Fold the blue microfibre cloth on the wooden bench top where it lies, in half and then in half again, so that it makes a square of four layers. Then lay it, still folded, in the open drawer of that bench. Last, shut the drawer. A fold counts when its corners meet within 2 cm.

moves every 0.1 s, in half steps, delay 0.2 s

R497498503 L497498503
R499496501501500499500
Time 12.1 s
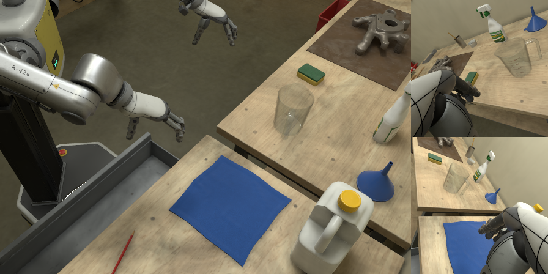C550 R471679404501600500600499508103t509490633i525612635m507613635r489613631e363599401 L512682508499600502400499492103t509510633i525388635m506387635r489387631e451641586

R510490498503500491500
R528478494505502483500
R548466485511504471500e505530463
R566454474514506461500e504544449
R577446460516510451500e507562435
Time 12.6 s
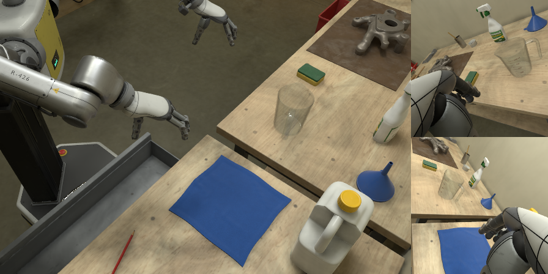C550 R478675403513599504599487507103t509490633i525612635m507613635r489613631e363603396 L512682508499600502400499492103t509510633i525388635m506387635r489387631e451641586

R588440442518516446500e514576427
R591440427518524446500
R594452410518534449500
R593470401520542456500e553610429
R592500400520546467500e572614439
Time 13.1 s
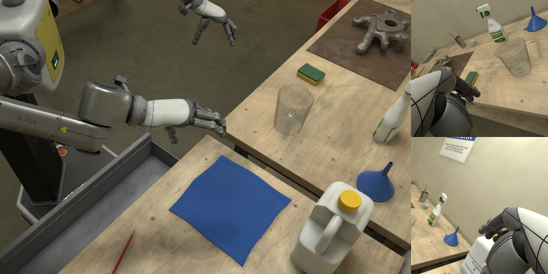C550 R504659386556582513582446484103t509490633i525612635m507613635r489613631e367622378 L512682508499600502400499492103t509510633i525388635m506387635r489387631e451641587

R589536411521550484500e588616451
R589566432520550499500e605614467
R584594464516544515500e616604485
R576610504514536529500e627588505
R565620536511528541500e626574521
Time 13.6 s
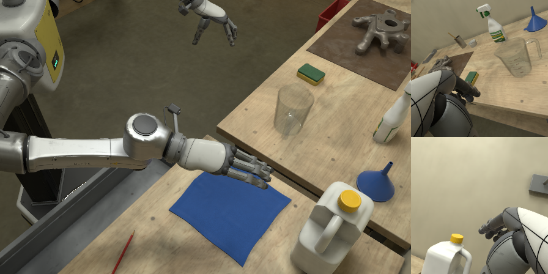C550 R529671364566575502562446444103t509490633i525612635m506613635r489613631e390650368 L512682508499600502400499492103t509510633i525388635m506387635r489387631e451641587

R550616567508518549500e623562533
R532606585504510554500e616544543
R517588593500504555500e606528551
R504566592499498551500e592518551
R497546582497494544500e578510549
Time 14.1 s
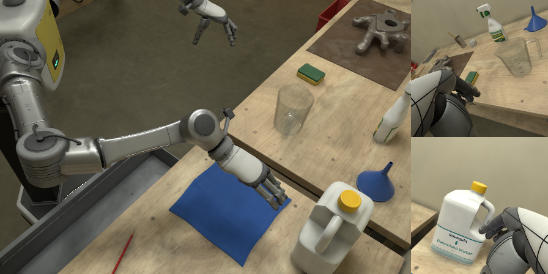C550 R539702380527596500570480431103t509490633i525612635m506613635r489613631e419663376 L512682508499600502400499492103t509510633i525388635m506387635r489387631e451641587

R492528567498492534500
R491516547498494523500
R494506521499498513500
R496498507
hold
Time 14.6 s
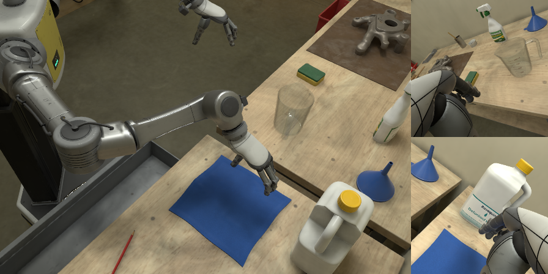C550 R537710395500600499576499434103t509490633i525612635m506613635r489613631e431664384 L512682508499600502400499492103t509510633i525388635m506387635r489387631e451641587

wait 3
R497496503
R494496503
R494496503
hold
hold
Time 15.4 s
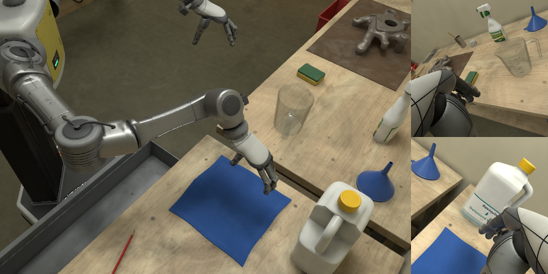C550 R537710395500600499576500434103t509490633i525612635m506613635r489613631e431664384 L512682508499600502400499492103t509510633i525388635m506387635r489387631e451641587

R514512502t500503501i500497501m500497500r500497500
R531528505t501506501i500494501m500494500r500494500
R537534505t501509500i500491500m500491500r500491500
R537534505t502510500i500490500m500490500r500490500
R535532503t502509499i500491499m500489500r500490500
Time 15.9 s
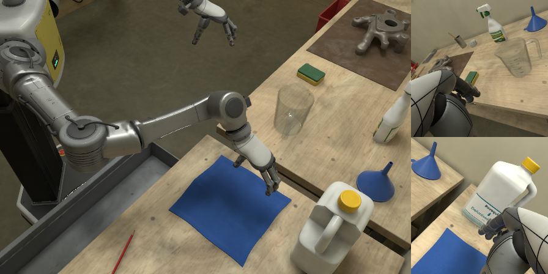C550 R542715396499600500576500434093t510497634i525605636m506607635r489607631e436667388 L512682508499600502400499492103t509510633i525388635m506387635r489387631e451641587

R533530503t502509500i500491500m500489500r500490500
R533530503t502510500i500490500m500489500r500489500
R534530505t502510500i500490500m500490500r500489500
R534532505t502511500i500489500m500490500r500489500
R533532503t502511500i500489500m500489500r500490500
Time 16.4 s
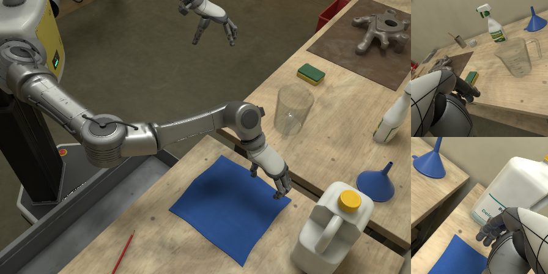C550 R552725396499600500576501435060t512512634i525589636m506589635r489589631e444674396 L512682508499600502400499492103t509510633i525388635m506387635r489387631e451641587

R526530502i500495500m500495500r500495500e525516537
R517528502t500502500i500496500m500495500r500496500
R509526503t500502500m500498500
R504526501t500504499i500495499m500498499r500498500
R501524501499498499500t500499500i500499500m500499500
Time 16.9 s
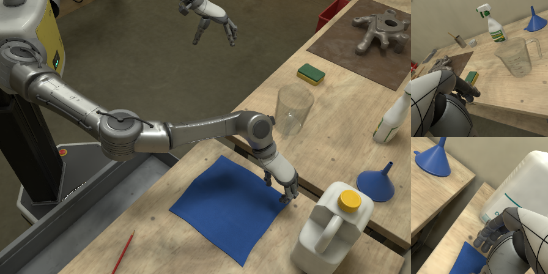C550 R559733396499600500576500435040t514522634i525579636m506579635r489580631e449678404 L512682508499600502400499492103t509510633i525388635m506387635r489387631e451641587

R500520503t500501500i500499500
R497516503t500508499i500495499m500497500
R496512502t500500501i500501500m500501500
R496506502t500498501m500501500
hold
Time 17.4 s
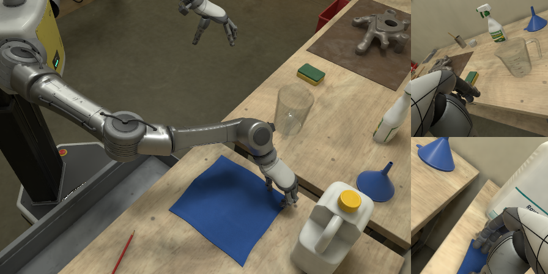C550 R560740396500600499576499435031t515528633i525574635m506576635r489578631e450681405 L512682508499600502400499492103t509510633i525388635m506387635r489387631e451641587

R497500503
R497500503t500498500
Ri500502501
R497500503t500497500m500502501
R497502503i501503500
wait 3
Rt500500501i500501500m500499500r500498500
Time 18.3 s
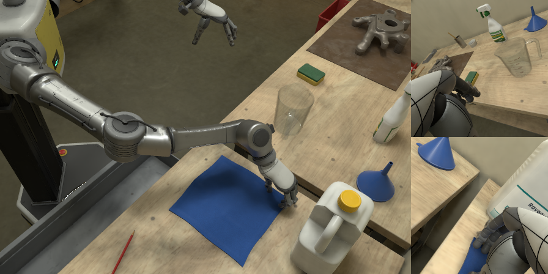C550 R560740396500600499576499435037t514524634i525577635m506577635r489578631e450682405 L512682508499600502400499492103t509510633i525388635m506387635r489387631e451641586

R493502504t501504500i500497500m500495500r500495500
R492502506r500495500
R490504507t501505500i500497500m500495500r500495500
R490502507i500496500m500495500r500495500
R490502507t501503500r500495500
R490502507t501503500i500497500m500495500r500495500
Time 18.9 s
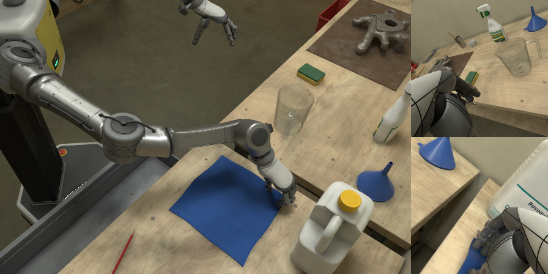C550 R559740397500600499576499435026t515530634i525574635m506571635r489571631e449682403 L512682508499600502400499492103t509510633i525388635m506387635r489387631e451641586

R490502507t500503500i500497500m500495500r500495500
R492502509i500497500r500495500
R490502510t500502500i500497500m500495500r500495500
R490502510t500502500i500497500m500496500r500495500
Rt500502501i500497501m500495501r500495500
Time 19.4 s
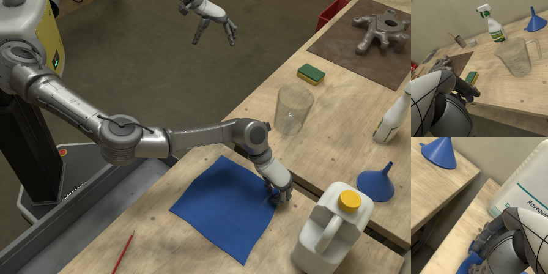C550 R557740399500600499576499435014t516536634i525568635m506564635r489562631e448681402 L512682508499600502400499492103t509510633i525388635m506387635r489387631e451641586

Rt500502501i500497501m500496500r500495500
Rt500503500i500496500m500495500r500495500
R496504502t501505500i500495500m500494500r500494500
Rt501505500i500495500r500494500
Rt501506500i500495500m500494500
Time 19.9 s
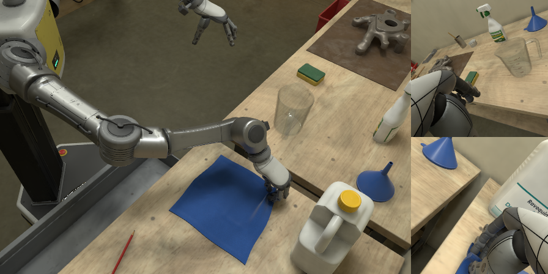C550 R557740399500600499576499435006t516538635i525562635m506558636r489555632e448681401 L512682508499600502400499492103t509510633i525388635m506387635r489387631e451641586

Rt500502499i500494499m500499499
R497504503i500493500
R492494506500498500500i500493499
R486478512500494500500i500493499
R479460516500490500500t502515496i498493497m500496498
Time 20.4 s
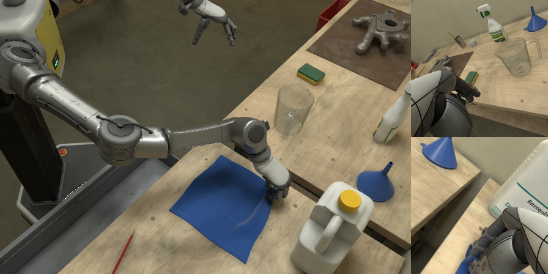C550 R556739400500600499577499436003t516537635i526556636m507557636r489551632e447681401 L512682508499600502400499492103t509510633i525388635m506387635r489387631e451641586

R474446522500488500500t504530488i496485493m499492496
R465454531500482500500t506543479i494479489m499488494
R457468539500476500500t506544478i494478489m499488494
R453482544501474501500t506543478
R450492547501474501500t506541478m499488494e474486472
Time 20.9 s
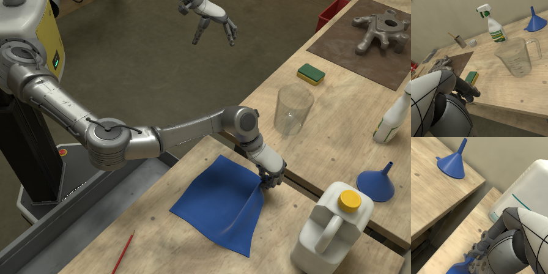C550 R548729407501600498586498450000t517541635i525555636m507555635r489551632e440676392 L512682508499600502400499492103t509510633i525388635m506387635r489387631e451641587

R450500549501474501500t506541478i494475488
R449504548501474501500t506541478
R450514544501476501500t506541478i494475487m499487494
R454522539503482500500t506542478
R464528532501486501500t506542478
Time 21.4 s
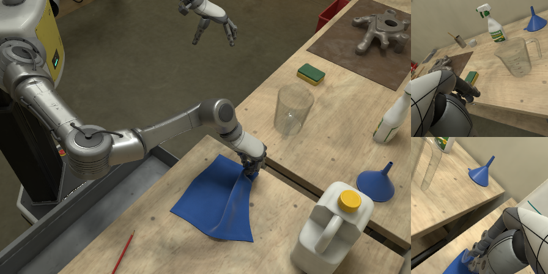C550 R537731418501600498595498469000t517541635i525556636m508555635r489551632e432673384 L512682508499600502400499492103t509510633i525388635m506387635r489387631e451640587

R474524525501490501500t506542478
R482514516501494501500t506542478i493474487
Rt506542478
Rt506542478
Rt506542477
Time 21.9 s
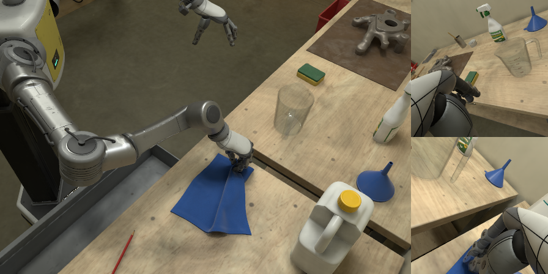C550 R531736423501600499597499476000t517541635i526556636m509555635r489551632e429675382 L512682508499600502400499492103t509510633i525388635m506387635r489387631e451640587

R497496503500498500500t506542477
R492498509t506542477
R485498513t506542477
R486498512t506542477
Rt506542477
Rt506542477
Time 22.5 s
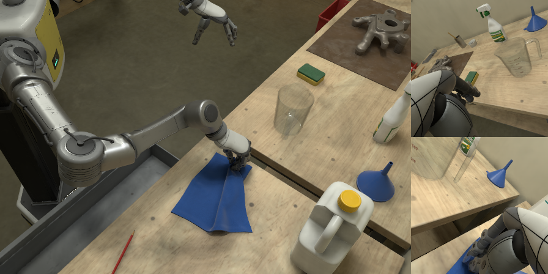C550 R529736425501600499597499477000t517541635i526556636m509555635r489551632e428675382 L512682508499600502400499492103t509510633i525388635m506387635r489387631e451640587

Rt506542477
Rt506542478
R496496502t504533484i495482491m497492495r500505500
R496494502t500509495i498503499m498506499r500511500
R497492500t498487500i500517500m499519501r500521500
R499490501t497481500i502519499m499516500r500523501
R497486503t496479500i501519498m499517500r500515500
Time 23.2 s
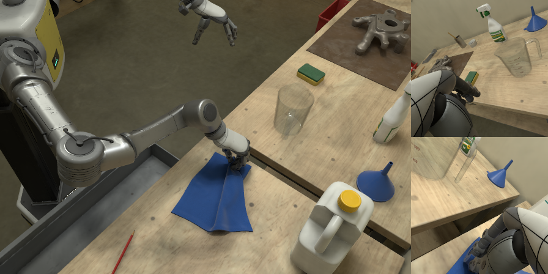C550 R529736425501600500597499477006t517541633i524563636m507563635r489563632e428674382 L512682508499600502400499492103t509510633i525388635m506387635r489387631e451640587

R496478502t498491500i500508499m499508500
R494468497t500499500i500501500m500504500
R491460492500496500500
R487454482500494500500
R484448471500492500500e477464486
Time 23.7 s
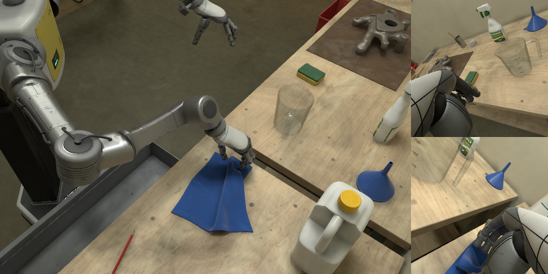C550 R528731424501600500597499477039t514523634i525579635m506578635r489578632e427671381 L512682508499600502400499492103t509510633i525388635m506387635r489387631e451640587

R484456450500490500500
R485468428500486500500
R486480415500486500500
R486484413500486500500
R489482413500486500500
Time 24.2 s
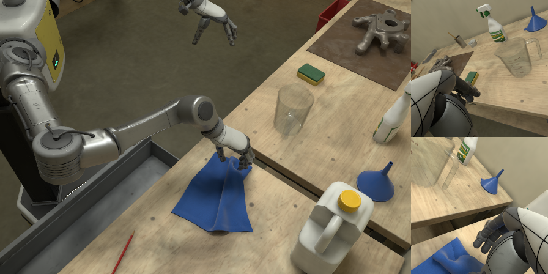C550 R525721411501600500599499487038t514524634i525578635m506578635r489578632e417663375 L512682508499600502400499492103t509510633i525388635m506387635r489387631e451641587

R489482415500488500500
R488484414500488500500
R488484414500486500500
R488482414499486499500
R486482415499488499500
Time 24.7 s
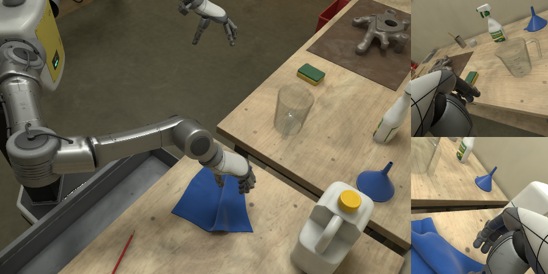C550 R522717384500600500600500501038t514524634i525578635m506578635r489578632e408659372 L512682508499600502400499492103t509510633i525388635m506387635r489387631e451641587

R488488442500492500500
hold
R499496501
R499496504
R499500501
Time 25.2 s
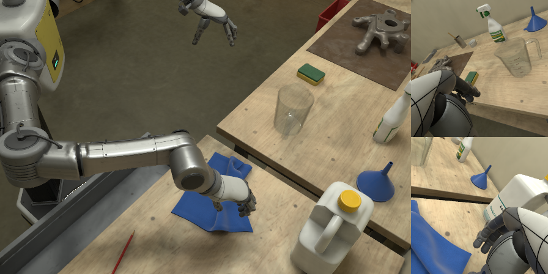C550 R521715372501600500600499508038t514524634i525578635m506578635r489578632e407658371 L512682508499600502400499492103t509510633i525388635m506387635r489387631e451641587

R508526500499502499500e520514505
R524558501500504500500e536528512
R530572501500506500500
R528572502499506499500
R517562502499504499500
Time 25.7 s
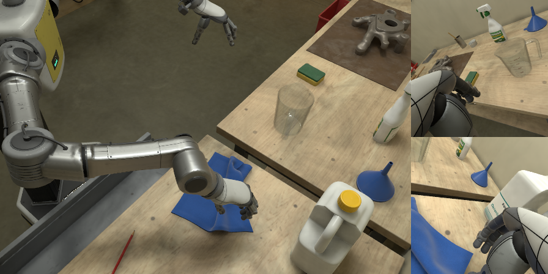C550 R526725372500600500600500505038t514524634i525578635m506578635r489578632e412662373 L512682508499600502400499492103t509510633i525388635m506387635r489387631e451641587

R507552501
R499540501
R499530501
R499518501
hold
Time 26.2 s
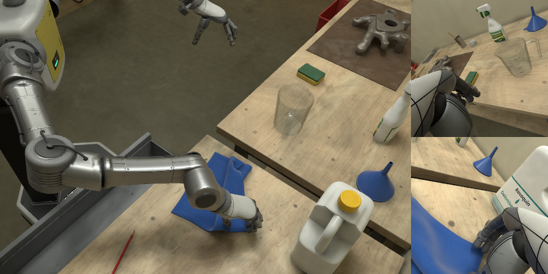C550 R528739372501600500600499504038t514524634i525578635m506578635r489578632e416669374 L512682508499600502400499492103t509510633i525388635m506387635r489387631e451641587

hold
hold
R497500503
R497502503
hold
Rm500500501
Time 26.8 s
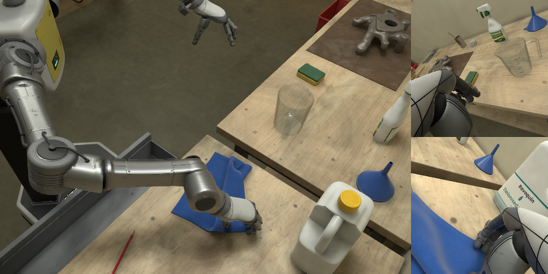C550 R529740372501600500600499504037t514524634i525577635m506578636r489578632e416670374 L512682508499600502400499492103t509510633i525388635m506387635r489387631e451641587

R497502503
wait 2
R496502502t500503500i500498500m500497500r500497500
R493502502t501505500i500496500m500494500r500494500
R490502502
R487504502t501504500i500496500m500495500r500494500
R487504502t501504500i500496500m500495500r500494500
R487502502i500496500m500495500r500494500
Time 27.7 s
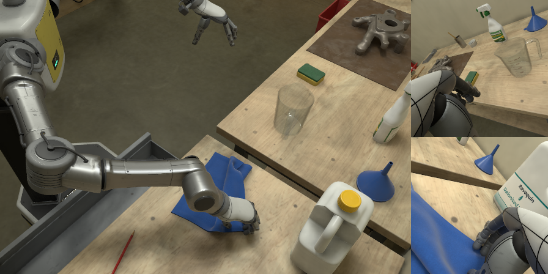C550 R528740372501600500600499504028t515529634i525574635m506572635r489571632e415669373 L512682508499600502400499492103t509510633i525388635m506387635r489387631e451641587

R487504502t500503500i500496500m500495500r500494500
R487504502t500503500i500496500m500495500r500494500
R487504502i500496500m500495500r500494500
R489504500t500502501i500496500m500495500r500494500
R490502502t500502501i500496500m500495500r500494500
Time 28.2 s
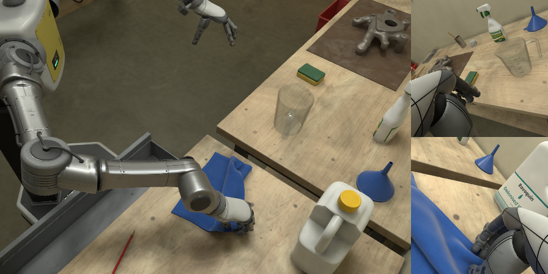C550 R525740372502600500600498504014t516535634i524567635m506564635r489560632e412668372 L512682508499600502400499492103t509510633i525388635m506387635r489387631e451641587

Rt500503500i500496500m500495500r500494499
R494504500t501504500i500496500m500495500r500494499
R496504502t501505500i500496500m500495500
Ri500496500m500494500
Rt501506499i500496500m500499499
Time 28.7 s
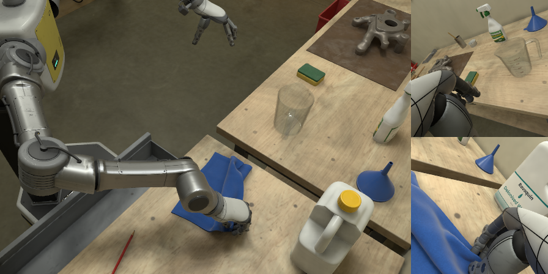C550 R524740372501600500600499504004t516538635i524561635m507558636r489552631e412668372 L512682508499600502400499492103t509510633i525388635m506387635r489387631e451641587

Rt501503499i500495500
Ri500495500
R493500502500502500500i500494500m500499500
R485488505500506500500t501506499i500496499
R476474508500510500500t503522492i497488495m499494497
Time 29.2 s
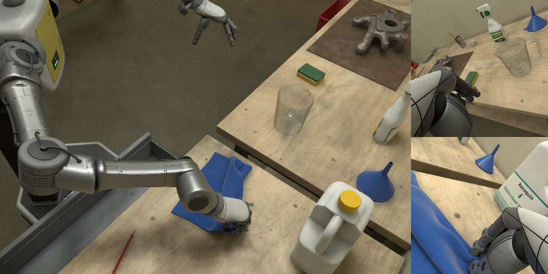C550 R524740371501600500600499503003t516538635i525557636m507558636r489552631e411668372 L512682508499600502400499492103t509510633i525388635m506387635r489387631e451641587

R468460511500514500500t505537483i495482490m499489494
R461458512500518500500t506544477i495478488m499487493
R454468511500520500500t506543478
R449480513501522501500t506541479i493478489
R447492516501524501500t505540479i494477488
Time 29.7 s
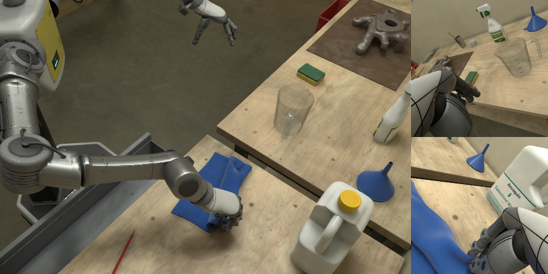C550 R514732374501600499599499487000t517542634i526556636m506557635r489552631e402661369 L512682509499600502400499492103t509510633i525388635m506387635r489387631e451641587

R445500514500522500500t505540479i494476488
R445508514500522500500t505540478
R449514513501520501500t505540478
R459520511501518501500t505540478
R471520508500512500500t505540478
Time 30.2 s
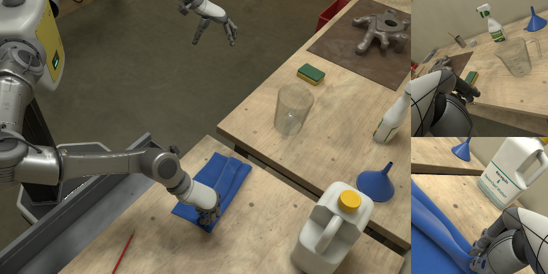C550 R501733377501600499595499468000t517542634i526557636m506558635r489552631e392655367 L512682508499600502400499492103t509510633i525388635m506387635r489387631e451641587

Rt505540478
Rt505540478
R499498501501500501500t505540478
Rt505540478
Rt505540478
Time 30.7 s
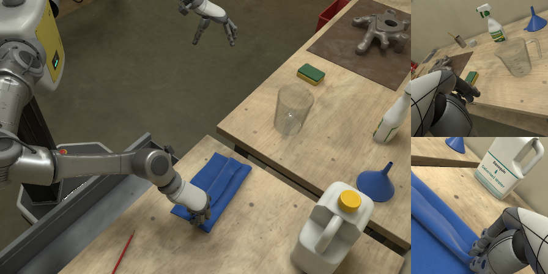C550 R498736377501600500593499463000t517542634i526557636m506558635r489552631e391655367 L512682508499600502400499492103t509510633i525388635m506387635r489387631e451641587

Rt504536482i495479490m500490495r500503501
R497496503t499510497i499503501m501511502r499522505
R497494503t493468503i501536503m500535503r499545504
R499490501t492452500i502550500m499548501r500553499
R499486501t492448497i499543497m499537499
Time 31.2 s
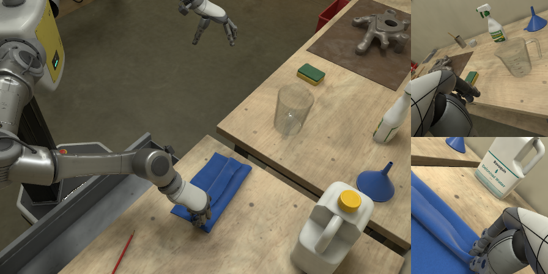C550 R498736377501600500593499463014t517539636i525567639m507572638r488575636e391654367 L512682508499600502400499492103t509510633i525388635m506387635r489387631e451641587

R499476501t496473495i498524495m500521497r501517496
R502472504497496500500i499509497m500509497r500506498
R512480511496482499500i500503499m500505498
R520490516497470497500
R523494516497464497500
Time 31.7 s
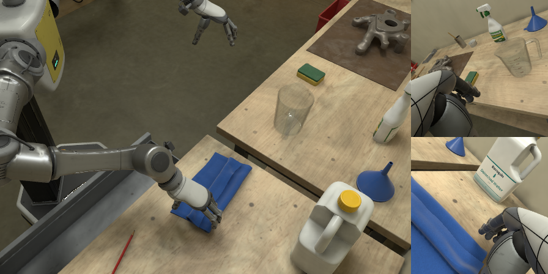C550 R499731378501600498595499469103t509490633i525612635m507612635r489613631e391653367 L512682508499600502400499492103t509510633i525388635m506387635r489387631e451641587

R522492518496464496500
R523492519496464496500
R523492519494464497500
R523492519494464497500
R523494519497464497500
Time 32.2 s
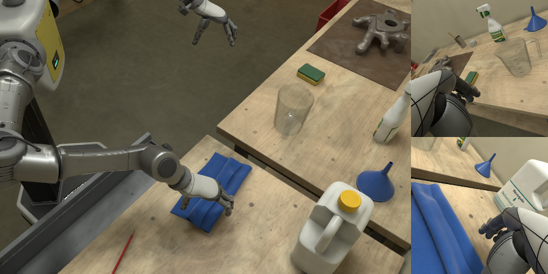C550 R507730382504600495600496503103t509490633i525612635m507613635r489613631e394656367 L512682508499600502400499492103t509510633i525388635m506387635r489387631e451641587

R523494516497466497500
R523492516494466497500e531508508
R522494518494464497500
R522492518494464497500
R522494518496464499500
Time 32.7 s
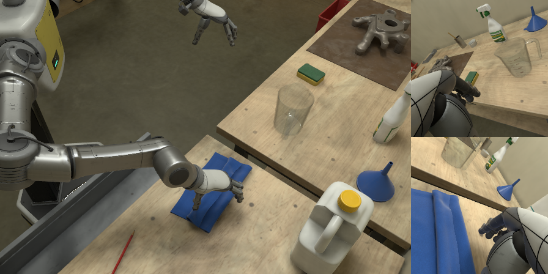C550 R515729387509599493592494539103t509490633i525612635m507613635r489613631e401658369 L512682508499600502400499492103t509510633i525388635m506387635r489387631e451641587

R522492518497464497500
R523492519496464496500
R522492518494464497500
R517494514496464499500
R514502511496468499500
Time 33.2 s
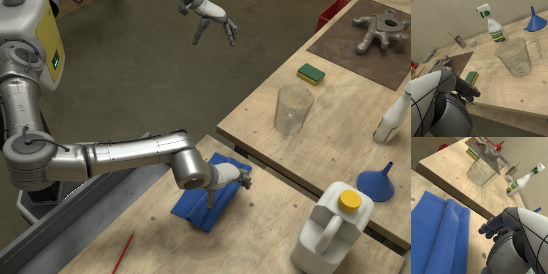C550 R521728392513599493576494565103t509490633i525612635m507613635r489613631e410663372 L512682508499600502400499492103t509510633i525388635m506387635r489387631e451641587

R513518512497480497500
R510530510499490499500
R504532507
R499524504
hold
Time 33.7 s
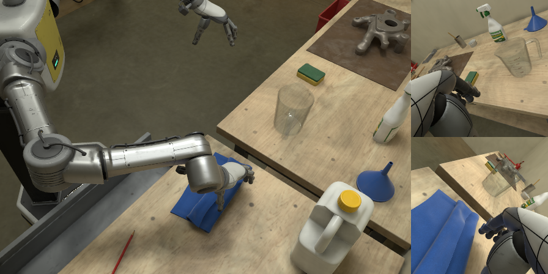C550 R525734394515599494564495577103t509490633i525612635m507613635r489613631e416669374 L512682508499600502400499492103t509510633i525388635m506387635r489387631e451641587

R496500502
hold
hold
R496506504
R495512506499498499500e507502504
R490510507
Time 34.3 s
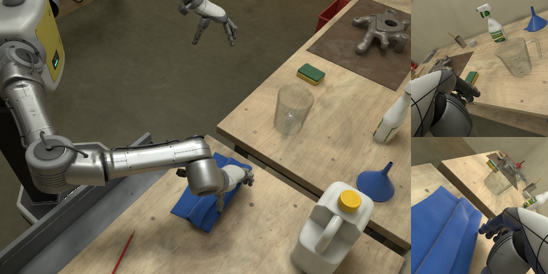C550 R525736394515599494564495577103t509490633i525612635m507613635r489613631e416669374 L512682508499600502400499492103t509510633i525388635m506387635r489387631e451641587

R486502509
R479500513
R472498518
R467496521
R465496522
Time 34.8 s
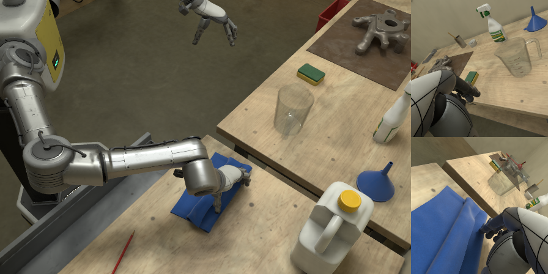C550 R522738397516598493563495577103t509490633i525612635m507613635r489613631e413667373 L512682508499600502400499492103t509510633i525388635m506387635r489387631e451641587

R465498522
R465498522
R464498524
R464498521
R465498522
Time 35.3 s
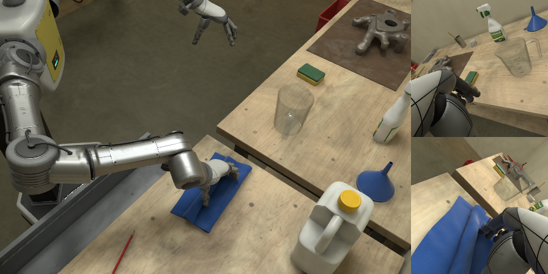C550 R512738402516598493563495577103t509490633i525612635m507613635r489613631e406663370 L512682508499600502400499492103t509510633i525388635m506387635r489387631e451641587

R464496524
R464496524
R467494524
R467490524
R467486524
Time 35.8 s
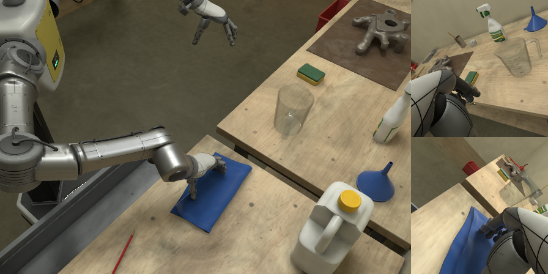C550 R503737408516598493563495577103t509490633i525612635m507613635r489613631e400659368 L512682508499600502400499492103t509510633i525388635m506387635r489387631e451641587

R467484521
R468480519
R479470513
R490460505
R495450487502498504500
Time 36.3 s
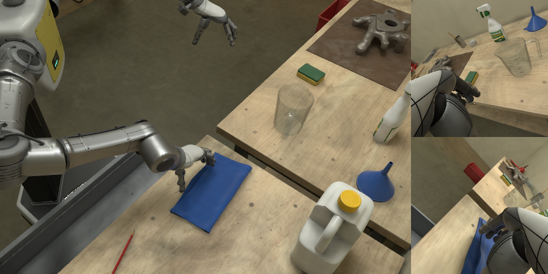C550 R496733412516598493563495577103t509490633i525612635m507613635r489613631e394654368 L512682508499600502400499492103t509510633i525388635m506387635r489387631e451641587

R496444472502496507500
R494448451503492511500
R494454434506490514500
R494462434506488514500
R494466439505490513500
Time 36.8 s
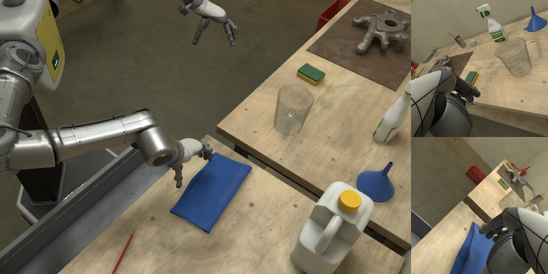C550 R494721405511599496560497580103t509490633i525612635m507613635r489613631e392650368 L512682508499600502400499492103t509510633i525388635m506387635r489387631e451641587

R496472452503492511500
R496478463503494508500
R497486480500496506500
hold
hold
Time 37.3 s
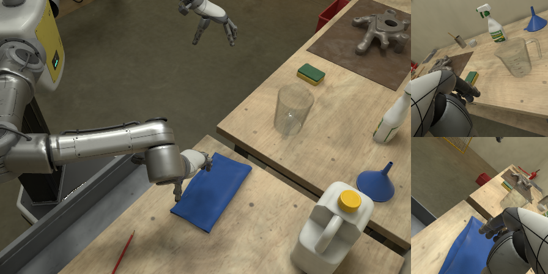C550 R493714391502600500554499584103t509490633i525612635m507613635r489613631e395651369 L512682508499600502400499492103t509510633i525388635m506387635r489387631e451641587

R496498502500500500500
hold
hold
R522516512500502500500t501504501i500497501m500497501r500498500
R544536523500506500500t501508501i500494501m500494501r500495500e550526509
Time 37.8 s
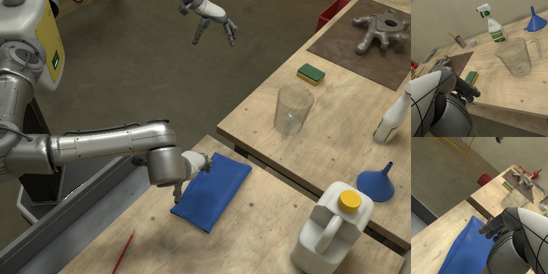C550 R493714391501600500553499584103t509490633i525612635m507613635r489613631e395651369 L512682508499600502400499492103t509510633i525388635m506387635r489387631e451641587

R555544530501506499500t502510500i500491500m500491500r500492500e558532511
R553540531501506499500t502510500i500490500m500490500r500490500
R547540528500506497500t502510500i500491499m500489500r500490500
R542540526500504497500t502510500i500490500m500489500r500489500
R533542520500504497500t501504500i500490500m500489500r500489500
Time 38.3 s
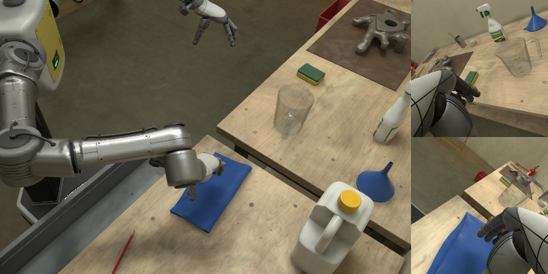C550 R505724397501600501557498582082t511502634i525600636m506602635r489603631e407659371 L512682508499600502400499492103t509510633i525388635m506387635r489387631e451641587

R526542516t501504500i500495500m500495500r500495500
R514540511t500500501i500501500m500500499r500496500
R506536505t501510500i500496500m500498500
R500528503t500501500i500498500m500498500r500499500
R499522501t500500499i500499500m500499500r500499500
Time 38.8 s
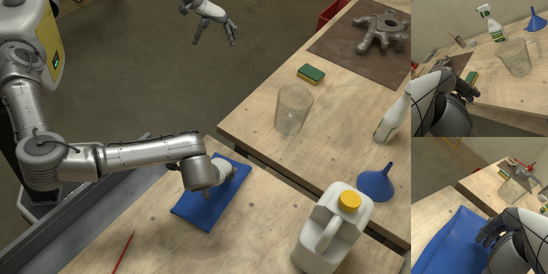C550 R513736401502600501559498581063t512512634i525591636m506591635r489590631e414666373 L512682508499600502400499492103t509510633i525388635m506387635r489387631e451641587

R497510503t500498500i500501500m500499500
R497502503
hold
hold
Rt500502500i500498500m500498500r500498500
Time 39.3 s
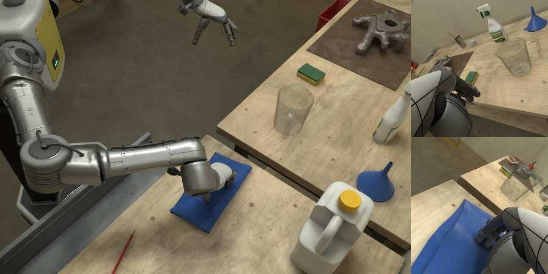C550 R513739401502600501559498581059t512513634i525588635m506589635r489589631e414667373 L512682508499600502400499492103t509510633i525388635m506387635r489387631e451641587

R494502497t501505500i500495500m500495500r500495500
R491502492r500495500
R490502490i500495500m500495500r500495500
R490502490t501504500i500495500m500495500r500495500
R490502490t501503500i500495500m500495500r500495500
R491502489t500503500i500495500m500495500r500495500
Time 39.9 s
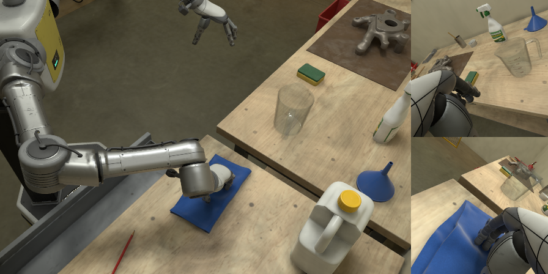C550 R512739399502600501559497581047t513519634i525583636m506583635r489583631e413667373 L512682508499600502400499492103t509510633i525388635m506387635r489387631e451641587

R491504489t500503500i500495500m500495500r500495500
R490502490i500494500m500495500r500495500
R488502489t500502501i500494500m500495500r500495500
R490504490t500502501i500494500m500495500r500495500
R491504492t500502500i500494499m500495500r500495500
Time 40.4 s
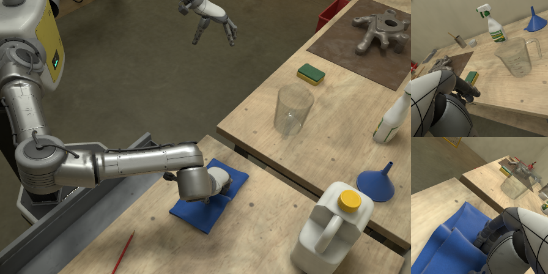C550 R510739396503600501559497581033t515526634i525576636m506576635r489574631e411667372 L512682508499600502400499492103t509510633i525388635m506387635r489387631e451641587

R491504495t500503500i500494499m500495500r500495500
R494502497t500503500i500494500m500495500r500495500
R496502499m500496500r500495500
Rt500503500i500496500m500496500r500495500
R496504502i500494500m500495501r500495500
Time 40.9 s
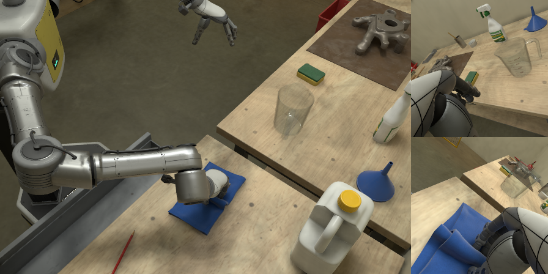C550 R509739395502600501559497581020t515532634i525567636m506568635r489566631e411667372 L512682508499600502400499492103t509510633i525388635m506387635r489387631e451641587

Rt501503500m500496500r500495500
Rt501504500i500494500m500495500r500494500
Ri500494500m500494500r500494500
Rt501505500i500493499r500494500
Rt501505500i500493499m500494500r500494500
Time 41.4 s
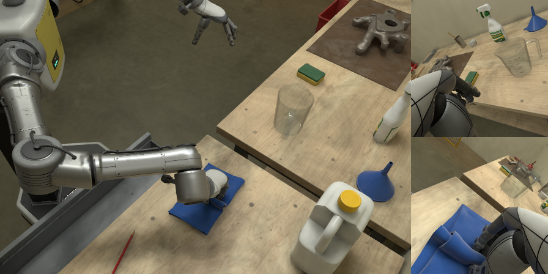C550 R509739395502600501559497581012t516533634i525561636m507562636r489558632e411667372 L512682508499600502400499492103t509510633i525388635m506387635r489387631e451641587

Rt500502500i500493499m500494500r500495499
Ri500493499m500493499
R496502499t501505499i499496499m500497499
R493490496t502521494i497490496m499494496
R491474492t504536486i495483492m499490494
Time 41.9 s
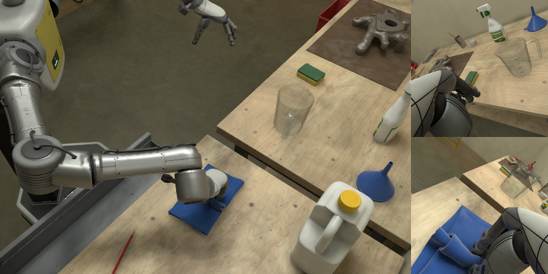C550 R509739395502600501559498581007t515532635i526554636m507557636r489553631e411667372 L512682509499600502400499492103t509510633i525388635m506387635r489387631e451641587

R490456490t506546478i494477488m499486492
R490440490t506545479
R487430488499500501500t506544478
R487426485496500504500t506543479i494476488m496486493
R485426483490500507500t506543479
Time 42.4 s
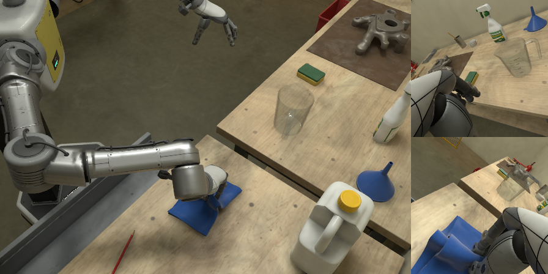C550 R507727392502600501559498581003t516536635i525555636m510557636r489552631e407662371 L512682508499600502400499492103t509510633i525388635m506387635r489387631e451641587

R487428482488500510500t506543479
R487430482488500510500t506544478i493475487m495485492
R487434485488500510500t506544478
R487444488489500509500t506544478e513480510
R490458493489500509500t506544478e516488509
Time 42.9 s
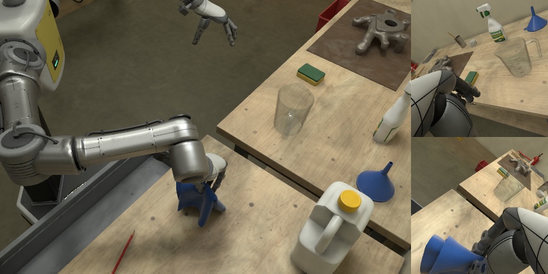C550 R504708385494599490559512580003t516536635i525554636m510557636r489552631e407656372 L512682508499600502400499492103t509510633i525388635m506387635r489387631e451641587

R502488507487500507500t506544478e526502511
R512520522486500509500t506544478m496485493
R519536535485500510500t506544478
R522542540483500512500t506544478
R524538545485498510500t506545478m496485492
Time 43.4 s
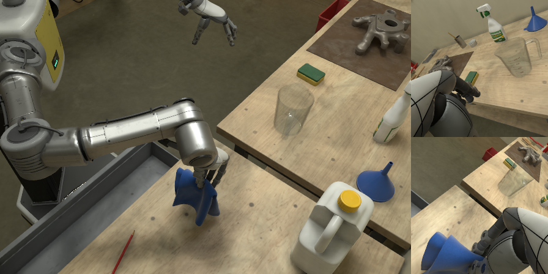C550 R506710389485596478558526577003t516536635i525554636m510556636r489552631e413655374 L512682508499600502400499492103t509510633i525388635m506387635r489387631e451641587

R524534547486498509500t506545478
R525530549486500509500t506544478m499484492
R527532547486500509500t506544478m504487493
R527532547486500509500t506544478
R527534547486500509500t506544478
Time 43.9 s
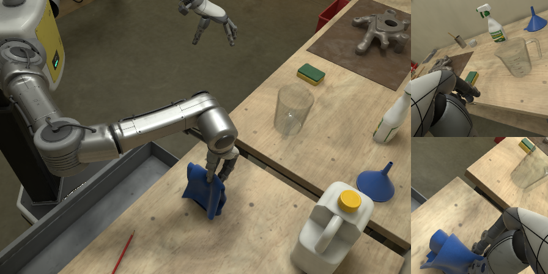C550 R512719399477592468555540574001t516536635i526554636m503554635r489550630e426661381 L512682508499600502400499492103t509510633i525388635m506387635r489387631e451641587

R527532547486500509500t506544478
R525532546486500509500t506544478
R525532546489500506500t506544478
R524534547492498506500t506544478
R524532547493498504500t506544478
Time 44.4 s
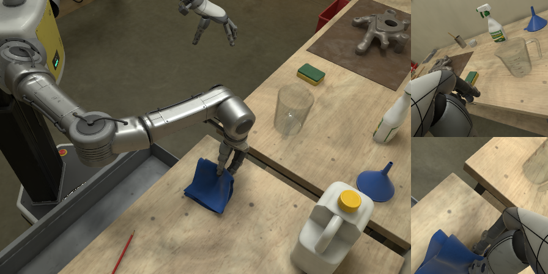C550 R520728411469585457551552568001t516536635i526554636m502554635r489550630e440667392 L512682508499600502400499492103t509510633i525388635m506387635r489387631e451641587

R524530545494500503500t506544478
R521524539496500502500t506544478e535516544
R515518531t506544478e529510536
R508508518t506544478
Rt506544478
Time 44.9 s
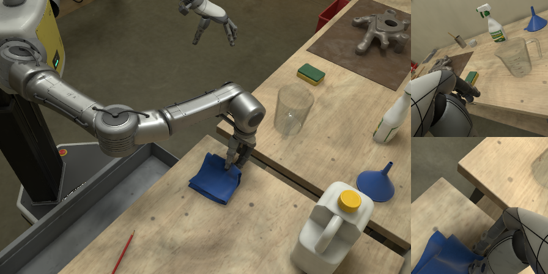C550 R526736421467582454549557566001t516536635i526554636m502554635r489550630e449671402 L512682508499600502400499492103t509510633i525388635m506387635r489387631e451640587

Rt506544478
Rt506544478
Rt506543480i493476488r500502501
R496494502t503530488i496488494m504496497r500510502
R494492500t499503497i500512501m504514500r500521503
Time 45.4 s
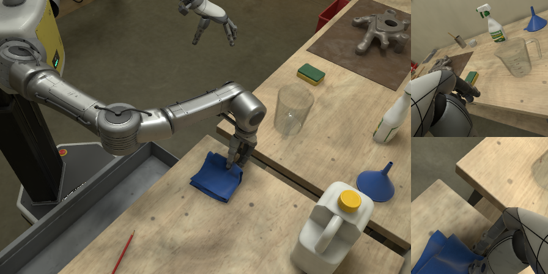C550 R526736422467582454549557566001t516536635i525554636m502554635r489550630e449671403 L512682508499600502400499492103t509510633i525388635m506387635r489387631e451640587

R497490503t497484499i500524501m503527500r499530502
R500490506t497479500i500526499m501521500r500519500
R502488510t497479500i499521497m501518499r500509498
R503486511501500499500t499492500i500508499m501507500r501506499
R505476513508498494500t500499500i500501500m500503500
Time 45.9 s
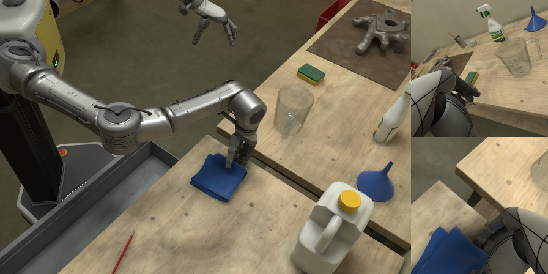C550 R526735422467582454549557566047t513519634i525583635m506581635r488579632e449671403 L512682508499600502400499492103t509510633i525388635m506387635r489387631e451640587

R502464513517498488500r500504500
R497454506521496484500
R491452495522496482500
R482458481524496484500
R478466468525496485500
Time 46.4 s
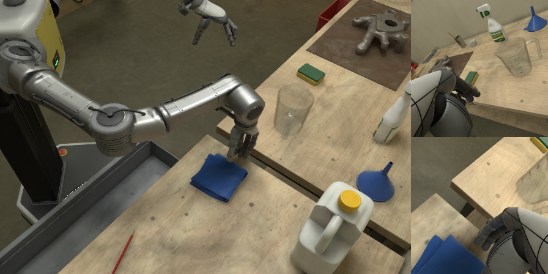C550 R528726424478591465552541575050t513518634i525584635m506584635r489584632e444668397 L512682508499600502400499492103t509510633i525388635m506387635r489387631e451640587

R475470463526496484500
R473470461526498484500
R475472465522498485500
R478474471517498488500
R485484483511498494500
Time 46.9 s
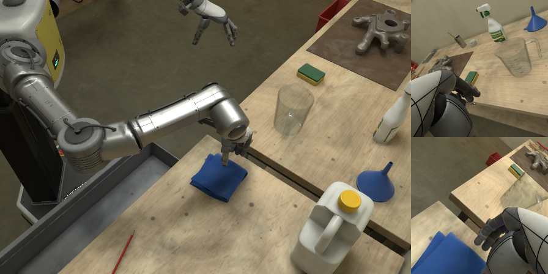C550 R522718415494599488554514583050t513518634i525584635m506584635r489584631e430666383 L512682508499600502400499492103t509510633i525388635m506387635r489387631e451641587

hold
hold
hold
R487516531504504496500e491500495
R476534563511508491500
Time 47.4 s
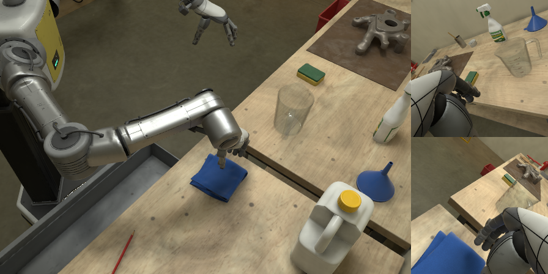C550 R522717414495600491553510584050t513518634i525584635m506584635r489584631e427666381 L512682508499600502400499492103t509510633i525388635m506387635r489387631e451641587

R470542576514510491500
R471540574514508491500
R474542569512508490500
R478544559511508491500
R484546540508504494500
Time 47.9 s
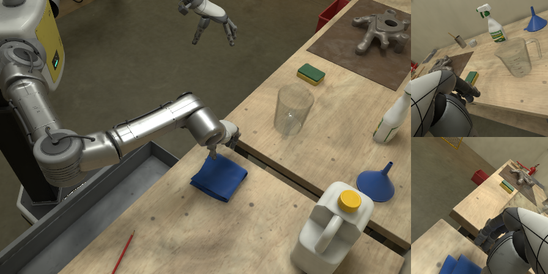C550 R516727432503600502560497580050t513518634i525584635m506584635r489584631e420668376 L512682508499600502400499492103t509510633i525388635m506387635r489387631e451641587

R491544521
R495538509
R497528503
R496514502
hold
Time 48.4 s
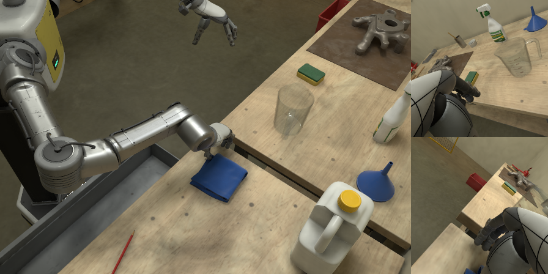C550 R514738437505600505561492579050t513518634i525584635m506584635r489584631e419673376 L512682508499600502400499492103t509510633i525388635m506387635r489387631e451641586

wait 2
R499500501
hold
R500502503
R502502507
R505500510t500501500
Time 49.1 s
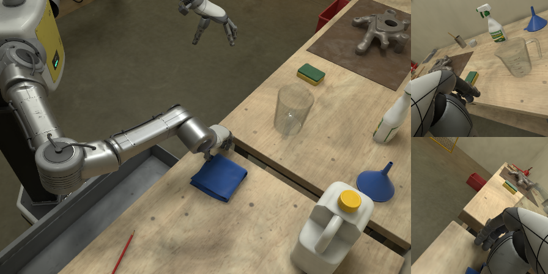C550 R514739437505600505561492579050t513518634i525584635m506584635r489584631e419673376 L512682508499600502400499492103t509510633i525388635m506387635r489387631e451641587

R506500511
R506500514
R505500513
R505500510t500502500
R502500507t500503500
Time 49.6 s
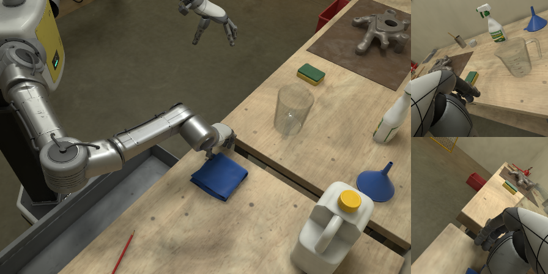C550 R516739440505600505561493579051t513517634i525584635m506584635r489584631e422674377 L512682508499600502400499492103t509510633i525388635m506387635r489387631e451641586

hold
hold
R496496499503502503500t501504500i500497500m500497500r500496500
R496490493504504504500t501507500i500493500m500493500r500493500
R494484489507510507500t501509500i500490500m500490500r500490500
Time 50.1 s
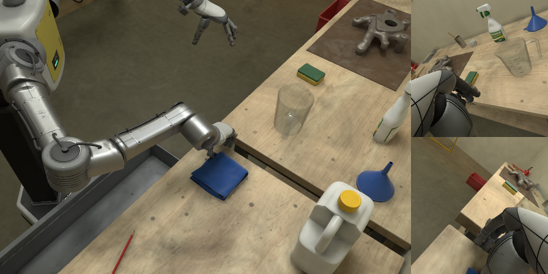C550 R516738440504600506562493578046t514520634i525582635m506582635r489582632e422675378 L512682508499600502400499492103t509510633i525388635m506387635r489387631e451641586

R494480486512514511500t502510500i500493500m500490500r500495500
R495482487512514514500t501509498i500495499m500498499r500495500
R495490490512514514500t500499500i500499500m500499500r500498500
R498502496510512512500t500499500i500497500m500498500r500497500
R499512499507510510500t500503500i500498500m500499500r500496500
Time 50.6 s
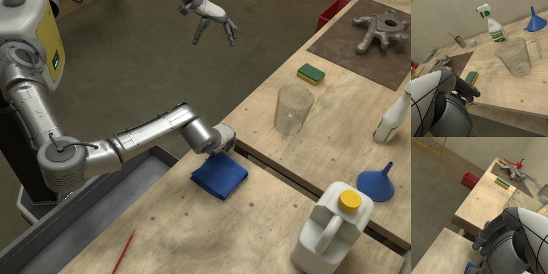C550 R515736437494599516572493569028t515529634i525573635m506573635r489573632e421673377 L512682508499600502400499492103t509510633i525388635m506387635r489387631e451641587

R499516499t502521494i499489497m500495498r500496500
R497514500t500500501i500499500m500499500r500500499
R497510503t499500500i500499500m500499500r500499500
R497506503t499503500i500498500m500497500r500496500
Rt500508498i500495499r500495500
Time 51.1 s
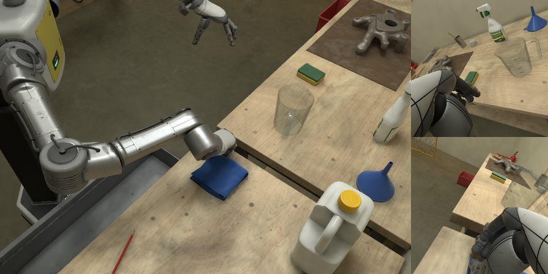C550 R515739436492598518574494567017t516536633i524568635m506570635r489570631e421675377 L512682508499600502400499492103t509510633i525388635m506387635r489387631e451641587

Rt500503499i500498500m500498500r500496500
Rt499498500m500499500r500497500
Rt499496502r500497500
Rt499496502i500501501m500500501r500498500
R494488500t498492502i500505501m500504501r500504500
R494476497t497485501i500513501m500512501r500511500
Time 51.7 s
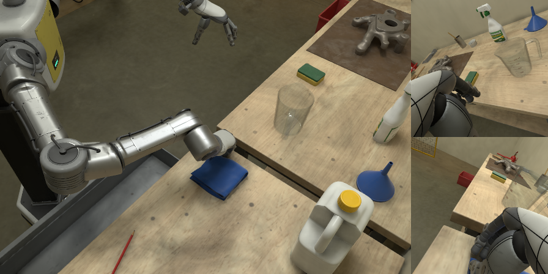C550 R515740436492598518574494567010t517539633i524565635m506567634r489564631e421675377 L512682508499600502400499492103t509510633i525388635m506387635r489387631e451641587

R507462493494498495500t497481501i500517500m500515500r500517500
R519456488487496490500t498486500m500512500r500512500
R538466478480496489500r500509500
R551484469478496488500e533496523
R546512469483496489500r500503500
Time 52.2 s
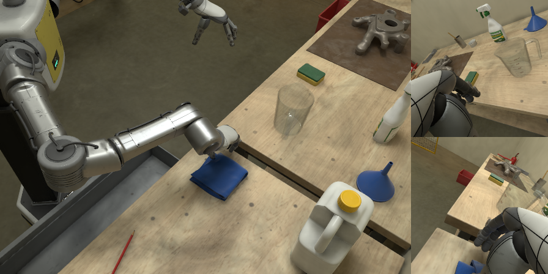C550 R521731432498600508572496569048t513519634i524583635m506583635r489582631e422672378 L512682508499600502400499492103t509510633i525388635m506387635r489387631e451641587

R532532478490498493500t500499500
R518540487
R508532494
R501516499499500499500
R497510500
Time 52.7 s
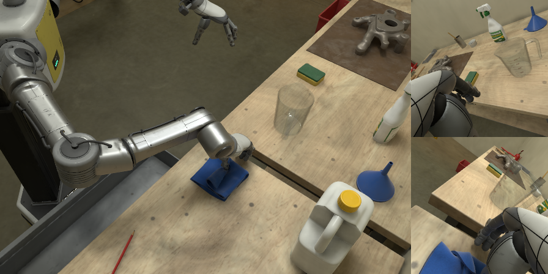C550 R529738427502600502571498570049t513518634i524583635m506584635r489584631e428675381 L511682508499600502400499492103t509510633i525388635m506387635r489387631e451641587

Rt500499501
hold
R497506500
R497492500
R500474500
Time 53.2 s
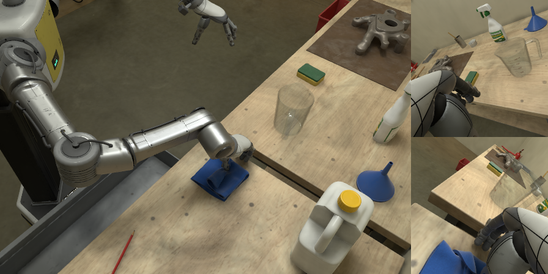C550 R529738426501600501571499570048t513519634i524583635m506584635r489584631e428675382 L512682508499600502400499492103t509510633i525388635m506387635r489387631e451641586

R500454500t500498500
R494438500
R486434495
R483440486
R481450479t500501500
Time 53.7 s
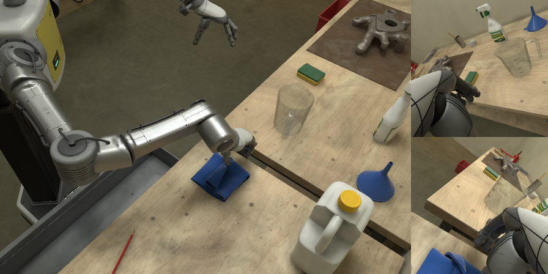C550 R528725425502600501571498570050t513517634i524583635m506584635r489584631e426671380 L512682508499600502400499492103t509510633i525388635m506387635r489387631e451641587

R481466482
R487480488
hold
hold
hold
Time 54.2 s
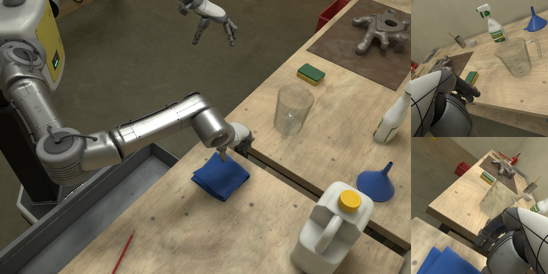C550 R525719421502600501571497570049t513518634i524583635m506584635r489584631e422667378 L512682508499600502400499492103t509510633i525388635m506387635r489387631e451641587

R514524505500502500500
R531550508500506500500e535526522
R534560508500508500500
R527554506499506499500
R511550505
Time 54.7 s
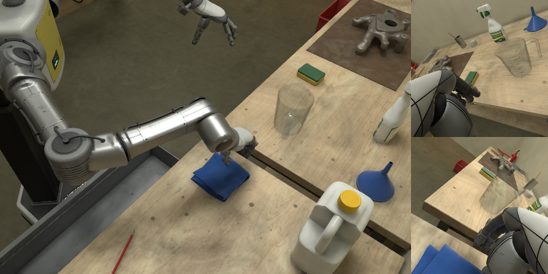C550 R531729422501600502574498567049t513518634i524583635m506584635r489584631e427671381 L512682508499600502400499492103t509510633i525388635m506387635r489387631e451641587

R501542501
R496532502
R497524503
hold
R497504503
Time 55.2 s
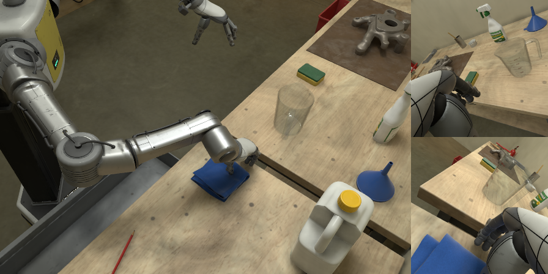C550 R532738422502600501574498567049t513518634i524583635m506584635r489584631e429676382 L512682508499600502400499492103t509510633i525388635m506387635r489387631e451641587

hold
hold
R497504500t500502500i500499500m500498500r500498500
R490504496t501505500i500496500m500495500r500495500
R483504489r500495500
R481504488t501504500i500496500m500495500r500495500
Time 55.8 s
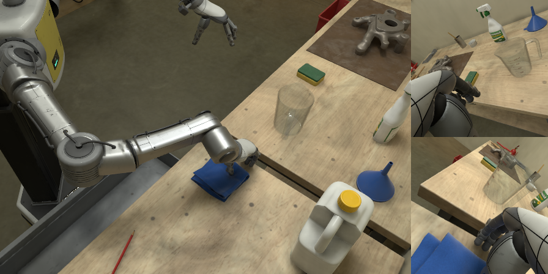C550 R532738422502600500574498567046t514520634i524582635m506582635r489582631e429676382 L512682508499600502400499492103t509510633i525388635m506387635r489387631e451641587

R484504491t500502500i500496500m500495500r500495500
R486502492t500501501i500496500m500495500r500495500
R487502493t500500501i500496500m500495500r500495500
R486504492t500500501i500496500m500495500r500495500
R486504492t500500501i500496500m500495500r500495500
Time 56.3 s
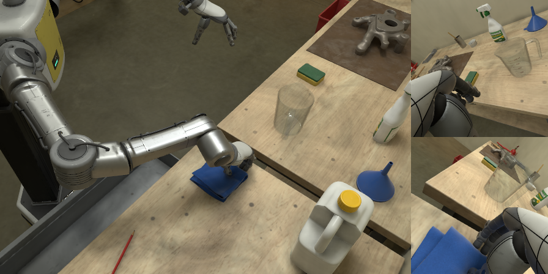C550 R529738419502600501574498567028t515530633i524575635m506574635r489574631e425675380 L512682508499600502400499492103t509510633i525388635m506387635r489387631e451641587

R488504492t500500501i500496500m500495500r500495500
R491506495t500500501i500496500m500495500r500495500
Rt500500501i500496500m500495500r500495500
R494504500t500500501i500496500m500494499r500494500
Rt500500501i500495500m500494499r500494500
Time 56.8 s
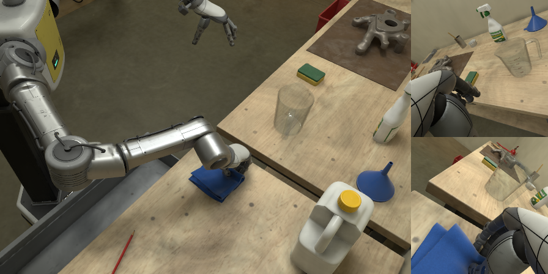C550 R527739418502600501574498567015t516537633i525569635m506566636r489565632e424675379 L512682508499600502400499492103t509510633i525388635m506387635r489387631e451641586

Rt500501501i500495500m500494499r500494500
Rt500502501i500495500m500494500r500494500
Rt500502501i500494500m500494500r500494499
R496506499t501504500i500493499m500492498r500493499
Rt501503500i500492499m500491498r500494499
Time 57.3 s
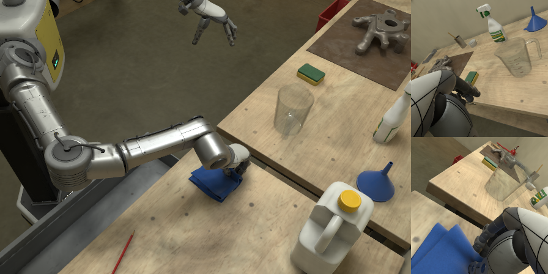C550 R527738418502600501574498567009t516538635i525564636m506562637r489557632e424675379 L512682508499600502400499492103t509510633i525388635m506387635r489387631e451641586

Rt500501500i500492499m500496498
hold
Rt502518495i498489496m499491496
R496508499t504532487i496482492m499486494
R496500499t506543478i495476488m499483492
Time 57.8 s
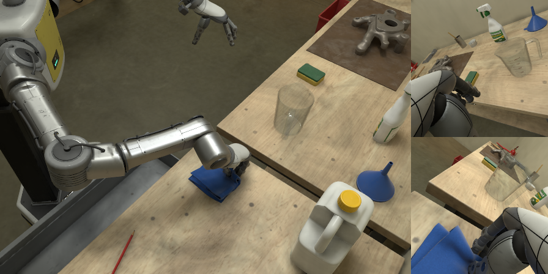C550 R527738418502600501574498567006t516538635i526559636m506561637r489553632e424675379 L512682509499600502400499492103t509510633i525388635m506387635r489387631e451641586

R494486497t506542478m499482491
R494468497t506541478i495476488
R494450497t506541478
R493438499t506541478r500499500
R494430500501500499500t506541478
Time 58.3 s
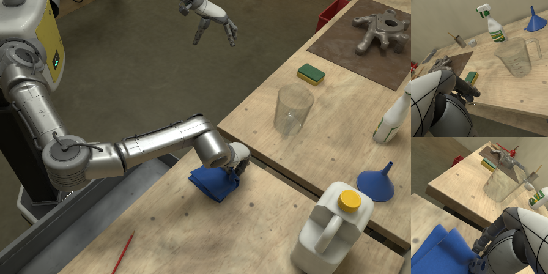C550 R526733416502600501574498567002t517540634i525559636m502558636r489552631e422672378 L512682508499600502400499492103t509510633i525388635m506387635r489387631e451641587

R500424506t506541478
R503426508503500497500t506541478
R505428510503498497500t506541479
R502432510503498497500t506541479e512480508
R503438511503498497500t506541478e513482510
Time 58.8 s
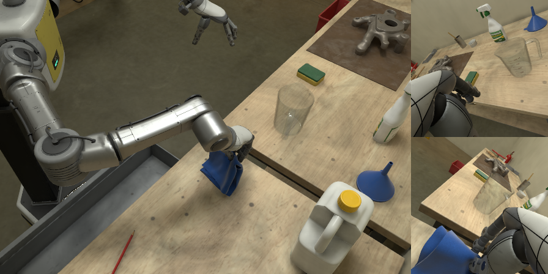C550 R527712418504600503573495568002t517540634i525560636m502558636r489552631e422666378 L512682508499600502400499492103t509510633i525388635m506387635r489387631e451641587

R503448508t506541478e514486511
R502464507t505541478
R500482503501500499500t505541478
Rt505541478
Rt505541478
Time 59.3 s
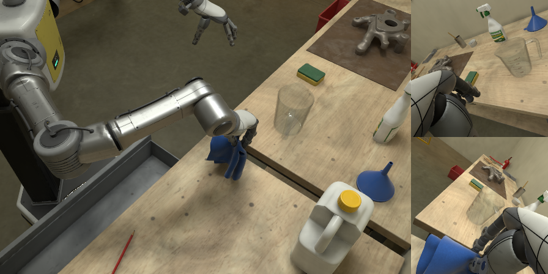C550 R528703419506600504573493568002t517541634i525560636m502558636r489552631e423662379 L512682508499600502400499492103t509510633i525388635m506387635r489387631e451641587

Rt505541478
Rt505541478
Rt505541478
Rt505541478
Rt505541478
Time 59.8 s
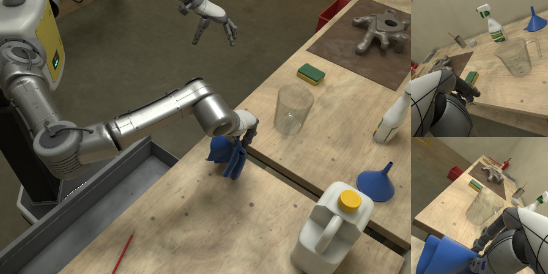C550 R528703419506600505573492568002t517541634i525560636m502558636r489552631e423662379 L512682508499600502400499492103t509510633i525388635m506387635r489387631e451641587

Rt505541478
Rt505541478
Rt505541478
Rt505541478
Rt505541478
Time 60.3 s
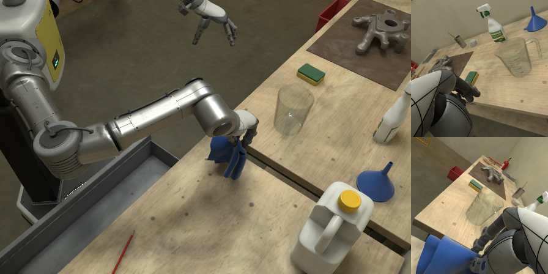C550 R528703419506600505573492568002t517541634i525560636m502558636r489552631e423662379 L512682508499600502400499492103t509510633i525388635m506387635r489387631e451641587

Rt505541478
Rt505541478
Rt505541478
Rt505541478
Rt505541478
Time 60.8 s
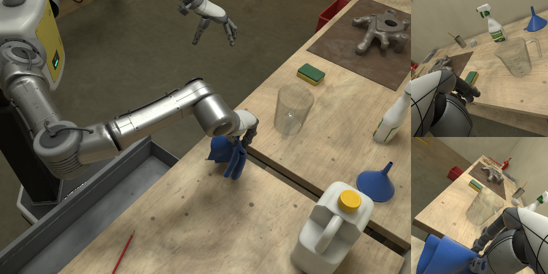C550 R528703419506600505573492568002t517541634i525560636m502558636r489552631e423662379 L512682508499600502400499492103t509510633i525388635m506387635r489387631e451641587

R497496503t505541478
Rt505541478
Rt505541478
Rt505541478
Rt505541478
R494498500t505541478
R484496488499498501500t505541478
R474496472t505541478
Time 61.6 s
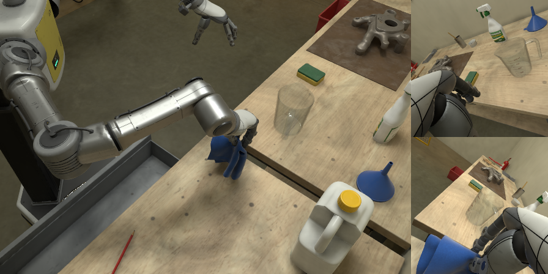C550 R528703419506600505573493568002t517541634i525560636m502558636r489552631e423662379 L512682508499600502400499492103t509510633i525388635m506387635r489387631e451641587

R462496459499496501500t505541478
R452494449497496503500t505541478
R445494442497496503500t505541478
R442496437497494503500t505541478
R440496435497494503500t505541478
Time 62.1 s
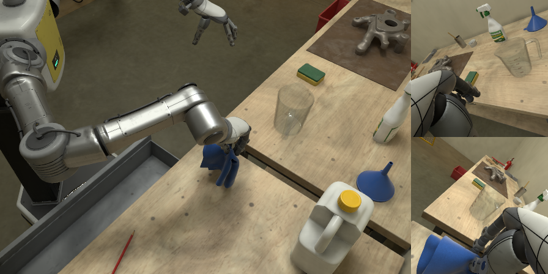C550 R519703409504600503571495570002t517541634i525560636m502558636r489552631e413659374 L512682508499600502400499492103t509510633i525388635m506387635r489387631e451641587

R442494437497496503500t505541478
R447494442497496503500t505541478
R453496448497496503500t505541478
R461496457499496504500t505541478
R471498470499496504500t505541478
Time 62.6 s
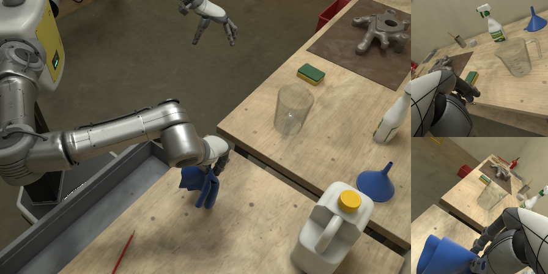C550 R505702391503600501568497573001t517541634i525560636m502557636r489551631e400654369 L512682508499600502400499492103t509510633i525388635m506387635r489387631e451641587

R491506495t505541478
R510514518t505541478
R524520533t505541478
R531524540t505541478
R532524544t505541478e540520510
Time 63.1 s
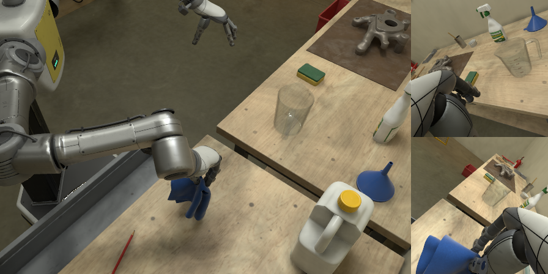C550 R503705389501600500567499574001t517541634i525560636m502557636r489551631e401655369 L512682508499600502400499492103t509510633i525388635m506387635r489387631e451641587

R531524543t505541478
R530522544t505541478
R532524544t505541478
R532526544t505541478
R532528542t505541478
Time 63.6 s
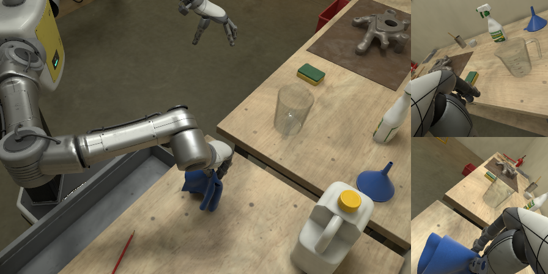C550 R512712399500600500567500574001t517541634i525560636m502557636r489551631e410660372 L512682508499600502400499492103t509510633i525388635m506387635r489387631e451641587

R529530539t505541478
R528534540t505541478
R525536540t505541478
R527534539t505541478
R526536536t505541478
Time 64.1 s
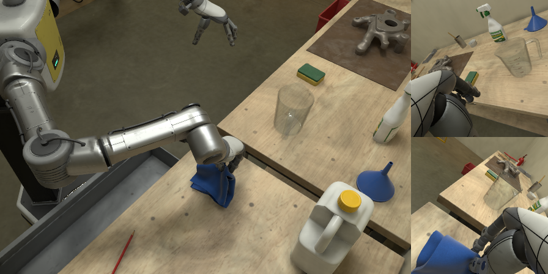C550 R521721410500600500567500574001t517541634i525560636m502557636r489551631e420667376 L512682508499600502400499492103t509510633i525388635m506387635r489387631e451640587

R525538535t505541478
R524538533t505541478
R522536535t505541478e533522523
R519530532t505541478
R516520524t505541478
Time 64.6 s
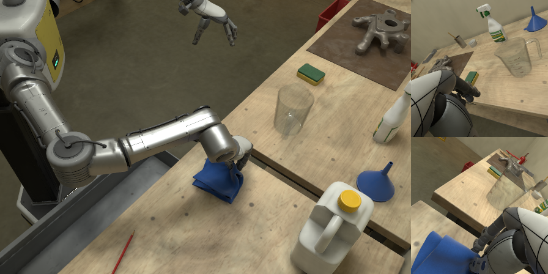C550 R528732419500600500567500574001t517541634i525560636m502557636r489551631e428674381 L512682508499600502400499492103t509510633i525388635m506387635r489387631e451641587

R508510515t505541478
R500502506t505541478
Rt505541478
Rt505541478
Rt505540479
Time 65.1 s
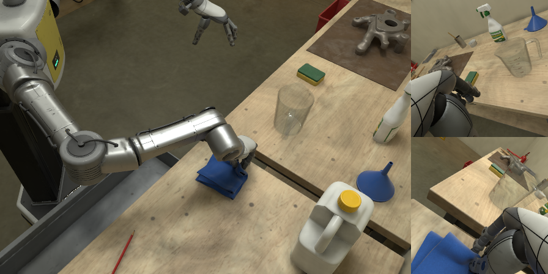C550 R531736423500600500567500574001t517541634i525560636m502557636r489551631e430676383 L512682508499600502400499492103t509510633i525388635m506387635r489387631e451641587

R500496503t503526488i497486493m504494496r500508501
R502492507t498499498i500509499m504512499r500521502
R503490508t496478500i500520500m502520500r500528500
R503490508t496474500i500521499m501523498
R502486507t496478500i500517499m501517499
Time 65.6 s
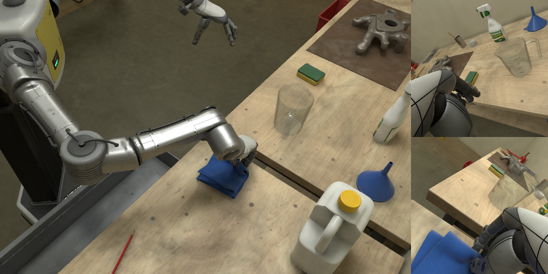C550 R532735424501600500567499574028t515530634i525574636m506573636r489575632e431676384 L512682508499600502400499492103t509510633i525388635m506387635r489387631e451641587

R502480507t499493500i500507500m501507500r500506499
R500468503i500501500m500501500r500504500
R497456500t500502500m500499500
R491450495
R483452489
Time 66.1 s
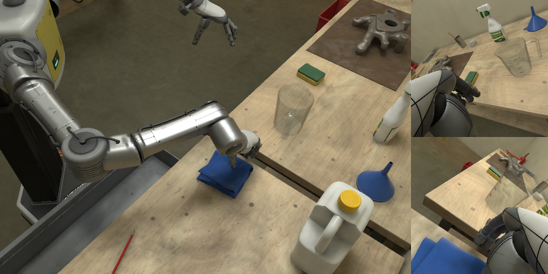C550 R533728425501600500567499574050t513517634i525584635m506584635r489584632e432674384 L512682508499600502400499492103t509510633i525388635m506387635r489387631e451641587

R471460475
R464466463
R464476463
R468482470500500500500
R480490484
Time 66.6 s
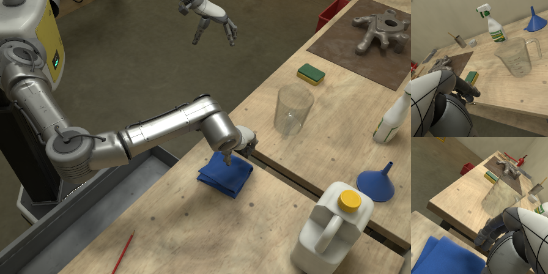C550 R526719417501600500567499574050t513518634i525584635m507584635r489584632e424668379 L512682508499600502400499492103t509510633i525388635m506387635r489387631e451641587

hold
hold
hold
R512520531500498500500e526512516
R527542559501496499500
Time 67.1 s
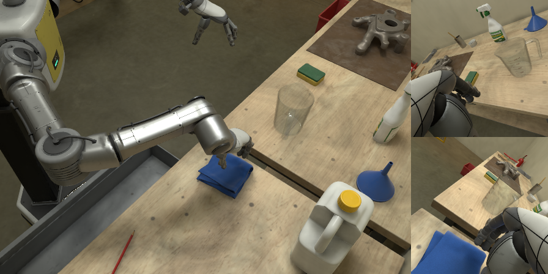C550 R524719415501600500567499574050t513518634i525584635m507584635r489584632e422667378 L512682508499600502400499492103t509510633i525388635m506387635r489387631e451641587

R532552568501496499500
R529550560501496499500
R515550542
R505548524
R499540510500500497500
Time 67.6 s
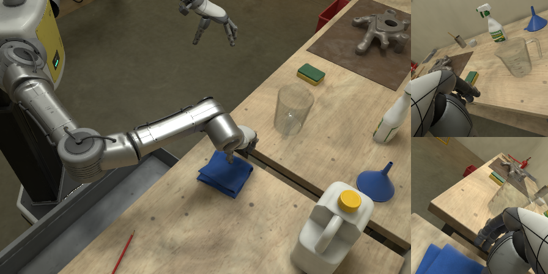C550 R531732429501600501564498577050t513518634i525584635m507584635r489584632e431675384 L512682508499600502400499492103t509510633i525388635m506387635r489387631e451641587

R499530504
R497518503
hold
hold
hold
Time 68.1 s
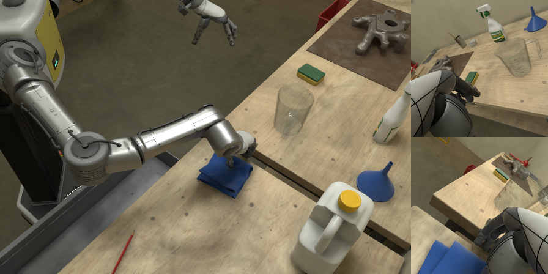C550 R532738430502600501564498577050t513518634i525584635m507584635r489584632e432678385 L512682508499600502400499492103t509510633i525388635m506387635r489387631e451641587

Rt500501500i500499500m500499500r500498500
R491502495t501504500i500496500m500495500r500495500
R484502488i500496500r500495500
R483502486t500503500i500496500m500495500r500495500
R486502489t500502501i500496500m500495500r500494500
R487502490t500501501i500496500m500495500r500494500
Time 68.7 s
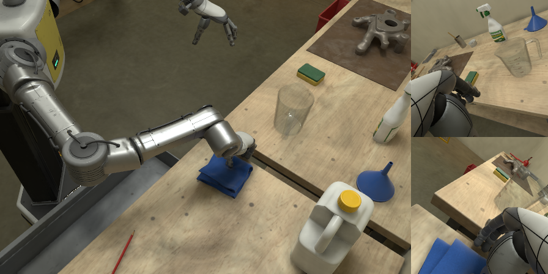C550 R530738429502600501564498577040t514524633i525580635m506579635r489579632e430678383 L512682508499600502400499492103t509510633i525388635m506387635r489387631e451641586

R487502490t500500501i500496500m500495500r500494500
R487502490t500501501i500496500m500495500r500494500
R490504490i500496500m500495500r500494500
R490504490t500500501i500496500m500495500r500494500
R490504493t500500501i500496500m500495500r500494500
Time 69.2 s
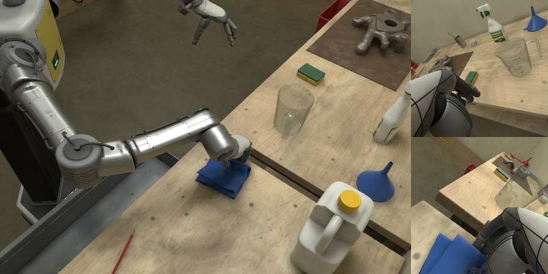C550 R528738426502600501564498577025t516532633i525574635m506571635r489570632e428677381 L512682508499600502400499492103t509510633i525388635m506387635r489387631e451641586

Rt500500501i500496500m500495500r500494500
Rt500500501i500496500m500495500r500494500
R496506502t500501501i500495500m500495500r500494499
Rt500501501i500495500m500495500r500493499
Rt500503501i500495500m500494500r500494500
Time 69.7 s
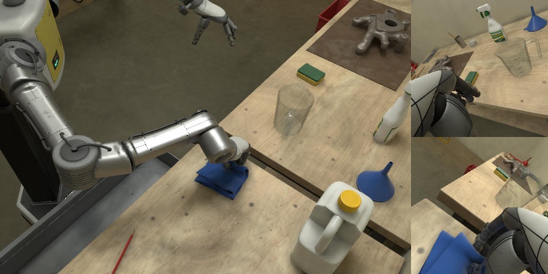C550 R527738425502600501564497577013t516536634i525567635m506564636r489560632e427677381 L512682508499600502400499492103t509510633i525388635m506387635r489387631e451641586

Rt501504500i500495500m500494499r500495500
Rt501505500i500494500m500493499r500494499
Rt500501500i500493500m500492499r500495499
Ri500492499m500497498
R496508499i499491499
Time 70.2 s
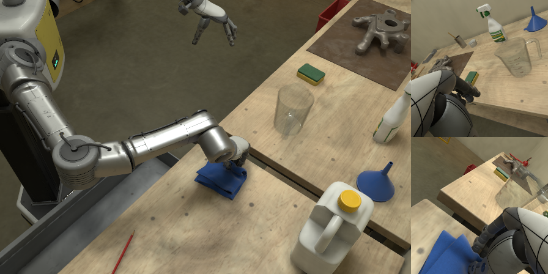C550 R527738425503600501564498577008t516536635i526562637m507560637r489554632e427677381 L512682508499600502400499492103t509510633i525388635m506387635r489387631e451641586

R494506497i499491498
R493494496t501511497i498493497m499494498
R490478493t503527490i496486493m499489496
R488456492t505541481i494479489m499486493
R486436489t506543478i495476488m499485492
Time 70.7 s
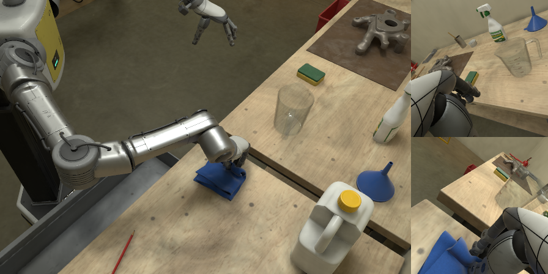C550 R527737424502600501564498577006t516536635i526557636m507559636r489553632e426676380 L512682508499600502400499492103t509510633i525388635m506387635r489387631e451641586

R483422486t506542478
R480414484t506541478
R478412479t506541479i495476488
R475412471t506541479e484460493
R466420463t506542479m499484492e474460489
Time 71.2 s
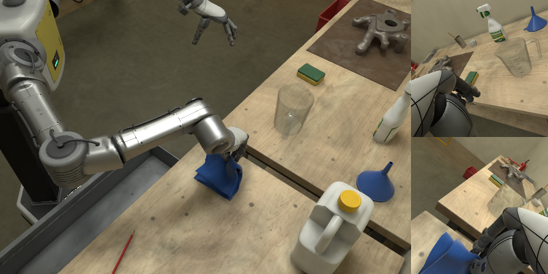C550 R523719420503600501564497577003t517539634i525557636m507559636r489552632e421667377 L512682508499600502400499492103t509510633i525388635m506387635r489387631e451641587

R458434452t506542479
R447460439t506542479i494475488
R440482432t506542479
R437492430t506542478
R440498430t506542478i493475488
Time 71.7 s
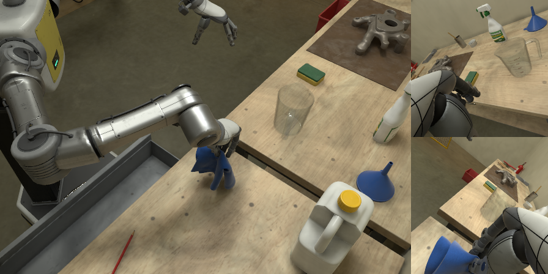C550 R512703407503600501564497576002t517539635i526557636m510558636r489552632e408658372 L512682508499600502400499492103t509510633i525388635m506387635r489387631e451641587

R446498435t506542478
R453498445t506543478
R461498457t506543478m495483492
R468500470t506543478
R490506493t506543478i493475488
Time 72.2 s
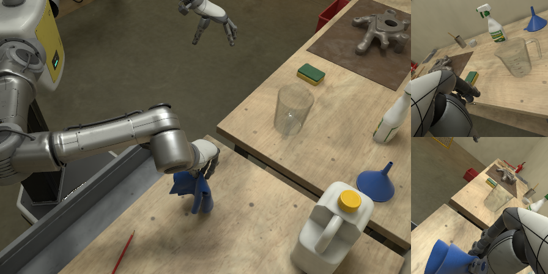C550 R498703388503600501564497576002t517539635i526556636m510558637r489552632e395651368 L512682508499600502400499492103t509510633i525388635m506387635r489387631e451641587

R510516515499500501500t506544478
R522522532497500503500t506544478
R529524539497500503500t506545477
R531524543497500503500t506545477i493475487m495483491
R531524543494502503500t506545477
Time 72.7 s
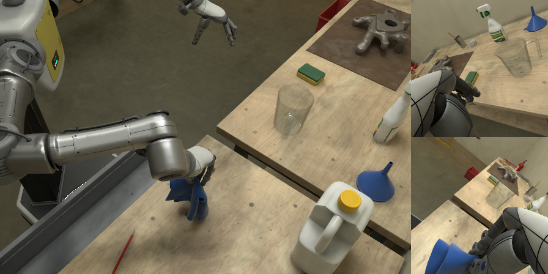C550 R501708392501600500565499576002t516538635i526555636m510558637r489552632e398655369 L512682508499600502400499492103t509510633i525388635m506387635r489387631e451641587

R531522543494502503500t506545477e546520513
R531522543496500502500t506545477e547522514
R531524543496500502500t506545477
R529530542494502503500t506545477
R529530539494502503500t506545477
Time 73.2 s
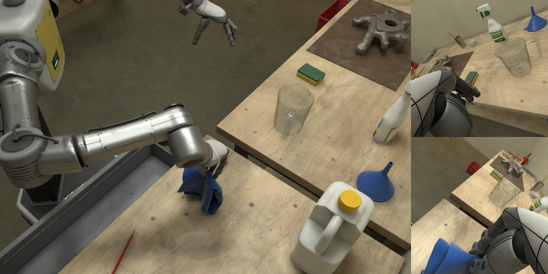C550 R509715403497600496565504576002t516538635i526555636m510558637r489552632e409661372 L512682508499600502400499492103t509510633i525388635m506387635r489387631e451641587

R528532537496500502500t506545477
R526534536496500502500t506545477
R525536537494500503500t506545477
R525536537t506545477
R526538536496502502500t506545477
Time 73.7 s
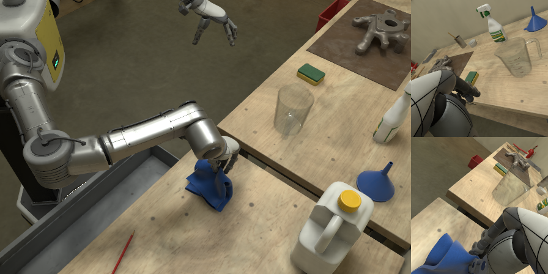C550 R517725412494599492566510575002t516538635i526555636m510557637r489552632e420668377 L512682508499600502400499492103t509510633i525388635m506387635r489387631e451641587

R525538535496502502500t506545477
R522534535t506545477
R519528529499500501500t506545477
R515522522t506545477
R508510515t506545477
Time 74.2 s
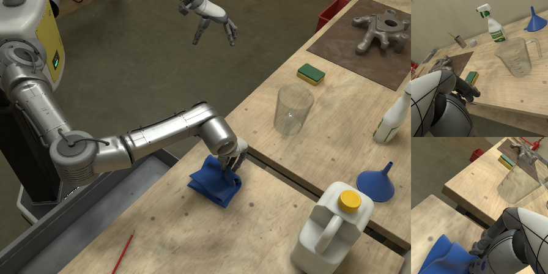C550 R524734420492599490566513574002t516538635i526555636m510557637r489552632e429674382 L512682508499600502400499492103t509510633i525388635m506387635r489387631e451641587

R500500506499500499500t506545477
Rt506545477
Rt506545477
R497498503t506544478i493476488m495484492
R499496504t503531487i496487494m497492495r500508501
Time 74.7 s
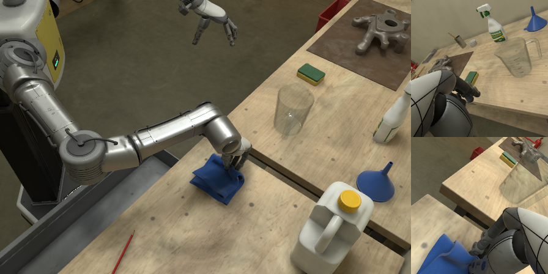C550 R526737422492599489566514574002t516538635i526555636m510557637r489552632e431675384 L512682508499600502400499492103t509510633i525388635m506387635r489387631e451641587

R503492506t499502497i500510500m497511499r500519501
R503488506t497481499i501525500m498521499r500531501
R502488507t496477499i500524499m498519498r500520499
R500482508t497479500i498521499m498517499
R500476506t499493500i499508499m499508500r500505499
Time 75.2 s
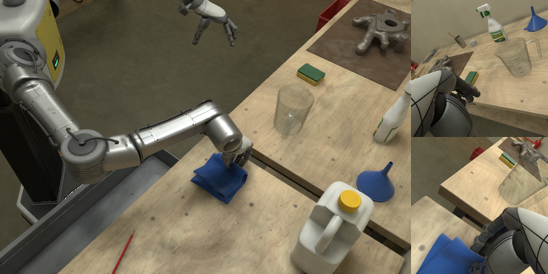C550 R527735423491599489566514574042t514520634i526579636m507578635r489580632e431675384 L512682508499600502400499492103t509510633i525388635m506387635r489387631e451641587

R500464503e509484505
R497456500501500499500t500502500i500499500e506482503
R491450495504494496500e497484497
R483452486507488496500e488488492
R469458471510484493500e474486481
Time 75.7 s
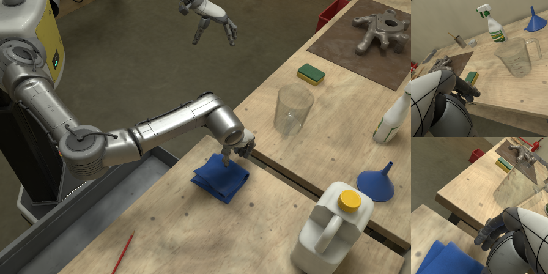C550 R526725423494599491564511576050t513518634i525584635m507584635r489584631e431671384 L512682508499600502400499492103t509510633i525388635m506387635r489387631e451640587

R461468460511482491500
R461478460513484493500
R468482467510486495500
R481490482506492497500
R491496495
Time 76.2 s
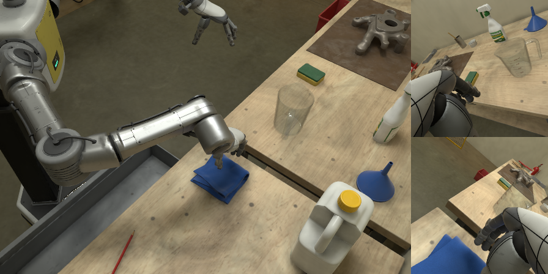C550 R518718414501600500553500585050t513518634i525584635m507584635r489584631e421667377 L512682508499600502400499492103t509510633i525388635m506387635r489387631e451641587

hold
hold
R490506510500488508500
R484514517500474514500
R481516520502468516500
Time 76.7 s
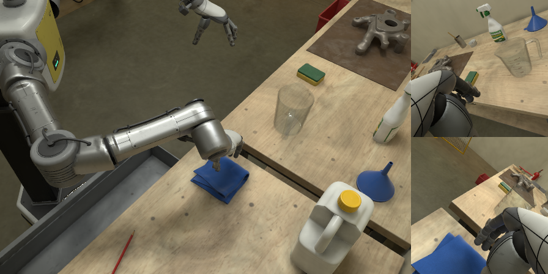C550 R517720415498600501547501588050t513518634i525584635m507584635r489584631e421668377 L511682508499600502400499492103t509510633i525388635m506387635r489387631e451641587

R481516520503470517500
R479516522502470518500
R479516522500468517500
R479518522500468517500
R479518519500470517500
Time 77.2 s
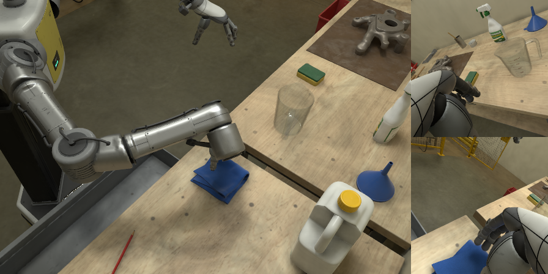C550 R512724419484599500522504597050t513518634i525584635m507584635r489584631e431673384 L512682508499600502400499492103t509510633i525388635m506387635r489387631e451641587

R484518517500470517500
R486520515502472516500
R488534513502482510500
R488546510499494504500e512522514
R490542505e506518508
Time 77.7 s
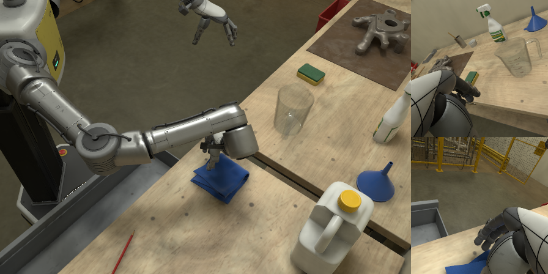C550 R507732423471596496497503600050t513518634i525584635m507584635r489584631e440678392 L512682508499600502400499492103t509510633i525388635m506387635r489387631e451641587

R496530502e507514510
R497516503
hold
hold
hold
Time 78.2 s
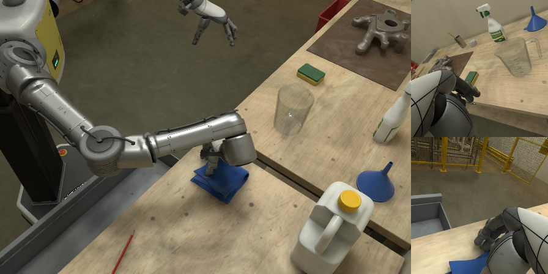C550 R507738424471596495497504600050t513517634i525584635m507584635r489584631e440680392 L512682508499600502400499492103t509510633i525388635m506387635r489387631e451640587

R497500497501506499500t500499500i500502500m500502500r500503500
R496500493501510499500t499494500i500505500m500505500r500507500
R494500492501510499500t498491500i500507500m500507500r500510500
R494500495501508499500t498490500r500509500
R494500497t499491500i500503500r500508500
Rt499493500
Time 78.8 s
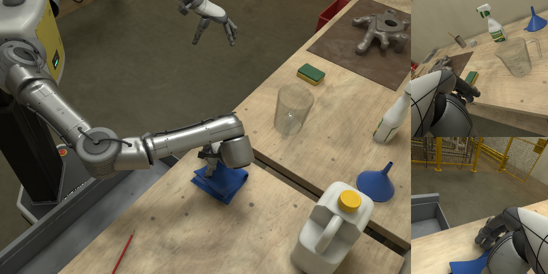C550 R506738422472596498503503600060t512513634i525590635m507590635r489590631e437680390 L512682508499600502400499492103t509510633i525388635m506387635r489387631e451640587

hold
Rt499495499r499502500
R497498500501502501500t499494499i500502500m500503500r499503500
R493498499500510500500t499491499i500505500m500505500r499506500
R489500497500518500500t499491500r500506500
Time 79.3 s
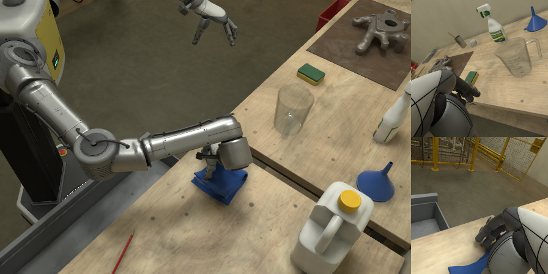C550 R506738422472596499504502600067t512508634i525592635m507592635r489595631e437680389 L512682508499600502400499492103t509510633i525388635m506387635r489387631e451640587

R489498497500514500500r500505500
hold
R499500501500502500500t500498500i500499500r500501500
Rt500507500i500496500m500498500r500494500
Rt501514500i500493500m500496499r500490500
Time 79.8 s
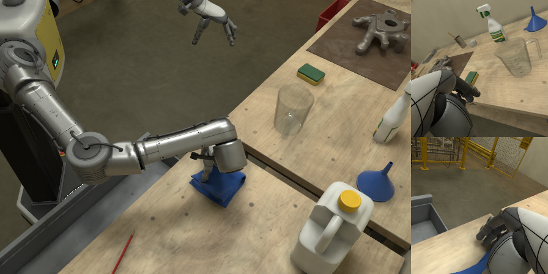C550 R505738422472596501513503599078t511502634i525596635m507596635r489600631e433680386 L512682508499600502400499492103t509510633i525388635m506387635r489387631e451640587

R496498502t501518500i500492500m500495499
Rt501513500i500493500m500495500r500492500
Rt500507500i500495500m500494501r500492500
Rt500503500i500496500m500494501r500491500
Rt500501500i500497500m500495500r500492500
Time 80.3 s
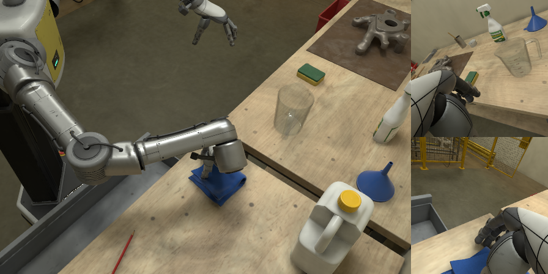C550 R505738422472596501513503599052t513518634i525585635m507588635r489586631e433680386 L512682508499600502400499492103t509510633i525388635m506387635r489387631e451640587

Ri500497500m500496500r500494500
Rr500496500
Rm500498500r500497500
Ri500499500m500498500r500497500
R499488501
R497472503i500499500
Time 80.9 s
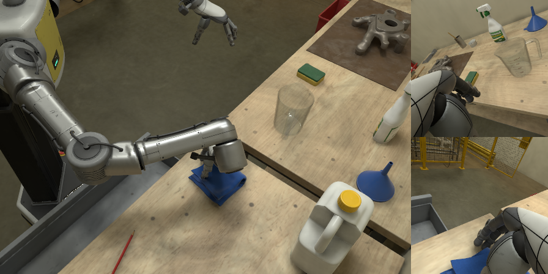C550 R505738422472596501513503599047t513518634i525581635m507582635r489577631e433680386 L512682508499600502400499492103t509510633i525388635m506387635r489387631e451640587

R499454501m500499500r500498500
R503440497499502499500t500501500i500499500
R508444494498508496500t500498500i500504500m500504500r500510500
R507464493497518492500t499495500i500508500m500508500r500514500
R510478490497526486500t499491500i500511500m500511500r500515500e475478479
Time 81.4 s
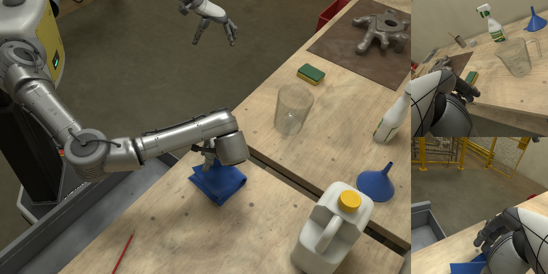C550 R506727421473596501516503599047t513518634i525581635m507581635r489578631e433675385 L512682508499600502400499492103t509510633i525388635m506387635r489387631e451640587

R514482485495530485500t498490500i500511500m500511500r500512500e474480478
R514482485495530485500t499492500i500508500
R514484485495530485500
R515486484495530485500
R517484485497530483500
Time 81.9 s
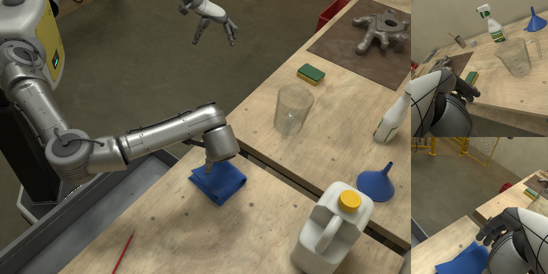C550 R512722416487599502544503590073t511506634i525596635m507596635r489596631e424670379 L512682508499600502400499492103t509510633i525388635m506387635r489387631e451640587

R515486487495528482500
R514486485494528483500
R510488490495522487500
R504494496
hold
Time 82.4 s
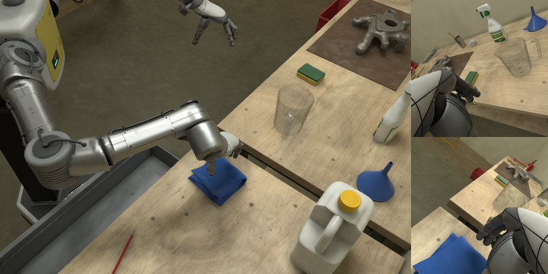C550 R517719412500600500563500577074t511506634i525596635m507596635r489596631e416666375 L512682508499600502400499492103t509510633i525388635m506387635r489387631e451640587

hold
hold
R523518519501512499500t501503500i500497500m500496500r500497500
R548540534503522497500t501507500i500493500m500493500r500493500
R555550541503522497500t502509500i500490500m500490500r500490500
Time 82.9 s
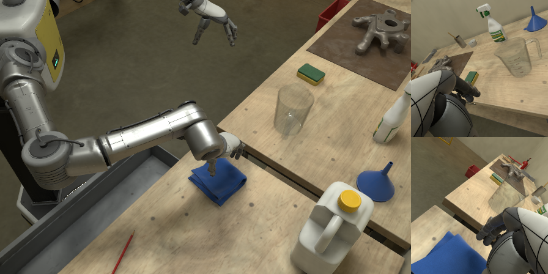C550 R521722414501600501568499573070t511507634i525594635m507593635r489595631e417667375 L511682508499600502400499492103t509510633i525388635m506387635r489387631e451640587

R549550535501520496500t501509500i500495500m500495500r500495500e540530524 Le501504493
R530550526500514497500t501504500i500495500m500495500r500495500
R512546514t500503500i500496500
R502538504t500503500i500497500
R497528503t501512498i500493499m500496499
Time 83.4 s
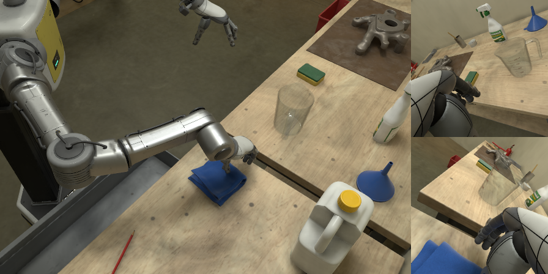C550 R530736420502600502577497564051t513517634i525584635m507584635r489585631e425675380 L512682508499600502400499492103t509510633i525388635m506387635r489387631e451640587

R497516503t500500499i500499500m500499500r500499500
Rt500498500i500501500m500501500
hold
Rt499497501
R496504499t500499501i500498500m500498500r500498500
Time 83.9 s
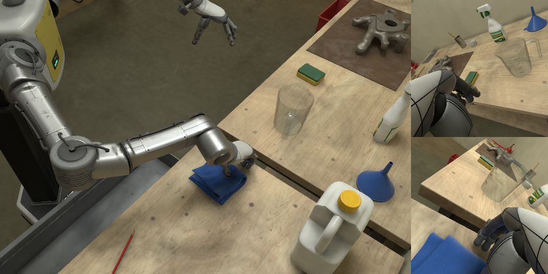C550 R530738421503600501577497564048t513519633i525583635m507584635r489584631e426677380 L512682509499600502400499492103t509510633i525388635m506387635r489387631e451640587

R490504493t500503501i500495500m500495500r500495500
R483504489t501504500
R481504488t500503500i500495500m500495500r500495500
R484504491t500501501i500495500m500495500r500495500
R486502492t500500501m500495500r499495500
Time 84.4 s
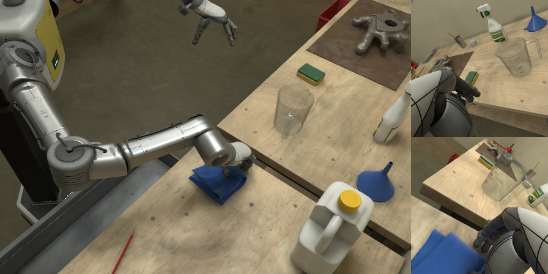C550 R528738419503600501577497564034t515527633i525578635m507578635r489579631e424676379 L512682508499600502400499492103t509510633i525388635m506387635r489387631e451640586

R486504492t500499501i500495500m500495500r499495500
R486504492t500500501i500495500m500495500r500495500
R487504493i500495500m500495500r500495500
R489506495t500499501i500495500m500495500r500495500
R490504496t500499501i500495500m500495500r500495500
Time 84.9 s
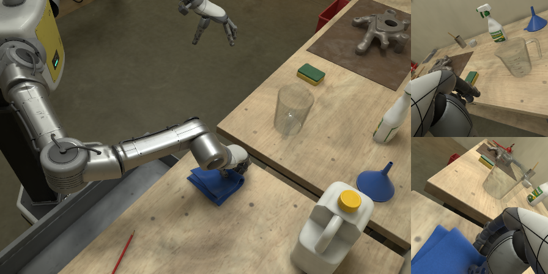C550 R525739416503600501577497564019t516535633i525570635m507570635r489571631e421675377 L512682508499600502400499492103t509510633i525388635m506387635r489387631e451640586

R491504497t500499501i500495500m500495500r500495500
R493506499i500494500m500494500r500495500
Rt500500502i500494500m500494500r500494500
Rt500500501i500493499m500494499r500494500
Rt500501501i500493499m500493499r500494500
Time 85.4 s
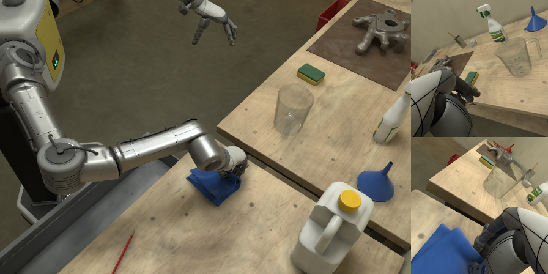C550 R524739416503600501577497564010t516537633i525564636m507564636r488563632e420675376 L512682508499600502400499492103t509510633i525388635m506387635r489387631e451640586

Rt501503500i500492499m500493499r500494499
Ri499497499m500495499r500493499
Rt501508498i498492498m499495498
Rt503524491i496484493m499490495r500496500
R494506500t505537482i495476489m499486493
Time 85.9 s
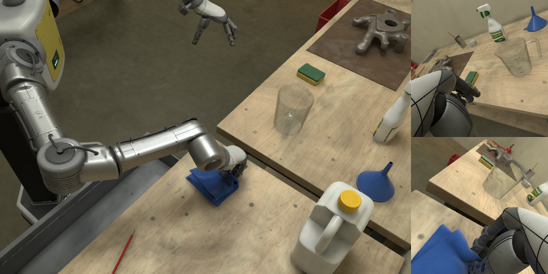C550 R524738416503600501577497564006t516538634i525561637m507561637r488555632e420675376 L512682508499600502400499492103t509510633i525388635m506387635r489387631e451640586

R491492497t505540479i495475487m499485492
R489476495t505539480
R486454492t505539480i494476488r500497499
R481434491t505539480
R477420486t505539480i494475488m499484492
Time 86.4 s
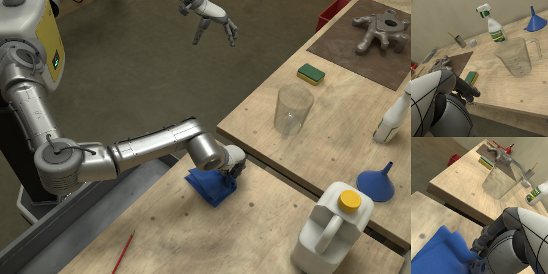C550 R523734414503600501577497564003t517540634i526559636m507560636r488553632e418672375 L512682508499600502400499492103t509510633i525388635m506387635r489387631e451640587

R474412481t505539480
R468410478t505539480
R463412478t505539480i494474488
R447426477500498500500t505540480
R429446477t505540479m496484492
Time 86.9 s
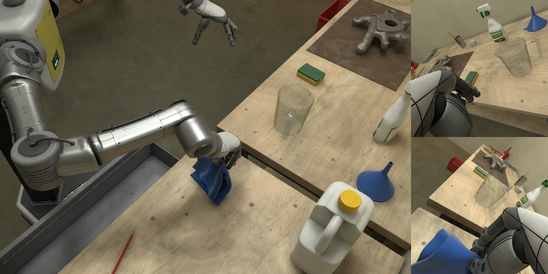C550 R514710408503600501577497564003t517540634i525558636m510560636r488552632e410661372 L512682508499600502400499492103t509510633i525388635m506387635r489387631e451640587

R413470476501496501500t505540479i494474487m496483492
R403490477501494501500t505541479
R402498482501494501500t505541479
R402500482501494501500t506541479
R402502482501494501500t506541479
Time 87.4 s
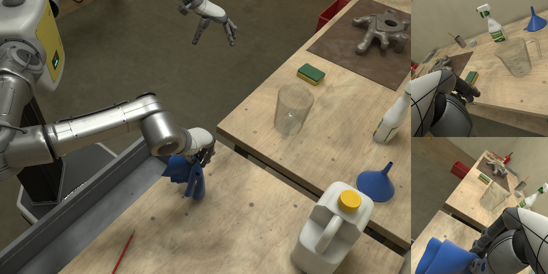C550 R491705402504600502574496567003t517540634i526558636m511560637r488552632e388647368 L512682508499600502400499492103t509510633i525388635m506387635r489387631e451640587

R400502483501494501500t506541479
R400502483501494501500t506541479e428454518
R402500482501494501500t506541479e430462519
R403500480501492501500t506541479
R400502480501492501500t506541479
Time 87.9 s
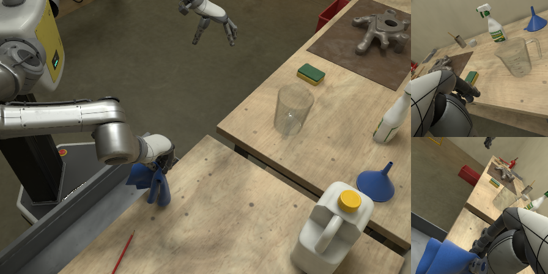C550 R465706396505600502571495571003t517540634i526558636m511560637r488552632e365630373 L512682508499600502400499492103t509510633i525388635m506387635r489387631e451640587

R402502482501494501500t506541479m495483492
R400500480501494501500t506541479i493473487e424498519
R400500480501494501500t506541479e418518514
R402504482501494501500t506541478e418528514
R406514483501494501500t506542478m496483491e425530515
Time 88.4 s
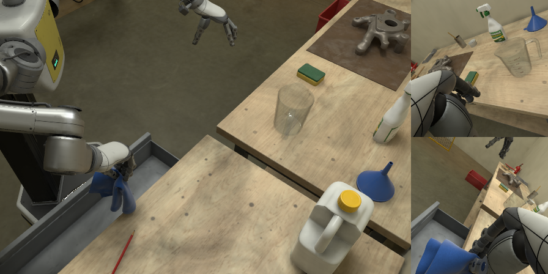C550 R442706391505600503567494574002t517539634i526557636m510559637r488552632e343626380 L512682508499600502400499492103t509510633i525388635m506387635r489387631e451641587

R413528484501494501500t506542478
R439554489503494500500t506542478
R466578495504496498500t506542478
R486592498504498498500t506542478
R494596500503500497500t506542478
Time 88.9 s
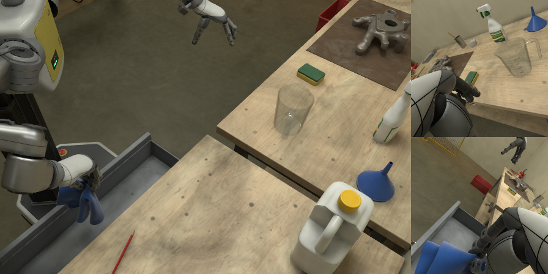C550 R424718388507600506564491576002t517539634i526557636m510559637r488552632e330633382 L511682509499600502400499492103t509510633i525388635m506387635r489387631e451641586

R497590503503500497500t506542478
R496580504503500497500t506542478
R496566504503500497500t506542478
R497550503501500496500t506542478
R499528501t506542478
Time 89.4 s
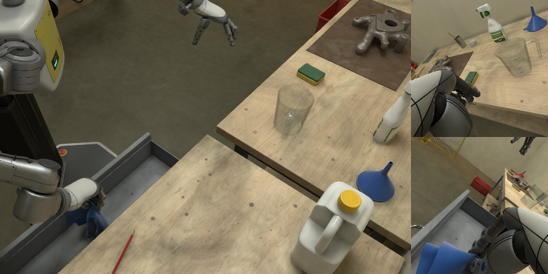C550 R423743388509599511564486576002t517540634i526557637m510559637r488552632e339639375 L512682508499600502400499492103t509510633i525388635m506387635r489387631e451641587

Rt506542478
Rt506542478
Rt506542478
Rt506542478
Rt506542478
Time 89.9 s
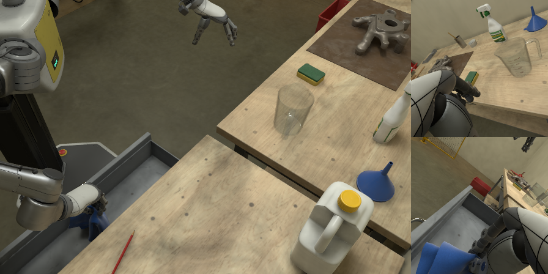C550 R423746388510599510564486576002t517540634i526557637m510559637r488552632e340641374 L512682508499600502400499492103t509510633i525388635m506387635r489387631e451641587

Rt506542478
Rt506542478
Rt506542478
Rt506542478
Rt506542478
Rt506542478
Rt506542478
R500498503t506542478
R507504513t506542478
R519512524t506542478
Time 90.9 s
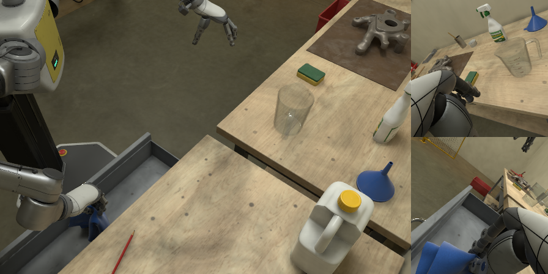C550 R424746388510599510564486576002t517540634i526557637m510559637r488552632e340641374 L512682508499600502400499492103t509510633i525388635m506387635r489387631e451641587

R529516533t506542478
R534518540t506542478
R535516544t506542478e546514483
R535514547t506542478e548514485
R535514547t506542478
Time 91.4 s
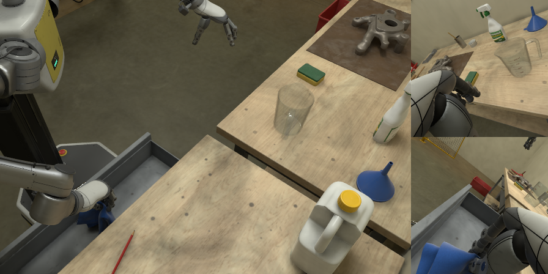C550 R431750395509599510564486576002t517540634i526557637m510559637r488552632e350642371 L512682508499600502400499492103t509510633i525388635m506387635r489387631e451641586

R534518546t506542478
R534520543t506542478
R534522543t506542478
R531524543t506542478
R529526542t506542478
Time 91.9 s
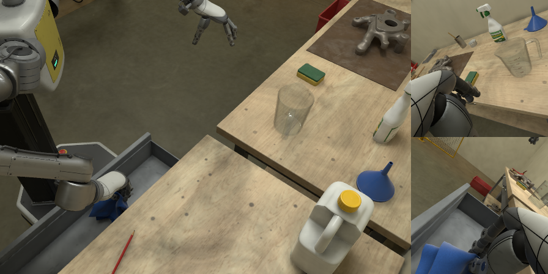C550 R442756408510599510564486576002t517540634i526557637m510559637r488552632e366644368 L512682508499600502400499492103t509510633i525388635m506387635r489387631e451641587

R531528540t506542478
R529530539t506542478
R529532539t506542478
R529532542t506542478
R528530543t506542478
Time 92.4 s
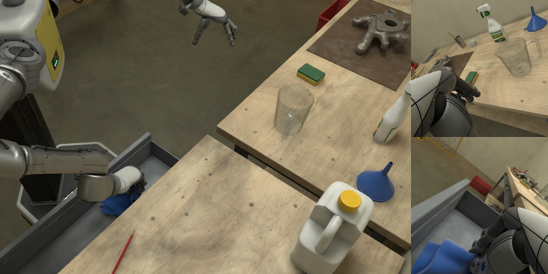C550 R450765419509599511564486576002t517540634i526557637m510559637r488552632e383649367 L512682508499600502400499492103t509510633i525388635m506387635r489387631e451641587

R528528540t506542478e591506520
R525524535t506542478e581506522
R518520531t506542478
R510510518t506542478
Rt506542478
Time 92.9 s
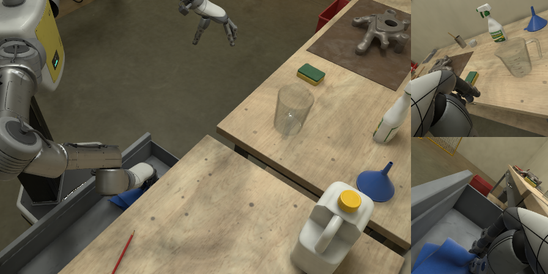C550 R458773428510599510564486576002t517540634i526557637m510559637r488552632e404651372 L512682508499600502400499492103t509510633i525388635m506387635r489387631e451640587

Rt506542478
Rt506542478
Rt506542478
R497496503t506542478
R494484500504498498500t506542478
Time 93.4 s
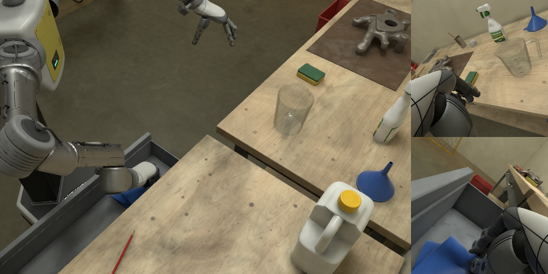C550 R458774429510599510564486576002t517540634i526557637m510559637r488552632e406651372 L512682508499600502400499492103t509510633i525388635m506387635r489387631e451640587

R491468495507496498500t506542478
R490466493507496498500t506542478
R493472493506498497500t506542478
R497478494t506542478
R496476499503498497500t506542478
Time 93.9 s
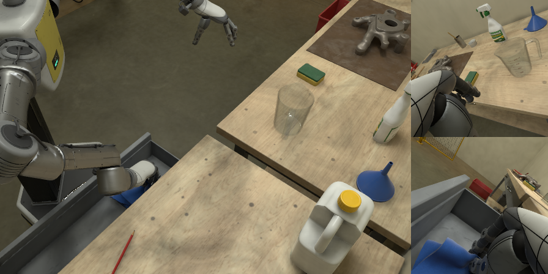C550 R457769427511598515562482576002t517540634i526557637m510559637r488552632e393653368 L511682508499600502400499492103t509510633i525388635m506387635r489387631e451640587

R497476500506498497500t506542478e467506494
R493474499508498497500t506542478e472504495
R484460491508496497500t506542478
R470440491511492497500t506542478
R453432480t506542478
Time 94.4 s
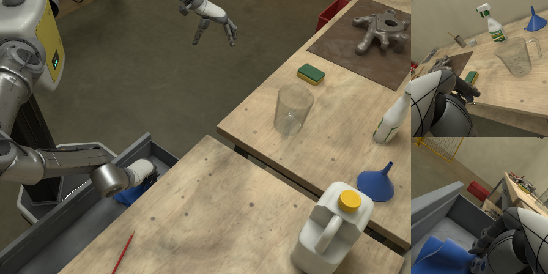C550 R458763424513598516563479575002t517540634i526557637m510560637r488552632e384651366 L512682508499600502400499492103t509510633i525388635m506387635r489387631e451640587

R452434469504496501500t506542478
R456440459t506542478
R455446452500500503500t506541478e441462516
R456456450495500506500t506541478
R456468447486500512500t506542478
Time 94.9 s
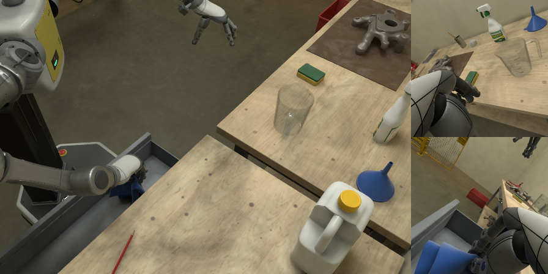C550 R447746416513597519560477577002t517540634i526557637m510560637r488552632e366639369 L512682508499600502400499492103t509510633i525388635m506387635r489387631e451641587

R455480446478502518500t506542478
R452490443474502519500t506542478
R452496446475502518500t506542478
R455496452476502516500t506542478
R461498457479502516500t506542478
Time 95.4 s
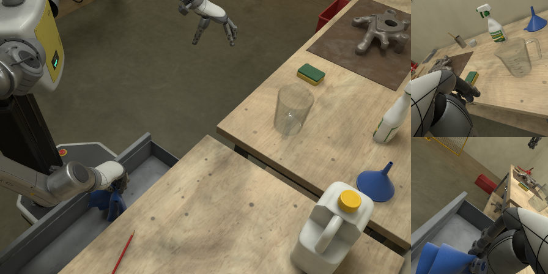C550 R435740400501600502563498578002t517539635i526557636m510559637r488552632e359627376 L512682508499600502400499492103t509510633i525388635m506387635r489387631e451641586

R468498467483502512500t506543478
R480498478489500509500t506543478m495483492
Rt506543478
R496498499499500501500t506543478
Rt506543478
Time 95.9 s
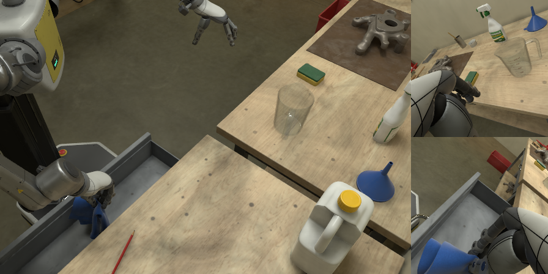C550 R426740390490599487563516576001t517539635i526556636m504557637r488551631e360621379 L512682508499600502400499492103t509510633i525388635m506387635r489387631e451641586

Rt506543478
Rt506543478
Rt506543478
Rt506543478
Rt506543478
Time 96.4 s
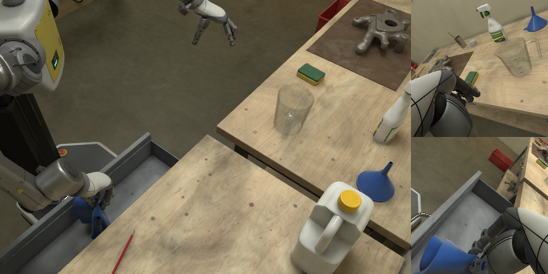C550 R426740390490599487563517576001t517539635i526556636m503556636r488551631e360621379 L512682508499600502400499492103t509510633i525388635m506387635r489387631e451641587

Rt506543478
Rt506543478
Rt506543478
Rt506543478
Rt506543478
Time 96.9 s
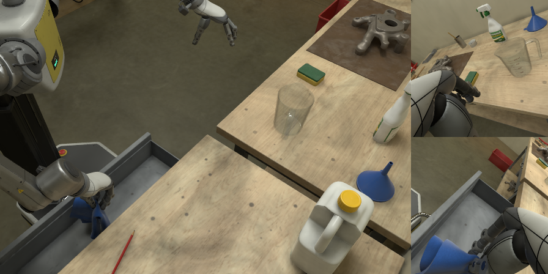C550 R426740390490599487563517576001t517539635i526556636m503556636r488551631e360621379 L512682508499600502400499492103t509510633i525388635m506387635r489387631e451641587

Rt506543478
Rt506543478
Rt506543478
Rt506543478
Rt506543478
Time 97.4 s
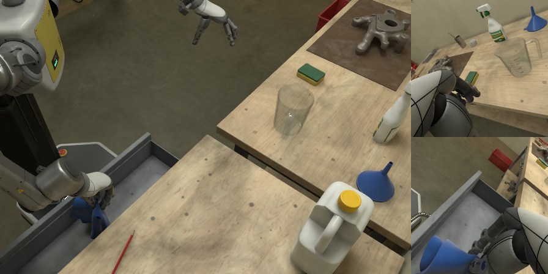C550 R426740390490599487563517576001t517539635i526556636m503556637r488551631e360621379 L512682508499600502400499492103t509510633i525388635m506387635r489387631e451641587

Rt506543478
Rt506543478
Rt506543478
Rt506543478
Rt506543478
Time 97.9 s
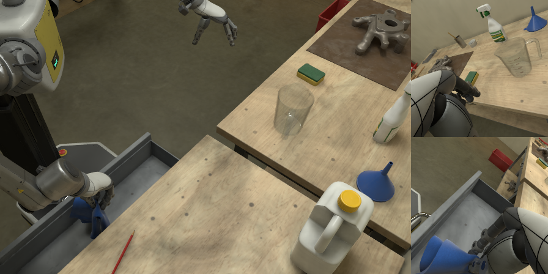C550 R426740390490599487563517576001t517539635i526556636m503556637r488551631e360621379 L512682508499600502400499492103t509510633i525388635m506387635r489387631e451641587

Rt506543478
Rt506543478
Rt506543478
Rt506543478
Rt506543478
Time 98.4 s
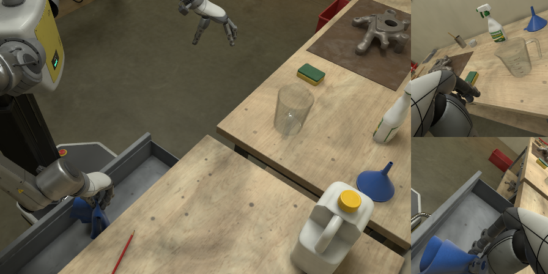C550 R426740390490599487563517576001t517539635i526556636m503556637r488551631e360621379 L512682508499600502400499492103t509510633i525388635m506387635r489387631e451641587

Rt506543478
Rt506543478
Rt506543478
Rt506543478
Rt506543478
Rt506543478
Rt506543478
R500500506503504503500t506543478
R506504511509514511500t506543478
R512508514515522517500t506543478
R515510517517524516500t506543478
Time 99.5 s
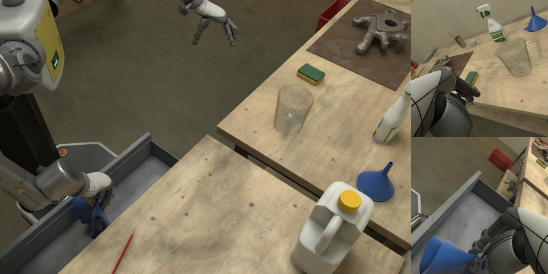C550 R426741391488599489565516574001t517539635i526556636m503556637r488551631e362622379 L512682508499600502400499492103t509510633i525388635m506387635r489387631e451641587

R518512522515522514500t506542478
R522520532510518510500t506542478
R527528539507514504500t506542478
R531530540504510498500t506542478
R531530540501504493500t506542478
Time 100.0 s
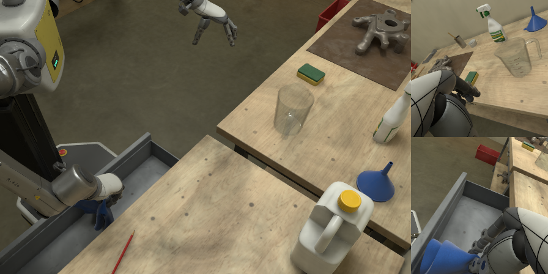C550 R432747399474596506577517562001t517540635i527557636m503557637r488551631e370628374 L512682508499600502400499492103t509510633i525388635m506387635r489387631e451641587

R528528540501500490500t506542478
R528528540502500486500t506542478
R528530540502500483500t506542478
R525530537504498482500t506542478
R524526533504498482500t506542478
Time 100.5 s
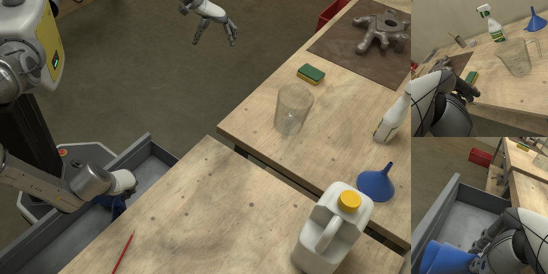C550 R440754408482598508578509561001t517540635i527557636m502557637r488551631e375639369 L512682508499600502400499492103t509510633i525388635m506387635r489387631e451641587

R515520525502498486500t506542478
R505510513t506542478
Rt506542478
Rt506542478
Rt506542478
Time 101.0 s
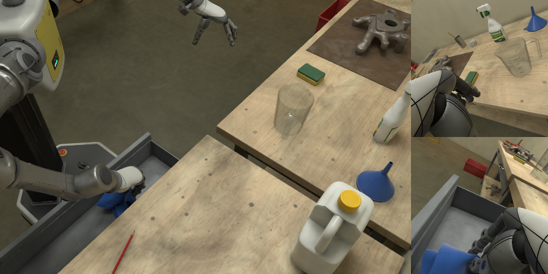C550 R445760414492599511578500563000t517540635i527557637m502557637r488551631e377645367 L512682508499600502400499492103t509510633i525388635m506387635r489387631e451641587

Rt506542478
Rt506542477
Rt506542477
Rt506542478
Rt506542478
Rt506542478
Rt506542478e509494503
Rt506542478
Rt506542478
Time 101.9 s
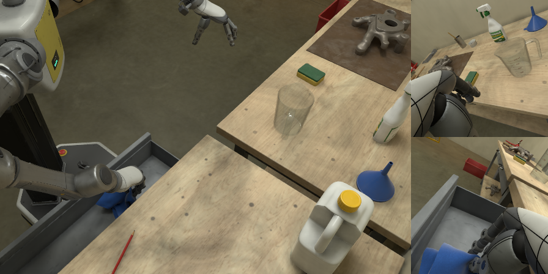C550 R445760414492599511578499563000t517540635i527557637m502557637r488551631e377645367 L512682508499600502400499492103t509510633i525388635m506387635r489387631e451641587

Rt506542478e509498503
Rt506542478
Rt506542478e509496503
Rt506542478
Rt506542478e510494504
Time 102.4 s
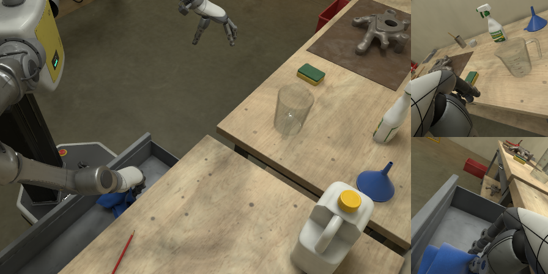C550 R445760414492599511578499563000t517540635i527557637m502557637r488551631e379643368 L512682508499600502400499492103t509510633i525388635m506387635r489387631e451640587

Rt506542478e511492505
Rt506542478e511488505
Rt506542478e517486508
R497502509500498497500t506542478
R510508515503496491500t506542478
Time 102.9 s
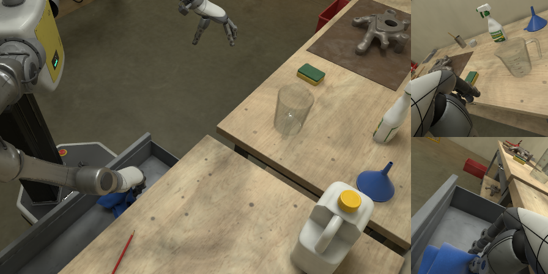C550 R445760414492599511578500563000t517540635i527557637m502557637r488551631e381641370 L512682508499600502400499492103t509510633i525388635m506387635r489387631e451641587

R519518524504494487500t506542478
R523524530505492483500t506542478
R525526535508490480500t506541478
R525528535511492480500t506541478
R526528536512492478500t506541478i492473487
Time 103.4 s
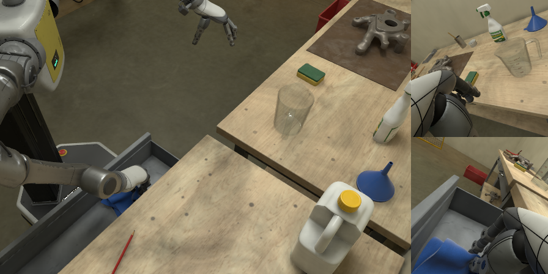C550 R451765419501599514573490567000t517541635i527557637m502557637r488551631e378656364 L512682508499600502400499492103t509510633i525388635m506387635r489387631e451640586

R525528537512492481500t506541478
R524526536509494484500t506541478
R522520532507498487500t506541478m503484491
R515516522504500490500t506541478
R506506511t506541478
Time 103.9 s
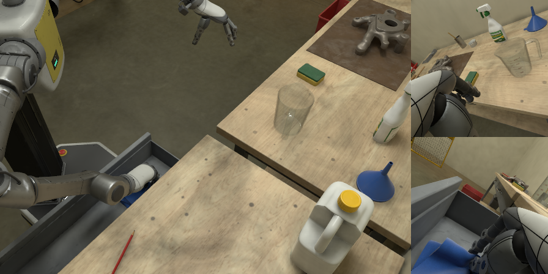C550 R460773430516595525565471570000t517541634i527558637m504557637r488551631e377678362 L512682508499600502400499492103t509510633i525388635m506387635r489387631e451640587

R499500504501500499500t506541478
Rt506541478m498483491
Rt506541478
R497498503t506541478
Rt506541478
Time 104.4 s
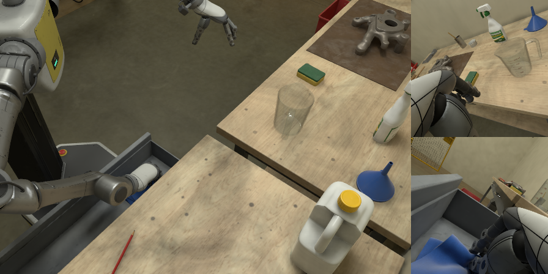C550 R461774431518595526565469569001t517541635i527558637m505558638r488551631e377681362 L512682508499600502400499492103t509510633i525388635m506387635r489387631e451640587

R497496503t505539480i493475488m502485491r500502500
R500494506t501519492i497493497m502497496r500510501
R502490507t497490499i500515500m502513499r500522502
R502484507t496475500i500523499m500523498r500532501
R502480507t496473500i499521499m500521499r500522499
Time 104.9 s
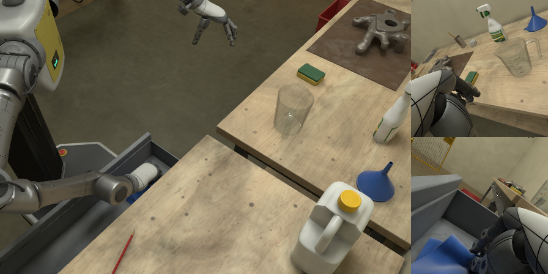C550 R462773432518595526565469569002t517542634i526561637m506560637r488558632e377681362 L512682508499600502400499492103t509510633i525388635m506387635r489387631e451640587

R500476506t497483500i498514498m500515499
R500472506t499495500i499505499m500505500
R499464504t500501500
R496458502497500500500
R489460495492498503500i500499500
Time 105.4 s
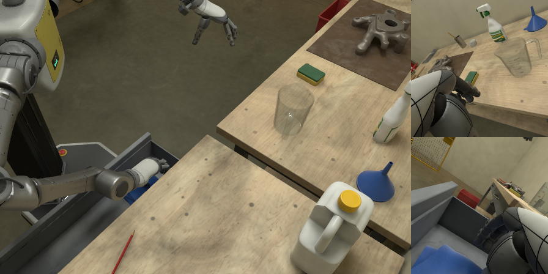C550 R463767433518595526565469569052t513516634i525584635m507584635r488584632e377676362 L512682508499600502400499492103t509510633i525388635m506387635r489387631e451640587

R480464486489496506500
R471468473489496506500
R467474468489498506500
R468484475490498505500
R476490485494498503500
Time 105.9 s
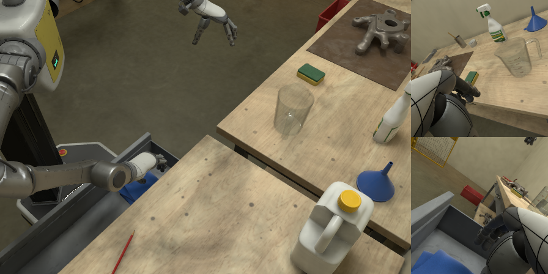C550 R459758427514597519564477573050t513518634i525584635m507584636r488584632e378657364 L512682508499600502400499492103t509510633i525388635m506387635r489387631e451640587

R481490488496500502500e495480506
R480490486494500500500e482492502
R471492481494498503500e476494499
R470488480494498503500e476494499
R474490481494498503500e479498499
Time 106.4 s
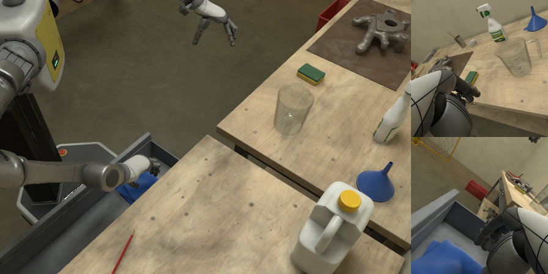C550 R454757423512598513564482575050t513518634i525584635m507584636r488584632e374652365 L512682508499600502400499492103t509510633i525388635m506387635r489387631e451641587

R486494489
hold
hold
hold
R485500519511502503500t499497500i500503500m500503500r500503500
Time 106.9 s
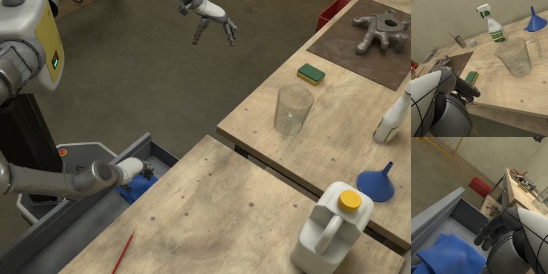C550 R450756419510599511564485576050t513518634i525584635m507584636r488584632e371652365 L512682508499600502400499492103t509510633i525388635m506387635r489387631e451641587

R473504535523504505500t499493500i500507500m500506500r500507500e486530492
R467504543528506505500t498491500i500510500m500509500r500510500
R467506543528506505500t498489500i500511500m500510500r500510500
R470508540526504505500t498489500i500511500m500511500r501510500
R476514535521502504500t498490500i500510500m500510500r501510500
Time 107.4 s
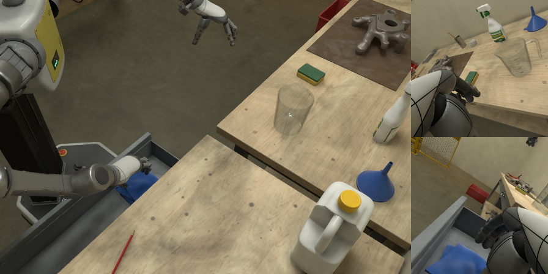C550 R444758428507596529567474569069t512508634i525594635m507594636r488595632e366660363 L512682508499600502400499492103t509510633i525388635m506387635r489387631e451641586

R480518527517502502500i500506500
R482522522511502503500
R486522512
R492520506
R494512503500500500500
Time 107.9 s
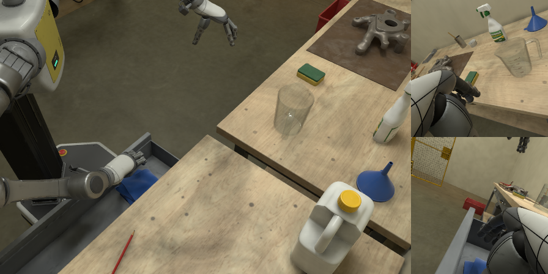C550 R440762435505591541569467564089t510498634i525604636m507603636r489604632e363671362 L512682508499600502400499492103t509510633i525388635m506387635r489387631e451641587

hold
hold
hold
R499500501
R499504501
R499508501
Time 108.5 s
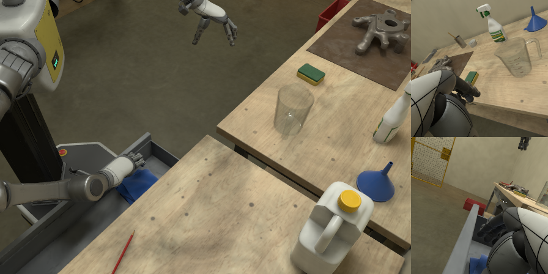C550 R439765436505591541569467564089t510498634i525604636m507603636r489604632e363673362 L512682508499600502400499492103t509510633i525388635m506387635r489387631e451641587

R499508501
R497508503
R497508503
R497508503
R497508503
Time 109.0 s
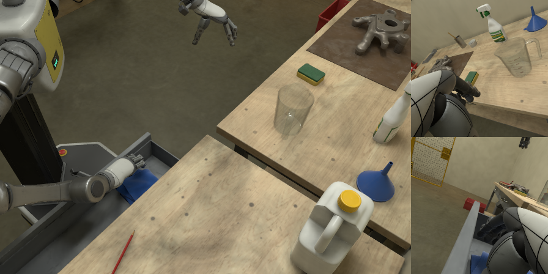C550 R439768436505591541569467564089t510498634i525604636m507603636r489604632e363676362 L512682508499600502400499492103t509510633i525388635m506387635r489387631e451641586

R497510503
R499510501
R499510501
R497508503
R497508503
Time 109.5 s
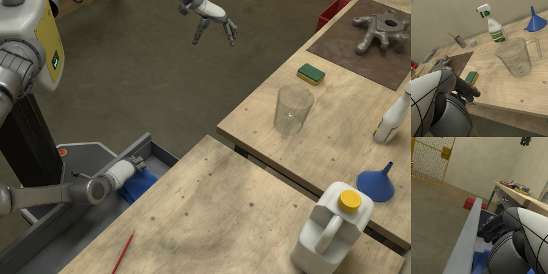C550 R439771436505591541569467564089t510498634i525604636m507603636r489604632e364679362 L512682508499600502400499492103t509510633i525388635m506387635r489387631e451641587

R497508503
R499510501
R499508501
hold
R499498501
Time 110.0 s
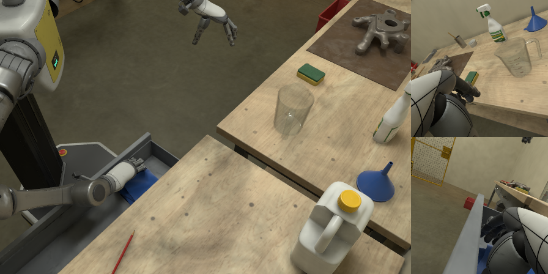C550 R439774437505591541569467564089t510498634i525604636m507603636r489604632e364681362 L512682508499600502400499492103t509510633i525388635m506387635r489387631e451641587

hold
hold
Rt500500499
hold
hold
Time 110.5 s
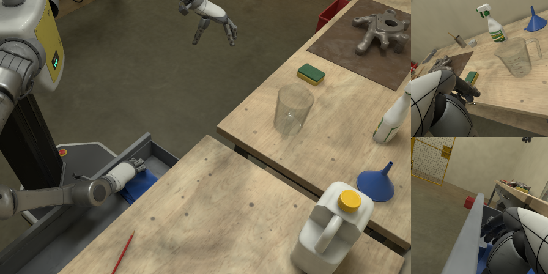C550 R439774436504591541569468564088t510499634i525604636m507603636r489604632e364681362 L512682508499600502400499492103t509510633i525388635m506387635r489387631e451641586

hold
R496498499
R493500496501500499500
R491500495503500500500
R488500492t500499501
R487500490
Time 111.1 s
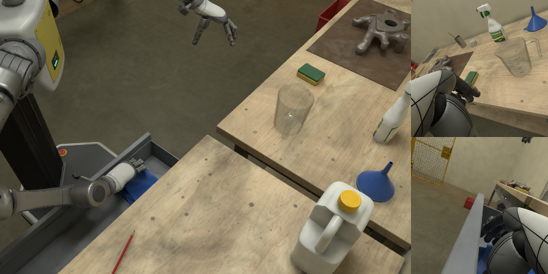C550 R438774436505591542569467564087t510500633i525604636m507603636r489604632e363681362 L512682508499600502400499492103t509510633i525388635m506387635r489387631e451641587

R486500489
R486500489t500497500
R487500490t499496499
R490500493
R493500496t499496499
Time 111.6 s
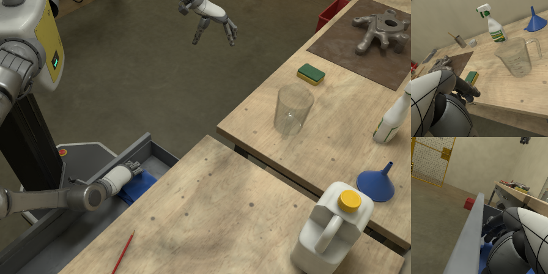C550 R436774433505591542569467564087t510500635i525604636m507603636r489604632e361679362 L512682508499600502400499492103t509510633i525388635m506387635r489387631e451641586

Rt499496499
hold
hold
R499482501t499496499
R500464500
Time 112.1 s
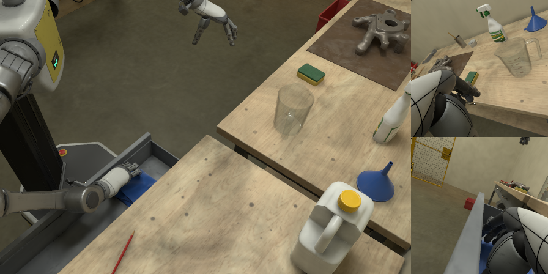C550 R435773432504591542569467564089t510498634i525604636m507603636r489604632e361678362 L512682508499600502400499492103t509510633i525388635m506387635r489387631e451641586

R501446499t500499500
R504438496499500499500t500502501
R514448483487498496500t500503501
R526462470479494494500
R533474462473494494500
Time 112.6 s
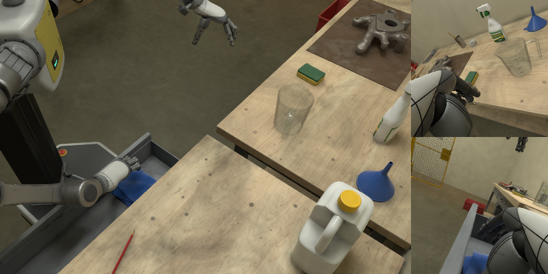C550 R437761430505592539569468565090t510497634i525604636m507603636r489604632e361665362 L512682508499600502400499492103t509510633i525388635m506387635r489387631e451641587

R536478462473494494500e524466506
R529482467476494494500e517476505
R522486474482496496500e516484504
R511490486489498497500
hold
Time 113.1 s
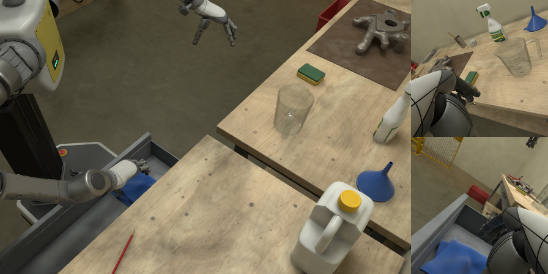C550 R446757419509598517563481575089t510498634i525604636m507603636r489604632e366656364 L512682508499600502400499492103t509510633i525388635m506387635r489387631e451641586

R497496500
hold
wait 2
R503502511499500501500t500502500i500497500m500497500r500498500
R510508521496500502500t501506500i500493500m500493500r500494500
R513508527494500503500t501508500i500491500m500491500r500491500e540502502
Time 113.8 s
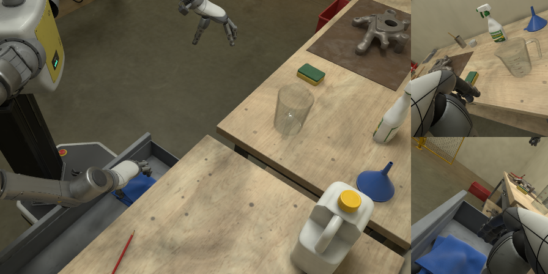C550 R447757420509598516563483575086t510499634i525602636m507602636r489603632e367655364 L512682508499600502400499492103t509510633i525388635m506387635r489387631e451641587

R513508527494500503500t502510500i500490500m500490500r500490500
R512508522493500502500t502510500i500490500m500490500r500490500
R509506520t502510500i500490500m500494500r500490500
R508504515496500502500t501508500i500495500m500495500r500496500
R508504515496500502500t500503500i500497500m500496500r499496500
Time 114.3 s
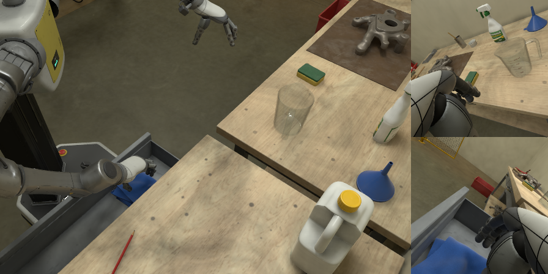C550 R451760425507599511564487576058t512513634i525587636m507588636r489589632e377656364 L512682508499600502400499492103t509510633i525388635m506387635r489387631e451641586

R508504515496500502500t500498500m500499500
R506506517t500505499i500495499m500498499
R508506518496500502500t500501500i500499500m500499500
R508510521494500503500t500503500i500498500m500498500
R513512524494500503500t500499500i500502500m500499500
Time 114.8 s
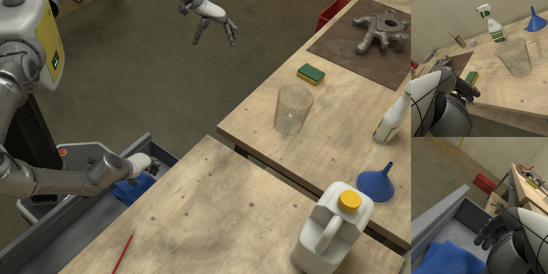C550 R454763429505600507564491576048t513518634i525582635m507584635r488585632e383658365 L512682508499600502400499492103t509510633i525388635m506387635r489387631e451641587

R515514525494500503500i500501500
R513514524494500503500e553510511
R508524518e541522509
R505536513e531532505
R503536508499500501500e526534502
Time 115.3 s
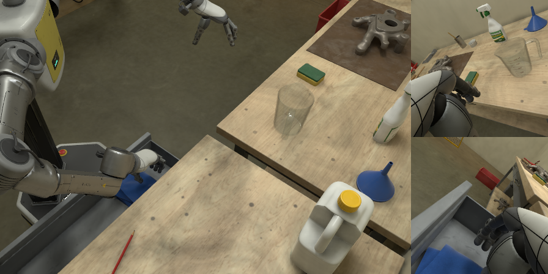C550 R457768434503600502564496577049t513518634i525583635m507583635r488585632e395661367 L512682508499600502400499492103t509510633i525388635m506387635r489387631e451641587

R502532504e518532501
R499526504e511528500
R499520504e507522498
R499510501t500501500
hold
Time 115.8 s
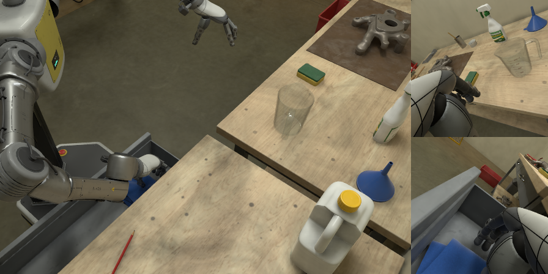C550 R458777435502600502564498577050t513517634i525584635m507583635r488585632e399668367 L512682508499600502400499492103t509510633i525388635m506387635r489387631e451640587

Rt500501501
hold
R497502503i500498500m500498500r500498500
R493502496501500499500t501504500i500495500m500495500r500494500
R487502490t501505500i500495500
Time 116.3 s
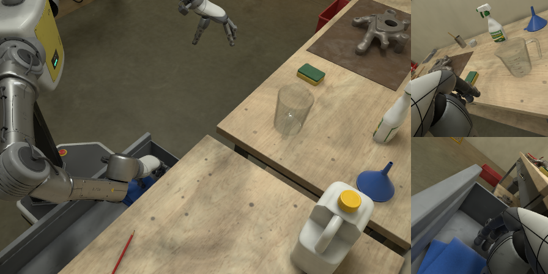C550 R458776435502600501564498576048t513519634i525583635m507583635r488584632e400667367 L512682508499600502400499492103t509510633i525388635m506387635r489387631e451640586

R486502489t501504500i500495500m500495500r500494499
R487502493t500502500i500495500m500495500r500494499
R487502493t500501501i500495500m500495500r500495500
R488504492t500500501i500495500m500495500r500496500
R488504492t500500501i500495500m500495500r500495500
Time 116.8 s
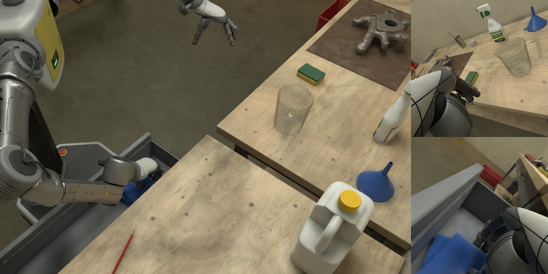C550 R455776432502600502564497576029t515529633i525575635m507575635r488575631e394668366 L512682508499600502400499492103t509510633i525388635m506387635r489387631e451640587

R488502492t500500501i500495500m500495500r500495500
R490502493t500500501i500495500m500495500r500495500
R491504495t500500501i500495500m500495500r500495500
Rt500500501i500495500m500495500r500495500
Rt500500501i500494500m500494500r500495500
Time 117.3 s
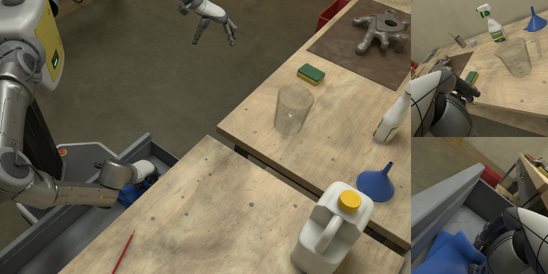C550 R453777430502600502564497577015t516536633i525567636m507567636r488567631e391668365 L512682508499600502400499492103t509510633i525388635m506387635r489387631e451640587

Rt500501501i500494500m500494500r500495500
Rt500502500i500493499m500493499r500495500
Rt500503500i499492499m500492498r500494500
Rt500502500i499492499m500492498r500494500
Rt501507498i498493497m500495497r500494499
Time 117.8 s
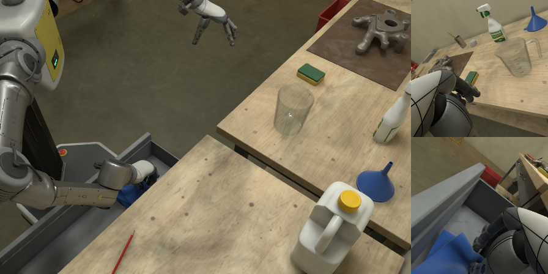C550 R453776430502600502564497577010t516536634i526562636m507563637r488560632e390668365 L512682508499600502400499492103t509510633i525388635m506387635r489387631e451640586

Rt503524491i497484493m499490495r500494499
Rt505538483i495477489m499486493
Rt505540480i495476489m499485493
Rt505539481
Rt505539480
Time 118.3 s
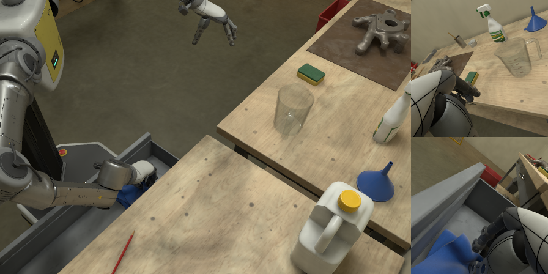C550 R453776430502600502564497576004t517539634i527558636m507561636r488555632e390668365 L512682508499600502400499492103t509510633i525388635m506387635r489387631e451640586

Rt505539480m498485493r500497500
Rt505539480i494476488m498484492e503504500
R497496500t505539480
R494480497t505539480
R491460492t505539480m500485493
R488438489t505539480
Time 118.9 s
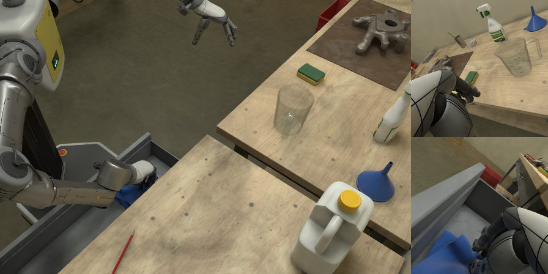C550 R453775429502600502564497577004t517539634i525559636m505560636r488553632e390666365 L512682508499600502400499492103t509510633i525388635m506387635r489387631e451641586

R490422488t505539480i495475488
R490410488t505540480
R491402489t505540480m500485492
R491398489t505540480
R491396492t505540479m500484492e451438517
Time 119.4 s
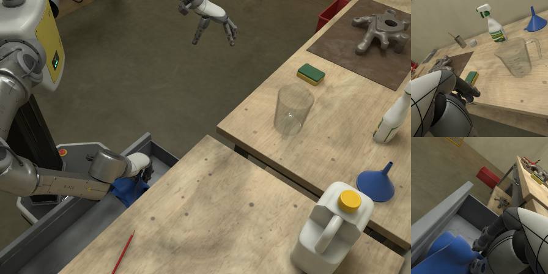C550 R451754426502600502564497577004t517539634i525559636m506560636r488552632e380648367 L512682508499600502400499492103t509510633i525388635m506387635r489387631e451641587

R490394493499500501500t505540479e448446517
R491394492t505540479
R491396492500500503500t505540479i494474488
R496396493t505540479
R504396490499500501500t505541479
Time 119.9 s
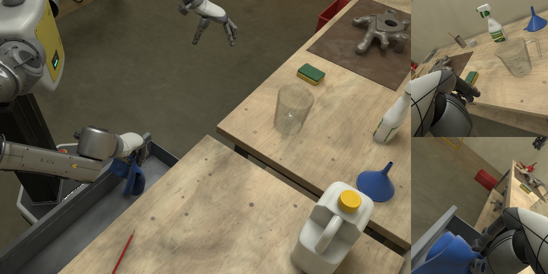C550 R449726423502600501564498576003t517539634i525558636m507560636r488552632e365632373 L512682508499600502400499492103t509510633i525388635m506387635r489387631e451640586

R521404484497500503500t506541479
R549424475495500506500t506542479
R576448470492500509500t506542479m498484492e567536475
R593468472492500509500t506542479
R601480477489498509500t506542478i493474487
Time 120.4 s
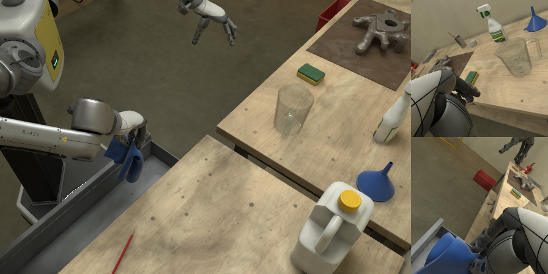C550 R458704417498600497565504576003t517539635i526558636m505559637r488552632e366629374 L511682509499600502400499492103t509510633i525388635m506387635r489387631e451641586

R601490486486498509500t506542478
R603496493485502510500t506542478m504486493e642626483
R605498497485502510500t506542478e647602510
R606498501483500512500t506542478i493475488e645572533
R605500503482498510500t506542479
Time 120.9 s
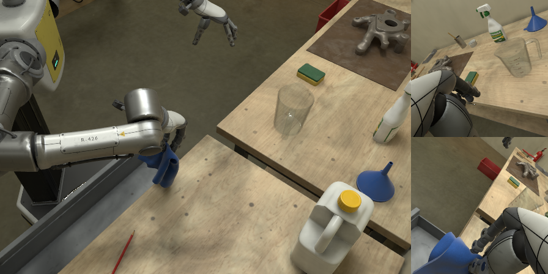C550 R483702412489599488564516575002t517539635i526557636m503557636r488551632e399656369 L512682508499600502400499492103t509510633i525388635m506387635r489387631e451640587

R599500503483498509500t506542478
R589500502485498508500t506542478 L496498502
R576498501486498506500t506542478i493474487
R562498501489500503500t506542478
R542498502492500503500t506543478
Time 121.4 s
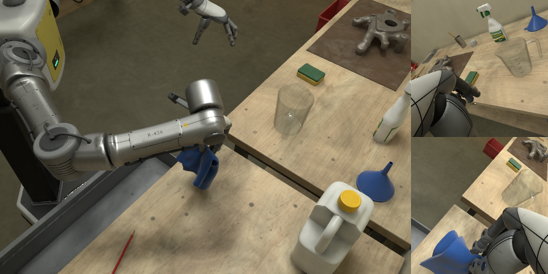C550 R509702411479595476561532573002t517539635i526557636m504557636r488552632e429664383 L512682508499600502400499492103t509510633i525388635m506387635r489387631e451640587

R520498502t506543478i493475488
R504498504496498499500t506543478m501485493
Rt506543478
Rt506543478
Rt506544478
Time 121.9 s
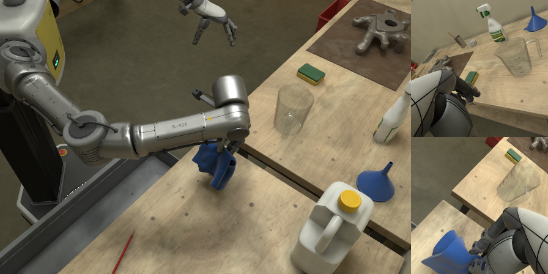C550 R517702411477593472560536571001t516538635i526556636m501556636r488551631e436664388 L512682508499600502400499492103t509510633i525388635m506387635r489387631e451640587

Rt506544478
Rt506544477
Rt506544477i493475487 L497498503
R496496502t506544477
Rt506544477
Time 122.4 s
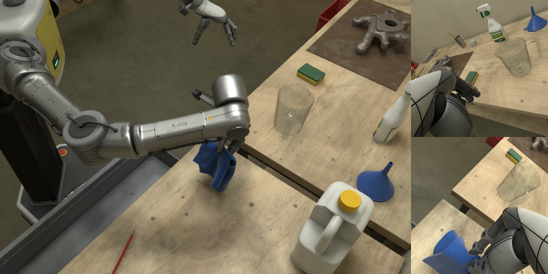C550 R517702411477593472560536571001t516538635i526556636m501556636r488550631e436663388 L512682508499600502400499492103t509510633i525388635m506387635r489387631e451640587

Rt506544477
Rt506544477
Rt506544477
Rt506544477
R499500501507500493500t506544477
R499504501518500484500t506544477
R499508499526500478500t506544477
R499508499529500475500t506544477
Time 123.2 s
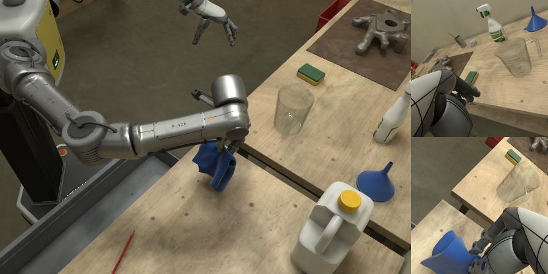C550 R518703411482596477562529573001t516538635i526556636m501556636r488551631e433665386 L512682509499600502400499492103t509510633i525388635m506387635r489387631e451640587

R494516495529500475500t506543477
R485526486526500478500t506543477m504486492
R477530475522500482500t506543477
R469528468517500488500t506543478
R466522466508500494500t506542478
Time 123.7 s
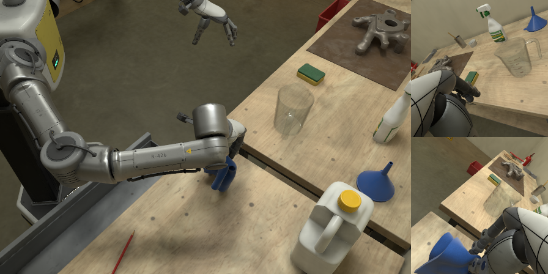C550 R517708410500600499564500577001t517539635i526557637m501556637r488551631e419673376 L512682508499600502400499492103t509510633i525388635m506387635r489387631e451640587

R464516463t506542478
R464510463497500503500t506542478
R465508464492500509500t506542478
R469508468483500515500t506542478
R472510471476500519500t506542478
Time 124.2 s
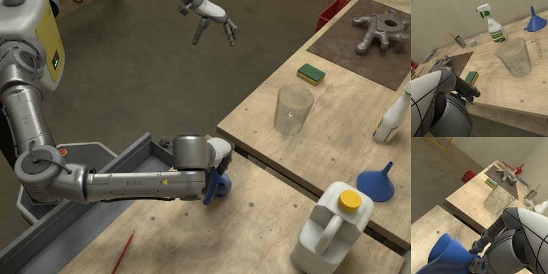C550 R509713400503600503564496577001t517540635i526557637m501556637r488551631e409673371 L512682508499600502400499492103t509510633i525388635m506387635r489387631e451640587

R475508477474500522500t506542478
R478508479472500523500t506542478
R484504485478500518500t506543477
Rt506543478
Rt506543478
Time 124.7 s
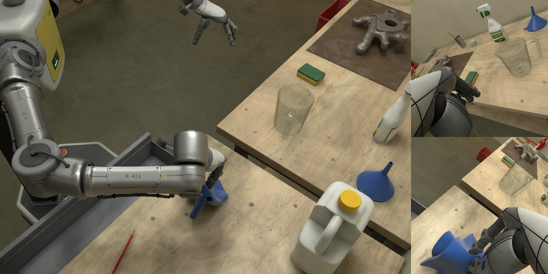C550 R502716391485597482562523575001t517539635i526557636m501556636r488551631e412668372 L512682508499600502400499492103t509510633i525388635m506387635r489387631e451640587

Rt506543478
Rt506543478
Rt506543477
Rt506543477
Rt506543477
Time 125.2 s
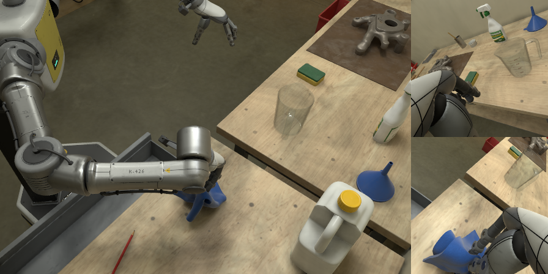C550 R501716391484596479562526574001t517539635i526557636m501556636r488551631e413668372 L512682508499600502400499492103t509510633i525388635m506387635r489387631e451640587

Rt506543477
R494492503495500506500t506543477
R494486503483500515500t506543477
R494482503476500519500t506543478
R494482503474500522500t506543478
R496484504478500518500t506543478
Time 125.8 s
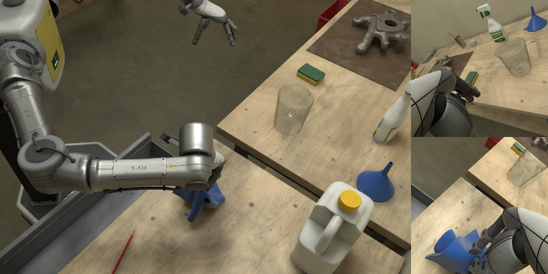C550 R501715390477593472560536572001t517539635i526556636m501556636r488550631e417667375 L512682508499600502400499492103t509510633i525388635m506387635r489387631e451640587

R497488503485500510500t506543478
R502500507493500504500t506543478i493475488
R507514513499500501500t506543477
R510520518501500499500t506543478
R510524518503500497500t506543477
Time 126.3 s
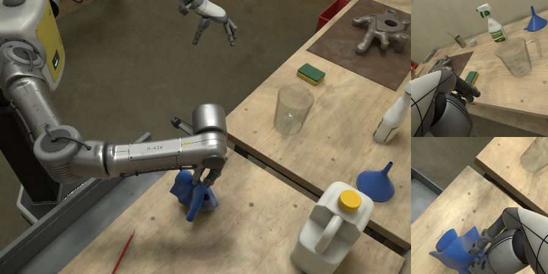C550 R501714391468586461555551566001t517539635i526556636m501555636r488550631e423666379 L512682508499600502400499492103t509510633i525388635m506387635r489387631e451640587

R509524517507500493500t506543477
R506524514512500487500t506543477
R505524510517500485500t506543477
R503524508518500484500t506543477
R502518507514500488500t506543477i493474487
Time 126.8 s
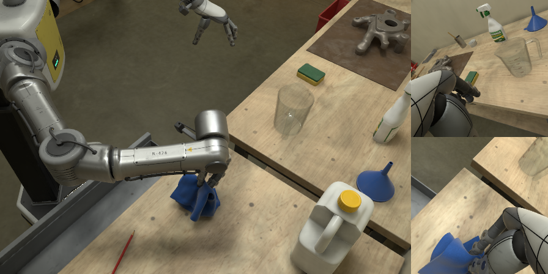C550 R504721395473590467558543569001t517539635i526556636m501555636r488550631e422670377 L512682508499600502400499492103t509510633i525388635m506387635r489387631e451640587

R499508504t506543477
Rt506543477
Rt506543477
Rt506543477
Rt506543477
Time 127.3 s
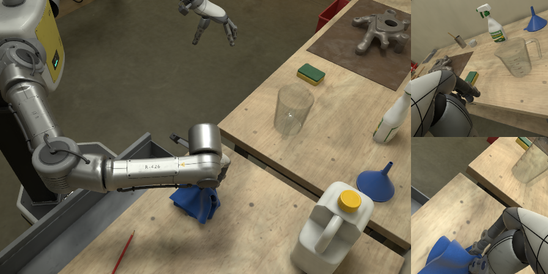C550 R505724396479594474561533572001t517539635i526556636m501556636r488550631e419672376 L512682508499600502400499492103t509510633i525388635m506387635r489387631e451640587

Rt506543477
R497498500t506543477
R493506496501500499500t506543477
R490516490503500497500t506543477
R485520486504500496500t506543477
R485520483505500494500t506543477
R481518482508500491500t506543477
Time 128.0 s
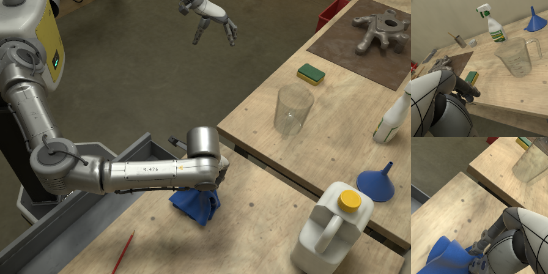C550 R504728394481595476561531573001t517539635i526556636m501556636r488550631e416673374 L512682508499600502400499492103t509510633i525388635m506387635r489387631e451640587

R480516481512500490500t506543477
R478514479514500488500t506543477
R477514478514500488500t506543477
R475512477514500488500t506543477
R475510477514500488500t506543477
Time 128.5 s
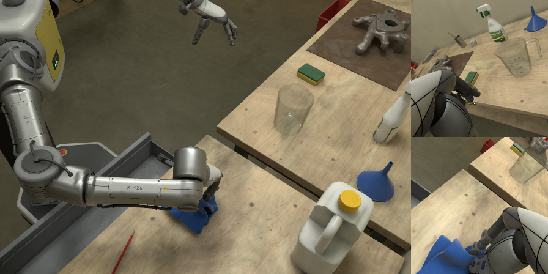C550 R499732389490599486564517575001t517539635i526557636m501556636r488550631e406675369 L512682508499600502400499492103t509510633i525388635m506387635r489387631e451640587

R477508478514500488500t506542477
R480506481512500490500t506542478
R487504488508500494500t506542478
R494502495t506542478
Rt506542478
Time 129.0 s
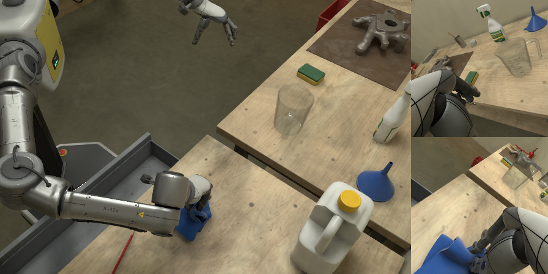C550 R495734384499600498565503576000t517540635i526557637m501556636r488551631e397675366 L512682508499600502400499492103t509510633i525388635m506387635r489387631e451640587

Rt506542478
Rt506542478
R496498502t506542478
R496484502t506542478
R497466503t506542478
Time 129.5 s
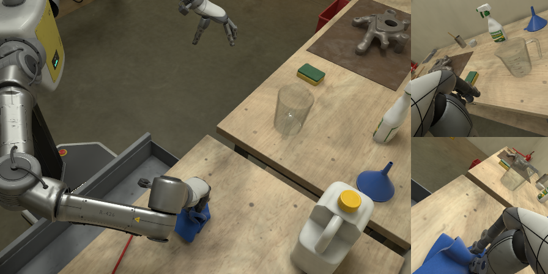C550 R495734384499600498565502576000t517540635i526557637m501556636r488551631e397675366 L512682508499600502400499492103t509510633i525388635m506387635r489387631e451640587

R497448503t506542478
R496436504500498500500t506542478
R493432507499492499500t506542478
R492436512496484499500t506542478
R488442513493474499500t506542478
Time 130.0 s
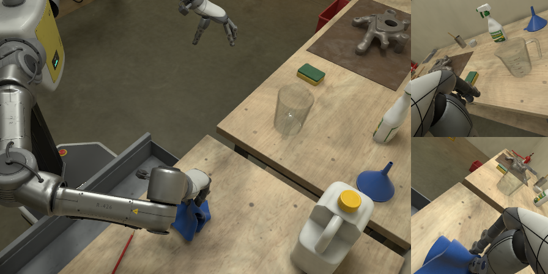C550 R495721384499600497563503578000t517540635i526557637m501556636r488551631e397669366 L512682508499600502400499492103t509510633i525388635m506387635r489387631e451640587

R485450516492468500500t506542478
R484454517492466500500t506542478
R481456520492466500500t506542478
R478460523489466500500t506542478
R475466526489466500500t506542478
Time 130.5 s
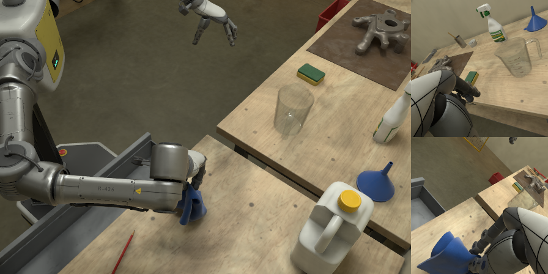C550 R492708388502599490539509592000t517540635i526557637m501556636r488550631e400665368 L512682508499600502400499492103t509510633i525388635m506387635r489387631e451640587

R473474529490464499500t506542478
R473482529492464500500t506542478
R470488529490466502500t506542478
R470492532490466502500t506541478
R467496535490466499500t506541478
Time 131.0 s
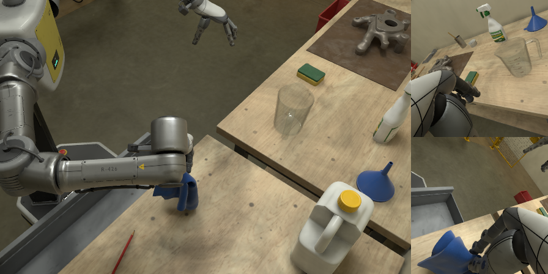C550 R484702395508598480505519598000t517541635i526557637m501556636r488550631e401662368 L512682508499600502400499492103t509510633i525388635m506387635r489387631e451640587

R463498536490466499500t506541478
R460498536492466500500t506541478
R463498536492466500500t506541478
R466502536492466500500t506541478
R466504536492466500500t506541478
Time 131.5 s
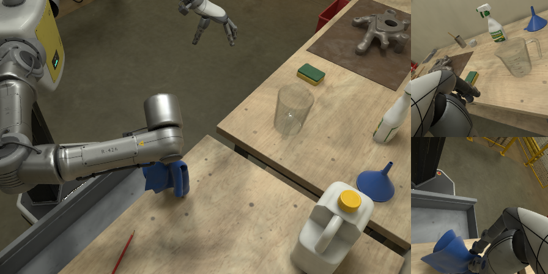C550 R476702404516596476477527593000t517541635i526557637m501556636r488550631e399660368 L512682508499600502400499492103t509510633i525388635m506387635r489387631e451640587

R461504538492466500500t506541478
R457506539489466500500t506541478
R453510544489466500500t506541478
R450514547492466500500t506541478
R450516547492466500500t506541478
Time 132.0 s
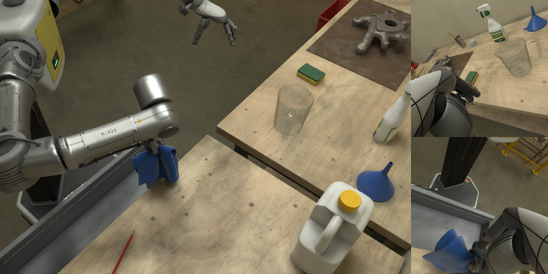C550 R465705415525593473447537577000t517541635i526557637m501555636r488550631e398659368 L512682508499600502400499492103t509510633i525388635m506387635r489387631e451640587

R452516542492468500500t506541478
R461514535494474500500t506541478
R471510525496480502500t506541478
R483504515t506541478
R493498507500496500500t505541478
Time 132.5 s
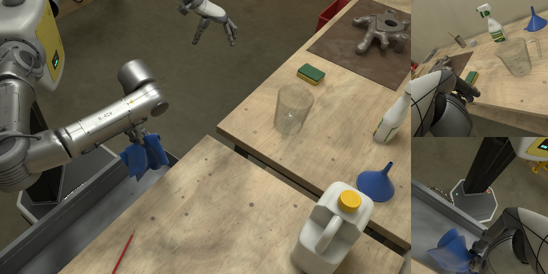C550 R455709424532591474431541559000t517541634i526558637m501556636r488550631e399659368 L512682508499600502400499492103t509510633i525388635m506387635r489387631e451640587

R497498503t505540478
Rt505540478
Rt505540478
Rt505540478
Rt505540478
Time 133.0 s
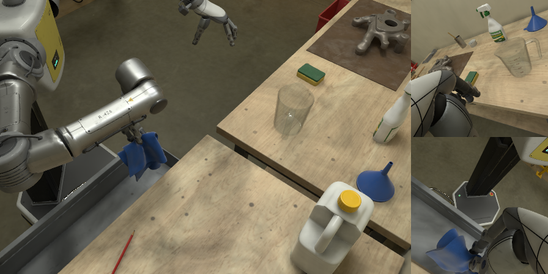C550 R455709424532591474430541559000t517541634i526558637m501556636r488550631e399659368 L512682508499600502400499492103t509510633i525388635m506387635r489387631e451640587

Rt505540478
Rt505540478
Rt505540478
Rt505540478
Rt505540478
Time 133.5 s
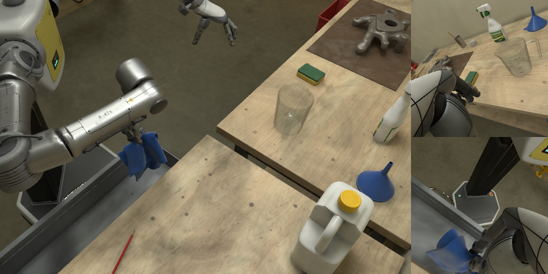C550 R455709424532591474430541559000t517542634i526558637m501556636r488550631e399659368 L512682508499600502400499492103t509510633i525388635m506387635r489387631e451640587

R499498501499498501500t505540478
R503498497497488497500t505540478
R508498491496476493500t505540478
R512498487494470492500t505540478
R514498485494468492500t505540478
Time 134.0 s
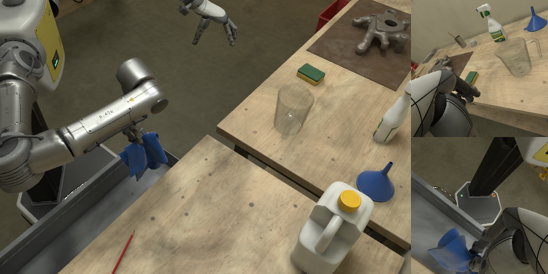C550 R457709423536590476427543552000t517542634i526558637m501556636r488550631e399659368 L512682508499600502400499492103t509510633i525388635m506387635r489387631e451640587

R516500483494470492500t505540478
R521502481496474493500t505540478
R522502480497478494500t505540478
R523504478498480496500t505540478
R521504478498482496500t505540478
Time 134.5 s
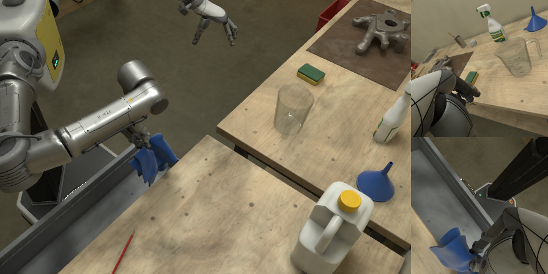C550 R463709419547587484419550531000t517542634i526558637m501556636r488550631e399659368 L512682508499600502400499492103t509510633i525388635m506387635r489387631e451640587

R518504481497484497500t505540478
R511502488497490497500t505540479
Rt505540479
Rt505540478
Rt505540478
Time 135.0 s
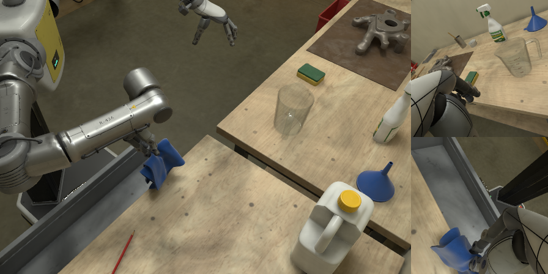C550 R467711414550586488417551521000t517542634i526558637m501556636r488550631e398660368 L512682508499600502400499492103t509510633i525388635m506387635r489387631e451640587

Rt505540478
Rt505540478
Rt505540478
Rt505540478
Rt505540478
Rt505540478
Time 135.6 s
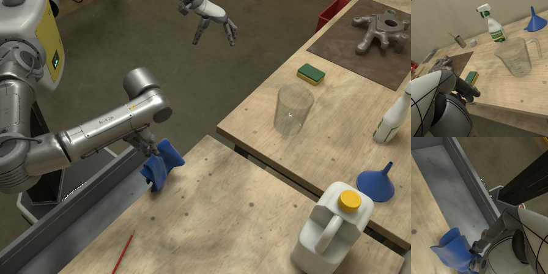C550 R467711414550586488417552521000t517542634i526558637m501556636r488550631e398660368 L512682508499600502400499492103t509510633i525388635m506387635r489387631e451640587

R496506504t505540478
R493518504t505540478
R492526506t505540478
R489528509t505540478
R486528512t505540478
R483528512t505540478
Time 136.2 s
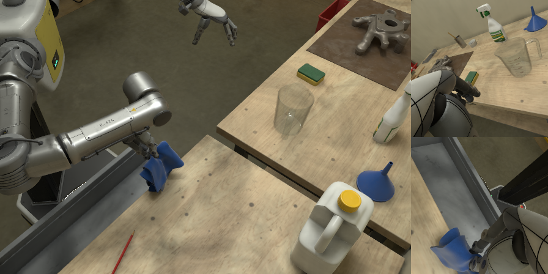C550 R466716416550586488417552521000t517542634i526558637m501556636r488550631e398661368 L512682508499600502400499492103t509510633i525388635m506387635r489387631e451640587

R485528513t505540478
R485528513t505540478
R485528513t505540478
R486528512500498503500t505540478
R486528512t505540478
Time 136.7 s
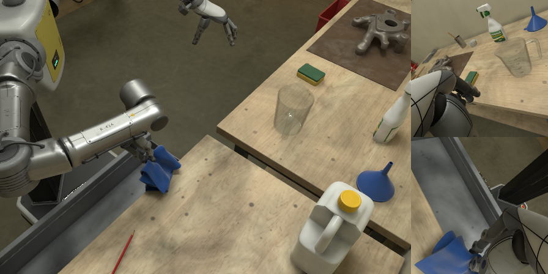C550 R463725418550586488417552521000t517542634i526558637m501556636r488550631e397663367 L512682508499600502400499492103t509510633i525388635m506387635r489387631e451640587

R488528510500500503500t505540478
R488526510501500501500t505540478
R489524509503500503500t505540478
R492514506t505540478
R496504504t505540478
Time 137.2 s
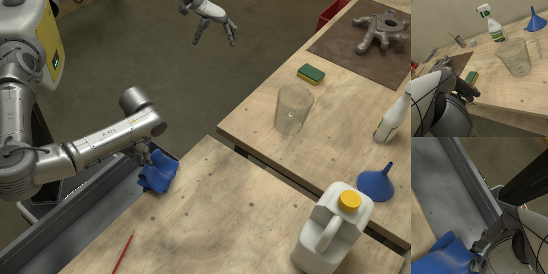C550 R460733421548587489416549522000t517542634i526558637m501556636r488550631e398667367 L512682508499600502400499492103t509510633i525388635m506387635r489387631e451640587

Rt505540478
Rt505540478
Rt505540478
Rt505540478
Rt505540478
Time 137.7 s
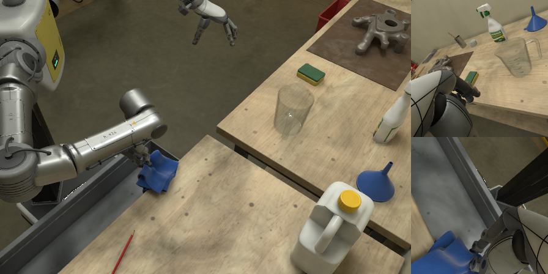C550 R460733421548587489415549522000t517542634i526558637m501556636r488550631e398667367 L512682508499600502400499492103t509510633i525388635m506387635r489387631e451640587

Rt505540478
Rt505540478
Rt505540478
Rt505540478
Rt505540478
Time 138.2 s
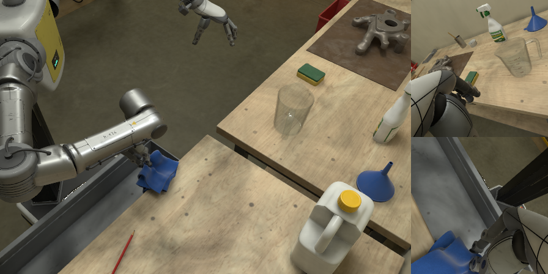C550 R460733421548587489415549522000t517542634i526558637m501556636r488550631e398667367 L512682508499600502400499492103t509510633i525388635m506387635r489387631e451640587

Rt505540478
Rt505540478
R501498499t505540478
R511500488499500501500t505540478
R522500480499500504500t505540478
R529500475500502506500t505540478
R533500474502504504500t505540478
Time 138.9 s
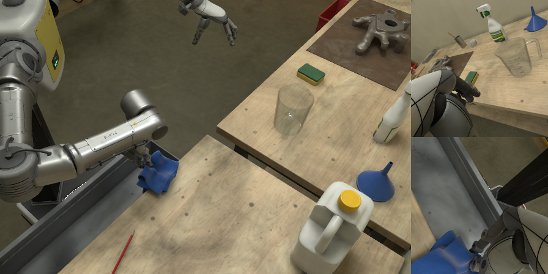C550 R462734419546588489415547522000t517542634i526558637m501556636r488550631e399668367 L512682508499600502400499492103t509510633i525388635m506387635r489387631e451640587

R533500474502502504500t505540478
R532498472500502506500t505540478
R532500472502504510500t505540478
R535500472502506513500t505540478
R535502472503506514500t505540478
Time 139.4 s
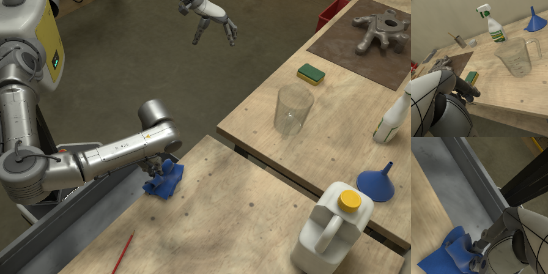C550 R471734412541591490413542525000t517542634i526558637m501556636r488550631e404673369 L512682508499600502400499492103t509510633i525388635m506387635r489387631e451640587

R535502472503504514500t505540478
R533502474503506517500t505540478
R535500475503506517500t505540478e549510524
R536502474503506517500t505539479e552500527
R536500471506508517500t505539479e555498530
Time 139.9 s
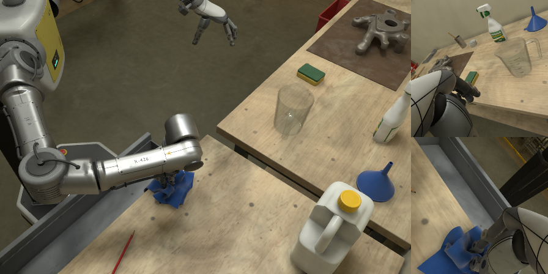C550 R480735404526596493409527532000t517542634i527558637m501556637r488550631e415678374 L512682508499600502400499492103t509510633i525388635m506387635r489387631e451640587

R536502471506508517500t505539479e559500534
R535502472505508518500t505539479e559504539
R530504477503506517500t505539479e558498541
R525502482503504511500t505539479e549486535
R511500491500502506500t505539479
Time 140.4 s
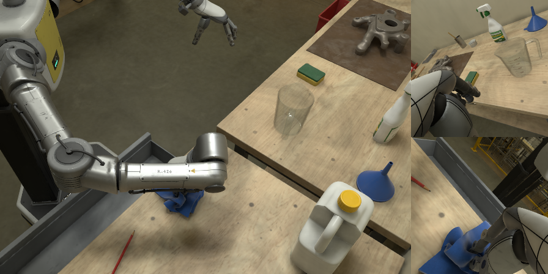C550 R489735397508600498408508539000t517543634i527559637m501556637r488550631e429677382 L512682508499600502400499492103t509510633i525388635m506387635r489387631e451640587

Rt505539479
R497502500t505539479
R497502500t505539479
Rt505536481i493474488m504486492r500502500
R494504503t501517492i496490495m505499497r500508501
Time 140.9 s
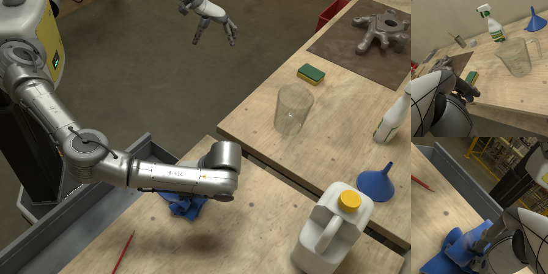C550 R491735395504600499409504540000t517543634i527559637m501556637r488551631e432675385 L512682508499600502400499492103t509510633i525388635m506387635r489387631e451640587

R492504503t497490499i499512499m505516499r500524502e501498501
R492506503t496475500i499521499m504523499r499528501e504494501
R490506505t495472501i498520499m503518499r501519499e504494501
R490504505t496476500i499517499m502518499r501510499e503494500
R490502505t498485499i500506499m502511499r501507499e503494500
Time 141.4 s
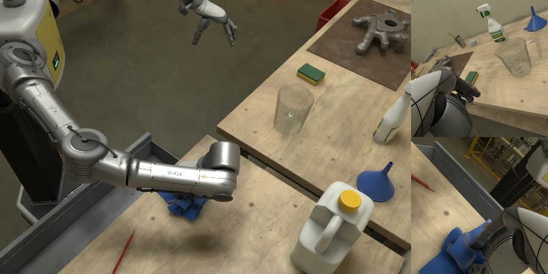C550 R490737395504600499409504540044t513519634i525580636m506579635r488578632e431674384 L512682508499600502400499492103t509510633i525388635m506387635r489387631e451641587

R490502505t500498500m500503500e503500500
R493498504t501504501m499501501r500502500e503498503
R494494503t501515500i500496500m499498501r500497500
R497484503t502525496i499489498m500495499
R499472501t502529493i499485497m500492498r500497500
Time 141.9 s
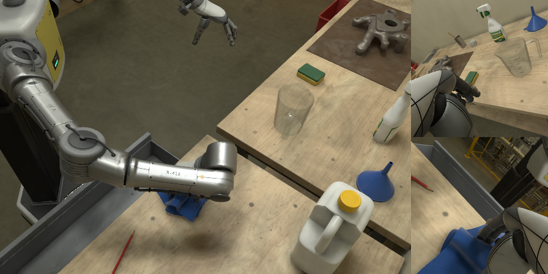C550 R489737396504600499409504540051t513517634i525583635m506586635r489583631e430672383 L512682508499600502400499492103t509510633i525388635m506387635r489387631e451641587

R497464500500504500500t501518496i499489498m500493499r500495500e506480505
R499462499500514500500t499503500i500497500m500495500r500494500e504480504
R503460497500522500500t498494503i500501501r500494500e504488504
R503460494500526500500t498493503m500498501r500495500e503494503
R503462494500528500500t498494502i500501501r500496500e499492501
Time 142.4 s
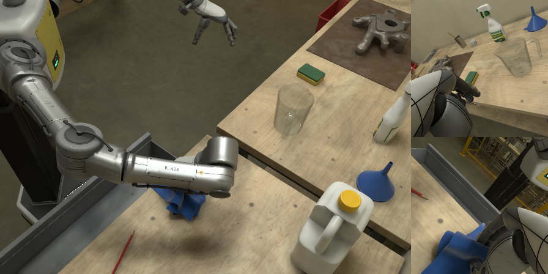C550 R490728395503600498414504551021t517537632i524572634m507576634r489574631e429667383 L512682508499600502400499492103t509510633i525388635m506387635r489387631e451640587

R503464497500526500500t499496501r500497500
R501470499501518499500t499492501i501503501r500504500
R500482500501508499500t498490501i501506501m500503500r500508500
Rt498488501i501509501m500507501r500511500
R497498503t498491500i500508500m500508500r500509500
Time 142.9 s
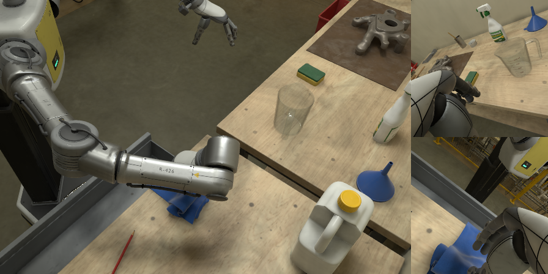C550 R491721393503600498423504564035t514525634i525577635m507577635r489577631e428665382 L512682508499600502400499492103t509510633i525388635m506387635r489387631e451640587

Rm500505500r500505500
hold
Ri500501500
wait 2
R480506509496494493500t499496500i500504500m500504500r500504500
R458516518491482483500t499495500i500505500m500505500r500505500
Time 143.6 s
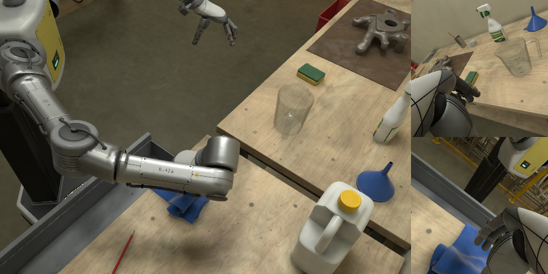C550 R491721393503600498423504564049t513518634i525583635m507584635r489584631e428665382 L512682508499600502400499492103t509510633i525388635m506387635r489387631e451640587

R440518523488474478500
R437518526489474476500
R439520527491474478500
R440522526491474478500
R441522524491472478500
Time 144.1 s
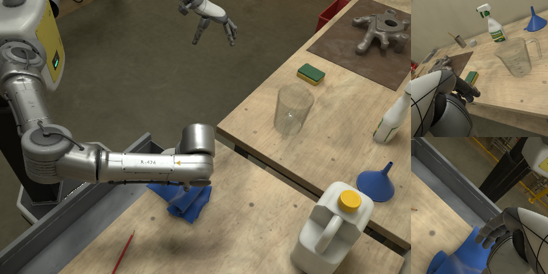C550 R480726398521597491415523548058t513513634i525588635m507588635r489589631e410658373 L511682508499600502400499492103t509510633i525388635m506387635r489387631e451640587

R441522524491472478500
R447524521490474479500
R454526517491478480500
R471536511495484487500
R486548503
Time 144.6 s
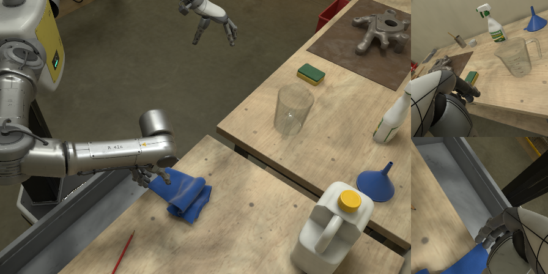C550 R466734404546588489414547521059t512513634i525588635m507588635r489589631e395652368 L512682508499600502400499492103t509510633i525388635m506387635r489387631e451641587

R497550500
R501538499
R500520500
R496506502
hold
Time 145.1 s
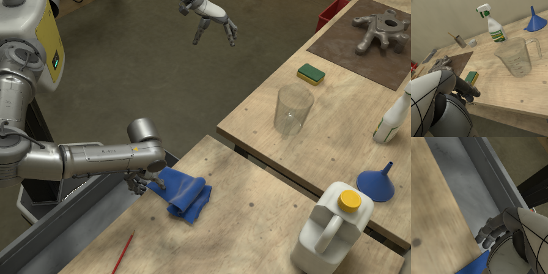C550 R465744404548587491415549518059t512513634i525588635m507588635r489589631e396655368 L512682508499600502400499492103t509510633i525388635m506387635r489387631e451641587

hold
hold
hold
hold
R499498501
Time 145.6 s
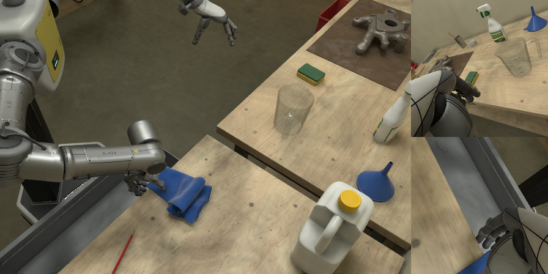C550 R465745404548587491415549518059t512513634i525588635m507588635r489589631e396655368 L512682508499600502400499492103t509510633i525388635m506387635r489387631e451641587

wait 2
R499498501
hold
R497500503
R495502506t500500501
R490502507
R486500512
R483500515t500503500
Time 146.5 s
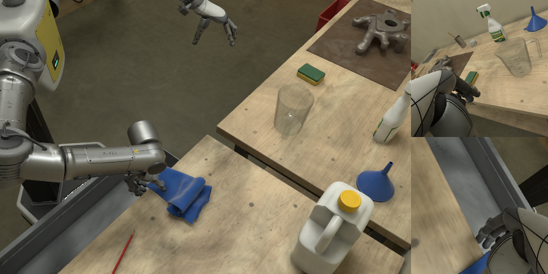C550 R464745404548587491415549518061t512511635i525588635m507588635r489589631e396655368 L512682508499600502400499492103t509510633i525388635m506387635r489387631e451641587

R481498518
R478498518
R479500516t501504499
R482500513
R488498510
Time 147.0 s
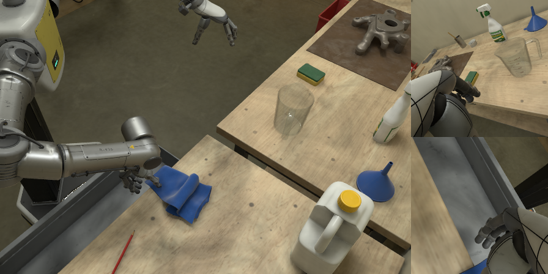C550 R459746408548587491415549518060t512512634i525588635m507588635r489589631e395654368 L512682508499600502400499492103t509510633i525388635m506387635r489387631e451641587

Rt501504500
hold
hold
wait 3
R496500502498496487500
R496500502498490473500
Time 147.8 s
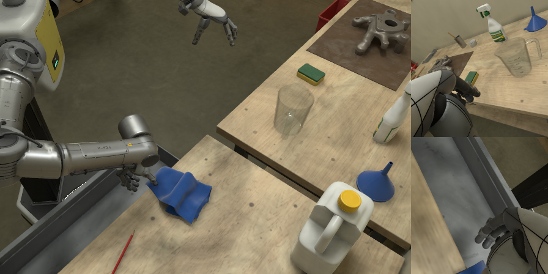C550 R458745409548587491415549518059t512513634i525588635m507588635r489589631e394654368 L512682508499600502400499492103t509510633i525388635m506387635r489387631e451641587

R494502503498486468500
R494504503496486466500
R496508504496488466500t500498500
R497510506498486468500
R502510507498486468500
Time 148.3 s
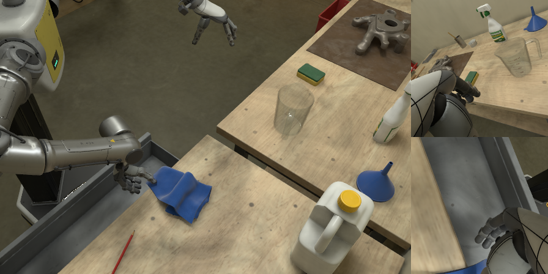C550 R459746410572570495431572508057t513515634i525588635m507588635r489589631e385648367 L512682508499600502400499492103t509510633i525388635m506387635r489387631e451641587

R506510508496488466500
R507510510498488470500
R507506510499490475500
R504504507500494483500
R503502506500496492500
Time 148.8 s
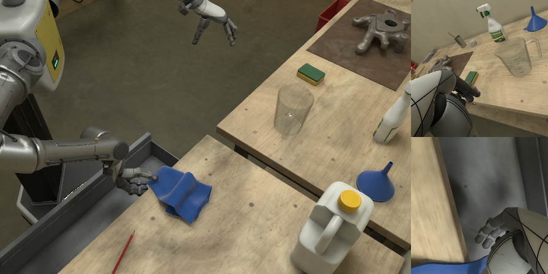C550 R462749412589545503455589500058t513514634i525588635m507588635r489589631e383647367 L512682508499600502400499492103t509510633i525388635m506387635r489387631e451641586

R502500504
hold
hold
R497494503t500502500i500498500m500498500r500498500 Lt500498500i500502500m500502500r500502500
R495490506t501505500i500495500m500495500r500495500 Lt501495501i500505501m500505500r500505500
R495486506i500495500m500495500r500495500 Lt501492500i500508500m500508500r500508500
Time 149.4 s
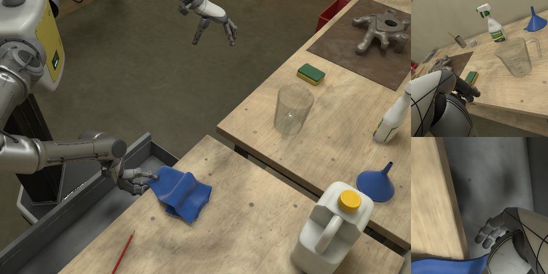C550 R463749412590543505457590499058t513514634i525588635m507588635r489589631e383648367 L512682508499600502400499492103t509510633i525388635m506387635r489387631e451641587

R496486507t501504500i500495500m500495500r500495500 Lt501491500i500509500m500510500r500510500
R496488507t501504500i500495500m500495500r500495500 Lt502490500i500510500m500511500r500510500
R495490506i500495500m500495500r500495500 Lt501495500i500505500m500510500r500510500
R496490504t500503500i500495500m500495500r500495500 Lt501495500i500505500m500505500r500505500
R496490504t500503500i500495500m500495500r500495500 Lt501496500i500504500m500503500r500504500
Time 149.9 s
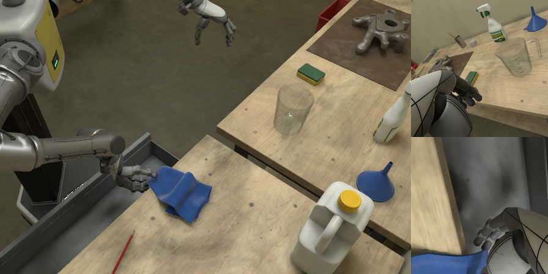C550 R462746414590543505456590499044t514520634i525580635m507580635r489581631e382646367 L512682508499600502400499492079t511497634i525401636m506401635r489401631e451641587

R495490506t500503500i500495500m500495500r500495500 Lt500490500i500504500m500502500
R496492504t501504500i500495500m500495500r500495500 Lt500499500i500501500m500501500r500501500
R497494503i500495500m500495500r500495500 Lt500501500i500501500
Rt501504500i500495500m500495500r500495500
R496498502i500495500m500495500r500495500
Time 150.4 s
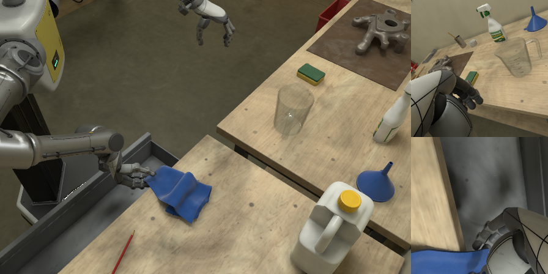C550 R462744414590543505457590499031t514525634i525572635m506572635r489573631e381645368 L512682508499600502400499492068t512490634i525406636m506406635r489406631e451641587

R497496503500502500500t501503500i500495500m500495500r500495500 L496498502
R500482503503510503500t501504500i500495500m500495500r500495500 L490500499491494497500
R504466501507520504500i500495500m500495500r500495500 L483500495484488496500
R507454501511528505500t501504501i500495500m500495500r500495500 L479502496482488496500
R508448500514532505500t501504501i500495500m500495500r500495500 L477502495482488496500
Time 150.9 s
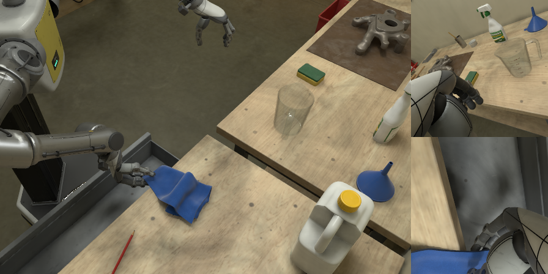C550 R462741414589545499455589505017t515530634i525564635m506564635r489564631e380644368 L510682507500600497401500487069t512492634i525407636m506406635r489406631e451641588

R510446501513532507500t501504500i500495500m500495500r500495500 L479502494482486496500
R513444501511532505500t501506500i500494500m500495500r500495500 L479502494482486496500
R516440501513532504500t501506500i500494500m500494500r500494500 L479504494482488496500
R518438501514534505500t501505500i500494499m500494500r500494500 L479504494482488496500
R521442501513534507500t501506500 L479502494483486495500
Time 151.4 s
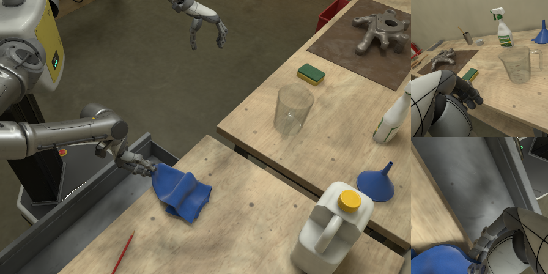C550 R465726413583552479455584530002t516538635i525556636m507556636r489556632e378641369 L505684505506598480403501476069t512492634i525407636m506406635r489406631e451643593

R520450502511532505500t501507500m500496499 L479502494482486496500
R523452502513532504500t501505499 L480504492482488496500
R527446501514534505500t502520493i497489496m499492496 L479504494483488498500
R531444499513534507500t504534484i494482491m498487493 L477502492483488498500
R531442499511532505500t506544477i492477488m498484491 L480502492482488496500
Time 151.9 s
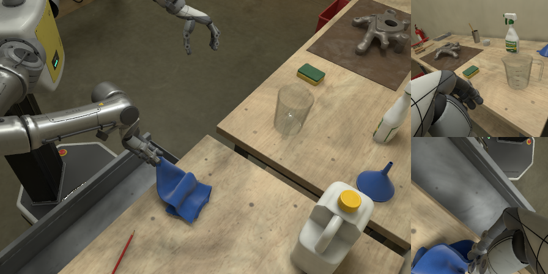C550 R470714412571560463462577551000t516538636i526553636m507555637r489552632e383643369 L501684502512593466406500465069t512492634i525407636m506406635r489406631e451646596

R530442501511532505500t506542477 L480504492483486495500
R530442501511532505500t506541478 L477504492483486495500
R531440499511534505500t505540478e547504509 L477504492482488496500
R531442499511534505500t505540478e548504510 L479504494482488496500
R531440502513532504500t505540478 L477504495482486496500
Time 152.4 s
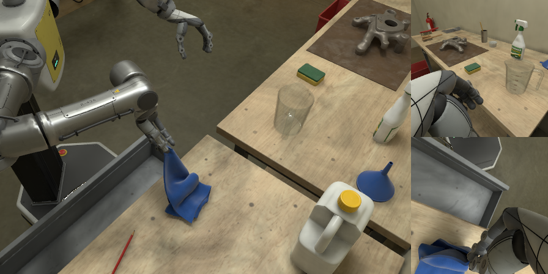C550 R478699411554569452476568570000t517542634i526552635m507553636r489552631e394646370 L496685499521586453411497454069t512492634i525407636m506406635r489406631e452649597

R528444499511532505500t505540478 L477504492482486496500
R528442499511534505500t505540478 L477504489482488496500
R530442501511534505500t505540478 L479504491483488495500
R531444502511532505500t505540478 L479504494483488495500
R531444502511532505500t505540478 L477504492482488496500
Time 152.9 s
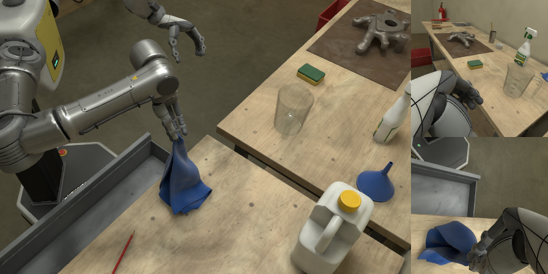C550 R486684410533578447496557582000t517542634i526552635m507553636r489552632e406647373 L491687496531575442417491444069t512492634i525407636m506406635r489406631e453652596

R531446502511534505500t505540478 L477506492483486498500
R531446502511534505500t505540478 L479506491482486496500
R533446501511532505500t505540478 L479504491483486495500
R531446502511532505500t505540478 L477504489483488495500
R528448502511532505500t505540478 L476504491482488496500
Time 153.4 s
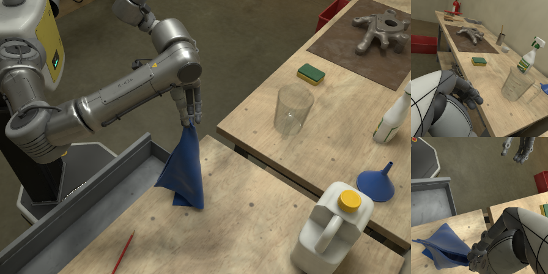C550 R496669409510587452521546586000t517542634i526552635m507553637r489552632e419645380 L486688492543562434425483436069t512492634i525407636m506406635r489406631e454656592

R530448503511534505500t505540478 L477506492482486496500
R530448503511534505500t505540478 L479506491482486496500e505512477
R528448502511532505500t505540478 L479504491482488496500e501490473
R528448502511532505500t505540478 L477504489483488495500e501480476
R527448503510532504500t505540478 L476504491483486495500e499478466
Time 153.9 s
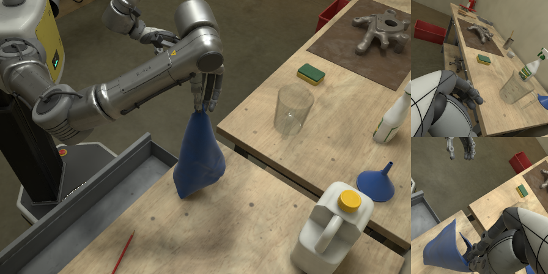C550 R503656410490592463544537581000t517542634i526552635m507553637r489552632e430640390 L481689489553549430432474431069t512492634i525407636m506406635r489406631e455658587

R524456504509528503500t505540478 L479504491482486496500e499478469
R517464502509522503500t505540478 L480504492483488498500e498480468
R509478503504512501500t505540478 L486502495e500488483
R501492501t505540478 L493500499497498500500
Rt505540478
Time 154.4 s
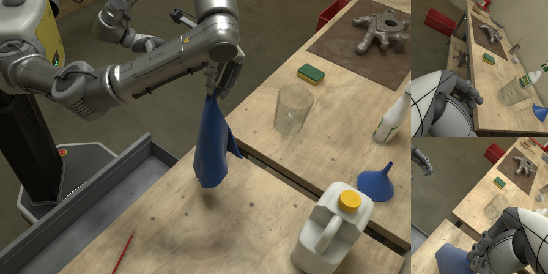C550 R509646410479595475560533573000t517542634i526552635m507553637r489552632e437634399 L477690487562537430439467428069t512492634i525407636m506406635r489406631e455653579

Rt505540478 L497498503
Rt505540478
Rt505540478
Rt505540478 L496498504
R494498503t505540478 L496496504
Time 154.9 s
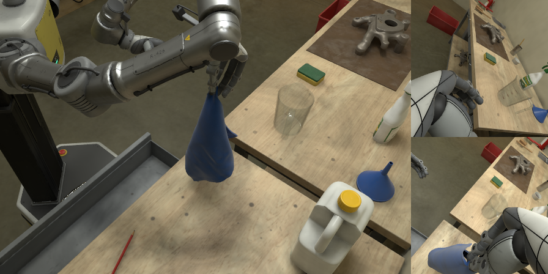C550 R509646410479594475560533573000t517542634i526552635m507553637r489552632e437634399 L477690486562537430439466428069t512492634i525407636m506406635r489406631e455653579

R494496503500502500500t505540478
Rt505540478 L496498502
Rt505540478
Rt505540478
Rt505540478
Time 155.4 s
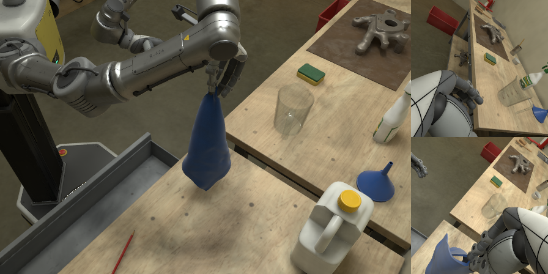C550 R509646410479594475561533572000t517542634i526552635m507553637r489552632e437634399 L476690487562537430439466428069t512492634i525407636m506406635r489406631e455653579

Rt505540478
Rt505540478
Rt505540478
Rt505540478
Rt505540478
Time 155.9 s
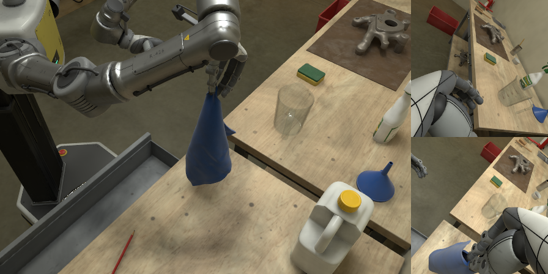C550 R509646410479594475561533572000t517542634i526552635m507553637r489552632e437634399 L476690487562537430439466428069t512492634i525407636m506406635r489406631e455653579

Rt505540478
Rt505540478
Rt505540478
Rt505540478
Rt505540478
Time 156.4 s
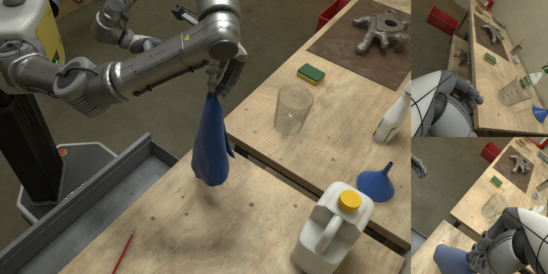C550 R509646410479594475561533572000t517542634i526552635m507553637r489552632e437634399 L476690487562537430439466428069t512492634i525407636m506406635r489406631e455653579

Rt505540478
Rt505540478
Rt505540478
Rt505540478
Rt505540478
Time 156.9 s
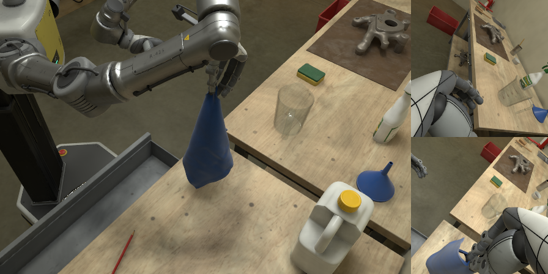C550 R509646410479594475561533572000t517542634i526552635m507553637r489552632e437634399 L476690487562537430439466428069t512492634i525407636m506406635r489406631e455653579

Rt505540478
Rt505540478
Rt505540478
Rt505540478
Rt505540478
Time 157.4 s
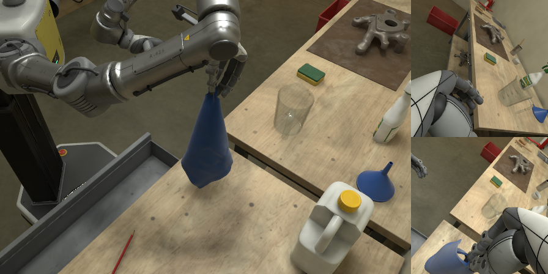C550 R509646410479594475561533572000t517542634i526552635m507553637r489552632e437634399 L476690487562537430439466428069t512492634i525407636m506406635r489406631e455653579

Rt505540478
Rt505540478
Rt505540478
Rt505540478
Rt505540478
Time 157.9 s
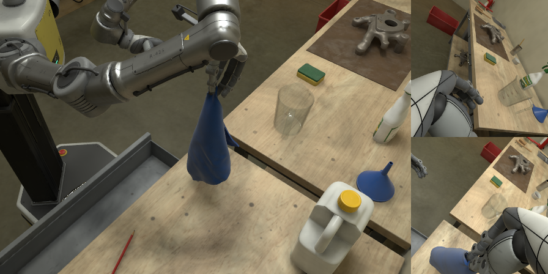C550 R509646410479594475561533572000t517542634i526552635m507553637r489552632e437634399 L476690487562537430439466428069t512492634i525407636m506406635r489406631e455653579

Rt505540478
Rt505540478
Rt505540478
Rt505540478
Rt505540478
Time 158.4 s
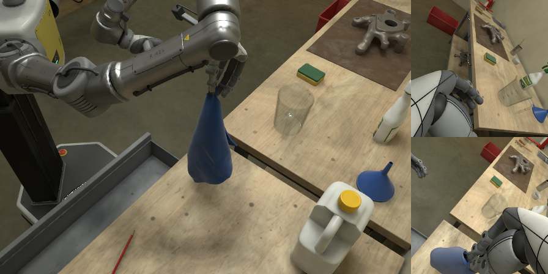C550 R509646410479594475561533572000t517542634i526552635m507553637r489552632e437634399 L476690487562537430439466428069t512492634i525407636m506406635r489406631e455653579

Rt505540478
Rt505540478
Rt505540478
Rt505540478
Rt505540478
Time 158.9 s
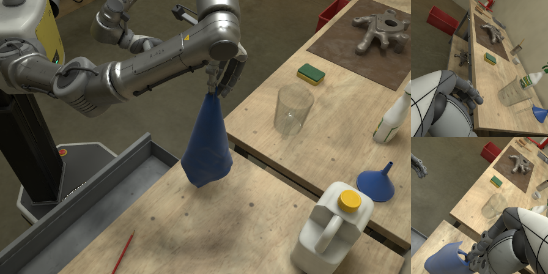C550 R509646410479594475561533572000t517542634i526552635m507553637r489552632e437634399 L476690487562537430439466428069t512492634i525407636m506406635r489406631e455653579

Rt505540478
Rt505540478
Rt505540478
Rt505540478
Rt505540478
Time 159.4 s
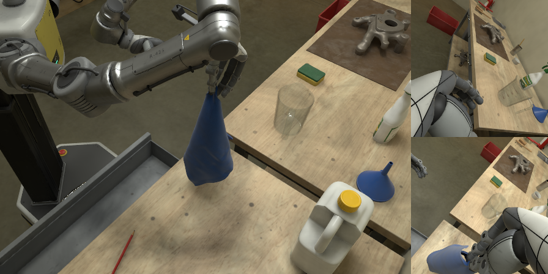C550 R509646410479594475561533572000t517542634i526552635m507553637r489552632e437634399 L476690487562537430439466428069t512492634i525407636m506406635r489406631e455653579

Rt505540478
Rt505540478
Rt505540478
Rt505540478
Rt505540478
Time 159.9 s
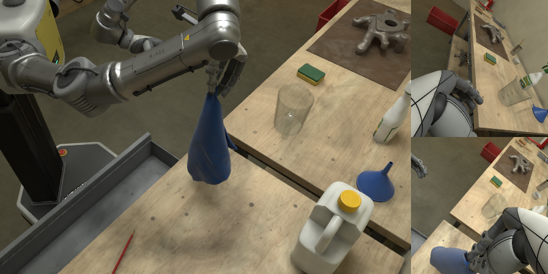C550 R509646410479594475561533572000t517542634i526552635m507553637r489552632e437634399 L476690487562537430439466428069t512492634i525407636m506406635r489406631e455653579

Rt505540478
Rt505540478
Rt505540478
Rt505540478
Rt505540478
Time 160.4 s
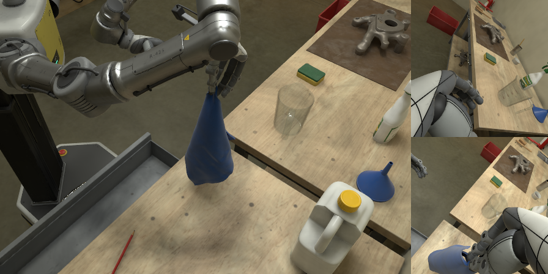C550 R509646410479594475561533572000t517542634i526552635m507553637r489552632e437634399 L476690487562537430439466428069t512492634i525407636m506406635r489406631e455653579

Rt505540478
Rt505540478
Rt505540478
Rt505540478
Rt505540478
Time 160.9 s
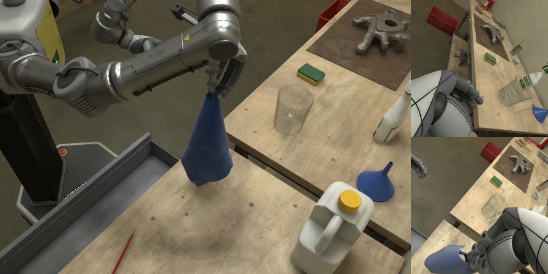C550 R509646410479594475561533572000t517542634i526552635m507553637r489552632e437634399 L476690487562537430439466428069t512492634i525407636m506406635r489406631e455653579

Rt505540478
Rt505540478
Rt505540478
Rt505540478
Rt505540478
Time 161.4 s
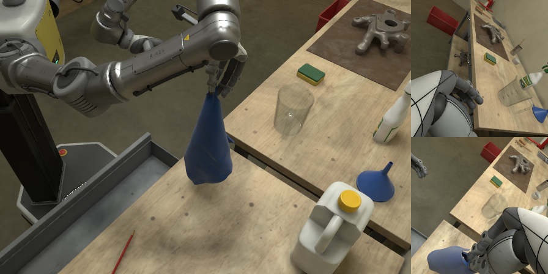C550 R509646410479594475561533572000t517542634i526552635m507553637r489552632e437634399 L476690487562537430439466428069t512492634i525407636m506406635r489406631e455653579

Rt505540478
Rt505540478
Rt505540478
Rt505540478
Rt505540478
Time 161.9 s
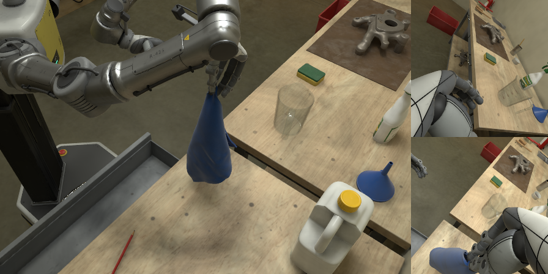C550 R509646410479594475561533572000t517542634i526552635m507553637r489552632e437634399 L476690487562537430439466428069t512492634i525407636m506406635r489406631e455653579

Rt505540478
Rt505540478
Rt505540478
Rt505540478
Rt505540478
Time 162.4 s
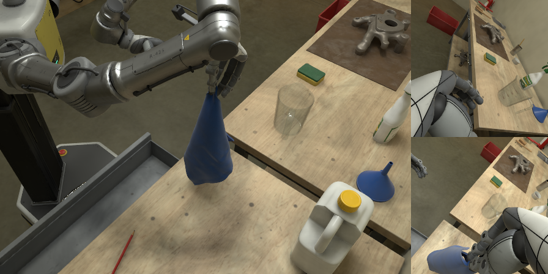C550 R509646410479594475561533572000t517542634i526552635m507553637r489552632e437634399 L476690487562537430439466428069t512492634i525407636m506406635r489406631e455653579

Rt505540478
Rt505540478
Rt505540478
Rt505540478 Lt500497500i500502500m500502500r500503500
R497498503500498500500t505540478 Lt501494500i500506500m500506500r500506500e497488497
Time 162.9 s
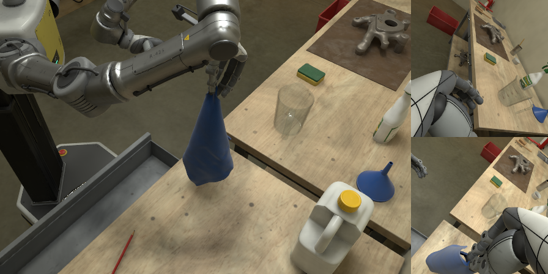C550 R509646410479594475561533572000t517542634i526552635m507553637r489552632e437634399 L476690487562537430439466428069t512492634i525407636m506406635r489406631e455653579

R497498503499496501500t505540478 L497498500t501491500i500509500m500509500r500509500
R496498504497494500500t505540478 L499500499t502490500i500510500m500511500r500510500e497482497
R496498504497490500500t505540478 L500502497499502499500t502489500i500510500m500511500r500511500e496482493
R496498504499488501500t505540478 L498502496t500495500i500503500m500501500r500506500e500494500
R495498506499484501500t505540478 L500504494500502500500t500502500i500501500m500501500r500501500
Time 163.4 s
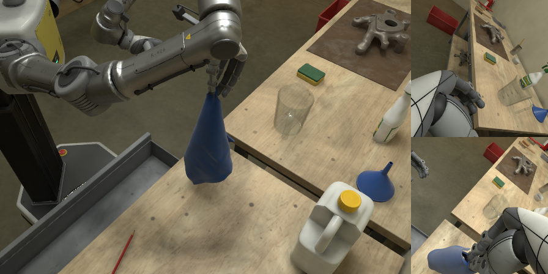C550 R509646410480594472557534575000t517542634i526552635m507553637r489552632e437634400 L477691486561536430439466429044t514480634i525419636m506419635r489419631e454648578

R495498506497480500500t505540478 L500506492500504500500t500501500i500503500m500503500r500501500
R495498506496478502500t505540478 L498506490499504499500t501497500r500502500
R496498507497476503500t505540478e509488520 L500508489499504499500
R496498507497472503500t505540478e506482520 L501510487499506499500t501490499i500506499m500503499
R495496506496468502500t505540478e505482518 L502510486499506499500t500501500i501500500m500501500
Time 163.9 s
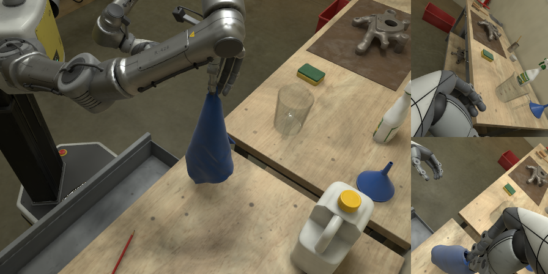C550 R509646411485593467539537584000t517542634i526552635m507553637r489552632e439632403 L477693482559535427436466431036t514476634i525424636m506423635r489423631e454650577

R493498507493466502500t505540478e505482518 L502510486497506500500t500501500i500498500m500499500
R493498507493466502500t505540478e505482518 L501510484496506499500i500497500m500499500
R493498507494466500500t505540478e503484517 L501512484497506497500
R493498507496464502500t505540478e500484517 L501512484499506499500
R493498507494464500500t505540478e503486514 L501512484499506499500
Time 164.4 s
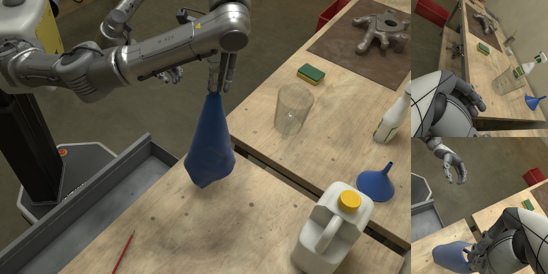C550 R509646412495591459514541590000t517543634i526552635m507553637r489552632e438627405 L479696478556533424432466435036t514475634i525423635m506423635r489423631e455653576

R493496507494466500500t505540478e502488513 L501512484499506499500
R493498507494466500500t505540478e500490511 L502512483497506500500
R493498507494464500500t505540478e502492510 L502512483496508499500
R492498506494464500500t505539478e499494507 L501512484497508497500
R492498506496466499500t505539478 L501510484499506499500
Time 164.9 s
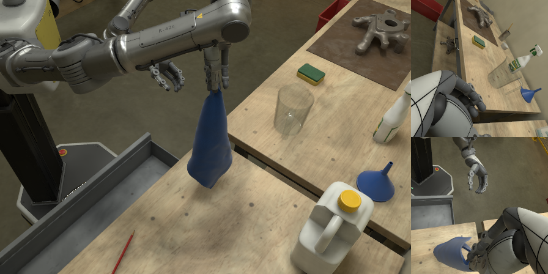C550 R509646413511589455480546586000t517543634i526552635m507553637r489552632e436623407 L480700472551531419427465441036t514475634i525423635m506423635r489423631e456657574

R493498504494466497500t505539478 L501512482497506500500
R493498504494464497500t505539479 L501512482497506500500
R492498506494464497500t505539479 L502512483499506499500
R493500507494466497500t505539479 L502512486497506497500
R493502504494466497500t505539479e491490497 L501510484497506497500
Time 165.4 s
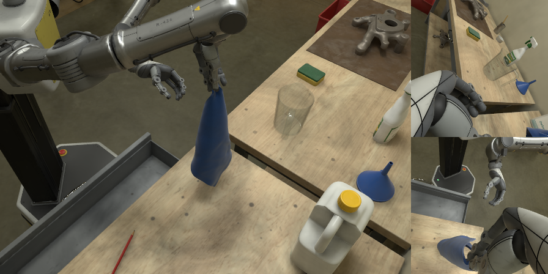C550 R508646414528586457455551573000t517544634i526552635m507553636r489552632e434622405 L481704467547529416424465445036t514475634i525423635m506423635r489423631e456660572

R493504504497464497500t505539479e487488496 L501510484499506499500
R492506503497464497500t505539479 L502512483499506499500
R493510504496466496500t505539479 L502512483497506500500
R494510503496466496500t505539479 L502512483497506500500
R494512503497464494500t505539479 L502512483497506497500
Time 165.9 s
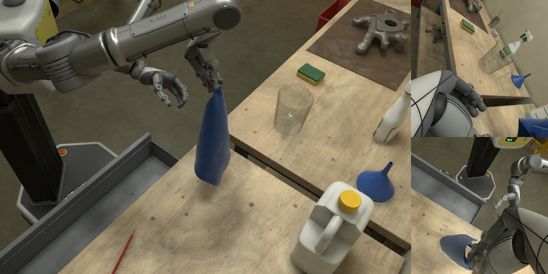C550 R508648415542583464437555555000t517544634i526552635m507553636r489552632e430620402 L482707462542527414421464450036t514475634i525423635m506423635r489423631e456664570

R493514504498464496500t505539479 L501512484497508497500
R492516503498466496500t505538479 L501512484499506499500
R493516504498466496500t505538479 L501512484499506499500
R493518502498468496500t505538479 L502510486497506500500
R496518502498470496500t505538479 L501510487497506500500
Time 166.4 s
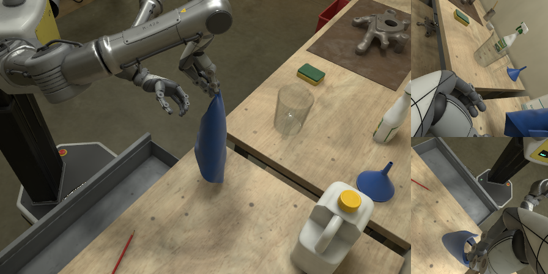C550 R507653416556580480425559528000t517544634i526552635m507553636r489552632e426623396 L483711456537525410417465456036t514475634i525423635m506423635r489423631e456667568

R496514502498474496500t505538479 L501508487499504499500
R494512503498478496500t505538479m498486492 L501506490499504499500
R496514502500482497500t505538479 L500504492
R496512502500484497500t505538479 L500504494499502499500
R497510503500486497500t505538479 L500502497499502499500
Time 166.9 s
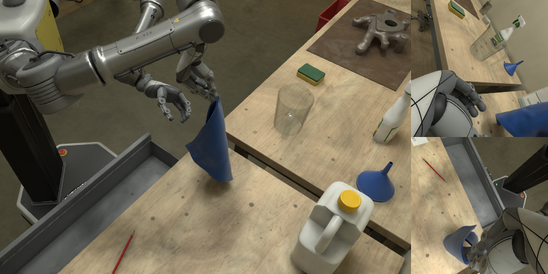C550 R507658417562578492423562512000t518544634i526552635m506553636r489552632e423625392 L484713453534523409416464460036t514475634i525423635m506423635r489423631e456670567

R497506503500490497500t505538479 L499500499
R496502502500494500500t505538479 L499500499
R496500502500496500500t505538479
R497500503t505538479
Rt505538479
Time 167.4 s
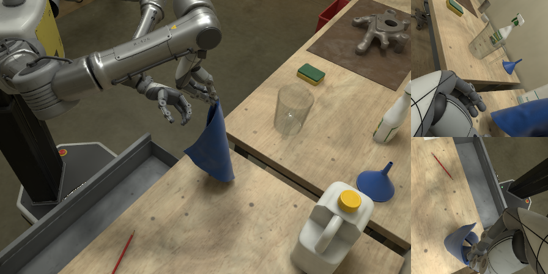C550 R507659417563578497423563506000t518544634i526552635m506553636r489552632e421627390 L484714452533522408415464460036t514475634i525423635m506423635r489423631e456671566

Rt505538479
Rt505538479
Rt505538479
Rt505538479
Rt505538479
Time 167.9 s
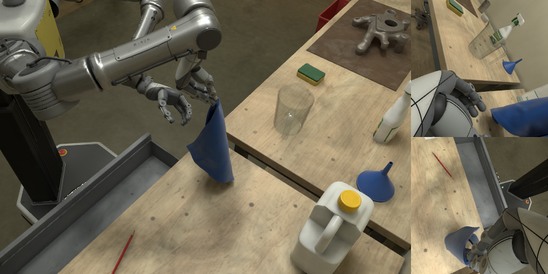C550 R507660417563578497423563506000t518544634i526552635m506553636r489552632e421627390 L484714452533522408415464460036t514475634i525423635m506423635r489423631e456671566

Rt505538479
Rt505538479
Rt505538479
Rt505538479
Rt505538479
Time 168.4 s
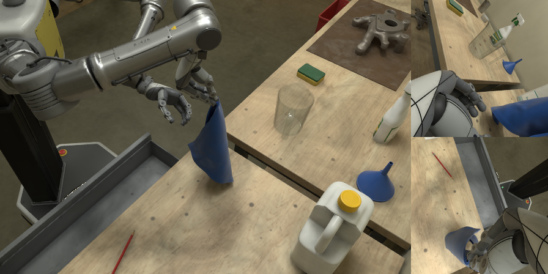C550 R507660417563578497423563506000t518544634i526552635m506553636r489552632e421627390 L484714452533523408415464460036t514475634i525423635m506423635r489423631e456671566

Rt505538479
Rt505538479 Lr500501500
Rt505538479 L501492487t501496500i500503500m500504500r500504500
Rt505538479 L503486470500500497500t500494499m500501500
Rt505538479 L505484460500498494500t500501500i500499500r500501500
Rt505538479 L506482459t500500501i500501500m500502500r500501500
Rt505538479 L506480459500496497500t500493499i499505499
Rt505538479 L506480462500496497500t500501500i500499500m500500501
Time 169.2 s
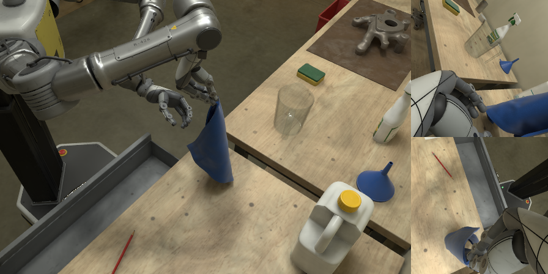C550 R507660417563578497423563506000t518544634i526552635m506553636r489552632e421627390 L485712445534522409415466460032t515473633i525425635m506425635r489426631e455670559

Rt505538479 L506484462500496494500t500500501i500501500m500500501
Rt505538479 L507486460t500491498i500504499m500503499
Rt505538479 L510492457t500501500i500499500m500501499e487496452
Rt505538479 L512500459t500502500i500499501e485490452
Rt505538479 L513506460m500499501e482486450
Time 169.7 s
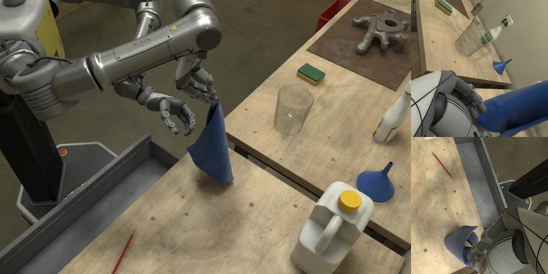C550 R507660417563578497423563506000t518544634i526552635m506553636r489552632e421627390 L489708432537521410415469458021t516466633i524429634m506429635r489427631e452669547

Rt505538479 L513506463e483496451
Rt505538479 L512506467e485506458
Rt505538479 L512504473
Rt505538479 L508500486
Rt505538479 L500498497
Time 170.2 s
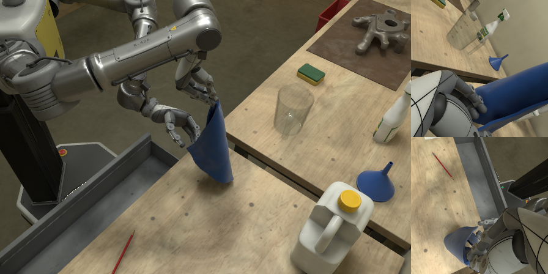C550 R507660417563578497423563506000t518544634i526552635m506553636r489552632e421627390 L493710422537521410415469458027t515471634i525427636m506427636r489427631e448668536

Rt505538479 L497498503
Rt505538479
Rt505538479
Rt505538479
Rt505538479
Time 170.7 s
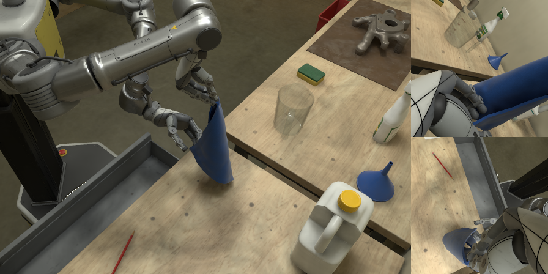C550 R507660417563578497423563506000t518544634i526552635m506553636r489552632e421626390 L494710421537521410415469458027t515471634i525427636m506427636r489427631e448668535

Rt505538479
Rt505538479
Rt505538479
Rt505538479
Rt505538479
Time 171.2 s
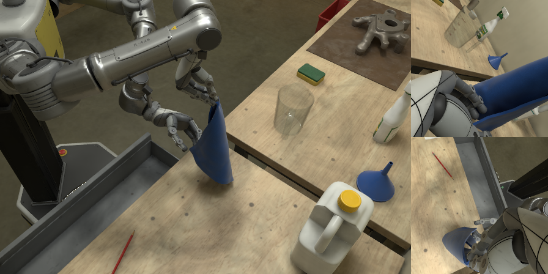C550 R507660417563578497423563506000t518544634i526552635m506553636r489552632e421626390 L494710421537521410415469458027t515471634i525427636m506427636r489427631e448668535

Rt505538479
Rt505538479
Rt505538479
Rt505538479
Rt505538479 Li500501500m500501500
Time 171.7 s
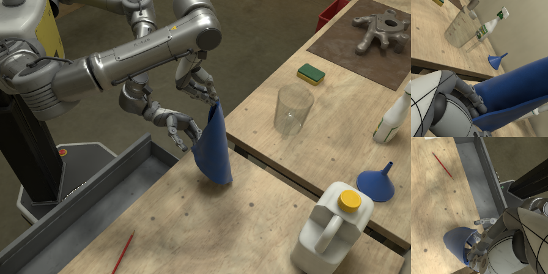C550 R507660417563578497423563506000t518544634i526552635m506553636r489552632e421626390 L494710421537521410415469458027t515471634i525427636m506427636r489427631e448668535

Rt505538479 L500498497t501496501i500505500m500505500r500504500
Rt505538479 L505502489i500506500m500506500r500505500
Rt505538479 L505502489t501495500i500506500m500506500r500505500
Rt505538479 Lt501494500i500506500m500506500r500505500
Rt505538479 Lt501494500i500506500m500506500r500505500
Rt505538479 Lt501495500i500506500m500506500r500505500
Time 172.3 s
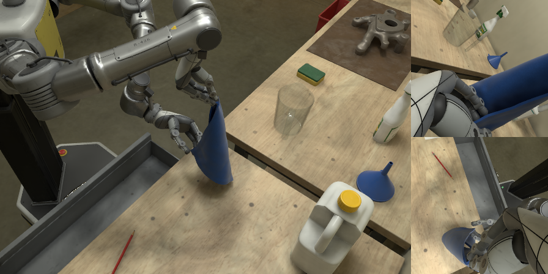C550 R507660417563578497423563506000t518544634i526552635m506553636r489552632e421626390 L495711419537521410415469458016t516466635i525434636m506434636r489432631e447669533

Rt505538479 Lt501495500i500506500m500506500r500505500
Rt505538479 Lt501495500i500506500m500506500r500505500
Rt505538479 Lt501495500i500507499m500506499r500505500
R499496501500502500500t505538479 L497496503t501494499i500507498m500506499r500505500
R500496500500506500500t505538479 L496494504501500501500t501493499r500505500
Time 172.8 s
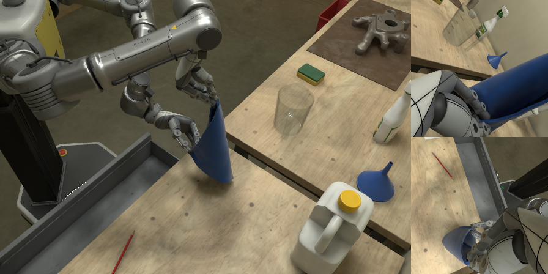C550 R507660417563578497423563506000t518544634i526552635m506553636r489552632e421626390 L495711419537521410415469458000t517459635i525442636m506443636r489440631e447669533

R501496501501508499500t505538479 L496492507t502487496i498507498m500504498r500506500
R503496500503510500500t505538479 L496492507503500503500t503471488i496515494m499509495
R504494498504512501500t505538479 L493490507504500504500t506458478i493523489m499514492
R508494497504516501500t505538479 L492488509503500506500t506457477i493524488m499514492
R511494497506520500500t505538479 L493486510504500507500t506459477e499476504
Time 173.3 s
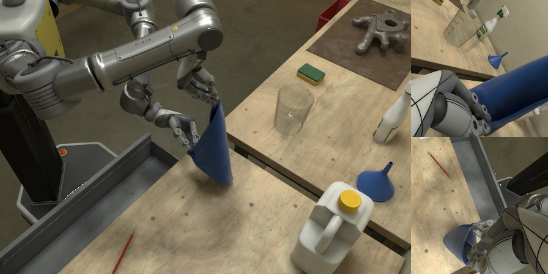C550 R508659416562578494423563512000t518544634i526552635m506553636r489552632e423626391 L494710420537523410416468457000t517457635i527446636m506445636r489448632e447667534

R513492498506524500500t505538479 L493484513506500508500t506459477e499468499
R513492495507526501500t505538479 L492482512506500508500t506460477e497468500
R514494494507528501500t505538479 L490480513507500510500t505460478e497468503
R517494494507532501500t505538479 L492478514509502511500t505460478e500472508
R517494494510534501500t505538479 L492476517509502511500t505460478e502474510
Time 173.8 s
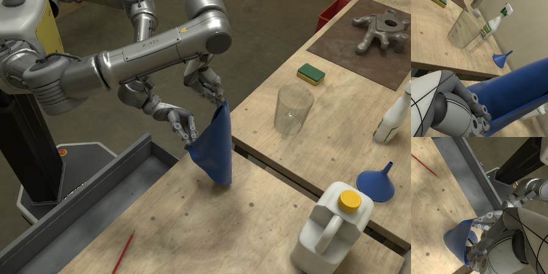C550 R513658414558580485428560534000t518544634i526552635m506553636r489552632e427627395 L493706423535531412419464455000t518455635i526445636m506447636r489449631e447659536

R518496495510534501500t505538479 L491476516509500511500t505460478e499476507
R517498494508534500500t505538479 L492476514509500511500t505460478e496470504
R515498492508532500500t505538479 L492474514509502511500t505460478e496468504
R517498494510532501500t505538479 L492474514509502511500t505460477e497476506
R517500494510534501500t505538479 L492476514509500511500t505460477
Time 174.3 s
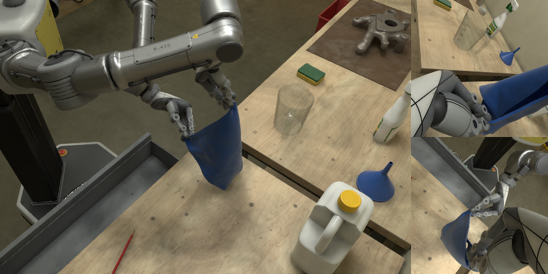C550 R518658411551582475440555558000t517544634i526552635m506553636r489552632e432627399 L491701426532540414422459452000t518455634i526444636m506446636r489449631e447650538

R517502494508534500500t505538479 L493476516509500511500t505461477
R517504494507534501500t505538479 L495476514509502511500t505461477
R514504494509534503500t505538479 L496474513509502511500t505461477
R515504495510534501500t505538479 L496474513507500510500t505461478
R514506494508534500500t505538479 L495476514507500510500t505461478
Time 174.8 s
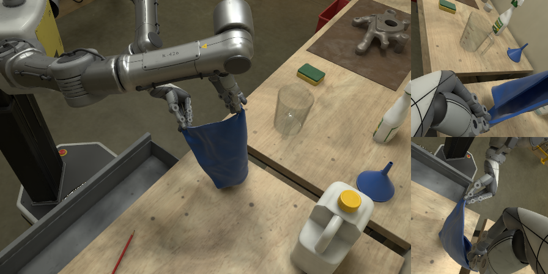C550 R523659409540586468461548579000t517544634i526552635m506553636r489552632e437630403 L490696429526550418426455449000t518454634i526444636m506446636r489449631e447645541

R513508495508532500500t505538479 L495476511509500511500t505461478
R513508495508532500500t505538479 L495476511509500511500t505461478
R513508495508534500500t505538479 L497476511509502511500t505461478
R513510495510534501500t505538479 L497474511509502511500t505461478
R511512497510534501500t505538479 L497474511507500510500t505461478
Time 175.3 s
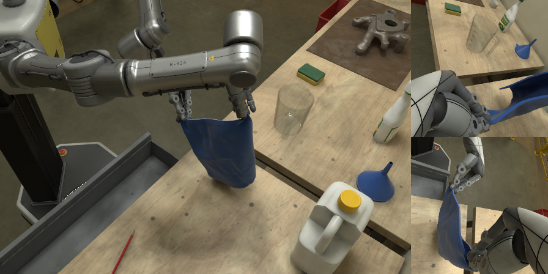C550 R527662406528589465487540591000t517544634i526552635m506553636r489552632e441633405 L489690432521559422431452446000t518454634i526444636m506446636r489449631e446643542

R511514497510534501500t505538479 L499476510507500510500t505461478
R508514497507534501500t505538478 L499476510509500511500t505461478
R508514497507534501500t505538478 L500476508509500511500t505461478
R507514496510532501500t505538479 L500476508509500511500t505461478
R507516496510532501500t505538479 L500476508507500510500t505461478
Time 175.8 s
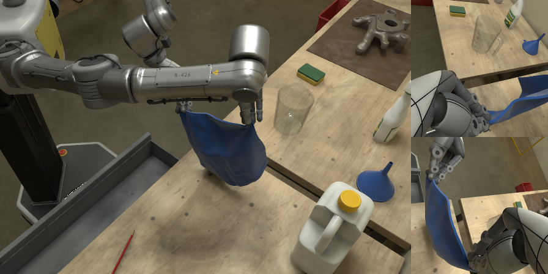C550 R531666404515593466516532593000t517544634i526552635m506553636r489552632e443636406 L489684435514567427436450442000t518454634i526444636m506446636r489449631e445640540

R507518498508534500500t505538479 L502476507507500510500t505461478
R506516500508532500500t505538478 L503478508507500510500t505461478
R503514500508528500500t505538478 L502478507507500510500t505461478
R503512500507526501500t505538479e503508500 L500482506506500508500t505462478
R501512501506522500500t505538479 L502484504504500507500t505462478
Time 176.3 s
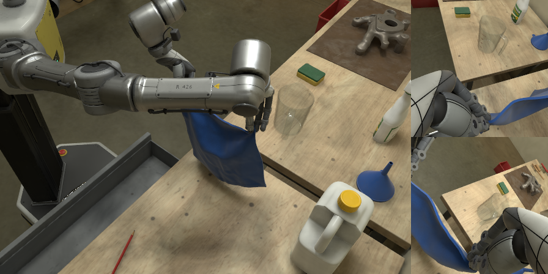C550 R533671403503596472543524587000t517544634i526552635m506553636r489552632e443639404 L490679437506573432441448438000t518454634i526444636m506445636r489449631e442639535

R501510501506520500500t505538479 L500486506504500507500t505462478e485494478
R500508500506518500500t505538479 L500488506503500506500t505462478e485492478
R499506501503514500500t505538479 L499488504503500503500t505462478e487496479
R497504503503510500500t505538479 L499490504503500503500t505462478e488500481
R496500502503508500500t505538479 L499492504t505462478
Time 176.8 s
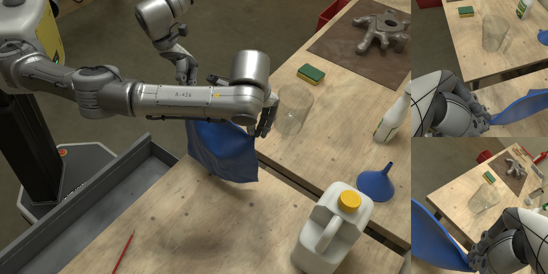C550 R535675402497597477560520577000t517544634i526552635m506553636r489552632e442640402 L491675437501577436444447436000t518454634i526444636m506445636r489449631e439636531

R496500502t505538479 L497494503501500501500t505462478
R494500503500502500500t505538479 Lt505462478
R496498504t505538479 Lt505462478
Rt505538479 Lt505462478
Rt505538479 Lt505462478
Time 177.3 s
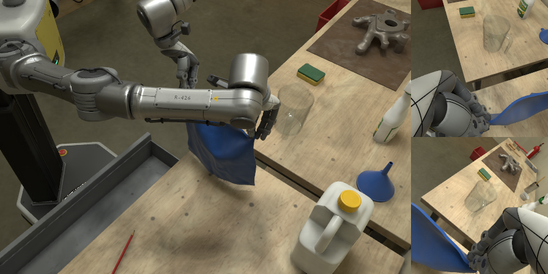C550 R535675402496598478563520575000t517544634i526552635m506553636r489552632e441640401 L491674437500577437445447435000t518454634i526444636m506445636r489449631e438636530

Rt505538479 Lt505462478
Rt505538479 Lt505462478
Rt505538479 Lt505462478
R494498503t505538479 Lt505462478
Rt505538479 Lt505462478
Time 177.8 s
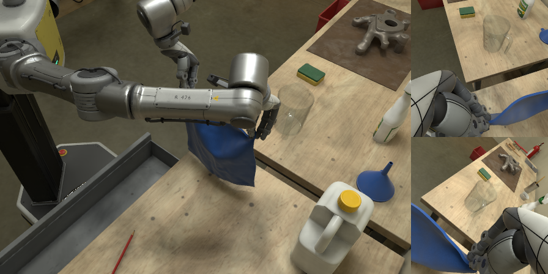C550 R535675402496598478563519575000t517544634i526552635m506553636r489552632e441640401 L491674437500577437445447435000t518454634i526444636m506445636r489449631e438636530

Rt505538479 Lt505462478
Rt505538479 Lt505462478
Rt505538479 Lt505462478
Rt505538479 Lt505462478
Rt505538479 Lt505462478
Rt505538479 Lt505462478
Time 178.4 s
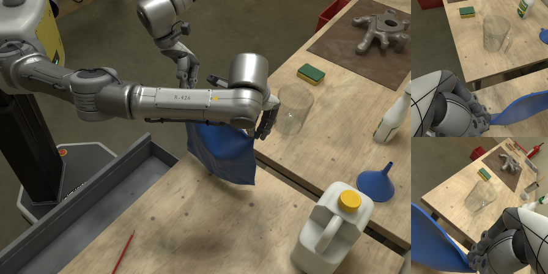C550 R535675402496598478563519575000t517544634i526552635m506553636r489552632e441640401 L491674437500577437445447435000t518454634i526444636m506445636r489449631e438636530

Rt505538479 Lt505462478
Rt505538479 Lt505462478
Rt505538479 Lt505462478
Rt505538479 Lt505462478
Rt505538479 Lt505462478
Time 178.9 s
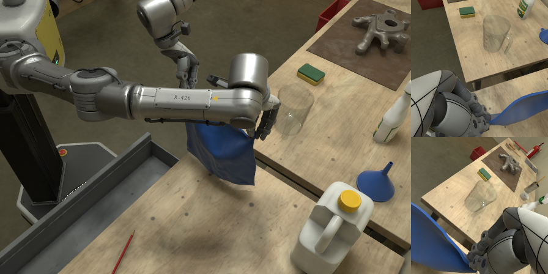C550 R535675402496598478563520575000t517544634i526552635m506553636r489552632e441640401 L491674437500577437445447435000t518454634i526444636m506445636r489449631e438636530

R496500502t505538479 L496500504t505462478
R493510496500502506500t505538479 L492512500499500501500t505462478
R490522488500504511500t505538479 L486524495494500503500t505462478e506512500
R487534479498504514500t505538479 L478534488492500506500t505462478e504512501
R479538475495502514500t505538479 L474536481489500509500t505462478e504514498
R472536471492500512500t505538479 L471536475488502510500t505462478e504518490
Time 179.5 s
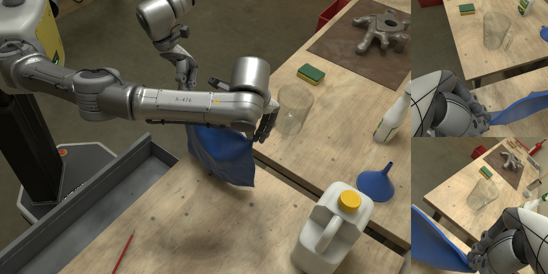C550 R533680399489597478563524574000t517544634i526552635m506553636r489552632e444643403 L489679435499575434446444437000t518454634i526444636m506445636r489449631e439637531

R467534468489500509500t505538479 L468534473488502510500t505462478e501516490
R465534470489500509500t505538479 L467534471488500510500t505462478e501520487
R468532470490500507500t505538479 L469534471488500510500t505462478e501524487
R471532473492500506500t505538479 L471536473486500512500t505462478e501524487
R469534471493502507500t505538479 L471536473486500512500t505462478e501524484
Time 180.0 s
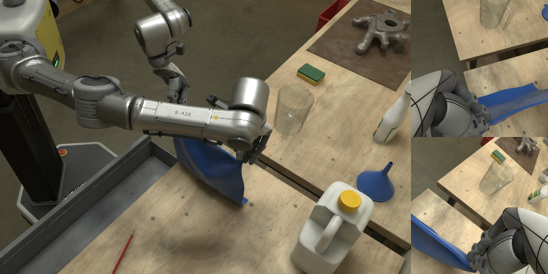C550 R526690390480593470560536572000t517544634i526552635m506553636r489552632e440644398 L481689427492567426452432444000t518454634i526444636m506445636r489449631e440640530

R468536470493500507500t505538479 L469534471488500510500t505462478e498524484
R468534470493500504500t505538479 L469534471489500509500t505462478e497524486
R469534471493500504500t505538479 L468536470489500509500t505462478e498532484
R469532471495500506500t505538479 L468536470489500509500t505462478e500538483
R469534471495500506500t505538479 L469536471489500509500t505462478
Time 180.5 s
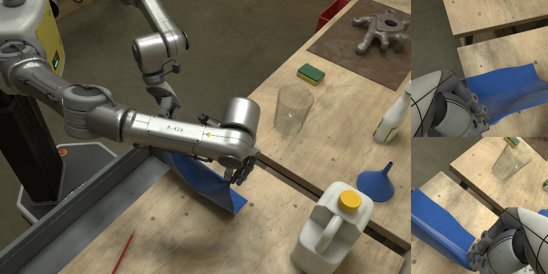C550 R519699382476590464558543569000t517544634i526552635m506553636r489552632e435646392 L475698419487558420458423451000t518454634i526444636m506446636r489449631e440644527

R468532470493502504500t505538479 L469534471489500509500t505462478
R468532470493500504500t505538479 L468534470489500509500t505462478
R468530470495500506500t505538479 L471532473490500507500t505462478e498554482
R474524475496500504500t505538479 L474528478492500506500t505462478e500556483
R481518482t505538479 L480520484493500504500t505462478e498546487
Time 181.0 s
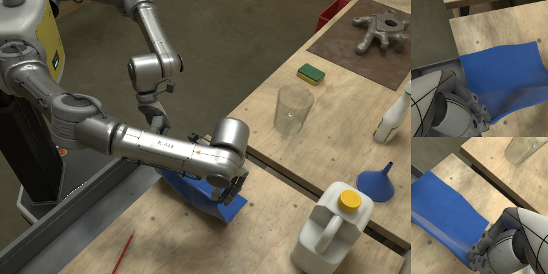C550 R511709372471587459556550567000t517544634i526552635m506553636r489552632e430648387 L467708409482549415465416459000t518453634i526444636m506446636r489449631e440655524

R488508492497500500500t505538479 L488508492t505462478e495526487
Rt505538479 L494500500t505462478e495512490
Rt505538479 Lt505462478e496506493
Rt505538479 Lt505462478
Rt505538479 Lt505462478
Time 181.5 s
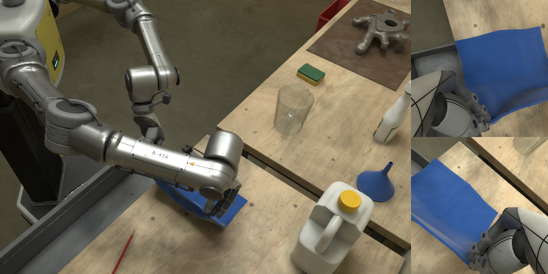C550 R508713369470585458555552565000t518544634i526552635m506553636r489552632e428649385 L464712406481545413467413462000t518453634i526444636m506446636r489449631e440659523

Rt505538479 Lt505462478
Rt505538479 Lt505462478
Rt505538479 Lt505462478
R499496504t505538479 Lt505462478
Rt505538479 Lt505462478
Rt505538479 Lt505462478
Rt505538479 Lt505462478
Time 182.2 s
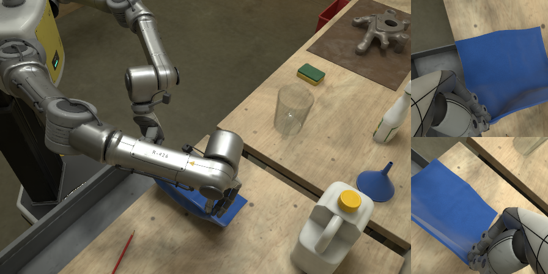C550 R508713369470585458555552565000t518544634i526552635m506553636r489552632e429649386 L464712406481545413467413462000t518453634i526444636m506446636r489449631e440659523

Rt505538479 Lt505462478
R502500507t505538479 L500500508t505462478
R509506514499500501500t505538479 L509506517t505462478e503500503
R516510524t505538479 L519510526501500499500t505462478e504492507
R522514529496500502500t505538479 L526512533503500497500t505462478e506492511
R523516530496500502500t505538479 L528514537t505462478e512504517
R523518530t505538479 L528516537503500500500t505462478e512512517
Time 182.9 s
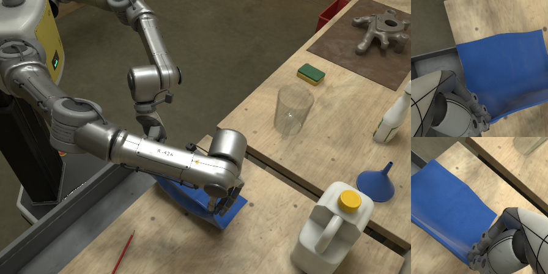C550 R512715373469585456554553565000t518544634i526552635m506553636r489552632e433651389 L468714410482546413466414461000t518454634i526444636m506446636r489449631e442657526

R522520529496500502500t505538479 L528518535504502498500t505462478
R521522528t505538479 L526520533506502497500t505462478
R522524526t505538479 L526524533504500496500t505462478
R522526526499500501500t505538479 L525526532504500496500t505462478
R521526528497500503500t505538479 L525526529506502497500t505462478
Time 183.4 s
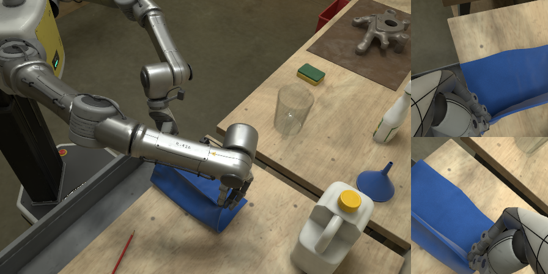C550 R518721379468583455554556564000t518544634i526552635m506553636r489552632e440655395 L476719418482549415465416459000t518454634i526444636m506446636r489449631e445659531

R519528526496500502500t505538479 L526526530506502497500t505462478
R519528526496500502500t505538479 L525526532507502496500t505462478
R519526526t505538479 L523526530507502496500t505462478
R518526525496500502500t505538479 L522526529507502496500t505462478
R516526524t505538479 L522528529508502497500t505462478
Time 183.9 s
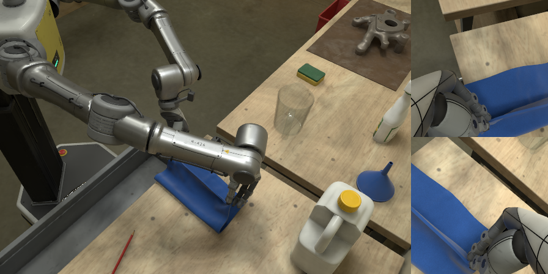C550 R525729386466581453552558562000t518544634i526552635m506553636r489552632e449661403 L483727426482554418461419455000t518454634i526444636m506446636r489449631e447663534

R515522522497500500500t505538479 L519524526507502498500t505462478
R510518518497498500500t505538479 L513518521504502498500t505462478
R503512511t505538479 L508510515503500497500t505462478
R497502506497500500500t505538479 Lt505462478
Rt505538479 L497498503t505462478
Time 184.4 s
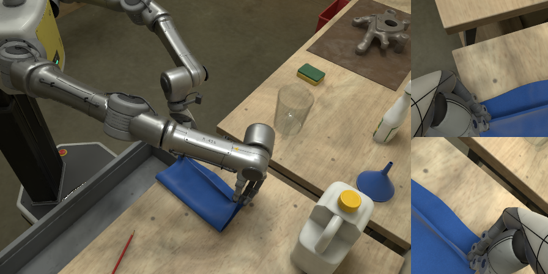C550 R530736391465580451551560561000t518544634i526552635m506553636r489552632e454667410 L489734433482559421458423452000t518454634i526444636m506446636r489449631e448666536

Rt505538479 Lt505462478
Rt505538479 Lt505462478
Rt505538479 Lt505462478
R496498504500500500500t505538479 Lt505462478
R497498506t505538479 L499496507t505462478
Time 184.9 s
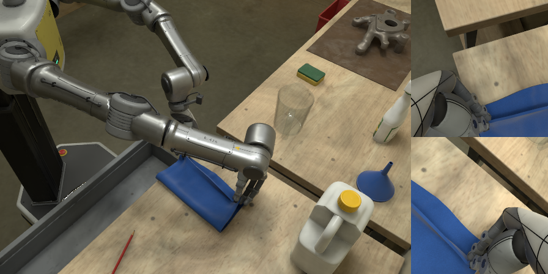C550 R530736391465579451551561561000t518544634i526552635m506553636r489552632e454668410 L489734433482559422458423451000t518454634i526444636m506446636r489449631e448666536

R497500506t505538479 L502496510t505462478
R497500506t505538479 L503496511t505462478
R497498506t505538479 L503498508t505462478
Rt505538479 L502498507t505462478
Rt505538479 Lt505462478
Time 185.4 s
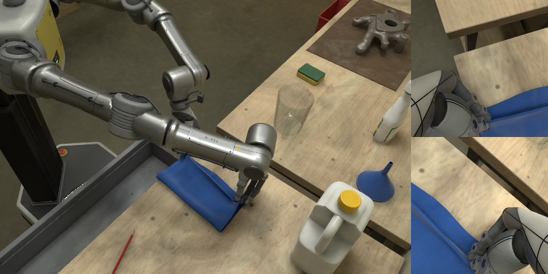C550 R531736391464579451551561561000t518544634i526552635m506553636r489552632e455669412 L491734434482559422458423451000t518454634i526444636m506446636r489449631e448666537

Rt505538479 Lt505462478
Rt505538479 Lt505462478
Rt505538479 Lt505462478
Rt505538479 Lt505462478
R492498503t505538479 Lt505462478
R490498505t505538479 Lt505462478
Rt505538479 Lt505462478
Rt505538479 Lt505462478
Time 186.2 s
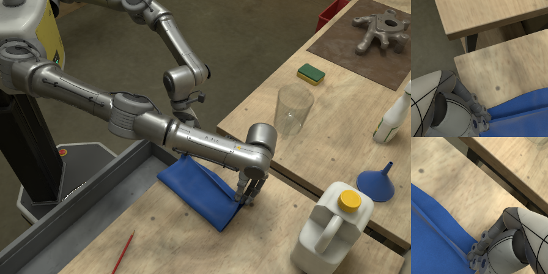C550 R530736391464579451551561561000t518544634i526552635m506553636r489552632e455668411 L491734434482559422458423451000t518454634i526444636m506446636r489449631e449666537

Rt505538479 Lt505462478
Rt505538479 Lt505462478
R494496503t503530485i494485493m500493495r500506501 L497496503t504467482i494522489m500511493r500498500
R494494503t498500499i500511502m501517501r499522503 L496494504t501486493i497507496m500500497r500491500
R496490504t494465502i500538503m501543502r500540502 L497490506t498507499i499492498m500489499r500482502
R497488509t493456501i498542501m500545500r500540499 L499488510t498514500i500486500m499487499r500488500
R502486513t494460498i498531498m500529497 L499488513t497517501i499489499m500488500r500491499
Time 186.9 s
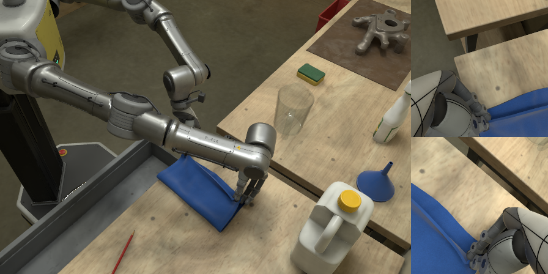C550 R530736391464579451551561561000t518544634i528559637m507563637r488567634e455668412 L491734435482559422458423451000t518453633i526442636m507443635r489443631e449665537

R505486518t497483497i497522496m500519497r500512497 L499486516t498511501m500494500
R509486522i497517497m500513498 L502486521t499503501i499500500m500499501
R513478527i498513497m500510498 L505480527
R505468527504500498500i499508498r500501500 L502472532501498496500t500498500m500501500
R489456523510500493500i501500500m500498501 L498466537501494490500
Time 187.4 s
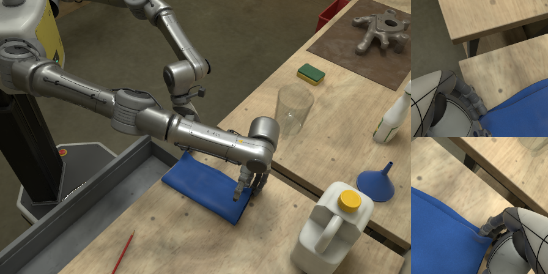C550 R534731395465580451551560561089t510500633i524606634m507606634r489602631e459670419 L492730439482559422458423451022t515469634i524430636m506431636r489431631e450662542

R472444518515500487500i501495502m500495502 L494456541502492486500
R464436518521502484500i501494502m500495502 L493450548504488482500
R455446521522502482500i500495501 L496448554502486480500
R447464524524500484500 L497450558504486482500
R436480524524500484500i500499500 L497452561504488482500
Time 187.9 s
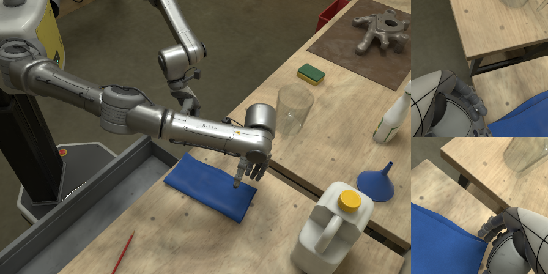C550 R529719401474589463557546568086t510500633i525603635m507603636r489602631e446655401 L492719451498562422453430446020t516467634i524431636m506431635r489431631e450643553

R428494523522502485500 L495456564504490482500e477426528
R424500522521502487500 L491462565504492484500e475432526
R424500522521500487500 L491466568504492487500
R424500522521500487500 L491470571504494487500
R426500523521500487500 L491472571504494487500
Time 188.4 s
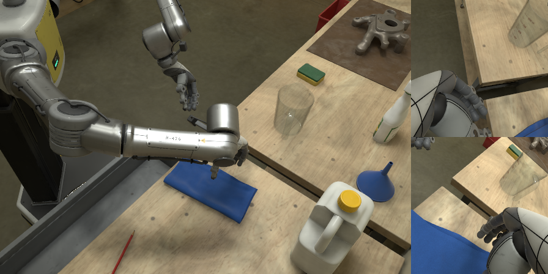C550 R514717407486597478562526574085t510500633i525602635m507602636r489602631e422650381 L491709466514563423448439440020t516467634i524431636m506431635r489431631e443622562

R424502522519502488500 L491474568504494487500
R426504520519502488500 L489474564504494487500
R434504517518500490500 L492476558505494489500
R448502514515500492500 L491480547504494490500
R465502511510500495500 L495488531
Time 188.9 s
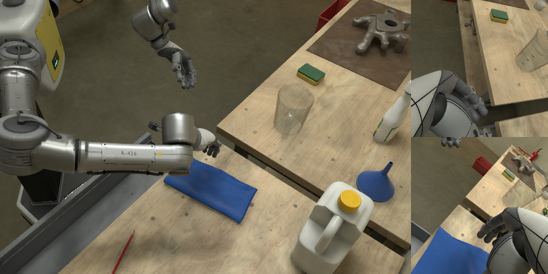C550 R494718414499600496564504576085t510500633i525602635m507602636r489602631e400649371 L489701485527562427444448435020t516467634i524431636m506431635r489430631e435609570

hold
hold
L499500501
R496498502
hold
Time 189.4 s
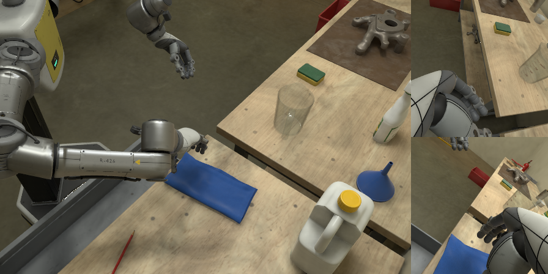C550 R490719415501600500564499577085t510500633i525602635m507602636r489602631e396649369 L489700489530562428444450434020t516467634i524431636m506431635r489430631e434607572

R497502503500498500500
R506524503500492500500
R511548503500484500500 L499498501
R511556503500482500500
R510554504500484500500
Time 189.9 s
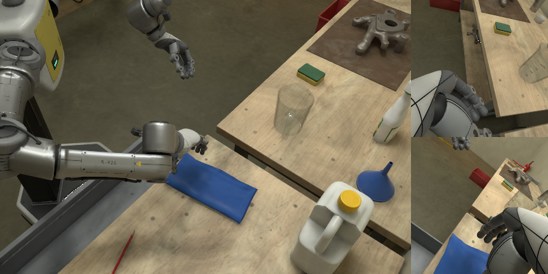C550 R491724415501600501560499580085t510500633i525602635m507602636r489602631e399651370 L489700489530562428444450434020t516467634i524431636m506431635r489430631e434607572

R504546504
R499538501
R496530502
R497522503
hold
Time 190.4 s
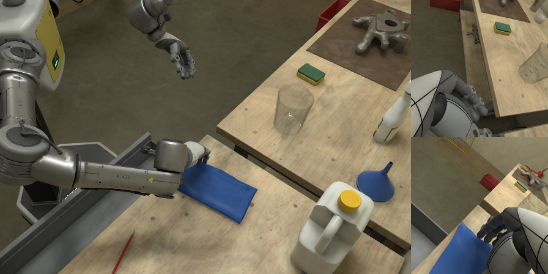C550 R493736416500600501554499584085t510500633i525602635m507602636r489602631e404656370 L489700489530562428444450434020t516467634i524431636m506431635r489430631e434607572

R499500501
hold
hold
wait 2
R501498501
R503498500
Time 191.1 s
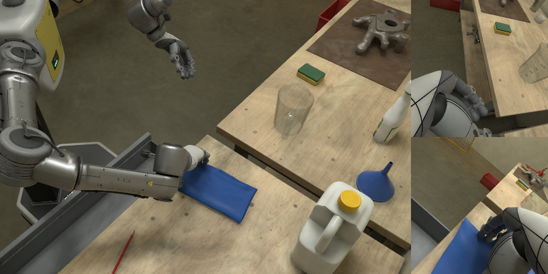C550 R493738416501600501554499584085t510500633i525602635m507602636r489602631e404657370 L489700489530562428444450434020t516467634i524431636m506431635r489430631e434607572

hold
R499498501
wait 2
R499500501501500499500
R499504501503500497500
R496506502503500497500
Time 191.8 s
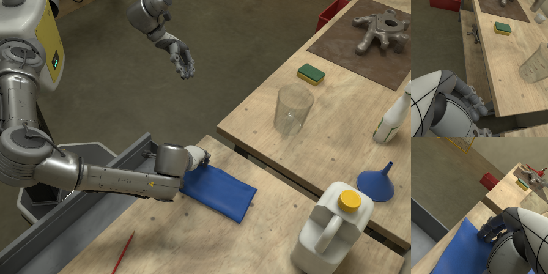C550 R494739415501600502554498584085t510500633i525602635m507602636r489602631e405657370 L489700489530562428444450434020t516467634i524431636m506431635r489430631e434607572

R492506503m500499499
R489502506
R485500510
R482500513t500501501
R478500515
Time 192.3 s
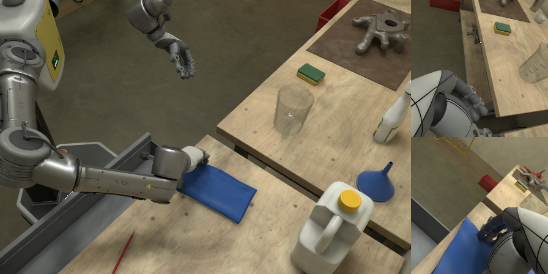C550 R492739417502600503554497584085t510500633i524601635m507601635r489602631e403657370 L489700489530562428444450434020t516467634i524431636m506431635r489430631e434607572

R475500515i501500500
R475500515m500500501
R476502516
R479502513
R483500509t500502500i500498500m500499500r500498500
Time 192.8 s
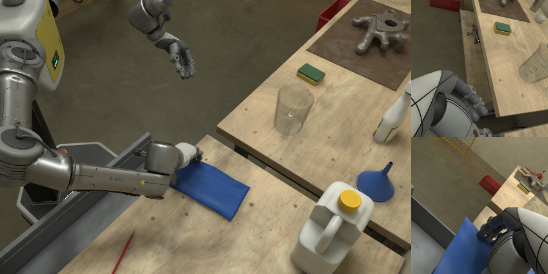C550 R487739420502600502554497584085t510500634i525601635m507601635r489602631e400655369 L489700489530562428444450434020t516467634i524431636m506431635r489430631e434607572

Rt500506501i500496501m500498500r500494500
Rt500510501i499494501m500496500
Rt500508501r500496500
Rt500505500i500497500m500498500
R497502503t499502500i500499500r500498500
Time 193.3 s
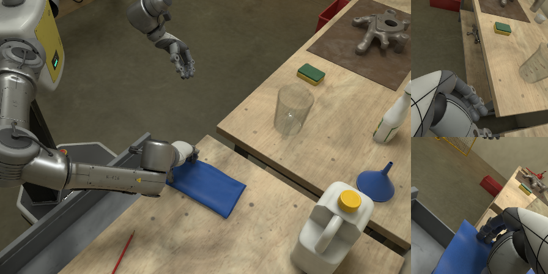C550 R485739420502600502554497584075t511505635i524596636m507598635r489596631e399655369 L489700489530562428444450434020t516467634i524431636m506431635r489430631e434607572

Rt499500500i500500499
R495502506t499499500i500501500r500498500
R489502509i500501500
R487502507t500499499
R490498505t500499499i500501500
R493488504
R494474503r500499500
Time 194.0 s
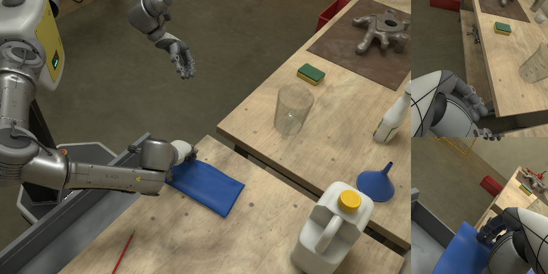C550 R484739421502600502554497584078t511503634i524597636m507598635r489594631e398654369 L489700489530562428444450434020t516467634i524431636m506431635r489430631e434607572

R494472503i500499500
R497482503t500499500i500502500m500502500r500507500
Rt500498500i500504500m500504500r500509500
R499498501
hold
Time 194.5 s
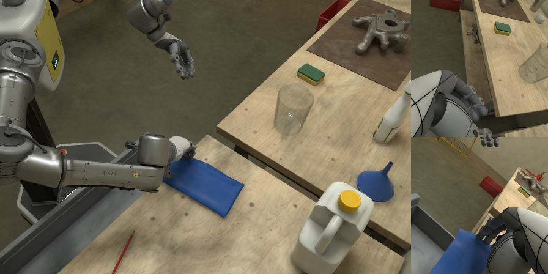C550 R483735422502600503554497584080t511502634i524599636m507599635r489597631e397653369 L489700489530562428444450434020t516467634i524431636m506431635r489430631e434607572

Rt500499500
hold
hold
R492490509489490497500t500502500m500498500r500498500
R485484516480478495500t501506500i500497499m500495500r500494500
R482478519476474494500t501509500i500493499m500491500r500491500
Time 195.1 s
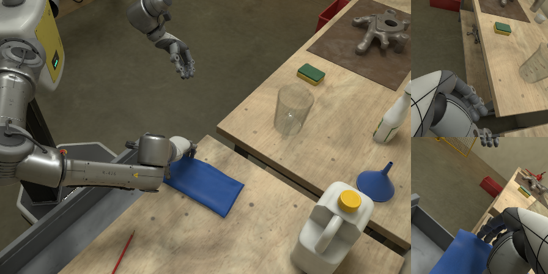C550 R483735422503600500551499586084t510501634i524601636m507601635r489602631e397653369 L489700489530562428444450434020t516467634i524431636m506431635r489430631e434607572

R482478519474474495500t502510500i500491500m500490500r500490500
R485478516474476495500t502511500i500490500m500489500r500490500
R484480517477474495500t502511500i500490500m500489500r500490500
R482482516477474495500t501504500i500494500m500495500r500495500
R482484516474474495500t500502500i501495500m500496500r500496500
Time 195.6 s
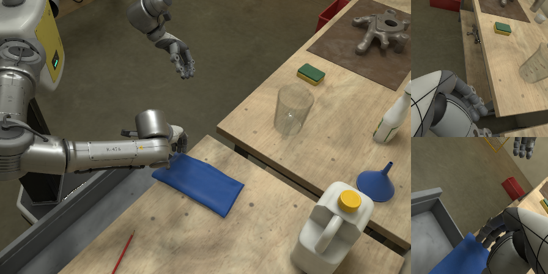C550 R479730425511597479530517594054t513516634i524588635m507586636r489586631e399650370 L489700489530562428444450434020t516467634i524431636m506431635r489430631e434607572

R482486516474476495500t500501500i500499500m500499500
R482492516476476496500t501513498i500493499m500495499
R482496516476474496500t500501500i500498500m500499500
R483500515474474495500t500504500i500496500m500498500
R485504513476476494500t499495501i500501500m500502500
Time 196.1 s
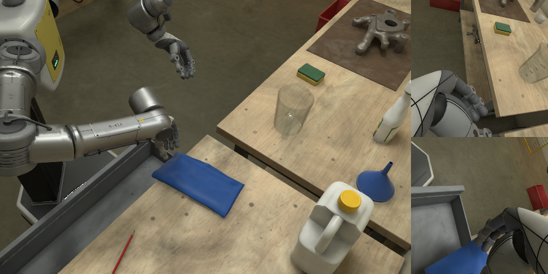C550 R475727428523589462508538592039t514524633i525580635m506580635r489582631e402648372 L489700489530562428444450434020t516467634i524431636m506431635r489430631e434607572

R485508513477476495500i500501500m500501500
R482510513476474496500
R483512512474474495500t500499500
R483512512476476494500
R483514512477476495500
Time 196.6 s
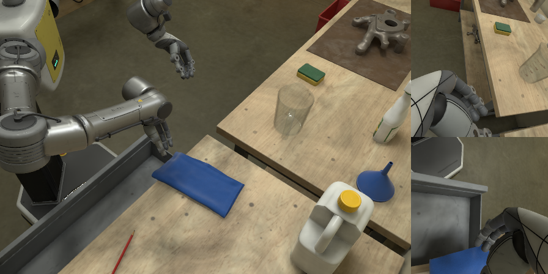C550 R472730431540576449489560580045t514520634i525581635m507582635r489582631e408648374 L489700489530562428444450434020t516467634i524431636m506431635r489430631e434607572

R481514512476474496500
R483514512474474495500e534500516
R485514510476474494500
R485514510476474494500
R486512509476476496500
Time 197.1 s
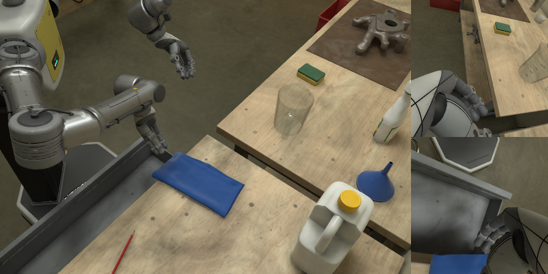C550 R469733433556563445477575562045t514520634i525581635m507582635r489582631e415649377 L489700489530562428444450434020t516467634i524431636m506431635r489430631e434607572

R489514506476476496500
R493524504476476494500
R494536503476476494500
R500538500474474495500
R508534497477476495500
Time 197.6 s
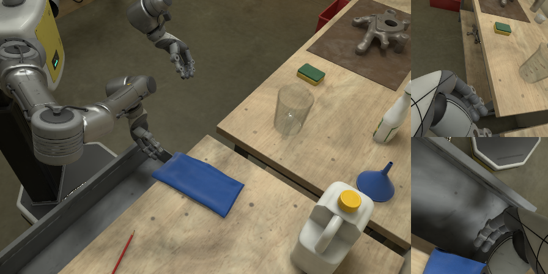C550 R468739434571547448470588537045t514520634i525581635m507582635r489582631e424653382 L489700489530562428444450434020t516467634i524431636m506431635r489430631e434607572

R519526488484484496500e517512508
R529516481491490497500e503502503
R531506479
R525500482
R514496491
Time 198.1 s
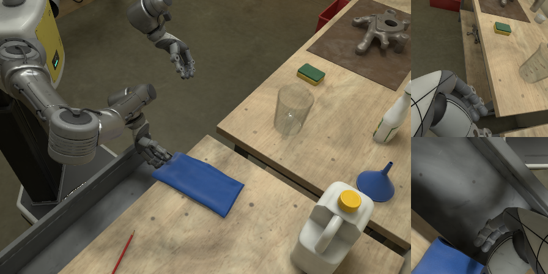C550 R476745430579538453468593521045t514520634i525581635m507582635r489582631e428656383 L489700489530562428444450434020t516467634i524431636m506431635r489430631e434607572

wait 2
R497498503
Rt500502500i500499500m500498500r500498500
R497496503t501505500i500496500m500495500r500495500
R499494504m500495500r500495500
R500492503t501504500i500496500m500495500r500495500
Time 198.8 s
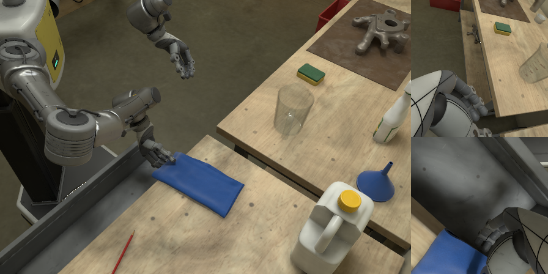C550 R477745429579538453468592521042t514522634i525580635m507579635r489580631e427656383 L489700489530562428444450434020t516467634i524431636m506431635r489430631e434607572

R499492501t501504500i500496500m500495500r500495500
R499492501i500496500m500495500r500495500
R499492504t501503500i500496500m500495500r500495500
Rt501504500i500496500m500495500r500495500
Ri500496500m500495500r500495500
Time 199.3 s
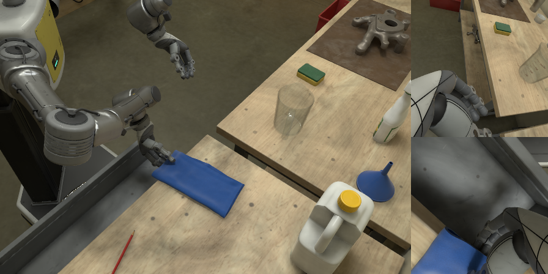C550 R477743429579538453468592521029t515527634i525574635m506572635r489573631e427655383 L489700489530562428444450434020t516467634i524431636m506431635r489430631e434607572

R499496501t501504500i500496500m500495500r500495500
Rt501504500i500496500m500495500r500495500
Ri500496500m500495500r500495500
R497496503499500501500t501504500i500496500m500495500r500495500
R496484504503502506500t501504500i500496500m500495500r500495500
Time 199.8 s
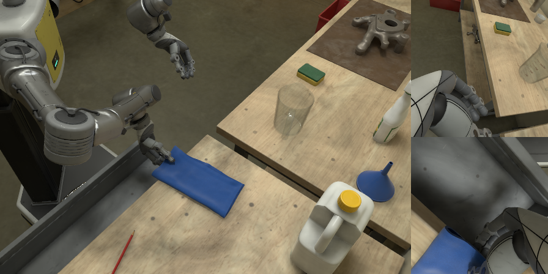C550 R477743429579538453468592521016t516533634i525567635m506563635r489564631e427655383 L489700489530562428444450434020t516467634i524431636m506431635r489430631e434607572

R495468506507502513500t501504500i500496500m500495500r500495500
R493456504510502515500t501504500i500495500m500494499r500494500
R493452504512504519500t501504500i500495500m500494499r500494500
R494450503513504521500t501505500i500495500m500493499r500494500
R497450503515502522500t501506500i500495500m500493499
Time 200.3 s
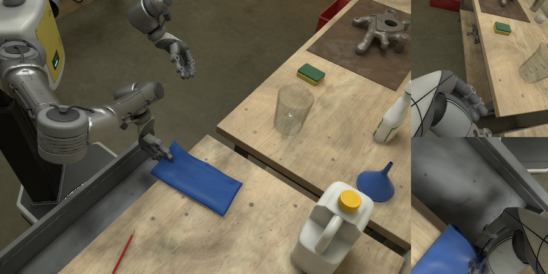C550 R476737430574548454460588527006t516537634i525561635m507558636r489556632e422650381 L489700489530562428444450434020t516467634i524431636m506431635r489430631e434607572

R497448503518500525500t501503500i500494500
R497448503516500526500i500494499m499497498
R497448503516500526500t502512497i499494498m499493497e487482499
R497450503518500525500t503528490i497488494m499488494
R497454503515500522500t505541481i495481490m499484491
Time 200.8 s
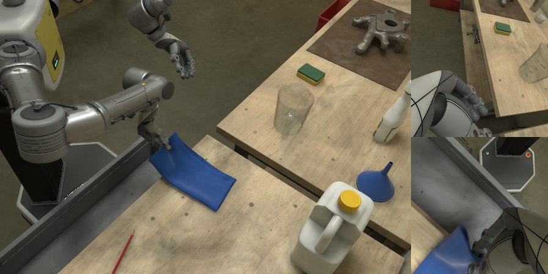C550 R474723431558572463440569540003t516537636i526555636m507557638r489552632e415645378 L489700489530562428444450434020t516467634i524431636m506431635r489430631e434607572

R497462503512500517500t506544477i494477488m498482490
R499478501507500510500t506542477
Rt506541478
Rt506541478
R497498503t506541478
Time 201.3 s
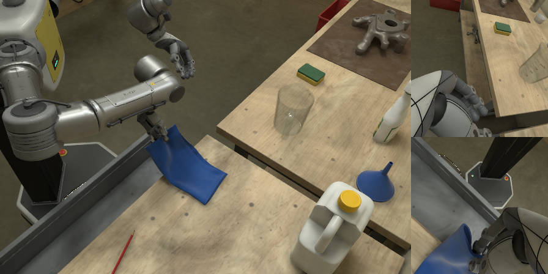C550 R474716432548583471431556546000t517541635i525557636m505555637r489551632e413644377 L489700489530562428444450434020t516467634i524431636m506431635r489430631e434607572

Rt506541478
Rt506541478
Rt506541478
Rt506541478
Rt506541478
R500496500500500503500t506541478
R510494493505500510500t506541478
R522492485512500517500t506541478
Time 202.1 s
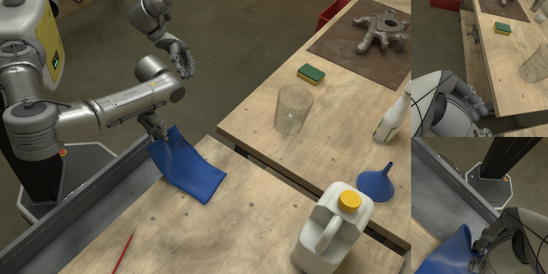C550 R474716432547584471430555546000t517541635i525557636m505555637r489551632e413644378 L489700489530562428444450434020t516467634i524431636m506431635r489430631e434607572

R533490479516500524500t506541478
R539488476518500528500t506541478
R542490476518500531500t506541478
R540494478518500528500t505541478
R540500478516500524500t505540478
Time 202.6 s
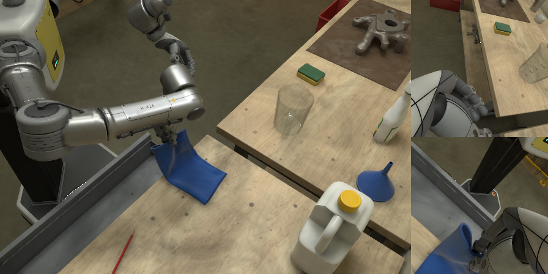C550 R482714427527595484421531552000t517542634i525557636m505556638r489551632e420647380 L489700489530562428444450434020t516467634i524431636m506431635r489430631e434607572

R539508476513500521500t505540478
R539516476510500518500t505540478
R540522478508500515500t505540478
R539528479507500513500t505540478
R538530478507500513500t505540478
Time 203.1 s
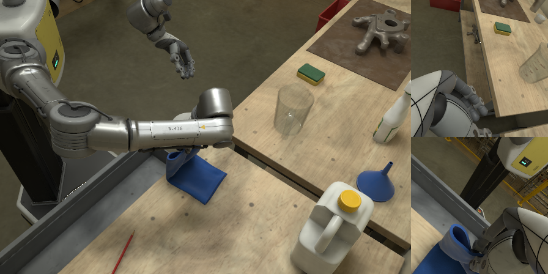C550 R492717421507600497417507555000t517542634i525558636m505556638r489551632e433654387 L489700489530562428444450434020t516467634i524431636m506431635r489430631e434607572

R535532478505500510500t505540478
R535532481503500506500t505540478
R531534482500500503500t505540479
R529534484499500501500t505540479
R525530485499500501500t505540479
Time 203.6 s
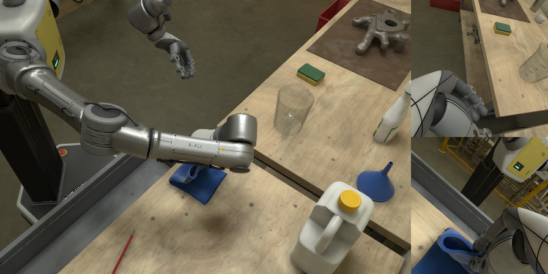C550 R503727415498600504417496555000t517542634i525558636m505556638r489551632e444664397 L489700489530562428444450434020t516467634i524431636m506431635r489430631e434607572

R518524490t505540479
R510512495t505540479
Rt505540479
Rt505540479
Rt505540478
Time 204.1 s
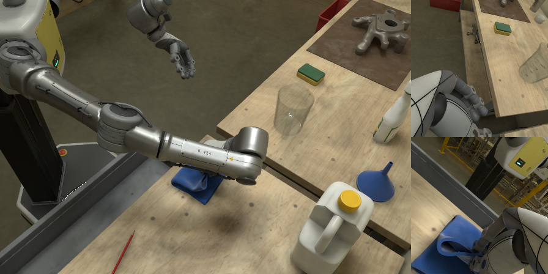C550 R507732413497600503417496555000t517542634i525558636m505556638r489551632e449670403 L489700489530562428444450434020t516467634i524431636m506431635r489430631e434607572

Rt505540478
Rt505540478
Rt505540478
R496502502t505540479
R497506500t505540478
R500510500t505540478
R499510501t505540478
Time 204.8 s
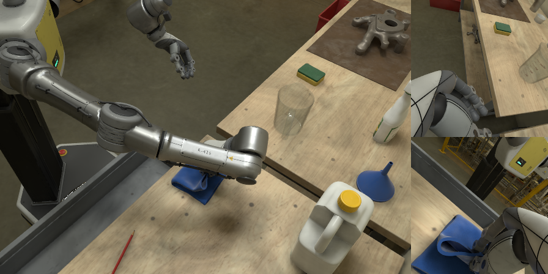C550 R507732412497600503417496555000t517542634i525558636m505556638r489551632e449670403 L489700489530562428444450434020t516467634i524431636m506431635r489430631e434607572

R497506503t505540478
R497500503500500500500t505540478
Rt505540478
R496496502t505540478
Rt505540478
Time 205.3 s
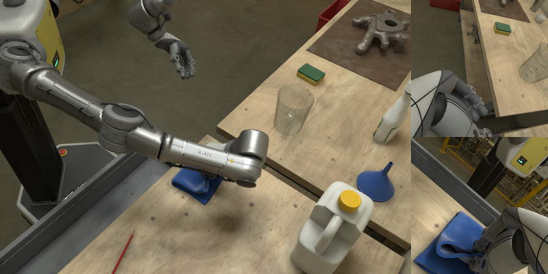C550 R508735412497600503417496555000t517542634i525558636m505556638r489551632e450672404 L489700489530562428444450434020t516467634i524431636m506431635r489430631e434607572

Rt505540478
Rt505540478
R494498503t505540478
Rt505540478
R494496503t505540478
Rt505540478
Rt505540478
Rt505539479m500483490
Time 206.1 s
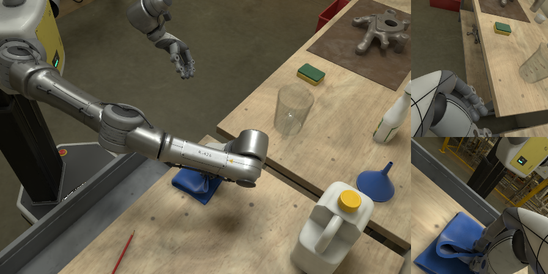C550 R507734412497600503417496555000t517542634i525558636m505556638r489551632e450671404 L489700489530562428444450434020t516467634i524431636m506431635r489430631e434607572

R500498500t503526487i497485493m501492494r500507501
R503496497497500497500t499500497i499506499m501511498r500518501
R504496496497500494500t497481500i500520500m500524500r500529501
R504496496497500494500t496476501i499520500m500518499r500519499
R504496496496500493500t496479501i499518499m500515498
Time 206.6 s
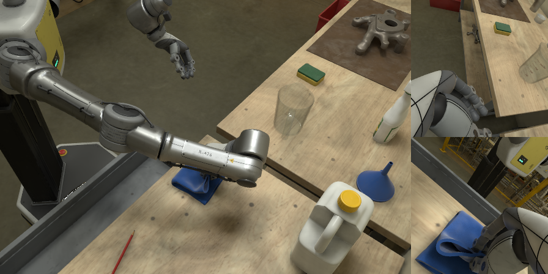C550 R509734411499600502417498555011t517539633i525565636m507568637r489569633e450671404 L489700489530562428444450434020t516467634i524431636m506431635r489430631e434607572

R506494497496500493500t499492500i499507499m500505498r500504499
R507494496496500493500t500499500i500502500
R508492494496500493500m500499500
R507484496496500493500t500501500m500499500
R503476497496500493500
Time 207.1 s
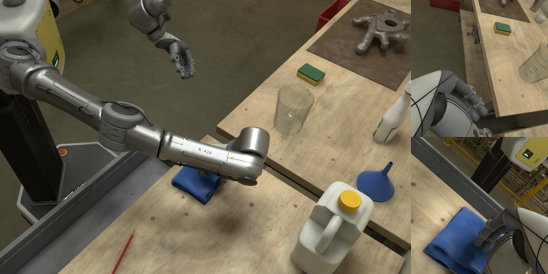C550 R512734409505600498417505555045t514520634i525581636m507581635r489581632e450670404 L489700489530562428444450434020t516467634i524431636m506431635r489430631e434607572

R499464501496500496500
R493454504497500497500
R482456508500500500500
R471464511503500503500
R464466512503500506500
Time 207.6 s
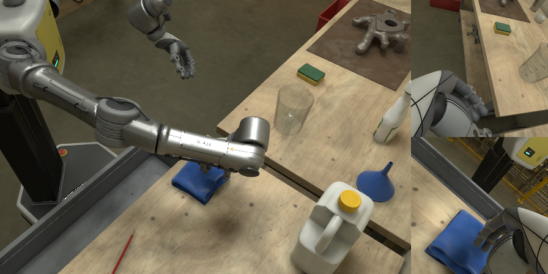C550 R511724409508600496417509555044t514521634i525581636m506580635r489581632e448663401 L489700489530562428444450434020t516467634i524431636m506431635r489430631e434607572

R461464515504500507500e483480484
R465468514504500507500e488484489
R472476512503500506500e494490495
R485486508
R493494504501500501500
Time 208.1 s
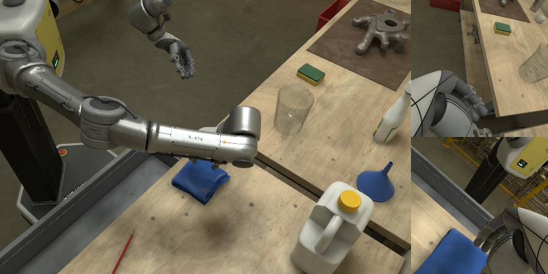C550 R503717412503600499417504555044t514521634i525581636m506580635r489581632e442657395 L489700489530562428444450434020t516467634i524431636m506431635r489430631e434607572

hold
hold
R507518510503502503500t500498500i500501500m500502500r500502500
R519540518504504504500t499496500i500504500m500504500r500504500
R525552521503504506500
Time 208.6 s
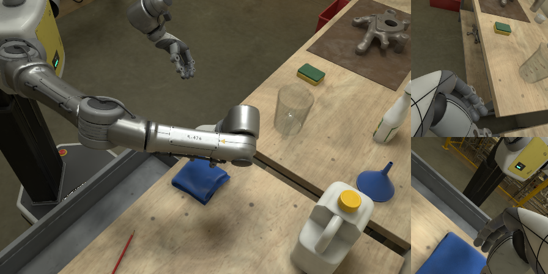C550 R504719413501600501417501556045t514520634i525582636m507582635r489582632e443658396 L489700489530562428444450434020t516467634i524431636m506431635r489430631e434607572

R520552519502504504500t500498500i500502500
R512548514501502501500
R502544507
R499538504
R497528503
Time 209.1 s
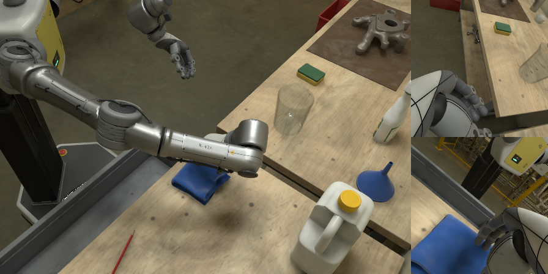C550 R508732417498600503418497558051t513517634i525585636m507584635r489585632e449669403 L489700489530562428444450434020t516467634i524431636m506431635r489430631e434607572

R497514503
R497504503500500500500
hold
hold
hold
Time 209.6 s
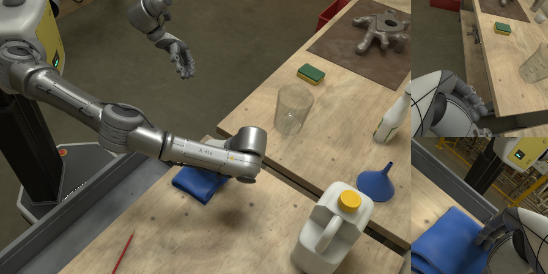C550 R508736417498600503418497558051t513517634i525585636m507584635r489585632e450671404 L489700489530562428444450434020t516467634i524431636m506431635r489430631e434607572

R496502504
R494506503
R493504504
R490502507
R485500510
R481500512
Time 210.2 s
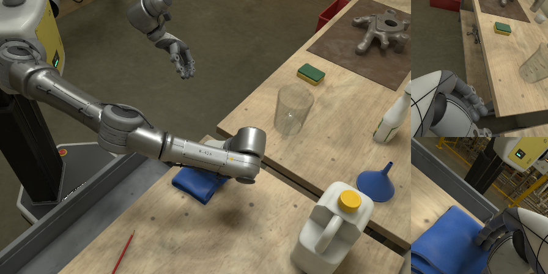C550 R508738417499600503418497558050t513517634i525584636m507584635r489585632e449671403 L489700489530562428444450434020t516467634i524431636m506431635r489430631e434607572

R476500516i500501500m500502501
R474500519
R471500519i500502500
R469500521
R471500519
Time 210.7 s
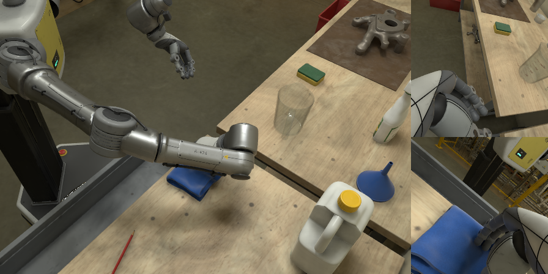C550 R502738421499600502418498558051t513517634i525584636m507584635r489585632e445669397 L489700489530562428444450434020t516467634i524431636m506431635r489430631e434607572

R472500521i500502499
R475500518m500502500
R478502515
R483502512m500503501
R487500507i501501501m500503501
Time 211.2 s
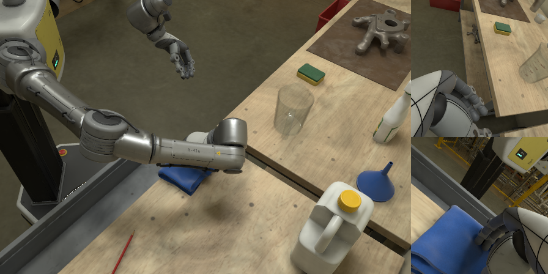C550 R496738425499600502418498558051t513517634i525585634m507584635r489585632e441667393 L489700489530562428444450434020t516467634i524431636m506431635r489430631e434607572

hold
Rt500500501
hold
hold
R493486502496500496500t500498500i500502500m500504500r500501500
R489474503491500489500t500497499i500503500m500505500r500502500
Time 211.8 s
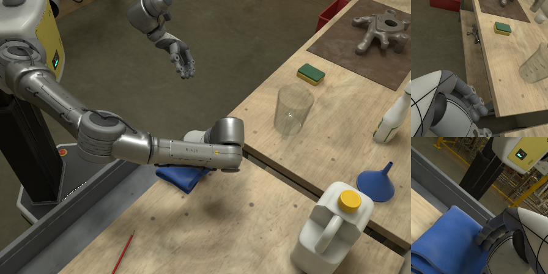C550 R495738426499600503419497558051t513517635i525585635m507585635r489585632e440666392 L489700489530562428444450434020t516467634i524431636m506431635r489430631e434607572

R480466506487500482500i500503500
R473466511484500476500i500501500m500501500
R466474512481500474500m500498500
R462482514481500474500i500499500
R461488515481500471500
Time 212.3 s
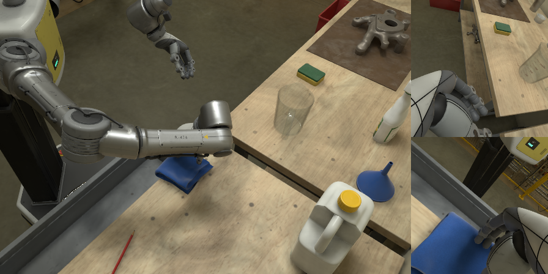C550 R490731427519597487421523556057t513515634i525588635m507588635r489587632e431657386 L489700489530562428444450434020t516467634i524431636m506431635r489430631e434607572

R458492515481500471500
R461496515479500472500
R462500517481500474500
R464506518481500474500
R462510517479500472500
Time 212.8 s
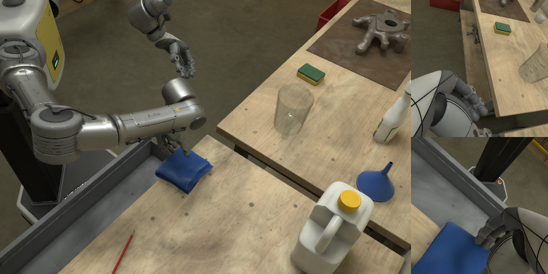C550 R482730430542586471430551550056t513515634i525587635m507587635r489587632e421650380 L489700489530562428444450434020t516467634i524431636m506431635r489430631e434607572

R465512517481500471500
R468514516481500471500
R469520515479500472500
R472528515479500472500e532504519
R478538515479500472500
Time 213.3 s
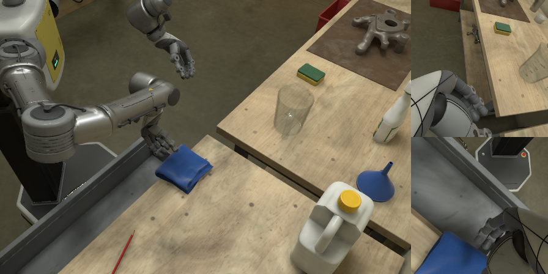C550 R475733432564564457448577537056t513515634i525587635m507587635r489587632e420648380 L489700489530562428444450434020t516467634i524431636m506431635r489430631e434607572

R486542512479500472500
R501538501484500476500
R514530491488500483500
R521520484
R522510482497500497500
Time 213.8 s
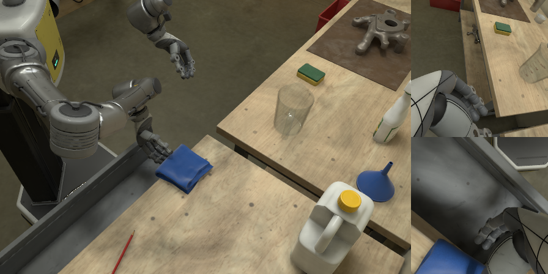C550 R475742433576540448468592524056t513515634i525587635m507587635r489587632e431654386 L489700489530562428444450434020t516467634i524431636m506431635r489430631e434607572

R514502488
hold
hold
hold
hold
hold
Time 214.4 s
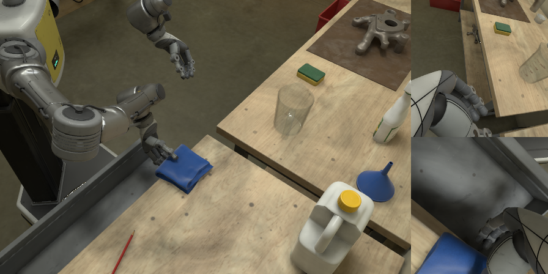C550 R479743430576538448469592523056t513515634i525587635m507587635r489587632e430655385 L489700489530562428444450434020t516467634i524431636m506431635r489430631e434607572

R499498501
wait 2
R499498501t500502500i500498500m500498500r500498500
R501496501t501505500i500495500m500495500r500495500
Rm500495500r500495500
R500494500t501504500i500495500m500495500r500495500
Rt501503500i500495500m500495500r500495500
R499494501t500503500i500495500m500495500r500494500
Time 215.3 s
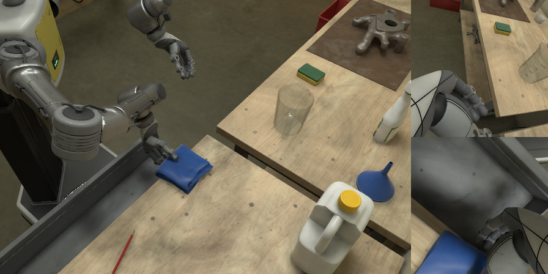C550 R479743430576538448469592523046t513519634i525582635m506582635r489582632e430655385 L489700489530562428444450434020t516467634i524431636m506431635r489430631e434607572

Rt500503500i500495500m500495500r500494500
R500496503t500503500i500495500m500495500r500494500
Rt501503500i500495500m500495500r500494500
Rt501503500i500495500m500495500r500494500
Rt501504500i500495500m500495500r500494500
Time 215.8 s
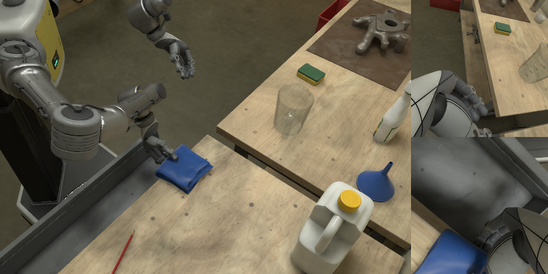C550 R480742430576538448469592523033t514524634i525573635m506573635r489572632e430654385 L489700489530562428444450434020t516467634i524431636m506431635r489430631e434607572

R497494500i500495500m500495500r500494500
R500484500501500501500t501504501i500495500m500495500r500494500
R501470499503500506500i500495500m500495500r500494500e486478495
R505460494507500513500t501504500i500495500m500495500r500494500e474470489
R512456490512500517500t501506500i500495500m500495500r500494500
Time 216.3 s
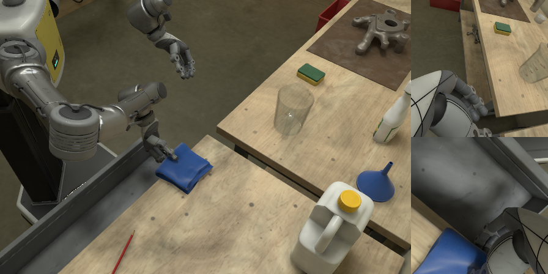C550 R480739429575542449466591524019t515529635i525565636m506565636r489562632e428652384 L489700489530562428444450434020t516467634i524431636m506431635r489430631e434607572

R519454488516500524500t501506500i500494500m500494500r500494499
R522452485519500526500t501506500i499494500m500494500r500494499
R525452482521500528500t501506500i499493500m500494500r500494500
R529452481521500528500t501507500i499493499m500493499
R528454482519500526500t501504499i500492498m500492499
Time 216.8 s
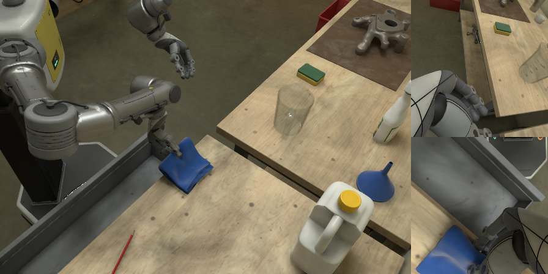C550 R484729426564563457448577537009t516534635i525559637m507559637r489554632e419646380 L489700489530562428444450434020t516467634i524431636m506431635r489430631e434607572

R525460482519500526500t502520494i498487495m499492496
R524464484519500526500t504535486i495480491m499488493
R525466482518500528500t506546478i492475488m499485491
R526466481518500528500t506544478
R528466482519502529500t506543478i493474487
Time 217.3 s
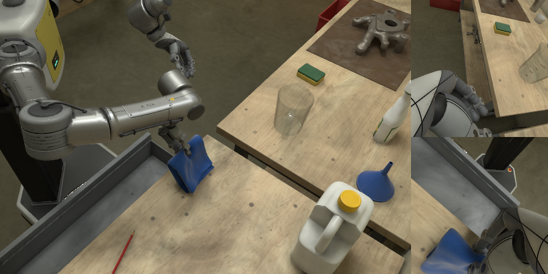C550 R491719421542586472429550550002t516537635i526555636m503556637r489552632e420646380 L489700489530562428444450434020t516467634i524431636m506431635r489430631e434607572

R526466481519502529500t506543478
R526468481518500528500t506543478
R524470484516500526500t506542479
R519474485515500522500t506542479
R510484493507500513500t506542479
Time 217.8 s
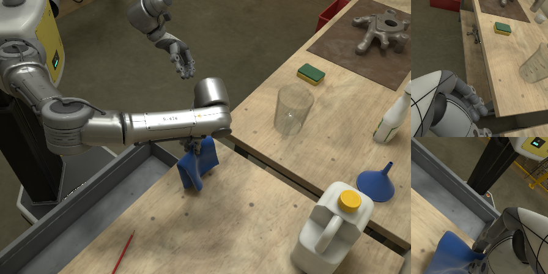C550 R497711418520597488421523557001t516538634i526556636m501555636r489550631e430650386 L489700489530562428444450434020t516467634i524431636m506431635r489430631e434607572

Rt506542479
R496498502t506541479
Rt506541479
Rt506541479
Rt506541479
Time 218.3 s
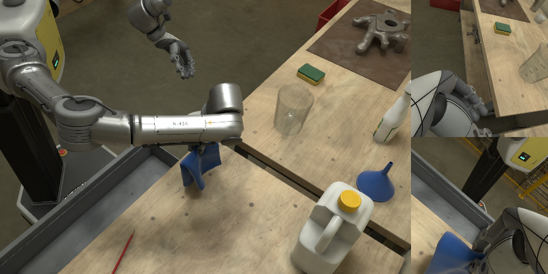C550 R498709416514599492420517557001t517538634i526557637m502555637r489550631e433651389 L489700489530562428444450434020t516467634i524431636m506431635r489430631e434607572

Rt506541479
Rt506541479
Rt506541479
Rt506541479
Rt506541479
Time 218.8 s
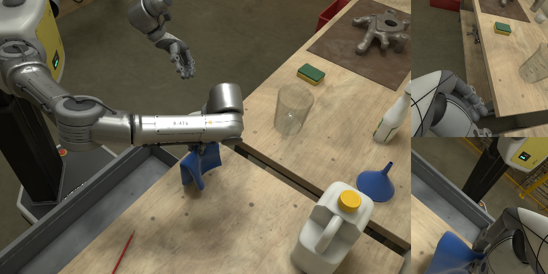C550 R498710416514599491420517557001t517538634i526557637m502555637r489550631e433651389 L489700489530562428444450434020t516467634i524431636m506431635r489430631e434607572

Rt506541479
Rt506541479
Rt506541479
Rt506541479
Rt506541479
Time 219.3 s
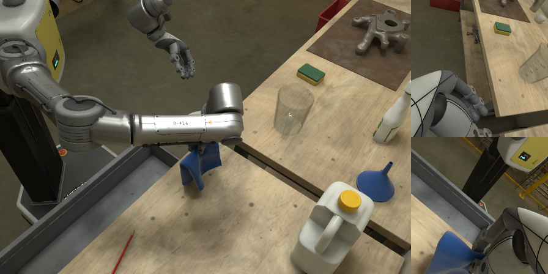C550 R498710416514599491420517557001t517538634i526557637m502555637r489550631e433651389 L489700489530562428444450434020t516467634i524431636m506431635r489430631e434607572

Rt506541479
Rt506541479
Rt506541479
Rt506541479
Rt506541479
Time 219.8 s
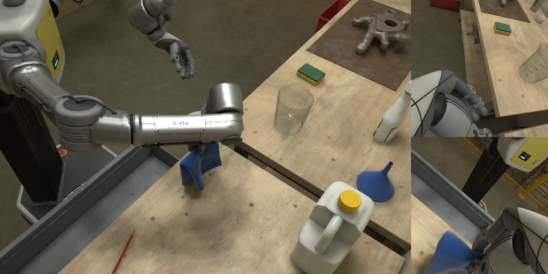C550 R498710416514599491420517557001t517538634i526557637m502555637r489550631e433651389 L489700489530562428444450434020t516467634i524431636m506431635r489430631e434607572

Rt506541479
R496506504497500497500t506541479
R492520506494500492500t506541479e491496495
R487532507491500486500t506541479
R483538509487500482500t506541479
R479536513484500476500t506542479
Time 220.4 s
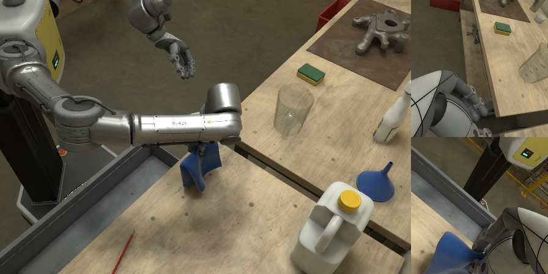C550 R498713417518598488420522557001t517538634i526557637m502555637r489550631e430650387 L489700489530562428444450434020t516467634i524431636m506431635r489430631e434607572

R475530518484500474500t506542479
R471524522482500472500t506542479
R471524522481500474500t506542479
R471526522481500474500t506542478
R472526521482500472500t506542478
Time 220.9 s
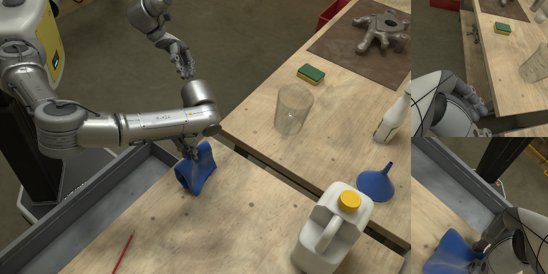C550 R493723420542586471430551550001t516538635i526556636m502555636r489550631e422648381 L489700489530562428444450434020t516467634i524431636m506431635r489430631e434607572

R471526519482500472500t506542478
R469528521481500474500t506542478
R472528521479500472500t506542479
R475526521479500472500t506542479
R474528522481498474500t506542479
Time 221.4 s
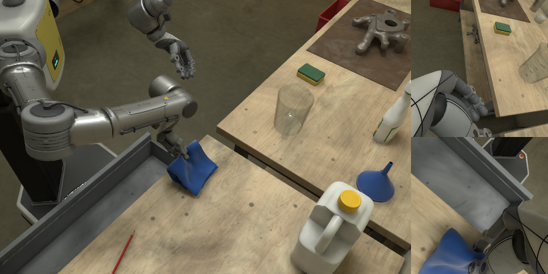C550 R487730424562565457447576538001t516538635i526556636m502555636r489550631e420647380 L489700489530562428444450434020t516467634i524431636m506431635r489430631e434607572

R470532523481498474500t506542479
R468534522482500475500t506542479e539512523
R471534522487500479500t506543478
R478530518491500486500t506543478
R486526512t506543478
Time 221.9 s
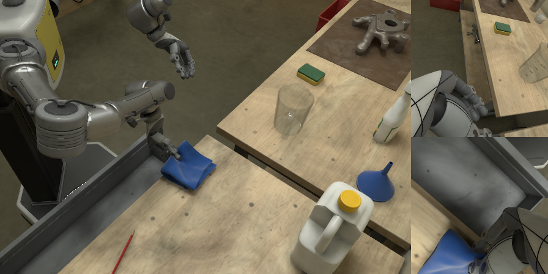C550 R481738429576541449467591524001t516538635i526556636m502554636r489550631e428650385 L489700489530562428444450434020t516467634i524431636m506431635r489430631e434607572

R492518506t506543478
Rt506543478
Rt506543478
Rt506543478
Rt506543478
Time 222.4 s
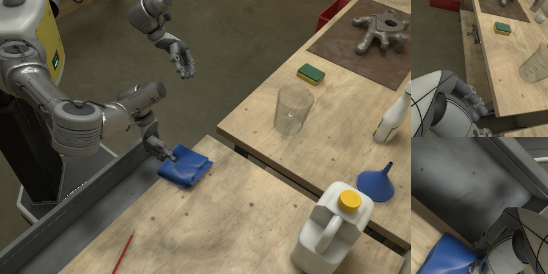C550 R479742430577538448469592523001t516538635i526556636m502554636r489550631e431652386 L489700489530562428444450434020t516467634i524431636m506431635r489430631e434607572

Rt505538481i494477489m504489493r500504500
Rt502519492i498497498m504501498r500511501
R497500503t499496499i500513500m503516500r500518501
Rt498486500i500518500m500518500r500519500
R497500503t497484500i499521499m500517499
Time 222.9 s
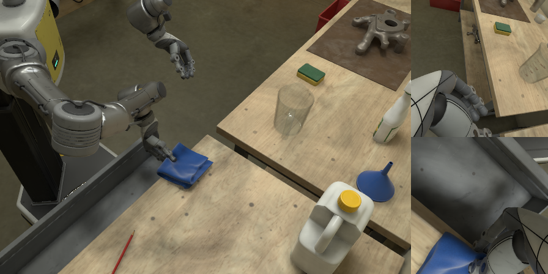C550 R479742430576538448469592523007t517538634i525561637m506561636r489561632e431652386 L489700489530562428444450434020t516467634i524431636m506431635r489430631e434607572

R499500501t498486500i499511498m500510499r500510499
R499500501t499495500i499502499m500503500
Rt500501500i500498500r500503500
hold
hold
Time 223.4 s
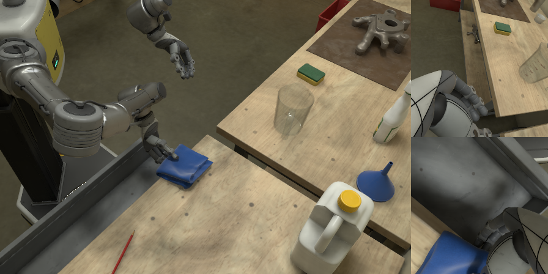C550 R479743431576538448469592523037t514524634i525577636m506577636r489577631e431653387 L489700489530562428444450434020t516467634i524431636m506431635r489430631e434607572

Rt500501500
R496498502499500499500t499497500i500504500m500504500r500504500
R492498506497500494500
R488498510493500490500
R485498513490500488500
R486492512490500488500
R492482506493500490500
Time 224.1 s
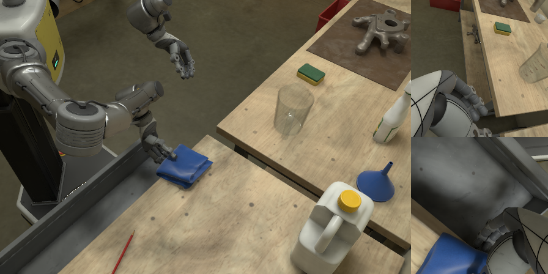C550 R478742432578533447474594519043t514521634i525581636m506581636r489581631e434655389 L489700489530562428444450434020t516467634i524431636m506431635r489430631e434607572

R497480503496500493500
hold
hold
hold
hold
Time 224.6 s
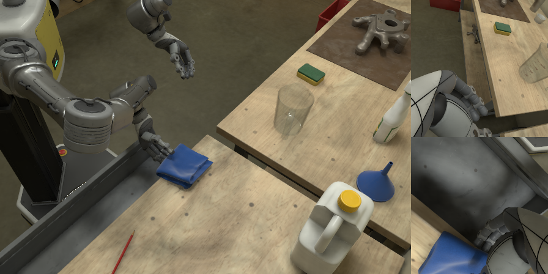C550 R477739432580525446480597515043t514521634i525581636m506581636r489581631e436655390 L489700489530562428444450434020t516467634i524431636m506431635r489430631e434607572

R497502500t500502500i500498500m500498500r500498500
R499506499t501506500i500494500m500494500r500495500
R503506497503500503500t501509500i500491500m500491500r500492500
R505502494504500507500t502510501i500490500m500490500r500490500
R507500493506500508500t502510501i500490500m500489500r500489500e486488489
R507500493507500510500t502510500i500494500m500494500r500489500e486488492
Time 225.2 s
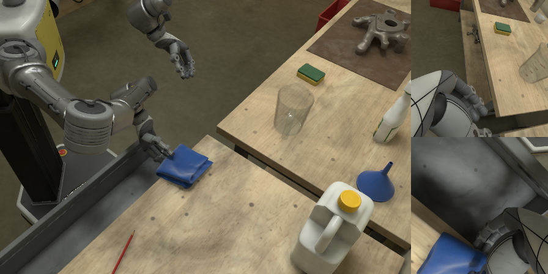C550 R478741431579528446478596517026t515530634i525572636m506572636r489573631e434655389 L489700489530562428444450434020t516467634i524431636m506431635r489430631e434607572

R505500494509500511500t501504500i500494500m500494500r500495500
R506500497509500511500i500498499m500499499r500496500
Rt501515495i499491497m500494498r500495500
R500498500t503528488i498485494m500491496
Rt503530487i498485494
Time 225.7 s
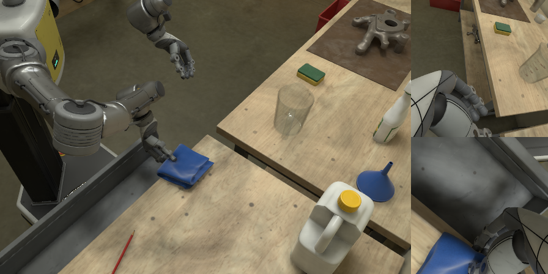C550 R480742430577538448470592523009t516538634i525563635m506564635r489562632e431652386 L489700489530562428444450434020t516467634i524431636m506431635r489430631e434607572

Rt503526489i498488495
Rt502523491i498489496m500494498
R499496501t502521492i498490497r500499500
R500482500500500503500t502519493i499491497m500495498
R503468497504500507500t502517494
R508460494509500511500t501515495i499493498m499496499r500499500
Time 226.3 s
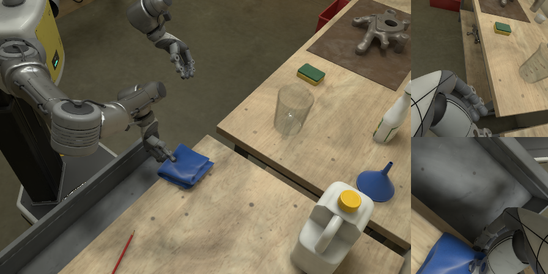C550 R480740430576539448468592523005t517540634i524562635m507562635r489559632e430651386 L489700489530562428444450434020t516467634i524431636m506431635r489430631e434607572

R512456490512502517500t501513496i499494498
R518452487516502524500t501511496i499494498m500497499
R522450485519500526500t501510497i500495499r500499500
R525450482521500528500t501509498
R528450482521500528500t501508498i500495499
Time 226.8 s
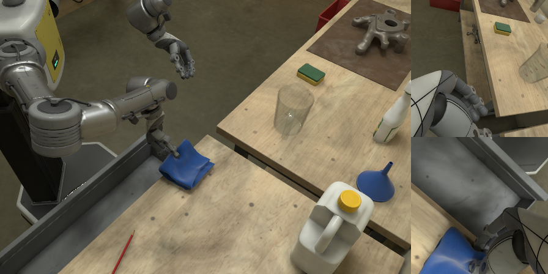C550 R483730427567558454453581534006t517540634i525563635m507563635r489558632e420646381 L489700489530562428444450434020t516467634i524431636m506431635r489430631e434607572

R528454482519500526500t501507498
R526460484519500526500t500506498i499496498m500497499r500499499
R525464482518500528500t500504499i499496499e517498511
R526464481519500529500t500503499i499497499r500499500
R526464481519500529500m500497499
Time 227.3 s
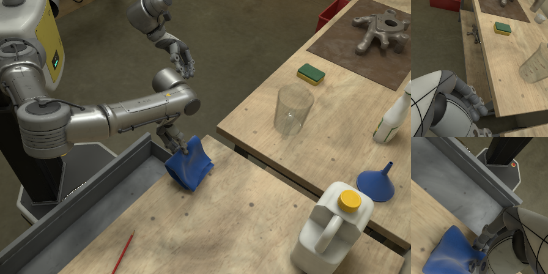C550 R490720423548582468434558548007t517540634i525564636m507563636r489557631e419645381 L489700489530562428444450434020t516467634i524431636m506431635r489430631e434607572

R526466481519500526500t500502499
R526466481518500528500t500502500i500497499m500498499
R525466482518500528500
R524470484515500525500t500504499
R519474485513500521500
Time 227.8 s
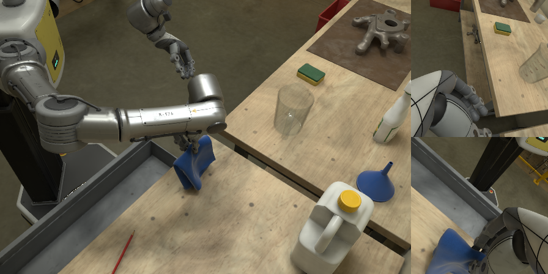C550 R496711418524596485422528556008t516538635i525563636m507563636r489557632e428647386 L489700489530562428444450434020t516467634i524431636m506431635r489430631e434607572

R508484494507500513500
Rt500503499
hold
hold
Rt500504499
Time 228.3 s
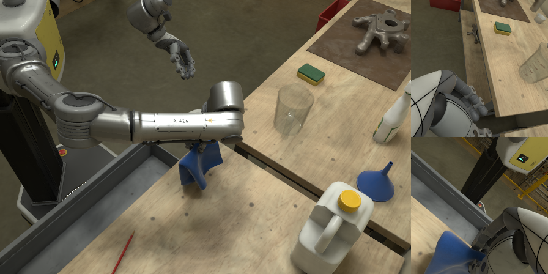C550 R498708417514599492420516557008t517539634i525563636m507563636r489557632e433648389 L489700489530562428444450434020t516467634i524431636m506431635r489430631e434607572

Ri499497499
R499498501
hold
Rt500505499
Rm499497499
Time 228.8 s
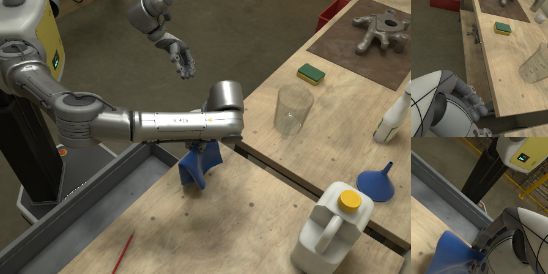C550 R499708417514599492420516557008t517539634i525563636m507563636r489557632e433648389 L489700489530562428444450434020t516467634i524431636m506431635r489430631e434607572

hold
Rt500504499
Rt500503499
Rm500498499
hold
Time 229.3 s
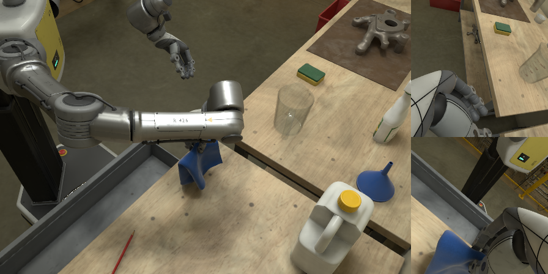C550 R499708417514599492420516557008t517539634i525563636m506563636r489557632e433648389 L489700489530562428444450434020t516467634i524431636m506431635r489430631e434607572

hold
hold
hold
hold
hold
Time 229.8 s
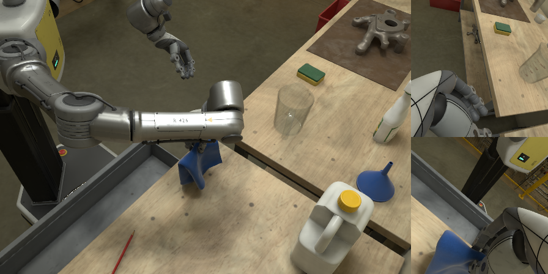C550 R499708417514599492420516557008t517539634i525563636m506563636r489557632e433648389 L489700489530562428444450434020t516467634i524431636m506431635r489430631e434607572

hold
hold
hold
hold
hold
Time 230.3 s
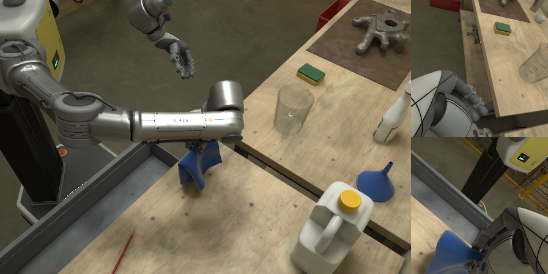C550 R499708417514599492420516557008t517539634i525563636m506563636r489557632e433648389 L489700489530562428444450434020t516467634i524431636m506431635r489430631e434607572

hold
hold
hold
hold
hold
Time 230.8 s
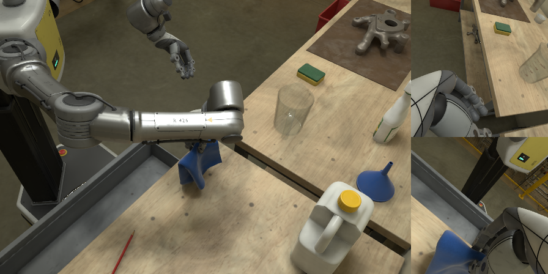C550 R499708417514599492420516557008t517539634i525563636m506563636r489557632e433648389 L489700489530562428444450434020t516467634i524431636m506431635r489430631e434607572

hold
hold
R480498495500512500500t501506499i500496499m500497499
R463496490500524500500t501512497i499493498m500496498
R450494483500530500500t502518494i498489496m500494497
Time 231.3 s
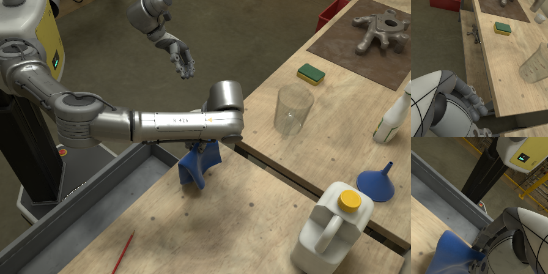C550 R497708416514599491421516560008t517539634i525563636m506563636r489557632e431648388 L489700489530562428444450434020t516467634i524431636m506431635r489430631e434607572

R444494480500534500500t502519493i498489496m500493497
R443496479500536500500t502516494i498490496
R443496479501536501500t501515495m500494498
R443496479501536501500t501514495i499491497
R444496480501536501500t501514495
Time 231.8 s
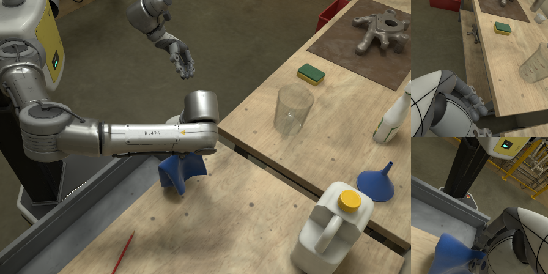C550 R482707410510599486446517583005t517541634i525562636m507563636r489557632e415647377 L489700489530562428444450434020t516467634i524431636m506431635r489430631e434607572

R444496480501536499500t501513496
R443496482501536499500t501512496i498492497m499495498
R441494480501536501500t501512496r500499500
R443494479501536501500t501511497i498493498
R446496479500536500500t501511497
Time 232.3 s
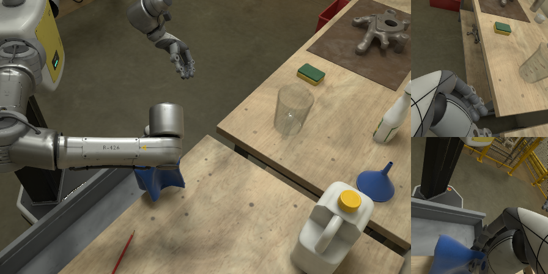C550 R469707404506599484474517595005t517540634i525562636m506563636r489557632e394645370 L489700489530562428444450434020t516467634i524431636m506431635r489430631e434607572

R446498479500536500500t501511497
R439498478503536500500t501510497
R431498474503536500500t501509497i499494498
R427500472501536499500t501508498m500496499e408502501
R424500472501536499500t501507498i499495498
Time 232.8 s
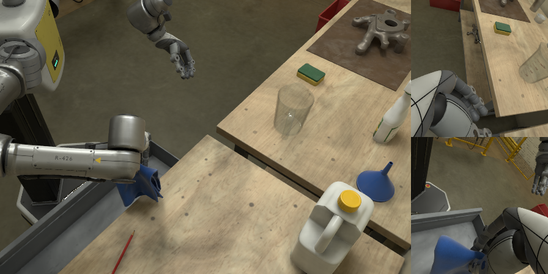C550 R451707396500599484510516598006t517540635i525562636m506562636r489556632e371643368 L489700489530562428444450434020t516467634i524431636m506431635r489430631e434607572

R423500474503536500500t501507498
R423502474501536501500t501506499i499496499r500499499
R424502472503536500500e409502524
R424502470503536500500t501506499i499497499e410506528
R428506471503536500500i500496499r500499500e419504531
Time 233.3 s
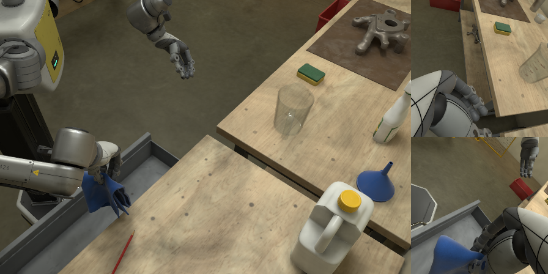C550 R433708389496599486540515591007t516539635i525562636m506562636r489555631e344643372 L489700489530562428444450434020t516467634i524431636m506431635r489430631e434607572

R434512474501534501500e429502532
R446528479500526500500t501505499
R456548486499518501500r500499500
R473568491497510503500i499497499
R486582498496504504500r500499500e510510490
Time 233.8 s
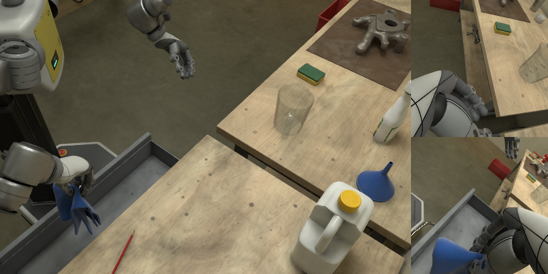C550 R416717381492599488563514576007t516538636i526562636m506562636r489555631e326644380 L489700489530562428444450434020t516467634i524431636m506431635r489430631e434607572

R496588502e524508484
R497582503496500502500e536490485
R497568503e541480486
R499554507496500502500e541482486
R506544514493500504500e549488483
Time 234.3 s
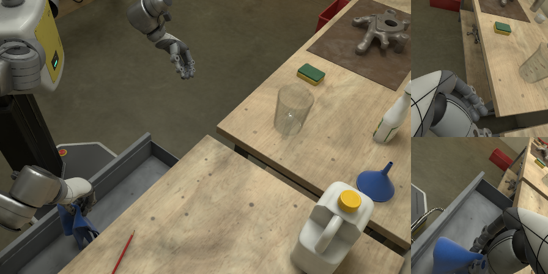C550 R415737381489598486564518575007t516538636i525562636m506562636r489554631e332643377 L489700489530562428444450434020t516467634i524431636m506431635r489430631e434607572

R513538521487500507500
R522536526486500509500
R523536530486500512500
R525534535486498512500
R528532540486498509500
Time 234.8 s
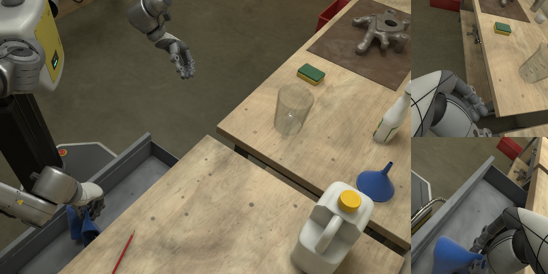C550 R420750386480595475561532572007t516538636i525561636m506561636r489554631e349640372 L489700489530562428444450434020t516467634i524431636m506431635r489430631e434607572

R528528540487500507500
R529528539488500510500
R529528539488500510500
R531528537488500510500
R529526539488500510500
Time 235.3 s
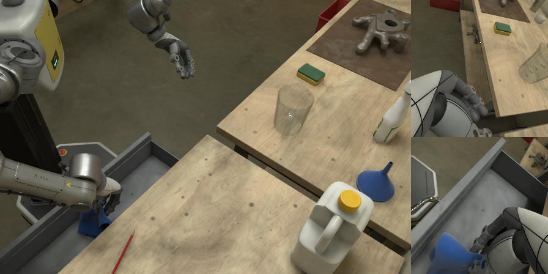C550 R428759396471589464557546568007t516537636i525561636m506561636r489554631e371643368 L489700489530562428444450434020t516467634i524431636m506431635r489430631e434607572

R529528539486500509500
R529528539487500507500
R529528539489500509500
R528528540489500509500
R528528540490500507500
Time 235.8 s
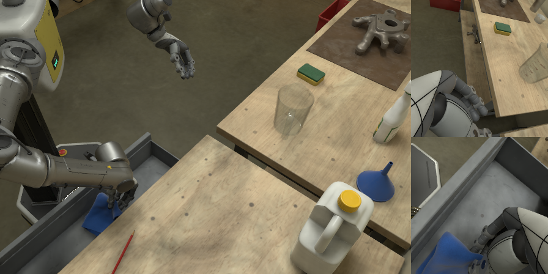C550 R436767405463581455552558562007t516537636i525561636m506561636r489554631e393653368 L489700489530562428444450434020t516467634i524431636m506431635r489430631e434607572

R529526539493500504500
R528526537494498503500
R522522532e544540514
R519516526e514556500
R509508514500500500500e496550493
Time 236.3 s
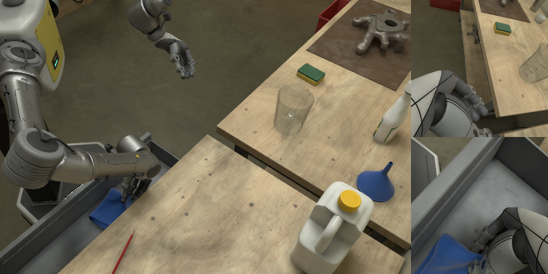C550 R443774414460577450550564559007t516537636i525561636m506561636r489554631e411662372 L489700489530562428444450434020t516467634i524431636m506431635r489430631e434607572

Re497524497
hold
R499496504
R497496503
R493486496503500497500
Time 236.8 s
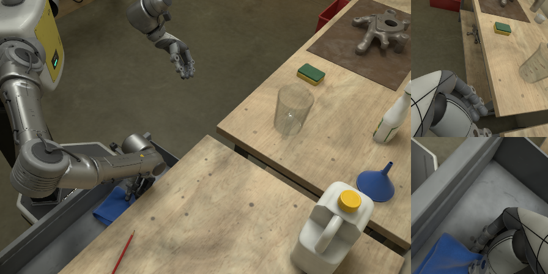C550 R444775415460577450549564559007t516537636i525561636m506561636r489554631e410668371 L489700489530562428444450434020t516467634i524431636m506431635r489430631e434607572

R486472489507500493500
R475458479510502490500
R468446473514500488500
R462434467518500487500
R458428460522500482500
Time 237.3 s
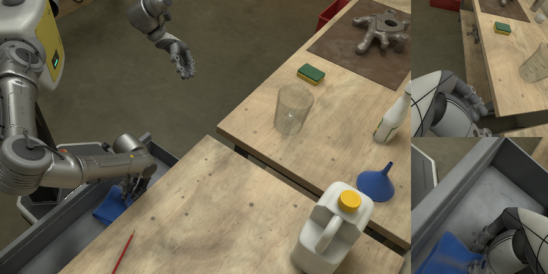C550 R440767411466583456554556564007t516537636i525561636m506561636r489554631e398659368 L489700489530562428444450434020t516467634i524431636m506431635r489430631e434606572

R455426457524500481500
R456422456524502481500e376414520
R461418457522502482500
R466416463521502484500
R475412474515500487500
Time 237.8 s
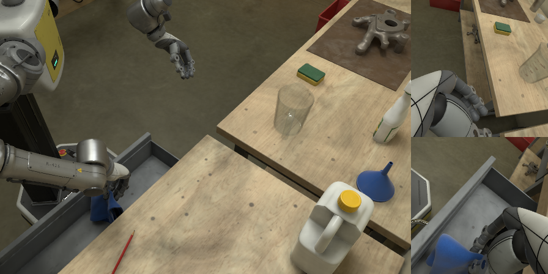C550 R430747401481595475561532573007t516538636i525562636m506561636r489554631e365636371 L489700489530562428444450434020t516467634i524431636m506431635r489430631e434607572

R484408485510500493500
R491404492507500496500e437484526
R494402495506500497500e443490523
R496404496506500497500e455492521
R501406496506500497500e468494516
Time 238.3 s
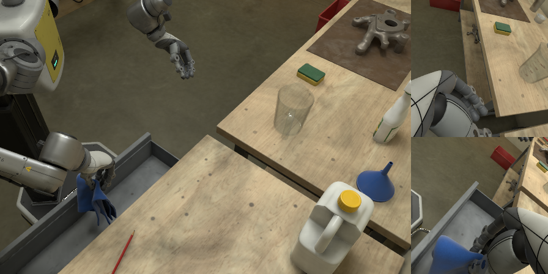C550 R427722397489598483563520575007t516538636i525562636m506561636r489554631e343628379 L489700489530562428444450434020t516467634i524431636m506431635r489430631e434607572

R516426501504490498500
R531450505503478500500
R548474507501470501500
R557488510499466501500
R558496511497464500500
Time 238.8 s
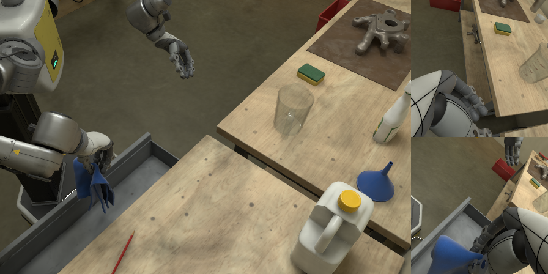C550 R433706398492599485552517584007t516538636i525562636m506561636r489554631e345628378 L489700489530562428444450434020t516467634i524431636m506431635r489430631e434607572

R557498513497464500500
R558498514497464500500
R560496515499464501500
R560496512499464501500
R560496512497464500500
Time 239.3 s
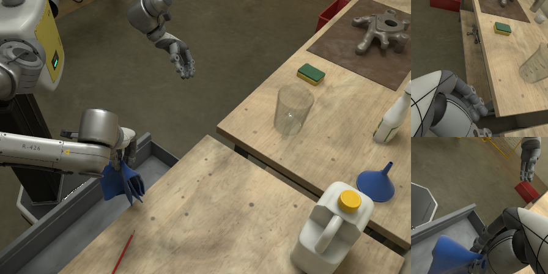C550 R450706401497598482521518596007t516538636i525562636m506561636r489554631e367637370 L489700489530562428444450434020t516467634i524431636m506431635r489430631e434607572

R560496512497464500500
R558496514499464499500
R558498514494464497500
R557500515493464496500
R556500517493464496500e581528513
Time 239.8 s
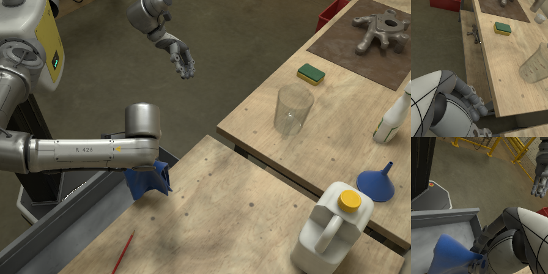C550 R467705404504598480488520597007t516538636i525562636m506561636r489554631e390647369 L489700489530562428444450434020t516467634i524431636m506431635r489430631e434607572

R554502515491466495500e577522518
R554500515491466495500e576520522
R554500515490464496500
R554502515490464496500
R554502515491464495500
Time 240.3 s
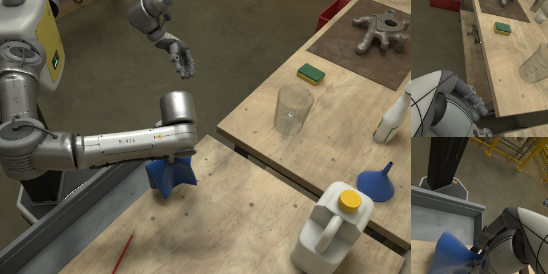C550 R483706408515596477458527586007t516538636i525562636m506561636r489554631e410653373 L489700489530562428444450434020t516467634i524431636m506431635r489430631e434607572

R553500514491466495500
R553500514491466495500
R550500514493468496500
R544502511493470496500
R526500508494480497500
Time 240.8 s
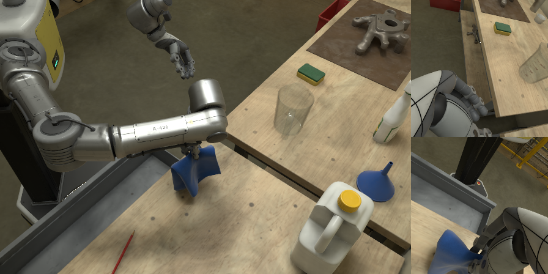C550 R499707411525594477434534567007t516538636i525562636m506561636r489554631e426657382 L489700489530562428444450434020t516467634i524431636m506431635r489430631e434607572

R507498504
hold
hold
hold
R497498503499500499500
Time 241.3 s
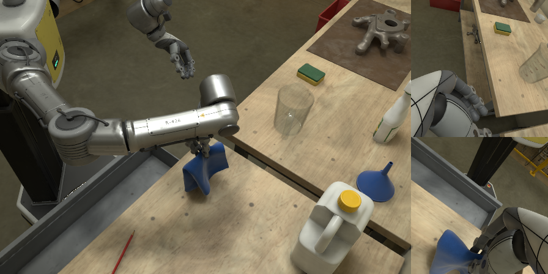C550 R502708412528593478429536560007t516538636i525562636m506561636r489554631e430657385 L489700489530562428444450434020t516467634i524431636m506431635r489430631e434607572

hold
hold
hold
hold
hold
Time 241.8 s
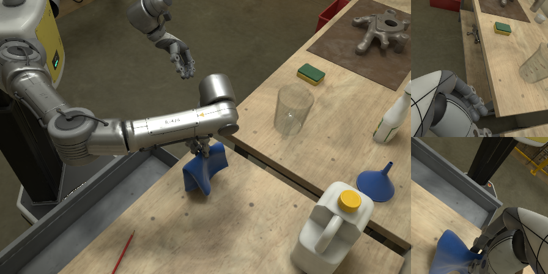C550 R502708412529593477429537560007t516538636i525562636m506561636r489554631e430657384 L489700489530562428444450434020t516467634i524431636m506431635r489430631e434607572

hold
hold
hold
hold
hold
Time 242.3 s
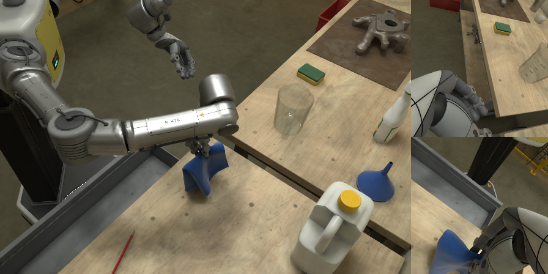C550 R502708412529593477429537560007t516538636i525562636m506561636r489554631e430657384 L489700489530562428444450434020t516467634i524431636m506431635r489430631e434607572

hold
hold
hold
hold
hold
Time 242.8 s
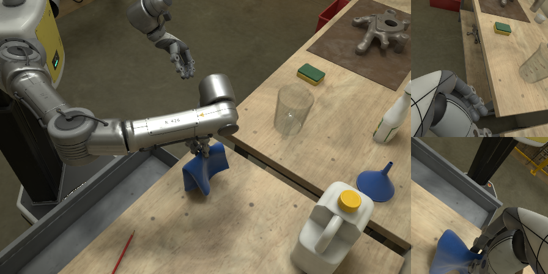C550 R502708412529593477429537560007t516538636i525562636m506561636r489554631e430657384 L489700489530562428444450434020t516467634i524431636m506431635r489430631e434607572

hold
hold
hold
hold
hold
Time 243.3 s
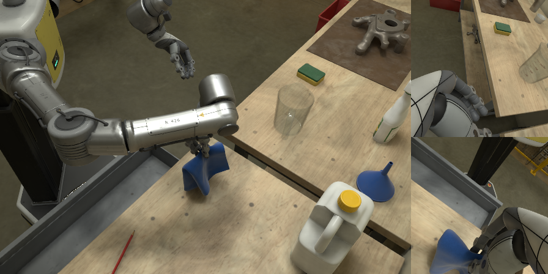C550 R502708412529593477429537560007t516538636i525562636m506561636r489554631e430657384 L489700489530562428444450434020t516467634i524431636m506431635r489430631e434607572

hold
hold
hold
hold
R493506507491500489500
R489516512482500478500t501503498i499498499m500499499r500504500
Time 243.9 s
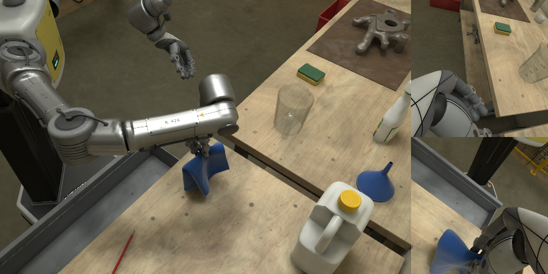C550 R502708412529593477429537560007t516538636i525562636m506561636r489554631e430657384 L489700489530562428444450434020t516467634i524431636m506431635r489430631e434607572

R485520513478500474500t500502498i500500499m500500499r500507500
R483520512477500472500t500502499m500501500r500508500
R482522513478500474500m500501500r500505500
R482524516478500474500
R481524518478500474500t501504499i499499500
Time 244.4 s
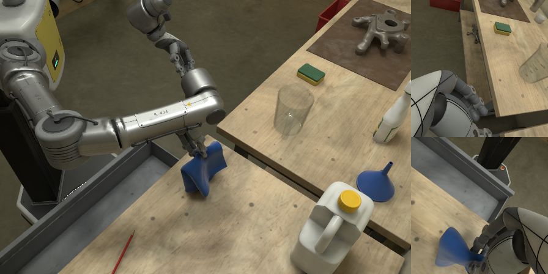C550 R501712414547579461439561551009t516537635i525562635m506562636r489561631e422655380 L489700489530562428444450434020t516467634i524431636m506431635r489430631e434607572

R478526520479498475500m500499499
R474526522479498475500
R472528521479500475500t501504498
R471530522481500476500i500498500m500498500
R471532525485500481500t501505499
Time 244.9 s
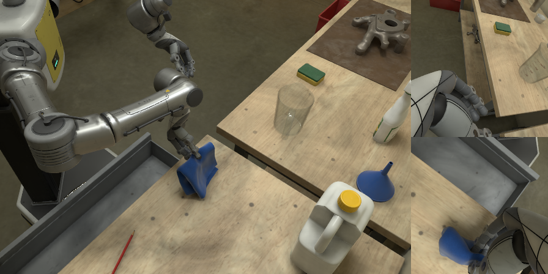C550 R496720418565554447459584535008t516538635i525563636m506563635r489562631e420655378 L489700489530562428444450434020t516467634i524431636m506431635r489430631e434607572

R471532525490500488500t501505499
R468532525494500492500i500498499
R468534525496500493500e517512508
R468534525496500496500m500498499
R468532525t501505499
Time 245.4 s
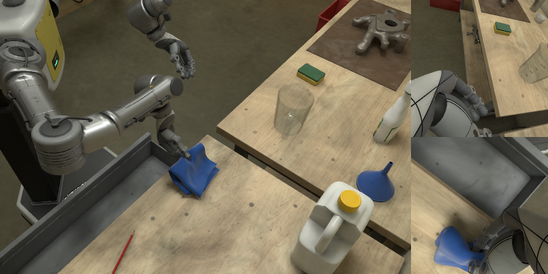C550 R490727423571540442470592527007t517538634i525562636m506562636r489562631e423659380 L489700489530562428444450434020t516467634i524431636m506431635r489430631e434607572

R467534526i499497499
R468536525500500500500
R472534521
R481530515m500498499
R488522510t501505499
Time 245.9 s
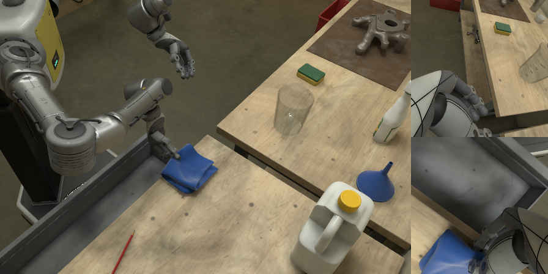C550 R482737429572538442471592525007t517539635i525562636m506562636r489562631e428664382 L489700489530562428444450434020t516467634i524431636m506431635r489430631e434607572

R495512506t501506498m500497498
hold
Ri500496498
R496498502
Rt501504499i500499499m500500499r500502500
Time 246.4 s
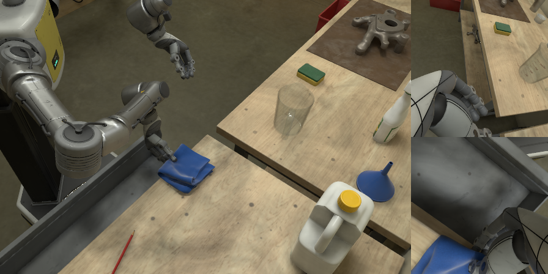C550 R480742430572538442471592525007t517539634i525562635m507562635r489562631e429667383 L489700489530562428444450434020t516467634i524431636m506431635r489430631e434607572

Rt500500498i499503499m500504499r500506500
Rt499495498i499508499m501508499r500509500
R499498501t498490499i499512500m501512500r500510500
Rt498486499i500514500m500513500r500510500
Rt497484500i501512501m499511501r500511500
Rt498487501i501510501m499510501r500511500
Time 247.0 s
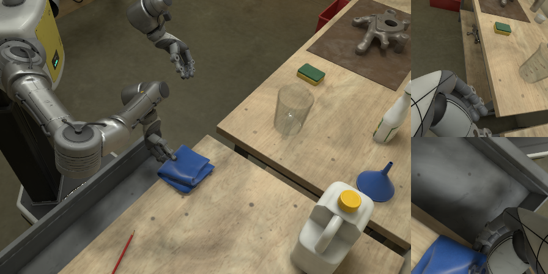C550 R480742430572538442471592525030t515529633i524575634m507575634r489575631e429667383 L489700489530562428444450434020t516467634i524431636m506431635r489430631e434607572

Rt498489501i500510501m500510501r500511500
Rt498491501i500510500m500510500r500510500
hold
hold
hold
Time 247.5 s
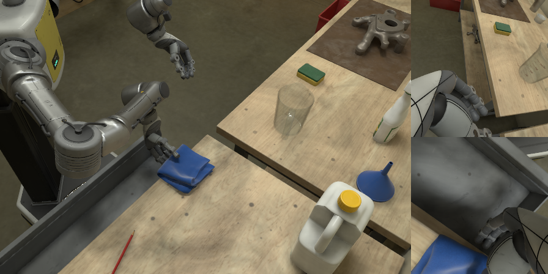C550 R480742430572538442471592525063t512511634i525591635m507591635r488591631e429667383 L489700489530562428444450434020t516467634i524431636m506431635r489430631e434607572

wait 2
R499500501
hold
R499500501
R499500501503500503500
R500498503506500505500
R507492507510500512500
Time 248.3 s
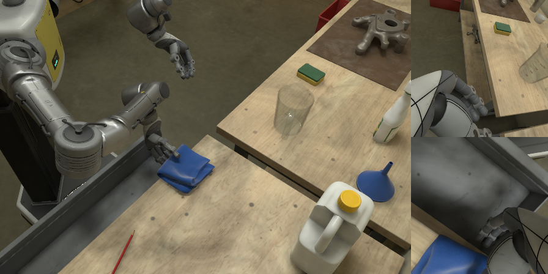C550 R480742430571540442470592526065t512510634i525592635m507592635r488592631e429667382 L489700489530562428444450434020t516467634i524431636m506431635r489430631e434607572

R517490514513500518500
R522488518516500521500
R522490518518500519500
R520490516517500516500
R516490512513500515500
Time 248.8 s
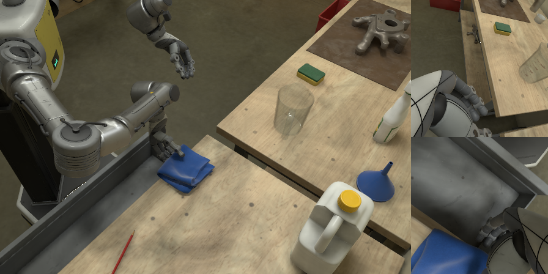C550 R483741433564555447458583536065t512510634i525592635m507592635r488592631e429665383 L489700489530562428444450434020t516467634i524431636m506431635r489430631e434607572

R509494508
R502496504501498501500
hold
hold
R496508502
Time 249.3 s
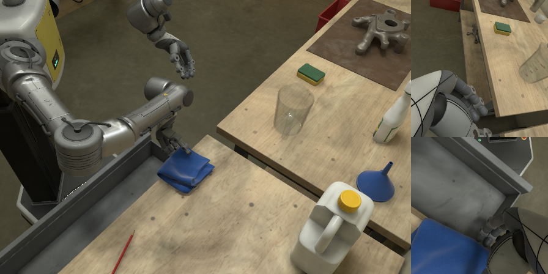C550 R486741436559565452450576542065t512510634i525592635m507592635r488592631e429665383 L489700489530562428444450434020t516467634i524431636m506431635r489430631e434607572

R496518502e506504505
R499518501
R499512501
R500506500
R501502496
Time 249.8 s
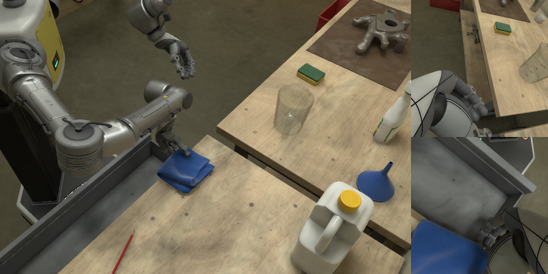C550 R486744436560565452451576542065t512510634i525592635m507592635r488592631e430666383 L489700489530562428444450434020t516467634i524431636m506431635r489430631e433608572

R504498493
R505498491
R504498490
R503496491
R501496496
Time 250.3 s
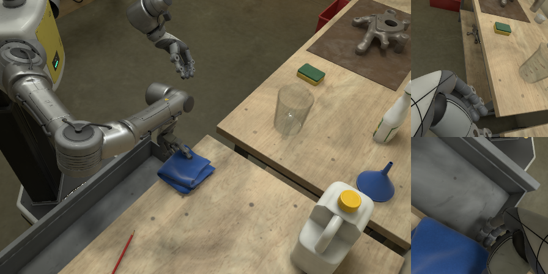C550 R488745434560565452450576542065t512510634i525592635m507592635r488592631e429666383 L489700489530562428444450434020t516467634i524431636m506431635r489430631e433608572

hold
hold
hold
R489488509t501505500i500496500m500497500r500496500
R478474515501500501500t501506500i500494500m500495500r500495500
R469458515506502505500t501506500m500495500r500495500
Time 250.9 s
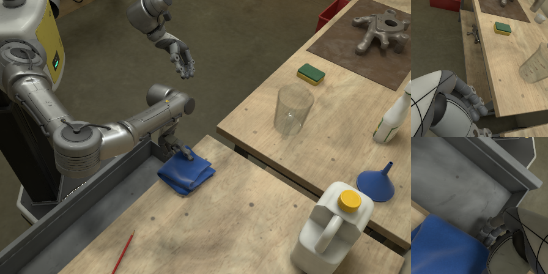C550 R487744433560565452450576542064t512511634i525591635m507591635r488591631e429666383 L489700489530562428444450434020t516467634i524431636m506431635r489430631e433608572

R466450509510502512500t500501500i500499500m500500501r500496500
R477452498515500519500t500508499i500496500m500498500r500495500
R493458487519500524500t500501500i500499500r500499500
R506466479522500526500t500504500i500497500m500497499
R513470474523500528500t500498500i500501500m500499500
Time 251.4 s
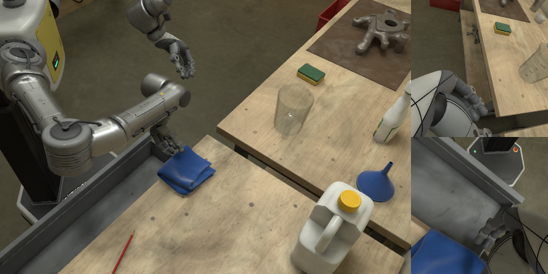C550 R481734435552575458443566548050t513519634i525585635m507587636r489584631e423661379 L489700489530562428444450434020t516467634i524431636m506431635r489430631e433608572

R516474471523500528500t500498500
R519478471523500528500i500501500
R522484471522500529500
R525492468522502529500
R527502468523502528500
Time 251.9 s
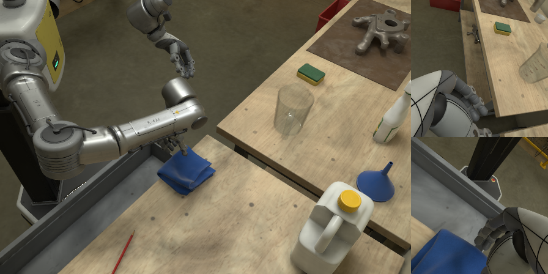C550 R484728428527594479428534560051t513517634i525585635m506585635r489585631e423663379 L489700489530562428444450434020t516467634i524431636m506431635r489430631e433608572

R529506469523500528500
R526508472521500525500
R523508475518500522500
R514506485512500514500
hold
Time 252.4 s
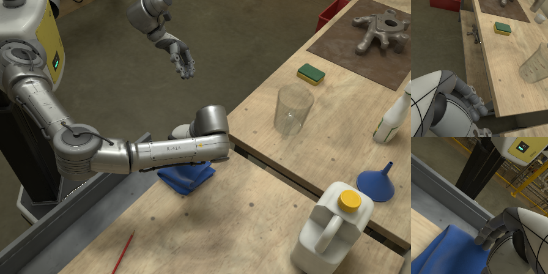C550 R490729421504600498424504564051t513517634i525585635m506585635r489585631e431671384 L489700489530562428444450434020t516467634i524431636m506431635r489430631e433607572

hold
hold
R497512500
R496526499
R496530499
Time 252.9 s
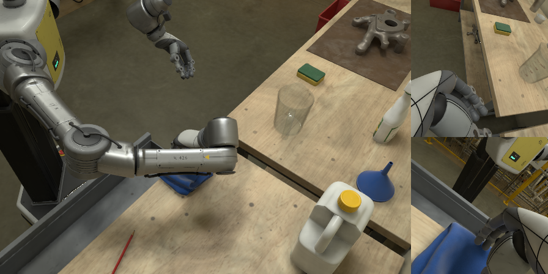C550 R491731420500600502424499565051t513517634i525585635m506585635r489585631e433672385 L489700489530562428444450434020t516467634i524431636m506431635r489430631e433607572

R494524500
R496514502
hold
hold
hold
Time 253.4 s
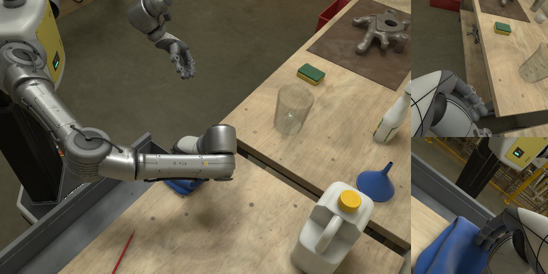C550 R491737420500600502424499565051t513517634i525585635m506585635r489585631e432674385 L489700489530562428444450434020t516467634i524431636m506431635r489430631e433607572

R496500502
R493502502
R499502499500502500500
R508500491500506500500
R517500485500512500500
R519500482499518499500i500499500
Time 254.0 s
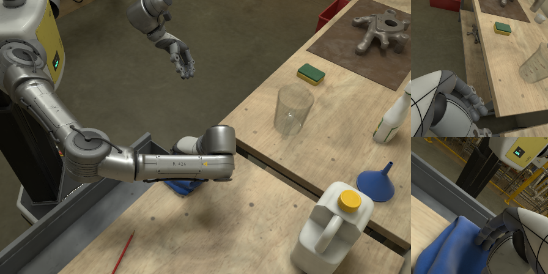C550 R491737419500600502425499566051t513517634i525585635m506585635r489585631e433675385 L489700489530562428444450434020t516467634i524431636m506431635r489430631e433607572

R518500484499524499500
R515498484500532500500m500499500
R512500487500536500500
R510500487499538499500
R505500491499538499500
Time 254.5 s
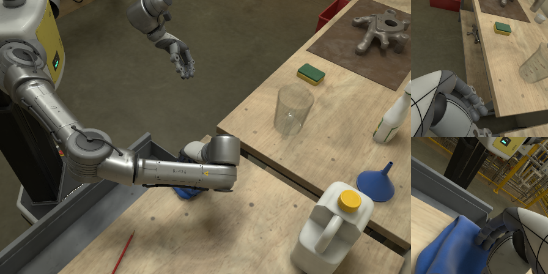C550 R497737414500600502444498583051t513517634i525585635m507585635r489585631e432676385 L489700489530562428444450434020t516467634i524431636m506431635r489430631e433607572

R501500496500536500500
R500500497500536500500t500499501i500500501
R500500500500538497500
R497500500500538497500
R496498502500536500500t500499500
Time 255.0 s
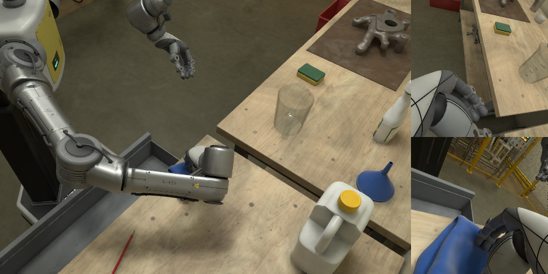C550 R499737412500600501472499596051t513517634i525584636m507584635r489585631e425675379 L489700489530562428444450434020t516467634i524431636m506431635r489430631e433608572

R496500502500536500500
R494500503501538499500
R490502505501538499500i499501499m500501500
R489500506501538499500t500499499
R487500507500536500500i500502499
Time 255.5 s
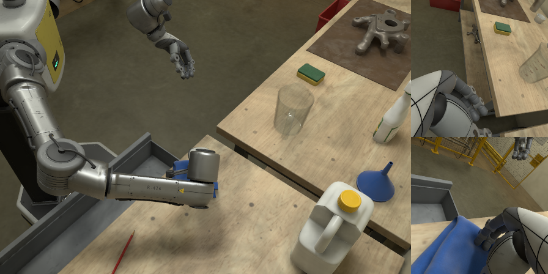C550 R498737412501600501506499600051t513517634i525583636m507584635r489585631e416673374 L489700489530562428444450434020t516467634i524431636m506431635r489430631e434608572

R486500509500536500500i500502500
R485500513499538499500
R481500515500538497500
R479500516501536499500m500501501
R476500516500532500500
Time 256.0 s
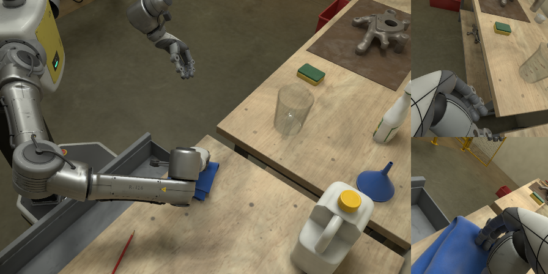C550 R496738414501600500541500591051t513516633i524584635m506584635r489585631e406667370 L489700489530562428444450434020t516467634i524431636m506431635r489430631e434608572

R475500518500530500500t500500501i501502501
R475500521500526500500
R476500519500520500500
R479500516500510500500
R485502513500504500500
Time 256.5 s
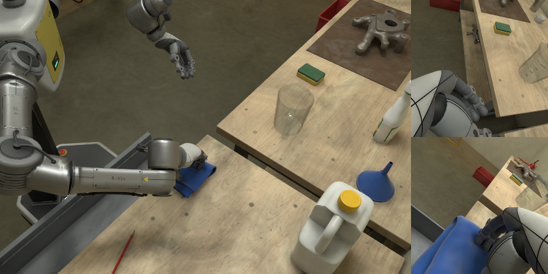C550 R490737418501600499566500575051t513517634i525585636m506585636r489585631e398660368 L489700489530562428444450434020t516467634i524431636m506431635r489430631e434608572

R490502507i500500499
hold
hold
hold
R496484502t500497500i501502501m500503500r500502500
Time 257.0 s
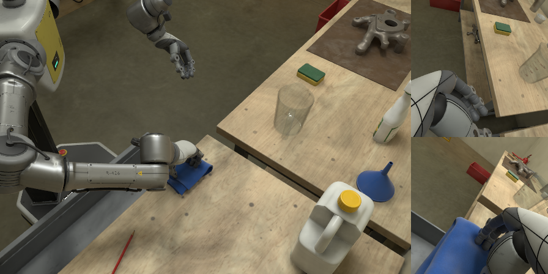C550 R488737419502600500568499574051t513517634i525585635m506585636r489585631e397659368 L489700489530562428444450434020t516467634i524431636m506431635r489430631e434608572

R494470503500496500500t499493499i501506500m500507499r500506500
R495466506497488503500t498490499i500507500m500509499r500507500
R493470507493478504500t499495500i499504500m500504500
R495474509490470505500t500499500
R493480510490466505500
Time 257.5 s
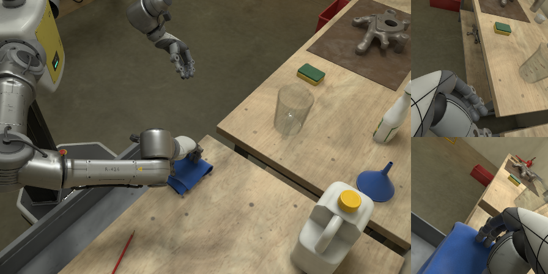C550 R487731420500600497559503581067t512509634i525592635m506593635r489592631e397658368 L489700489530562428444450434020t516467634i524431636m506431635r489430631e433608572

R492482512489466506500
R489482512489466506500
R489482512489466506500
R489482512489464506500
R488486513486466503500
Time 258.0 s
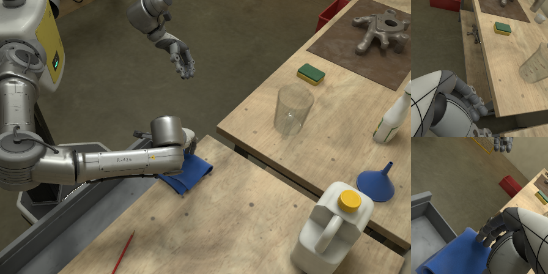C550 R485727422498599486529514595066t512510634i525592635m506592635r489592631e404659370 L489700489530562428444450434020t516467634i524431636m506431635r489430631e433608572

R486490515483470500500
R485492516480470501500
R485492516479470499500
R485492516477470498500
R482494516477470498500
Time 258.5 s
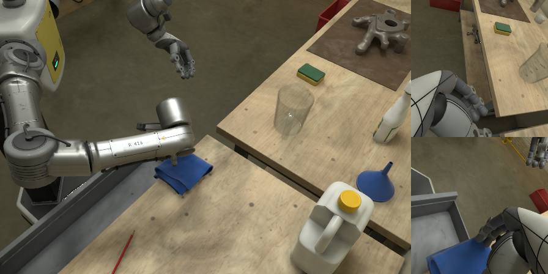C550 R482725425505595470501530595066t512510634i525592635m506592635r489592631e410660372 L489700489530562428444450434020t516467634i524431636m506431635r489430631e433608572

R482494516480470498500
R482494516480470498500
R482498516479470499500
R483500515479470499500
R483502515479472496500
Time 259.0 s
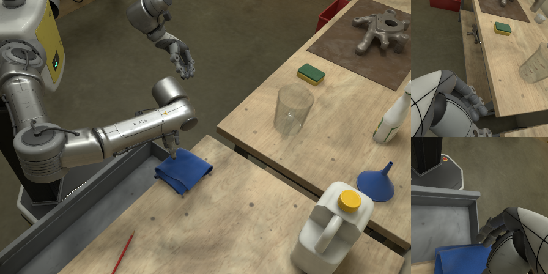C550 R478724427516588456478547586066t512510634i525592635m506592635r489592631e415659375 L489700489530562428444450434020t516467634i524431636m506431635r489430631e433608572

R482502516480472495500
R481506515480472492500
R481510515480472486500
R479514516480474484500
R479516516481474485500e512498508
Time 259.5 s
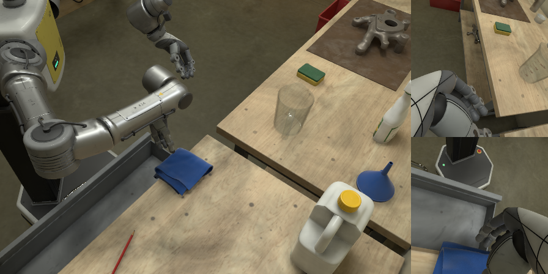C550 R475725430536577447462564566066t512510634i525592635m506592635r489592631e419659377 L489700489530562428444450434020t516467634i524431636m506431635r489430631e433608572

R481518515480474486500
R481520512480474486500
R482522510480474486500
R483524509480476484500
R486540509478484479500
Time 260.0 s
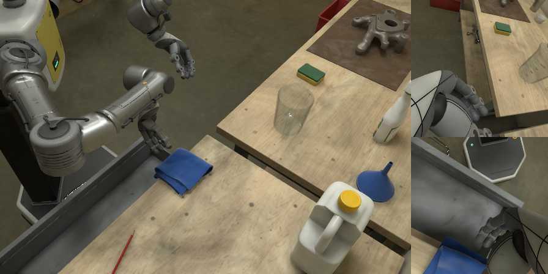C550 R472730433559559445459580542066t512510634i525592635m506592635r489592631e422659379 L489700489530562428444450434020t516467634i524431636m506431635r489430631e433608572

R492554506480494478500
R507548496484498482500
R522534482490500488500
R526518478
R522508480
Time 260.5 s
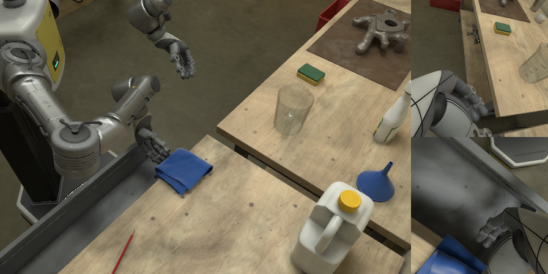C550 R474741432572539442471592526066t512510634i525592635m506592635r489592631e428667382 L489700489530562428444450434020t516467634i524431636m506431635r489430631e434608572

R512500487
hold
hold
hold
R501498501t500503500i500499500m500498500r500498500
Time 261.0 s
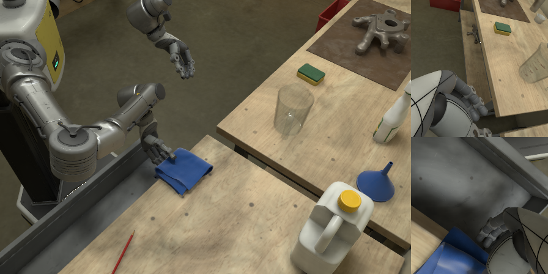C550 R477742429572538442471592526066t512510634i525592635m506592635r489592631e427667381 L489700489530562428444450434020t516467634i524431636m506431635r489430631e433608572

R506496500t501506500i500495500m500495500r500495500
R507494498t501509500i500492500m500492500r500492500
R506494497t502510500i500490500m500490500r500490500
Rt502510501i500489500m500489500r500489500
R499496501t501509501i500489500m500489500r500489500
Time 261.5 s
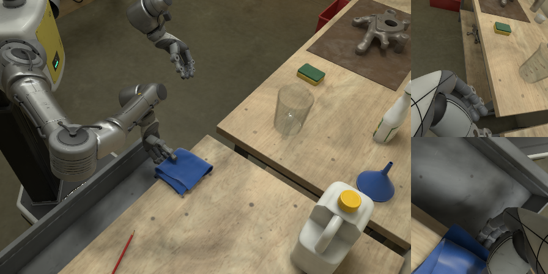C550 R479742428572539442471592526049t513519634i525584636m506584636r489584631e426667381 L489700489530562428444450434020t516467634i524431636m506431635r489430631e433608572

R497496503t501509500i500489500m500489500r500489500
Rt502510500i500489500m500489500r500489500
Rt502510500i500489500m500489500r500489500
Rt502510500i500494500m500494500r500495500
Rt501505500i500495500m500495500r500496500
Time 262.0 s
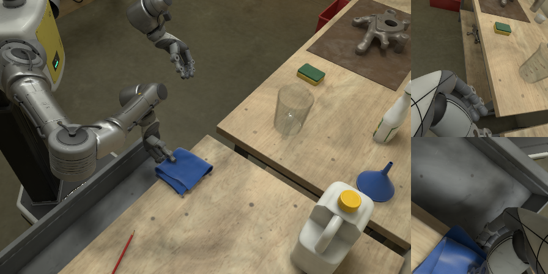C550 R479741428572539442471592526017t516533635i525566636m506566636r489566632e426667381 L489700489530562428444450434020t516467634i524431636m506431635r489430631e433608572

Rt500503499i500497499m500498499r500497500
Rt502516494i499489496m500493497r500493500
R497496503t503528489i498483494m500490496r500493500
R499484501501500501500t503527490i498485495
R501470499503500506500t503524491i497487495m499492497e490476493
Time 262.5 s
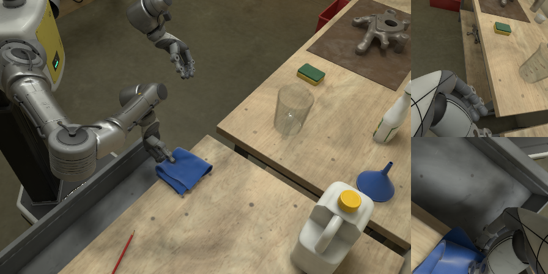C550 R479741429572539442471592526007t516537634i526560635m507562635r489558632e426667381 L489700489530562428444450434020t516467634i524431636m506431635r489430631e433608572

R505460494509500511500t502521493i497490496m499493497r500498499e480468489
R510456490513500515500t502517495i498491497m499494498e473468488
R515452484516500521500t501514496i499493498m500495498
R521450481521500525500t501512497i499493498m500495498r500498500
R526448481522500526500t501509497i499494498m500495498
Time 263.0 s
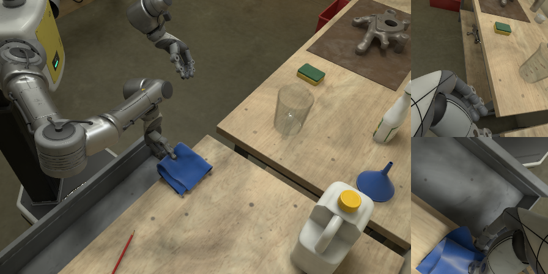C550 R481732426566552446460585534008t516537635i525562636m507562636r489556632e420659378 L489700489530562428444450434020t516467634i524431636m506431635r489430631e433608572

R526450481522500526500t501507498m500496498
R525454479522500526500t501506498i500495498
R524460481523500525500t501506499
R524462481522500526500t501505499i499496499m499496499
R525462479522500526500t501506499i499495499
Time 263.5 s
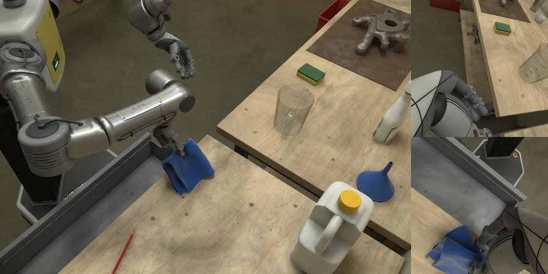C550 R487721422550577460441563550009t516537635i526562636m507562636r488556632e417656376 L489700489530562428444450434020t516467634i524431636m506431635r489430631e433608572

R525462479521500525500
R523462478521502525500t501505499
R525464479521502528500r500498499
R525466479519500526500i499496498
R524468481519500524500t501504499
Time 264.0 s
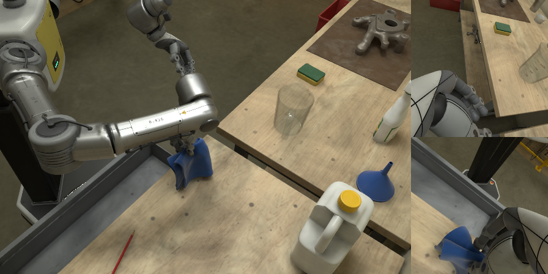C550 R493712416528594479429535561009t516537635i525562637m506562637r488555632e423658380 L489700489530562428444450434020t516467634i524431636m506431635r489430631e433608572

R518472484516500521500i499496499
R508484491507500513500
hold
Rm500497498
hold
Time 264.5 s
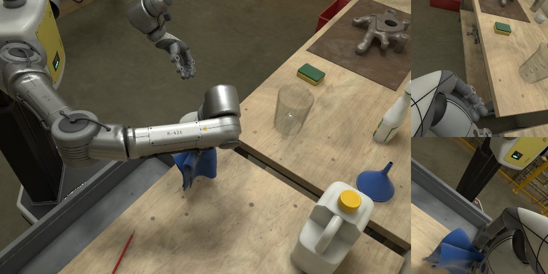C550 R497707414514599491425516564010t516536635i525562637m506562637r488554631e431660385 L489700489530562428444450434020t516467634i524431636m506431635r489430631e433608572

hold
hold
hold
hold
hold
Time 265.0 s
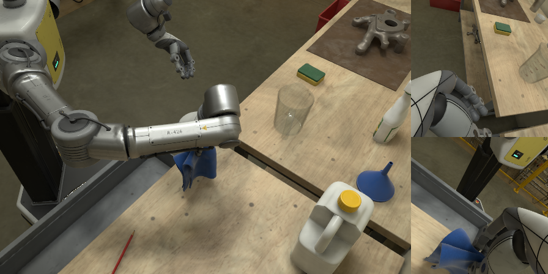C550 R497707413514599490425517564010t516536635i525562637m506562637r488554631e431660385 L489700489530562428444450434020t516467634i524431636m506431635r489430631e433608572

hold
hold
hold
hold
hold
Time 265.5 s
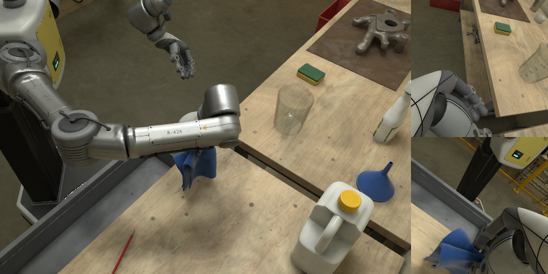C550 R496707413514599490425517564010t516536635i525562637m506562637r488554631e431660385 L489700489530562428444450434020t516467634i524431636m506431635r489430631e433608572

hold
hold
hold
hold
R499512501496500496500
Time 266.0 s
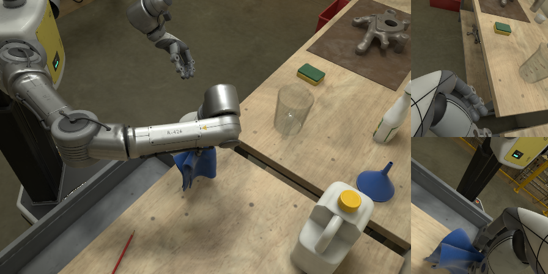C550 R496707413514599490425517564010t516536635i525562637m506562637r488554631e431660385 L489700489530562428444450434020t516467634i524431636m506431635r489430631e433608572

R500528500493500490500
R496538504487500485500
R489542509484500479500
R481538515481500476500
R474532519479500475500
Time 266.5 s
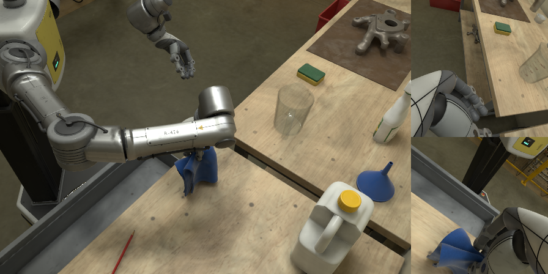C550 R497715414524595481427531562010t516535635i525562636m506562636r488554631e427660382 L489700489530562428444450434020t516467634i524431636m506431635r489430631e433608572

R471530525478500474500
R471532525478500474500
R471530525478500474500
R472528523479498472500
R472528523479498472500e491490497
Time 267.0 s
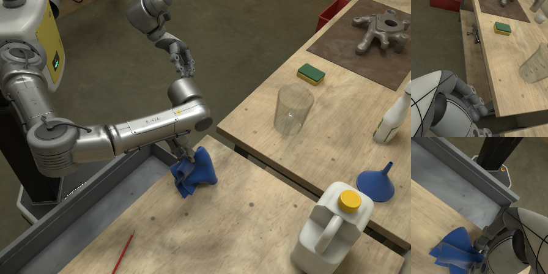C550 R491724418548578460440562551010t516535635i525561636m506561636r488554631e419658377 L489700489530562428444450434020t516467634i524431636m506431635r489430631e433608572

R472530523478500474500e501496501
R471530525479500475500
R470534526479500475500
R467534526478500474500
R467534526478500474500
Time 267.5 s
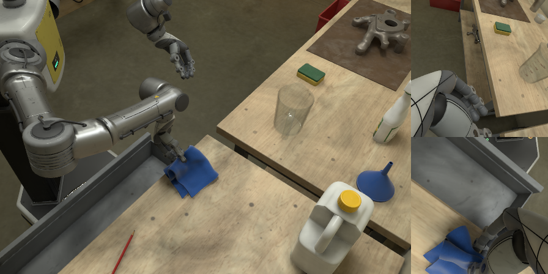C550 R485733423565554447459584535010t516535635i525561636m506561636r488554631e419658377 L489700489530562428444450434020t516467634i524431636m506431635r489430631e433608572

R467534526482500481500
R471532525490500488500
R481528518496500493500
R488524510
R493514504
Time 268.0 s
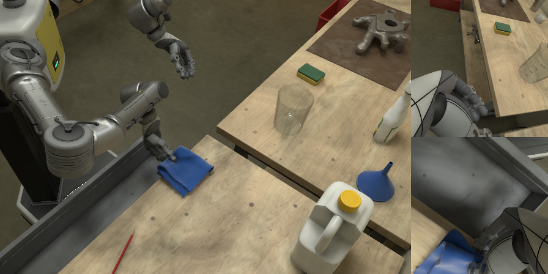C550 R479741428572538442472592526010t516535635i525561636m506561636r488554631e426665381 L489700489530562428444450434020t516467634i524431636m506431635r489430631e433608572

hold
R497498503
hold
Rt501505499i500498499r500501500
Rt500499499i500505500m500505500r500509502
R499496501t498487500i500518501m500515501r500520502
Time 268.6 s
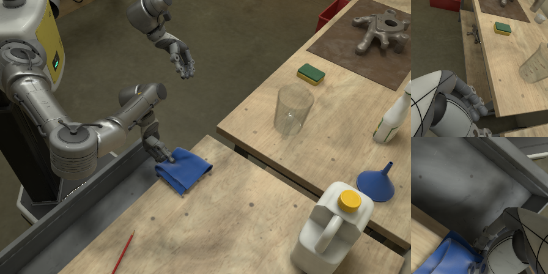C550 R478742429572539442471592526010t516535635i525561636m506561636r488554631e427666381 L489700489530562428444450434020t516467634i524431636m506431635r489430631e433608572

Rt497480499i500523500m500520500r500531501
R499496501t497481499i500521499m500521499r500522499
R499494501t498489499m500514499
Rr500506499
Rt500499500
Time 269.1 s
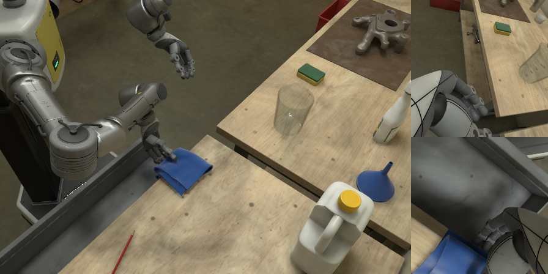C550 R478741429572539442471592526057t513514634i525588636m506587635r488585632e427666381 L489700489530562428444450434020t516467634i524431636m506431635r489430631e433608572

R496496502
R492494506
R486494512
R478492520500500503500
R472488523503500506500
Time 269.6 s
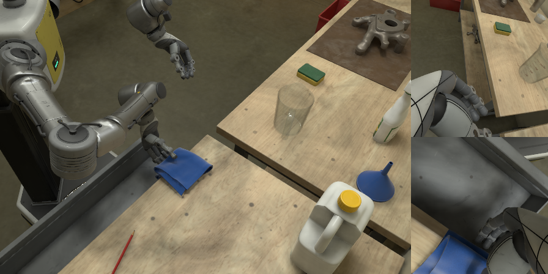C550 R477741430572539442471592526060t512513634i525589636m506589635r488589632e427666381 L489700489530562428444450434020t516467634i524431636m506431635r489430631e433608572

R479476519510500512500
R486464512515500519500
R497456503521500525500
R506454497522500526500e467462485
R514458491522500526500e468470484
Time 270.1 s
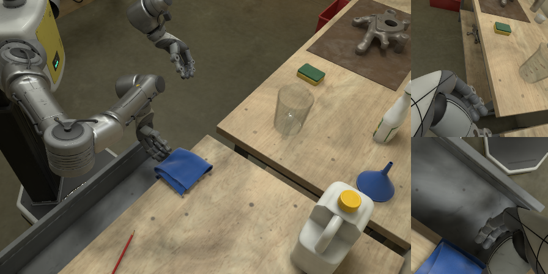C550 R472734434564557448456582537060t512513634i525589636m506589635r488589632e424661380 L489700489530562428444450434020t516467634i524431636m506431635r489430631e433608572

R517466488522500526500
R519470485523500528500
R522472482523502528500
R524474481523502525500
R524478481522500523500
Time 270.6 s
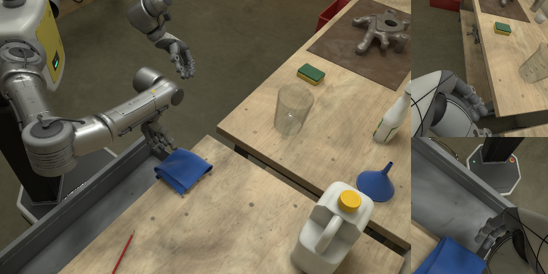C550 R477727431545581463438559552060t512513634i525589636m506589635r488589632e418657377 L489700489530562428444450434020t516467634i524431636m506431635r489430631e434608572

R523484478522500526500
R525492479522500526500
R528500479522500526500
R528506479522500526500
R528512477521500525500
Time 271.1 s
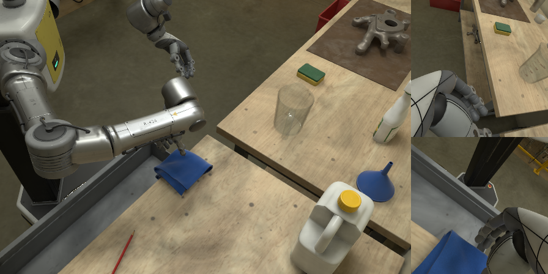C550 R482724427526595481428532561060t512513634i525589636m506589635r488589632e420660378 L489700489530562428444450434020t516467634i524431636m506431635r489430631e433608572

R528514477521500525500
R525516479521500525500
R524514484518500522500
R513508493509500514500
R501502499
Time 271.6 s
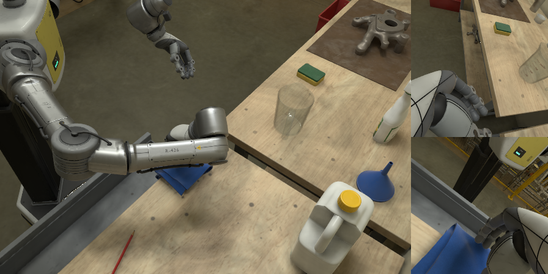C550 R489728422502600501424501564060t512513634i525589636m506589635r488589632e430669383 L489700489530562428444450434020t516467634i524431636m506431635r489430631e433607572

R496498502
hold
R499500501t500502500i500498500m500498500r500498500
R500512497t501506500i500495500m500495500r500495500
R500522494m500495500
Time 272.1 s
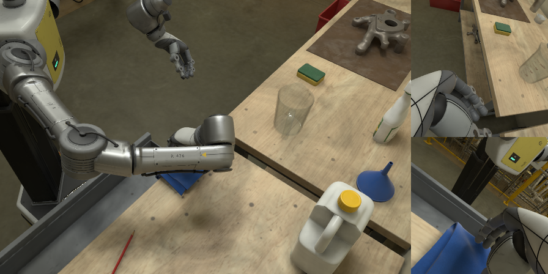C550 R489729421500600502424499564058t513514634i525588636m506588635r488588632e431670384 L489700489530562428444450434020t516467634i524431636m506431635r489430631e433607572

R498524496t500501500i500499500m500499500r500496500
R496522499t500508499i499495499m500497499
R496516502t500501500i500498500m500498500
R497512503t500504500i500497500r500498500
Rt500498500i500501500r500500499
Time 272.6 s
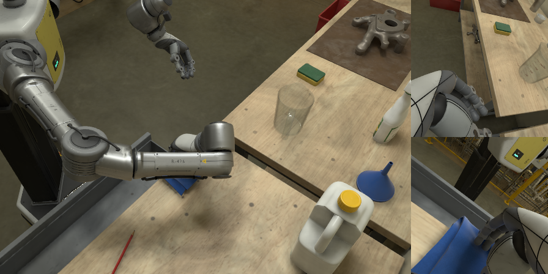C550 R489735420500600501424499564045t514521634i525582635m506583635r488583632e431673384 L489700489530562428444450434020t516467634i524431636m506431635r489430631e433607572

hold
Rr500501500
R497498503
hold
R497502503
R499504501
R508502494500502500500
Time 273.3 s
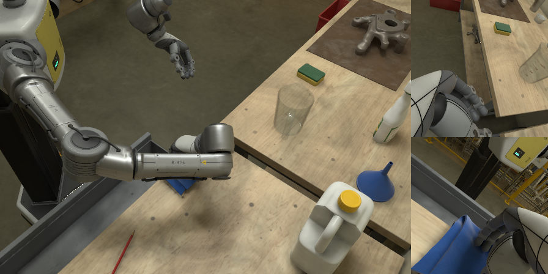C550 R489736420500600501424499565047t514520634i525583635m506582635r488583631e431673384 L489700489530562428444450434020t516467634i524431636m506431635r489430631e433607572

R517500485500504500500
R522500482499510499500t500499501i500499501m500501500
R522500482499518499500
R522500482500526500500
R519500482500534500500t500498500
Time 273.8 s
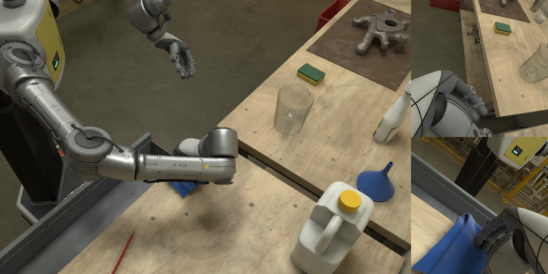C550 R494737417500600501429499570047t514520634i525583636m506583635r488583632e433674386 L489700489530562428444450434020t516467634i524431636m506431635r489430631e433607572

R515500487499536499500
R511500491499536499500i500499499
R508500494499538499500
R504500496499538499500t500498500
R501498499500538497500
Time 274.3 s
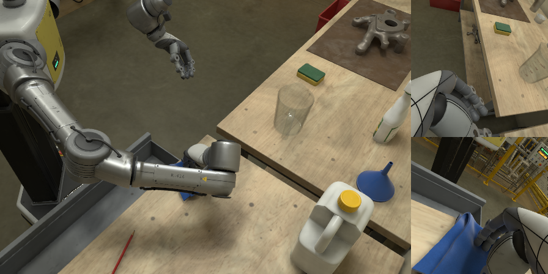C550 R499737413500600501452499588047t513519634i525582636m506583635r488583632e431676384 L489700489530562428444450434020t516467634i524431636m506431635r489430631e433607572

R499500501500538497500i501501500
R497500503501538499500m500499500
R497500503500536500500
R497498503500536500500i500501500
R495500506501538499500
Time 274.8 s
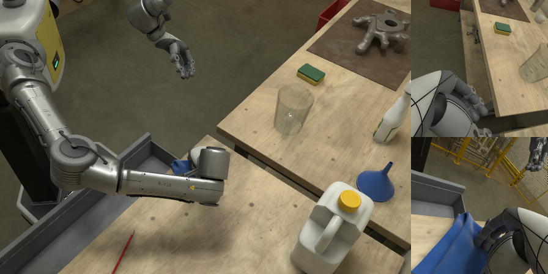C550 R500737413500600501489499599048t513518634i526582635m506582635r488583632e423674378 L489700489530562428444450434020t516467634i524431636m506431635r489430631e433608572

R492500506501538499500
R490500507501538499500t500501500i499502501m500501501
R488498510500536500500
R485500513500536500500
R483500515500536497500m500501500
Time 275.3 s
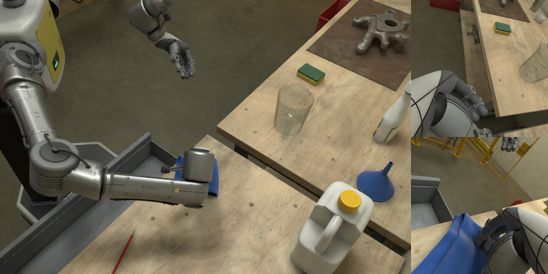C550 R498737413500600500524499597047t513519634i525582636m506582636r488583632e413670373 L489700489530562428444450434020t516467634i524431636m506431635r489430631e434608572

R481500518500536497500
R478500520500538500500
R477500522500536500500
R474500522500532500500
R472500523500528500500
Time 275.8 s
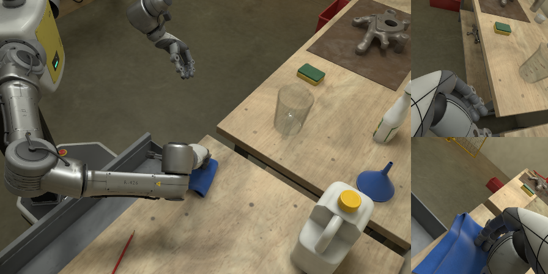C550 R494737417501600500555500583047t513519634i524582636m506583635r488583632e403664369 L489700489530562428444450434020t516467634i524431636m506431635r489430631e434608572

R472500523501520499500i501501500
R474500522501512499500
R482500516
R490500507i501501500
Ri500501499
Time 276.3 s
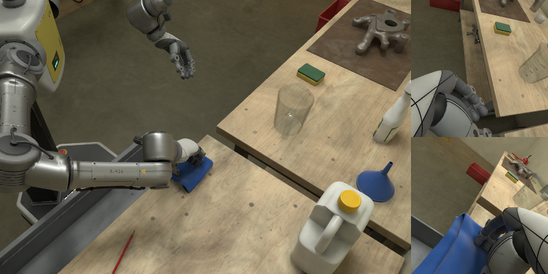C550 R489737422502600500569499573047t513519634i525583636m506583635r488583632e398659368 L489700489530562428444450434020t516467634i524431636m506431635r489430631e434608572

Ri500501499
Rm501500500
R497500503499500501500
R494500503499506501500
R492500503500514500500
R490500502500518500500i500500501
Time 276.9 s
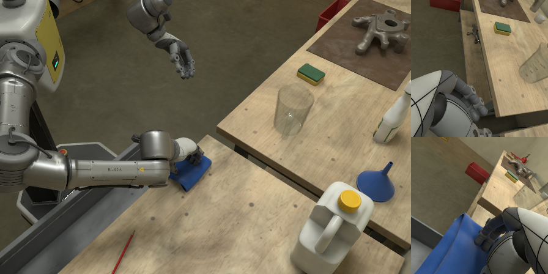C550 R488738422501600500570499571047t513519634i525583635m507583635r488583632e398659368 L489700489530562428444450434020t516467634i524431636m506431635r489430631e434608572

R490500502500518500500
R490500502500518500500t500499500m499500500
R492500500500518500500i500499500m499500499
hold
R496502502499504501500
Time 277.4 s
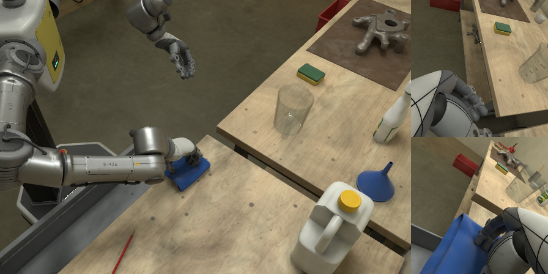C550 R487737422502600500580499560047t513520634i525583636m507583635r488583632e395656368 L489700489530562428444450434020t516467634i524431636m506431635r489430631e434608572

Rm500499500
R497500503t500498499
Rt500498500m500499501
hold
R499498501t499496500i500502500m500502501r500503500
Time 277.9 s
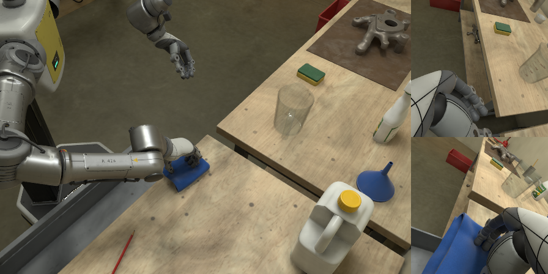C550 R486738422501600500582499557048t513519634i525583635m507583635r488583632e395655368 L489700489530562428444450434020t516467634i524431636m506431635r489430631e434608572

R497484503i500503500
R496472502500498500500t499496500m500503500
R496468502499488501500
R494470503494478503500t500500501m500501500
R493478504492472506500t500502500
R494484503492468506500
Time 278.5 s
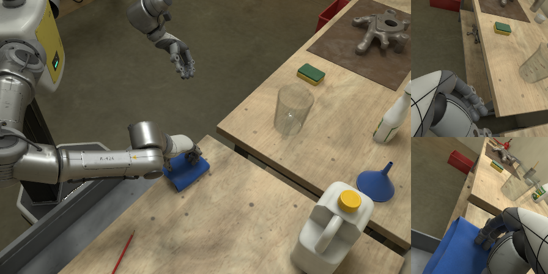C550 R486732422500600498577501563055t513514634i525585635m507586635r488586631e395654368 L489700489530562428444450434020t516467634i524431636m506431635r489430631e434608572

R494486503493468507500
R493486504493468507500
R490486505490466507500
R489486506490466507500
R487488507490468507500
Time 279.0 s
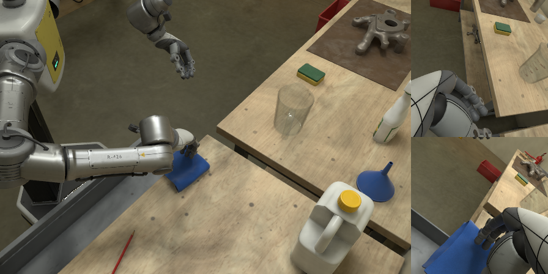C550 R484729422496600491557509582053t513517634i525586635m507586636r488586631e399656369 L489700489530562428444450434020t516467634i524431636m506431635r489430631e434608572

R487490507489468506500
R488492510485470505500
R488492510480472503500
R485494510479472502500
R483494512479472502500
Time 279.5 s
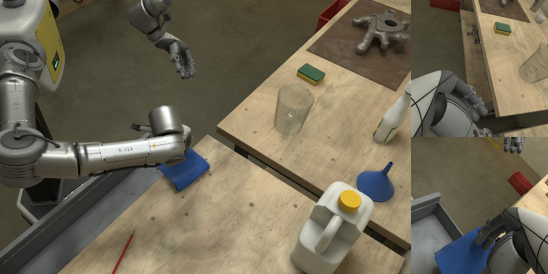C550 R481727423496598478530522593053t513517634i525586635m507586636r488586631e406657371 L489700489530562428444450434020t516467634i524431636m506431635r489430631e434608572

R482496513479472502500
R482496513479472502500
R481498512479472502500
R481498512479472502500
R481498512477472503500
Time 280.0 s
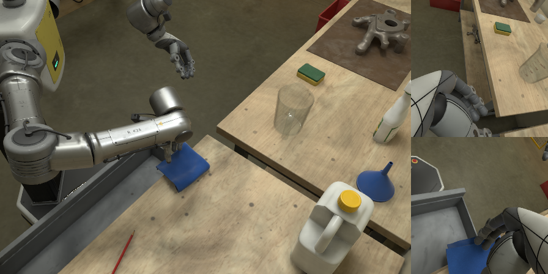C550 R477726425504590458502542591053t513517634i525586635m507586636r488586631e411657373 L489700489530562428444450434020t516467634i524431636m506431635r489430631e434608572

R481498512477472501500
R478502515479474499500
R476504513479474496500
R476506513479474494500
R476506513479474491500e514496508
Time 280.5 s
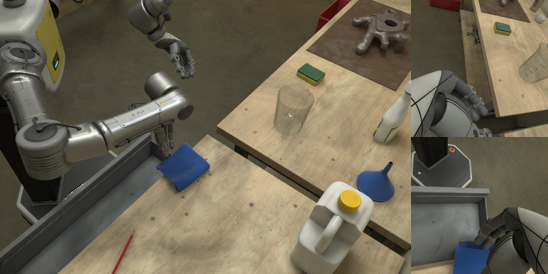C550 R473726427518580443481560578053t513517634i525586635m507586636r488586631e416657376 L489700489530562428444450434020t516467634i524431636m506431635r489430631e434608572

R476506513479474491500e516496509
R476508513479474491500e517498511
R478510512479474491500
R478512512479476491500
R481520512480478492500
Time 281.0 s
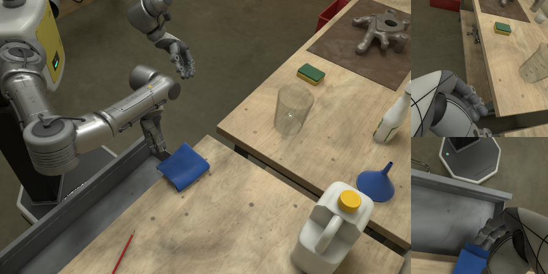C550 R468728430538566435471575560053t513517634i525586635m507586636r488586631e420656378 L489700489530562428444450434020t516467634i524431636m506431635r489430631e433608572

R482528510483482492500
R485532508487488493500
R490528505490494493500
R494518503
R496506502499498499500
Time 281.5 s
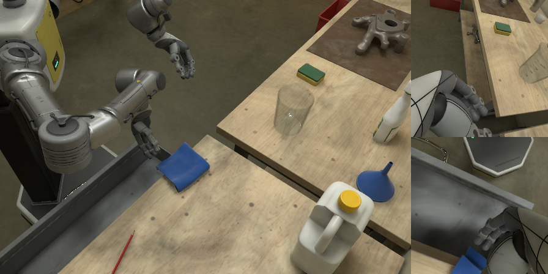C550 R465734431553552433469585542053t513517634i525586635m507586636r488586631e426661381 L489700489530562428444450434020t516467634i524431636m506431635r489430631e433608572

R497498503
hold
hold
hold
R505504491496502496500t500503500i500496500m500496500r500496500
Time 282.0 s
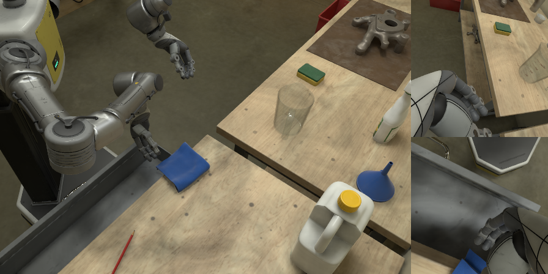C550 R465736432555551433469586540053t513517634i525586635m507586636r488586631e427661382 L489700489530562428444450434020t516467634i524431636m506431635r489430631e433608572

R515510481490504493500t501505500i500495500m500495500r500495500
R518512478488506492500i500495500m500494500r500495500
R516510483490504493500t501504500i500495500m500494500r500495500
R515506484494502495500t500503500i500495500m500495500r500495500
R512502484t500503501
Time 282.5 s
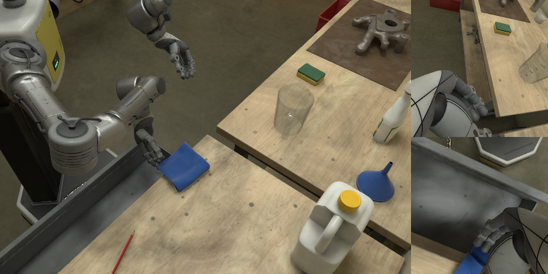C550 R469738427555543428475590535041t514522634i525579635m507579636r488580632e428663382 L489700489530562428444450434020t516467634i524431636m506431635r489430631e433608572

R511498486t500503501
R510494490t500505499i500496499m500497499r500496500
R508490491t500502500i500499500m500500499r500499500
R507488493r500501500
R504486496t500499500m500501500
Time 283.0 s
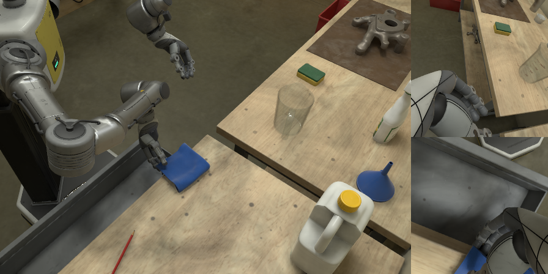C550 R473738423555542428476591534032t515527634i525574635m507575635r489575632e426662381 L489700489530562428444450434020t516467634i524431636m506431635r489430631e433608572

R503486497i500501500m500500501
hold
R500496500
R500498500r500499499
hold
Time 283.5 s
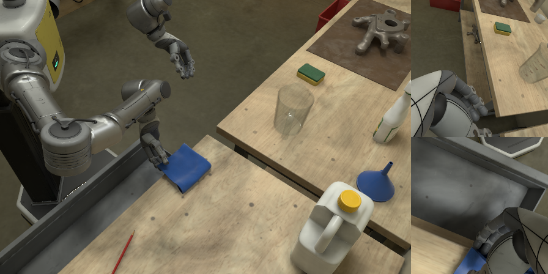C550 R474736422555542428476591534033t515526634i525576635m507576635r489577631e425661380 L489700489530562428444450434020t516467634i524431636m506431635r489430631e433608572

hold
R499500501t500501500i500498500m500497500r500499500
R499502501t501504500i500495500m500495500r500496501
R497504503m500495500
R499506504t501504500i500495500m500495500r500496500
R499506504t500503500i500495500m500495500r500495500
R497504503t500503500i500495500m500495500r500495500
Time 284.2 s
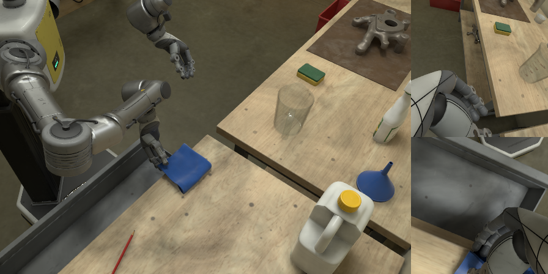C550 R473737423555542428476591534022t515531634i525569635m507568635r489571631e425662381 L489700489530562428444450434020t516467634i524431636m506431635r489430631e433608572

R497504503t500503500i500495500m500496500r500496500
R497502503t500503500i500495500m500495500r500495500
Rt501503500i500495500m500496500r500496500
Rt501504500i500495500m500496500r500496500
Ri500495500m500496500r500496500
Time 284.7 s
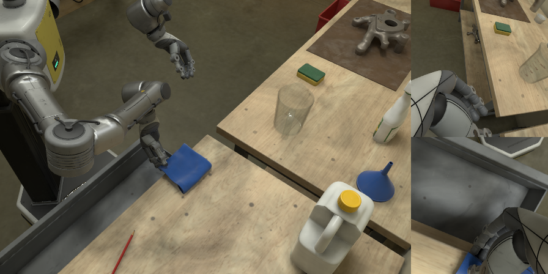C550 R473738423555542428476591534011t516534634i525562635m507562635r489564631e426663381 L489700489530562428444450434020t516467634i524431636m506431635r489430631e433608572

Rt501504500i500495500m500496500r500496500
Rt501504500i500495500m500496500r500496500
Rt501504500i500495499m500496500r500496500
Rt501504500i500495499m500496500r500496500
Rt501505500m500495500r500496500
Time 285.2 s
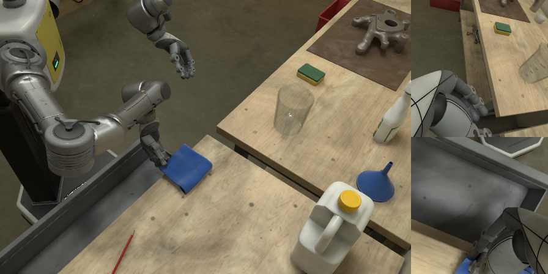C550 R473738423555542428476591534000t517539634i525555636m507556635r489558631e426663381 L489700489530562428444450434020t516467634i524431636m506431635r489430631e433608572

Rt501506500r500496500
Rt501505499i499498499m500498499r500496500
Rt503522492i496489495m499493496
R497498503t505536483i494481491m498488493
R495498506t506544476i493478488m498486492
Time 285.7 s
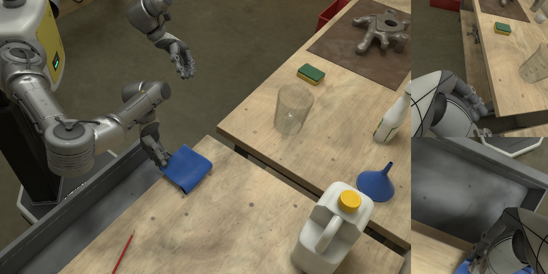C550 R473738423555542428476591534000t517540635i525551635m506553636r489551631e426663381 L489700489530562428444450434020t516467634i524431636m506431635r489430631e433608572

R492496509t506543477
R490496510t506542478
R492496512t506541478
R492496512t506541478e509494505
R492496509t506540478
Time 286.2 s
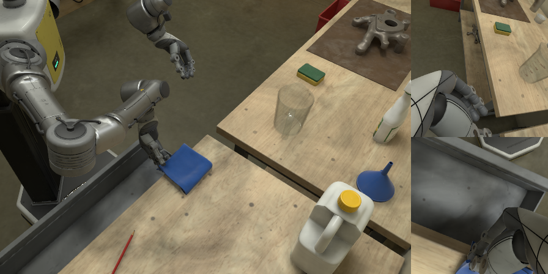C550 R472738425555542428476591534000t517543634i526552635m508551635r489551631e427663382 L489700489530562428444450434020t516467634i524431636m506431635r489430631e433608572

Rt506540478
Rt506541478
Rt506541478
Rt506541478
R497498503t506540478m497487493
Rt506540478
R497492503501500501500t505539479i493479489m498488493r500501500
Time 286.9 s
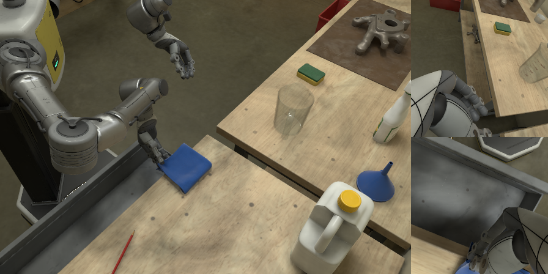C550 R471738426555542428476591534000t517543635i526552635m508552635r489551631e428662382 L489700489530562428444450434020t516467634i524431636m506431635r489430631e434608572

R493476504507500507500t503527488i496488494m499495496r500505501
R493464504514498511500t500506497i499503499m501506499r500508500
R500460500519496515500t499494499i500511500m501511500r500516502
R512462490523496519500t499492500i500511500m501512500r500509500
R526474478526498522500t498491501i499510500m501509500r500505500
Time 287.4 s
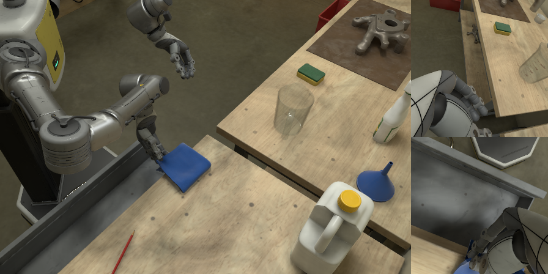C550 R471731426552555434467584544002t517541633i526560635m506560635r489564632e422658379 L489700489530562428444450434020t516467634i524431636m506431635r489430631e434608572

R540484469527498520500t499496501i499504500m501503500r500500499
R546488466527496520500t500499500i499500500
R546488466527496520500t500501500i500498500
R543488466526496519500
R539494468525496518500
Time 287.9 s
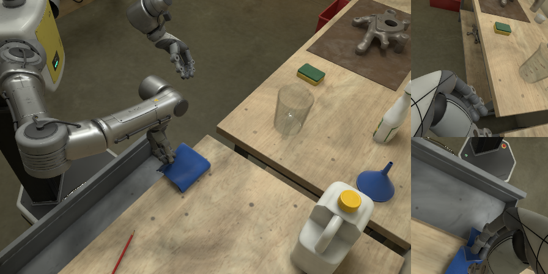C550 R480729420540577451451564560013t516536634i525565635m507565635r489565631e415656375 L489700489530562428444450434020t516467634i524431636m506431635r489430631e434608572

R530510477516498512500
R519524485509498505500
R510528493
R501524499500500500500
R494514503
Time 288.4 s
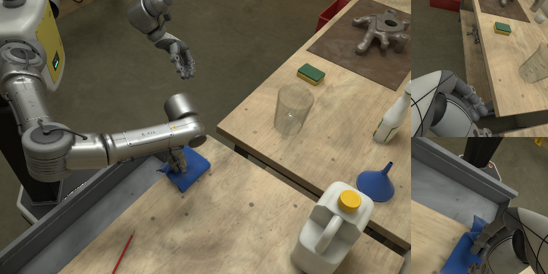C550 R487733415533587464444549567013t516536634i525565635m507565635r489565631e417660376 L489700489530562428444450434020t516467634i524431636m506431635r489430631e434607572

R490506507
R486500512
R485498513m499500501
R483498512
R483498512
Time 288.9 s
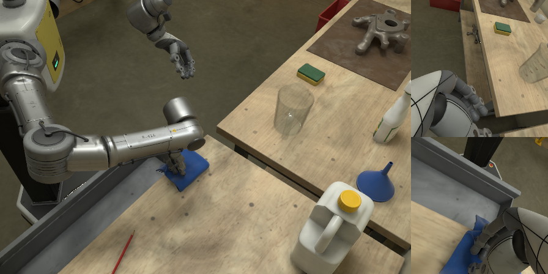C550 R485735416533587463444549567012t516536634i525564635m507564635r489565631e417661375 L489700489530562428444450434020t516467634i524431636m506431635r489430631e434607572

R486498512
R492494509
R495482506i500501501m500502501
R493474504499498499500
R483478512493494493500m501501500
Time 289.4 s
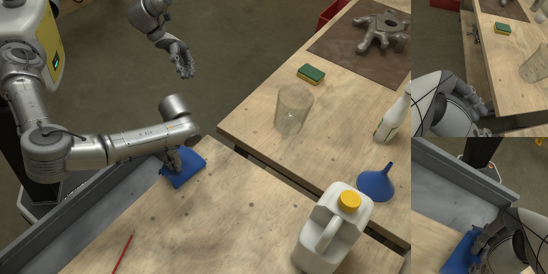C550 R483734418533587463444549567012t516536634i525565635m506564636r489565631e416660375 L489700489530562428444450434020t516467634i524431636m506431635r489430631e434608572

R472482521487490488500i500499499
R464484526484486485500
R458486529481482482500
R458492529481482479500
R458500527481484479500
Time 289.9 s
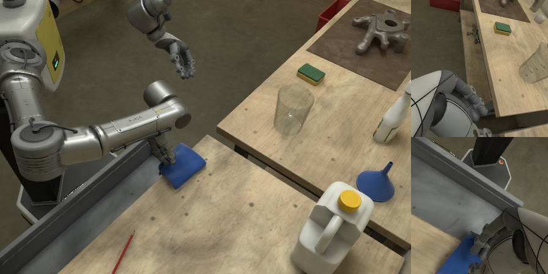C550 R475729424549576457445565552012t516536634i525564635m507565636r489565631e412656374 L489700489530562428444450434020t516467634i524431636m506431635r489430631e434608572

R457506525481486479500
R458510524482486478500e504492504
R460514522482486478500e510500504
R462518519484486479500e516510507
R466528515485488481500
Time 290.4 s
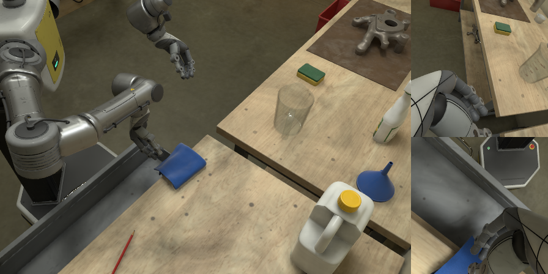C550 R467730429568557454454582534012t516536634i525564635m507565636r489565631e412654374 L489700489530562428444450434020t516467634i524431636m506431635r489430631e434608572

R473534513488490483500
R481534512493492487500
R487526507495494490500
R492514503
R494502503
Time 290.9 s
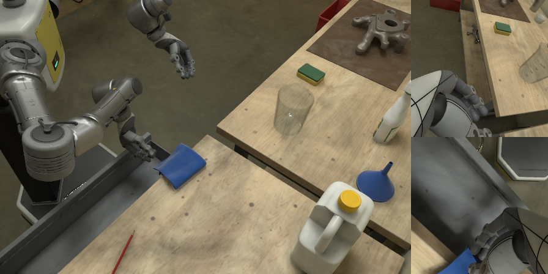C550 R462738431579542456465591522012t516536634i525564635m507565636r489565631e417660376 L489700489530562428444450434020t516467634i524431636m506431635r489430631e434608572

hold
hold
R507510501t500498500i500503501m500502500r500503500
R517520500t499494500i500507501m500506500r500507500
R525520494t499492500i500509500m500508500r500509500
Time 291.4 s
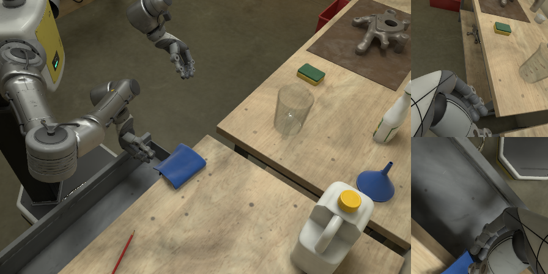C550 R462739432580541456465591522013t516536634i525565635m507566636r489566631e418661376 L489700489530562428444450434020t516467634i524431636m506431635r489430631e434608572

R529514489r500506500
R525506488i500503500
R517500488
R508498494
hold
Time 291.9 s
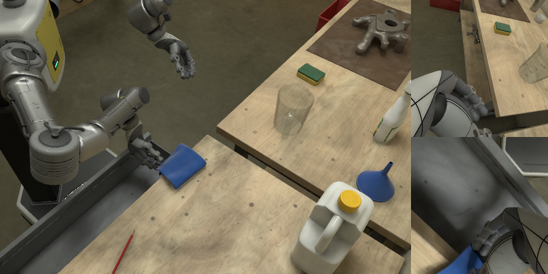C550 R469743428579542456465591522029t515528634i525574636m507573636r489574631e418663376 L489700489530562428444450434020t516467634i524431636m506431635r489430631e434608572

hold
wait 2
R490498507
R481500512
R478504515
R481508515
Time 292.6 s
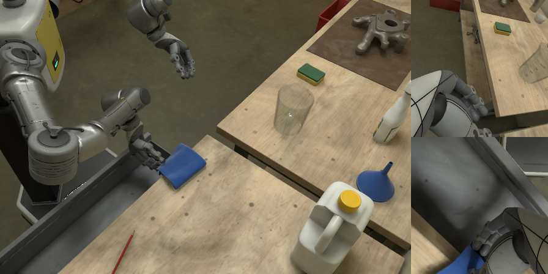C550 R467744430580542456465591522029t515528634i525574636m507573636r489574631e418663376 L489700489530562428444450434020t516467634i524431636m506431635r489430631e434608572

R486506509
R494500503
hold
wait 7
R504502498
R511504494
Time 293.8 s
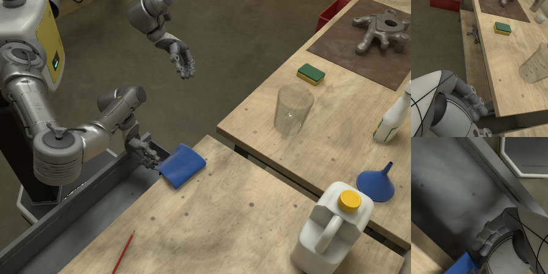C550 R466745431580542456465591522029t515528634i525574636m507574636r489574631e420665377 L489700489530562428444450434020t516467634i524431636m506431635r489430631e434608572

R513502493
R511498491
R508494494
R504492496
R501490499
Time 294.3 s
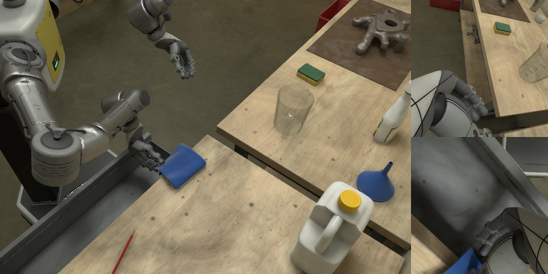C550 R469745429579542456464591522029t515528634i525574636m507574636r489574631e418664376 L489700489530562428444450434020t516467634i524431636m506431635r489430631e434608572

R499488501
R499486501
R499484501
hold
hold
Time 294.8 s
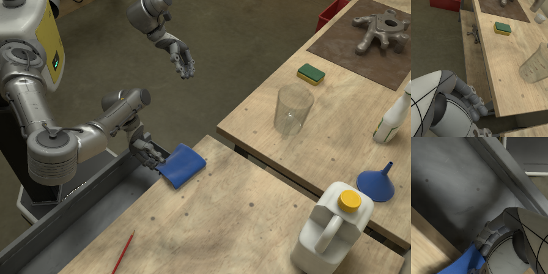C550 R469742428580542456464591522029t515528634i525574636m507574636r489574631e417663375 L489700489530562428444450434020t516467634i524431636m506431635r489430631e434608572

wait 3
R497496503t501503500i500497500m500497500r500498500
R496496504t501506500i500494500m500494500r500495500
R496496504i500494500r500495500
R494496503t501505500i500494500m500494500r500495500
R493494504t501504500i500494500m500494500r500495500
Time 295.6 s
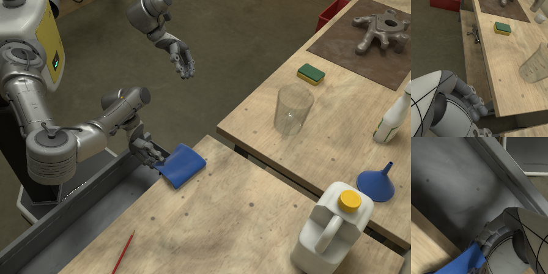C550 R469742429580542456465591522019t516533634i525569636m507568636r489570631e417663376 L489700489530562428444450434020t516467634i524431636m506431635r489430631e434608572

Rt501504500i500494500m500494500r500495500e506492505
R496496504t501504500i500494499m500494499r500495500
Rt501504500i500493499m500494499r500495500
Rt501504500i500494500m500494500r500495500
Rt501504500m500495500r500495500
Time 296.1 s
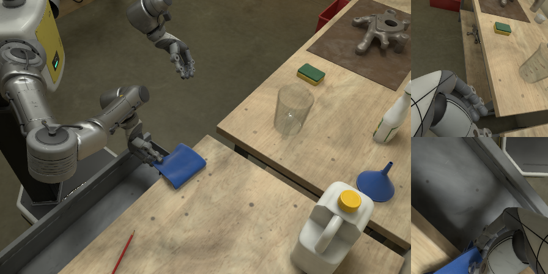C550 R468741429580542456465591522004t517539634i525559635m507559635r489562632e418661376 L489700489530562428444450434020t516467634i524431636m506431635r489430631e434608572

Rt501505500i500495500m499495500r500494500
Rt501507500i500494499m499494500r500494500
Rt501505499i499495499m500497499r500494500
Rt501510497i498494498m500495498
Rt502516495i497492497m500493497
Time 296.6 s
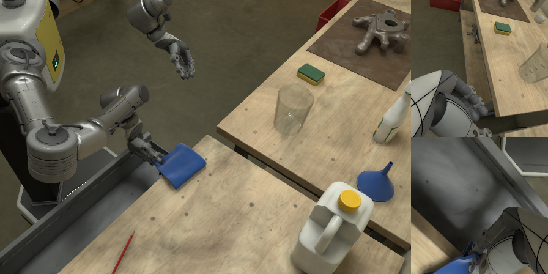C550 R468741429580542456465591522000t516539636i526555636m506555637r489554632e418661376 L489700489530562428444450434020t516467634i524431636m506431635r489430631e434608572

Rt502519494i497490496
Rt502519494m499493496
Rt502518494m499493496
Rt502518494
Rt502518494
R497496503t502518494
R496490504t502518494
R496486507t502518494
R493486510t502518494
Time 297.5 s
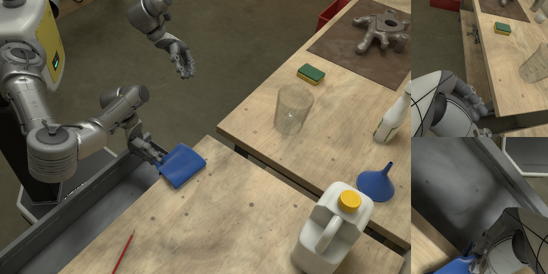C550 R468741429580542456465591522000t517540636i525555636m507555637r489551632e418661376 L489700489530562428444450434020t516467634i524431636m506431635r489430631e434608572

R490486510t502518494
R490488510t502518494
R493492510t502518494
R496496507t502518494
Rt502518494
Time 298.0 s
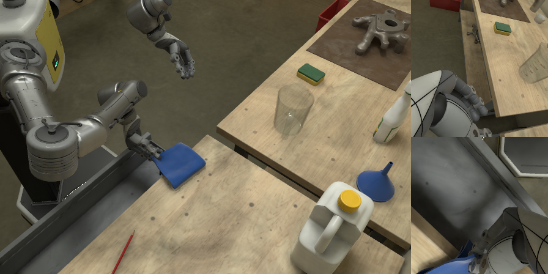C550 R467738432580542456465591522000t517540636i525555636m507555637r489551632e419660377 L489700489530562428444450434020t516467634i524431636m506431635r489430631e434608572

Rt502518494
Rt502518494
Rt502518494 L497498500501502499500t500499500i500503500m500502500r500501500
Rt502518494 L497502492504512490500t501496500i500506500m500504500r500504500
Rt502518494 L497504483508524483500m500505500
Rt502518494 L495506479508528480500t501496500i500506499m500505500r500504500
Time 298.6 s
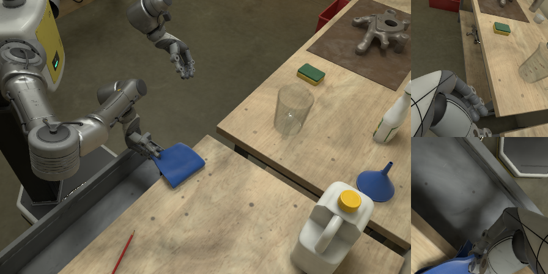C550 R467738432580542456465591522000t517540636i525555636m507555637r489551632e419660377 L489700488529562427440453435016t516466634i524434636m506433635r489432631e433607571

Rt502518494 L495506479508528480500t501496500i500506499m500505500r500504500
Rt502518494 L495506479509528479500i500505500m500505500r500504500
Rt502518494 L497504480509526479500t501496500i500504500m500505500r500504500
Rt502518494 L495504479508526480500t501496500i500504500m500505500r500504500e501504476
Rt502518494 L495506479509526481500m500504500r500504500
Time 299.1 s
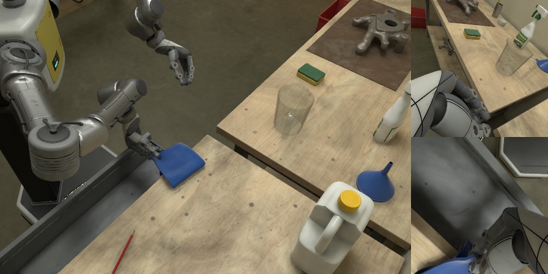C550 R467738432580542456465591522000t517540636i525555636m507555637r489551632e419661377 L488702482521564426418471451002t517460634i524442635m506441635r489438631e433608565

Rt502518494 L498506479509526479500t501496500r500505500
Rt502518494 L498506479509528479500
R497498503t502518494 L495504479508528480500t500495498i500503499m500502499
Rt502518494 L495504479508526480500t502483493i498511496m500505497
Rt502518494 L495506479509526479500t503470485i496518491m500509495
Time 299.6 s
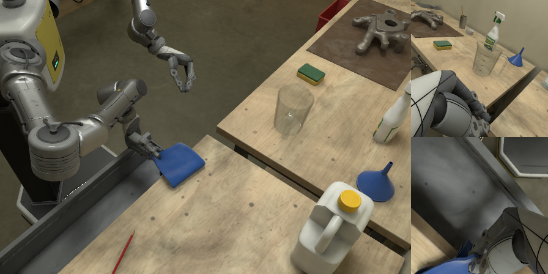C550 R466738432580542456465591522000t517540636i525555636m507555637r489551632e419660377 L488705475514568428403493475000t518455634i525445635m506446635r489445631e435610562

Rt502518494 L497506480509528479500t505464480i494522489m499511494
Rt502518494 L495506479508528480500t504466481e513520493
Rt502518494 L497506477508526480500t504467481e511520491
Rt502518494 L497506477508526480500t503471482m501503498
Rt502518494 L495504479508528480500t503471482e521528509
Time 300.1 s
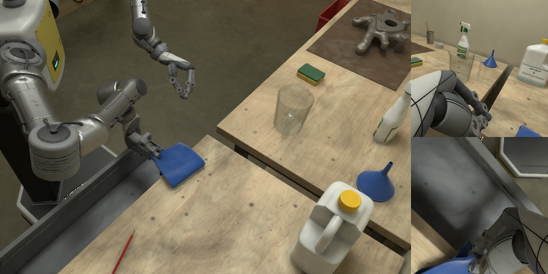C550 R466738432580542456465591522000t517540636i525555636m507555637r489551632e419661377 L487707469509572431401511498000t519448631i527444636m505455630r489445631e437614560

Rt502518494 L495504479508528480500t503471483m500501500e526534516
Rt502518494 L497506480508528480500t503474485i493522489m499500500e526538519
Rt502518494 L497506480508528480500t502475487i493521490m500499501e526540519
Rt502518494 L498504479508526480500t503472484i493523489m500501500e525540518
Rt502518494 L497504477508526480500t503471483i493524488e523538514
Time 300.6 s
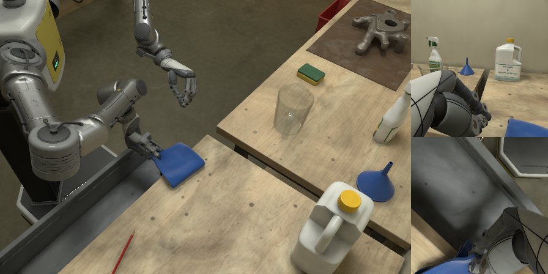C550 R466738432580542456465591522000t517540636i525555636m507555637r489551632e419661377 L487709463505577436408528526000t519448631i526443636m505455630r489445631e443622564

Rt502518494 L495504479508528480500t502478488i494520491m500499501e522538512
Rt502518494 L495504479508528480500t502480489i494519491m500498501e523544514
Rt502518494 L495506479508528480500t502480490i493518492e523548516
Rt502518494 L497504477508528480500t502477487i491517491m500500499e519542509
Rt502518494 L497504477508528480500t503474485i491519491m500502499e516536501
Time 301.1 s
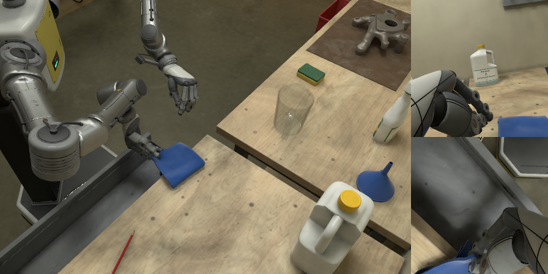C550 R466738432580542456465591522000t517540636i525555636m507555637r489551632e419661377 L486711457505581442424540551000t519446631i530446635m506454631r489445631e448631567

Rt502518494 L495506479508528480500t503475485i491521489e511530494
Rt502518494 L494504478508528480500t503474484i492525488m500502499e508526488
Rt502518494 L494506478508528480500t502479488i493523490m500500499e505522483
Rt502518494 L495504479508528480500t502480488m500500499e504516479
Rt502518494 L497504480508528480500t502479488i492522490
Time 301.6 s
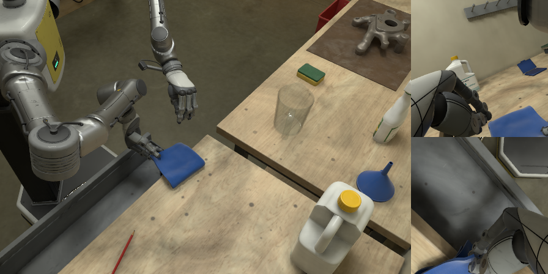C550 R466738432580542456465591522000t517540636i525555636m507555637r489551632e419661377 L485714449506586449452547574000t520445630i528442636m506454630r489445631e450638565

Rt502518494 L495504482508528480500t502476486i492523489m500501500
Rt502518494 L495504485509526481500t502476486
Rt502518494 L497504480509524481500t502476486
Rt502518494 L495514465505520486500t502478487i494524489
Rt502518494 L497524448503514491500t502479488
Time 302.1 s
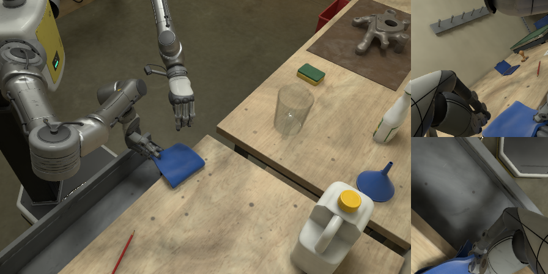C550 R466738432580542456465591522000t517540636i525555636m507555637r489551632e419661377 L485716444510588454480547586000t520445631i526440637m506454630r489445631e450639558

Rt502518494 L501534432501506496500t502479488i494524489e485536411
Rt502518494 L502540428t502479488i494523489e477540402
Rt502518494 L500542442t502479488e485550425
Rt502518494 L500542465t502479488e493552455
Rt502518494 L501538487t502477486i494525488e499546477
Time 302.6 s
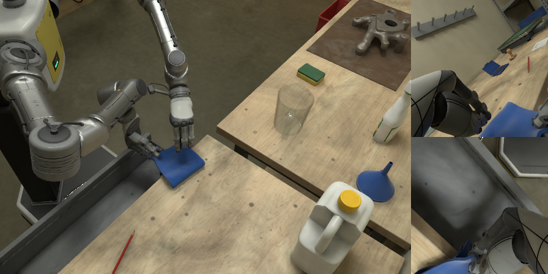C550 R466738431580542456465591522000t517540636i525555636m507555637r489551632e419661377 L486725428510589455485546588000t520445631i526441637m506454630r489445631e446648538

Rt502518494 L497530500t502476486i494525488e504536493
Rt502518494 L497514503t502476486e504522498
Rt502518494 Lt502476486
Rt502518494 L497498503t502477486
Rt502518494 Lt502477486
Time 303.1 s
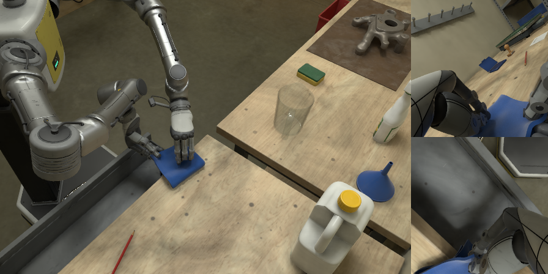C550 R466738432580542456465591522000t517540636i525555636m507555637r489551632e419660377 L486732426510589455485546587000t520445631i526441637m506454630r489445631e447655536

Rt502518494 Lt502477486
Rt502518494 Lt502477486
Rt502518494 L500498503t502477486
Rt502518494 Lt502477486
Rt502518494 L497498503t502477486
Rt502518494 Lt502477486
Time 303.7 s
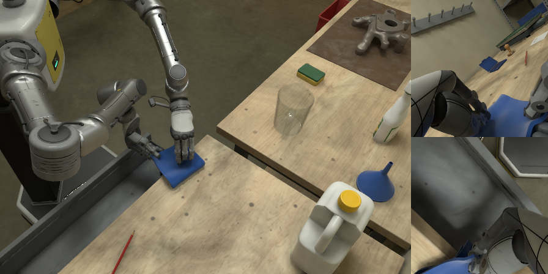C550 R466738432580542456465591522000t517540636i525555636m507555637r489551632e419660377 L486732426510589455485546587000t520444630i526440637m506454630r489445631e447655536

Rt502518494 Lt502477486
Rt502518494 Lt502477486
Rt502518494 Lt502477486
Rt502518494 Lt502477486
Rt502518494 Lt502477486
Rt502518494 Lt502477486
Rt502518494 Lt502477486
Rt502518494 Lt502477486
Rt502518494 Lt502477486
Rt502518494 Lt502477486
Rt502518494 Lt502477486
Rt502518494 Lt502477486
Rt502518494 Lt502477486
Rt502518494 Lt502477486
Rt502518494 Lt502477486
Rt502518494 Lt502477486
Rt502518494 Lt502477486
Rt502518494 Lt502477486
Rt502518494 Lt502477486
Rt502518494 Lt502477486
Rt502518494 Lt502477486
Rt502518494 Lt502477486
Rt502518494 Lt502477486
Rt502518494 Lt502477486
Rt502518494 Lt502477486
Rt502518494 Lt502477486
Rt502518494 Lt502477486
Rt502518494 L497504503t502477486
Rt502518494 L497510503t502477486
Rt502518494 L497514503t502477486
Rt502518494 L499512501t502477486
Rt502518494 L497510503t503474484i492529487m500504499r500504500
Rt502518494 L496508502t503474484
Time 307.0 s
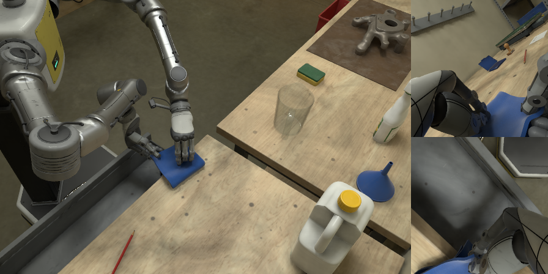C550 R466738432580542456465591522000t517540636i525555636m507555637r489551632e419660377 L487735426510589455485546587000t520444630i526440637m506454630r489445631e447657536

Rt502518494 L496506502t503474484
Rt502518494 Lt503473484
Rt502518494 L497500503t503473483
Rt502518494 L497500503t503472483
Rt502518494 Lt503472483m499503499
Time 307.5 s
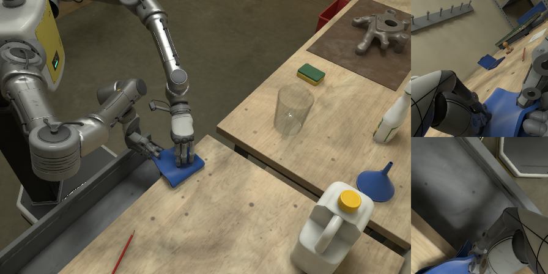C550 R466738432580542456465591522000t517540636i525555636m507555637r489551632e419660377 L487737426510589455485546587000t520445631i528442637m506456631r489448631e447659536

Rt502518494 Lt503472483
Rt502518494 Lt503472483m499503498
Rt502518494 Lt503472483
Rt502518494 Lt503472483
Rt501511496i499496498m499499498r500505501 Lt503472483
Rt499496499i501514502m500513500r500518501 Lt503472483
R497500503t497483499i500521501m499520499r500528500 Lt503472483
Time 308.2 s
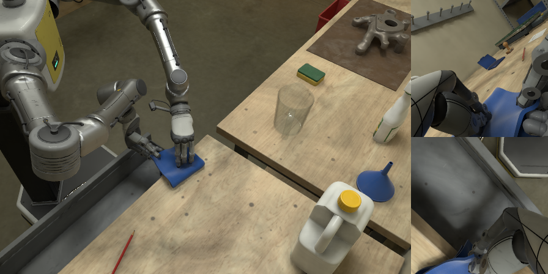C550 R466738432580542456465591522000t517540635i525555636m507556637r489552632e419660377 L486737426510589455485546587000t520445631i528442637m506456631r489448631e447659536

R495502506t497479499i500522500m500523499r500521499 Lt503472483
R489504509i499516498r500509499 Lt503472483
R485504513i499508499r500506499 Lt503472483
R486504517499504499500t500498500 L499500501t503472483
R494504521499510499500 L501500499500498500500t503472483
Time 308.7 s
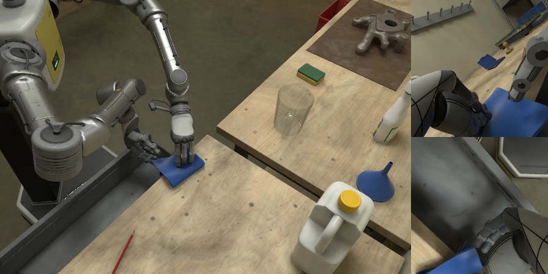C550 R464739434579541456465591522045t514520634i525581636m507581635r489580631e421662378 L487737426510589455485546587000t520444631i528442637m506456631r489448631e447659536

R498506523499514499500r500501500 L506500497500494500500t503472483m499503499
R502508521497516497500 L507498496500492500500t503472483
R505510518497516497500 L507498493500492500500t503472483
R508510518497516497500 L508500491500492500500t503472482i490528486
R505508513499512499500 L510500490500490500500t503472482
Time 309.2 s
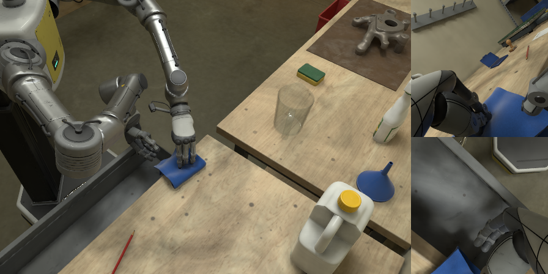C550 R465742438574539445470592524046t513520634i524582636m507582635r489583631e431668384 L489736424512589456480546586000t520445631i528442637m506457631r489449631e447659534

L510498490500490500500t503472482
L508498491500492497500t503472483
L505500494500494497500t503472483
L503500497500494500500t503472483
L501500499t503472483
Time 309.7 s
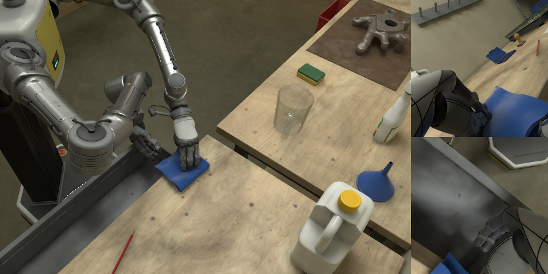C550 R465742439572539442471592525046t513520634i524582636m507582635r489583631e435670387 L491737422516589457475546585000t520444631i528443637m506457631r489449631e445659531

Lt503472483
Lt503472483
Lt503472483
Lt503472483
Rt500499500i500501500m500501500r500501500 Lt503472483
Rt499496500i500504500m500505500r500504500 L499496501t503472483
Ri500505500r500505500 L499490501t503472483
L499484501t503472483
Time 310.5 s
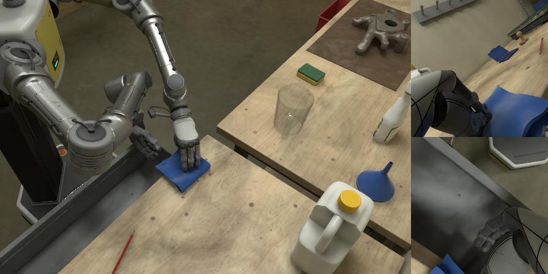C550 R465742439572539442471592525051t513517634i524584636m507585635r489585631e435670387 L491736422516589457473546585000t520445631i528443637m506457631r489449631e444658530

Rt500498500 L499476504t503472483
R506496497 L500466514t503472482
R515496490 L502460527t503472482
R521496487 L500458544t503472482
R524498487 L497456558500500497500t503472482
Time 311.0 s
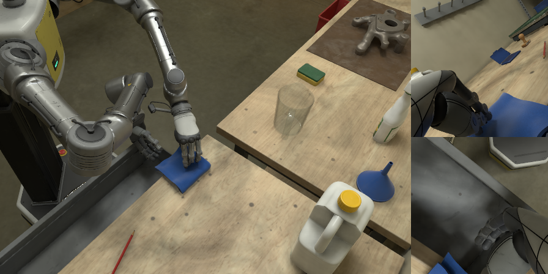C550 R467742437572539442471592525055t513515634i524587636m507586635r489587631e434670386 L492730424516589457473546585000t520444631i528443637m506457631r489449631e445652533

R525498485 L495458575503498494500t498508503i496505498m500489504r500496500
R524498484 L490466587505496491500t498507503i496504498
R521496481 L486474591505496491500t499505502i496506498m500491504
R521496481 L487478592505496491500t501487494i495516494m500498501e514480593
R521498481 L486478594507496490500t501483491i495518492m500501499e510482592
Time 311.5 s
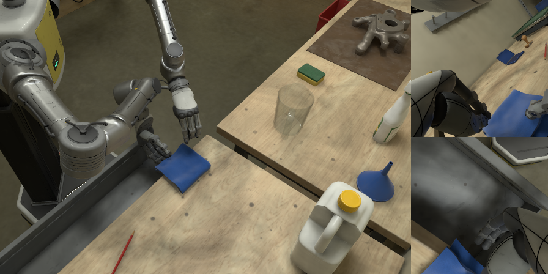C550 R475742432571539442471592525055t513515634i524587636m507586635r489587631e430668383 L491720446524588460474546585000t519447632i526440637m506451633r489445631e450641555

R522498482 L484478592507496490500t501485492i496518492e502482588
R519492482 L483476591507496490500t502480490i496521491m500502499e498484589
R515486487 L483476591505496491500t503470482i494528486m500505497
R507486493 L485478588505496491500t503473484i491524489m500504498
L488480582505498491500t501484492i492517493m500501500
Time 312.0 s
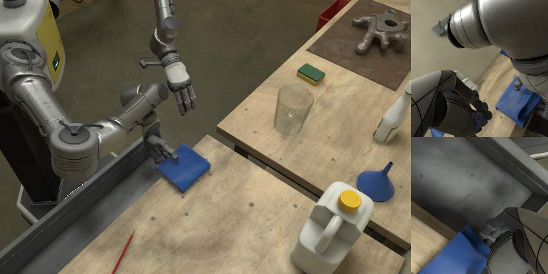C550 R480741428572539442471592525055t513515634i524587636m507586635r489587631e427666381 L488714468534588465474544586000t520443630i530443636m506452631r489445631e451638582

L489484570505498494500t500488494i494517493m499499501
R499498501 L492488555505498494500t500491496i493515494m500498502
L492492534t500492497i493513495m500498501
L495496514t500492496
Lt499497498i496513495m500497501
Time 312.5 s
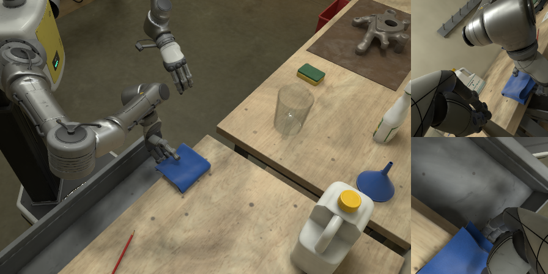C550 R480740427572539442471592525055t513515634i524587636m507586635r489587631e426665381 L486710485540586469475543587000t520444631i527440637m506452632r489445631e447634597

Lt499497498
Lt501486493i494518492m500501500
Lt502476486i493524489m500503498
Lt502476486m500503498
Lt502480489i494522490m500501499
Lt502479488i493524489m500501499
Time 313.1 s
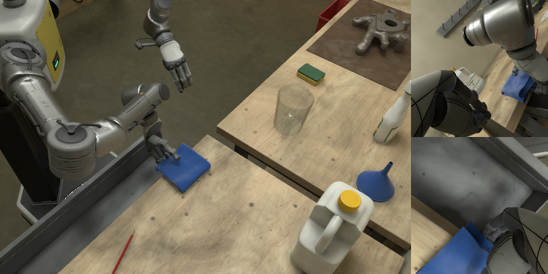C550 R480740427572539442471592525055t513515634i524587636m507586635r489587631e426665381 L486710485540587470475542587000t520444631i526440637m506453631r489445631e446634597

Lt502479488
Lt502478488
Lt502480489i492522490m500501500
Lt501482490i492521491
Lt501486492i492518492m500500501
Lt500488494i493517493
Lt501487493i494520492
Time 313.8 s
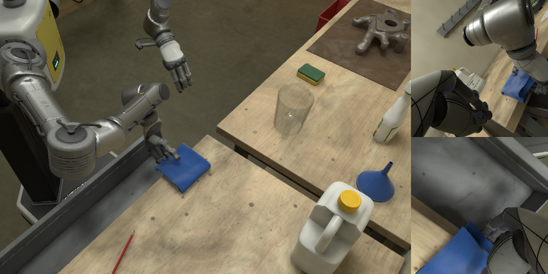C550 R480740427572539442471592525055t513515634i524587636m507586635r489587631e426665381 L486710485540587470475542587000t520443630i527440637m506453631r489445631e446634597

Lt501485492
Lt501487493i495520492m500499500
Lt501486493
Lt501485493
Lt501482491i491519492m500501500
Lt501485492i491516493m500501500
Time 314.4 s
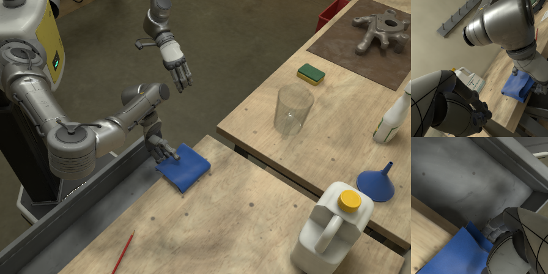C550 R480740427572539442471592525055t513515634i524587636m507586635r489587631e426665381 L486710485540587470475542587000t520443630i530443636m506452631r489445631e446634597

Lt500493497i492512495m500498501
Lt499496498i494512495m500497501
Lt500493497i495516494m500498501
Lt500488494i495519492m500499500
Lt501485493i495520492m500501500
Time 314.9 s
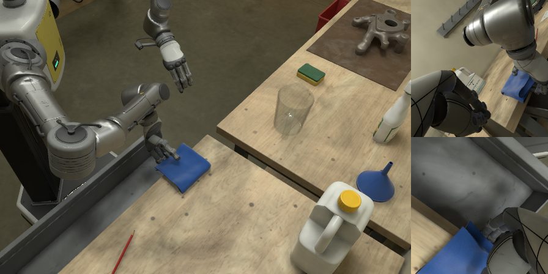C550 R480740427572539442471592525055t513515634i524587636m507586635r489587631e426665381 L486710485540587470475542587000t520444631i527440637m506452632r489445631e446634597

Lt501486493
Lt500487493
Lt499496498i493513495m500498501
Lt499495498
Lt500491495i493515494m500499500
Lt500489495i495517493
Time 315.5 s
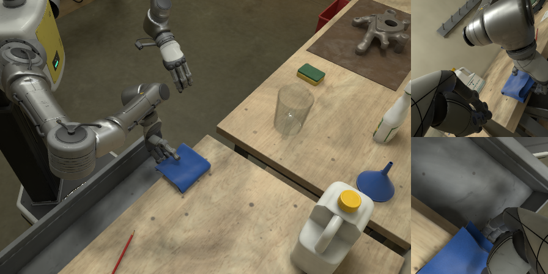C550 R480740427572539442471592525055t513515634i524587636m507586635r489587631e426665381 L486710485540587470475542587000t520444631i527440637m506452632r489445631e446634597

Lt501487494i495519493
Lt501482491i494522491m500501500
Lt501487493i494519492m500500501
Lt500494497i494514494m500498501
Lt499497499i494511496m500497502
Lt500489495i494517493m500499500
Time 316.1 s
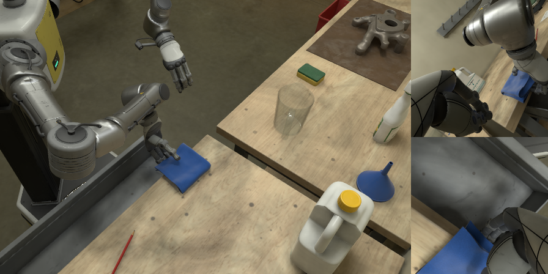C550 R480740427572539442471592525055t513515634i524587636m507586635r489587631e426665381 L486710485540587470475542587000t520444631i527440637m506452632r489445631e446634597

Lt501487494i494518493
Lt500493496i495515494m500499500
Lt500491495i496518493
Lt501487493i496519492m500499500
Lt502476486i494525488m500503498
Lt503474485i492526488m500504498
Lt503474484i492526488
Lt502480489i493523490m500501500
Rt500501500i500499500m500499500r500499500 Lt500488494i493519492m500498501
R497500503t501505500i500496500m500496500r500496500 Lt500489495i495519492m500498501
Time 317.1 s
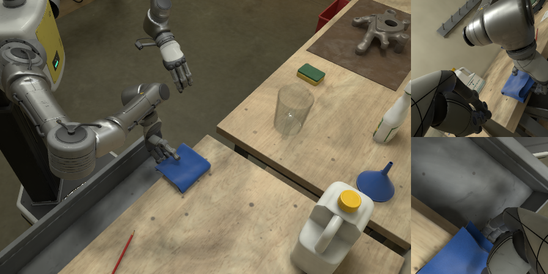C550 R480740427572539442471592525055t513515634i524587636m507586635r489587631e426665381 L486710485540587470475542587000t520442630i527439637m506454631r489445631e446634597

R495502506t501508500i500493500m500492500r500492500 Lt500489495i496519493m500498501
R493502507t502510500i500490500m500490500r500490500 Lt500488494i495520493
R495500506t502511500i500489500m500489500r500490500 Lt500490495i494517493
R496500504t502510500i500489500m500489500r500490500 Lt500494497i496516494m500498501
R494500503t501509501i500489500m500489500r500489500 L497498500t500493497i496516494
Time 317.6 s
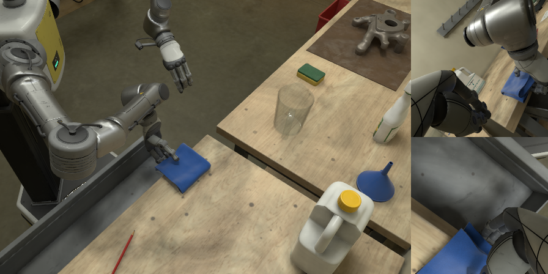C550 R480741428572539442471592525033t514526634i525576636m507575636r489576631e427666381 L486710485540587470475542587000t520444631i527439638m506452632r489445631e446634597

R493500504t502509500i500493499m500494499r500489500 Lt501487493i495519492m500499500
Rt501503500i500493500m500494500r500495500 Lt501486493i494519492
R496500504t501504500r500496500 Lt501484492i494520492m500501500
R496500504t501510497i500495498m500498499r500496500 Lt502481489i493523490m500502500
Rt503526491i498487495m499494497r500494500 Lt501483491i493522491m500501500
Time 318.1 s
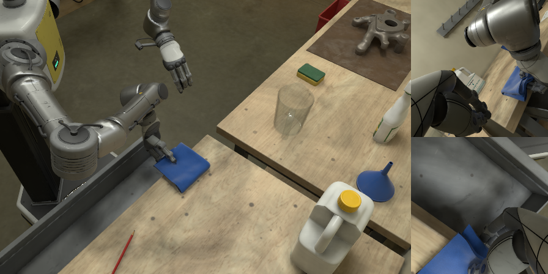C550 R479742429572539442471592525013t516534635i525563636m507563636r489564631e427667381 L486710485540587470475542587000t520443631i528440637m506452631r489445631e447634597

Rt504533486i498484493m499491496r500495500 Lt500489495i493517493m500498501
Rt503526489i498487495m500492497 Lt500491496i492514495
Rt502523491i498489496m500494498 Lt500493497i492511496
Rt502520493i498491497m500495499 Lt500495498m500498501
Rt502517494i499492497m499496498r500498499 Lt499498499i495512495m500497501
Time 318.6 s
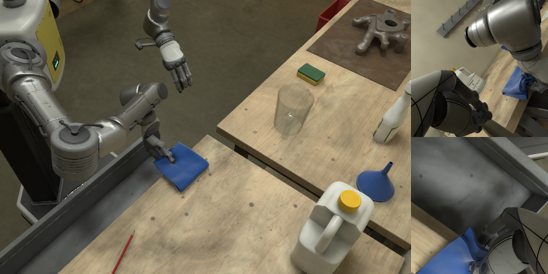C550 R479742429572538442471592525005t517539634i525560635m507561635r489559632e427667381 L486710485540587470475542587000t520443631i528441637m506452632r489445631e447634597

Rt501514496i499494498m500497499 Lt499500500i496512496m501497502
Rt501511497i499495499 Lt499496498i495514495m500498501
Rt501509498i499496499r500498500 Lt500491495i494516493m500499500
Rt501508498m500497499 Lt500495498i495514495m500499501
Rt501507498i500497499m500498499 Lt501485493i494520492m500501500
Rt501506498 Lt501481490i494523490m500502499
Rt501505499m500498500 Lt500494497i497516494m500498501
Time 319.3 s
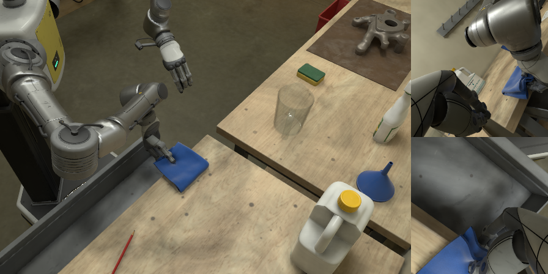C550 R479742429572539442471592525007t516538635i525561636m507562635r489557632e427667381 L486710485540587470475542587000t520444631i525438638m506452632r489445631e447634597

Rt501505499i500498499m500499500 Lt499496498i498516494
Rt501504499 Lt500493497i495516494m500498501
Lt501487494i494518493m500500499
Ri499498500 Lt501486493i494519492
Lt500488494i495519492m501500500
Lt501486493i495520492m500500501
Rt501504499 Lt501486493
Lt500490495i494517493m500499500
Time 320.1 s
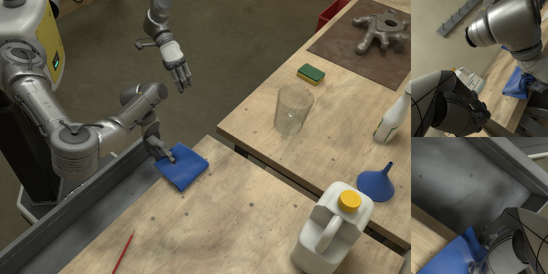C550 R479742429572539442471592525008t516537635i525562636m507562636r489557632e427667381 L486710485540587470475542587000t520443631i529441637m506452632r489445631e447634597

Lt500493496i493514494m500499500
Ri500499499 Lt500491495i493515494
Lt501483491i492519492m500502500
Lt502476486i492524489m500504498
Lt502479488i494525489m500502499
Lt501485493i498523491m500499500
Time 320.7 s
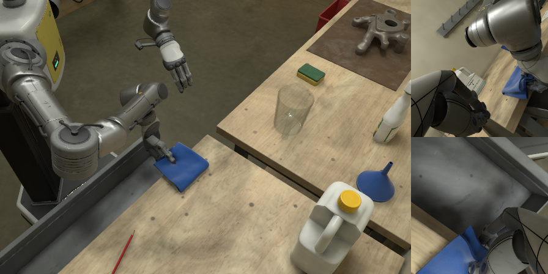C550 R479742429572539442471592525008t516537635i525562635m507562636r489557632e427667381 L486710485540587470475542587000t520444631i523437638m506453632r489445631e447634597

Lt500488494i495520492
Lt501486493i495520492
Lt501486493
Lt501486493
Lt501487493
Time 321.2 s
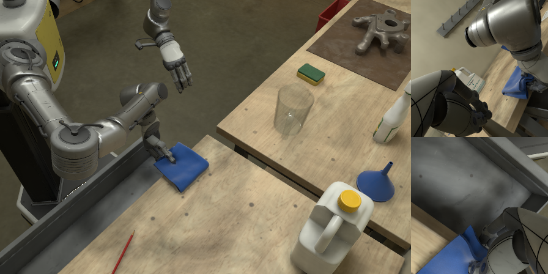C550 R479742429572539442471592525008t516537635i525562635m507562636r489557632e427667381 L486710485540587470475542587000t520443630i530442637m506452632r489445631e447634597

Lt501487493
Lt501486493
Lt501485492i492519492m500501500
Lt501485492
Lt501486493i492518492
Lt500488494i492516493m500499500
Lt500489494
Lt501487493i494519492
Lt502481489i494524489m500502499
Lt502476486i493526488m500503498
Lt502476486
Lt502479487i492524489m500502499
Lt501482490i493522490m500501500
Lt501482490
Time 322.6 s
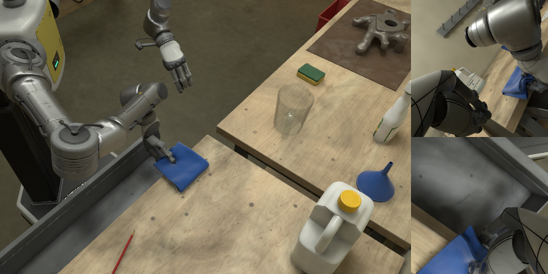C550 R479742429572539442471592525008t516537635i525562635m507562636r489557632e427667381 L486710485540587470475542587000t520442630i529441637m506453631r489445631e447634597

Lt501483491i493522491m499500500
Lt501483491
Lt501483491
Lt501483491i494523490
Lt501483491
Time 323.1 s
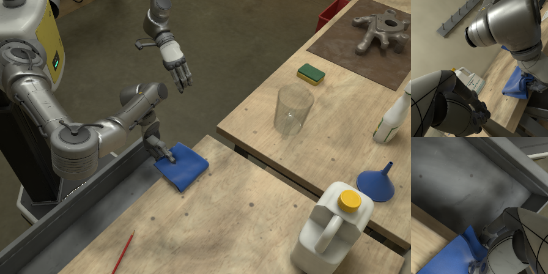C550 R479742429572538442471592525008t516537635i525562635m507562636r489557632e427667381 L486710485540587470475542587000t520443630i527439637m505453631r489445631e447634597

Lt501484491i492520491
Lt501487493i491514494
Lt501486492i492516493
Lt501485491i493520491
Lt501486492i491518492
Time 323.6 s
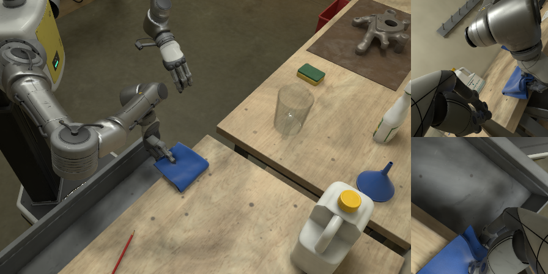C550 R479742429572539442471592525008t516537635i525562635m507562636r489557632e427667381 L486710485540587470475542587000t520441629i531445636m505453631r489445631e447634597

Lt501484491i491516493m500501500
Lt501483490i492520491
Lt501485492i493521491
Lt500492496i492514494m501499501
Lt500493496m501498501
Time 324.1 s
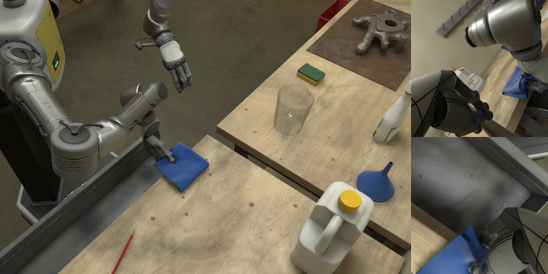C550 R479742429572538442471592525008t516537635i525562635m507562636r489557632e427667381 L486710485540587470475542587000t520440629i528440637m505453631r489445631e447634597

Lt499496497i495518493m500497501
Lt499498499i494515495
Lt500487493i492520492m500501500
Lt502478487i492525488m500504498
Lt501484492i494524490m500501499
Lt500489494i497523491m500499500
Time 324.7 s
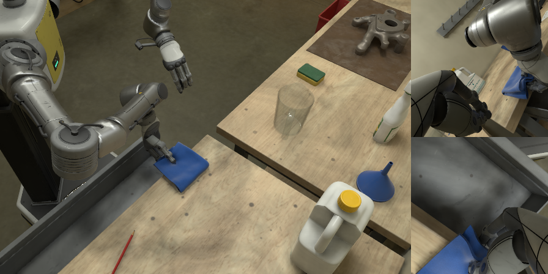C550 R479742429572538442471592525008t516537635i525562635m507562636r489557632e427667381 L486710485540587470475542587000t520442630i524436638m506453631r489445631e447634597

Lt500491495i494520492m500498501
Lt500490494
Lt501482490i494525489m500502499
R497488503 Lt502480489i492524489
R493476504 Lt502480489
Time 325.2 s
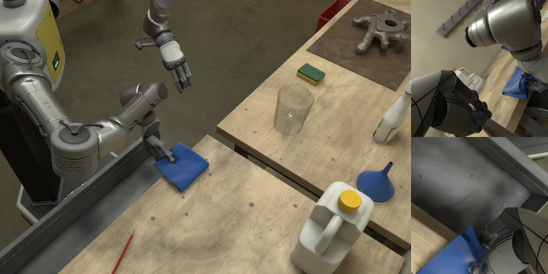C550 R479742429572539442471592525008t516537635i525562635m507562636r489557632e427667381 L486710485540587470475542587000t520442630i527439637m506453631r489445631e447634597

R493462504500502500500e499478501 L497498503t501484491i494524490m500501500
R493452502500506500500e499474504 Lt500490495i494520492m500499501
R493448502499508499500i500498500 Lt500491496i494519493m500498501
R493448502499508499500 Lt500492496
R494450500500508500500 Lt500493497i494517494
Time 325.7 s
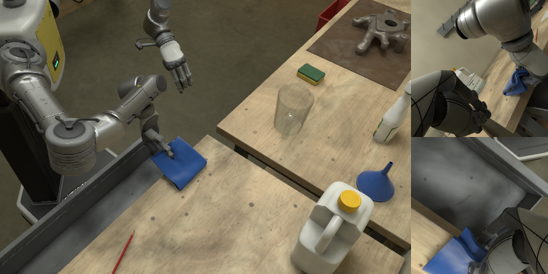C550 R477731429569538439472592526008t516537635i525562636m507562636r489557632e426661381 L486710485540587470475542587000t520442630i528439637m506452632r489445631e446634597

R494458500500508500500 Lt500493497
R496474502 Lt500492496i495518493
Lt499496498i494515494m500497501
Lt499495497
Lt500487493i494520492m501500500
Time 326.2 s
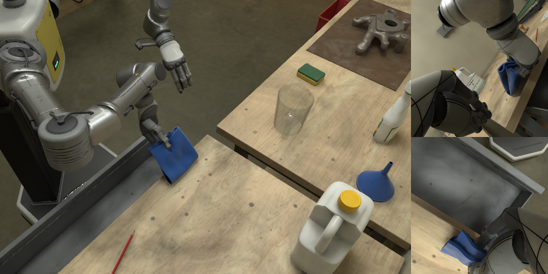C550 R477724429567539436473592528008t516537635i525562636m507562636r489557632e425658381 L486710485540587470475542587000t520443631i528439637m506452632r489445631e446634597

Lt502479488i493524489m500503498
Lt502477487i492526488m500504498
Rt501504499 Lt501481490i492523490m499502499
Lt501485492i493521491m500501500
Lt500490495i493518493m500499501
Lt500491495i493518493
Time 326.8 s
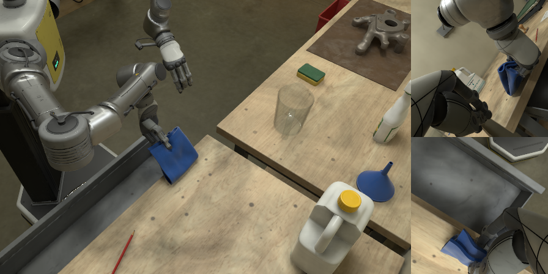C550 R477724429567538436473592528008t516537635i525562636m507562636r489557632e425658381 L486710485540587470475542587000t520442630i529440637m506453631r489445631e446634597

Lt500492496i495518493m500498501
Lt500491496m500499501
Lt500487494i494521492m499500500
Lt500488494i493519493m500500499
Lt500493497i494516494m500498501
Lt500493496
Lt500493496
Lt500492496m500499500
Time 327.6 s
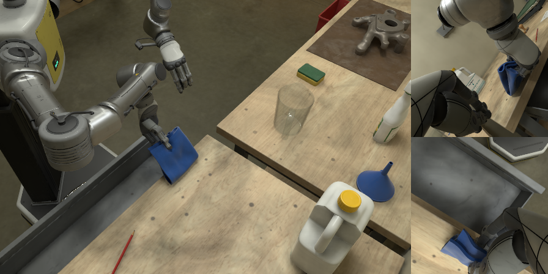C550 R477724429567538436473592528008t516537635i525562636m507562636r489557632e425658381 L486710485540587470475542587000t520443630i528440637m506452632r489445631e446634597

Lt501483491i493521491m500502499
Lt501481490i493522490m500502499
Lt501482490
Lt501486492i494521491m500499500
Lt501483491i497525490m500500499
Lt501482490i494525490m500501500
Lt502479488i491523490m500502499
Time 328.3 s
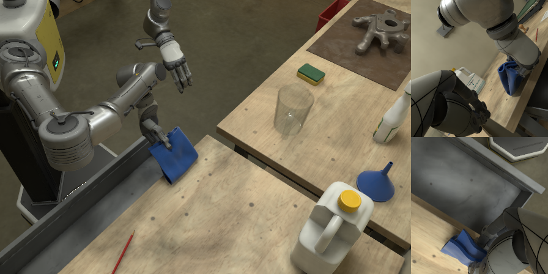C550 R477724429567538436473592528008t516537635i525562636m507562636r489557632e425658381 L486710485540587470475542587000t520442630i530441637m506453631r489445631e446634597

Lt501481490i494525489m500501500
Lt501487493i495522491m500499500
Lt500489495i495520492m500498501
Lt500488494i494519492
Lt501486492i493520491m500500501
Lt501486493i494520492
Lt501485492i493521491m500501499
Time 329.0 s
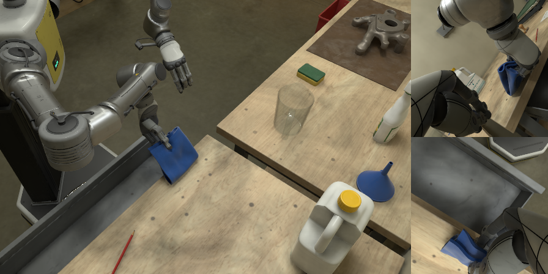C550 R477724429567538436473592528008t516537635i525562636m507562636r489557632e425658381 L486710485540587470475542587000t520442630i529440637m506452632r489445631e446634597

Lt500488494i493519493m500500499
Lt500488494i494520492m500499500
Lt501485492i495523490m500500501
Lt501486493i495522491
Lt501486493
Lt500488494i497522492m500499500
Lt500489494i499521492m500498500
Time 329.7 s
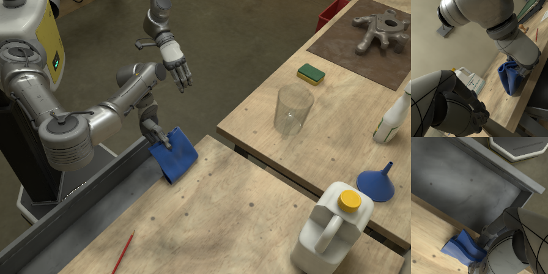C550 R477724429567538436473592528008t516537635i525562636m507562636r489557632e425658381 L486710485540587470475542587000t520444631i523437638m506453632r489445631e446634597

Lt500489495
Lt501485492i495522491m501500500
Lt502479488i494525489m500502499
Lt502480489i495525489
Lt501482490i498525490m500501500
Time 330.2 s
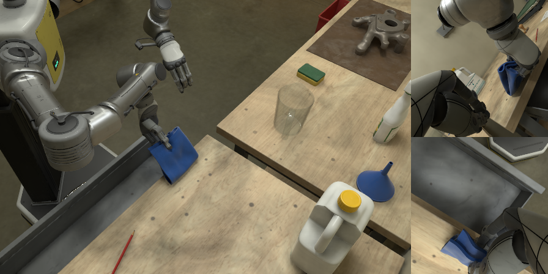C550 R477724429567538436473592528008t516537635i525562636m507562636r489557632e425658381 L486710485540587470475542587000t520444631i524437638m506453631r489445631e446634597

Lt501482490
Lt501483491m500499500
Lt501485492i498524490m500499500
Lt501483491i499525490
Lt502478487i500528488m500501499
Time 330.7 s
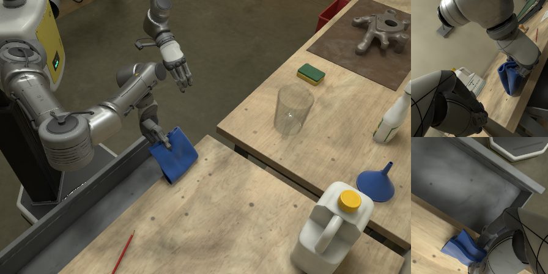C550 R477724429567538436473592528008t516537635i525562636m507562636r489557632e425658381 L486710485540587470475542587000t520445631i519437637m506454631r489445631e446634597

Lt502476486i499529487
Lt502478487i494526488
Lt502476486i493527488m500502500
Lt502475485i493528487m500502499
Lt502479488i493526489m500501500
Lt501486493i494522491m500499501
Lt501486493
Lt500489495i495520492m500498501
Lt500490495i497519493m500497501
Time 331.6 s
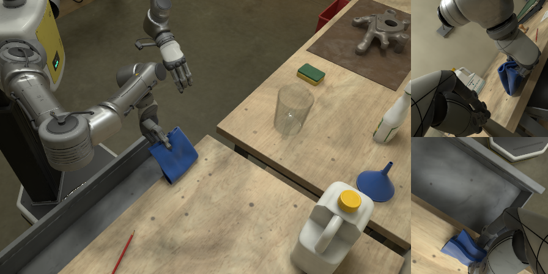C550 R477724429567538436473592528008t516537635i525562636m507562636r489557632e425658381 L486710485540587470475542587000t520444631i527439637m506453631r489445631e446634597

Lt500490496
Lt501487494i495520492m500499501
Lt501485492i495521491m500499500
Lt500491496i495518493m500498501
Lt500490495m500498501
Lt501485492i493521492m500500501
Lt501486493i494520492
Lt500489494i495520492m500499500
Lt500493497i497518493m500497501
Lt500489495i498520493m500498501
Lt502480489i496525490m500501500
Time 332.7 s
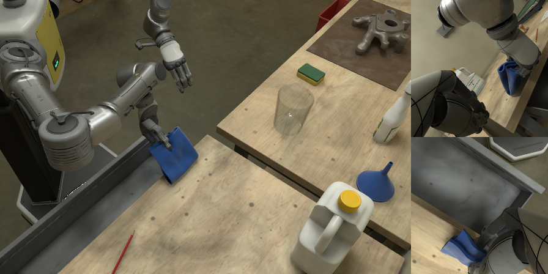C550 R477724429567538436473592528008t516537635i525562636m507562636r489557632e425658381 L486710485540587470475542587000t520445631i525438637m506453631r489445631e446634597

Lt501483491i495522491m501500500
Lt500489495i495518493m500498501
Lt500491496
Lt500490495
Lt501488494i496519493
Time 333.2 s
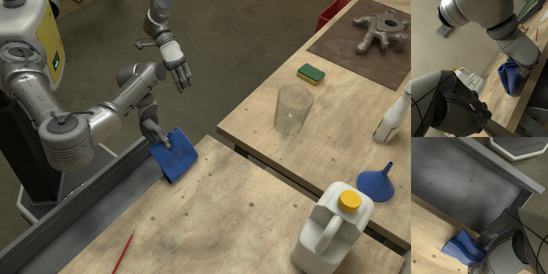C550 R477724429567538436473592528008t516537635i525562636m507562636r489557632e425658381 L486710485540587470475542587000t520445631i526439637m506453631r489445631e446634597

Lt501486493i496520492m500499500
Lt501484492i495521491
Lt501484492
Lt501481490i492520491m500501500
Lt501483491i491517493m500501500
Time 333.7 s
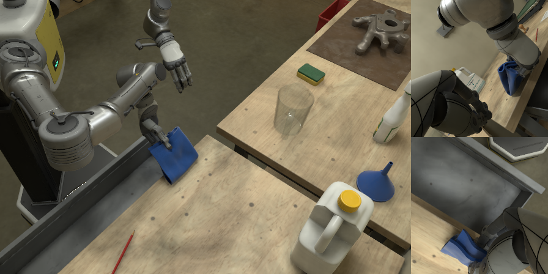C550 R477724429567538436473592528008t516537635i525562636m507562636r489557632e425658381 L486710485540587470475542587000t520443630i531445636m506453631r489445631e446634597

Lt501486493i491514494m501500500
Lt500491496i491512495m500498501
Lt499494497i492511495
Lt499497498i494512495m500497501
Lt500493497i495516494m500498501
Lt501483491i494521491m500501499
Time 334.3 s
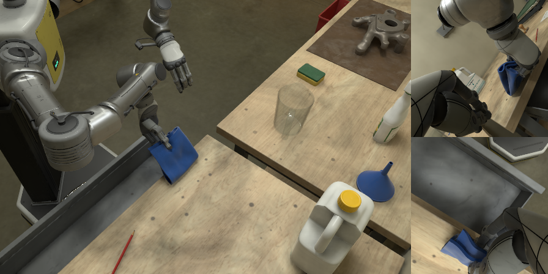C550 R477724429567538436473592528008t516537635i525562636m507562636r489557632e425658381 L486710485540587470475542587000t520443631i527440637m506452632r489445631e446634597

Lt502480489i493523490m500503499
Lt500489494i492517493m500501500
Lt500491496i492513495m500499501
Lt499494497i493513495m500498501
Lt499494497
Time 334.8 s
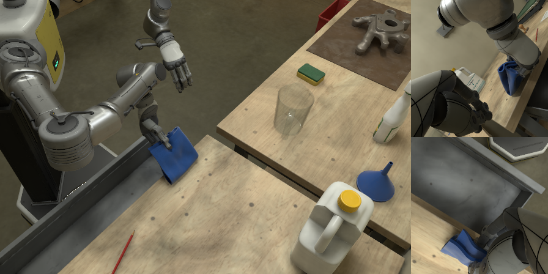C550 R477724429567538436473592528008t516537635i525562636m507562636r489557632e425658381 L486710485540587470475542587000t520442630i528441637m506452632r489445631e446634597

Lt499498498i494513495m500498501
Lt500494497i495515494m500499501
R492488500500508500500 Lt501486493i494520492m500501500
R484474499500516500500 Lt502479488i493523489m500503498
R474462495499524499500 Lt501487493i493518492m500500499
R464456488499532499500 Lt500491495i493516493m500499500
R460462484500536500500 Lt501485492i493520492m500500501
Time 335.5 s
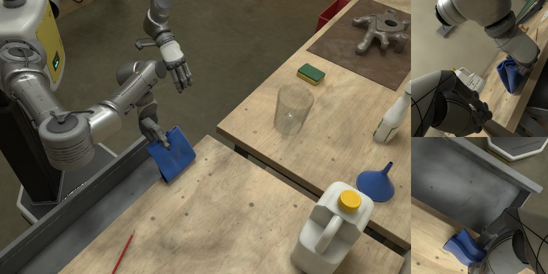C550 R474721428562539431475592530008t516537635i525562636m507562636r489557632e425656382 L486710485540587470475542587000t520442630i528441637m506453631r489445631e446634597

R463476484500538500500 Lt501482490i491520491m500502499
R466486481499538499500 Lt501485492i491517493m500501500
R464492477497538500500e494494495 Lt500493496i492511495m500499500
R460494476499538501500 Lt500492496i492512495
R458494474500538500500 Lt500492496i493515494
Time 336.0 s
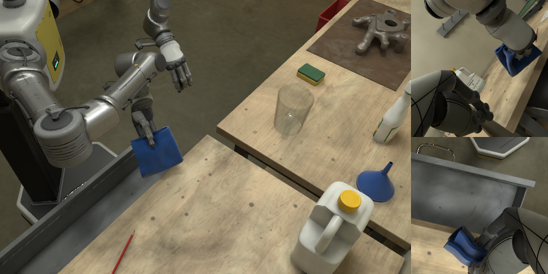C550 R462714421533538414488592536008t516537635i525562636m507562636r489557632e424654381 L486710485540587470475542587000t520441630i529443636m506452632r489445631e446634597

R457494473500536500500 Lt501486493i492518492m500501500
R457496473500536500500 Lt500487493i493519492
R458498471499538499500 Lt500490494i494519492m500500501
R458498469499538499500 Lt500493497i496519493m500498501
R454500467500536500500 Lt500492496m500499500
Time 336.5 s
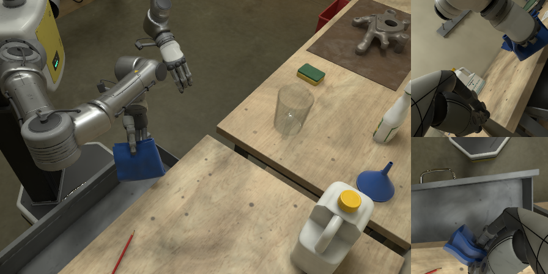C550 R451713413505539408499592539009t516537635i525562636m507562636r489557632e417653377 L486710485540587470475542587000t520441630i529440637m506452632r489445631e447634597

R449504463500536500500 Lt500489494i494519492m500500499
R445506459500538500500 Lt500490495i493517493
R444508455500538500500 Lt500487493i492519492m500501500
R444512455499536501500 Lt501483491i492520491m500502499
R444514455500536500500 Lt501485492i493520491m500501500
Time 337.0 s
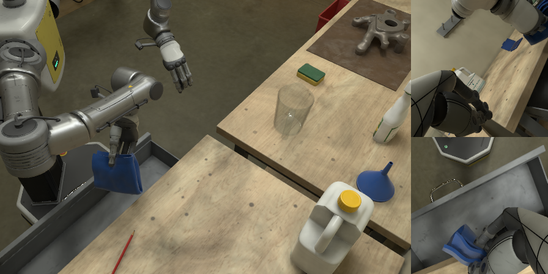C550 R437715403473539412513592536009t516537635i525562636m507562636r489557632e402651371 L486710485540587470475542587000t520442630i529441637m506452631r489445631e447634597

R444514455500536500500 Lt500488494i494520492m500499500
R448516456500536500500 Lt500488494
R449524455500528500500 Lt500490495i493517493
R446532452500516500500 Lt500488494i494521492
R445542451500508500500 Lt500488494
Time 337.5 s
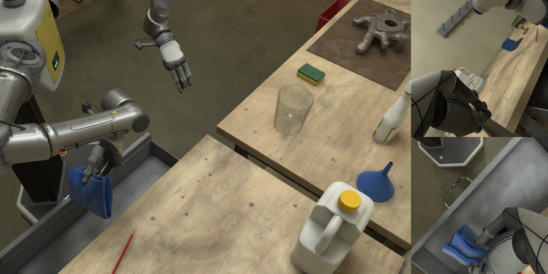C550 R420720389444538426524592530009t516537635i525562636m507562636r489557632e384646368 L486710485540587470475542587000t520442630i527438638m506452631r489445631e447634597

R448550453 Lt500488494
R454558459 Lt500490495i497522492m500499501
R461566463 Lt500490495
R469572471 Lt500490495i497521492
R480574484 Lt500493496i495518493
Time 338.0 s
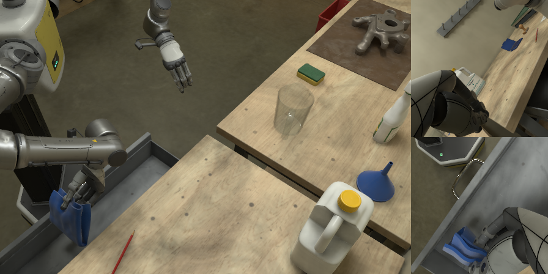C550 R408733377441537428524593528009t516537635i525562636m507562636r489557632e375643368 L486710485540587470475542587000t520443631i527438638m506452632r489445631e447634597

R488564492 Lt500492496
R493550496 Lt500488494i493518493
R496530499 Lt501484491i492520491m500501499
Lt501485492
R497500503 Lt501484492
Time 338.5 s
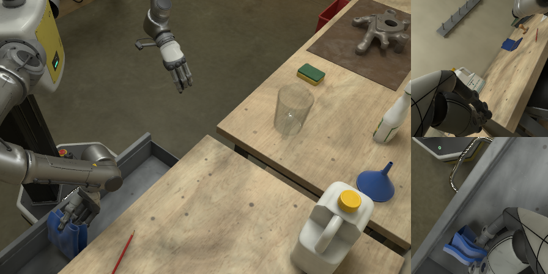C550 R404751373441537428524593528009t516537635i525562636m507562636r489557632e381648367 L486710485540587470475542587000t520443630i528440637m506452632r489445631e447634597

Lt502478487i496529487m500502499
Lt502478487
Lt501481489i496527489m500501500
Lt501482490i493524490
Lt501484491i493522490m500499500
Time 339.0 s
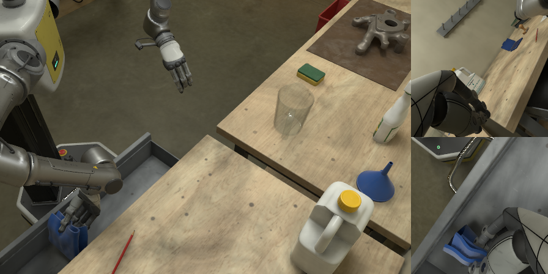C550 R404752373442538428525592529009t516537635i525562636m507562636r489557632e381648367 L486710485540587470475542587000t520442630i528440637m506454631r489445631e447634597

Lt501487493i494521491m500499500
Lt501484491i496525490
Lt502476486i496530487m500502499
Lt502477486i492527488
Lt502480489i493525489m500501500
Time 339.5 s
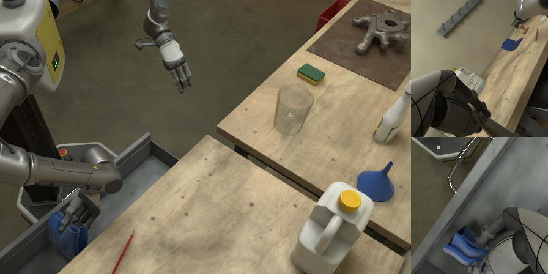C550 R404752373442538428525592529009t516537635i525562636m507562636r489557632e381648367 L486710485540587470475542587000t520442630i527439637m506453631r489445631e447634597

Lt501484491i494524490m500500501
Lt501486493i493522491m500499501
Lt500489494i493519492m500499500
Lt500491495i493518493m500498500
Lt500489494m500499500
Lt502480489i492522490m500502499
Lt502476486i492526488m500503499
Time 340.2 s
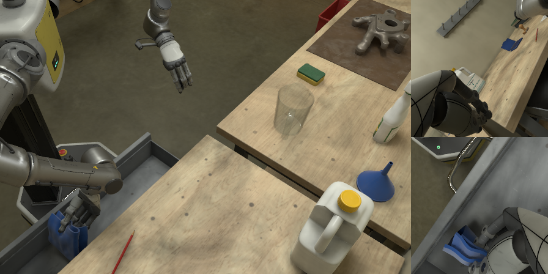C550 R404752373442538428525592529009t516537635i525562636m507562636r489557632e381648367 L486710485540587470475542587000t520443630i527439637m506453631r489445631e447634597

Lt502478487i494526488m500502499
Lt501484492i495524491m500499501
Lt500487494i493520492m500498501
Lt500488494
Lt500494497i498518493m500497502
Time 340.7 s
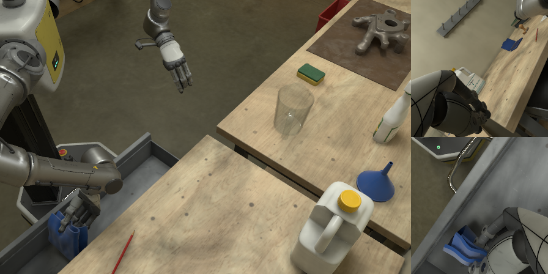C550 R404752373442538428525592529009t516537635i525562636m507562636r489557632e381648367 L486710485540587470475542587000t520444631i524437638m506453631r489445631e447634597

Lt500492496i499519493
Lt500488494i497521492m500498501
Lt501484492i495521491m500500499
Lt501484492i495522491
Lt501483491i493522491
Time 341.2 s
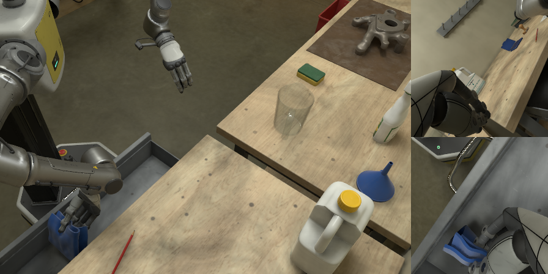C550 R404752373442538428525592529009t516537635i525562636m507562636r489557632e381648367 L486710485540587470475542587000t520443631i528439637m506453631r489445631e447634597

Lt501485492i490517493
Lt500487493i491514494
Lt500488494m500500501
Lt500489494m500499501
Lt500491495i494518493
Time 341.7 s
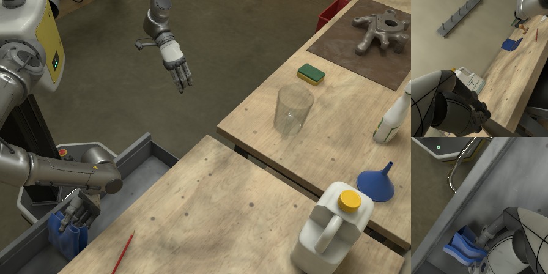C550 R404752373442538428525592529009t516537635i525562636m507562636r489557632e381648367 L486710485540587470475542587000t520442630i528440637m506452632r489445631e447634597

Lt500493497i494516494m500498501
Lt500489494i493518492m500499500
Lt500489494m501500500
Lt500489494
Lt501483490i493522490m500502499
Lt501484491m499501499
Lt501484491i493522491
Lt501481489i491522490m500502499
Lt502478487i492525488m500503499
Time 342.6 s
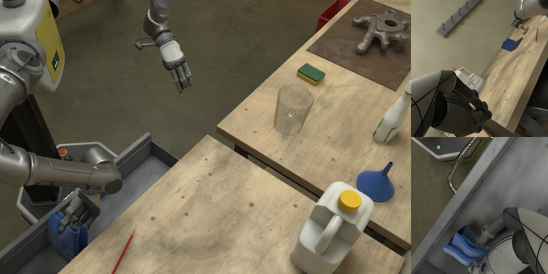C550 R404752373442538428525592529009t516537635i525562636m507562636r489557632e381648367 L486710485540587470475542587000t520441630i529441636m506453631r489445631e447634597

Lt501481489i493526489m500501500
Lt500487493i492520492m500500501
Lt500489494i492518493m500499501
Lt500492496i493517493m500498501
Lt499494497i495517493m500497501
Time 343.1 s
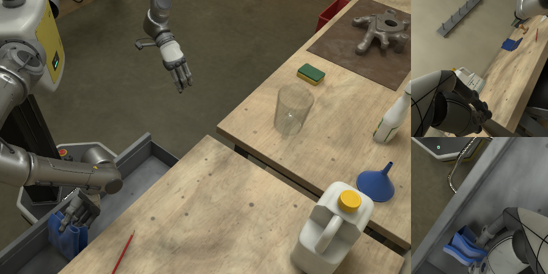C550 R404752373442538428525592529009t516537635i525562636m507562636r489557632e381648367 L486710485540587470475542587000t520443630i526438638m506453632r489445631e447634597

Lt500489495i496520492m500499500
Lt501485492i494522491m500501499
Lt501483490i493522490
Lt500487493i492519492
Lt501486492
Lt501484491i492520491
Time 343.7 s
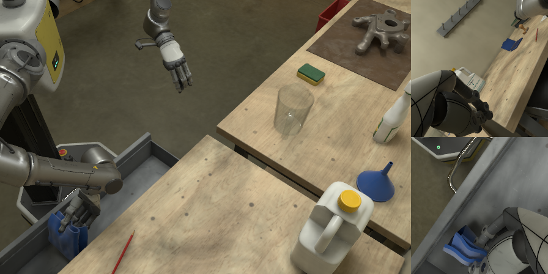C550 R404752373442538428525592529009t516537635i525562636m507562636r489557632e381648367 L486710485540587470475542587000t520441630i529442636m506453631r489445631e447634597

Lt501485492i491518492
Lt501484492
Lt501484491i493524490m500501500
R500500503 Lt500489494i494520492m500499501
R503512508 Lt499495497i493516494m500498501
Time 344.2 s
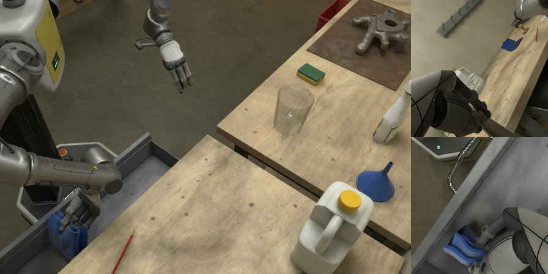C550 R404752373442538428525592529009t516537635i525562636m507562636r489557632e381648367 L486710485540587470475542587000t520441630i528439637m506453631r489445631e447634597

R509522514 Lt499495498i493513495m500498501
R515528522 Lt500489495i493517493m500499500
R518528525 Lt501487493i493519492m500501500
R519526526 Lt500493497i494516494m500499501
R519522529e545526504 Lt500494497
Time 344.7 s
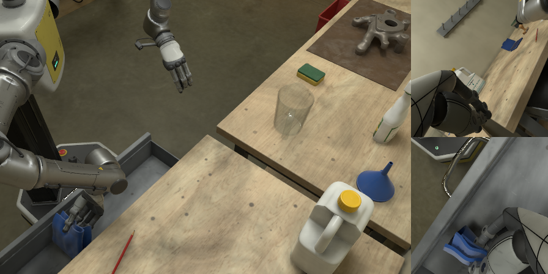C550 R407758377441538428525593529009t516537635i525562636m507562636r489557632e388654366 L486710485540587470475542587000t520442630i528439637m506452632r489445631e447634597

R521522531e543528504 Lt500494497m500498501
R522520532e540530505 Lt499496498i495515494m500498501
R521522531 Lt500494497i494516494
R522522529e528544502 Lt500490495i494517493m500499500
R522520529500498497500e508564497 Lt500488494i494519493m500500499
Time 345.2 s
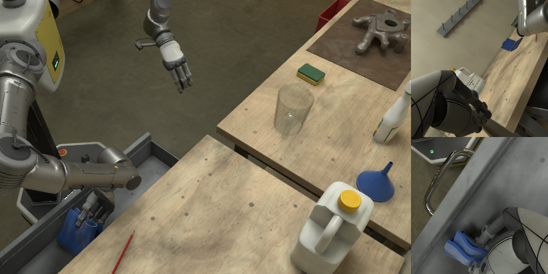C550 R413764385441538428525593529009t516537635i525562636m507562636r489557632e399662368 L486710485540587470475542587000t520443631i528440637m506452632r489445631e446634597

R522518529e500574494 Lt501487493i494520492
R522518529500500500500e501578499 Lt501485492i493522491m500501500e504500496
R522518532e506576503 Lt501485492
R521514528e509562505 Lt501485492
R518508522e507550507 Lt500488494i497522492m500499501
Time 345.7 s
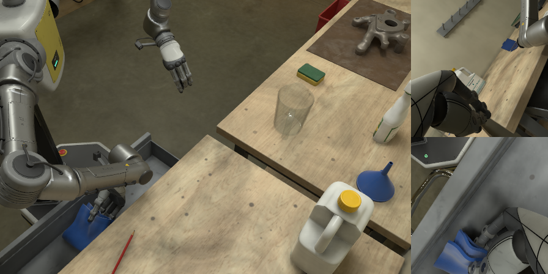C550 R420770393442538428525592529009t516537635i525562636m507562636r489557632e400680367 L486710485540587470475542587000t520443631i525437638m506453631r489445631e447634597

R509502514 Lt500488494
Lt500490495i496520492m500498501
Lt500493497i494515494m501498501
Lt500492496i494515494
Lt500489495i494518493m500499500
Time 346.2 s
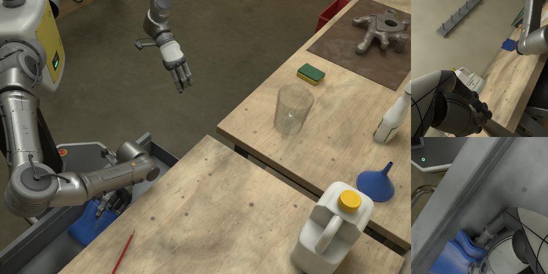C550 R422771396442538428525592529009t516537635i525562636m507562636r489557632e400686368 L486710485540587470475542587000t520443631i528440637m506452632r489445631e447634597

Lt500491496i494517493
Lt500490495
Lt500488494i494519492
Lt501485493i494521492m500501500
Lt501484491i494523490
Lt501487493i496522491m500499500
Lt500494497i496517494m500497501
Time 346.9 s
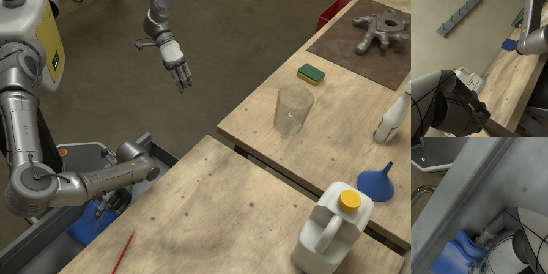C550 R422771396442538428525592529009t516537635i525562636m507562636r489557632e400686368 L486710485540587470475542587000t520443631i527438638m506453632r489445631e447634597

Lt500488494i492518493m501500500
Lt502480489i494525489m500502499
Lt501484492i495523491m500501500
Lt500489494i496520492m500499500
Lt500491495i493517493
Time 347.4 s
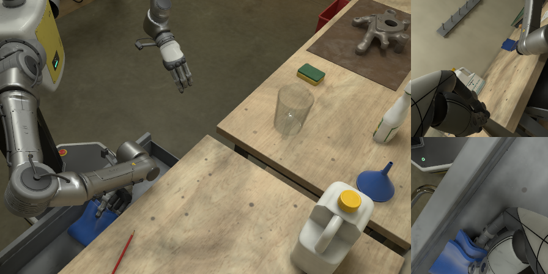C550 R422771396442538428525592529009t516537635i525562636m507562636r489557632e400686368 L486710485540587470475542587000t520442630i529440637m506452632r489445631e447634597

Lt500491496
Lt502480489i492522490m500502499
Lt502479488i493525489
Lt501483491i494522491m500501500
Lt501486493i494520492m500500501
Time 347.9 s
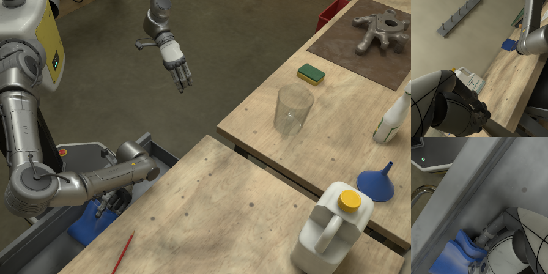C550 R422771396442538428525592529009t516537635i525562636m507562636r489557632e400686368 L486710485540587470475542587000t520443630i528440637m506453631r489445631e447634597

Lt500487493
Lt500491496i493515494m500499501
Lt500493497i493514495m500498501
Lt500493497
Lt500495498i494514495m500497501
Lt499496498i495514495
Lt500495498
Lt500491496i496517494m500499501
Lt500489495i495518493m500499501
Lt500491496i495517494
Lt500494497i496515494m500498501
Lt500495497
Lt500493497
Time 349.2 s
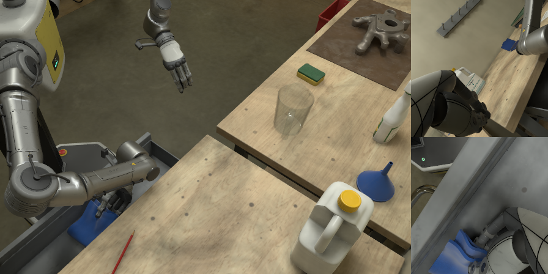C550 R422771396442538428525592529009t516537635i525562636m507562636r489557632e400686368 L486710485540587470475542587000t520444631i526439638m506452632r489445631e447634597

Lt501482491i494521491m500501499
Lt502478488i493523490m500502498
Lt501485492i492518492m500501499
Lt500489494i492515493m500499500
Lt500487493i493519492m500500501
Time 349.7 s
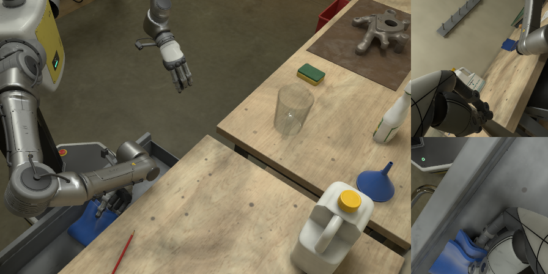C550 R422771396442538428525592529009t516537635i525562636m507562636r489557632e400686368 L486710485540587470475542587000t520442630i528441637m506453631r489445631e447634597

Lt501483491i493522491m500501500
Lt501481489i493523490m500502499
Lt501487493i497523491m500499500
Lt500488494i499523492
Lt501486493i495522491m500499500
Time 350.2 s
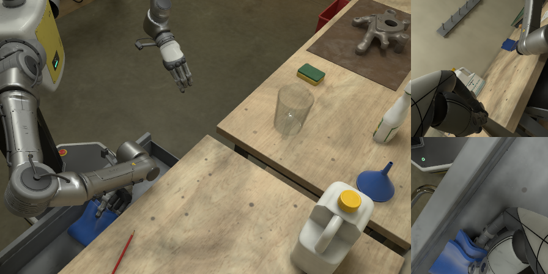C550 R422771396442538428525592529009t516537635i525562636m507562636r489557632e400686368 L486710485540587470475542587000t520443631i525437638m506453631r489445631e447634597

Lt501485492i494521491m500501500
Lt501486492
Lt501485492
Lt501485492
Lt501484491m500501499
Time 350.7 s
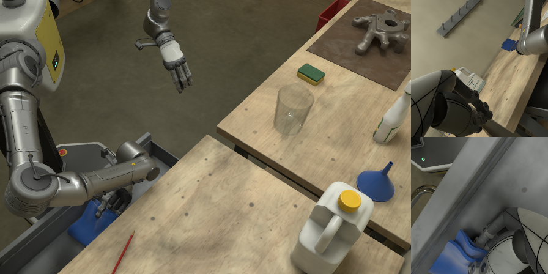C550 R422771396442538428525592529009t516537635i525562636m507562636r489557632e400686368 L486710485540587470475542587000t520442630i531445635m506452632r489445631e447634597

Lt501485492
R499496501t500501500i500501500m500501500r500502500 Lt501485492
R499494501t499496500i500505500m500506500r500509500 Lt501483491i490516493
R499494504t499493499i499508499m500509499r500515500 Lt501484491
R503494508t499493499i499508499 Lt500487493i493518492m500501500
R512492517504500496500e500510500 Lt500489494i497522491m500499500
R519492526511500491500i500502500 Lt501486493i497524491m500499501
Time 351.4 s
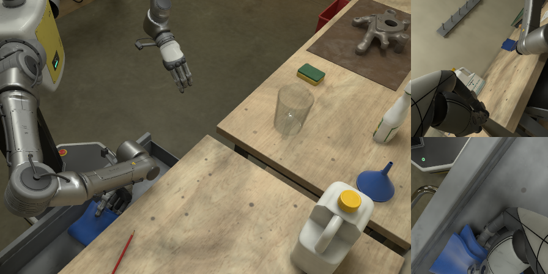C550 R423771396442538428525592529023t515531634i525570635m507570635r489571632e401686368 L486710485540587470475542587000t520443631i524437638m506453631r489445631e447634597

R525494535515500487500 Lt501484491i493522491m500501500
R529494542517500485500e500510500 Lt502480489i495526489m500502499
R531490540517500485500e499514501 Lt501483491i501526490m500500499
R528484537515500487500e500514503 Lt501485492i499524490m500499500
R521476531e501516501 Lt501486493i494521492
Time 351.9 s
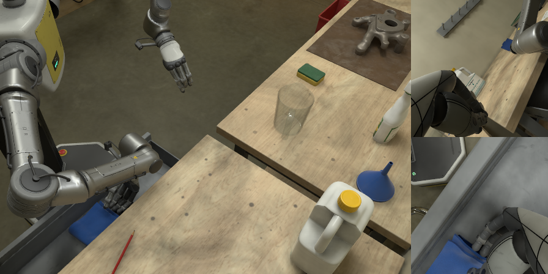C550 R431770406447554434535584541026t515529634i525572635m507571635r489572632e400688368 L486710485540587470475542587000t520443631i528439637m506453631r489445631e446634597

R515472522e509520505 Lt502480489i496526489m500501500
R507478513e506514503 Lt502476486i498529487m500502499
R502490504500500500500e501508501 Lt501484492i495523491m500500501
Lt501486493i495521492m500499501
Lt500489495i492517493m500498501
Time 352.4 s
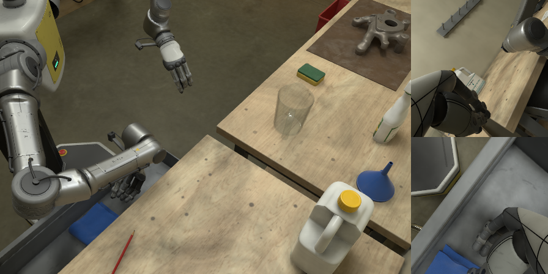C550 R435765411449558436538581544026t515529634i525572635m507571635r489572632e401691369 L486710485540587470475542587000t520443630i530441637m506453631r489445631e446634597

Lt499496498i492509496m500497501
Lt499495498i494512495m500498501
Lt500491495i494517493m500499500
Lt500488494i494519493m500501500
Lt500487493i494519492
Lt501486493i493519492m500501500
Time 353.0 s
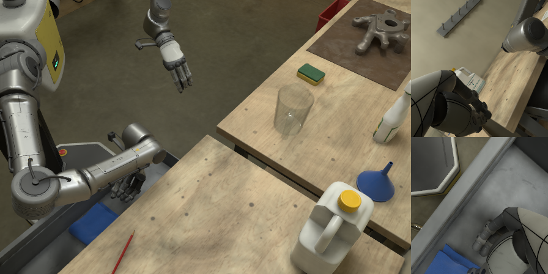C550 R435765410449558436537582544026t515529634i525572635m507571635r489572632e401691369 L486710485540587470475542587000t520443630i528441637m506452632r489445631e446634597

Lt500492496i493514494m500499500
Lt500492496
Lt500491495i493515494
Lt501486493i493518493m500501500
Lt501484491i493520491m500501499
Lt501486493i493519492
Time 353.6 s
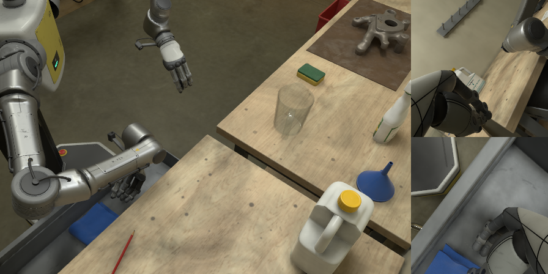C550 R435765410449558436537582544026t515529634i525572635m507571635r489572632e401691369 L486710485540587470475542587000t520442630i529442637m506452632r489445631e446634597

Lt500490495i493516493m500499500
Lt501485492i493520491m500501500
Lt501486492i492519492m500501500
Lt501485492
Lt500487493i493519492
Lt500488493m500499500
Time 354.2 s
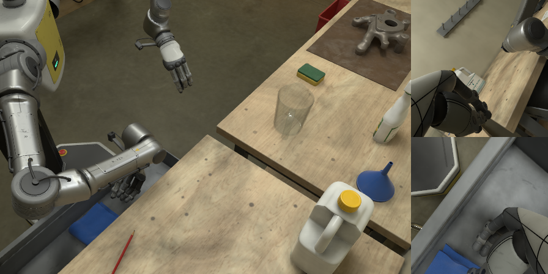C550 R435765410449558436537582544026t515529634i525572635m507571635r489572632e401691369 L486710485540587470475542587000t520442630i527439637m506453632r489445631e446634597

Lt500488493
Lt501482490i496525489m500501499
Lt503473483i495530486m500504498
R499488504500498500500t500503500i500497500m500497500r500495500 Lt503473484
R502470507500492503500t501505500i500496500m500496500r500494500 Lt502475485i494529487m500502499
R503450511500486506500i500496500m500496500r500494499 Lt501485492i494523491m500499501
R503436517500482508500t501504500i500495500m500496500r500494499 Lt500490495i494520492m500497502
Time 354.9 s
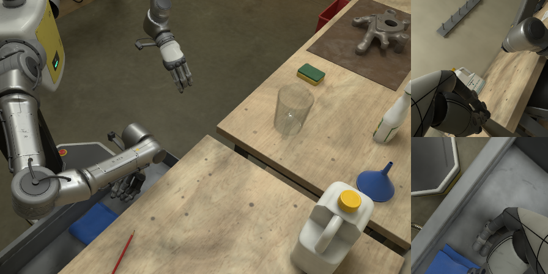C550 R435764411450558436537582545023t515531634i525570635m507570635r489570632e402690369 L486710485540587470475542587000t520442630i527439637m506454630r489445631e446634597

R503436520502478510500i500495500m500496500r500494500 Lt500491496i496520493
R499446524502474513500t500503500i500495500m500496500 Lt500490495i498521492
R497458527500470514500t500503500i500495500m500496500r500495500e540494516 Lt500490495
R494468527500468514500t500503500i500495500m500496500r500494500e543488519 Lt500492496i494517493m500498501
R492474529500468514500t500503500i500495500m500496500e543486519 Lt500488494i493518492m500499500
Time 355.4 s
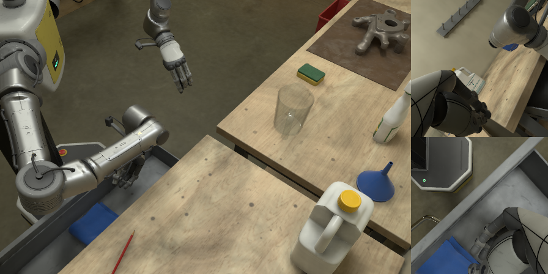C550 R436749415459555427519583552010t516536634i525563635m507563635r489561632e409687371 L486710485540587470475542587000t520443631i528440637m506453632r489445631e446634597

R491474530499468516500t501503500i500495500m500496500e547490523 Lt501486493i493519492
R491474533500468514500t501504500i500496500m500495500e547490526 Lt501483491i494522491m500501500
R490474534502470516500e544488523 Lt502480489i495525489m500501500
R490476534502470516500t501503500e546488527 Lt501482491i496525490
R491480533502468516500t501503500e546492530 Lt501487493i496522491m500499500
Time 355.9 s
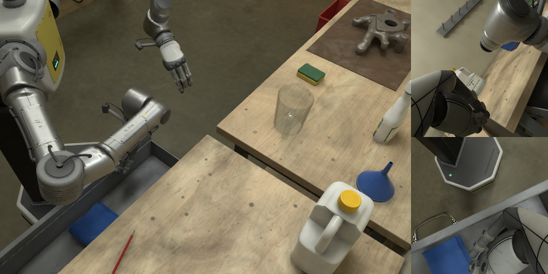C550 R435741424478550417489584554000t517542634i525556636m507556635r489555632e420683377 L486710485540587470475542587000t520443630i525437638m506454631r489445631e447634597

R490482534500468514500t501504500e548490531 Lt500491495i496520492m500498501
R490484534500468514500t500503499i500497499m500499500e548492534 Lt500491495
R490488534502468516500t501515494i498490496m499495498e546490535 Lt502481489i495525489m500501499
R491492533502468516500t503528487i496483492m499491496e545490537 Lt502477487i493525489m500502499
R490494531500470514500t505536480i494478489m499489494e544492538 Lt502476486i491525488
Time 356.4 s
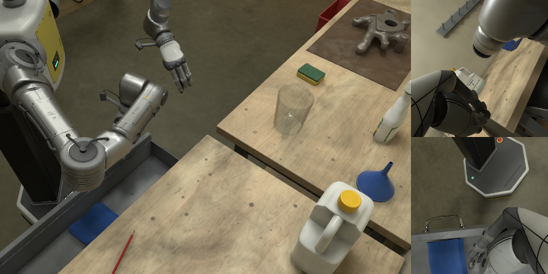C550 R434737432498549413461580546000t518545634i525555636m507554635r489555632e432680385 L486710485540587470475542587000t520443630i529440637m506453631r489445631e446634597

R490498531500470514500t504534480e542492537 Lt502479487i492524489
R491500533503468514500t504533481e541488538 Lt501485492i493522491m500499500
R491502533503468514500t504531482i493477488e541486544 Lt501486492i493521491
R490504534502468516500t504531482e542488545 Lt501485492i493522491
R490506534502468516500t504531482e541490550 Lt501482490i492523490m500501500
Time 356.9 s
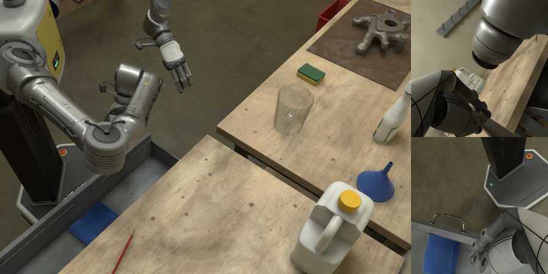C550 R433737440515551416441573534000t519551632i527556636m507550633r489555632e444677396 L486710485540587470475542587000t520442630i528440637m506453631r489445631e447634597

R488506533500468514500t504531482e541486553 Lt502479488i493526489
R490506531500468514500t504531482e538486556 Lt501483491i493523490
R490508531503468514500t504531482e534486551 Lt500489495i492516494m500499501
R491510527503470514500t504531482e528484549 Lt500491495i494517493m500498501
R492512523502470516500t504530482e525484546 Lt500494497i496518493m500497501
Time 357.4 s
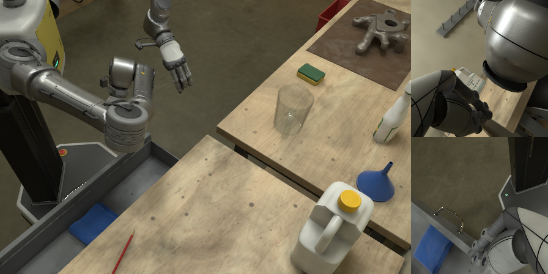C550 R431740449533555423424564513000t519551632i526556636m507550633r489555632e455674411 L486710485540587470475542587000t520443630i526438638m506454631r489445631e446634596

R494514521502468516500t504530482e524484547 Lt499495497i495516494m500497501
R496530521502470513500t504531482e523494555 Lt501483491i494522491m500501500
R499558524500474511500t504531482e523520552 Lt502477487i493526489m500503499e501502496
R501576520502478510500t504530482e515546542 Lt502478488i492525489
R503576511502482510500t503529483i494478489m499494497 Lt500489495i493518493m500498501
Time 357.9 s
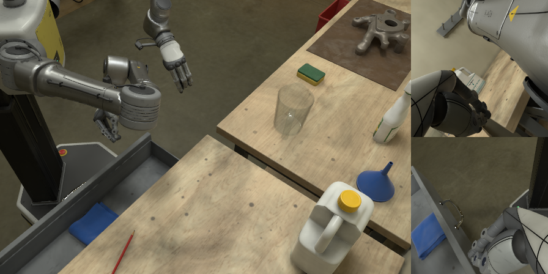C550 R430747455546561436416554491000t519551632i526556636m507550633r489555632e462673426 L486710485540587470475542587000t520443630i529440637m506453632r489445631e446634596

R503566506503484508500t503530483i494477489 Lt499496498i494514494m500496502
R501554501503486506500t504530482i494477488 Lt499498499i495513495m500496502
R500536500502490504500t503529484 Lt500493497i495516494m500498501
R500514503501496501500t503528484i495477488 Lt501485492i494521491m500501499
Rt503529483 Lt501486493i493520492
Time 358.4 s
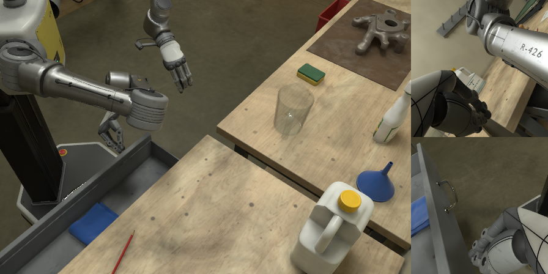C550 R432766458551565444415547477000t519551632i525557636m506548632r489555632e462684430 L486710485540587470475542587000t520444631i528440637m506452632r489445631e446634596

Rt503529483i494476488 Lt500489494i491515494m501500500
Rt504530482i494475488 Lt500487493i491514494m500501500
R497498500t504530482m500496497 Lt500489494m500499500
Rt503528484i493477489 Lt500490495m500499500
Rt503525486i494479490m500497498 Lt500487493i495521491
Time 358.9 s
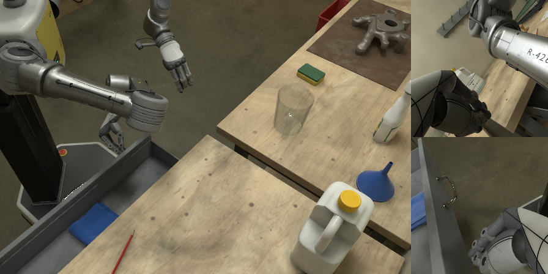C550 R432766458551565444415547477000t519552632i527557636m506548632r489555632e462685430 L486710485540587470475542587000t520443630i526439637m506453632r489445631e446634596

Rt502524487m499498499 Lt501482491i495524490m500501500
Rt502524487i494479490 Lt501482491
Rt503526485i495477489m499497498 Lt501483491i495523490
Rt503528484i495476488m500497498 Lt499495498i496517494m500497502
Rt503529483i493475488m500496498 Lt499497498i496516494
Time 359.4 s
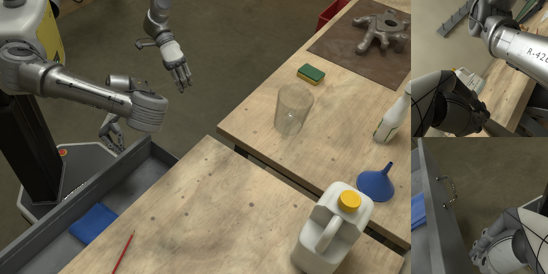C550 R432766458551565444415547477000t519552632i526558636m506548632r489555632e462685430 L486710485540587470475542587000t520442630i526438638m506453632r489445631e446634596

Rt503529482 Lt499497498
Rt503527484i494476488m499497498 Lt500494497i495517494m500499500
Rt502524487i494478490m499498499 Lt501483491i494522491m500502499
Rt503526485i494476489m500498499 Lt501481490i494523490m500502499
Rt503529482i493475487m500497498 Lt501484492i494522491
Rt503526485i493477489m500498499 Lt500489494i495520492m500499500
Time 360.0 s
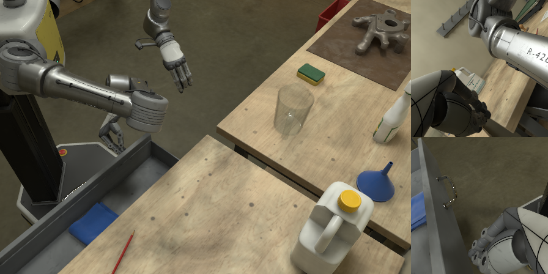C550 R432766458551565444415547477000t519552631i527557636m505546631r489555632e462685430 L486710485540587470475542587000t520443630i527439637m506453632r489445631e446634596

Rt502525486i494477489m500499499 Lt500490496i497520493m500498501
Rt503527484i493476488m500498499 Lt500489495i497520492
Rt503525485i493478489m500498499 Lt500488494i495520492m500499500
Rt503526485i494477489 Lt499497498i495513495m500497501
Rt503526485 Lt500494497i493514495m500499501
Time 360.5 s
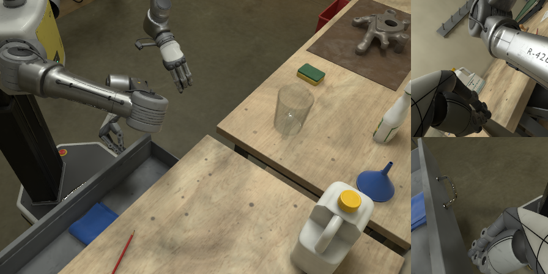C550 R432766458551565444415547477000t519553631i526558636m506546631r489555632e462685430 L486710485540587470475542587000t520442630i529441637m506452632r489445631e446634596

Rt503525486 Lt501486493i492519492m500501500
Rt502525486m500499499 Lt501481490i493522490m500502499
Rt502524486 Lt501487494i495521492m501500500
Rt502524486 Lt500489494i497520492m500499500
Rt503526485 Lt500491496i496519493m500498501
Rt503527484i495475488m499498499 Lt500492496i496518493
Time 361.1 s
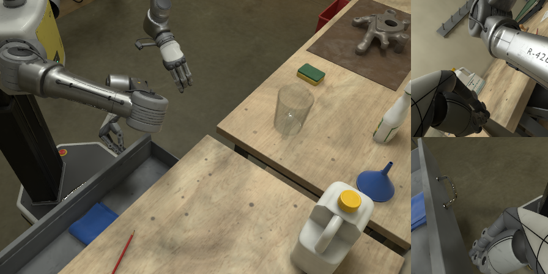C550 R432766458551565444415547477000t519553631i525559637m506546631r489555632e462685430 L486710485540587470475542587000t520443631i525438638m506453632r489445631e446634596

Rt503527485 Lt501485492i494521491m500501500
Rt503528483i494474487 Lt501486493i495521492m500501500
Rt503528483m500498499 Lt501486493
Rt503528483 Lt500490495i491512495m500499500
Rt503528483 Lt499494498i492510496m500498501
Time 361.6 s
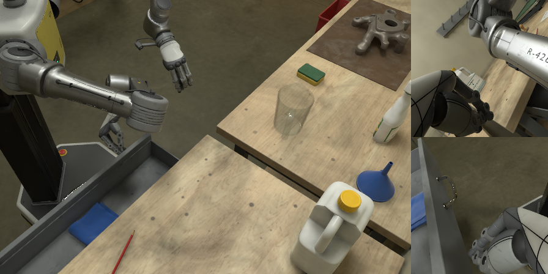C550 R432766458551565444415547477000t519554631i527558636m505546630r489555632e462685430 L486710485540587470475542587000t520442630i531445636m506452632r489445631e446634596

Rt503527483 Lt500494497i493512495
Rt503526484i493476488 Lt500493497
Rt503527484 Lt499497498i495513495m500498501
Rt503527483i493475487 Lt500494497i495515494
Rt503527483i493474487 Lt500492496i494516494m500499500
Rt503527483 Lt501485492i493520492m500502499
Rt503527483 Lt501484491i493520491
Rt503527484 Lt501484492
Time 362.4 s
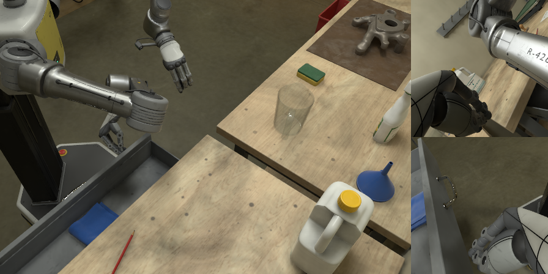C550 R432766458551565444415547477000t519554631i527558636m505545630r489555632e462685430 L486710485540587470475542587000t520443630i527440637m506452632r489445631e446634596

Rt503526484 Lt501483491i500525490
Rt503526484 Lt502477487i502528488m500501499
Rt503526484 Lt501481490i498525490m500499500
Rt503526484 Lt501484492i492520492
Rt503526484 Lt501482490i492521491m500501500
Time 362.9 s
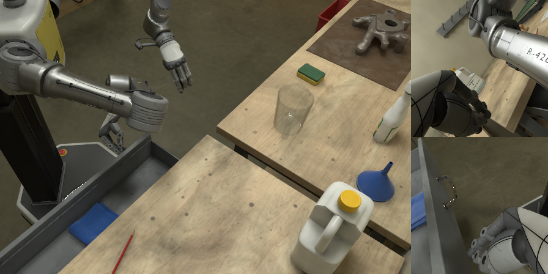C550 R432766458551565444415547477000t520555630i528558636m505545630r489555632e462685430 L486710485540587470475542587000t520443630i529441637m506453631r489445631e446634596

Rt503526484 Lt501483491m500501500
Rt503526484 Lt501485492i495521491m500499500
Rt503526484 Lt501487494i497522492m500498501
Rt503526484 Lt501486492i495522491m500499500
Rt503526484 Lt501483491m500501500
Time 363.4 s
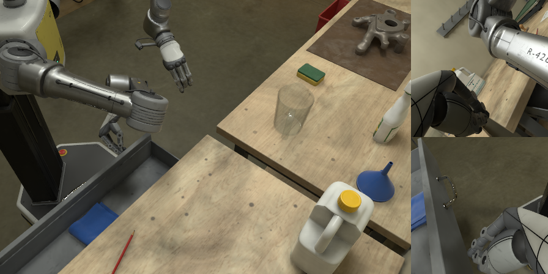C550 R432766458551565444415547477000t520555630i528558636m505545630r489555632e462685430 L486710485540587470475542587000t520444631i528440637m506453631r489445631e446634596

Rt503526484 Lt501484492m500501500
Rt503526484 Lt502479489i497526489m500501500
Rt503526484 Lt501483491i499524490m500499500
Rt503526484 Lt501487494i497521492m500498501
Rt503526484 Lt501486493i497522491
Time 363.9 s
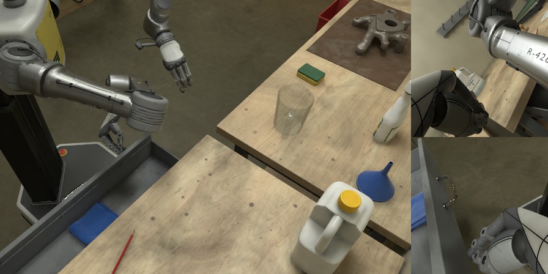C550 R432766458551565444415547477000t520555630i528558636m505545630r489555632e462685430 L486710485540587470475542587000t520444631i524438638m506453631r489445631e446634596

Rt503526484 Lt502479489i500527489m500501500
Rt503526484 Lt501483492i497523491m501500500
Rt503526484 Lt501487494i495520492m500499500
Rt503526484 Lt500494497i494515494m500497501
Rt503526484 Lt499497499i494512496m500496502
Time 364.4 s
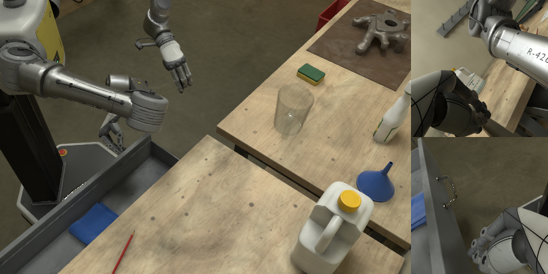C550 R432766458551565444415547477000t520555630i528558636m505545630r489555632e462685430 L486710485540587470475542587000t520443631i529441637m506453632r489445631e446634596

Rt503526484 Lt500490495i495518493m500499501
Rt503526484 Lt501486493i495520492
Rt503526484 Lt500490495i496518493
Rt503526484 Lt500489495
Rt503526484 Lt500488494i496519492
Rt503526484 Lt501488494i495518493m500499500
Rt503526484 Lt501487493i495519492
R500498500t503526484 Lt501483491i495521491m500500499
R508502494497500497500t503526484 Lt502480489i493523490m500501499
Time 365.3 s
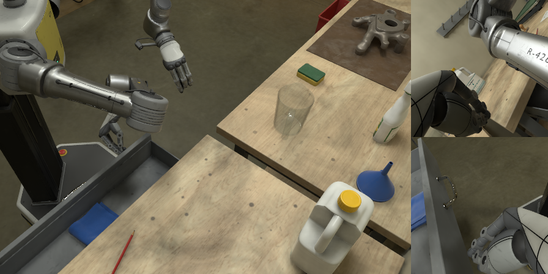C550 R432766458551565444415547477000t520555630i528558636m505545630r489555632e462685430 L486710485540587470475542587000t520444631i528440637m506452632r489445631e446634596

R517506488496500496500t503526484 Lt502477487i491523490m500503499
R521506484494500495500t503526484 Lt502478487m500502499
R522506482494500495500t503526484 Lt501483491i493522491m500501500
R524506481493500493500t503526484 Lt500487494i494520492m500499501
R529508475491500492500t503526484 Lt500488494m500498501
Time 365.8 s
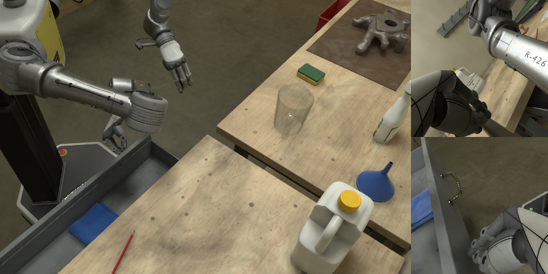C550 R437767454553561441417549475000t520555630i528558636m505545630r489555632e462684429 L486710485540587470475542587000t520444631i524437638m506453631r489445631e446634596

R539512468488500489500t503526484 Lt500492496i498518493m500497501
R546516463487498488500t503526484 Lt500494497i495515494m500497501
R548516460487498488500t503526484 Lt501487493i494519492m500499500
R547514459485500486500t503526484 Lt502479488i494524489m500502499
R548514458485500486500t503526484 Lt502478487i492524489m500503499
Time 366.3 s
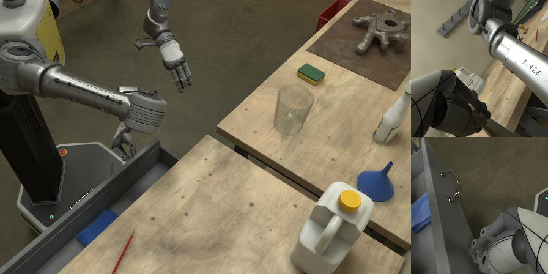C550 R447770446558550436421554470000t520555630i528558636m505545630r489555632e461683427 L486710485540587470475542587000t520444631i528440637m506452632r489445631e446634596

R548514458488498489500t503526484 Lt502477486i492525488
R548512458490498490500t503526484 Lt502479488i493525489
R548510458490500490500t503526484 Lt501481489i492522490m500501499
R550510459490500490500t503526484i492475488e498496496 Lt501482490
R550512459490498490500t503526484e501494501 Lt501482490i493523490
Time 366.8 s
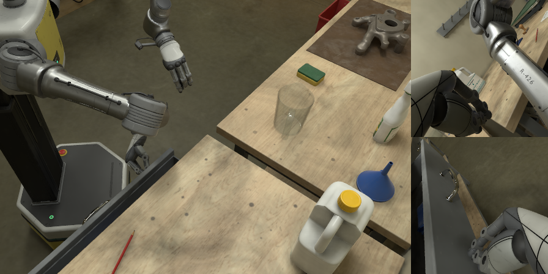C550 R462773433563534430427558463000t520555630i528558636m505545630r489555632e461683425 L486710485540587470475542587000t520443630i527439637m506454631r489445631e446634596

R550508459493498490500t503526484e498496496 Lt502479488i494526489
R550504459t503526484 Lt502480489
R547502459499500499500t503526484 Lt501483491i492521491m500500501
R544500462t503526484 Lt501485492i493520491
R537498469t503526484 Lt500489495i492516494m500499501
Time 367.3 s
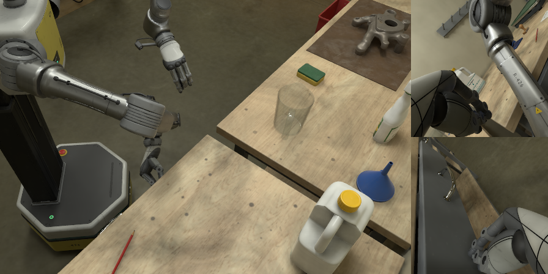C550 R474775424565527429431560460000t520555630i527559637m505545630r489555632e460681422 L486710485540587470475542587000t520442630i530442637m506453631r489445631e446634596

R528498477t503526484 Lt499494497i492510496m500498500
R515498487t503525485 Lt499496498i492509496m500498501
Rt503525485 Lt499496498m500498501
Rt503525485 Lt500488494i494518493m500501500
Rt503525485 Lt501486493i494520492m500501499
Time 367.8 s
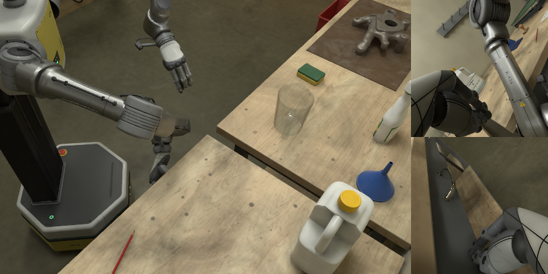C550 R481775418565527429430560460000t520555630i527559637m505545630r489555632e459680420 L486710485540587470475542587000t520443630i528440637m506451632r489445631e446634596

Rt503525485 Lt500488494i493519493
Rt503525485 Lt500493496i493514494m500499500
R500498500t503525485 Lt500493496m500498501
R504498496t503525485 Lt500489495i495519493m500499501
R508498494t503525485 Lt502479488i493524489m500503499
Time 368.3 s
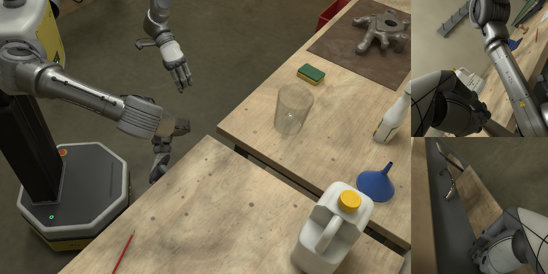C550 R481775418565527429430560460000t520555630i527559637m505545630r489555632e459680420 L486710485540587470475542587000t520443630i528440637m506452632r489445631e446634596

R510498493t503525485 Lt501482490i492522490m500502499
R510498493t503525485 Lt500492497i494516494m500498501
R508498494t503525485 Lt500492496m500498501
R505498494t503525485 Lt500492496
R505498494t503525485 Lt499498498i494512495m500497501
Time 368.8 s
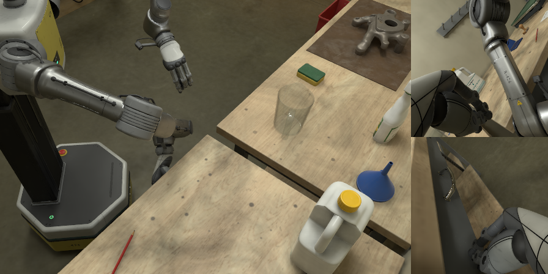C550 R483775416565527429430560460000t520555630i527559637m505545630r489555632e458679419 L486710485540587470475542587000t520443631i529440637m506452632r489445631e446634596

R505498494t503525485 Lt500494497i494515494m500498501
R505496494t503525485 Lt501485493i493519492m500501500
R505496494t503525485 Lt503475485i492526488m500504498
R508496494t503525485 Lt501482490i494522490m500502499
R499498501500500500500t503525485 Lt500491496i496519493m500498501
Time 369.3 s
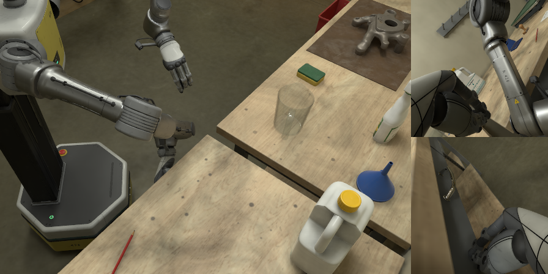C550 R485775415564528429430560460000t520555630i527559637m505545630r489555632e458679418 L486710485540587470475542587000t520443631i526438637m506453632r489445631e446634597

Rt503525485 Lt500490495i492517493m500499501
Rt502525485 Lt500488494
Rt502525485 Lt500491495i494516493m500499500
Rt502525485i493475488 Lt500493497i495516494
Rt502525485 Lt500490495i494518493m500499500
Rt502525485 Lt501483490i493521491m500502499
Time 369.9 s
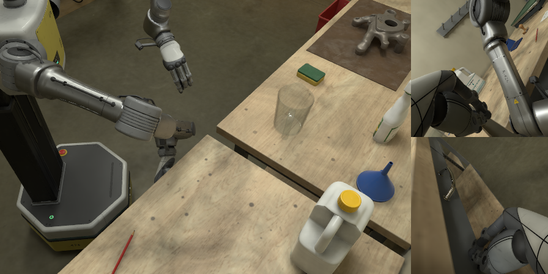C550 R485775415564528429430560460000t520555630i527559637m505545630r489555632e458679418 L486710485540587470475542587000t520443630i528441637m506452632r489445631e446634596

Rt502525485 Lt501485492i493520492m500501500
Rt502525485 Lt501483491i495523490m500501500
Rt502525485 Lt501481490i498526489
Rt502525485 Lt501486493i494521491m500499500
Rt502525485 Lt500489494i493517493m500499500
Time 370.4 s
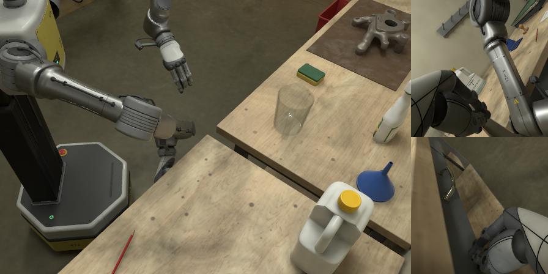C550 R485775415564528429430560460000t520555630i527559637m505545630r489555632e458679418 L486710485540587470475542587000t520442630i529442637m506453632r489445631e446634596

Rt502525485 Lt501486493i495521491
Rt502525485 Lt502480489i495525489m500501499
Rt502525485 Lt501481489m500502499
Rt502525485 Lt501481489
Rt502525485 Lt501482490i492522491m500501500
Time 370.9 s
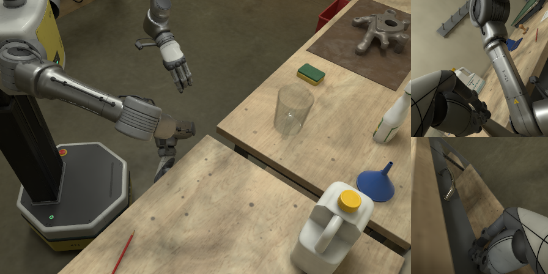C550 R485775415564528429430560460000t520555630i527559637m505545630r489555632e458679418 L486710485540587470475542587000t520442630i529441637m506453631r489445631e446634596

Rt502525485 Lt501483491i492521491
Rt502525485 Lt501485492i492520491m501500500
Rt502525485 Lt500489494i494519492m500499500
Rt502525485 Lt500489494i498522492m500498501
Rt502525485 Lt501482490i500526490m499500500
Rt502525485 Lt502477487i496528488m500502499
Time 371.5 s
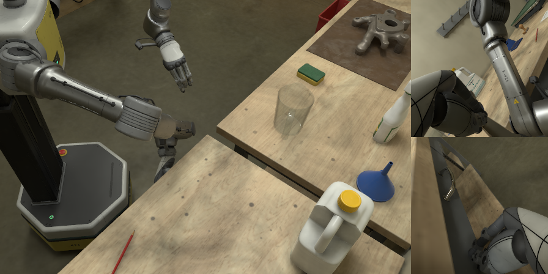C550 R485775415564528429430560460000t520555630i527559637m505545630r489555632e458679418 L486710485540587470475542587000t520444631i525437638m506453631r489445631e446634596

Rt502525485 Lt502478487
Rt502525485 Lt502478488
Rt502525485 Lt501485492i495523491m500499501
Rt502525485 Lt501486493i494522491
Rt502525485 Lt500488494i493519492m500498501
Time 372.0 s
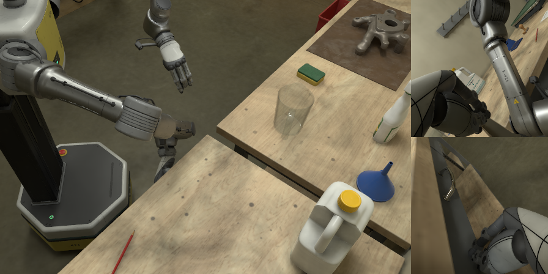C550 R485775415564528429430560460000t520555630i527559637m505545630r489555632e458679418 L486710485540587470475542587000t520443630i529440637m506454631r489445631e446634596

Rt502525485 Lt500489495i494518493
Rt502525485 Lt501486493i498522491
Rt502525485 Lt501486493
Rt502525485 Lt501487494
Rt502525485 Lt501485492m500499500
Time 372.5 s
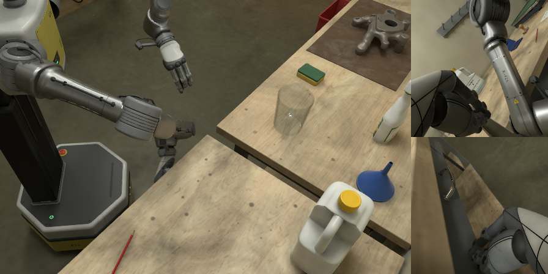C550 R485775415564528429430560460000t520555630i527559637m505545630r489555632e458679418 L486710485540587470475542587000t520443631i528440637m506453631r489445631e446634596

Rt502525485 Lt501486492
Rt502525485 Lt501485492i493520492
Rt502525485 Lt502480489i492524490m500502500
Rt502525485 Lt502477486i493526488m500503499
Rt502525485 Lt501483491i494524490m500501500
Rt502525485 Lt500490495i494519492m500497501
Rt502525485 Lt500490495i493517493
Rt502525485 Lt500487494i492517493m500499501
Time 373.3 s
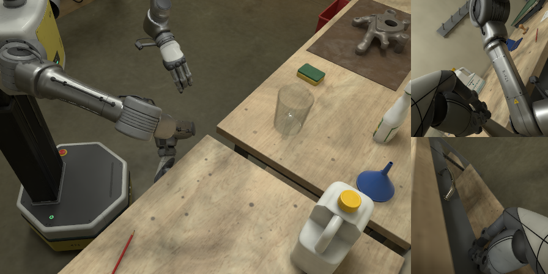C550 R485775415564528429430560460000t520555630i527559637m505545630r489555632e458679418 L486710485540587470475542587000t520443630i529442637m506453631r489445631e446634596

Rt502525485 Lt502480489i494524489m500501499
Rt502525485 Lt501482490i495523490
Rt502525485 Lt501487494i496521492m500499501
Rt502525485 Lt501481489i496526489m500500501
Rt502525485 Lt501483491i496525490
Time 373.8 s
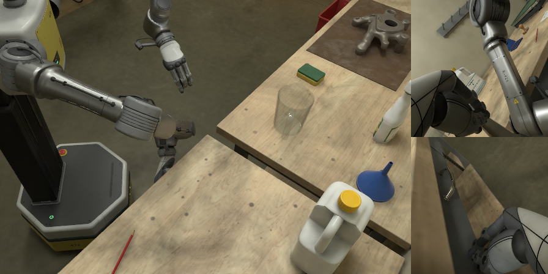C550 R485775415564528429430560460000t520555630i527559637m505545630r489555632e458679418 L486710485540587470475542587000t520443631i525437638m506453631r489445631e446634596

Rt502525485 Lt500491496i494517494m500498501
Rt502525485 Lt500492496i495518493
R496496502t502524486m500500499 Lt500494497i496517493m500497501
R482494513t500512493i496486494m501507502r500506500 Lt500494497i496516494
R467492526503500503500t497488501i499506499m500519505r500516501 Lt501485492i495521492m501500500
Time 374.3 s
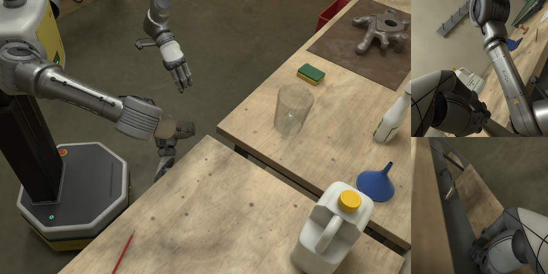C550 R484775415564528429430560460000t520555631i527559637m505545630r489556632e458679418 L486710485540587470475542587000t520444631i526439637m506452632r489445631e446634596

R457490537506500503500t495473503i499519500m501530505r500520501 Lt502478488i494525489m500502499
R454488539506500503500t495470504i499518499m501524504r500513499 Lt501482491i493521491m500501500
R453490541506500505500i499513499m501515501r500509499 Lt501487494i493518493m500499501
R453490541506500505500m500506500 Lt500490495i495517493m500498501
R452490540504500504500 Lt499495498i495515495m500497502
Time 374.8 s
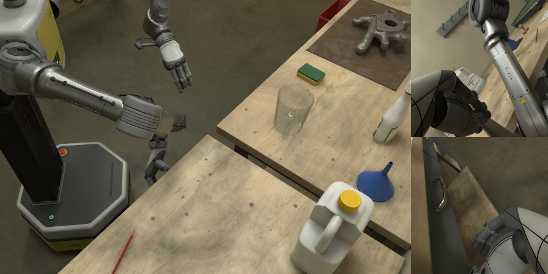C550 R474773424564533431429559463034t515526634i526577635m507576635r489576631e459678419 L486710485540587470475542587000t520443631i527439637m506453632r489445631e446634597

R453490538504500504500 Lt500495497m500497501
R459490535504500504500t500499500 Lt500492497i495516494m500498501
R467492529504502504500 Lt500493497i496516494
R479496516 Lt501487494i495519492m500499500
R492498506 Lt500493497i495515494m500498501
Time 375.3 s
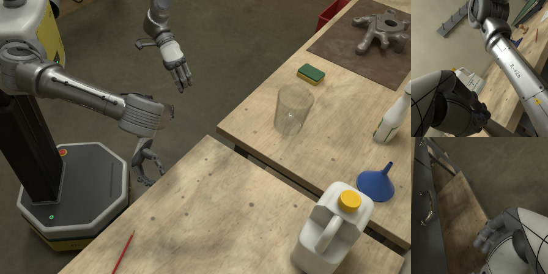C550 R463771433562539432426558465039t514523634i525579635m506579635r489579631e460680422 L486710485540587470475542587000t520445631i527440637m506452632r489445631e446634596

Lt500490496i495516494m500499501
Lt501487493i495519492m500499500
Lt500491496i496517494m500499501
Lt500493497i495516494m500498501
Lt501487493i494519492m501500500
Lt500492496i495516494m500499501
Lt500491496m500499501
Lt500488494i493517493m500499500
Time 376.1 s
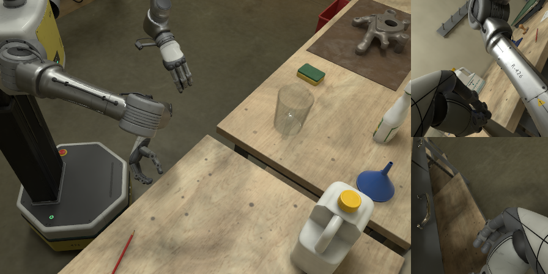C550 R462771434562539432426558466039t514523634i525579635m506579635r489579631e460680422 L486710485540587470475542587000t520444631i528441637m506452632r489445631e446634596

Lt500489495i494517493
Lt500489494
Lt501485493i494519492m500501500
Lt501483491i493520491
Lt501482491i494521491
Lt501485492i498522491
Lt501483491i502524491
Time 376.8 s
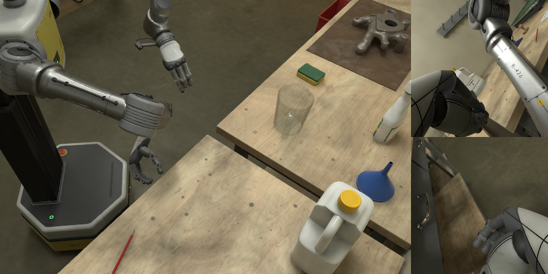C550 R462771434562539432426558466039t514523634i525579635m506579635r489579631e460680422 L486710485540587470475542587000t520445631i519437637m506453632r489445631e446634596

Lt501485492i498523491m500499500
Lt501485493
Lt501485493
Lt502480490i498525490m500501500
Lt501483491i499523491m500500501
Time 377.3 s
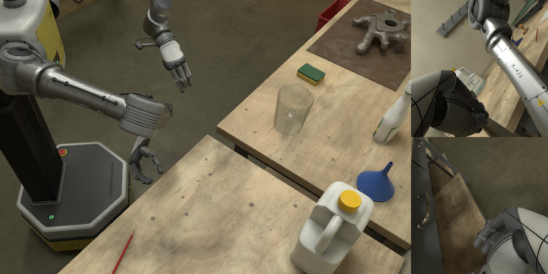C550 R462771434562539432426558466039t514523634i525579635m506579635r489579631e460680422 L486710485540587470475542587000t519445632i522437637m506453631r489445631e446634596

Lt501487494i500521492m500499501
Lt500490495i502520493m500497501
Lt500488495m500497501
Lt501488494i497520492m500499500
Lt501486493i495520492
Lt501487494i494519493
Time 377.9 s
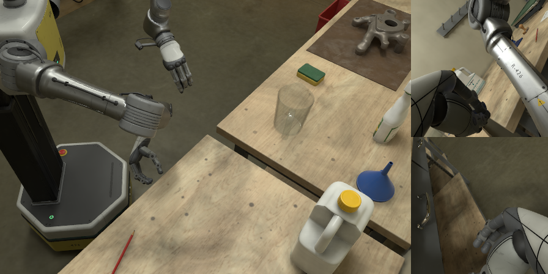C550 R462771434562539432426558466039t514523634i525579635m506579635r489579631e460680422 L486710485540587470475542587000t520445631i528440637m506452632r489445631e446634596

Lt501484492i493520492m500501500
Lt501485493i494520492m500500501
Lt500489495i497519493m500498501
Lt500493497i499517494m500497501
Lt500494497i498516494
Lt500490495i496517493m500498501
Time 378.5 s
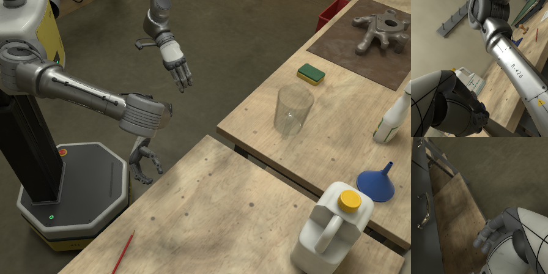C550 R462771434562539432426558466039t514523634i525579635m506579635r489579631e460680422 L486710485540587470475542587000t519445632i526438638m506452632r489445631e446634596

Lt501485493i495519492m501500500
Lt502479488i494523490m500502499
Lt502480489i493522490
Lt501483491i494521491m500501500
Lt502480489i495524490m500501500
Lt501481490i493521491
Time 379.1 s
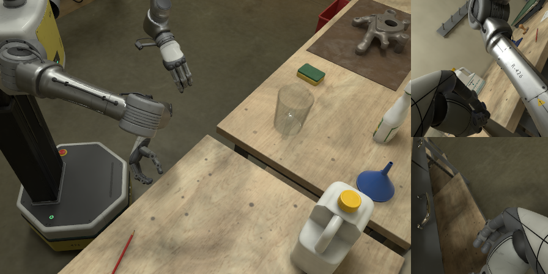C550 R462771434562539432426558466039t514523634i525579635m506579635r489579631e460680422 L486710485540587470475542587000t520444631i528440637m506453632r489445631e446634596

Lt501484492i494521492m500500499
Lt501485493i495521492m500499500
Lt501486493
Lt501486494i498521492
Lt501488494i497519492m500499501
Lt500489495i497519493m500498501
Lt500490495i497518493
Lt501487493i495519492m500499500
Lt501486493
Lt502479488i494523489m500502499
Lt503474485i494526488m500503499
Lt503474484i492526488m500503498
Lt502477487i492523490m500502499
Lt501481490i493523491m500501500
Lt501482490i493522490m500500501
Lt500490495i495518493m500498501
Lt500494497i496515494m500496501
Lt500489495i495517493m500498501
Lt502480489i494523490m500501499
Lt502476487i493525489m500503499
Lt502480489i493522490m500501499
Lt501483491i493520491m500500501
Lt500488494i492516493m500499501
Lt500487493i491514494
Lt500489495
Lt500487493i494519492
Lt500488494i495519492
Lt500489495i495519493m500499500
Lt501487494i494519493m500500499
Lt500488494m500499500
Lt500491496i495517493
Lt500492496m500498501
Lt500490495i496518493m500499501
Lt501486493i495520492m500500501
Lt501483491i495522491m500501500
Lt501486493i496521492
Lt500489494i496519492m500499500
Lt500490495i494517493
Lt500488494i494517493
Lt502479489i493523490m500502499
Lt502480489
Lt501485492i493520492m500501500
Lt500491496i493516494m500498501
Lt500493496i492513495
Lt500494497i492510496m500498501
Lt500491496i494515494m500499501
Lt501485492i494519492m500501500
Lt501487493i494518492
Lt500492496i493514494m500499500
Lt500490495i493515494m500499500
Lt501485492i493520492m500501499
Lt501482490i493522490m500502499
Lt501484491i494522490
Lt501484492i495523491m500501500
Lt501484491i492519492
Lt501486492i491516493m500501500
Lt500492496i492511495m500498500
Lt500491496i492513495
Lt501486493i493518492m500500499
Lt501483490i492521490m500502499
Lt501486492i493519491m500501500
Lt501484491i491517492m500501500
Lt501482489i491517492m500502499
Lt502479487i492523489m500503498
Lt502478486i495529487m500503498
Lt502476486i495531487
Lt502478487i492527488
Lt501483490i492522490m500501500
Lt500491496i493518493m500498502
Lt500491495
Lt500492496i494517493
Lt500494497i495517494m500498501
Lt500489494i494519492m500499500
Lt500488494m500499500
Lt501486493i493520492m500501500
Lt501482490i493523490m500502499
Lt501484492i494522491m500501500
Lt500489495i495521492m500499501
Lt500489495i497521492m500498501
Lt500494497i500519493m500497501
Lt500494497m500497501
Lt500490495i496520493m500499501
Lt501482490i493522490m500501499
Lt501483491i493521491
Lt501486493i493520492m500500499
Lt501481490i492522490m500501500
Lt501481490i493524490
Lt501486493i492520492m500500501
Lt499495497i492512495m500498501
Lt499499500i493511496m500496502
Lt499496498i495515494m500497501
Lt500488494i494519492m500499500
Lt500490495i495518493
Lt501485492i494521491m500501499
Lt501483491i494523491m500502500
Lt501484491i492520491
Lt501487493i493519492m500501500
Lt500493497i497518493m500498501
Lt500492496i494517493
Lt500490495i492515494m500499500
Lt500488494i494518493
Lt501486493i494520492m500501500
Lt501486493
Lt500488494i494518492m500499500
Lt500493497i495517494m500498501
Lt500491495i495517493m500498500
Lt501487493i494519492m501500500
Lt501487494i494519492
Lt502480489i492522490m500502499
Lt501486493i492518493m499501500
Lt500491495i494517493m500499500
Lt500491496
Lt500488494i496520492m500499500
Lt501483491i494522491m500501500
Lt501484492i493521492
Lt501484492i495522491
Lt500491496i501520493m500498501
Lt499497498i501517494m500496502
Lt499496498
Lt500488494i495518493m500499500
Lt502477488i494524490m500502499
Lt502477487i494525489
Lt501482491i493522491m500501500
Lt500489495i494518493m500499501
Lt500491496i494517494m500498501
Lt499496498i493512495m500497501
Lt499497498i494512495m500497501
Lt500493497i494514495m500498501
Lt502480489i494522490m500502499
Lt502477487i494525489m500503498
Lt501482490i496523490m500501499
Lt502480490i497525490
Lt502479489i493524490m500501500
Lt502479488i491521490
Lt500491495i493516493m500498501
Lt500495498i493513495m500497502
Lt500488494i493516493m500499500
done
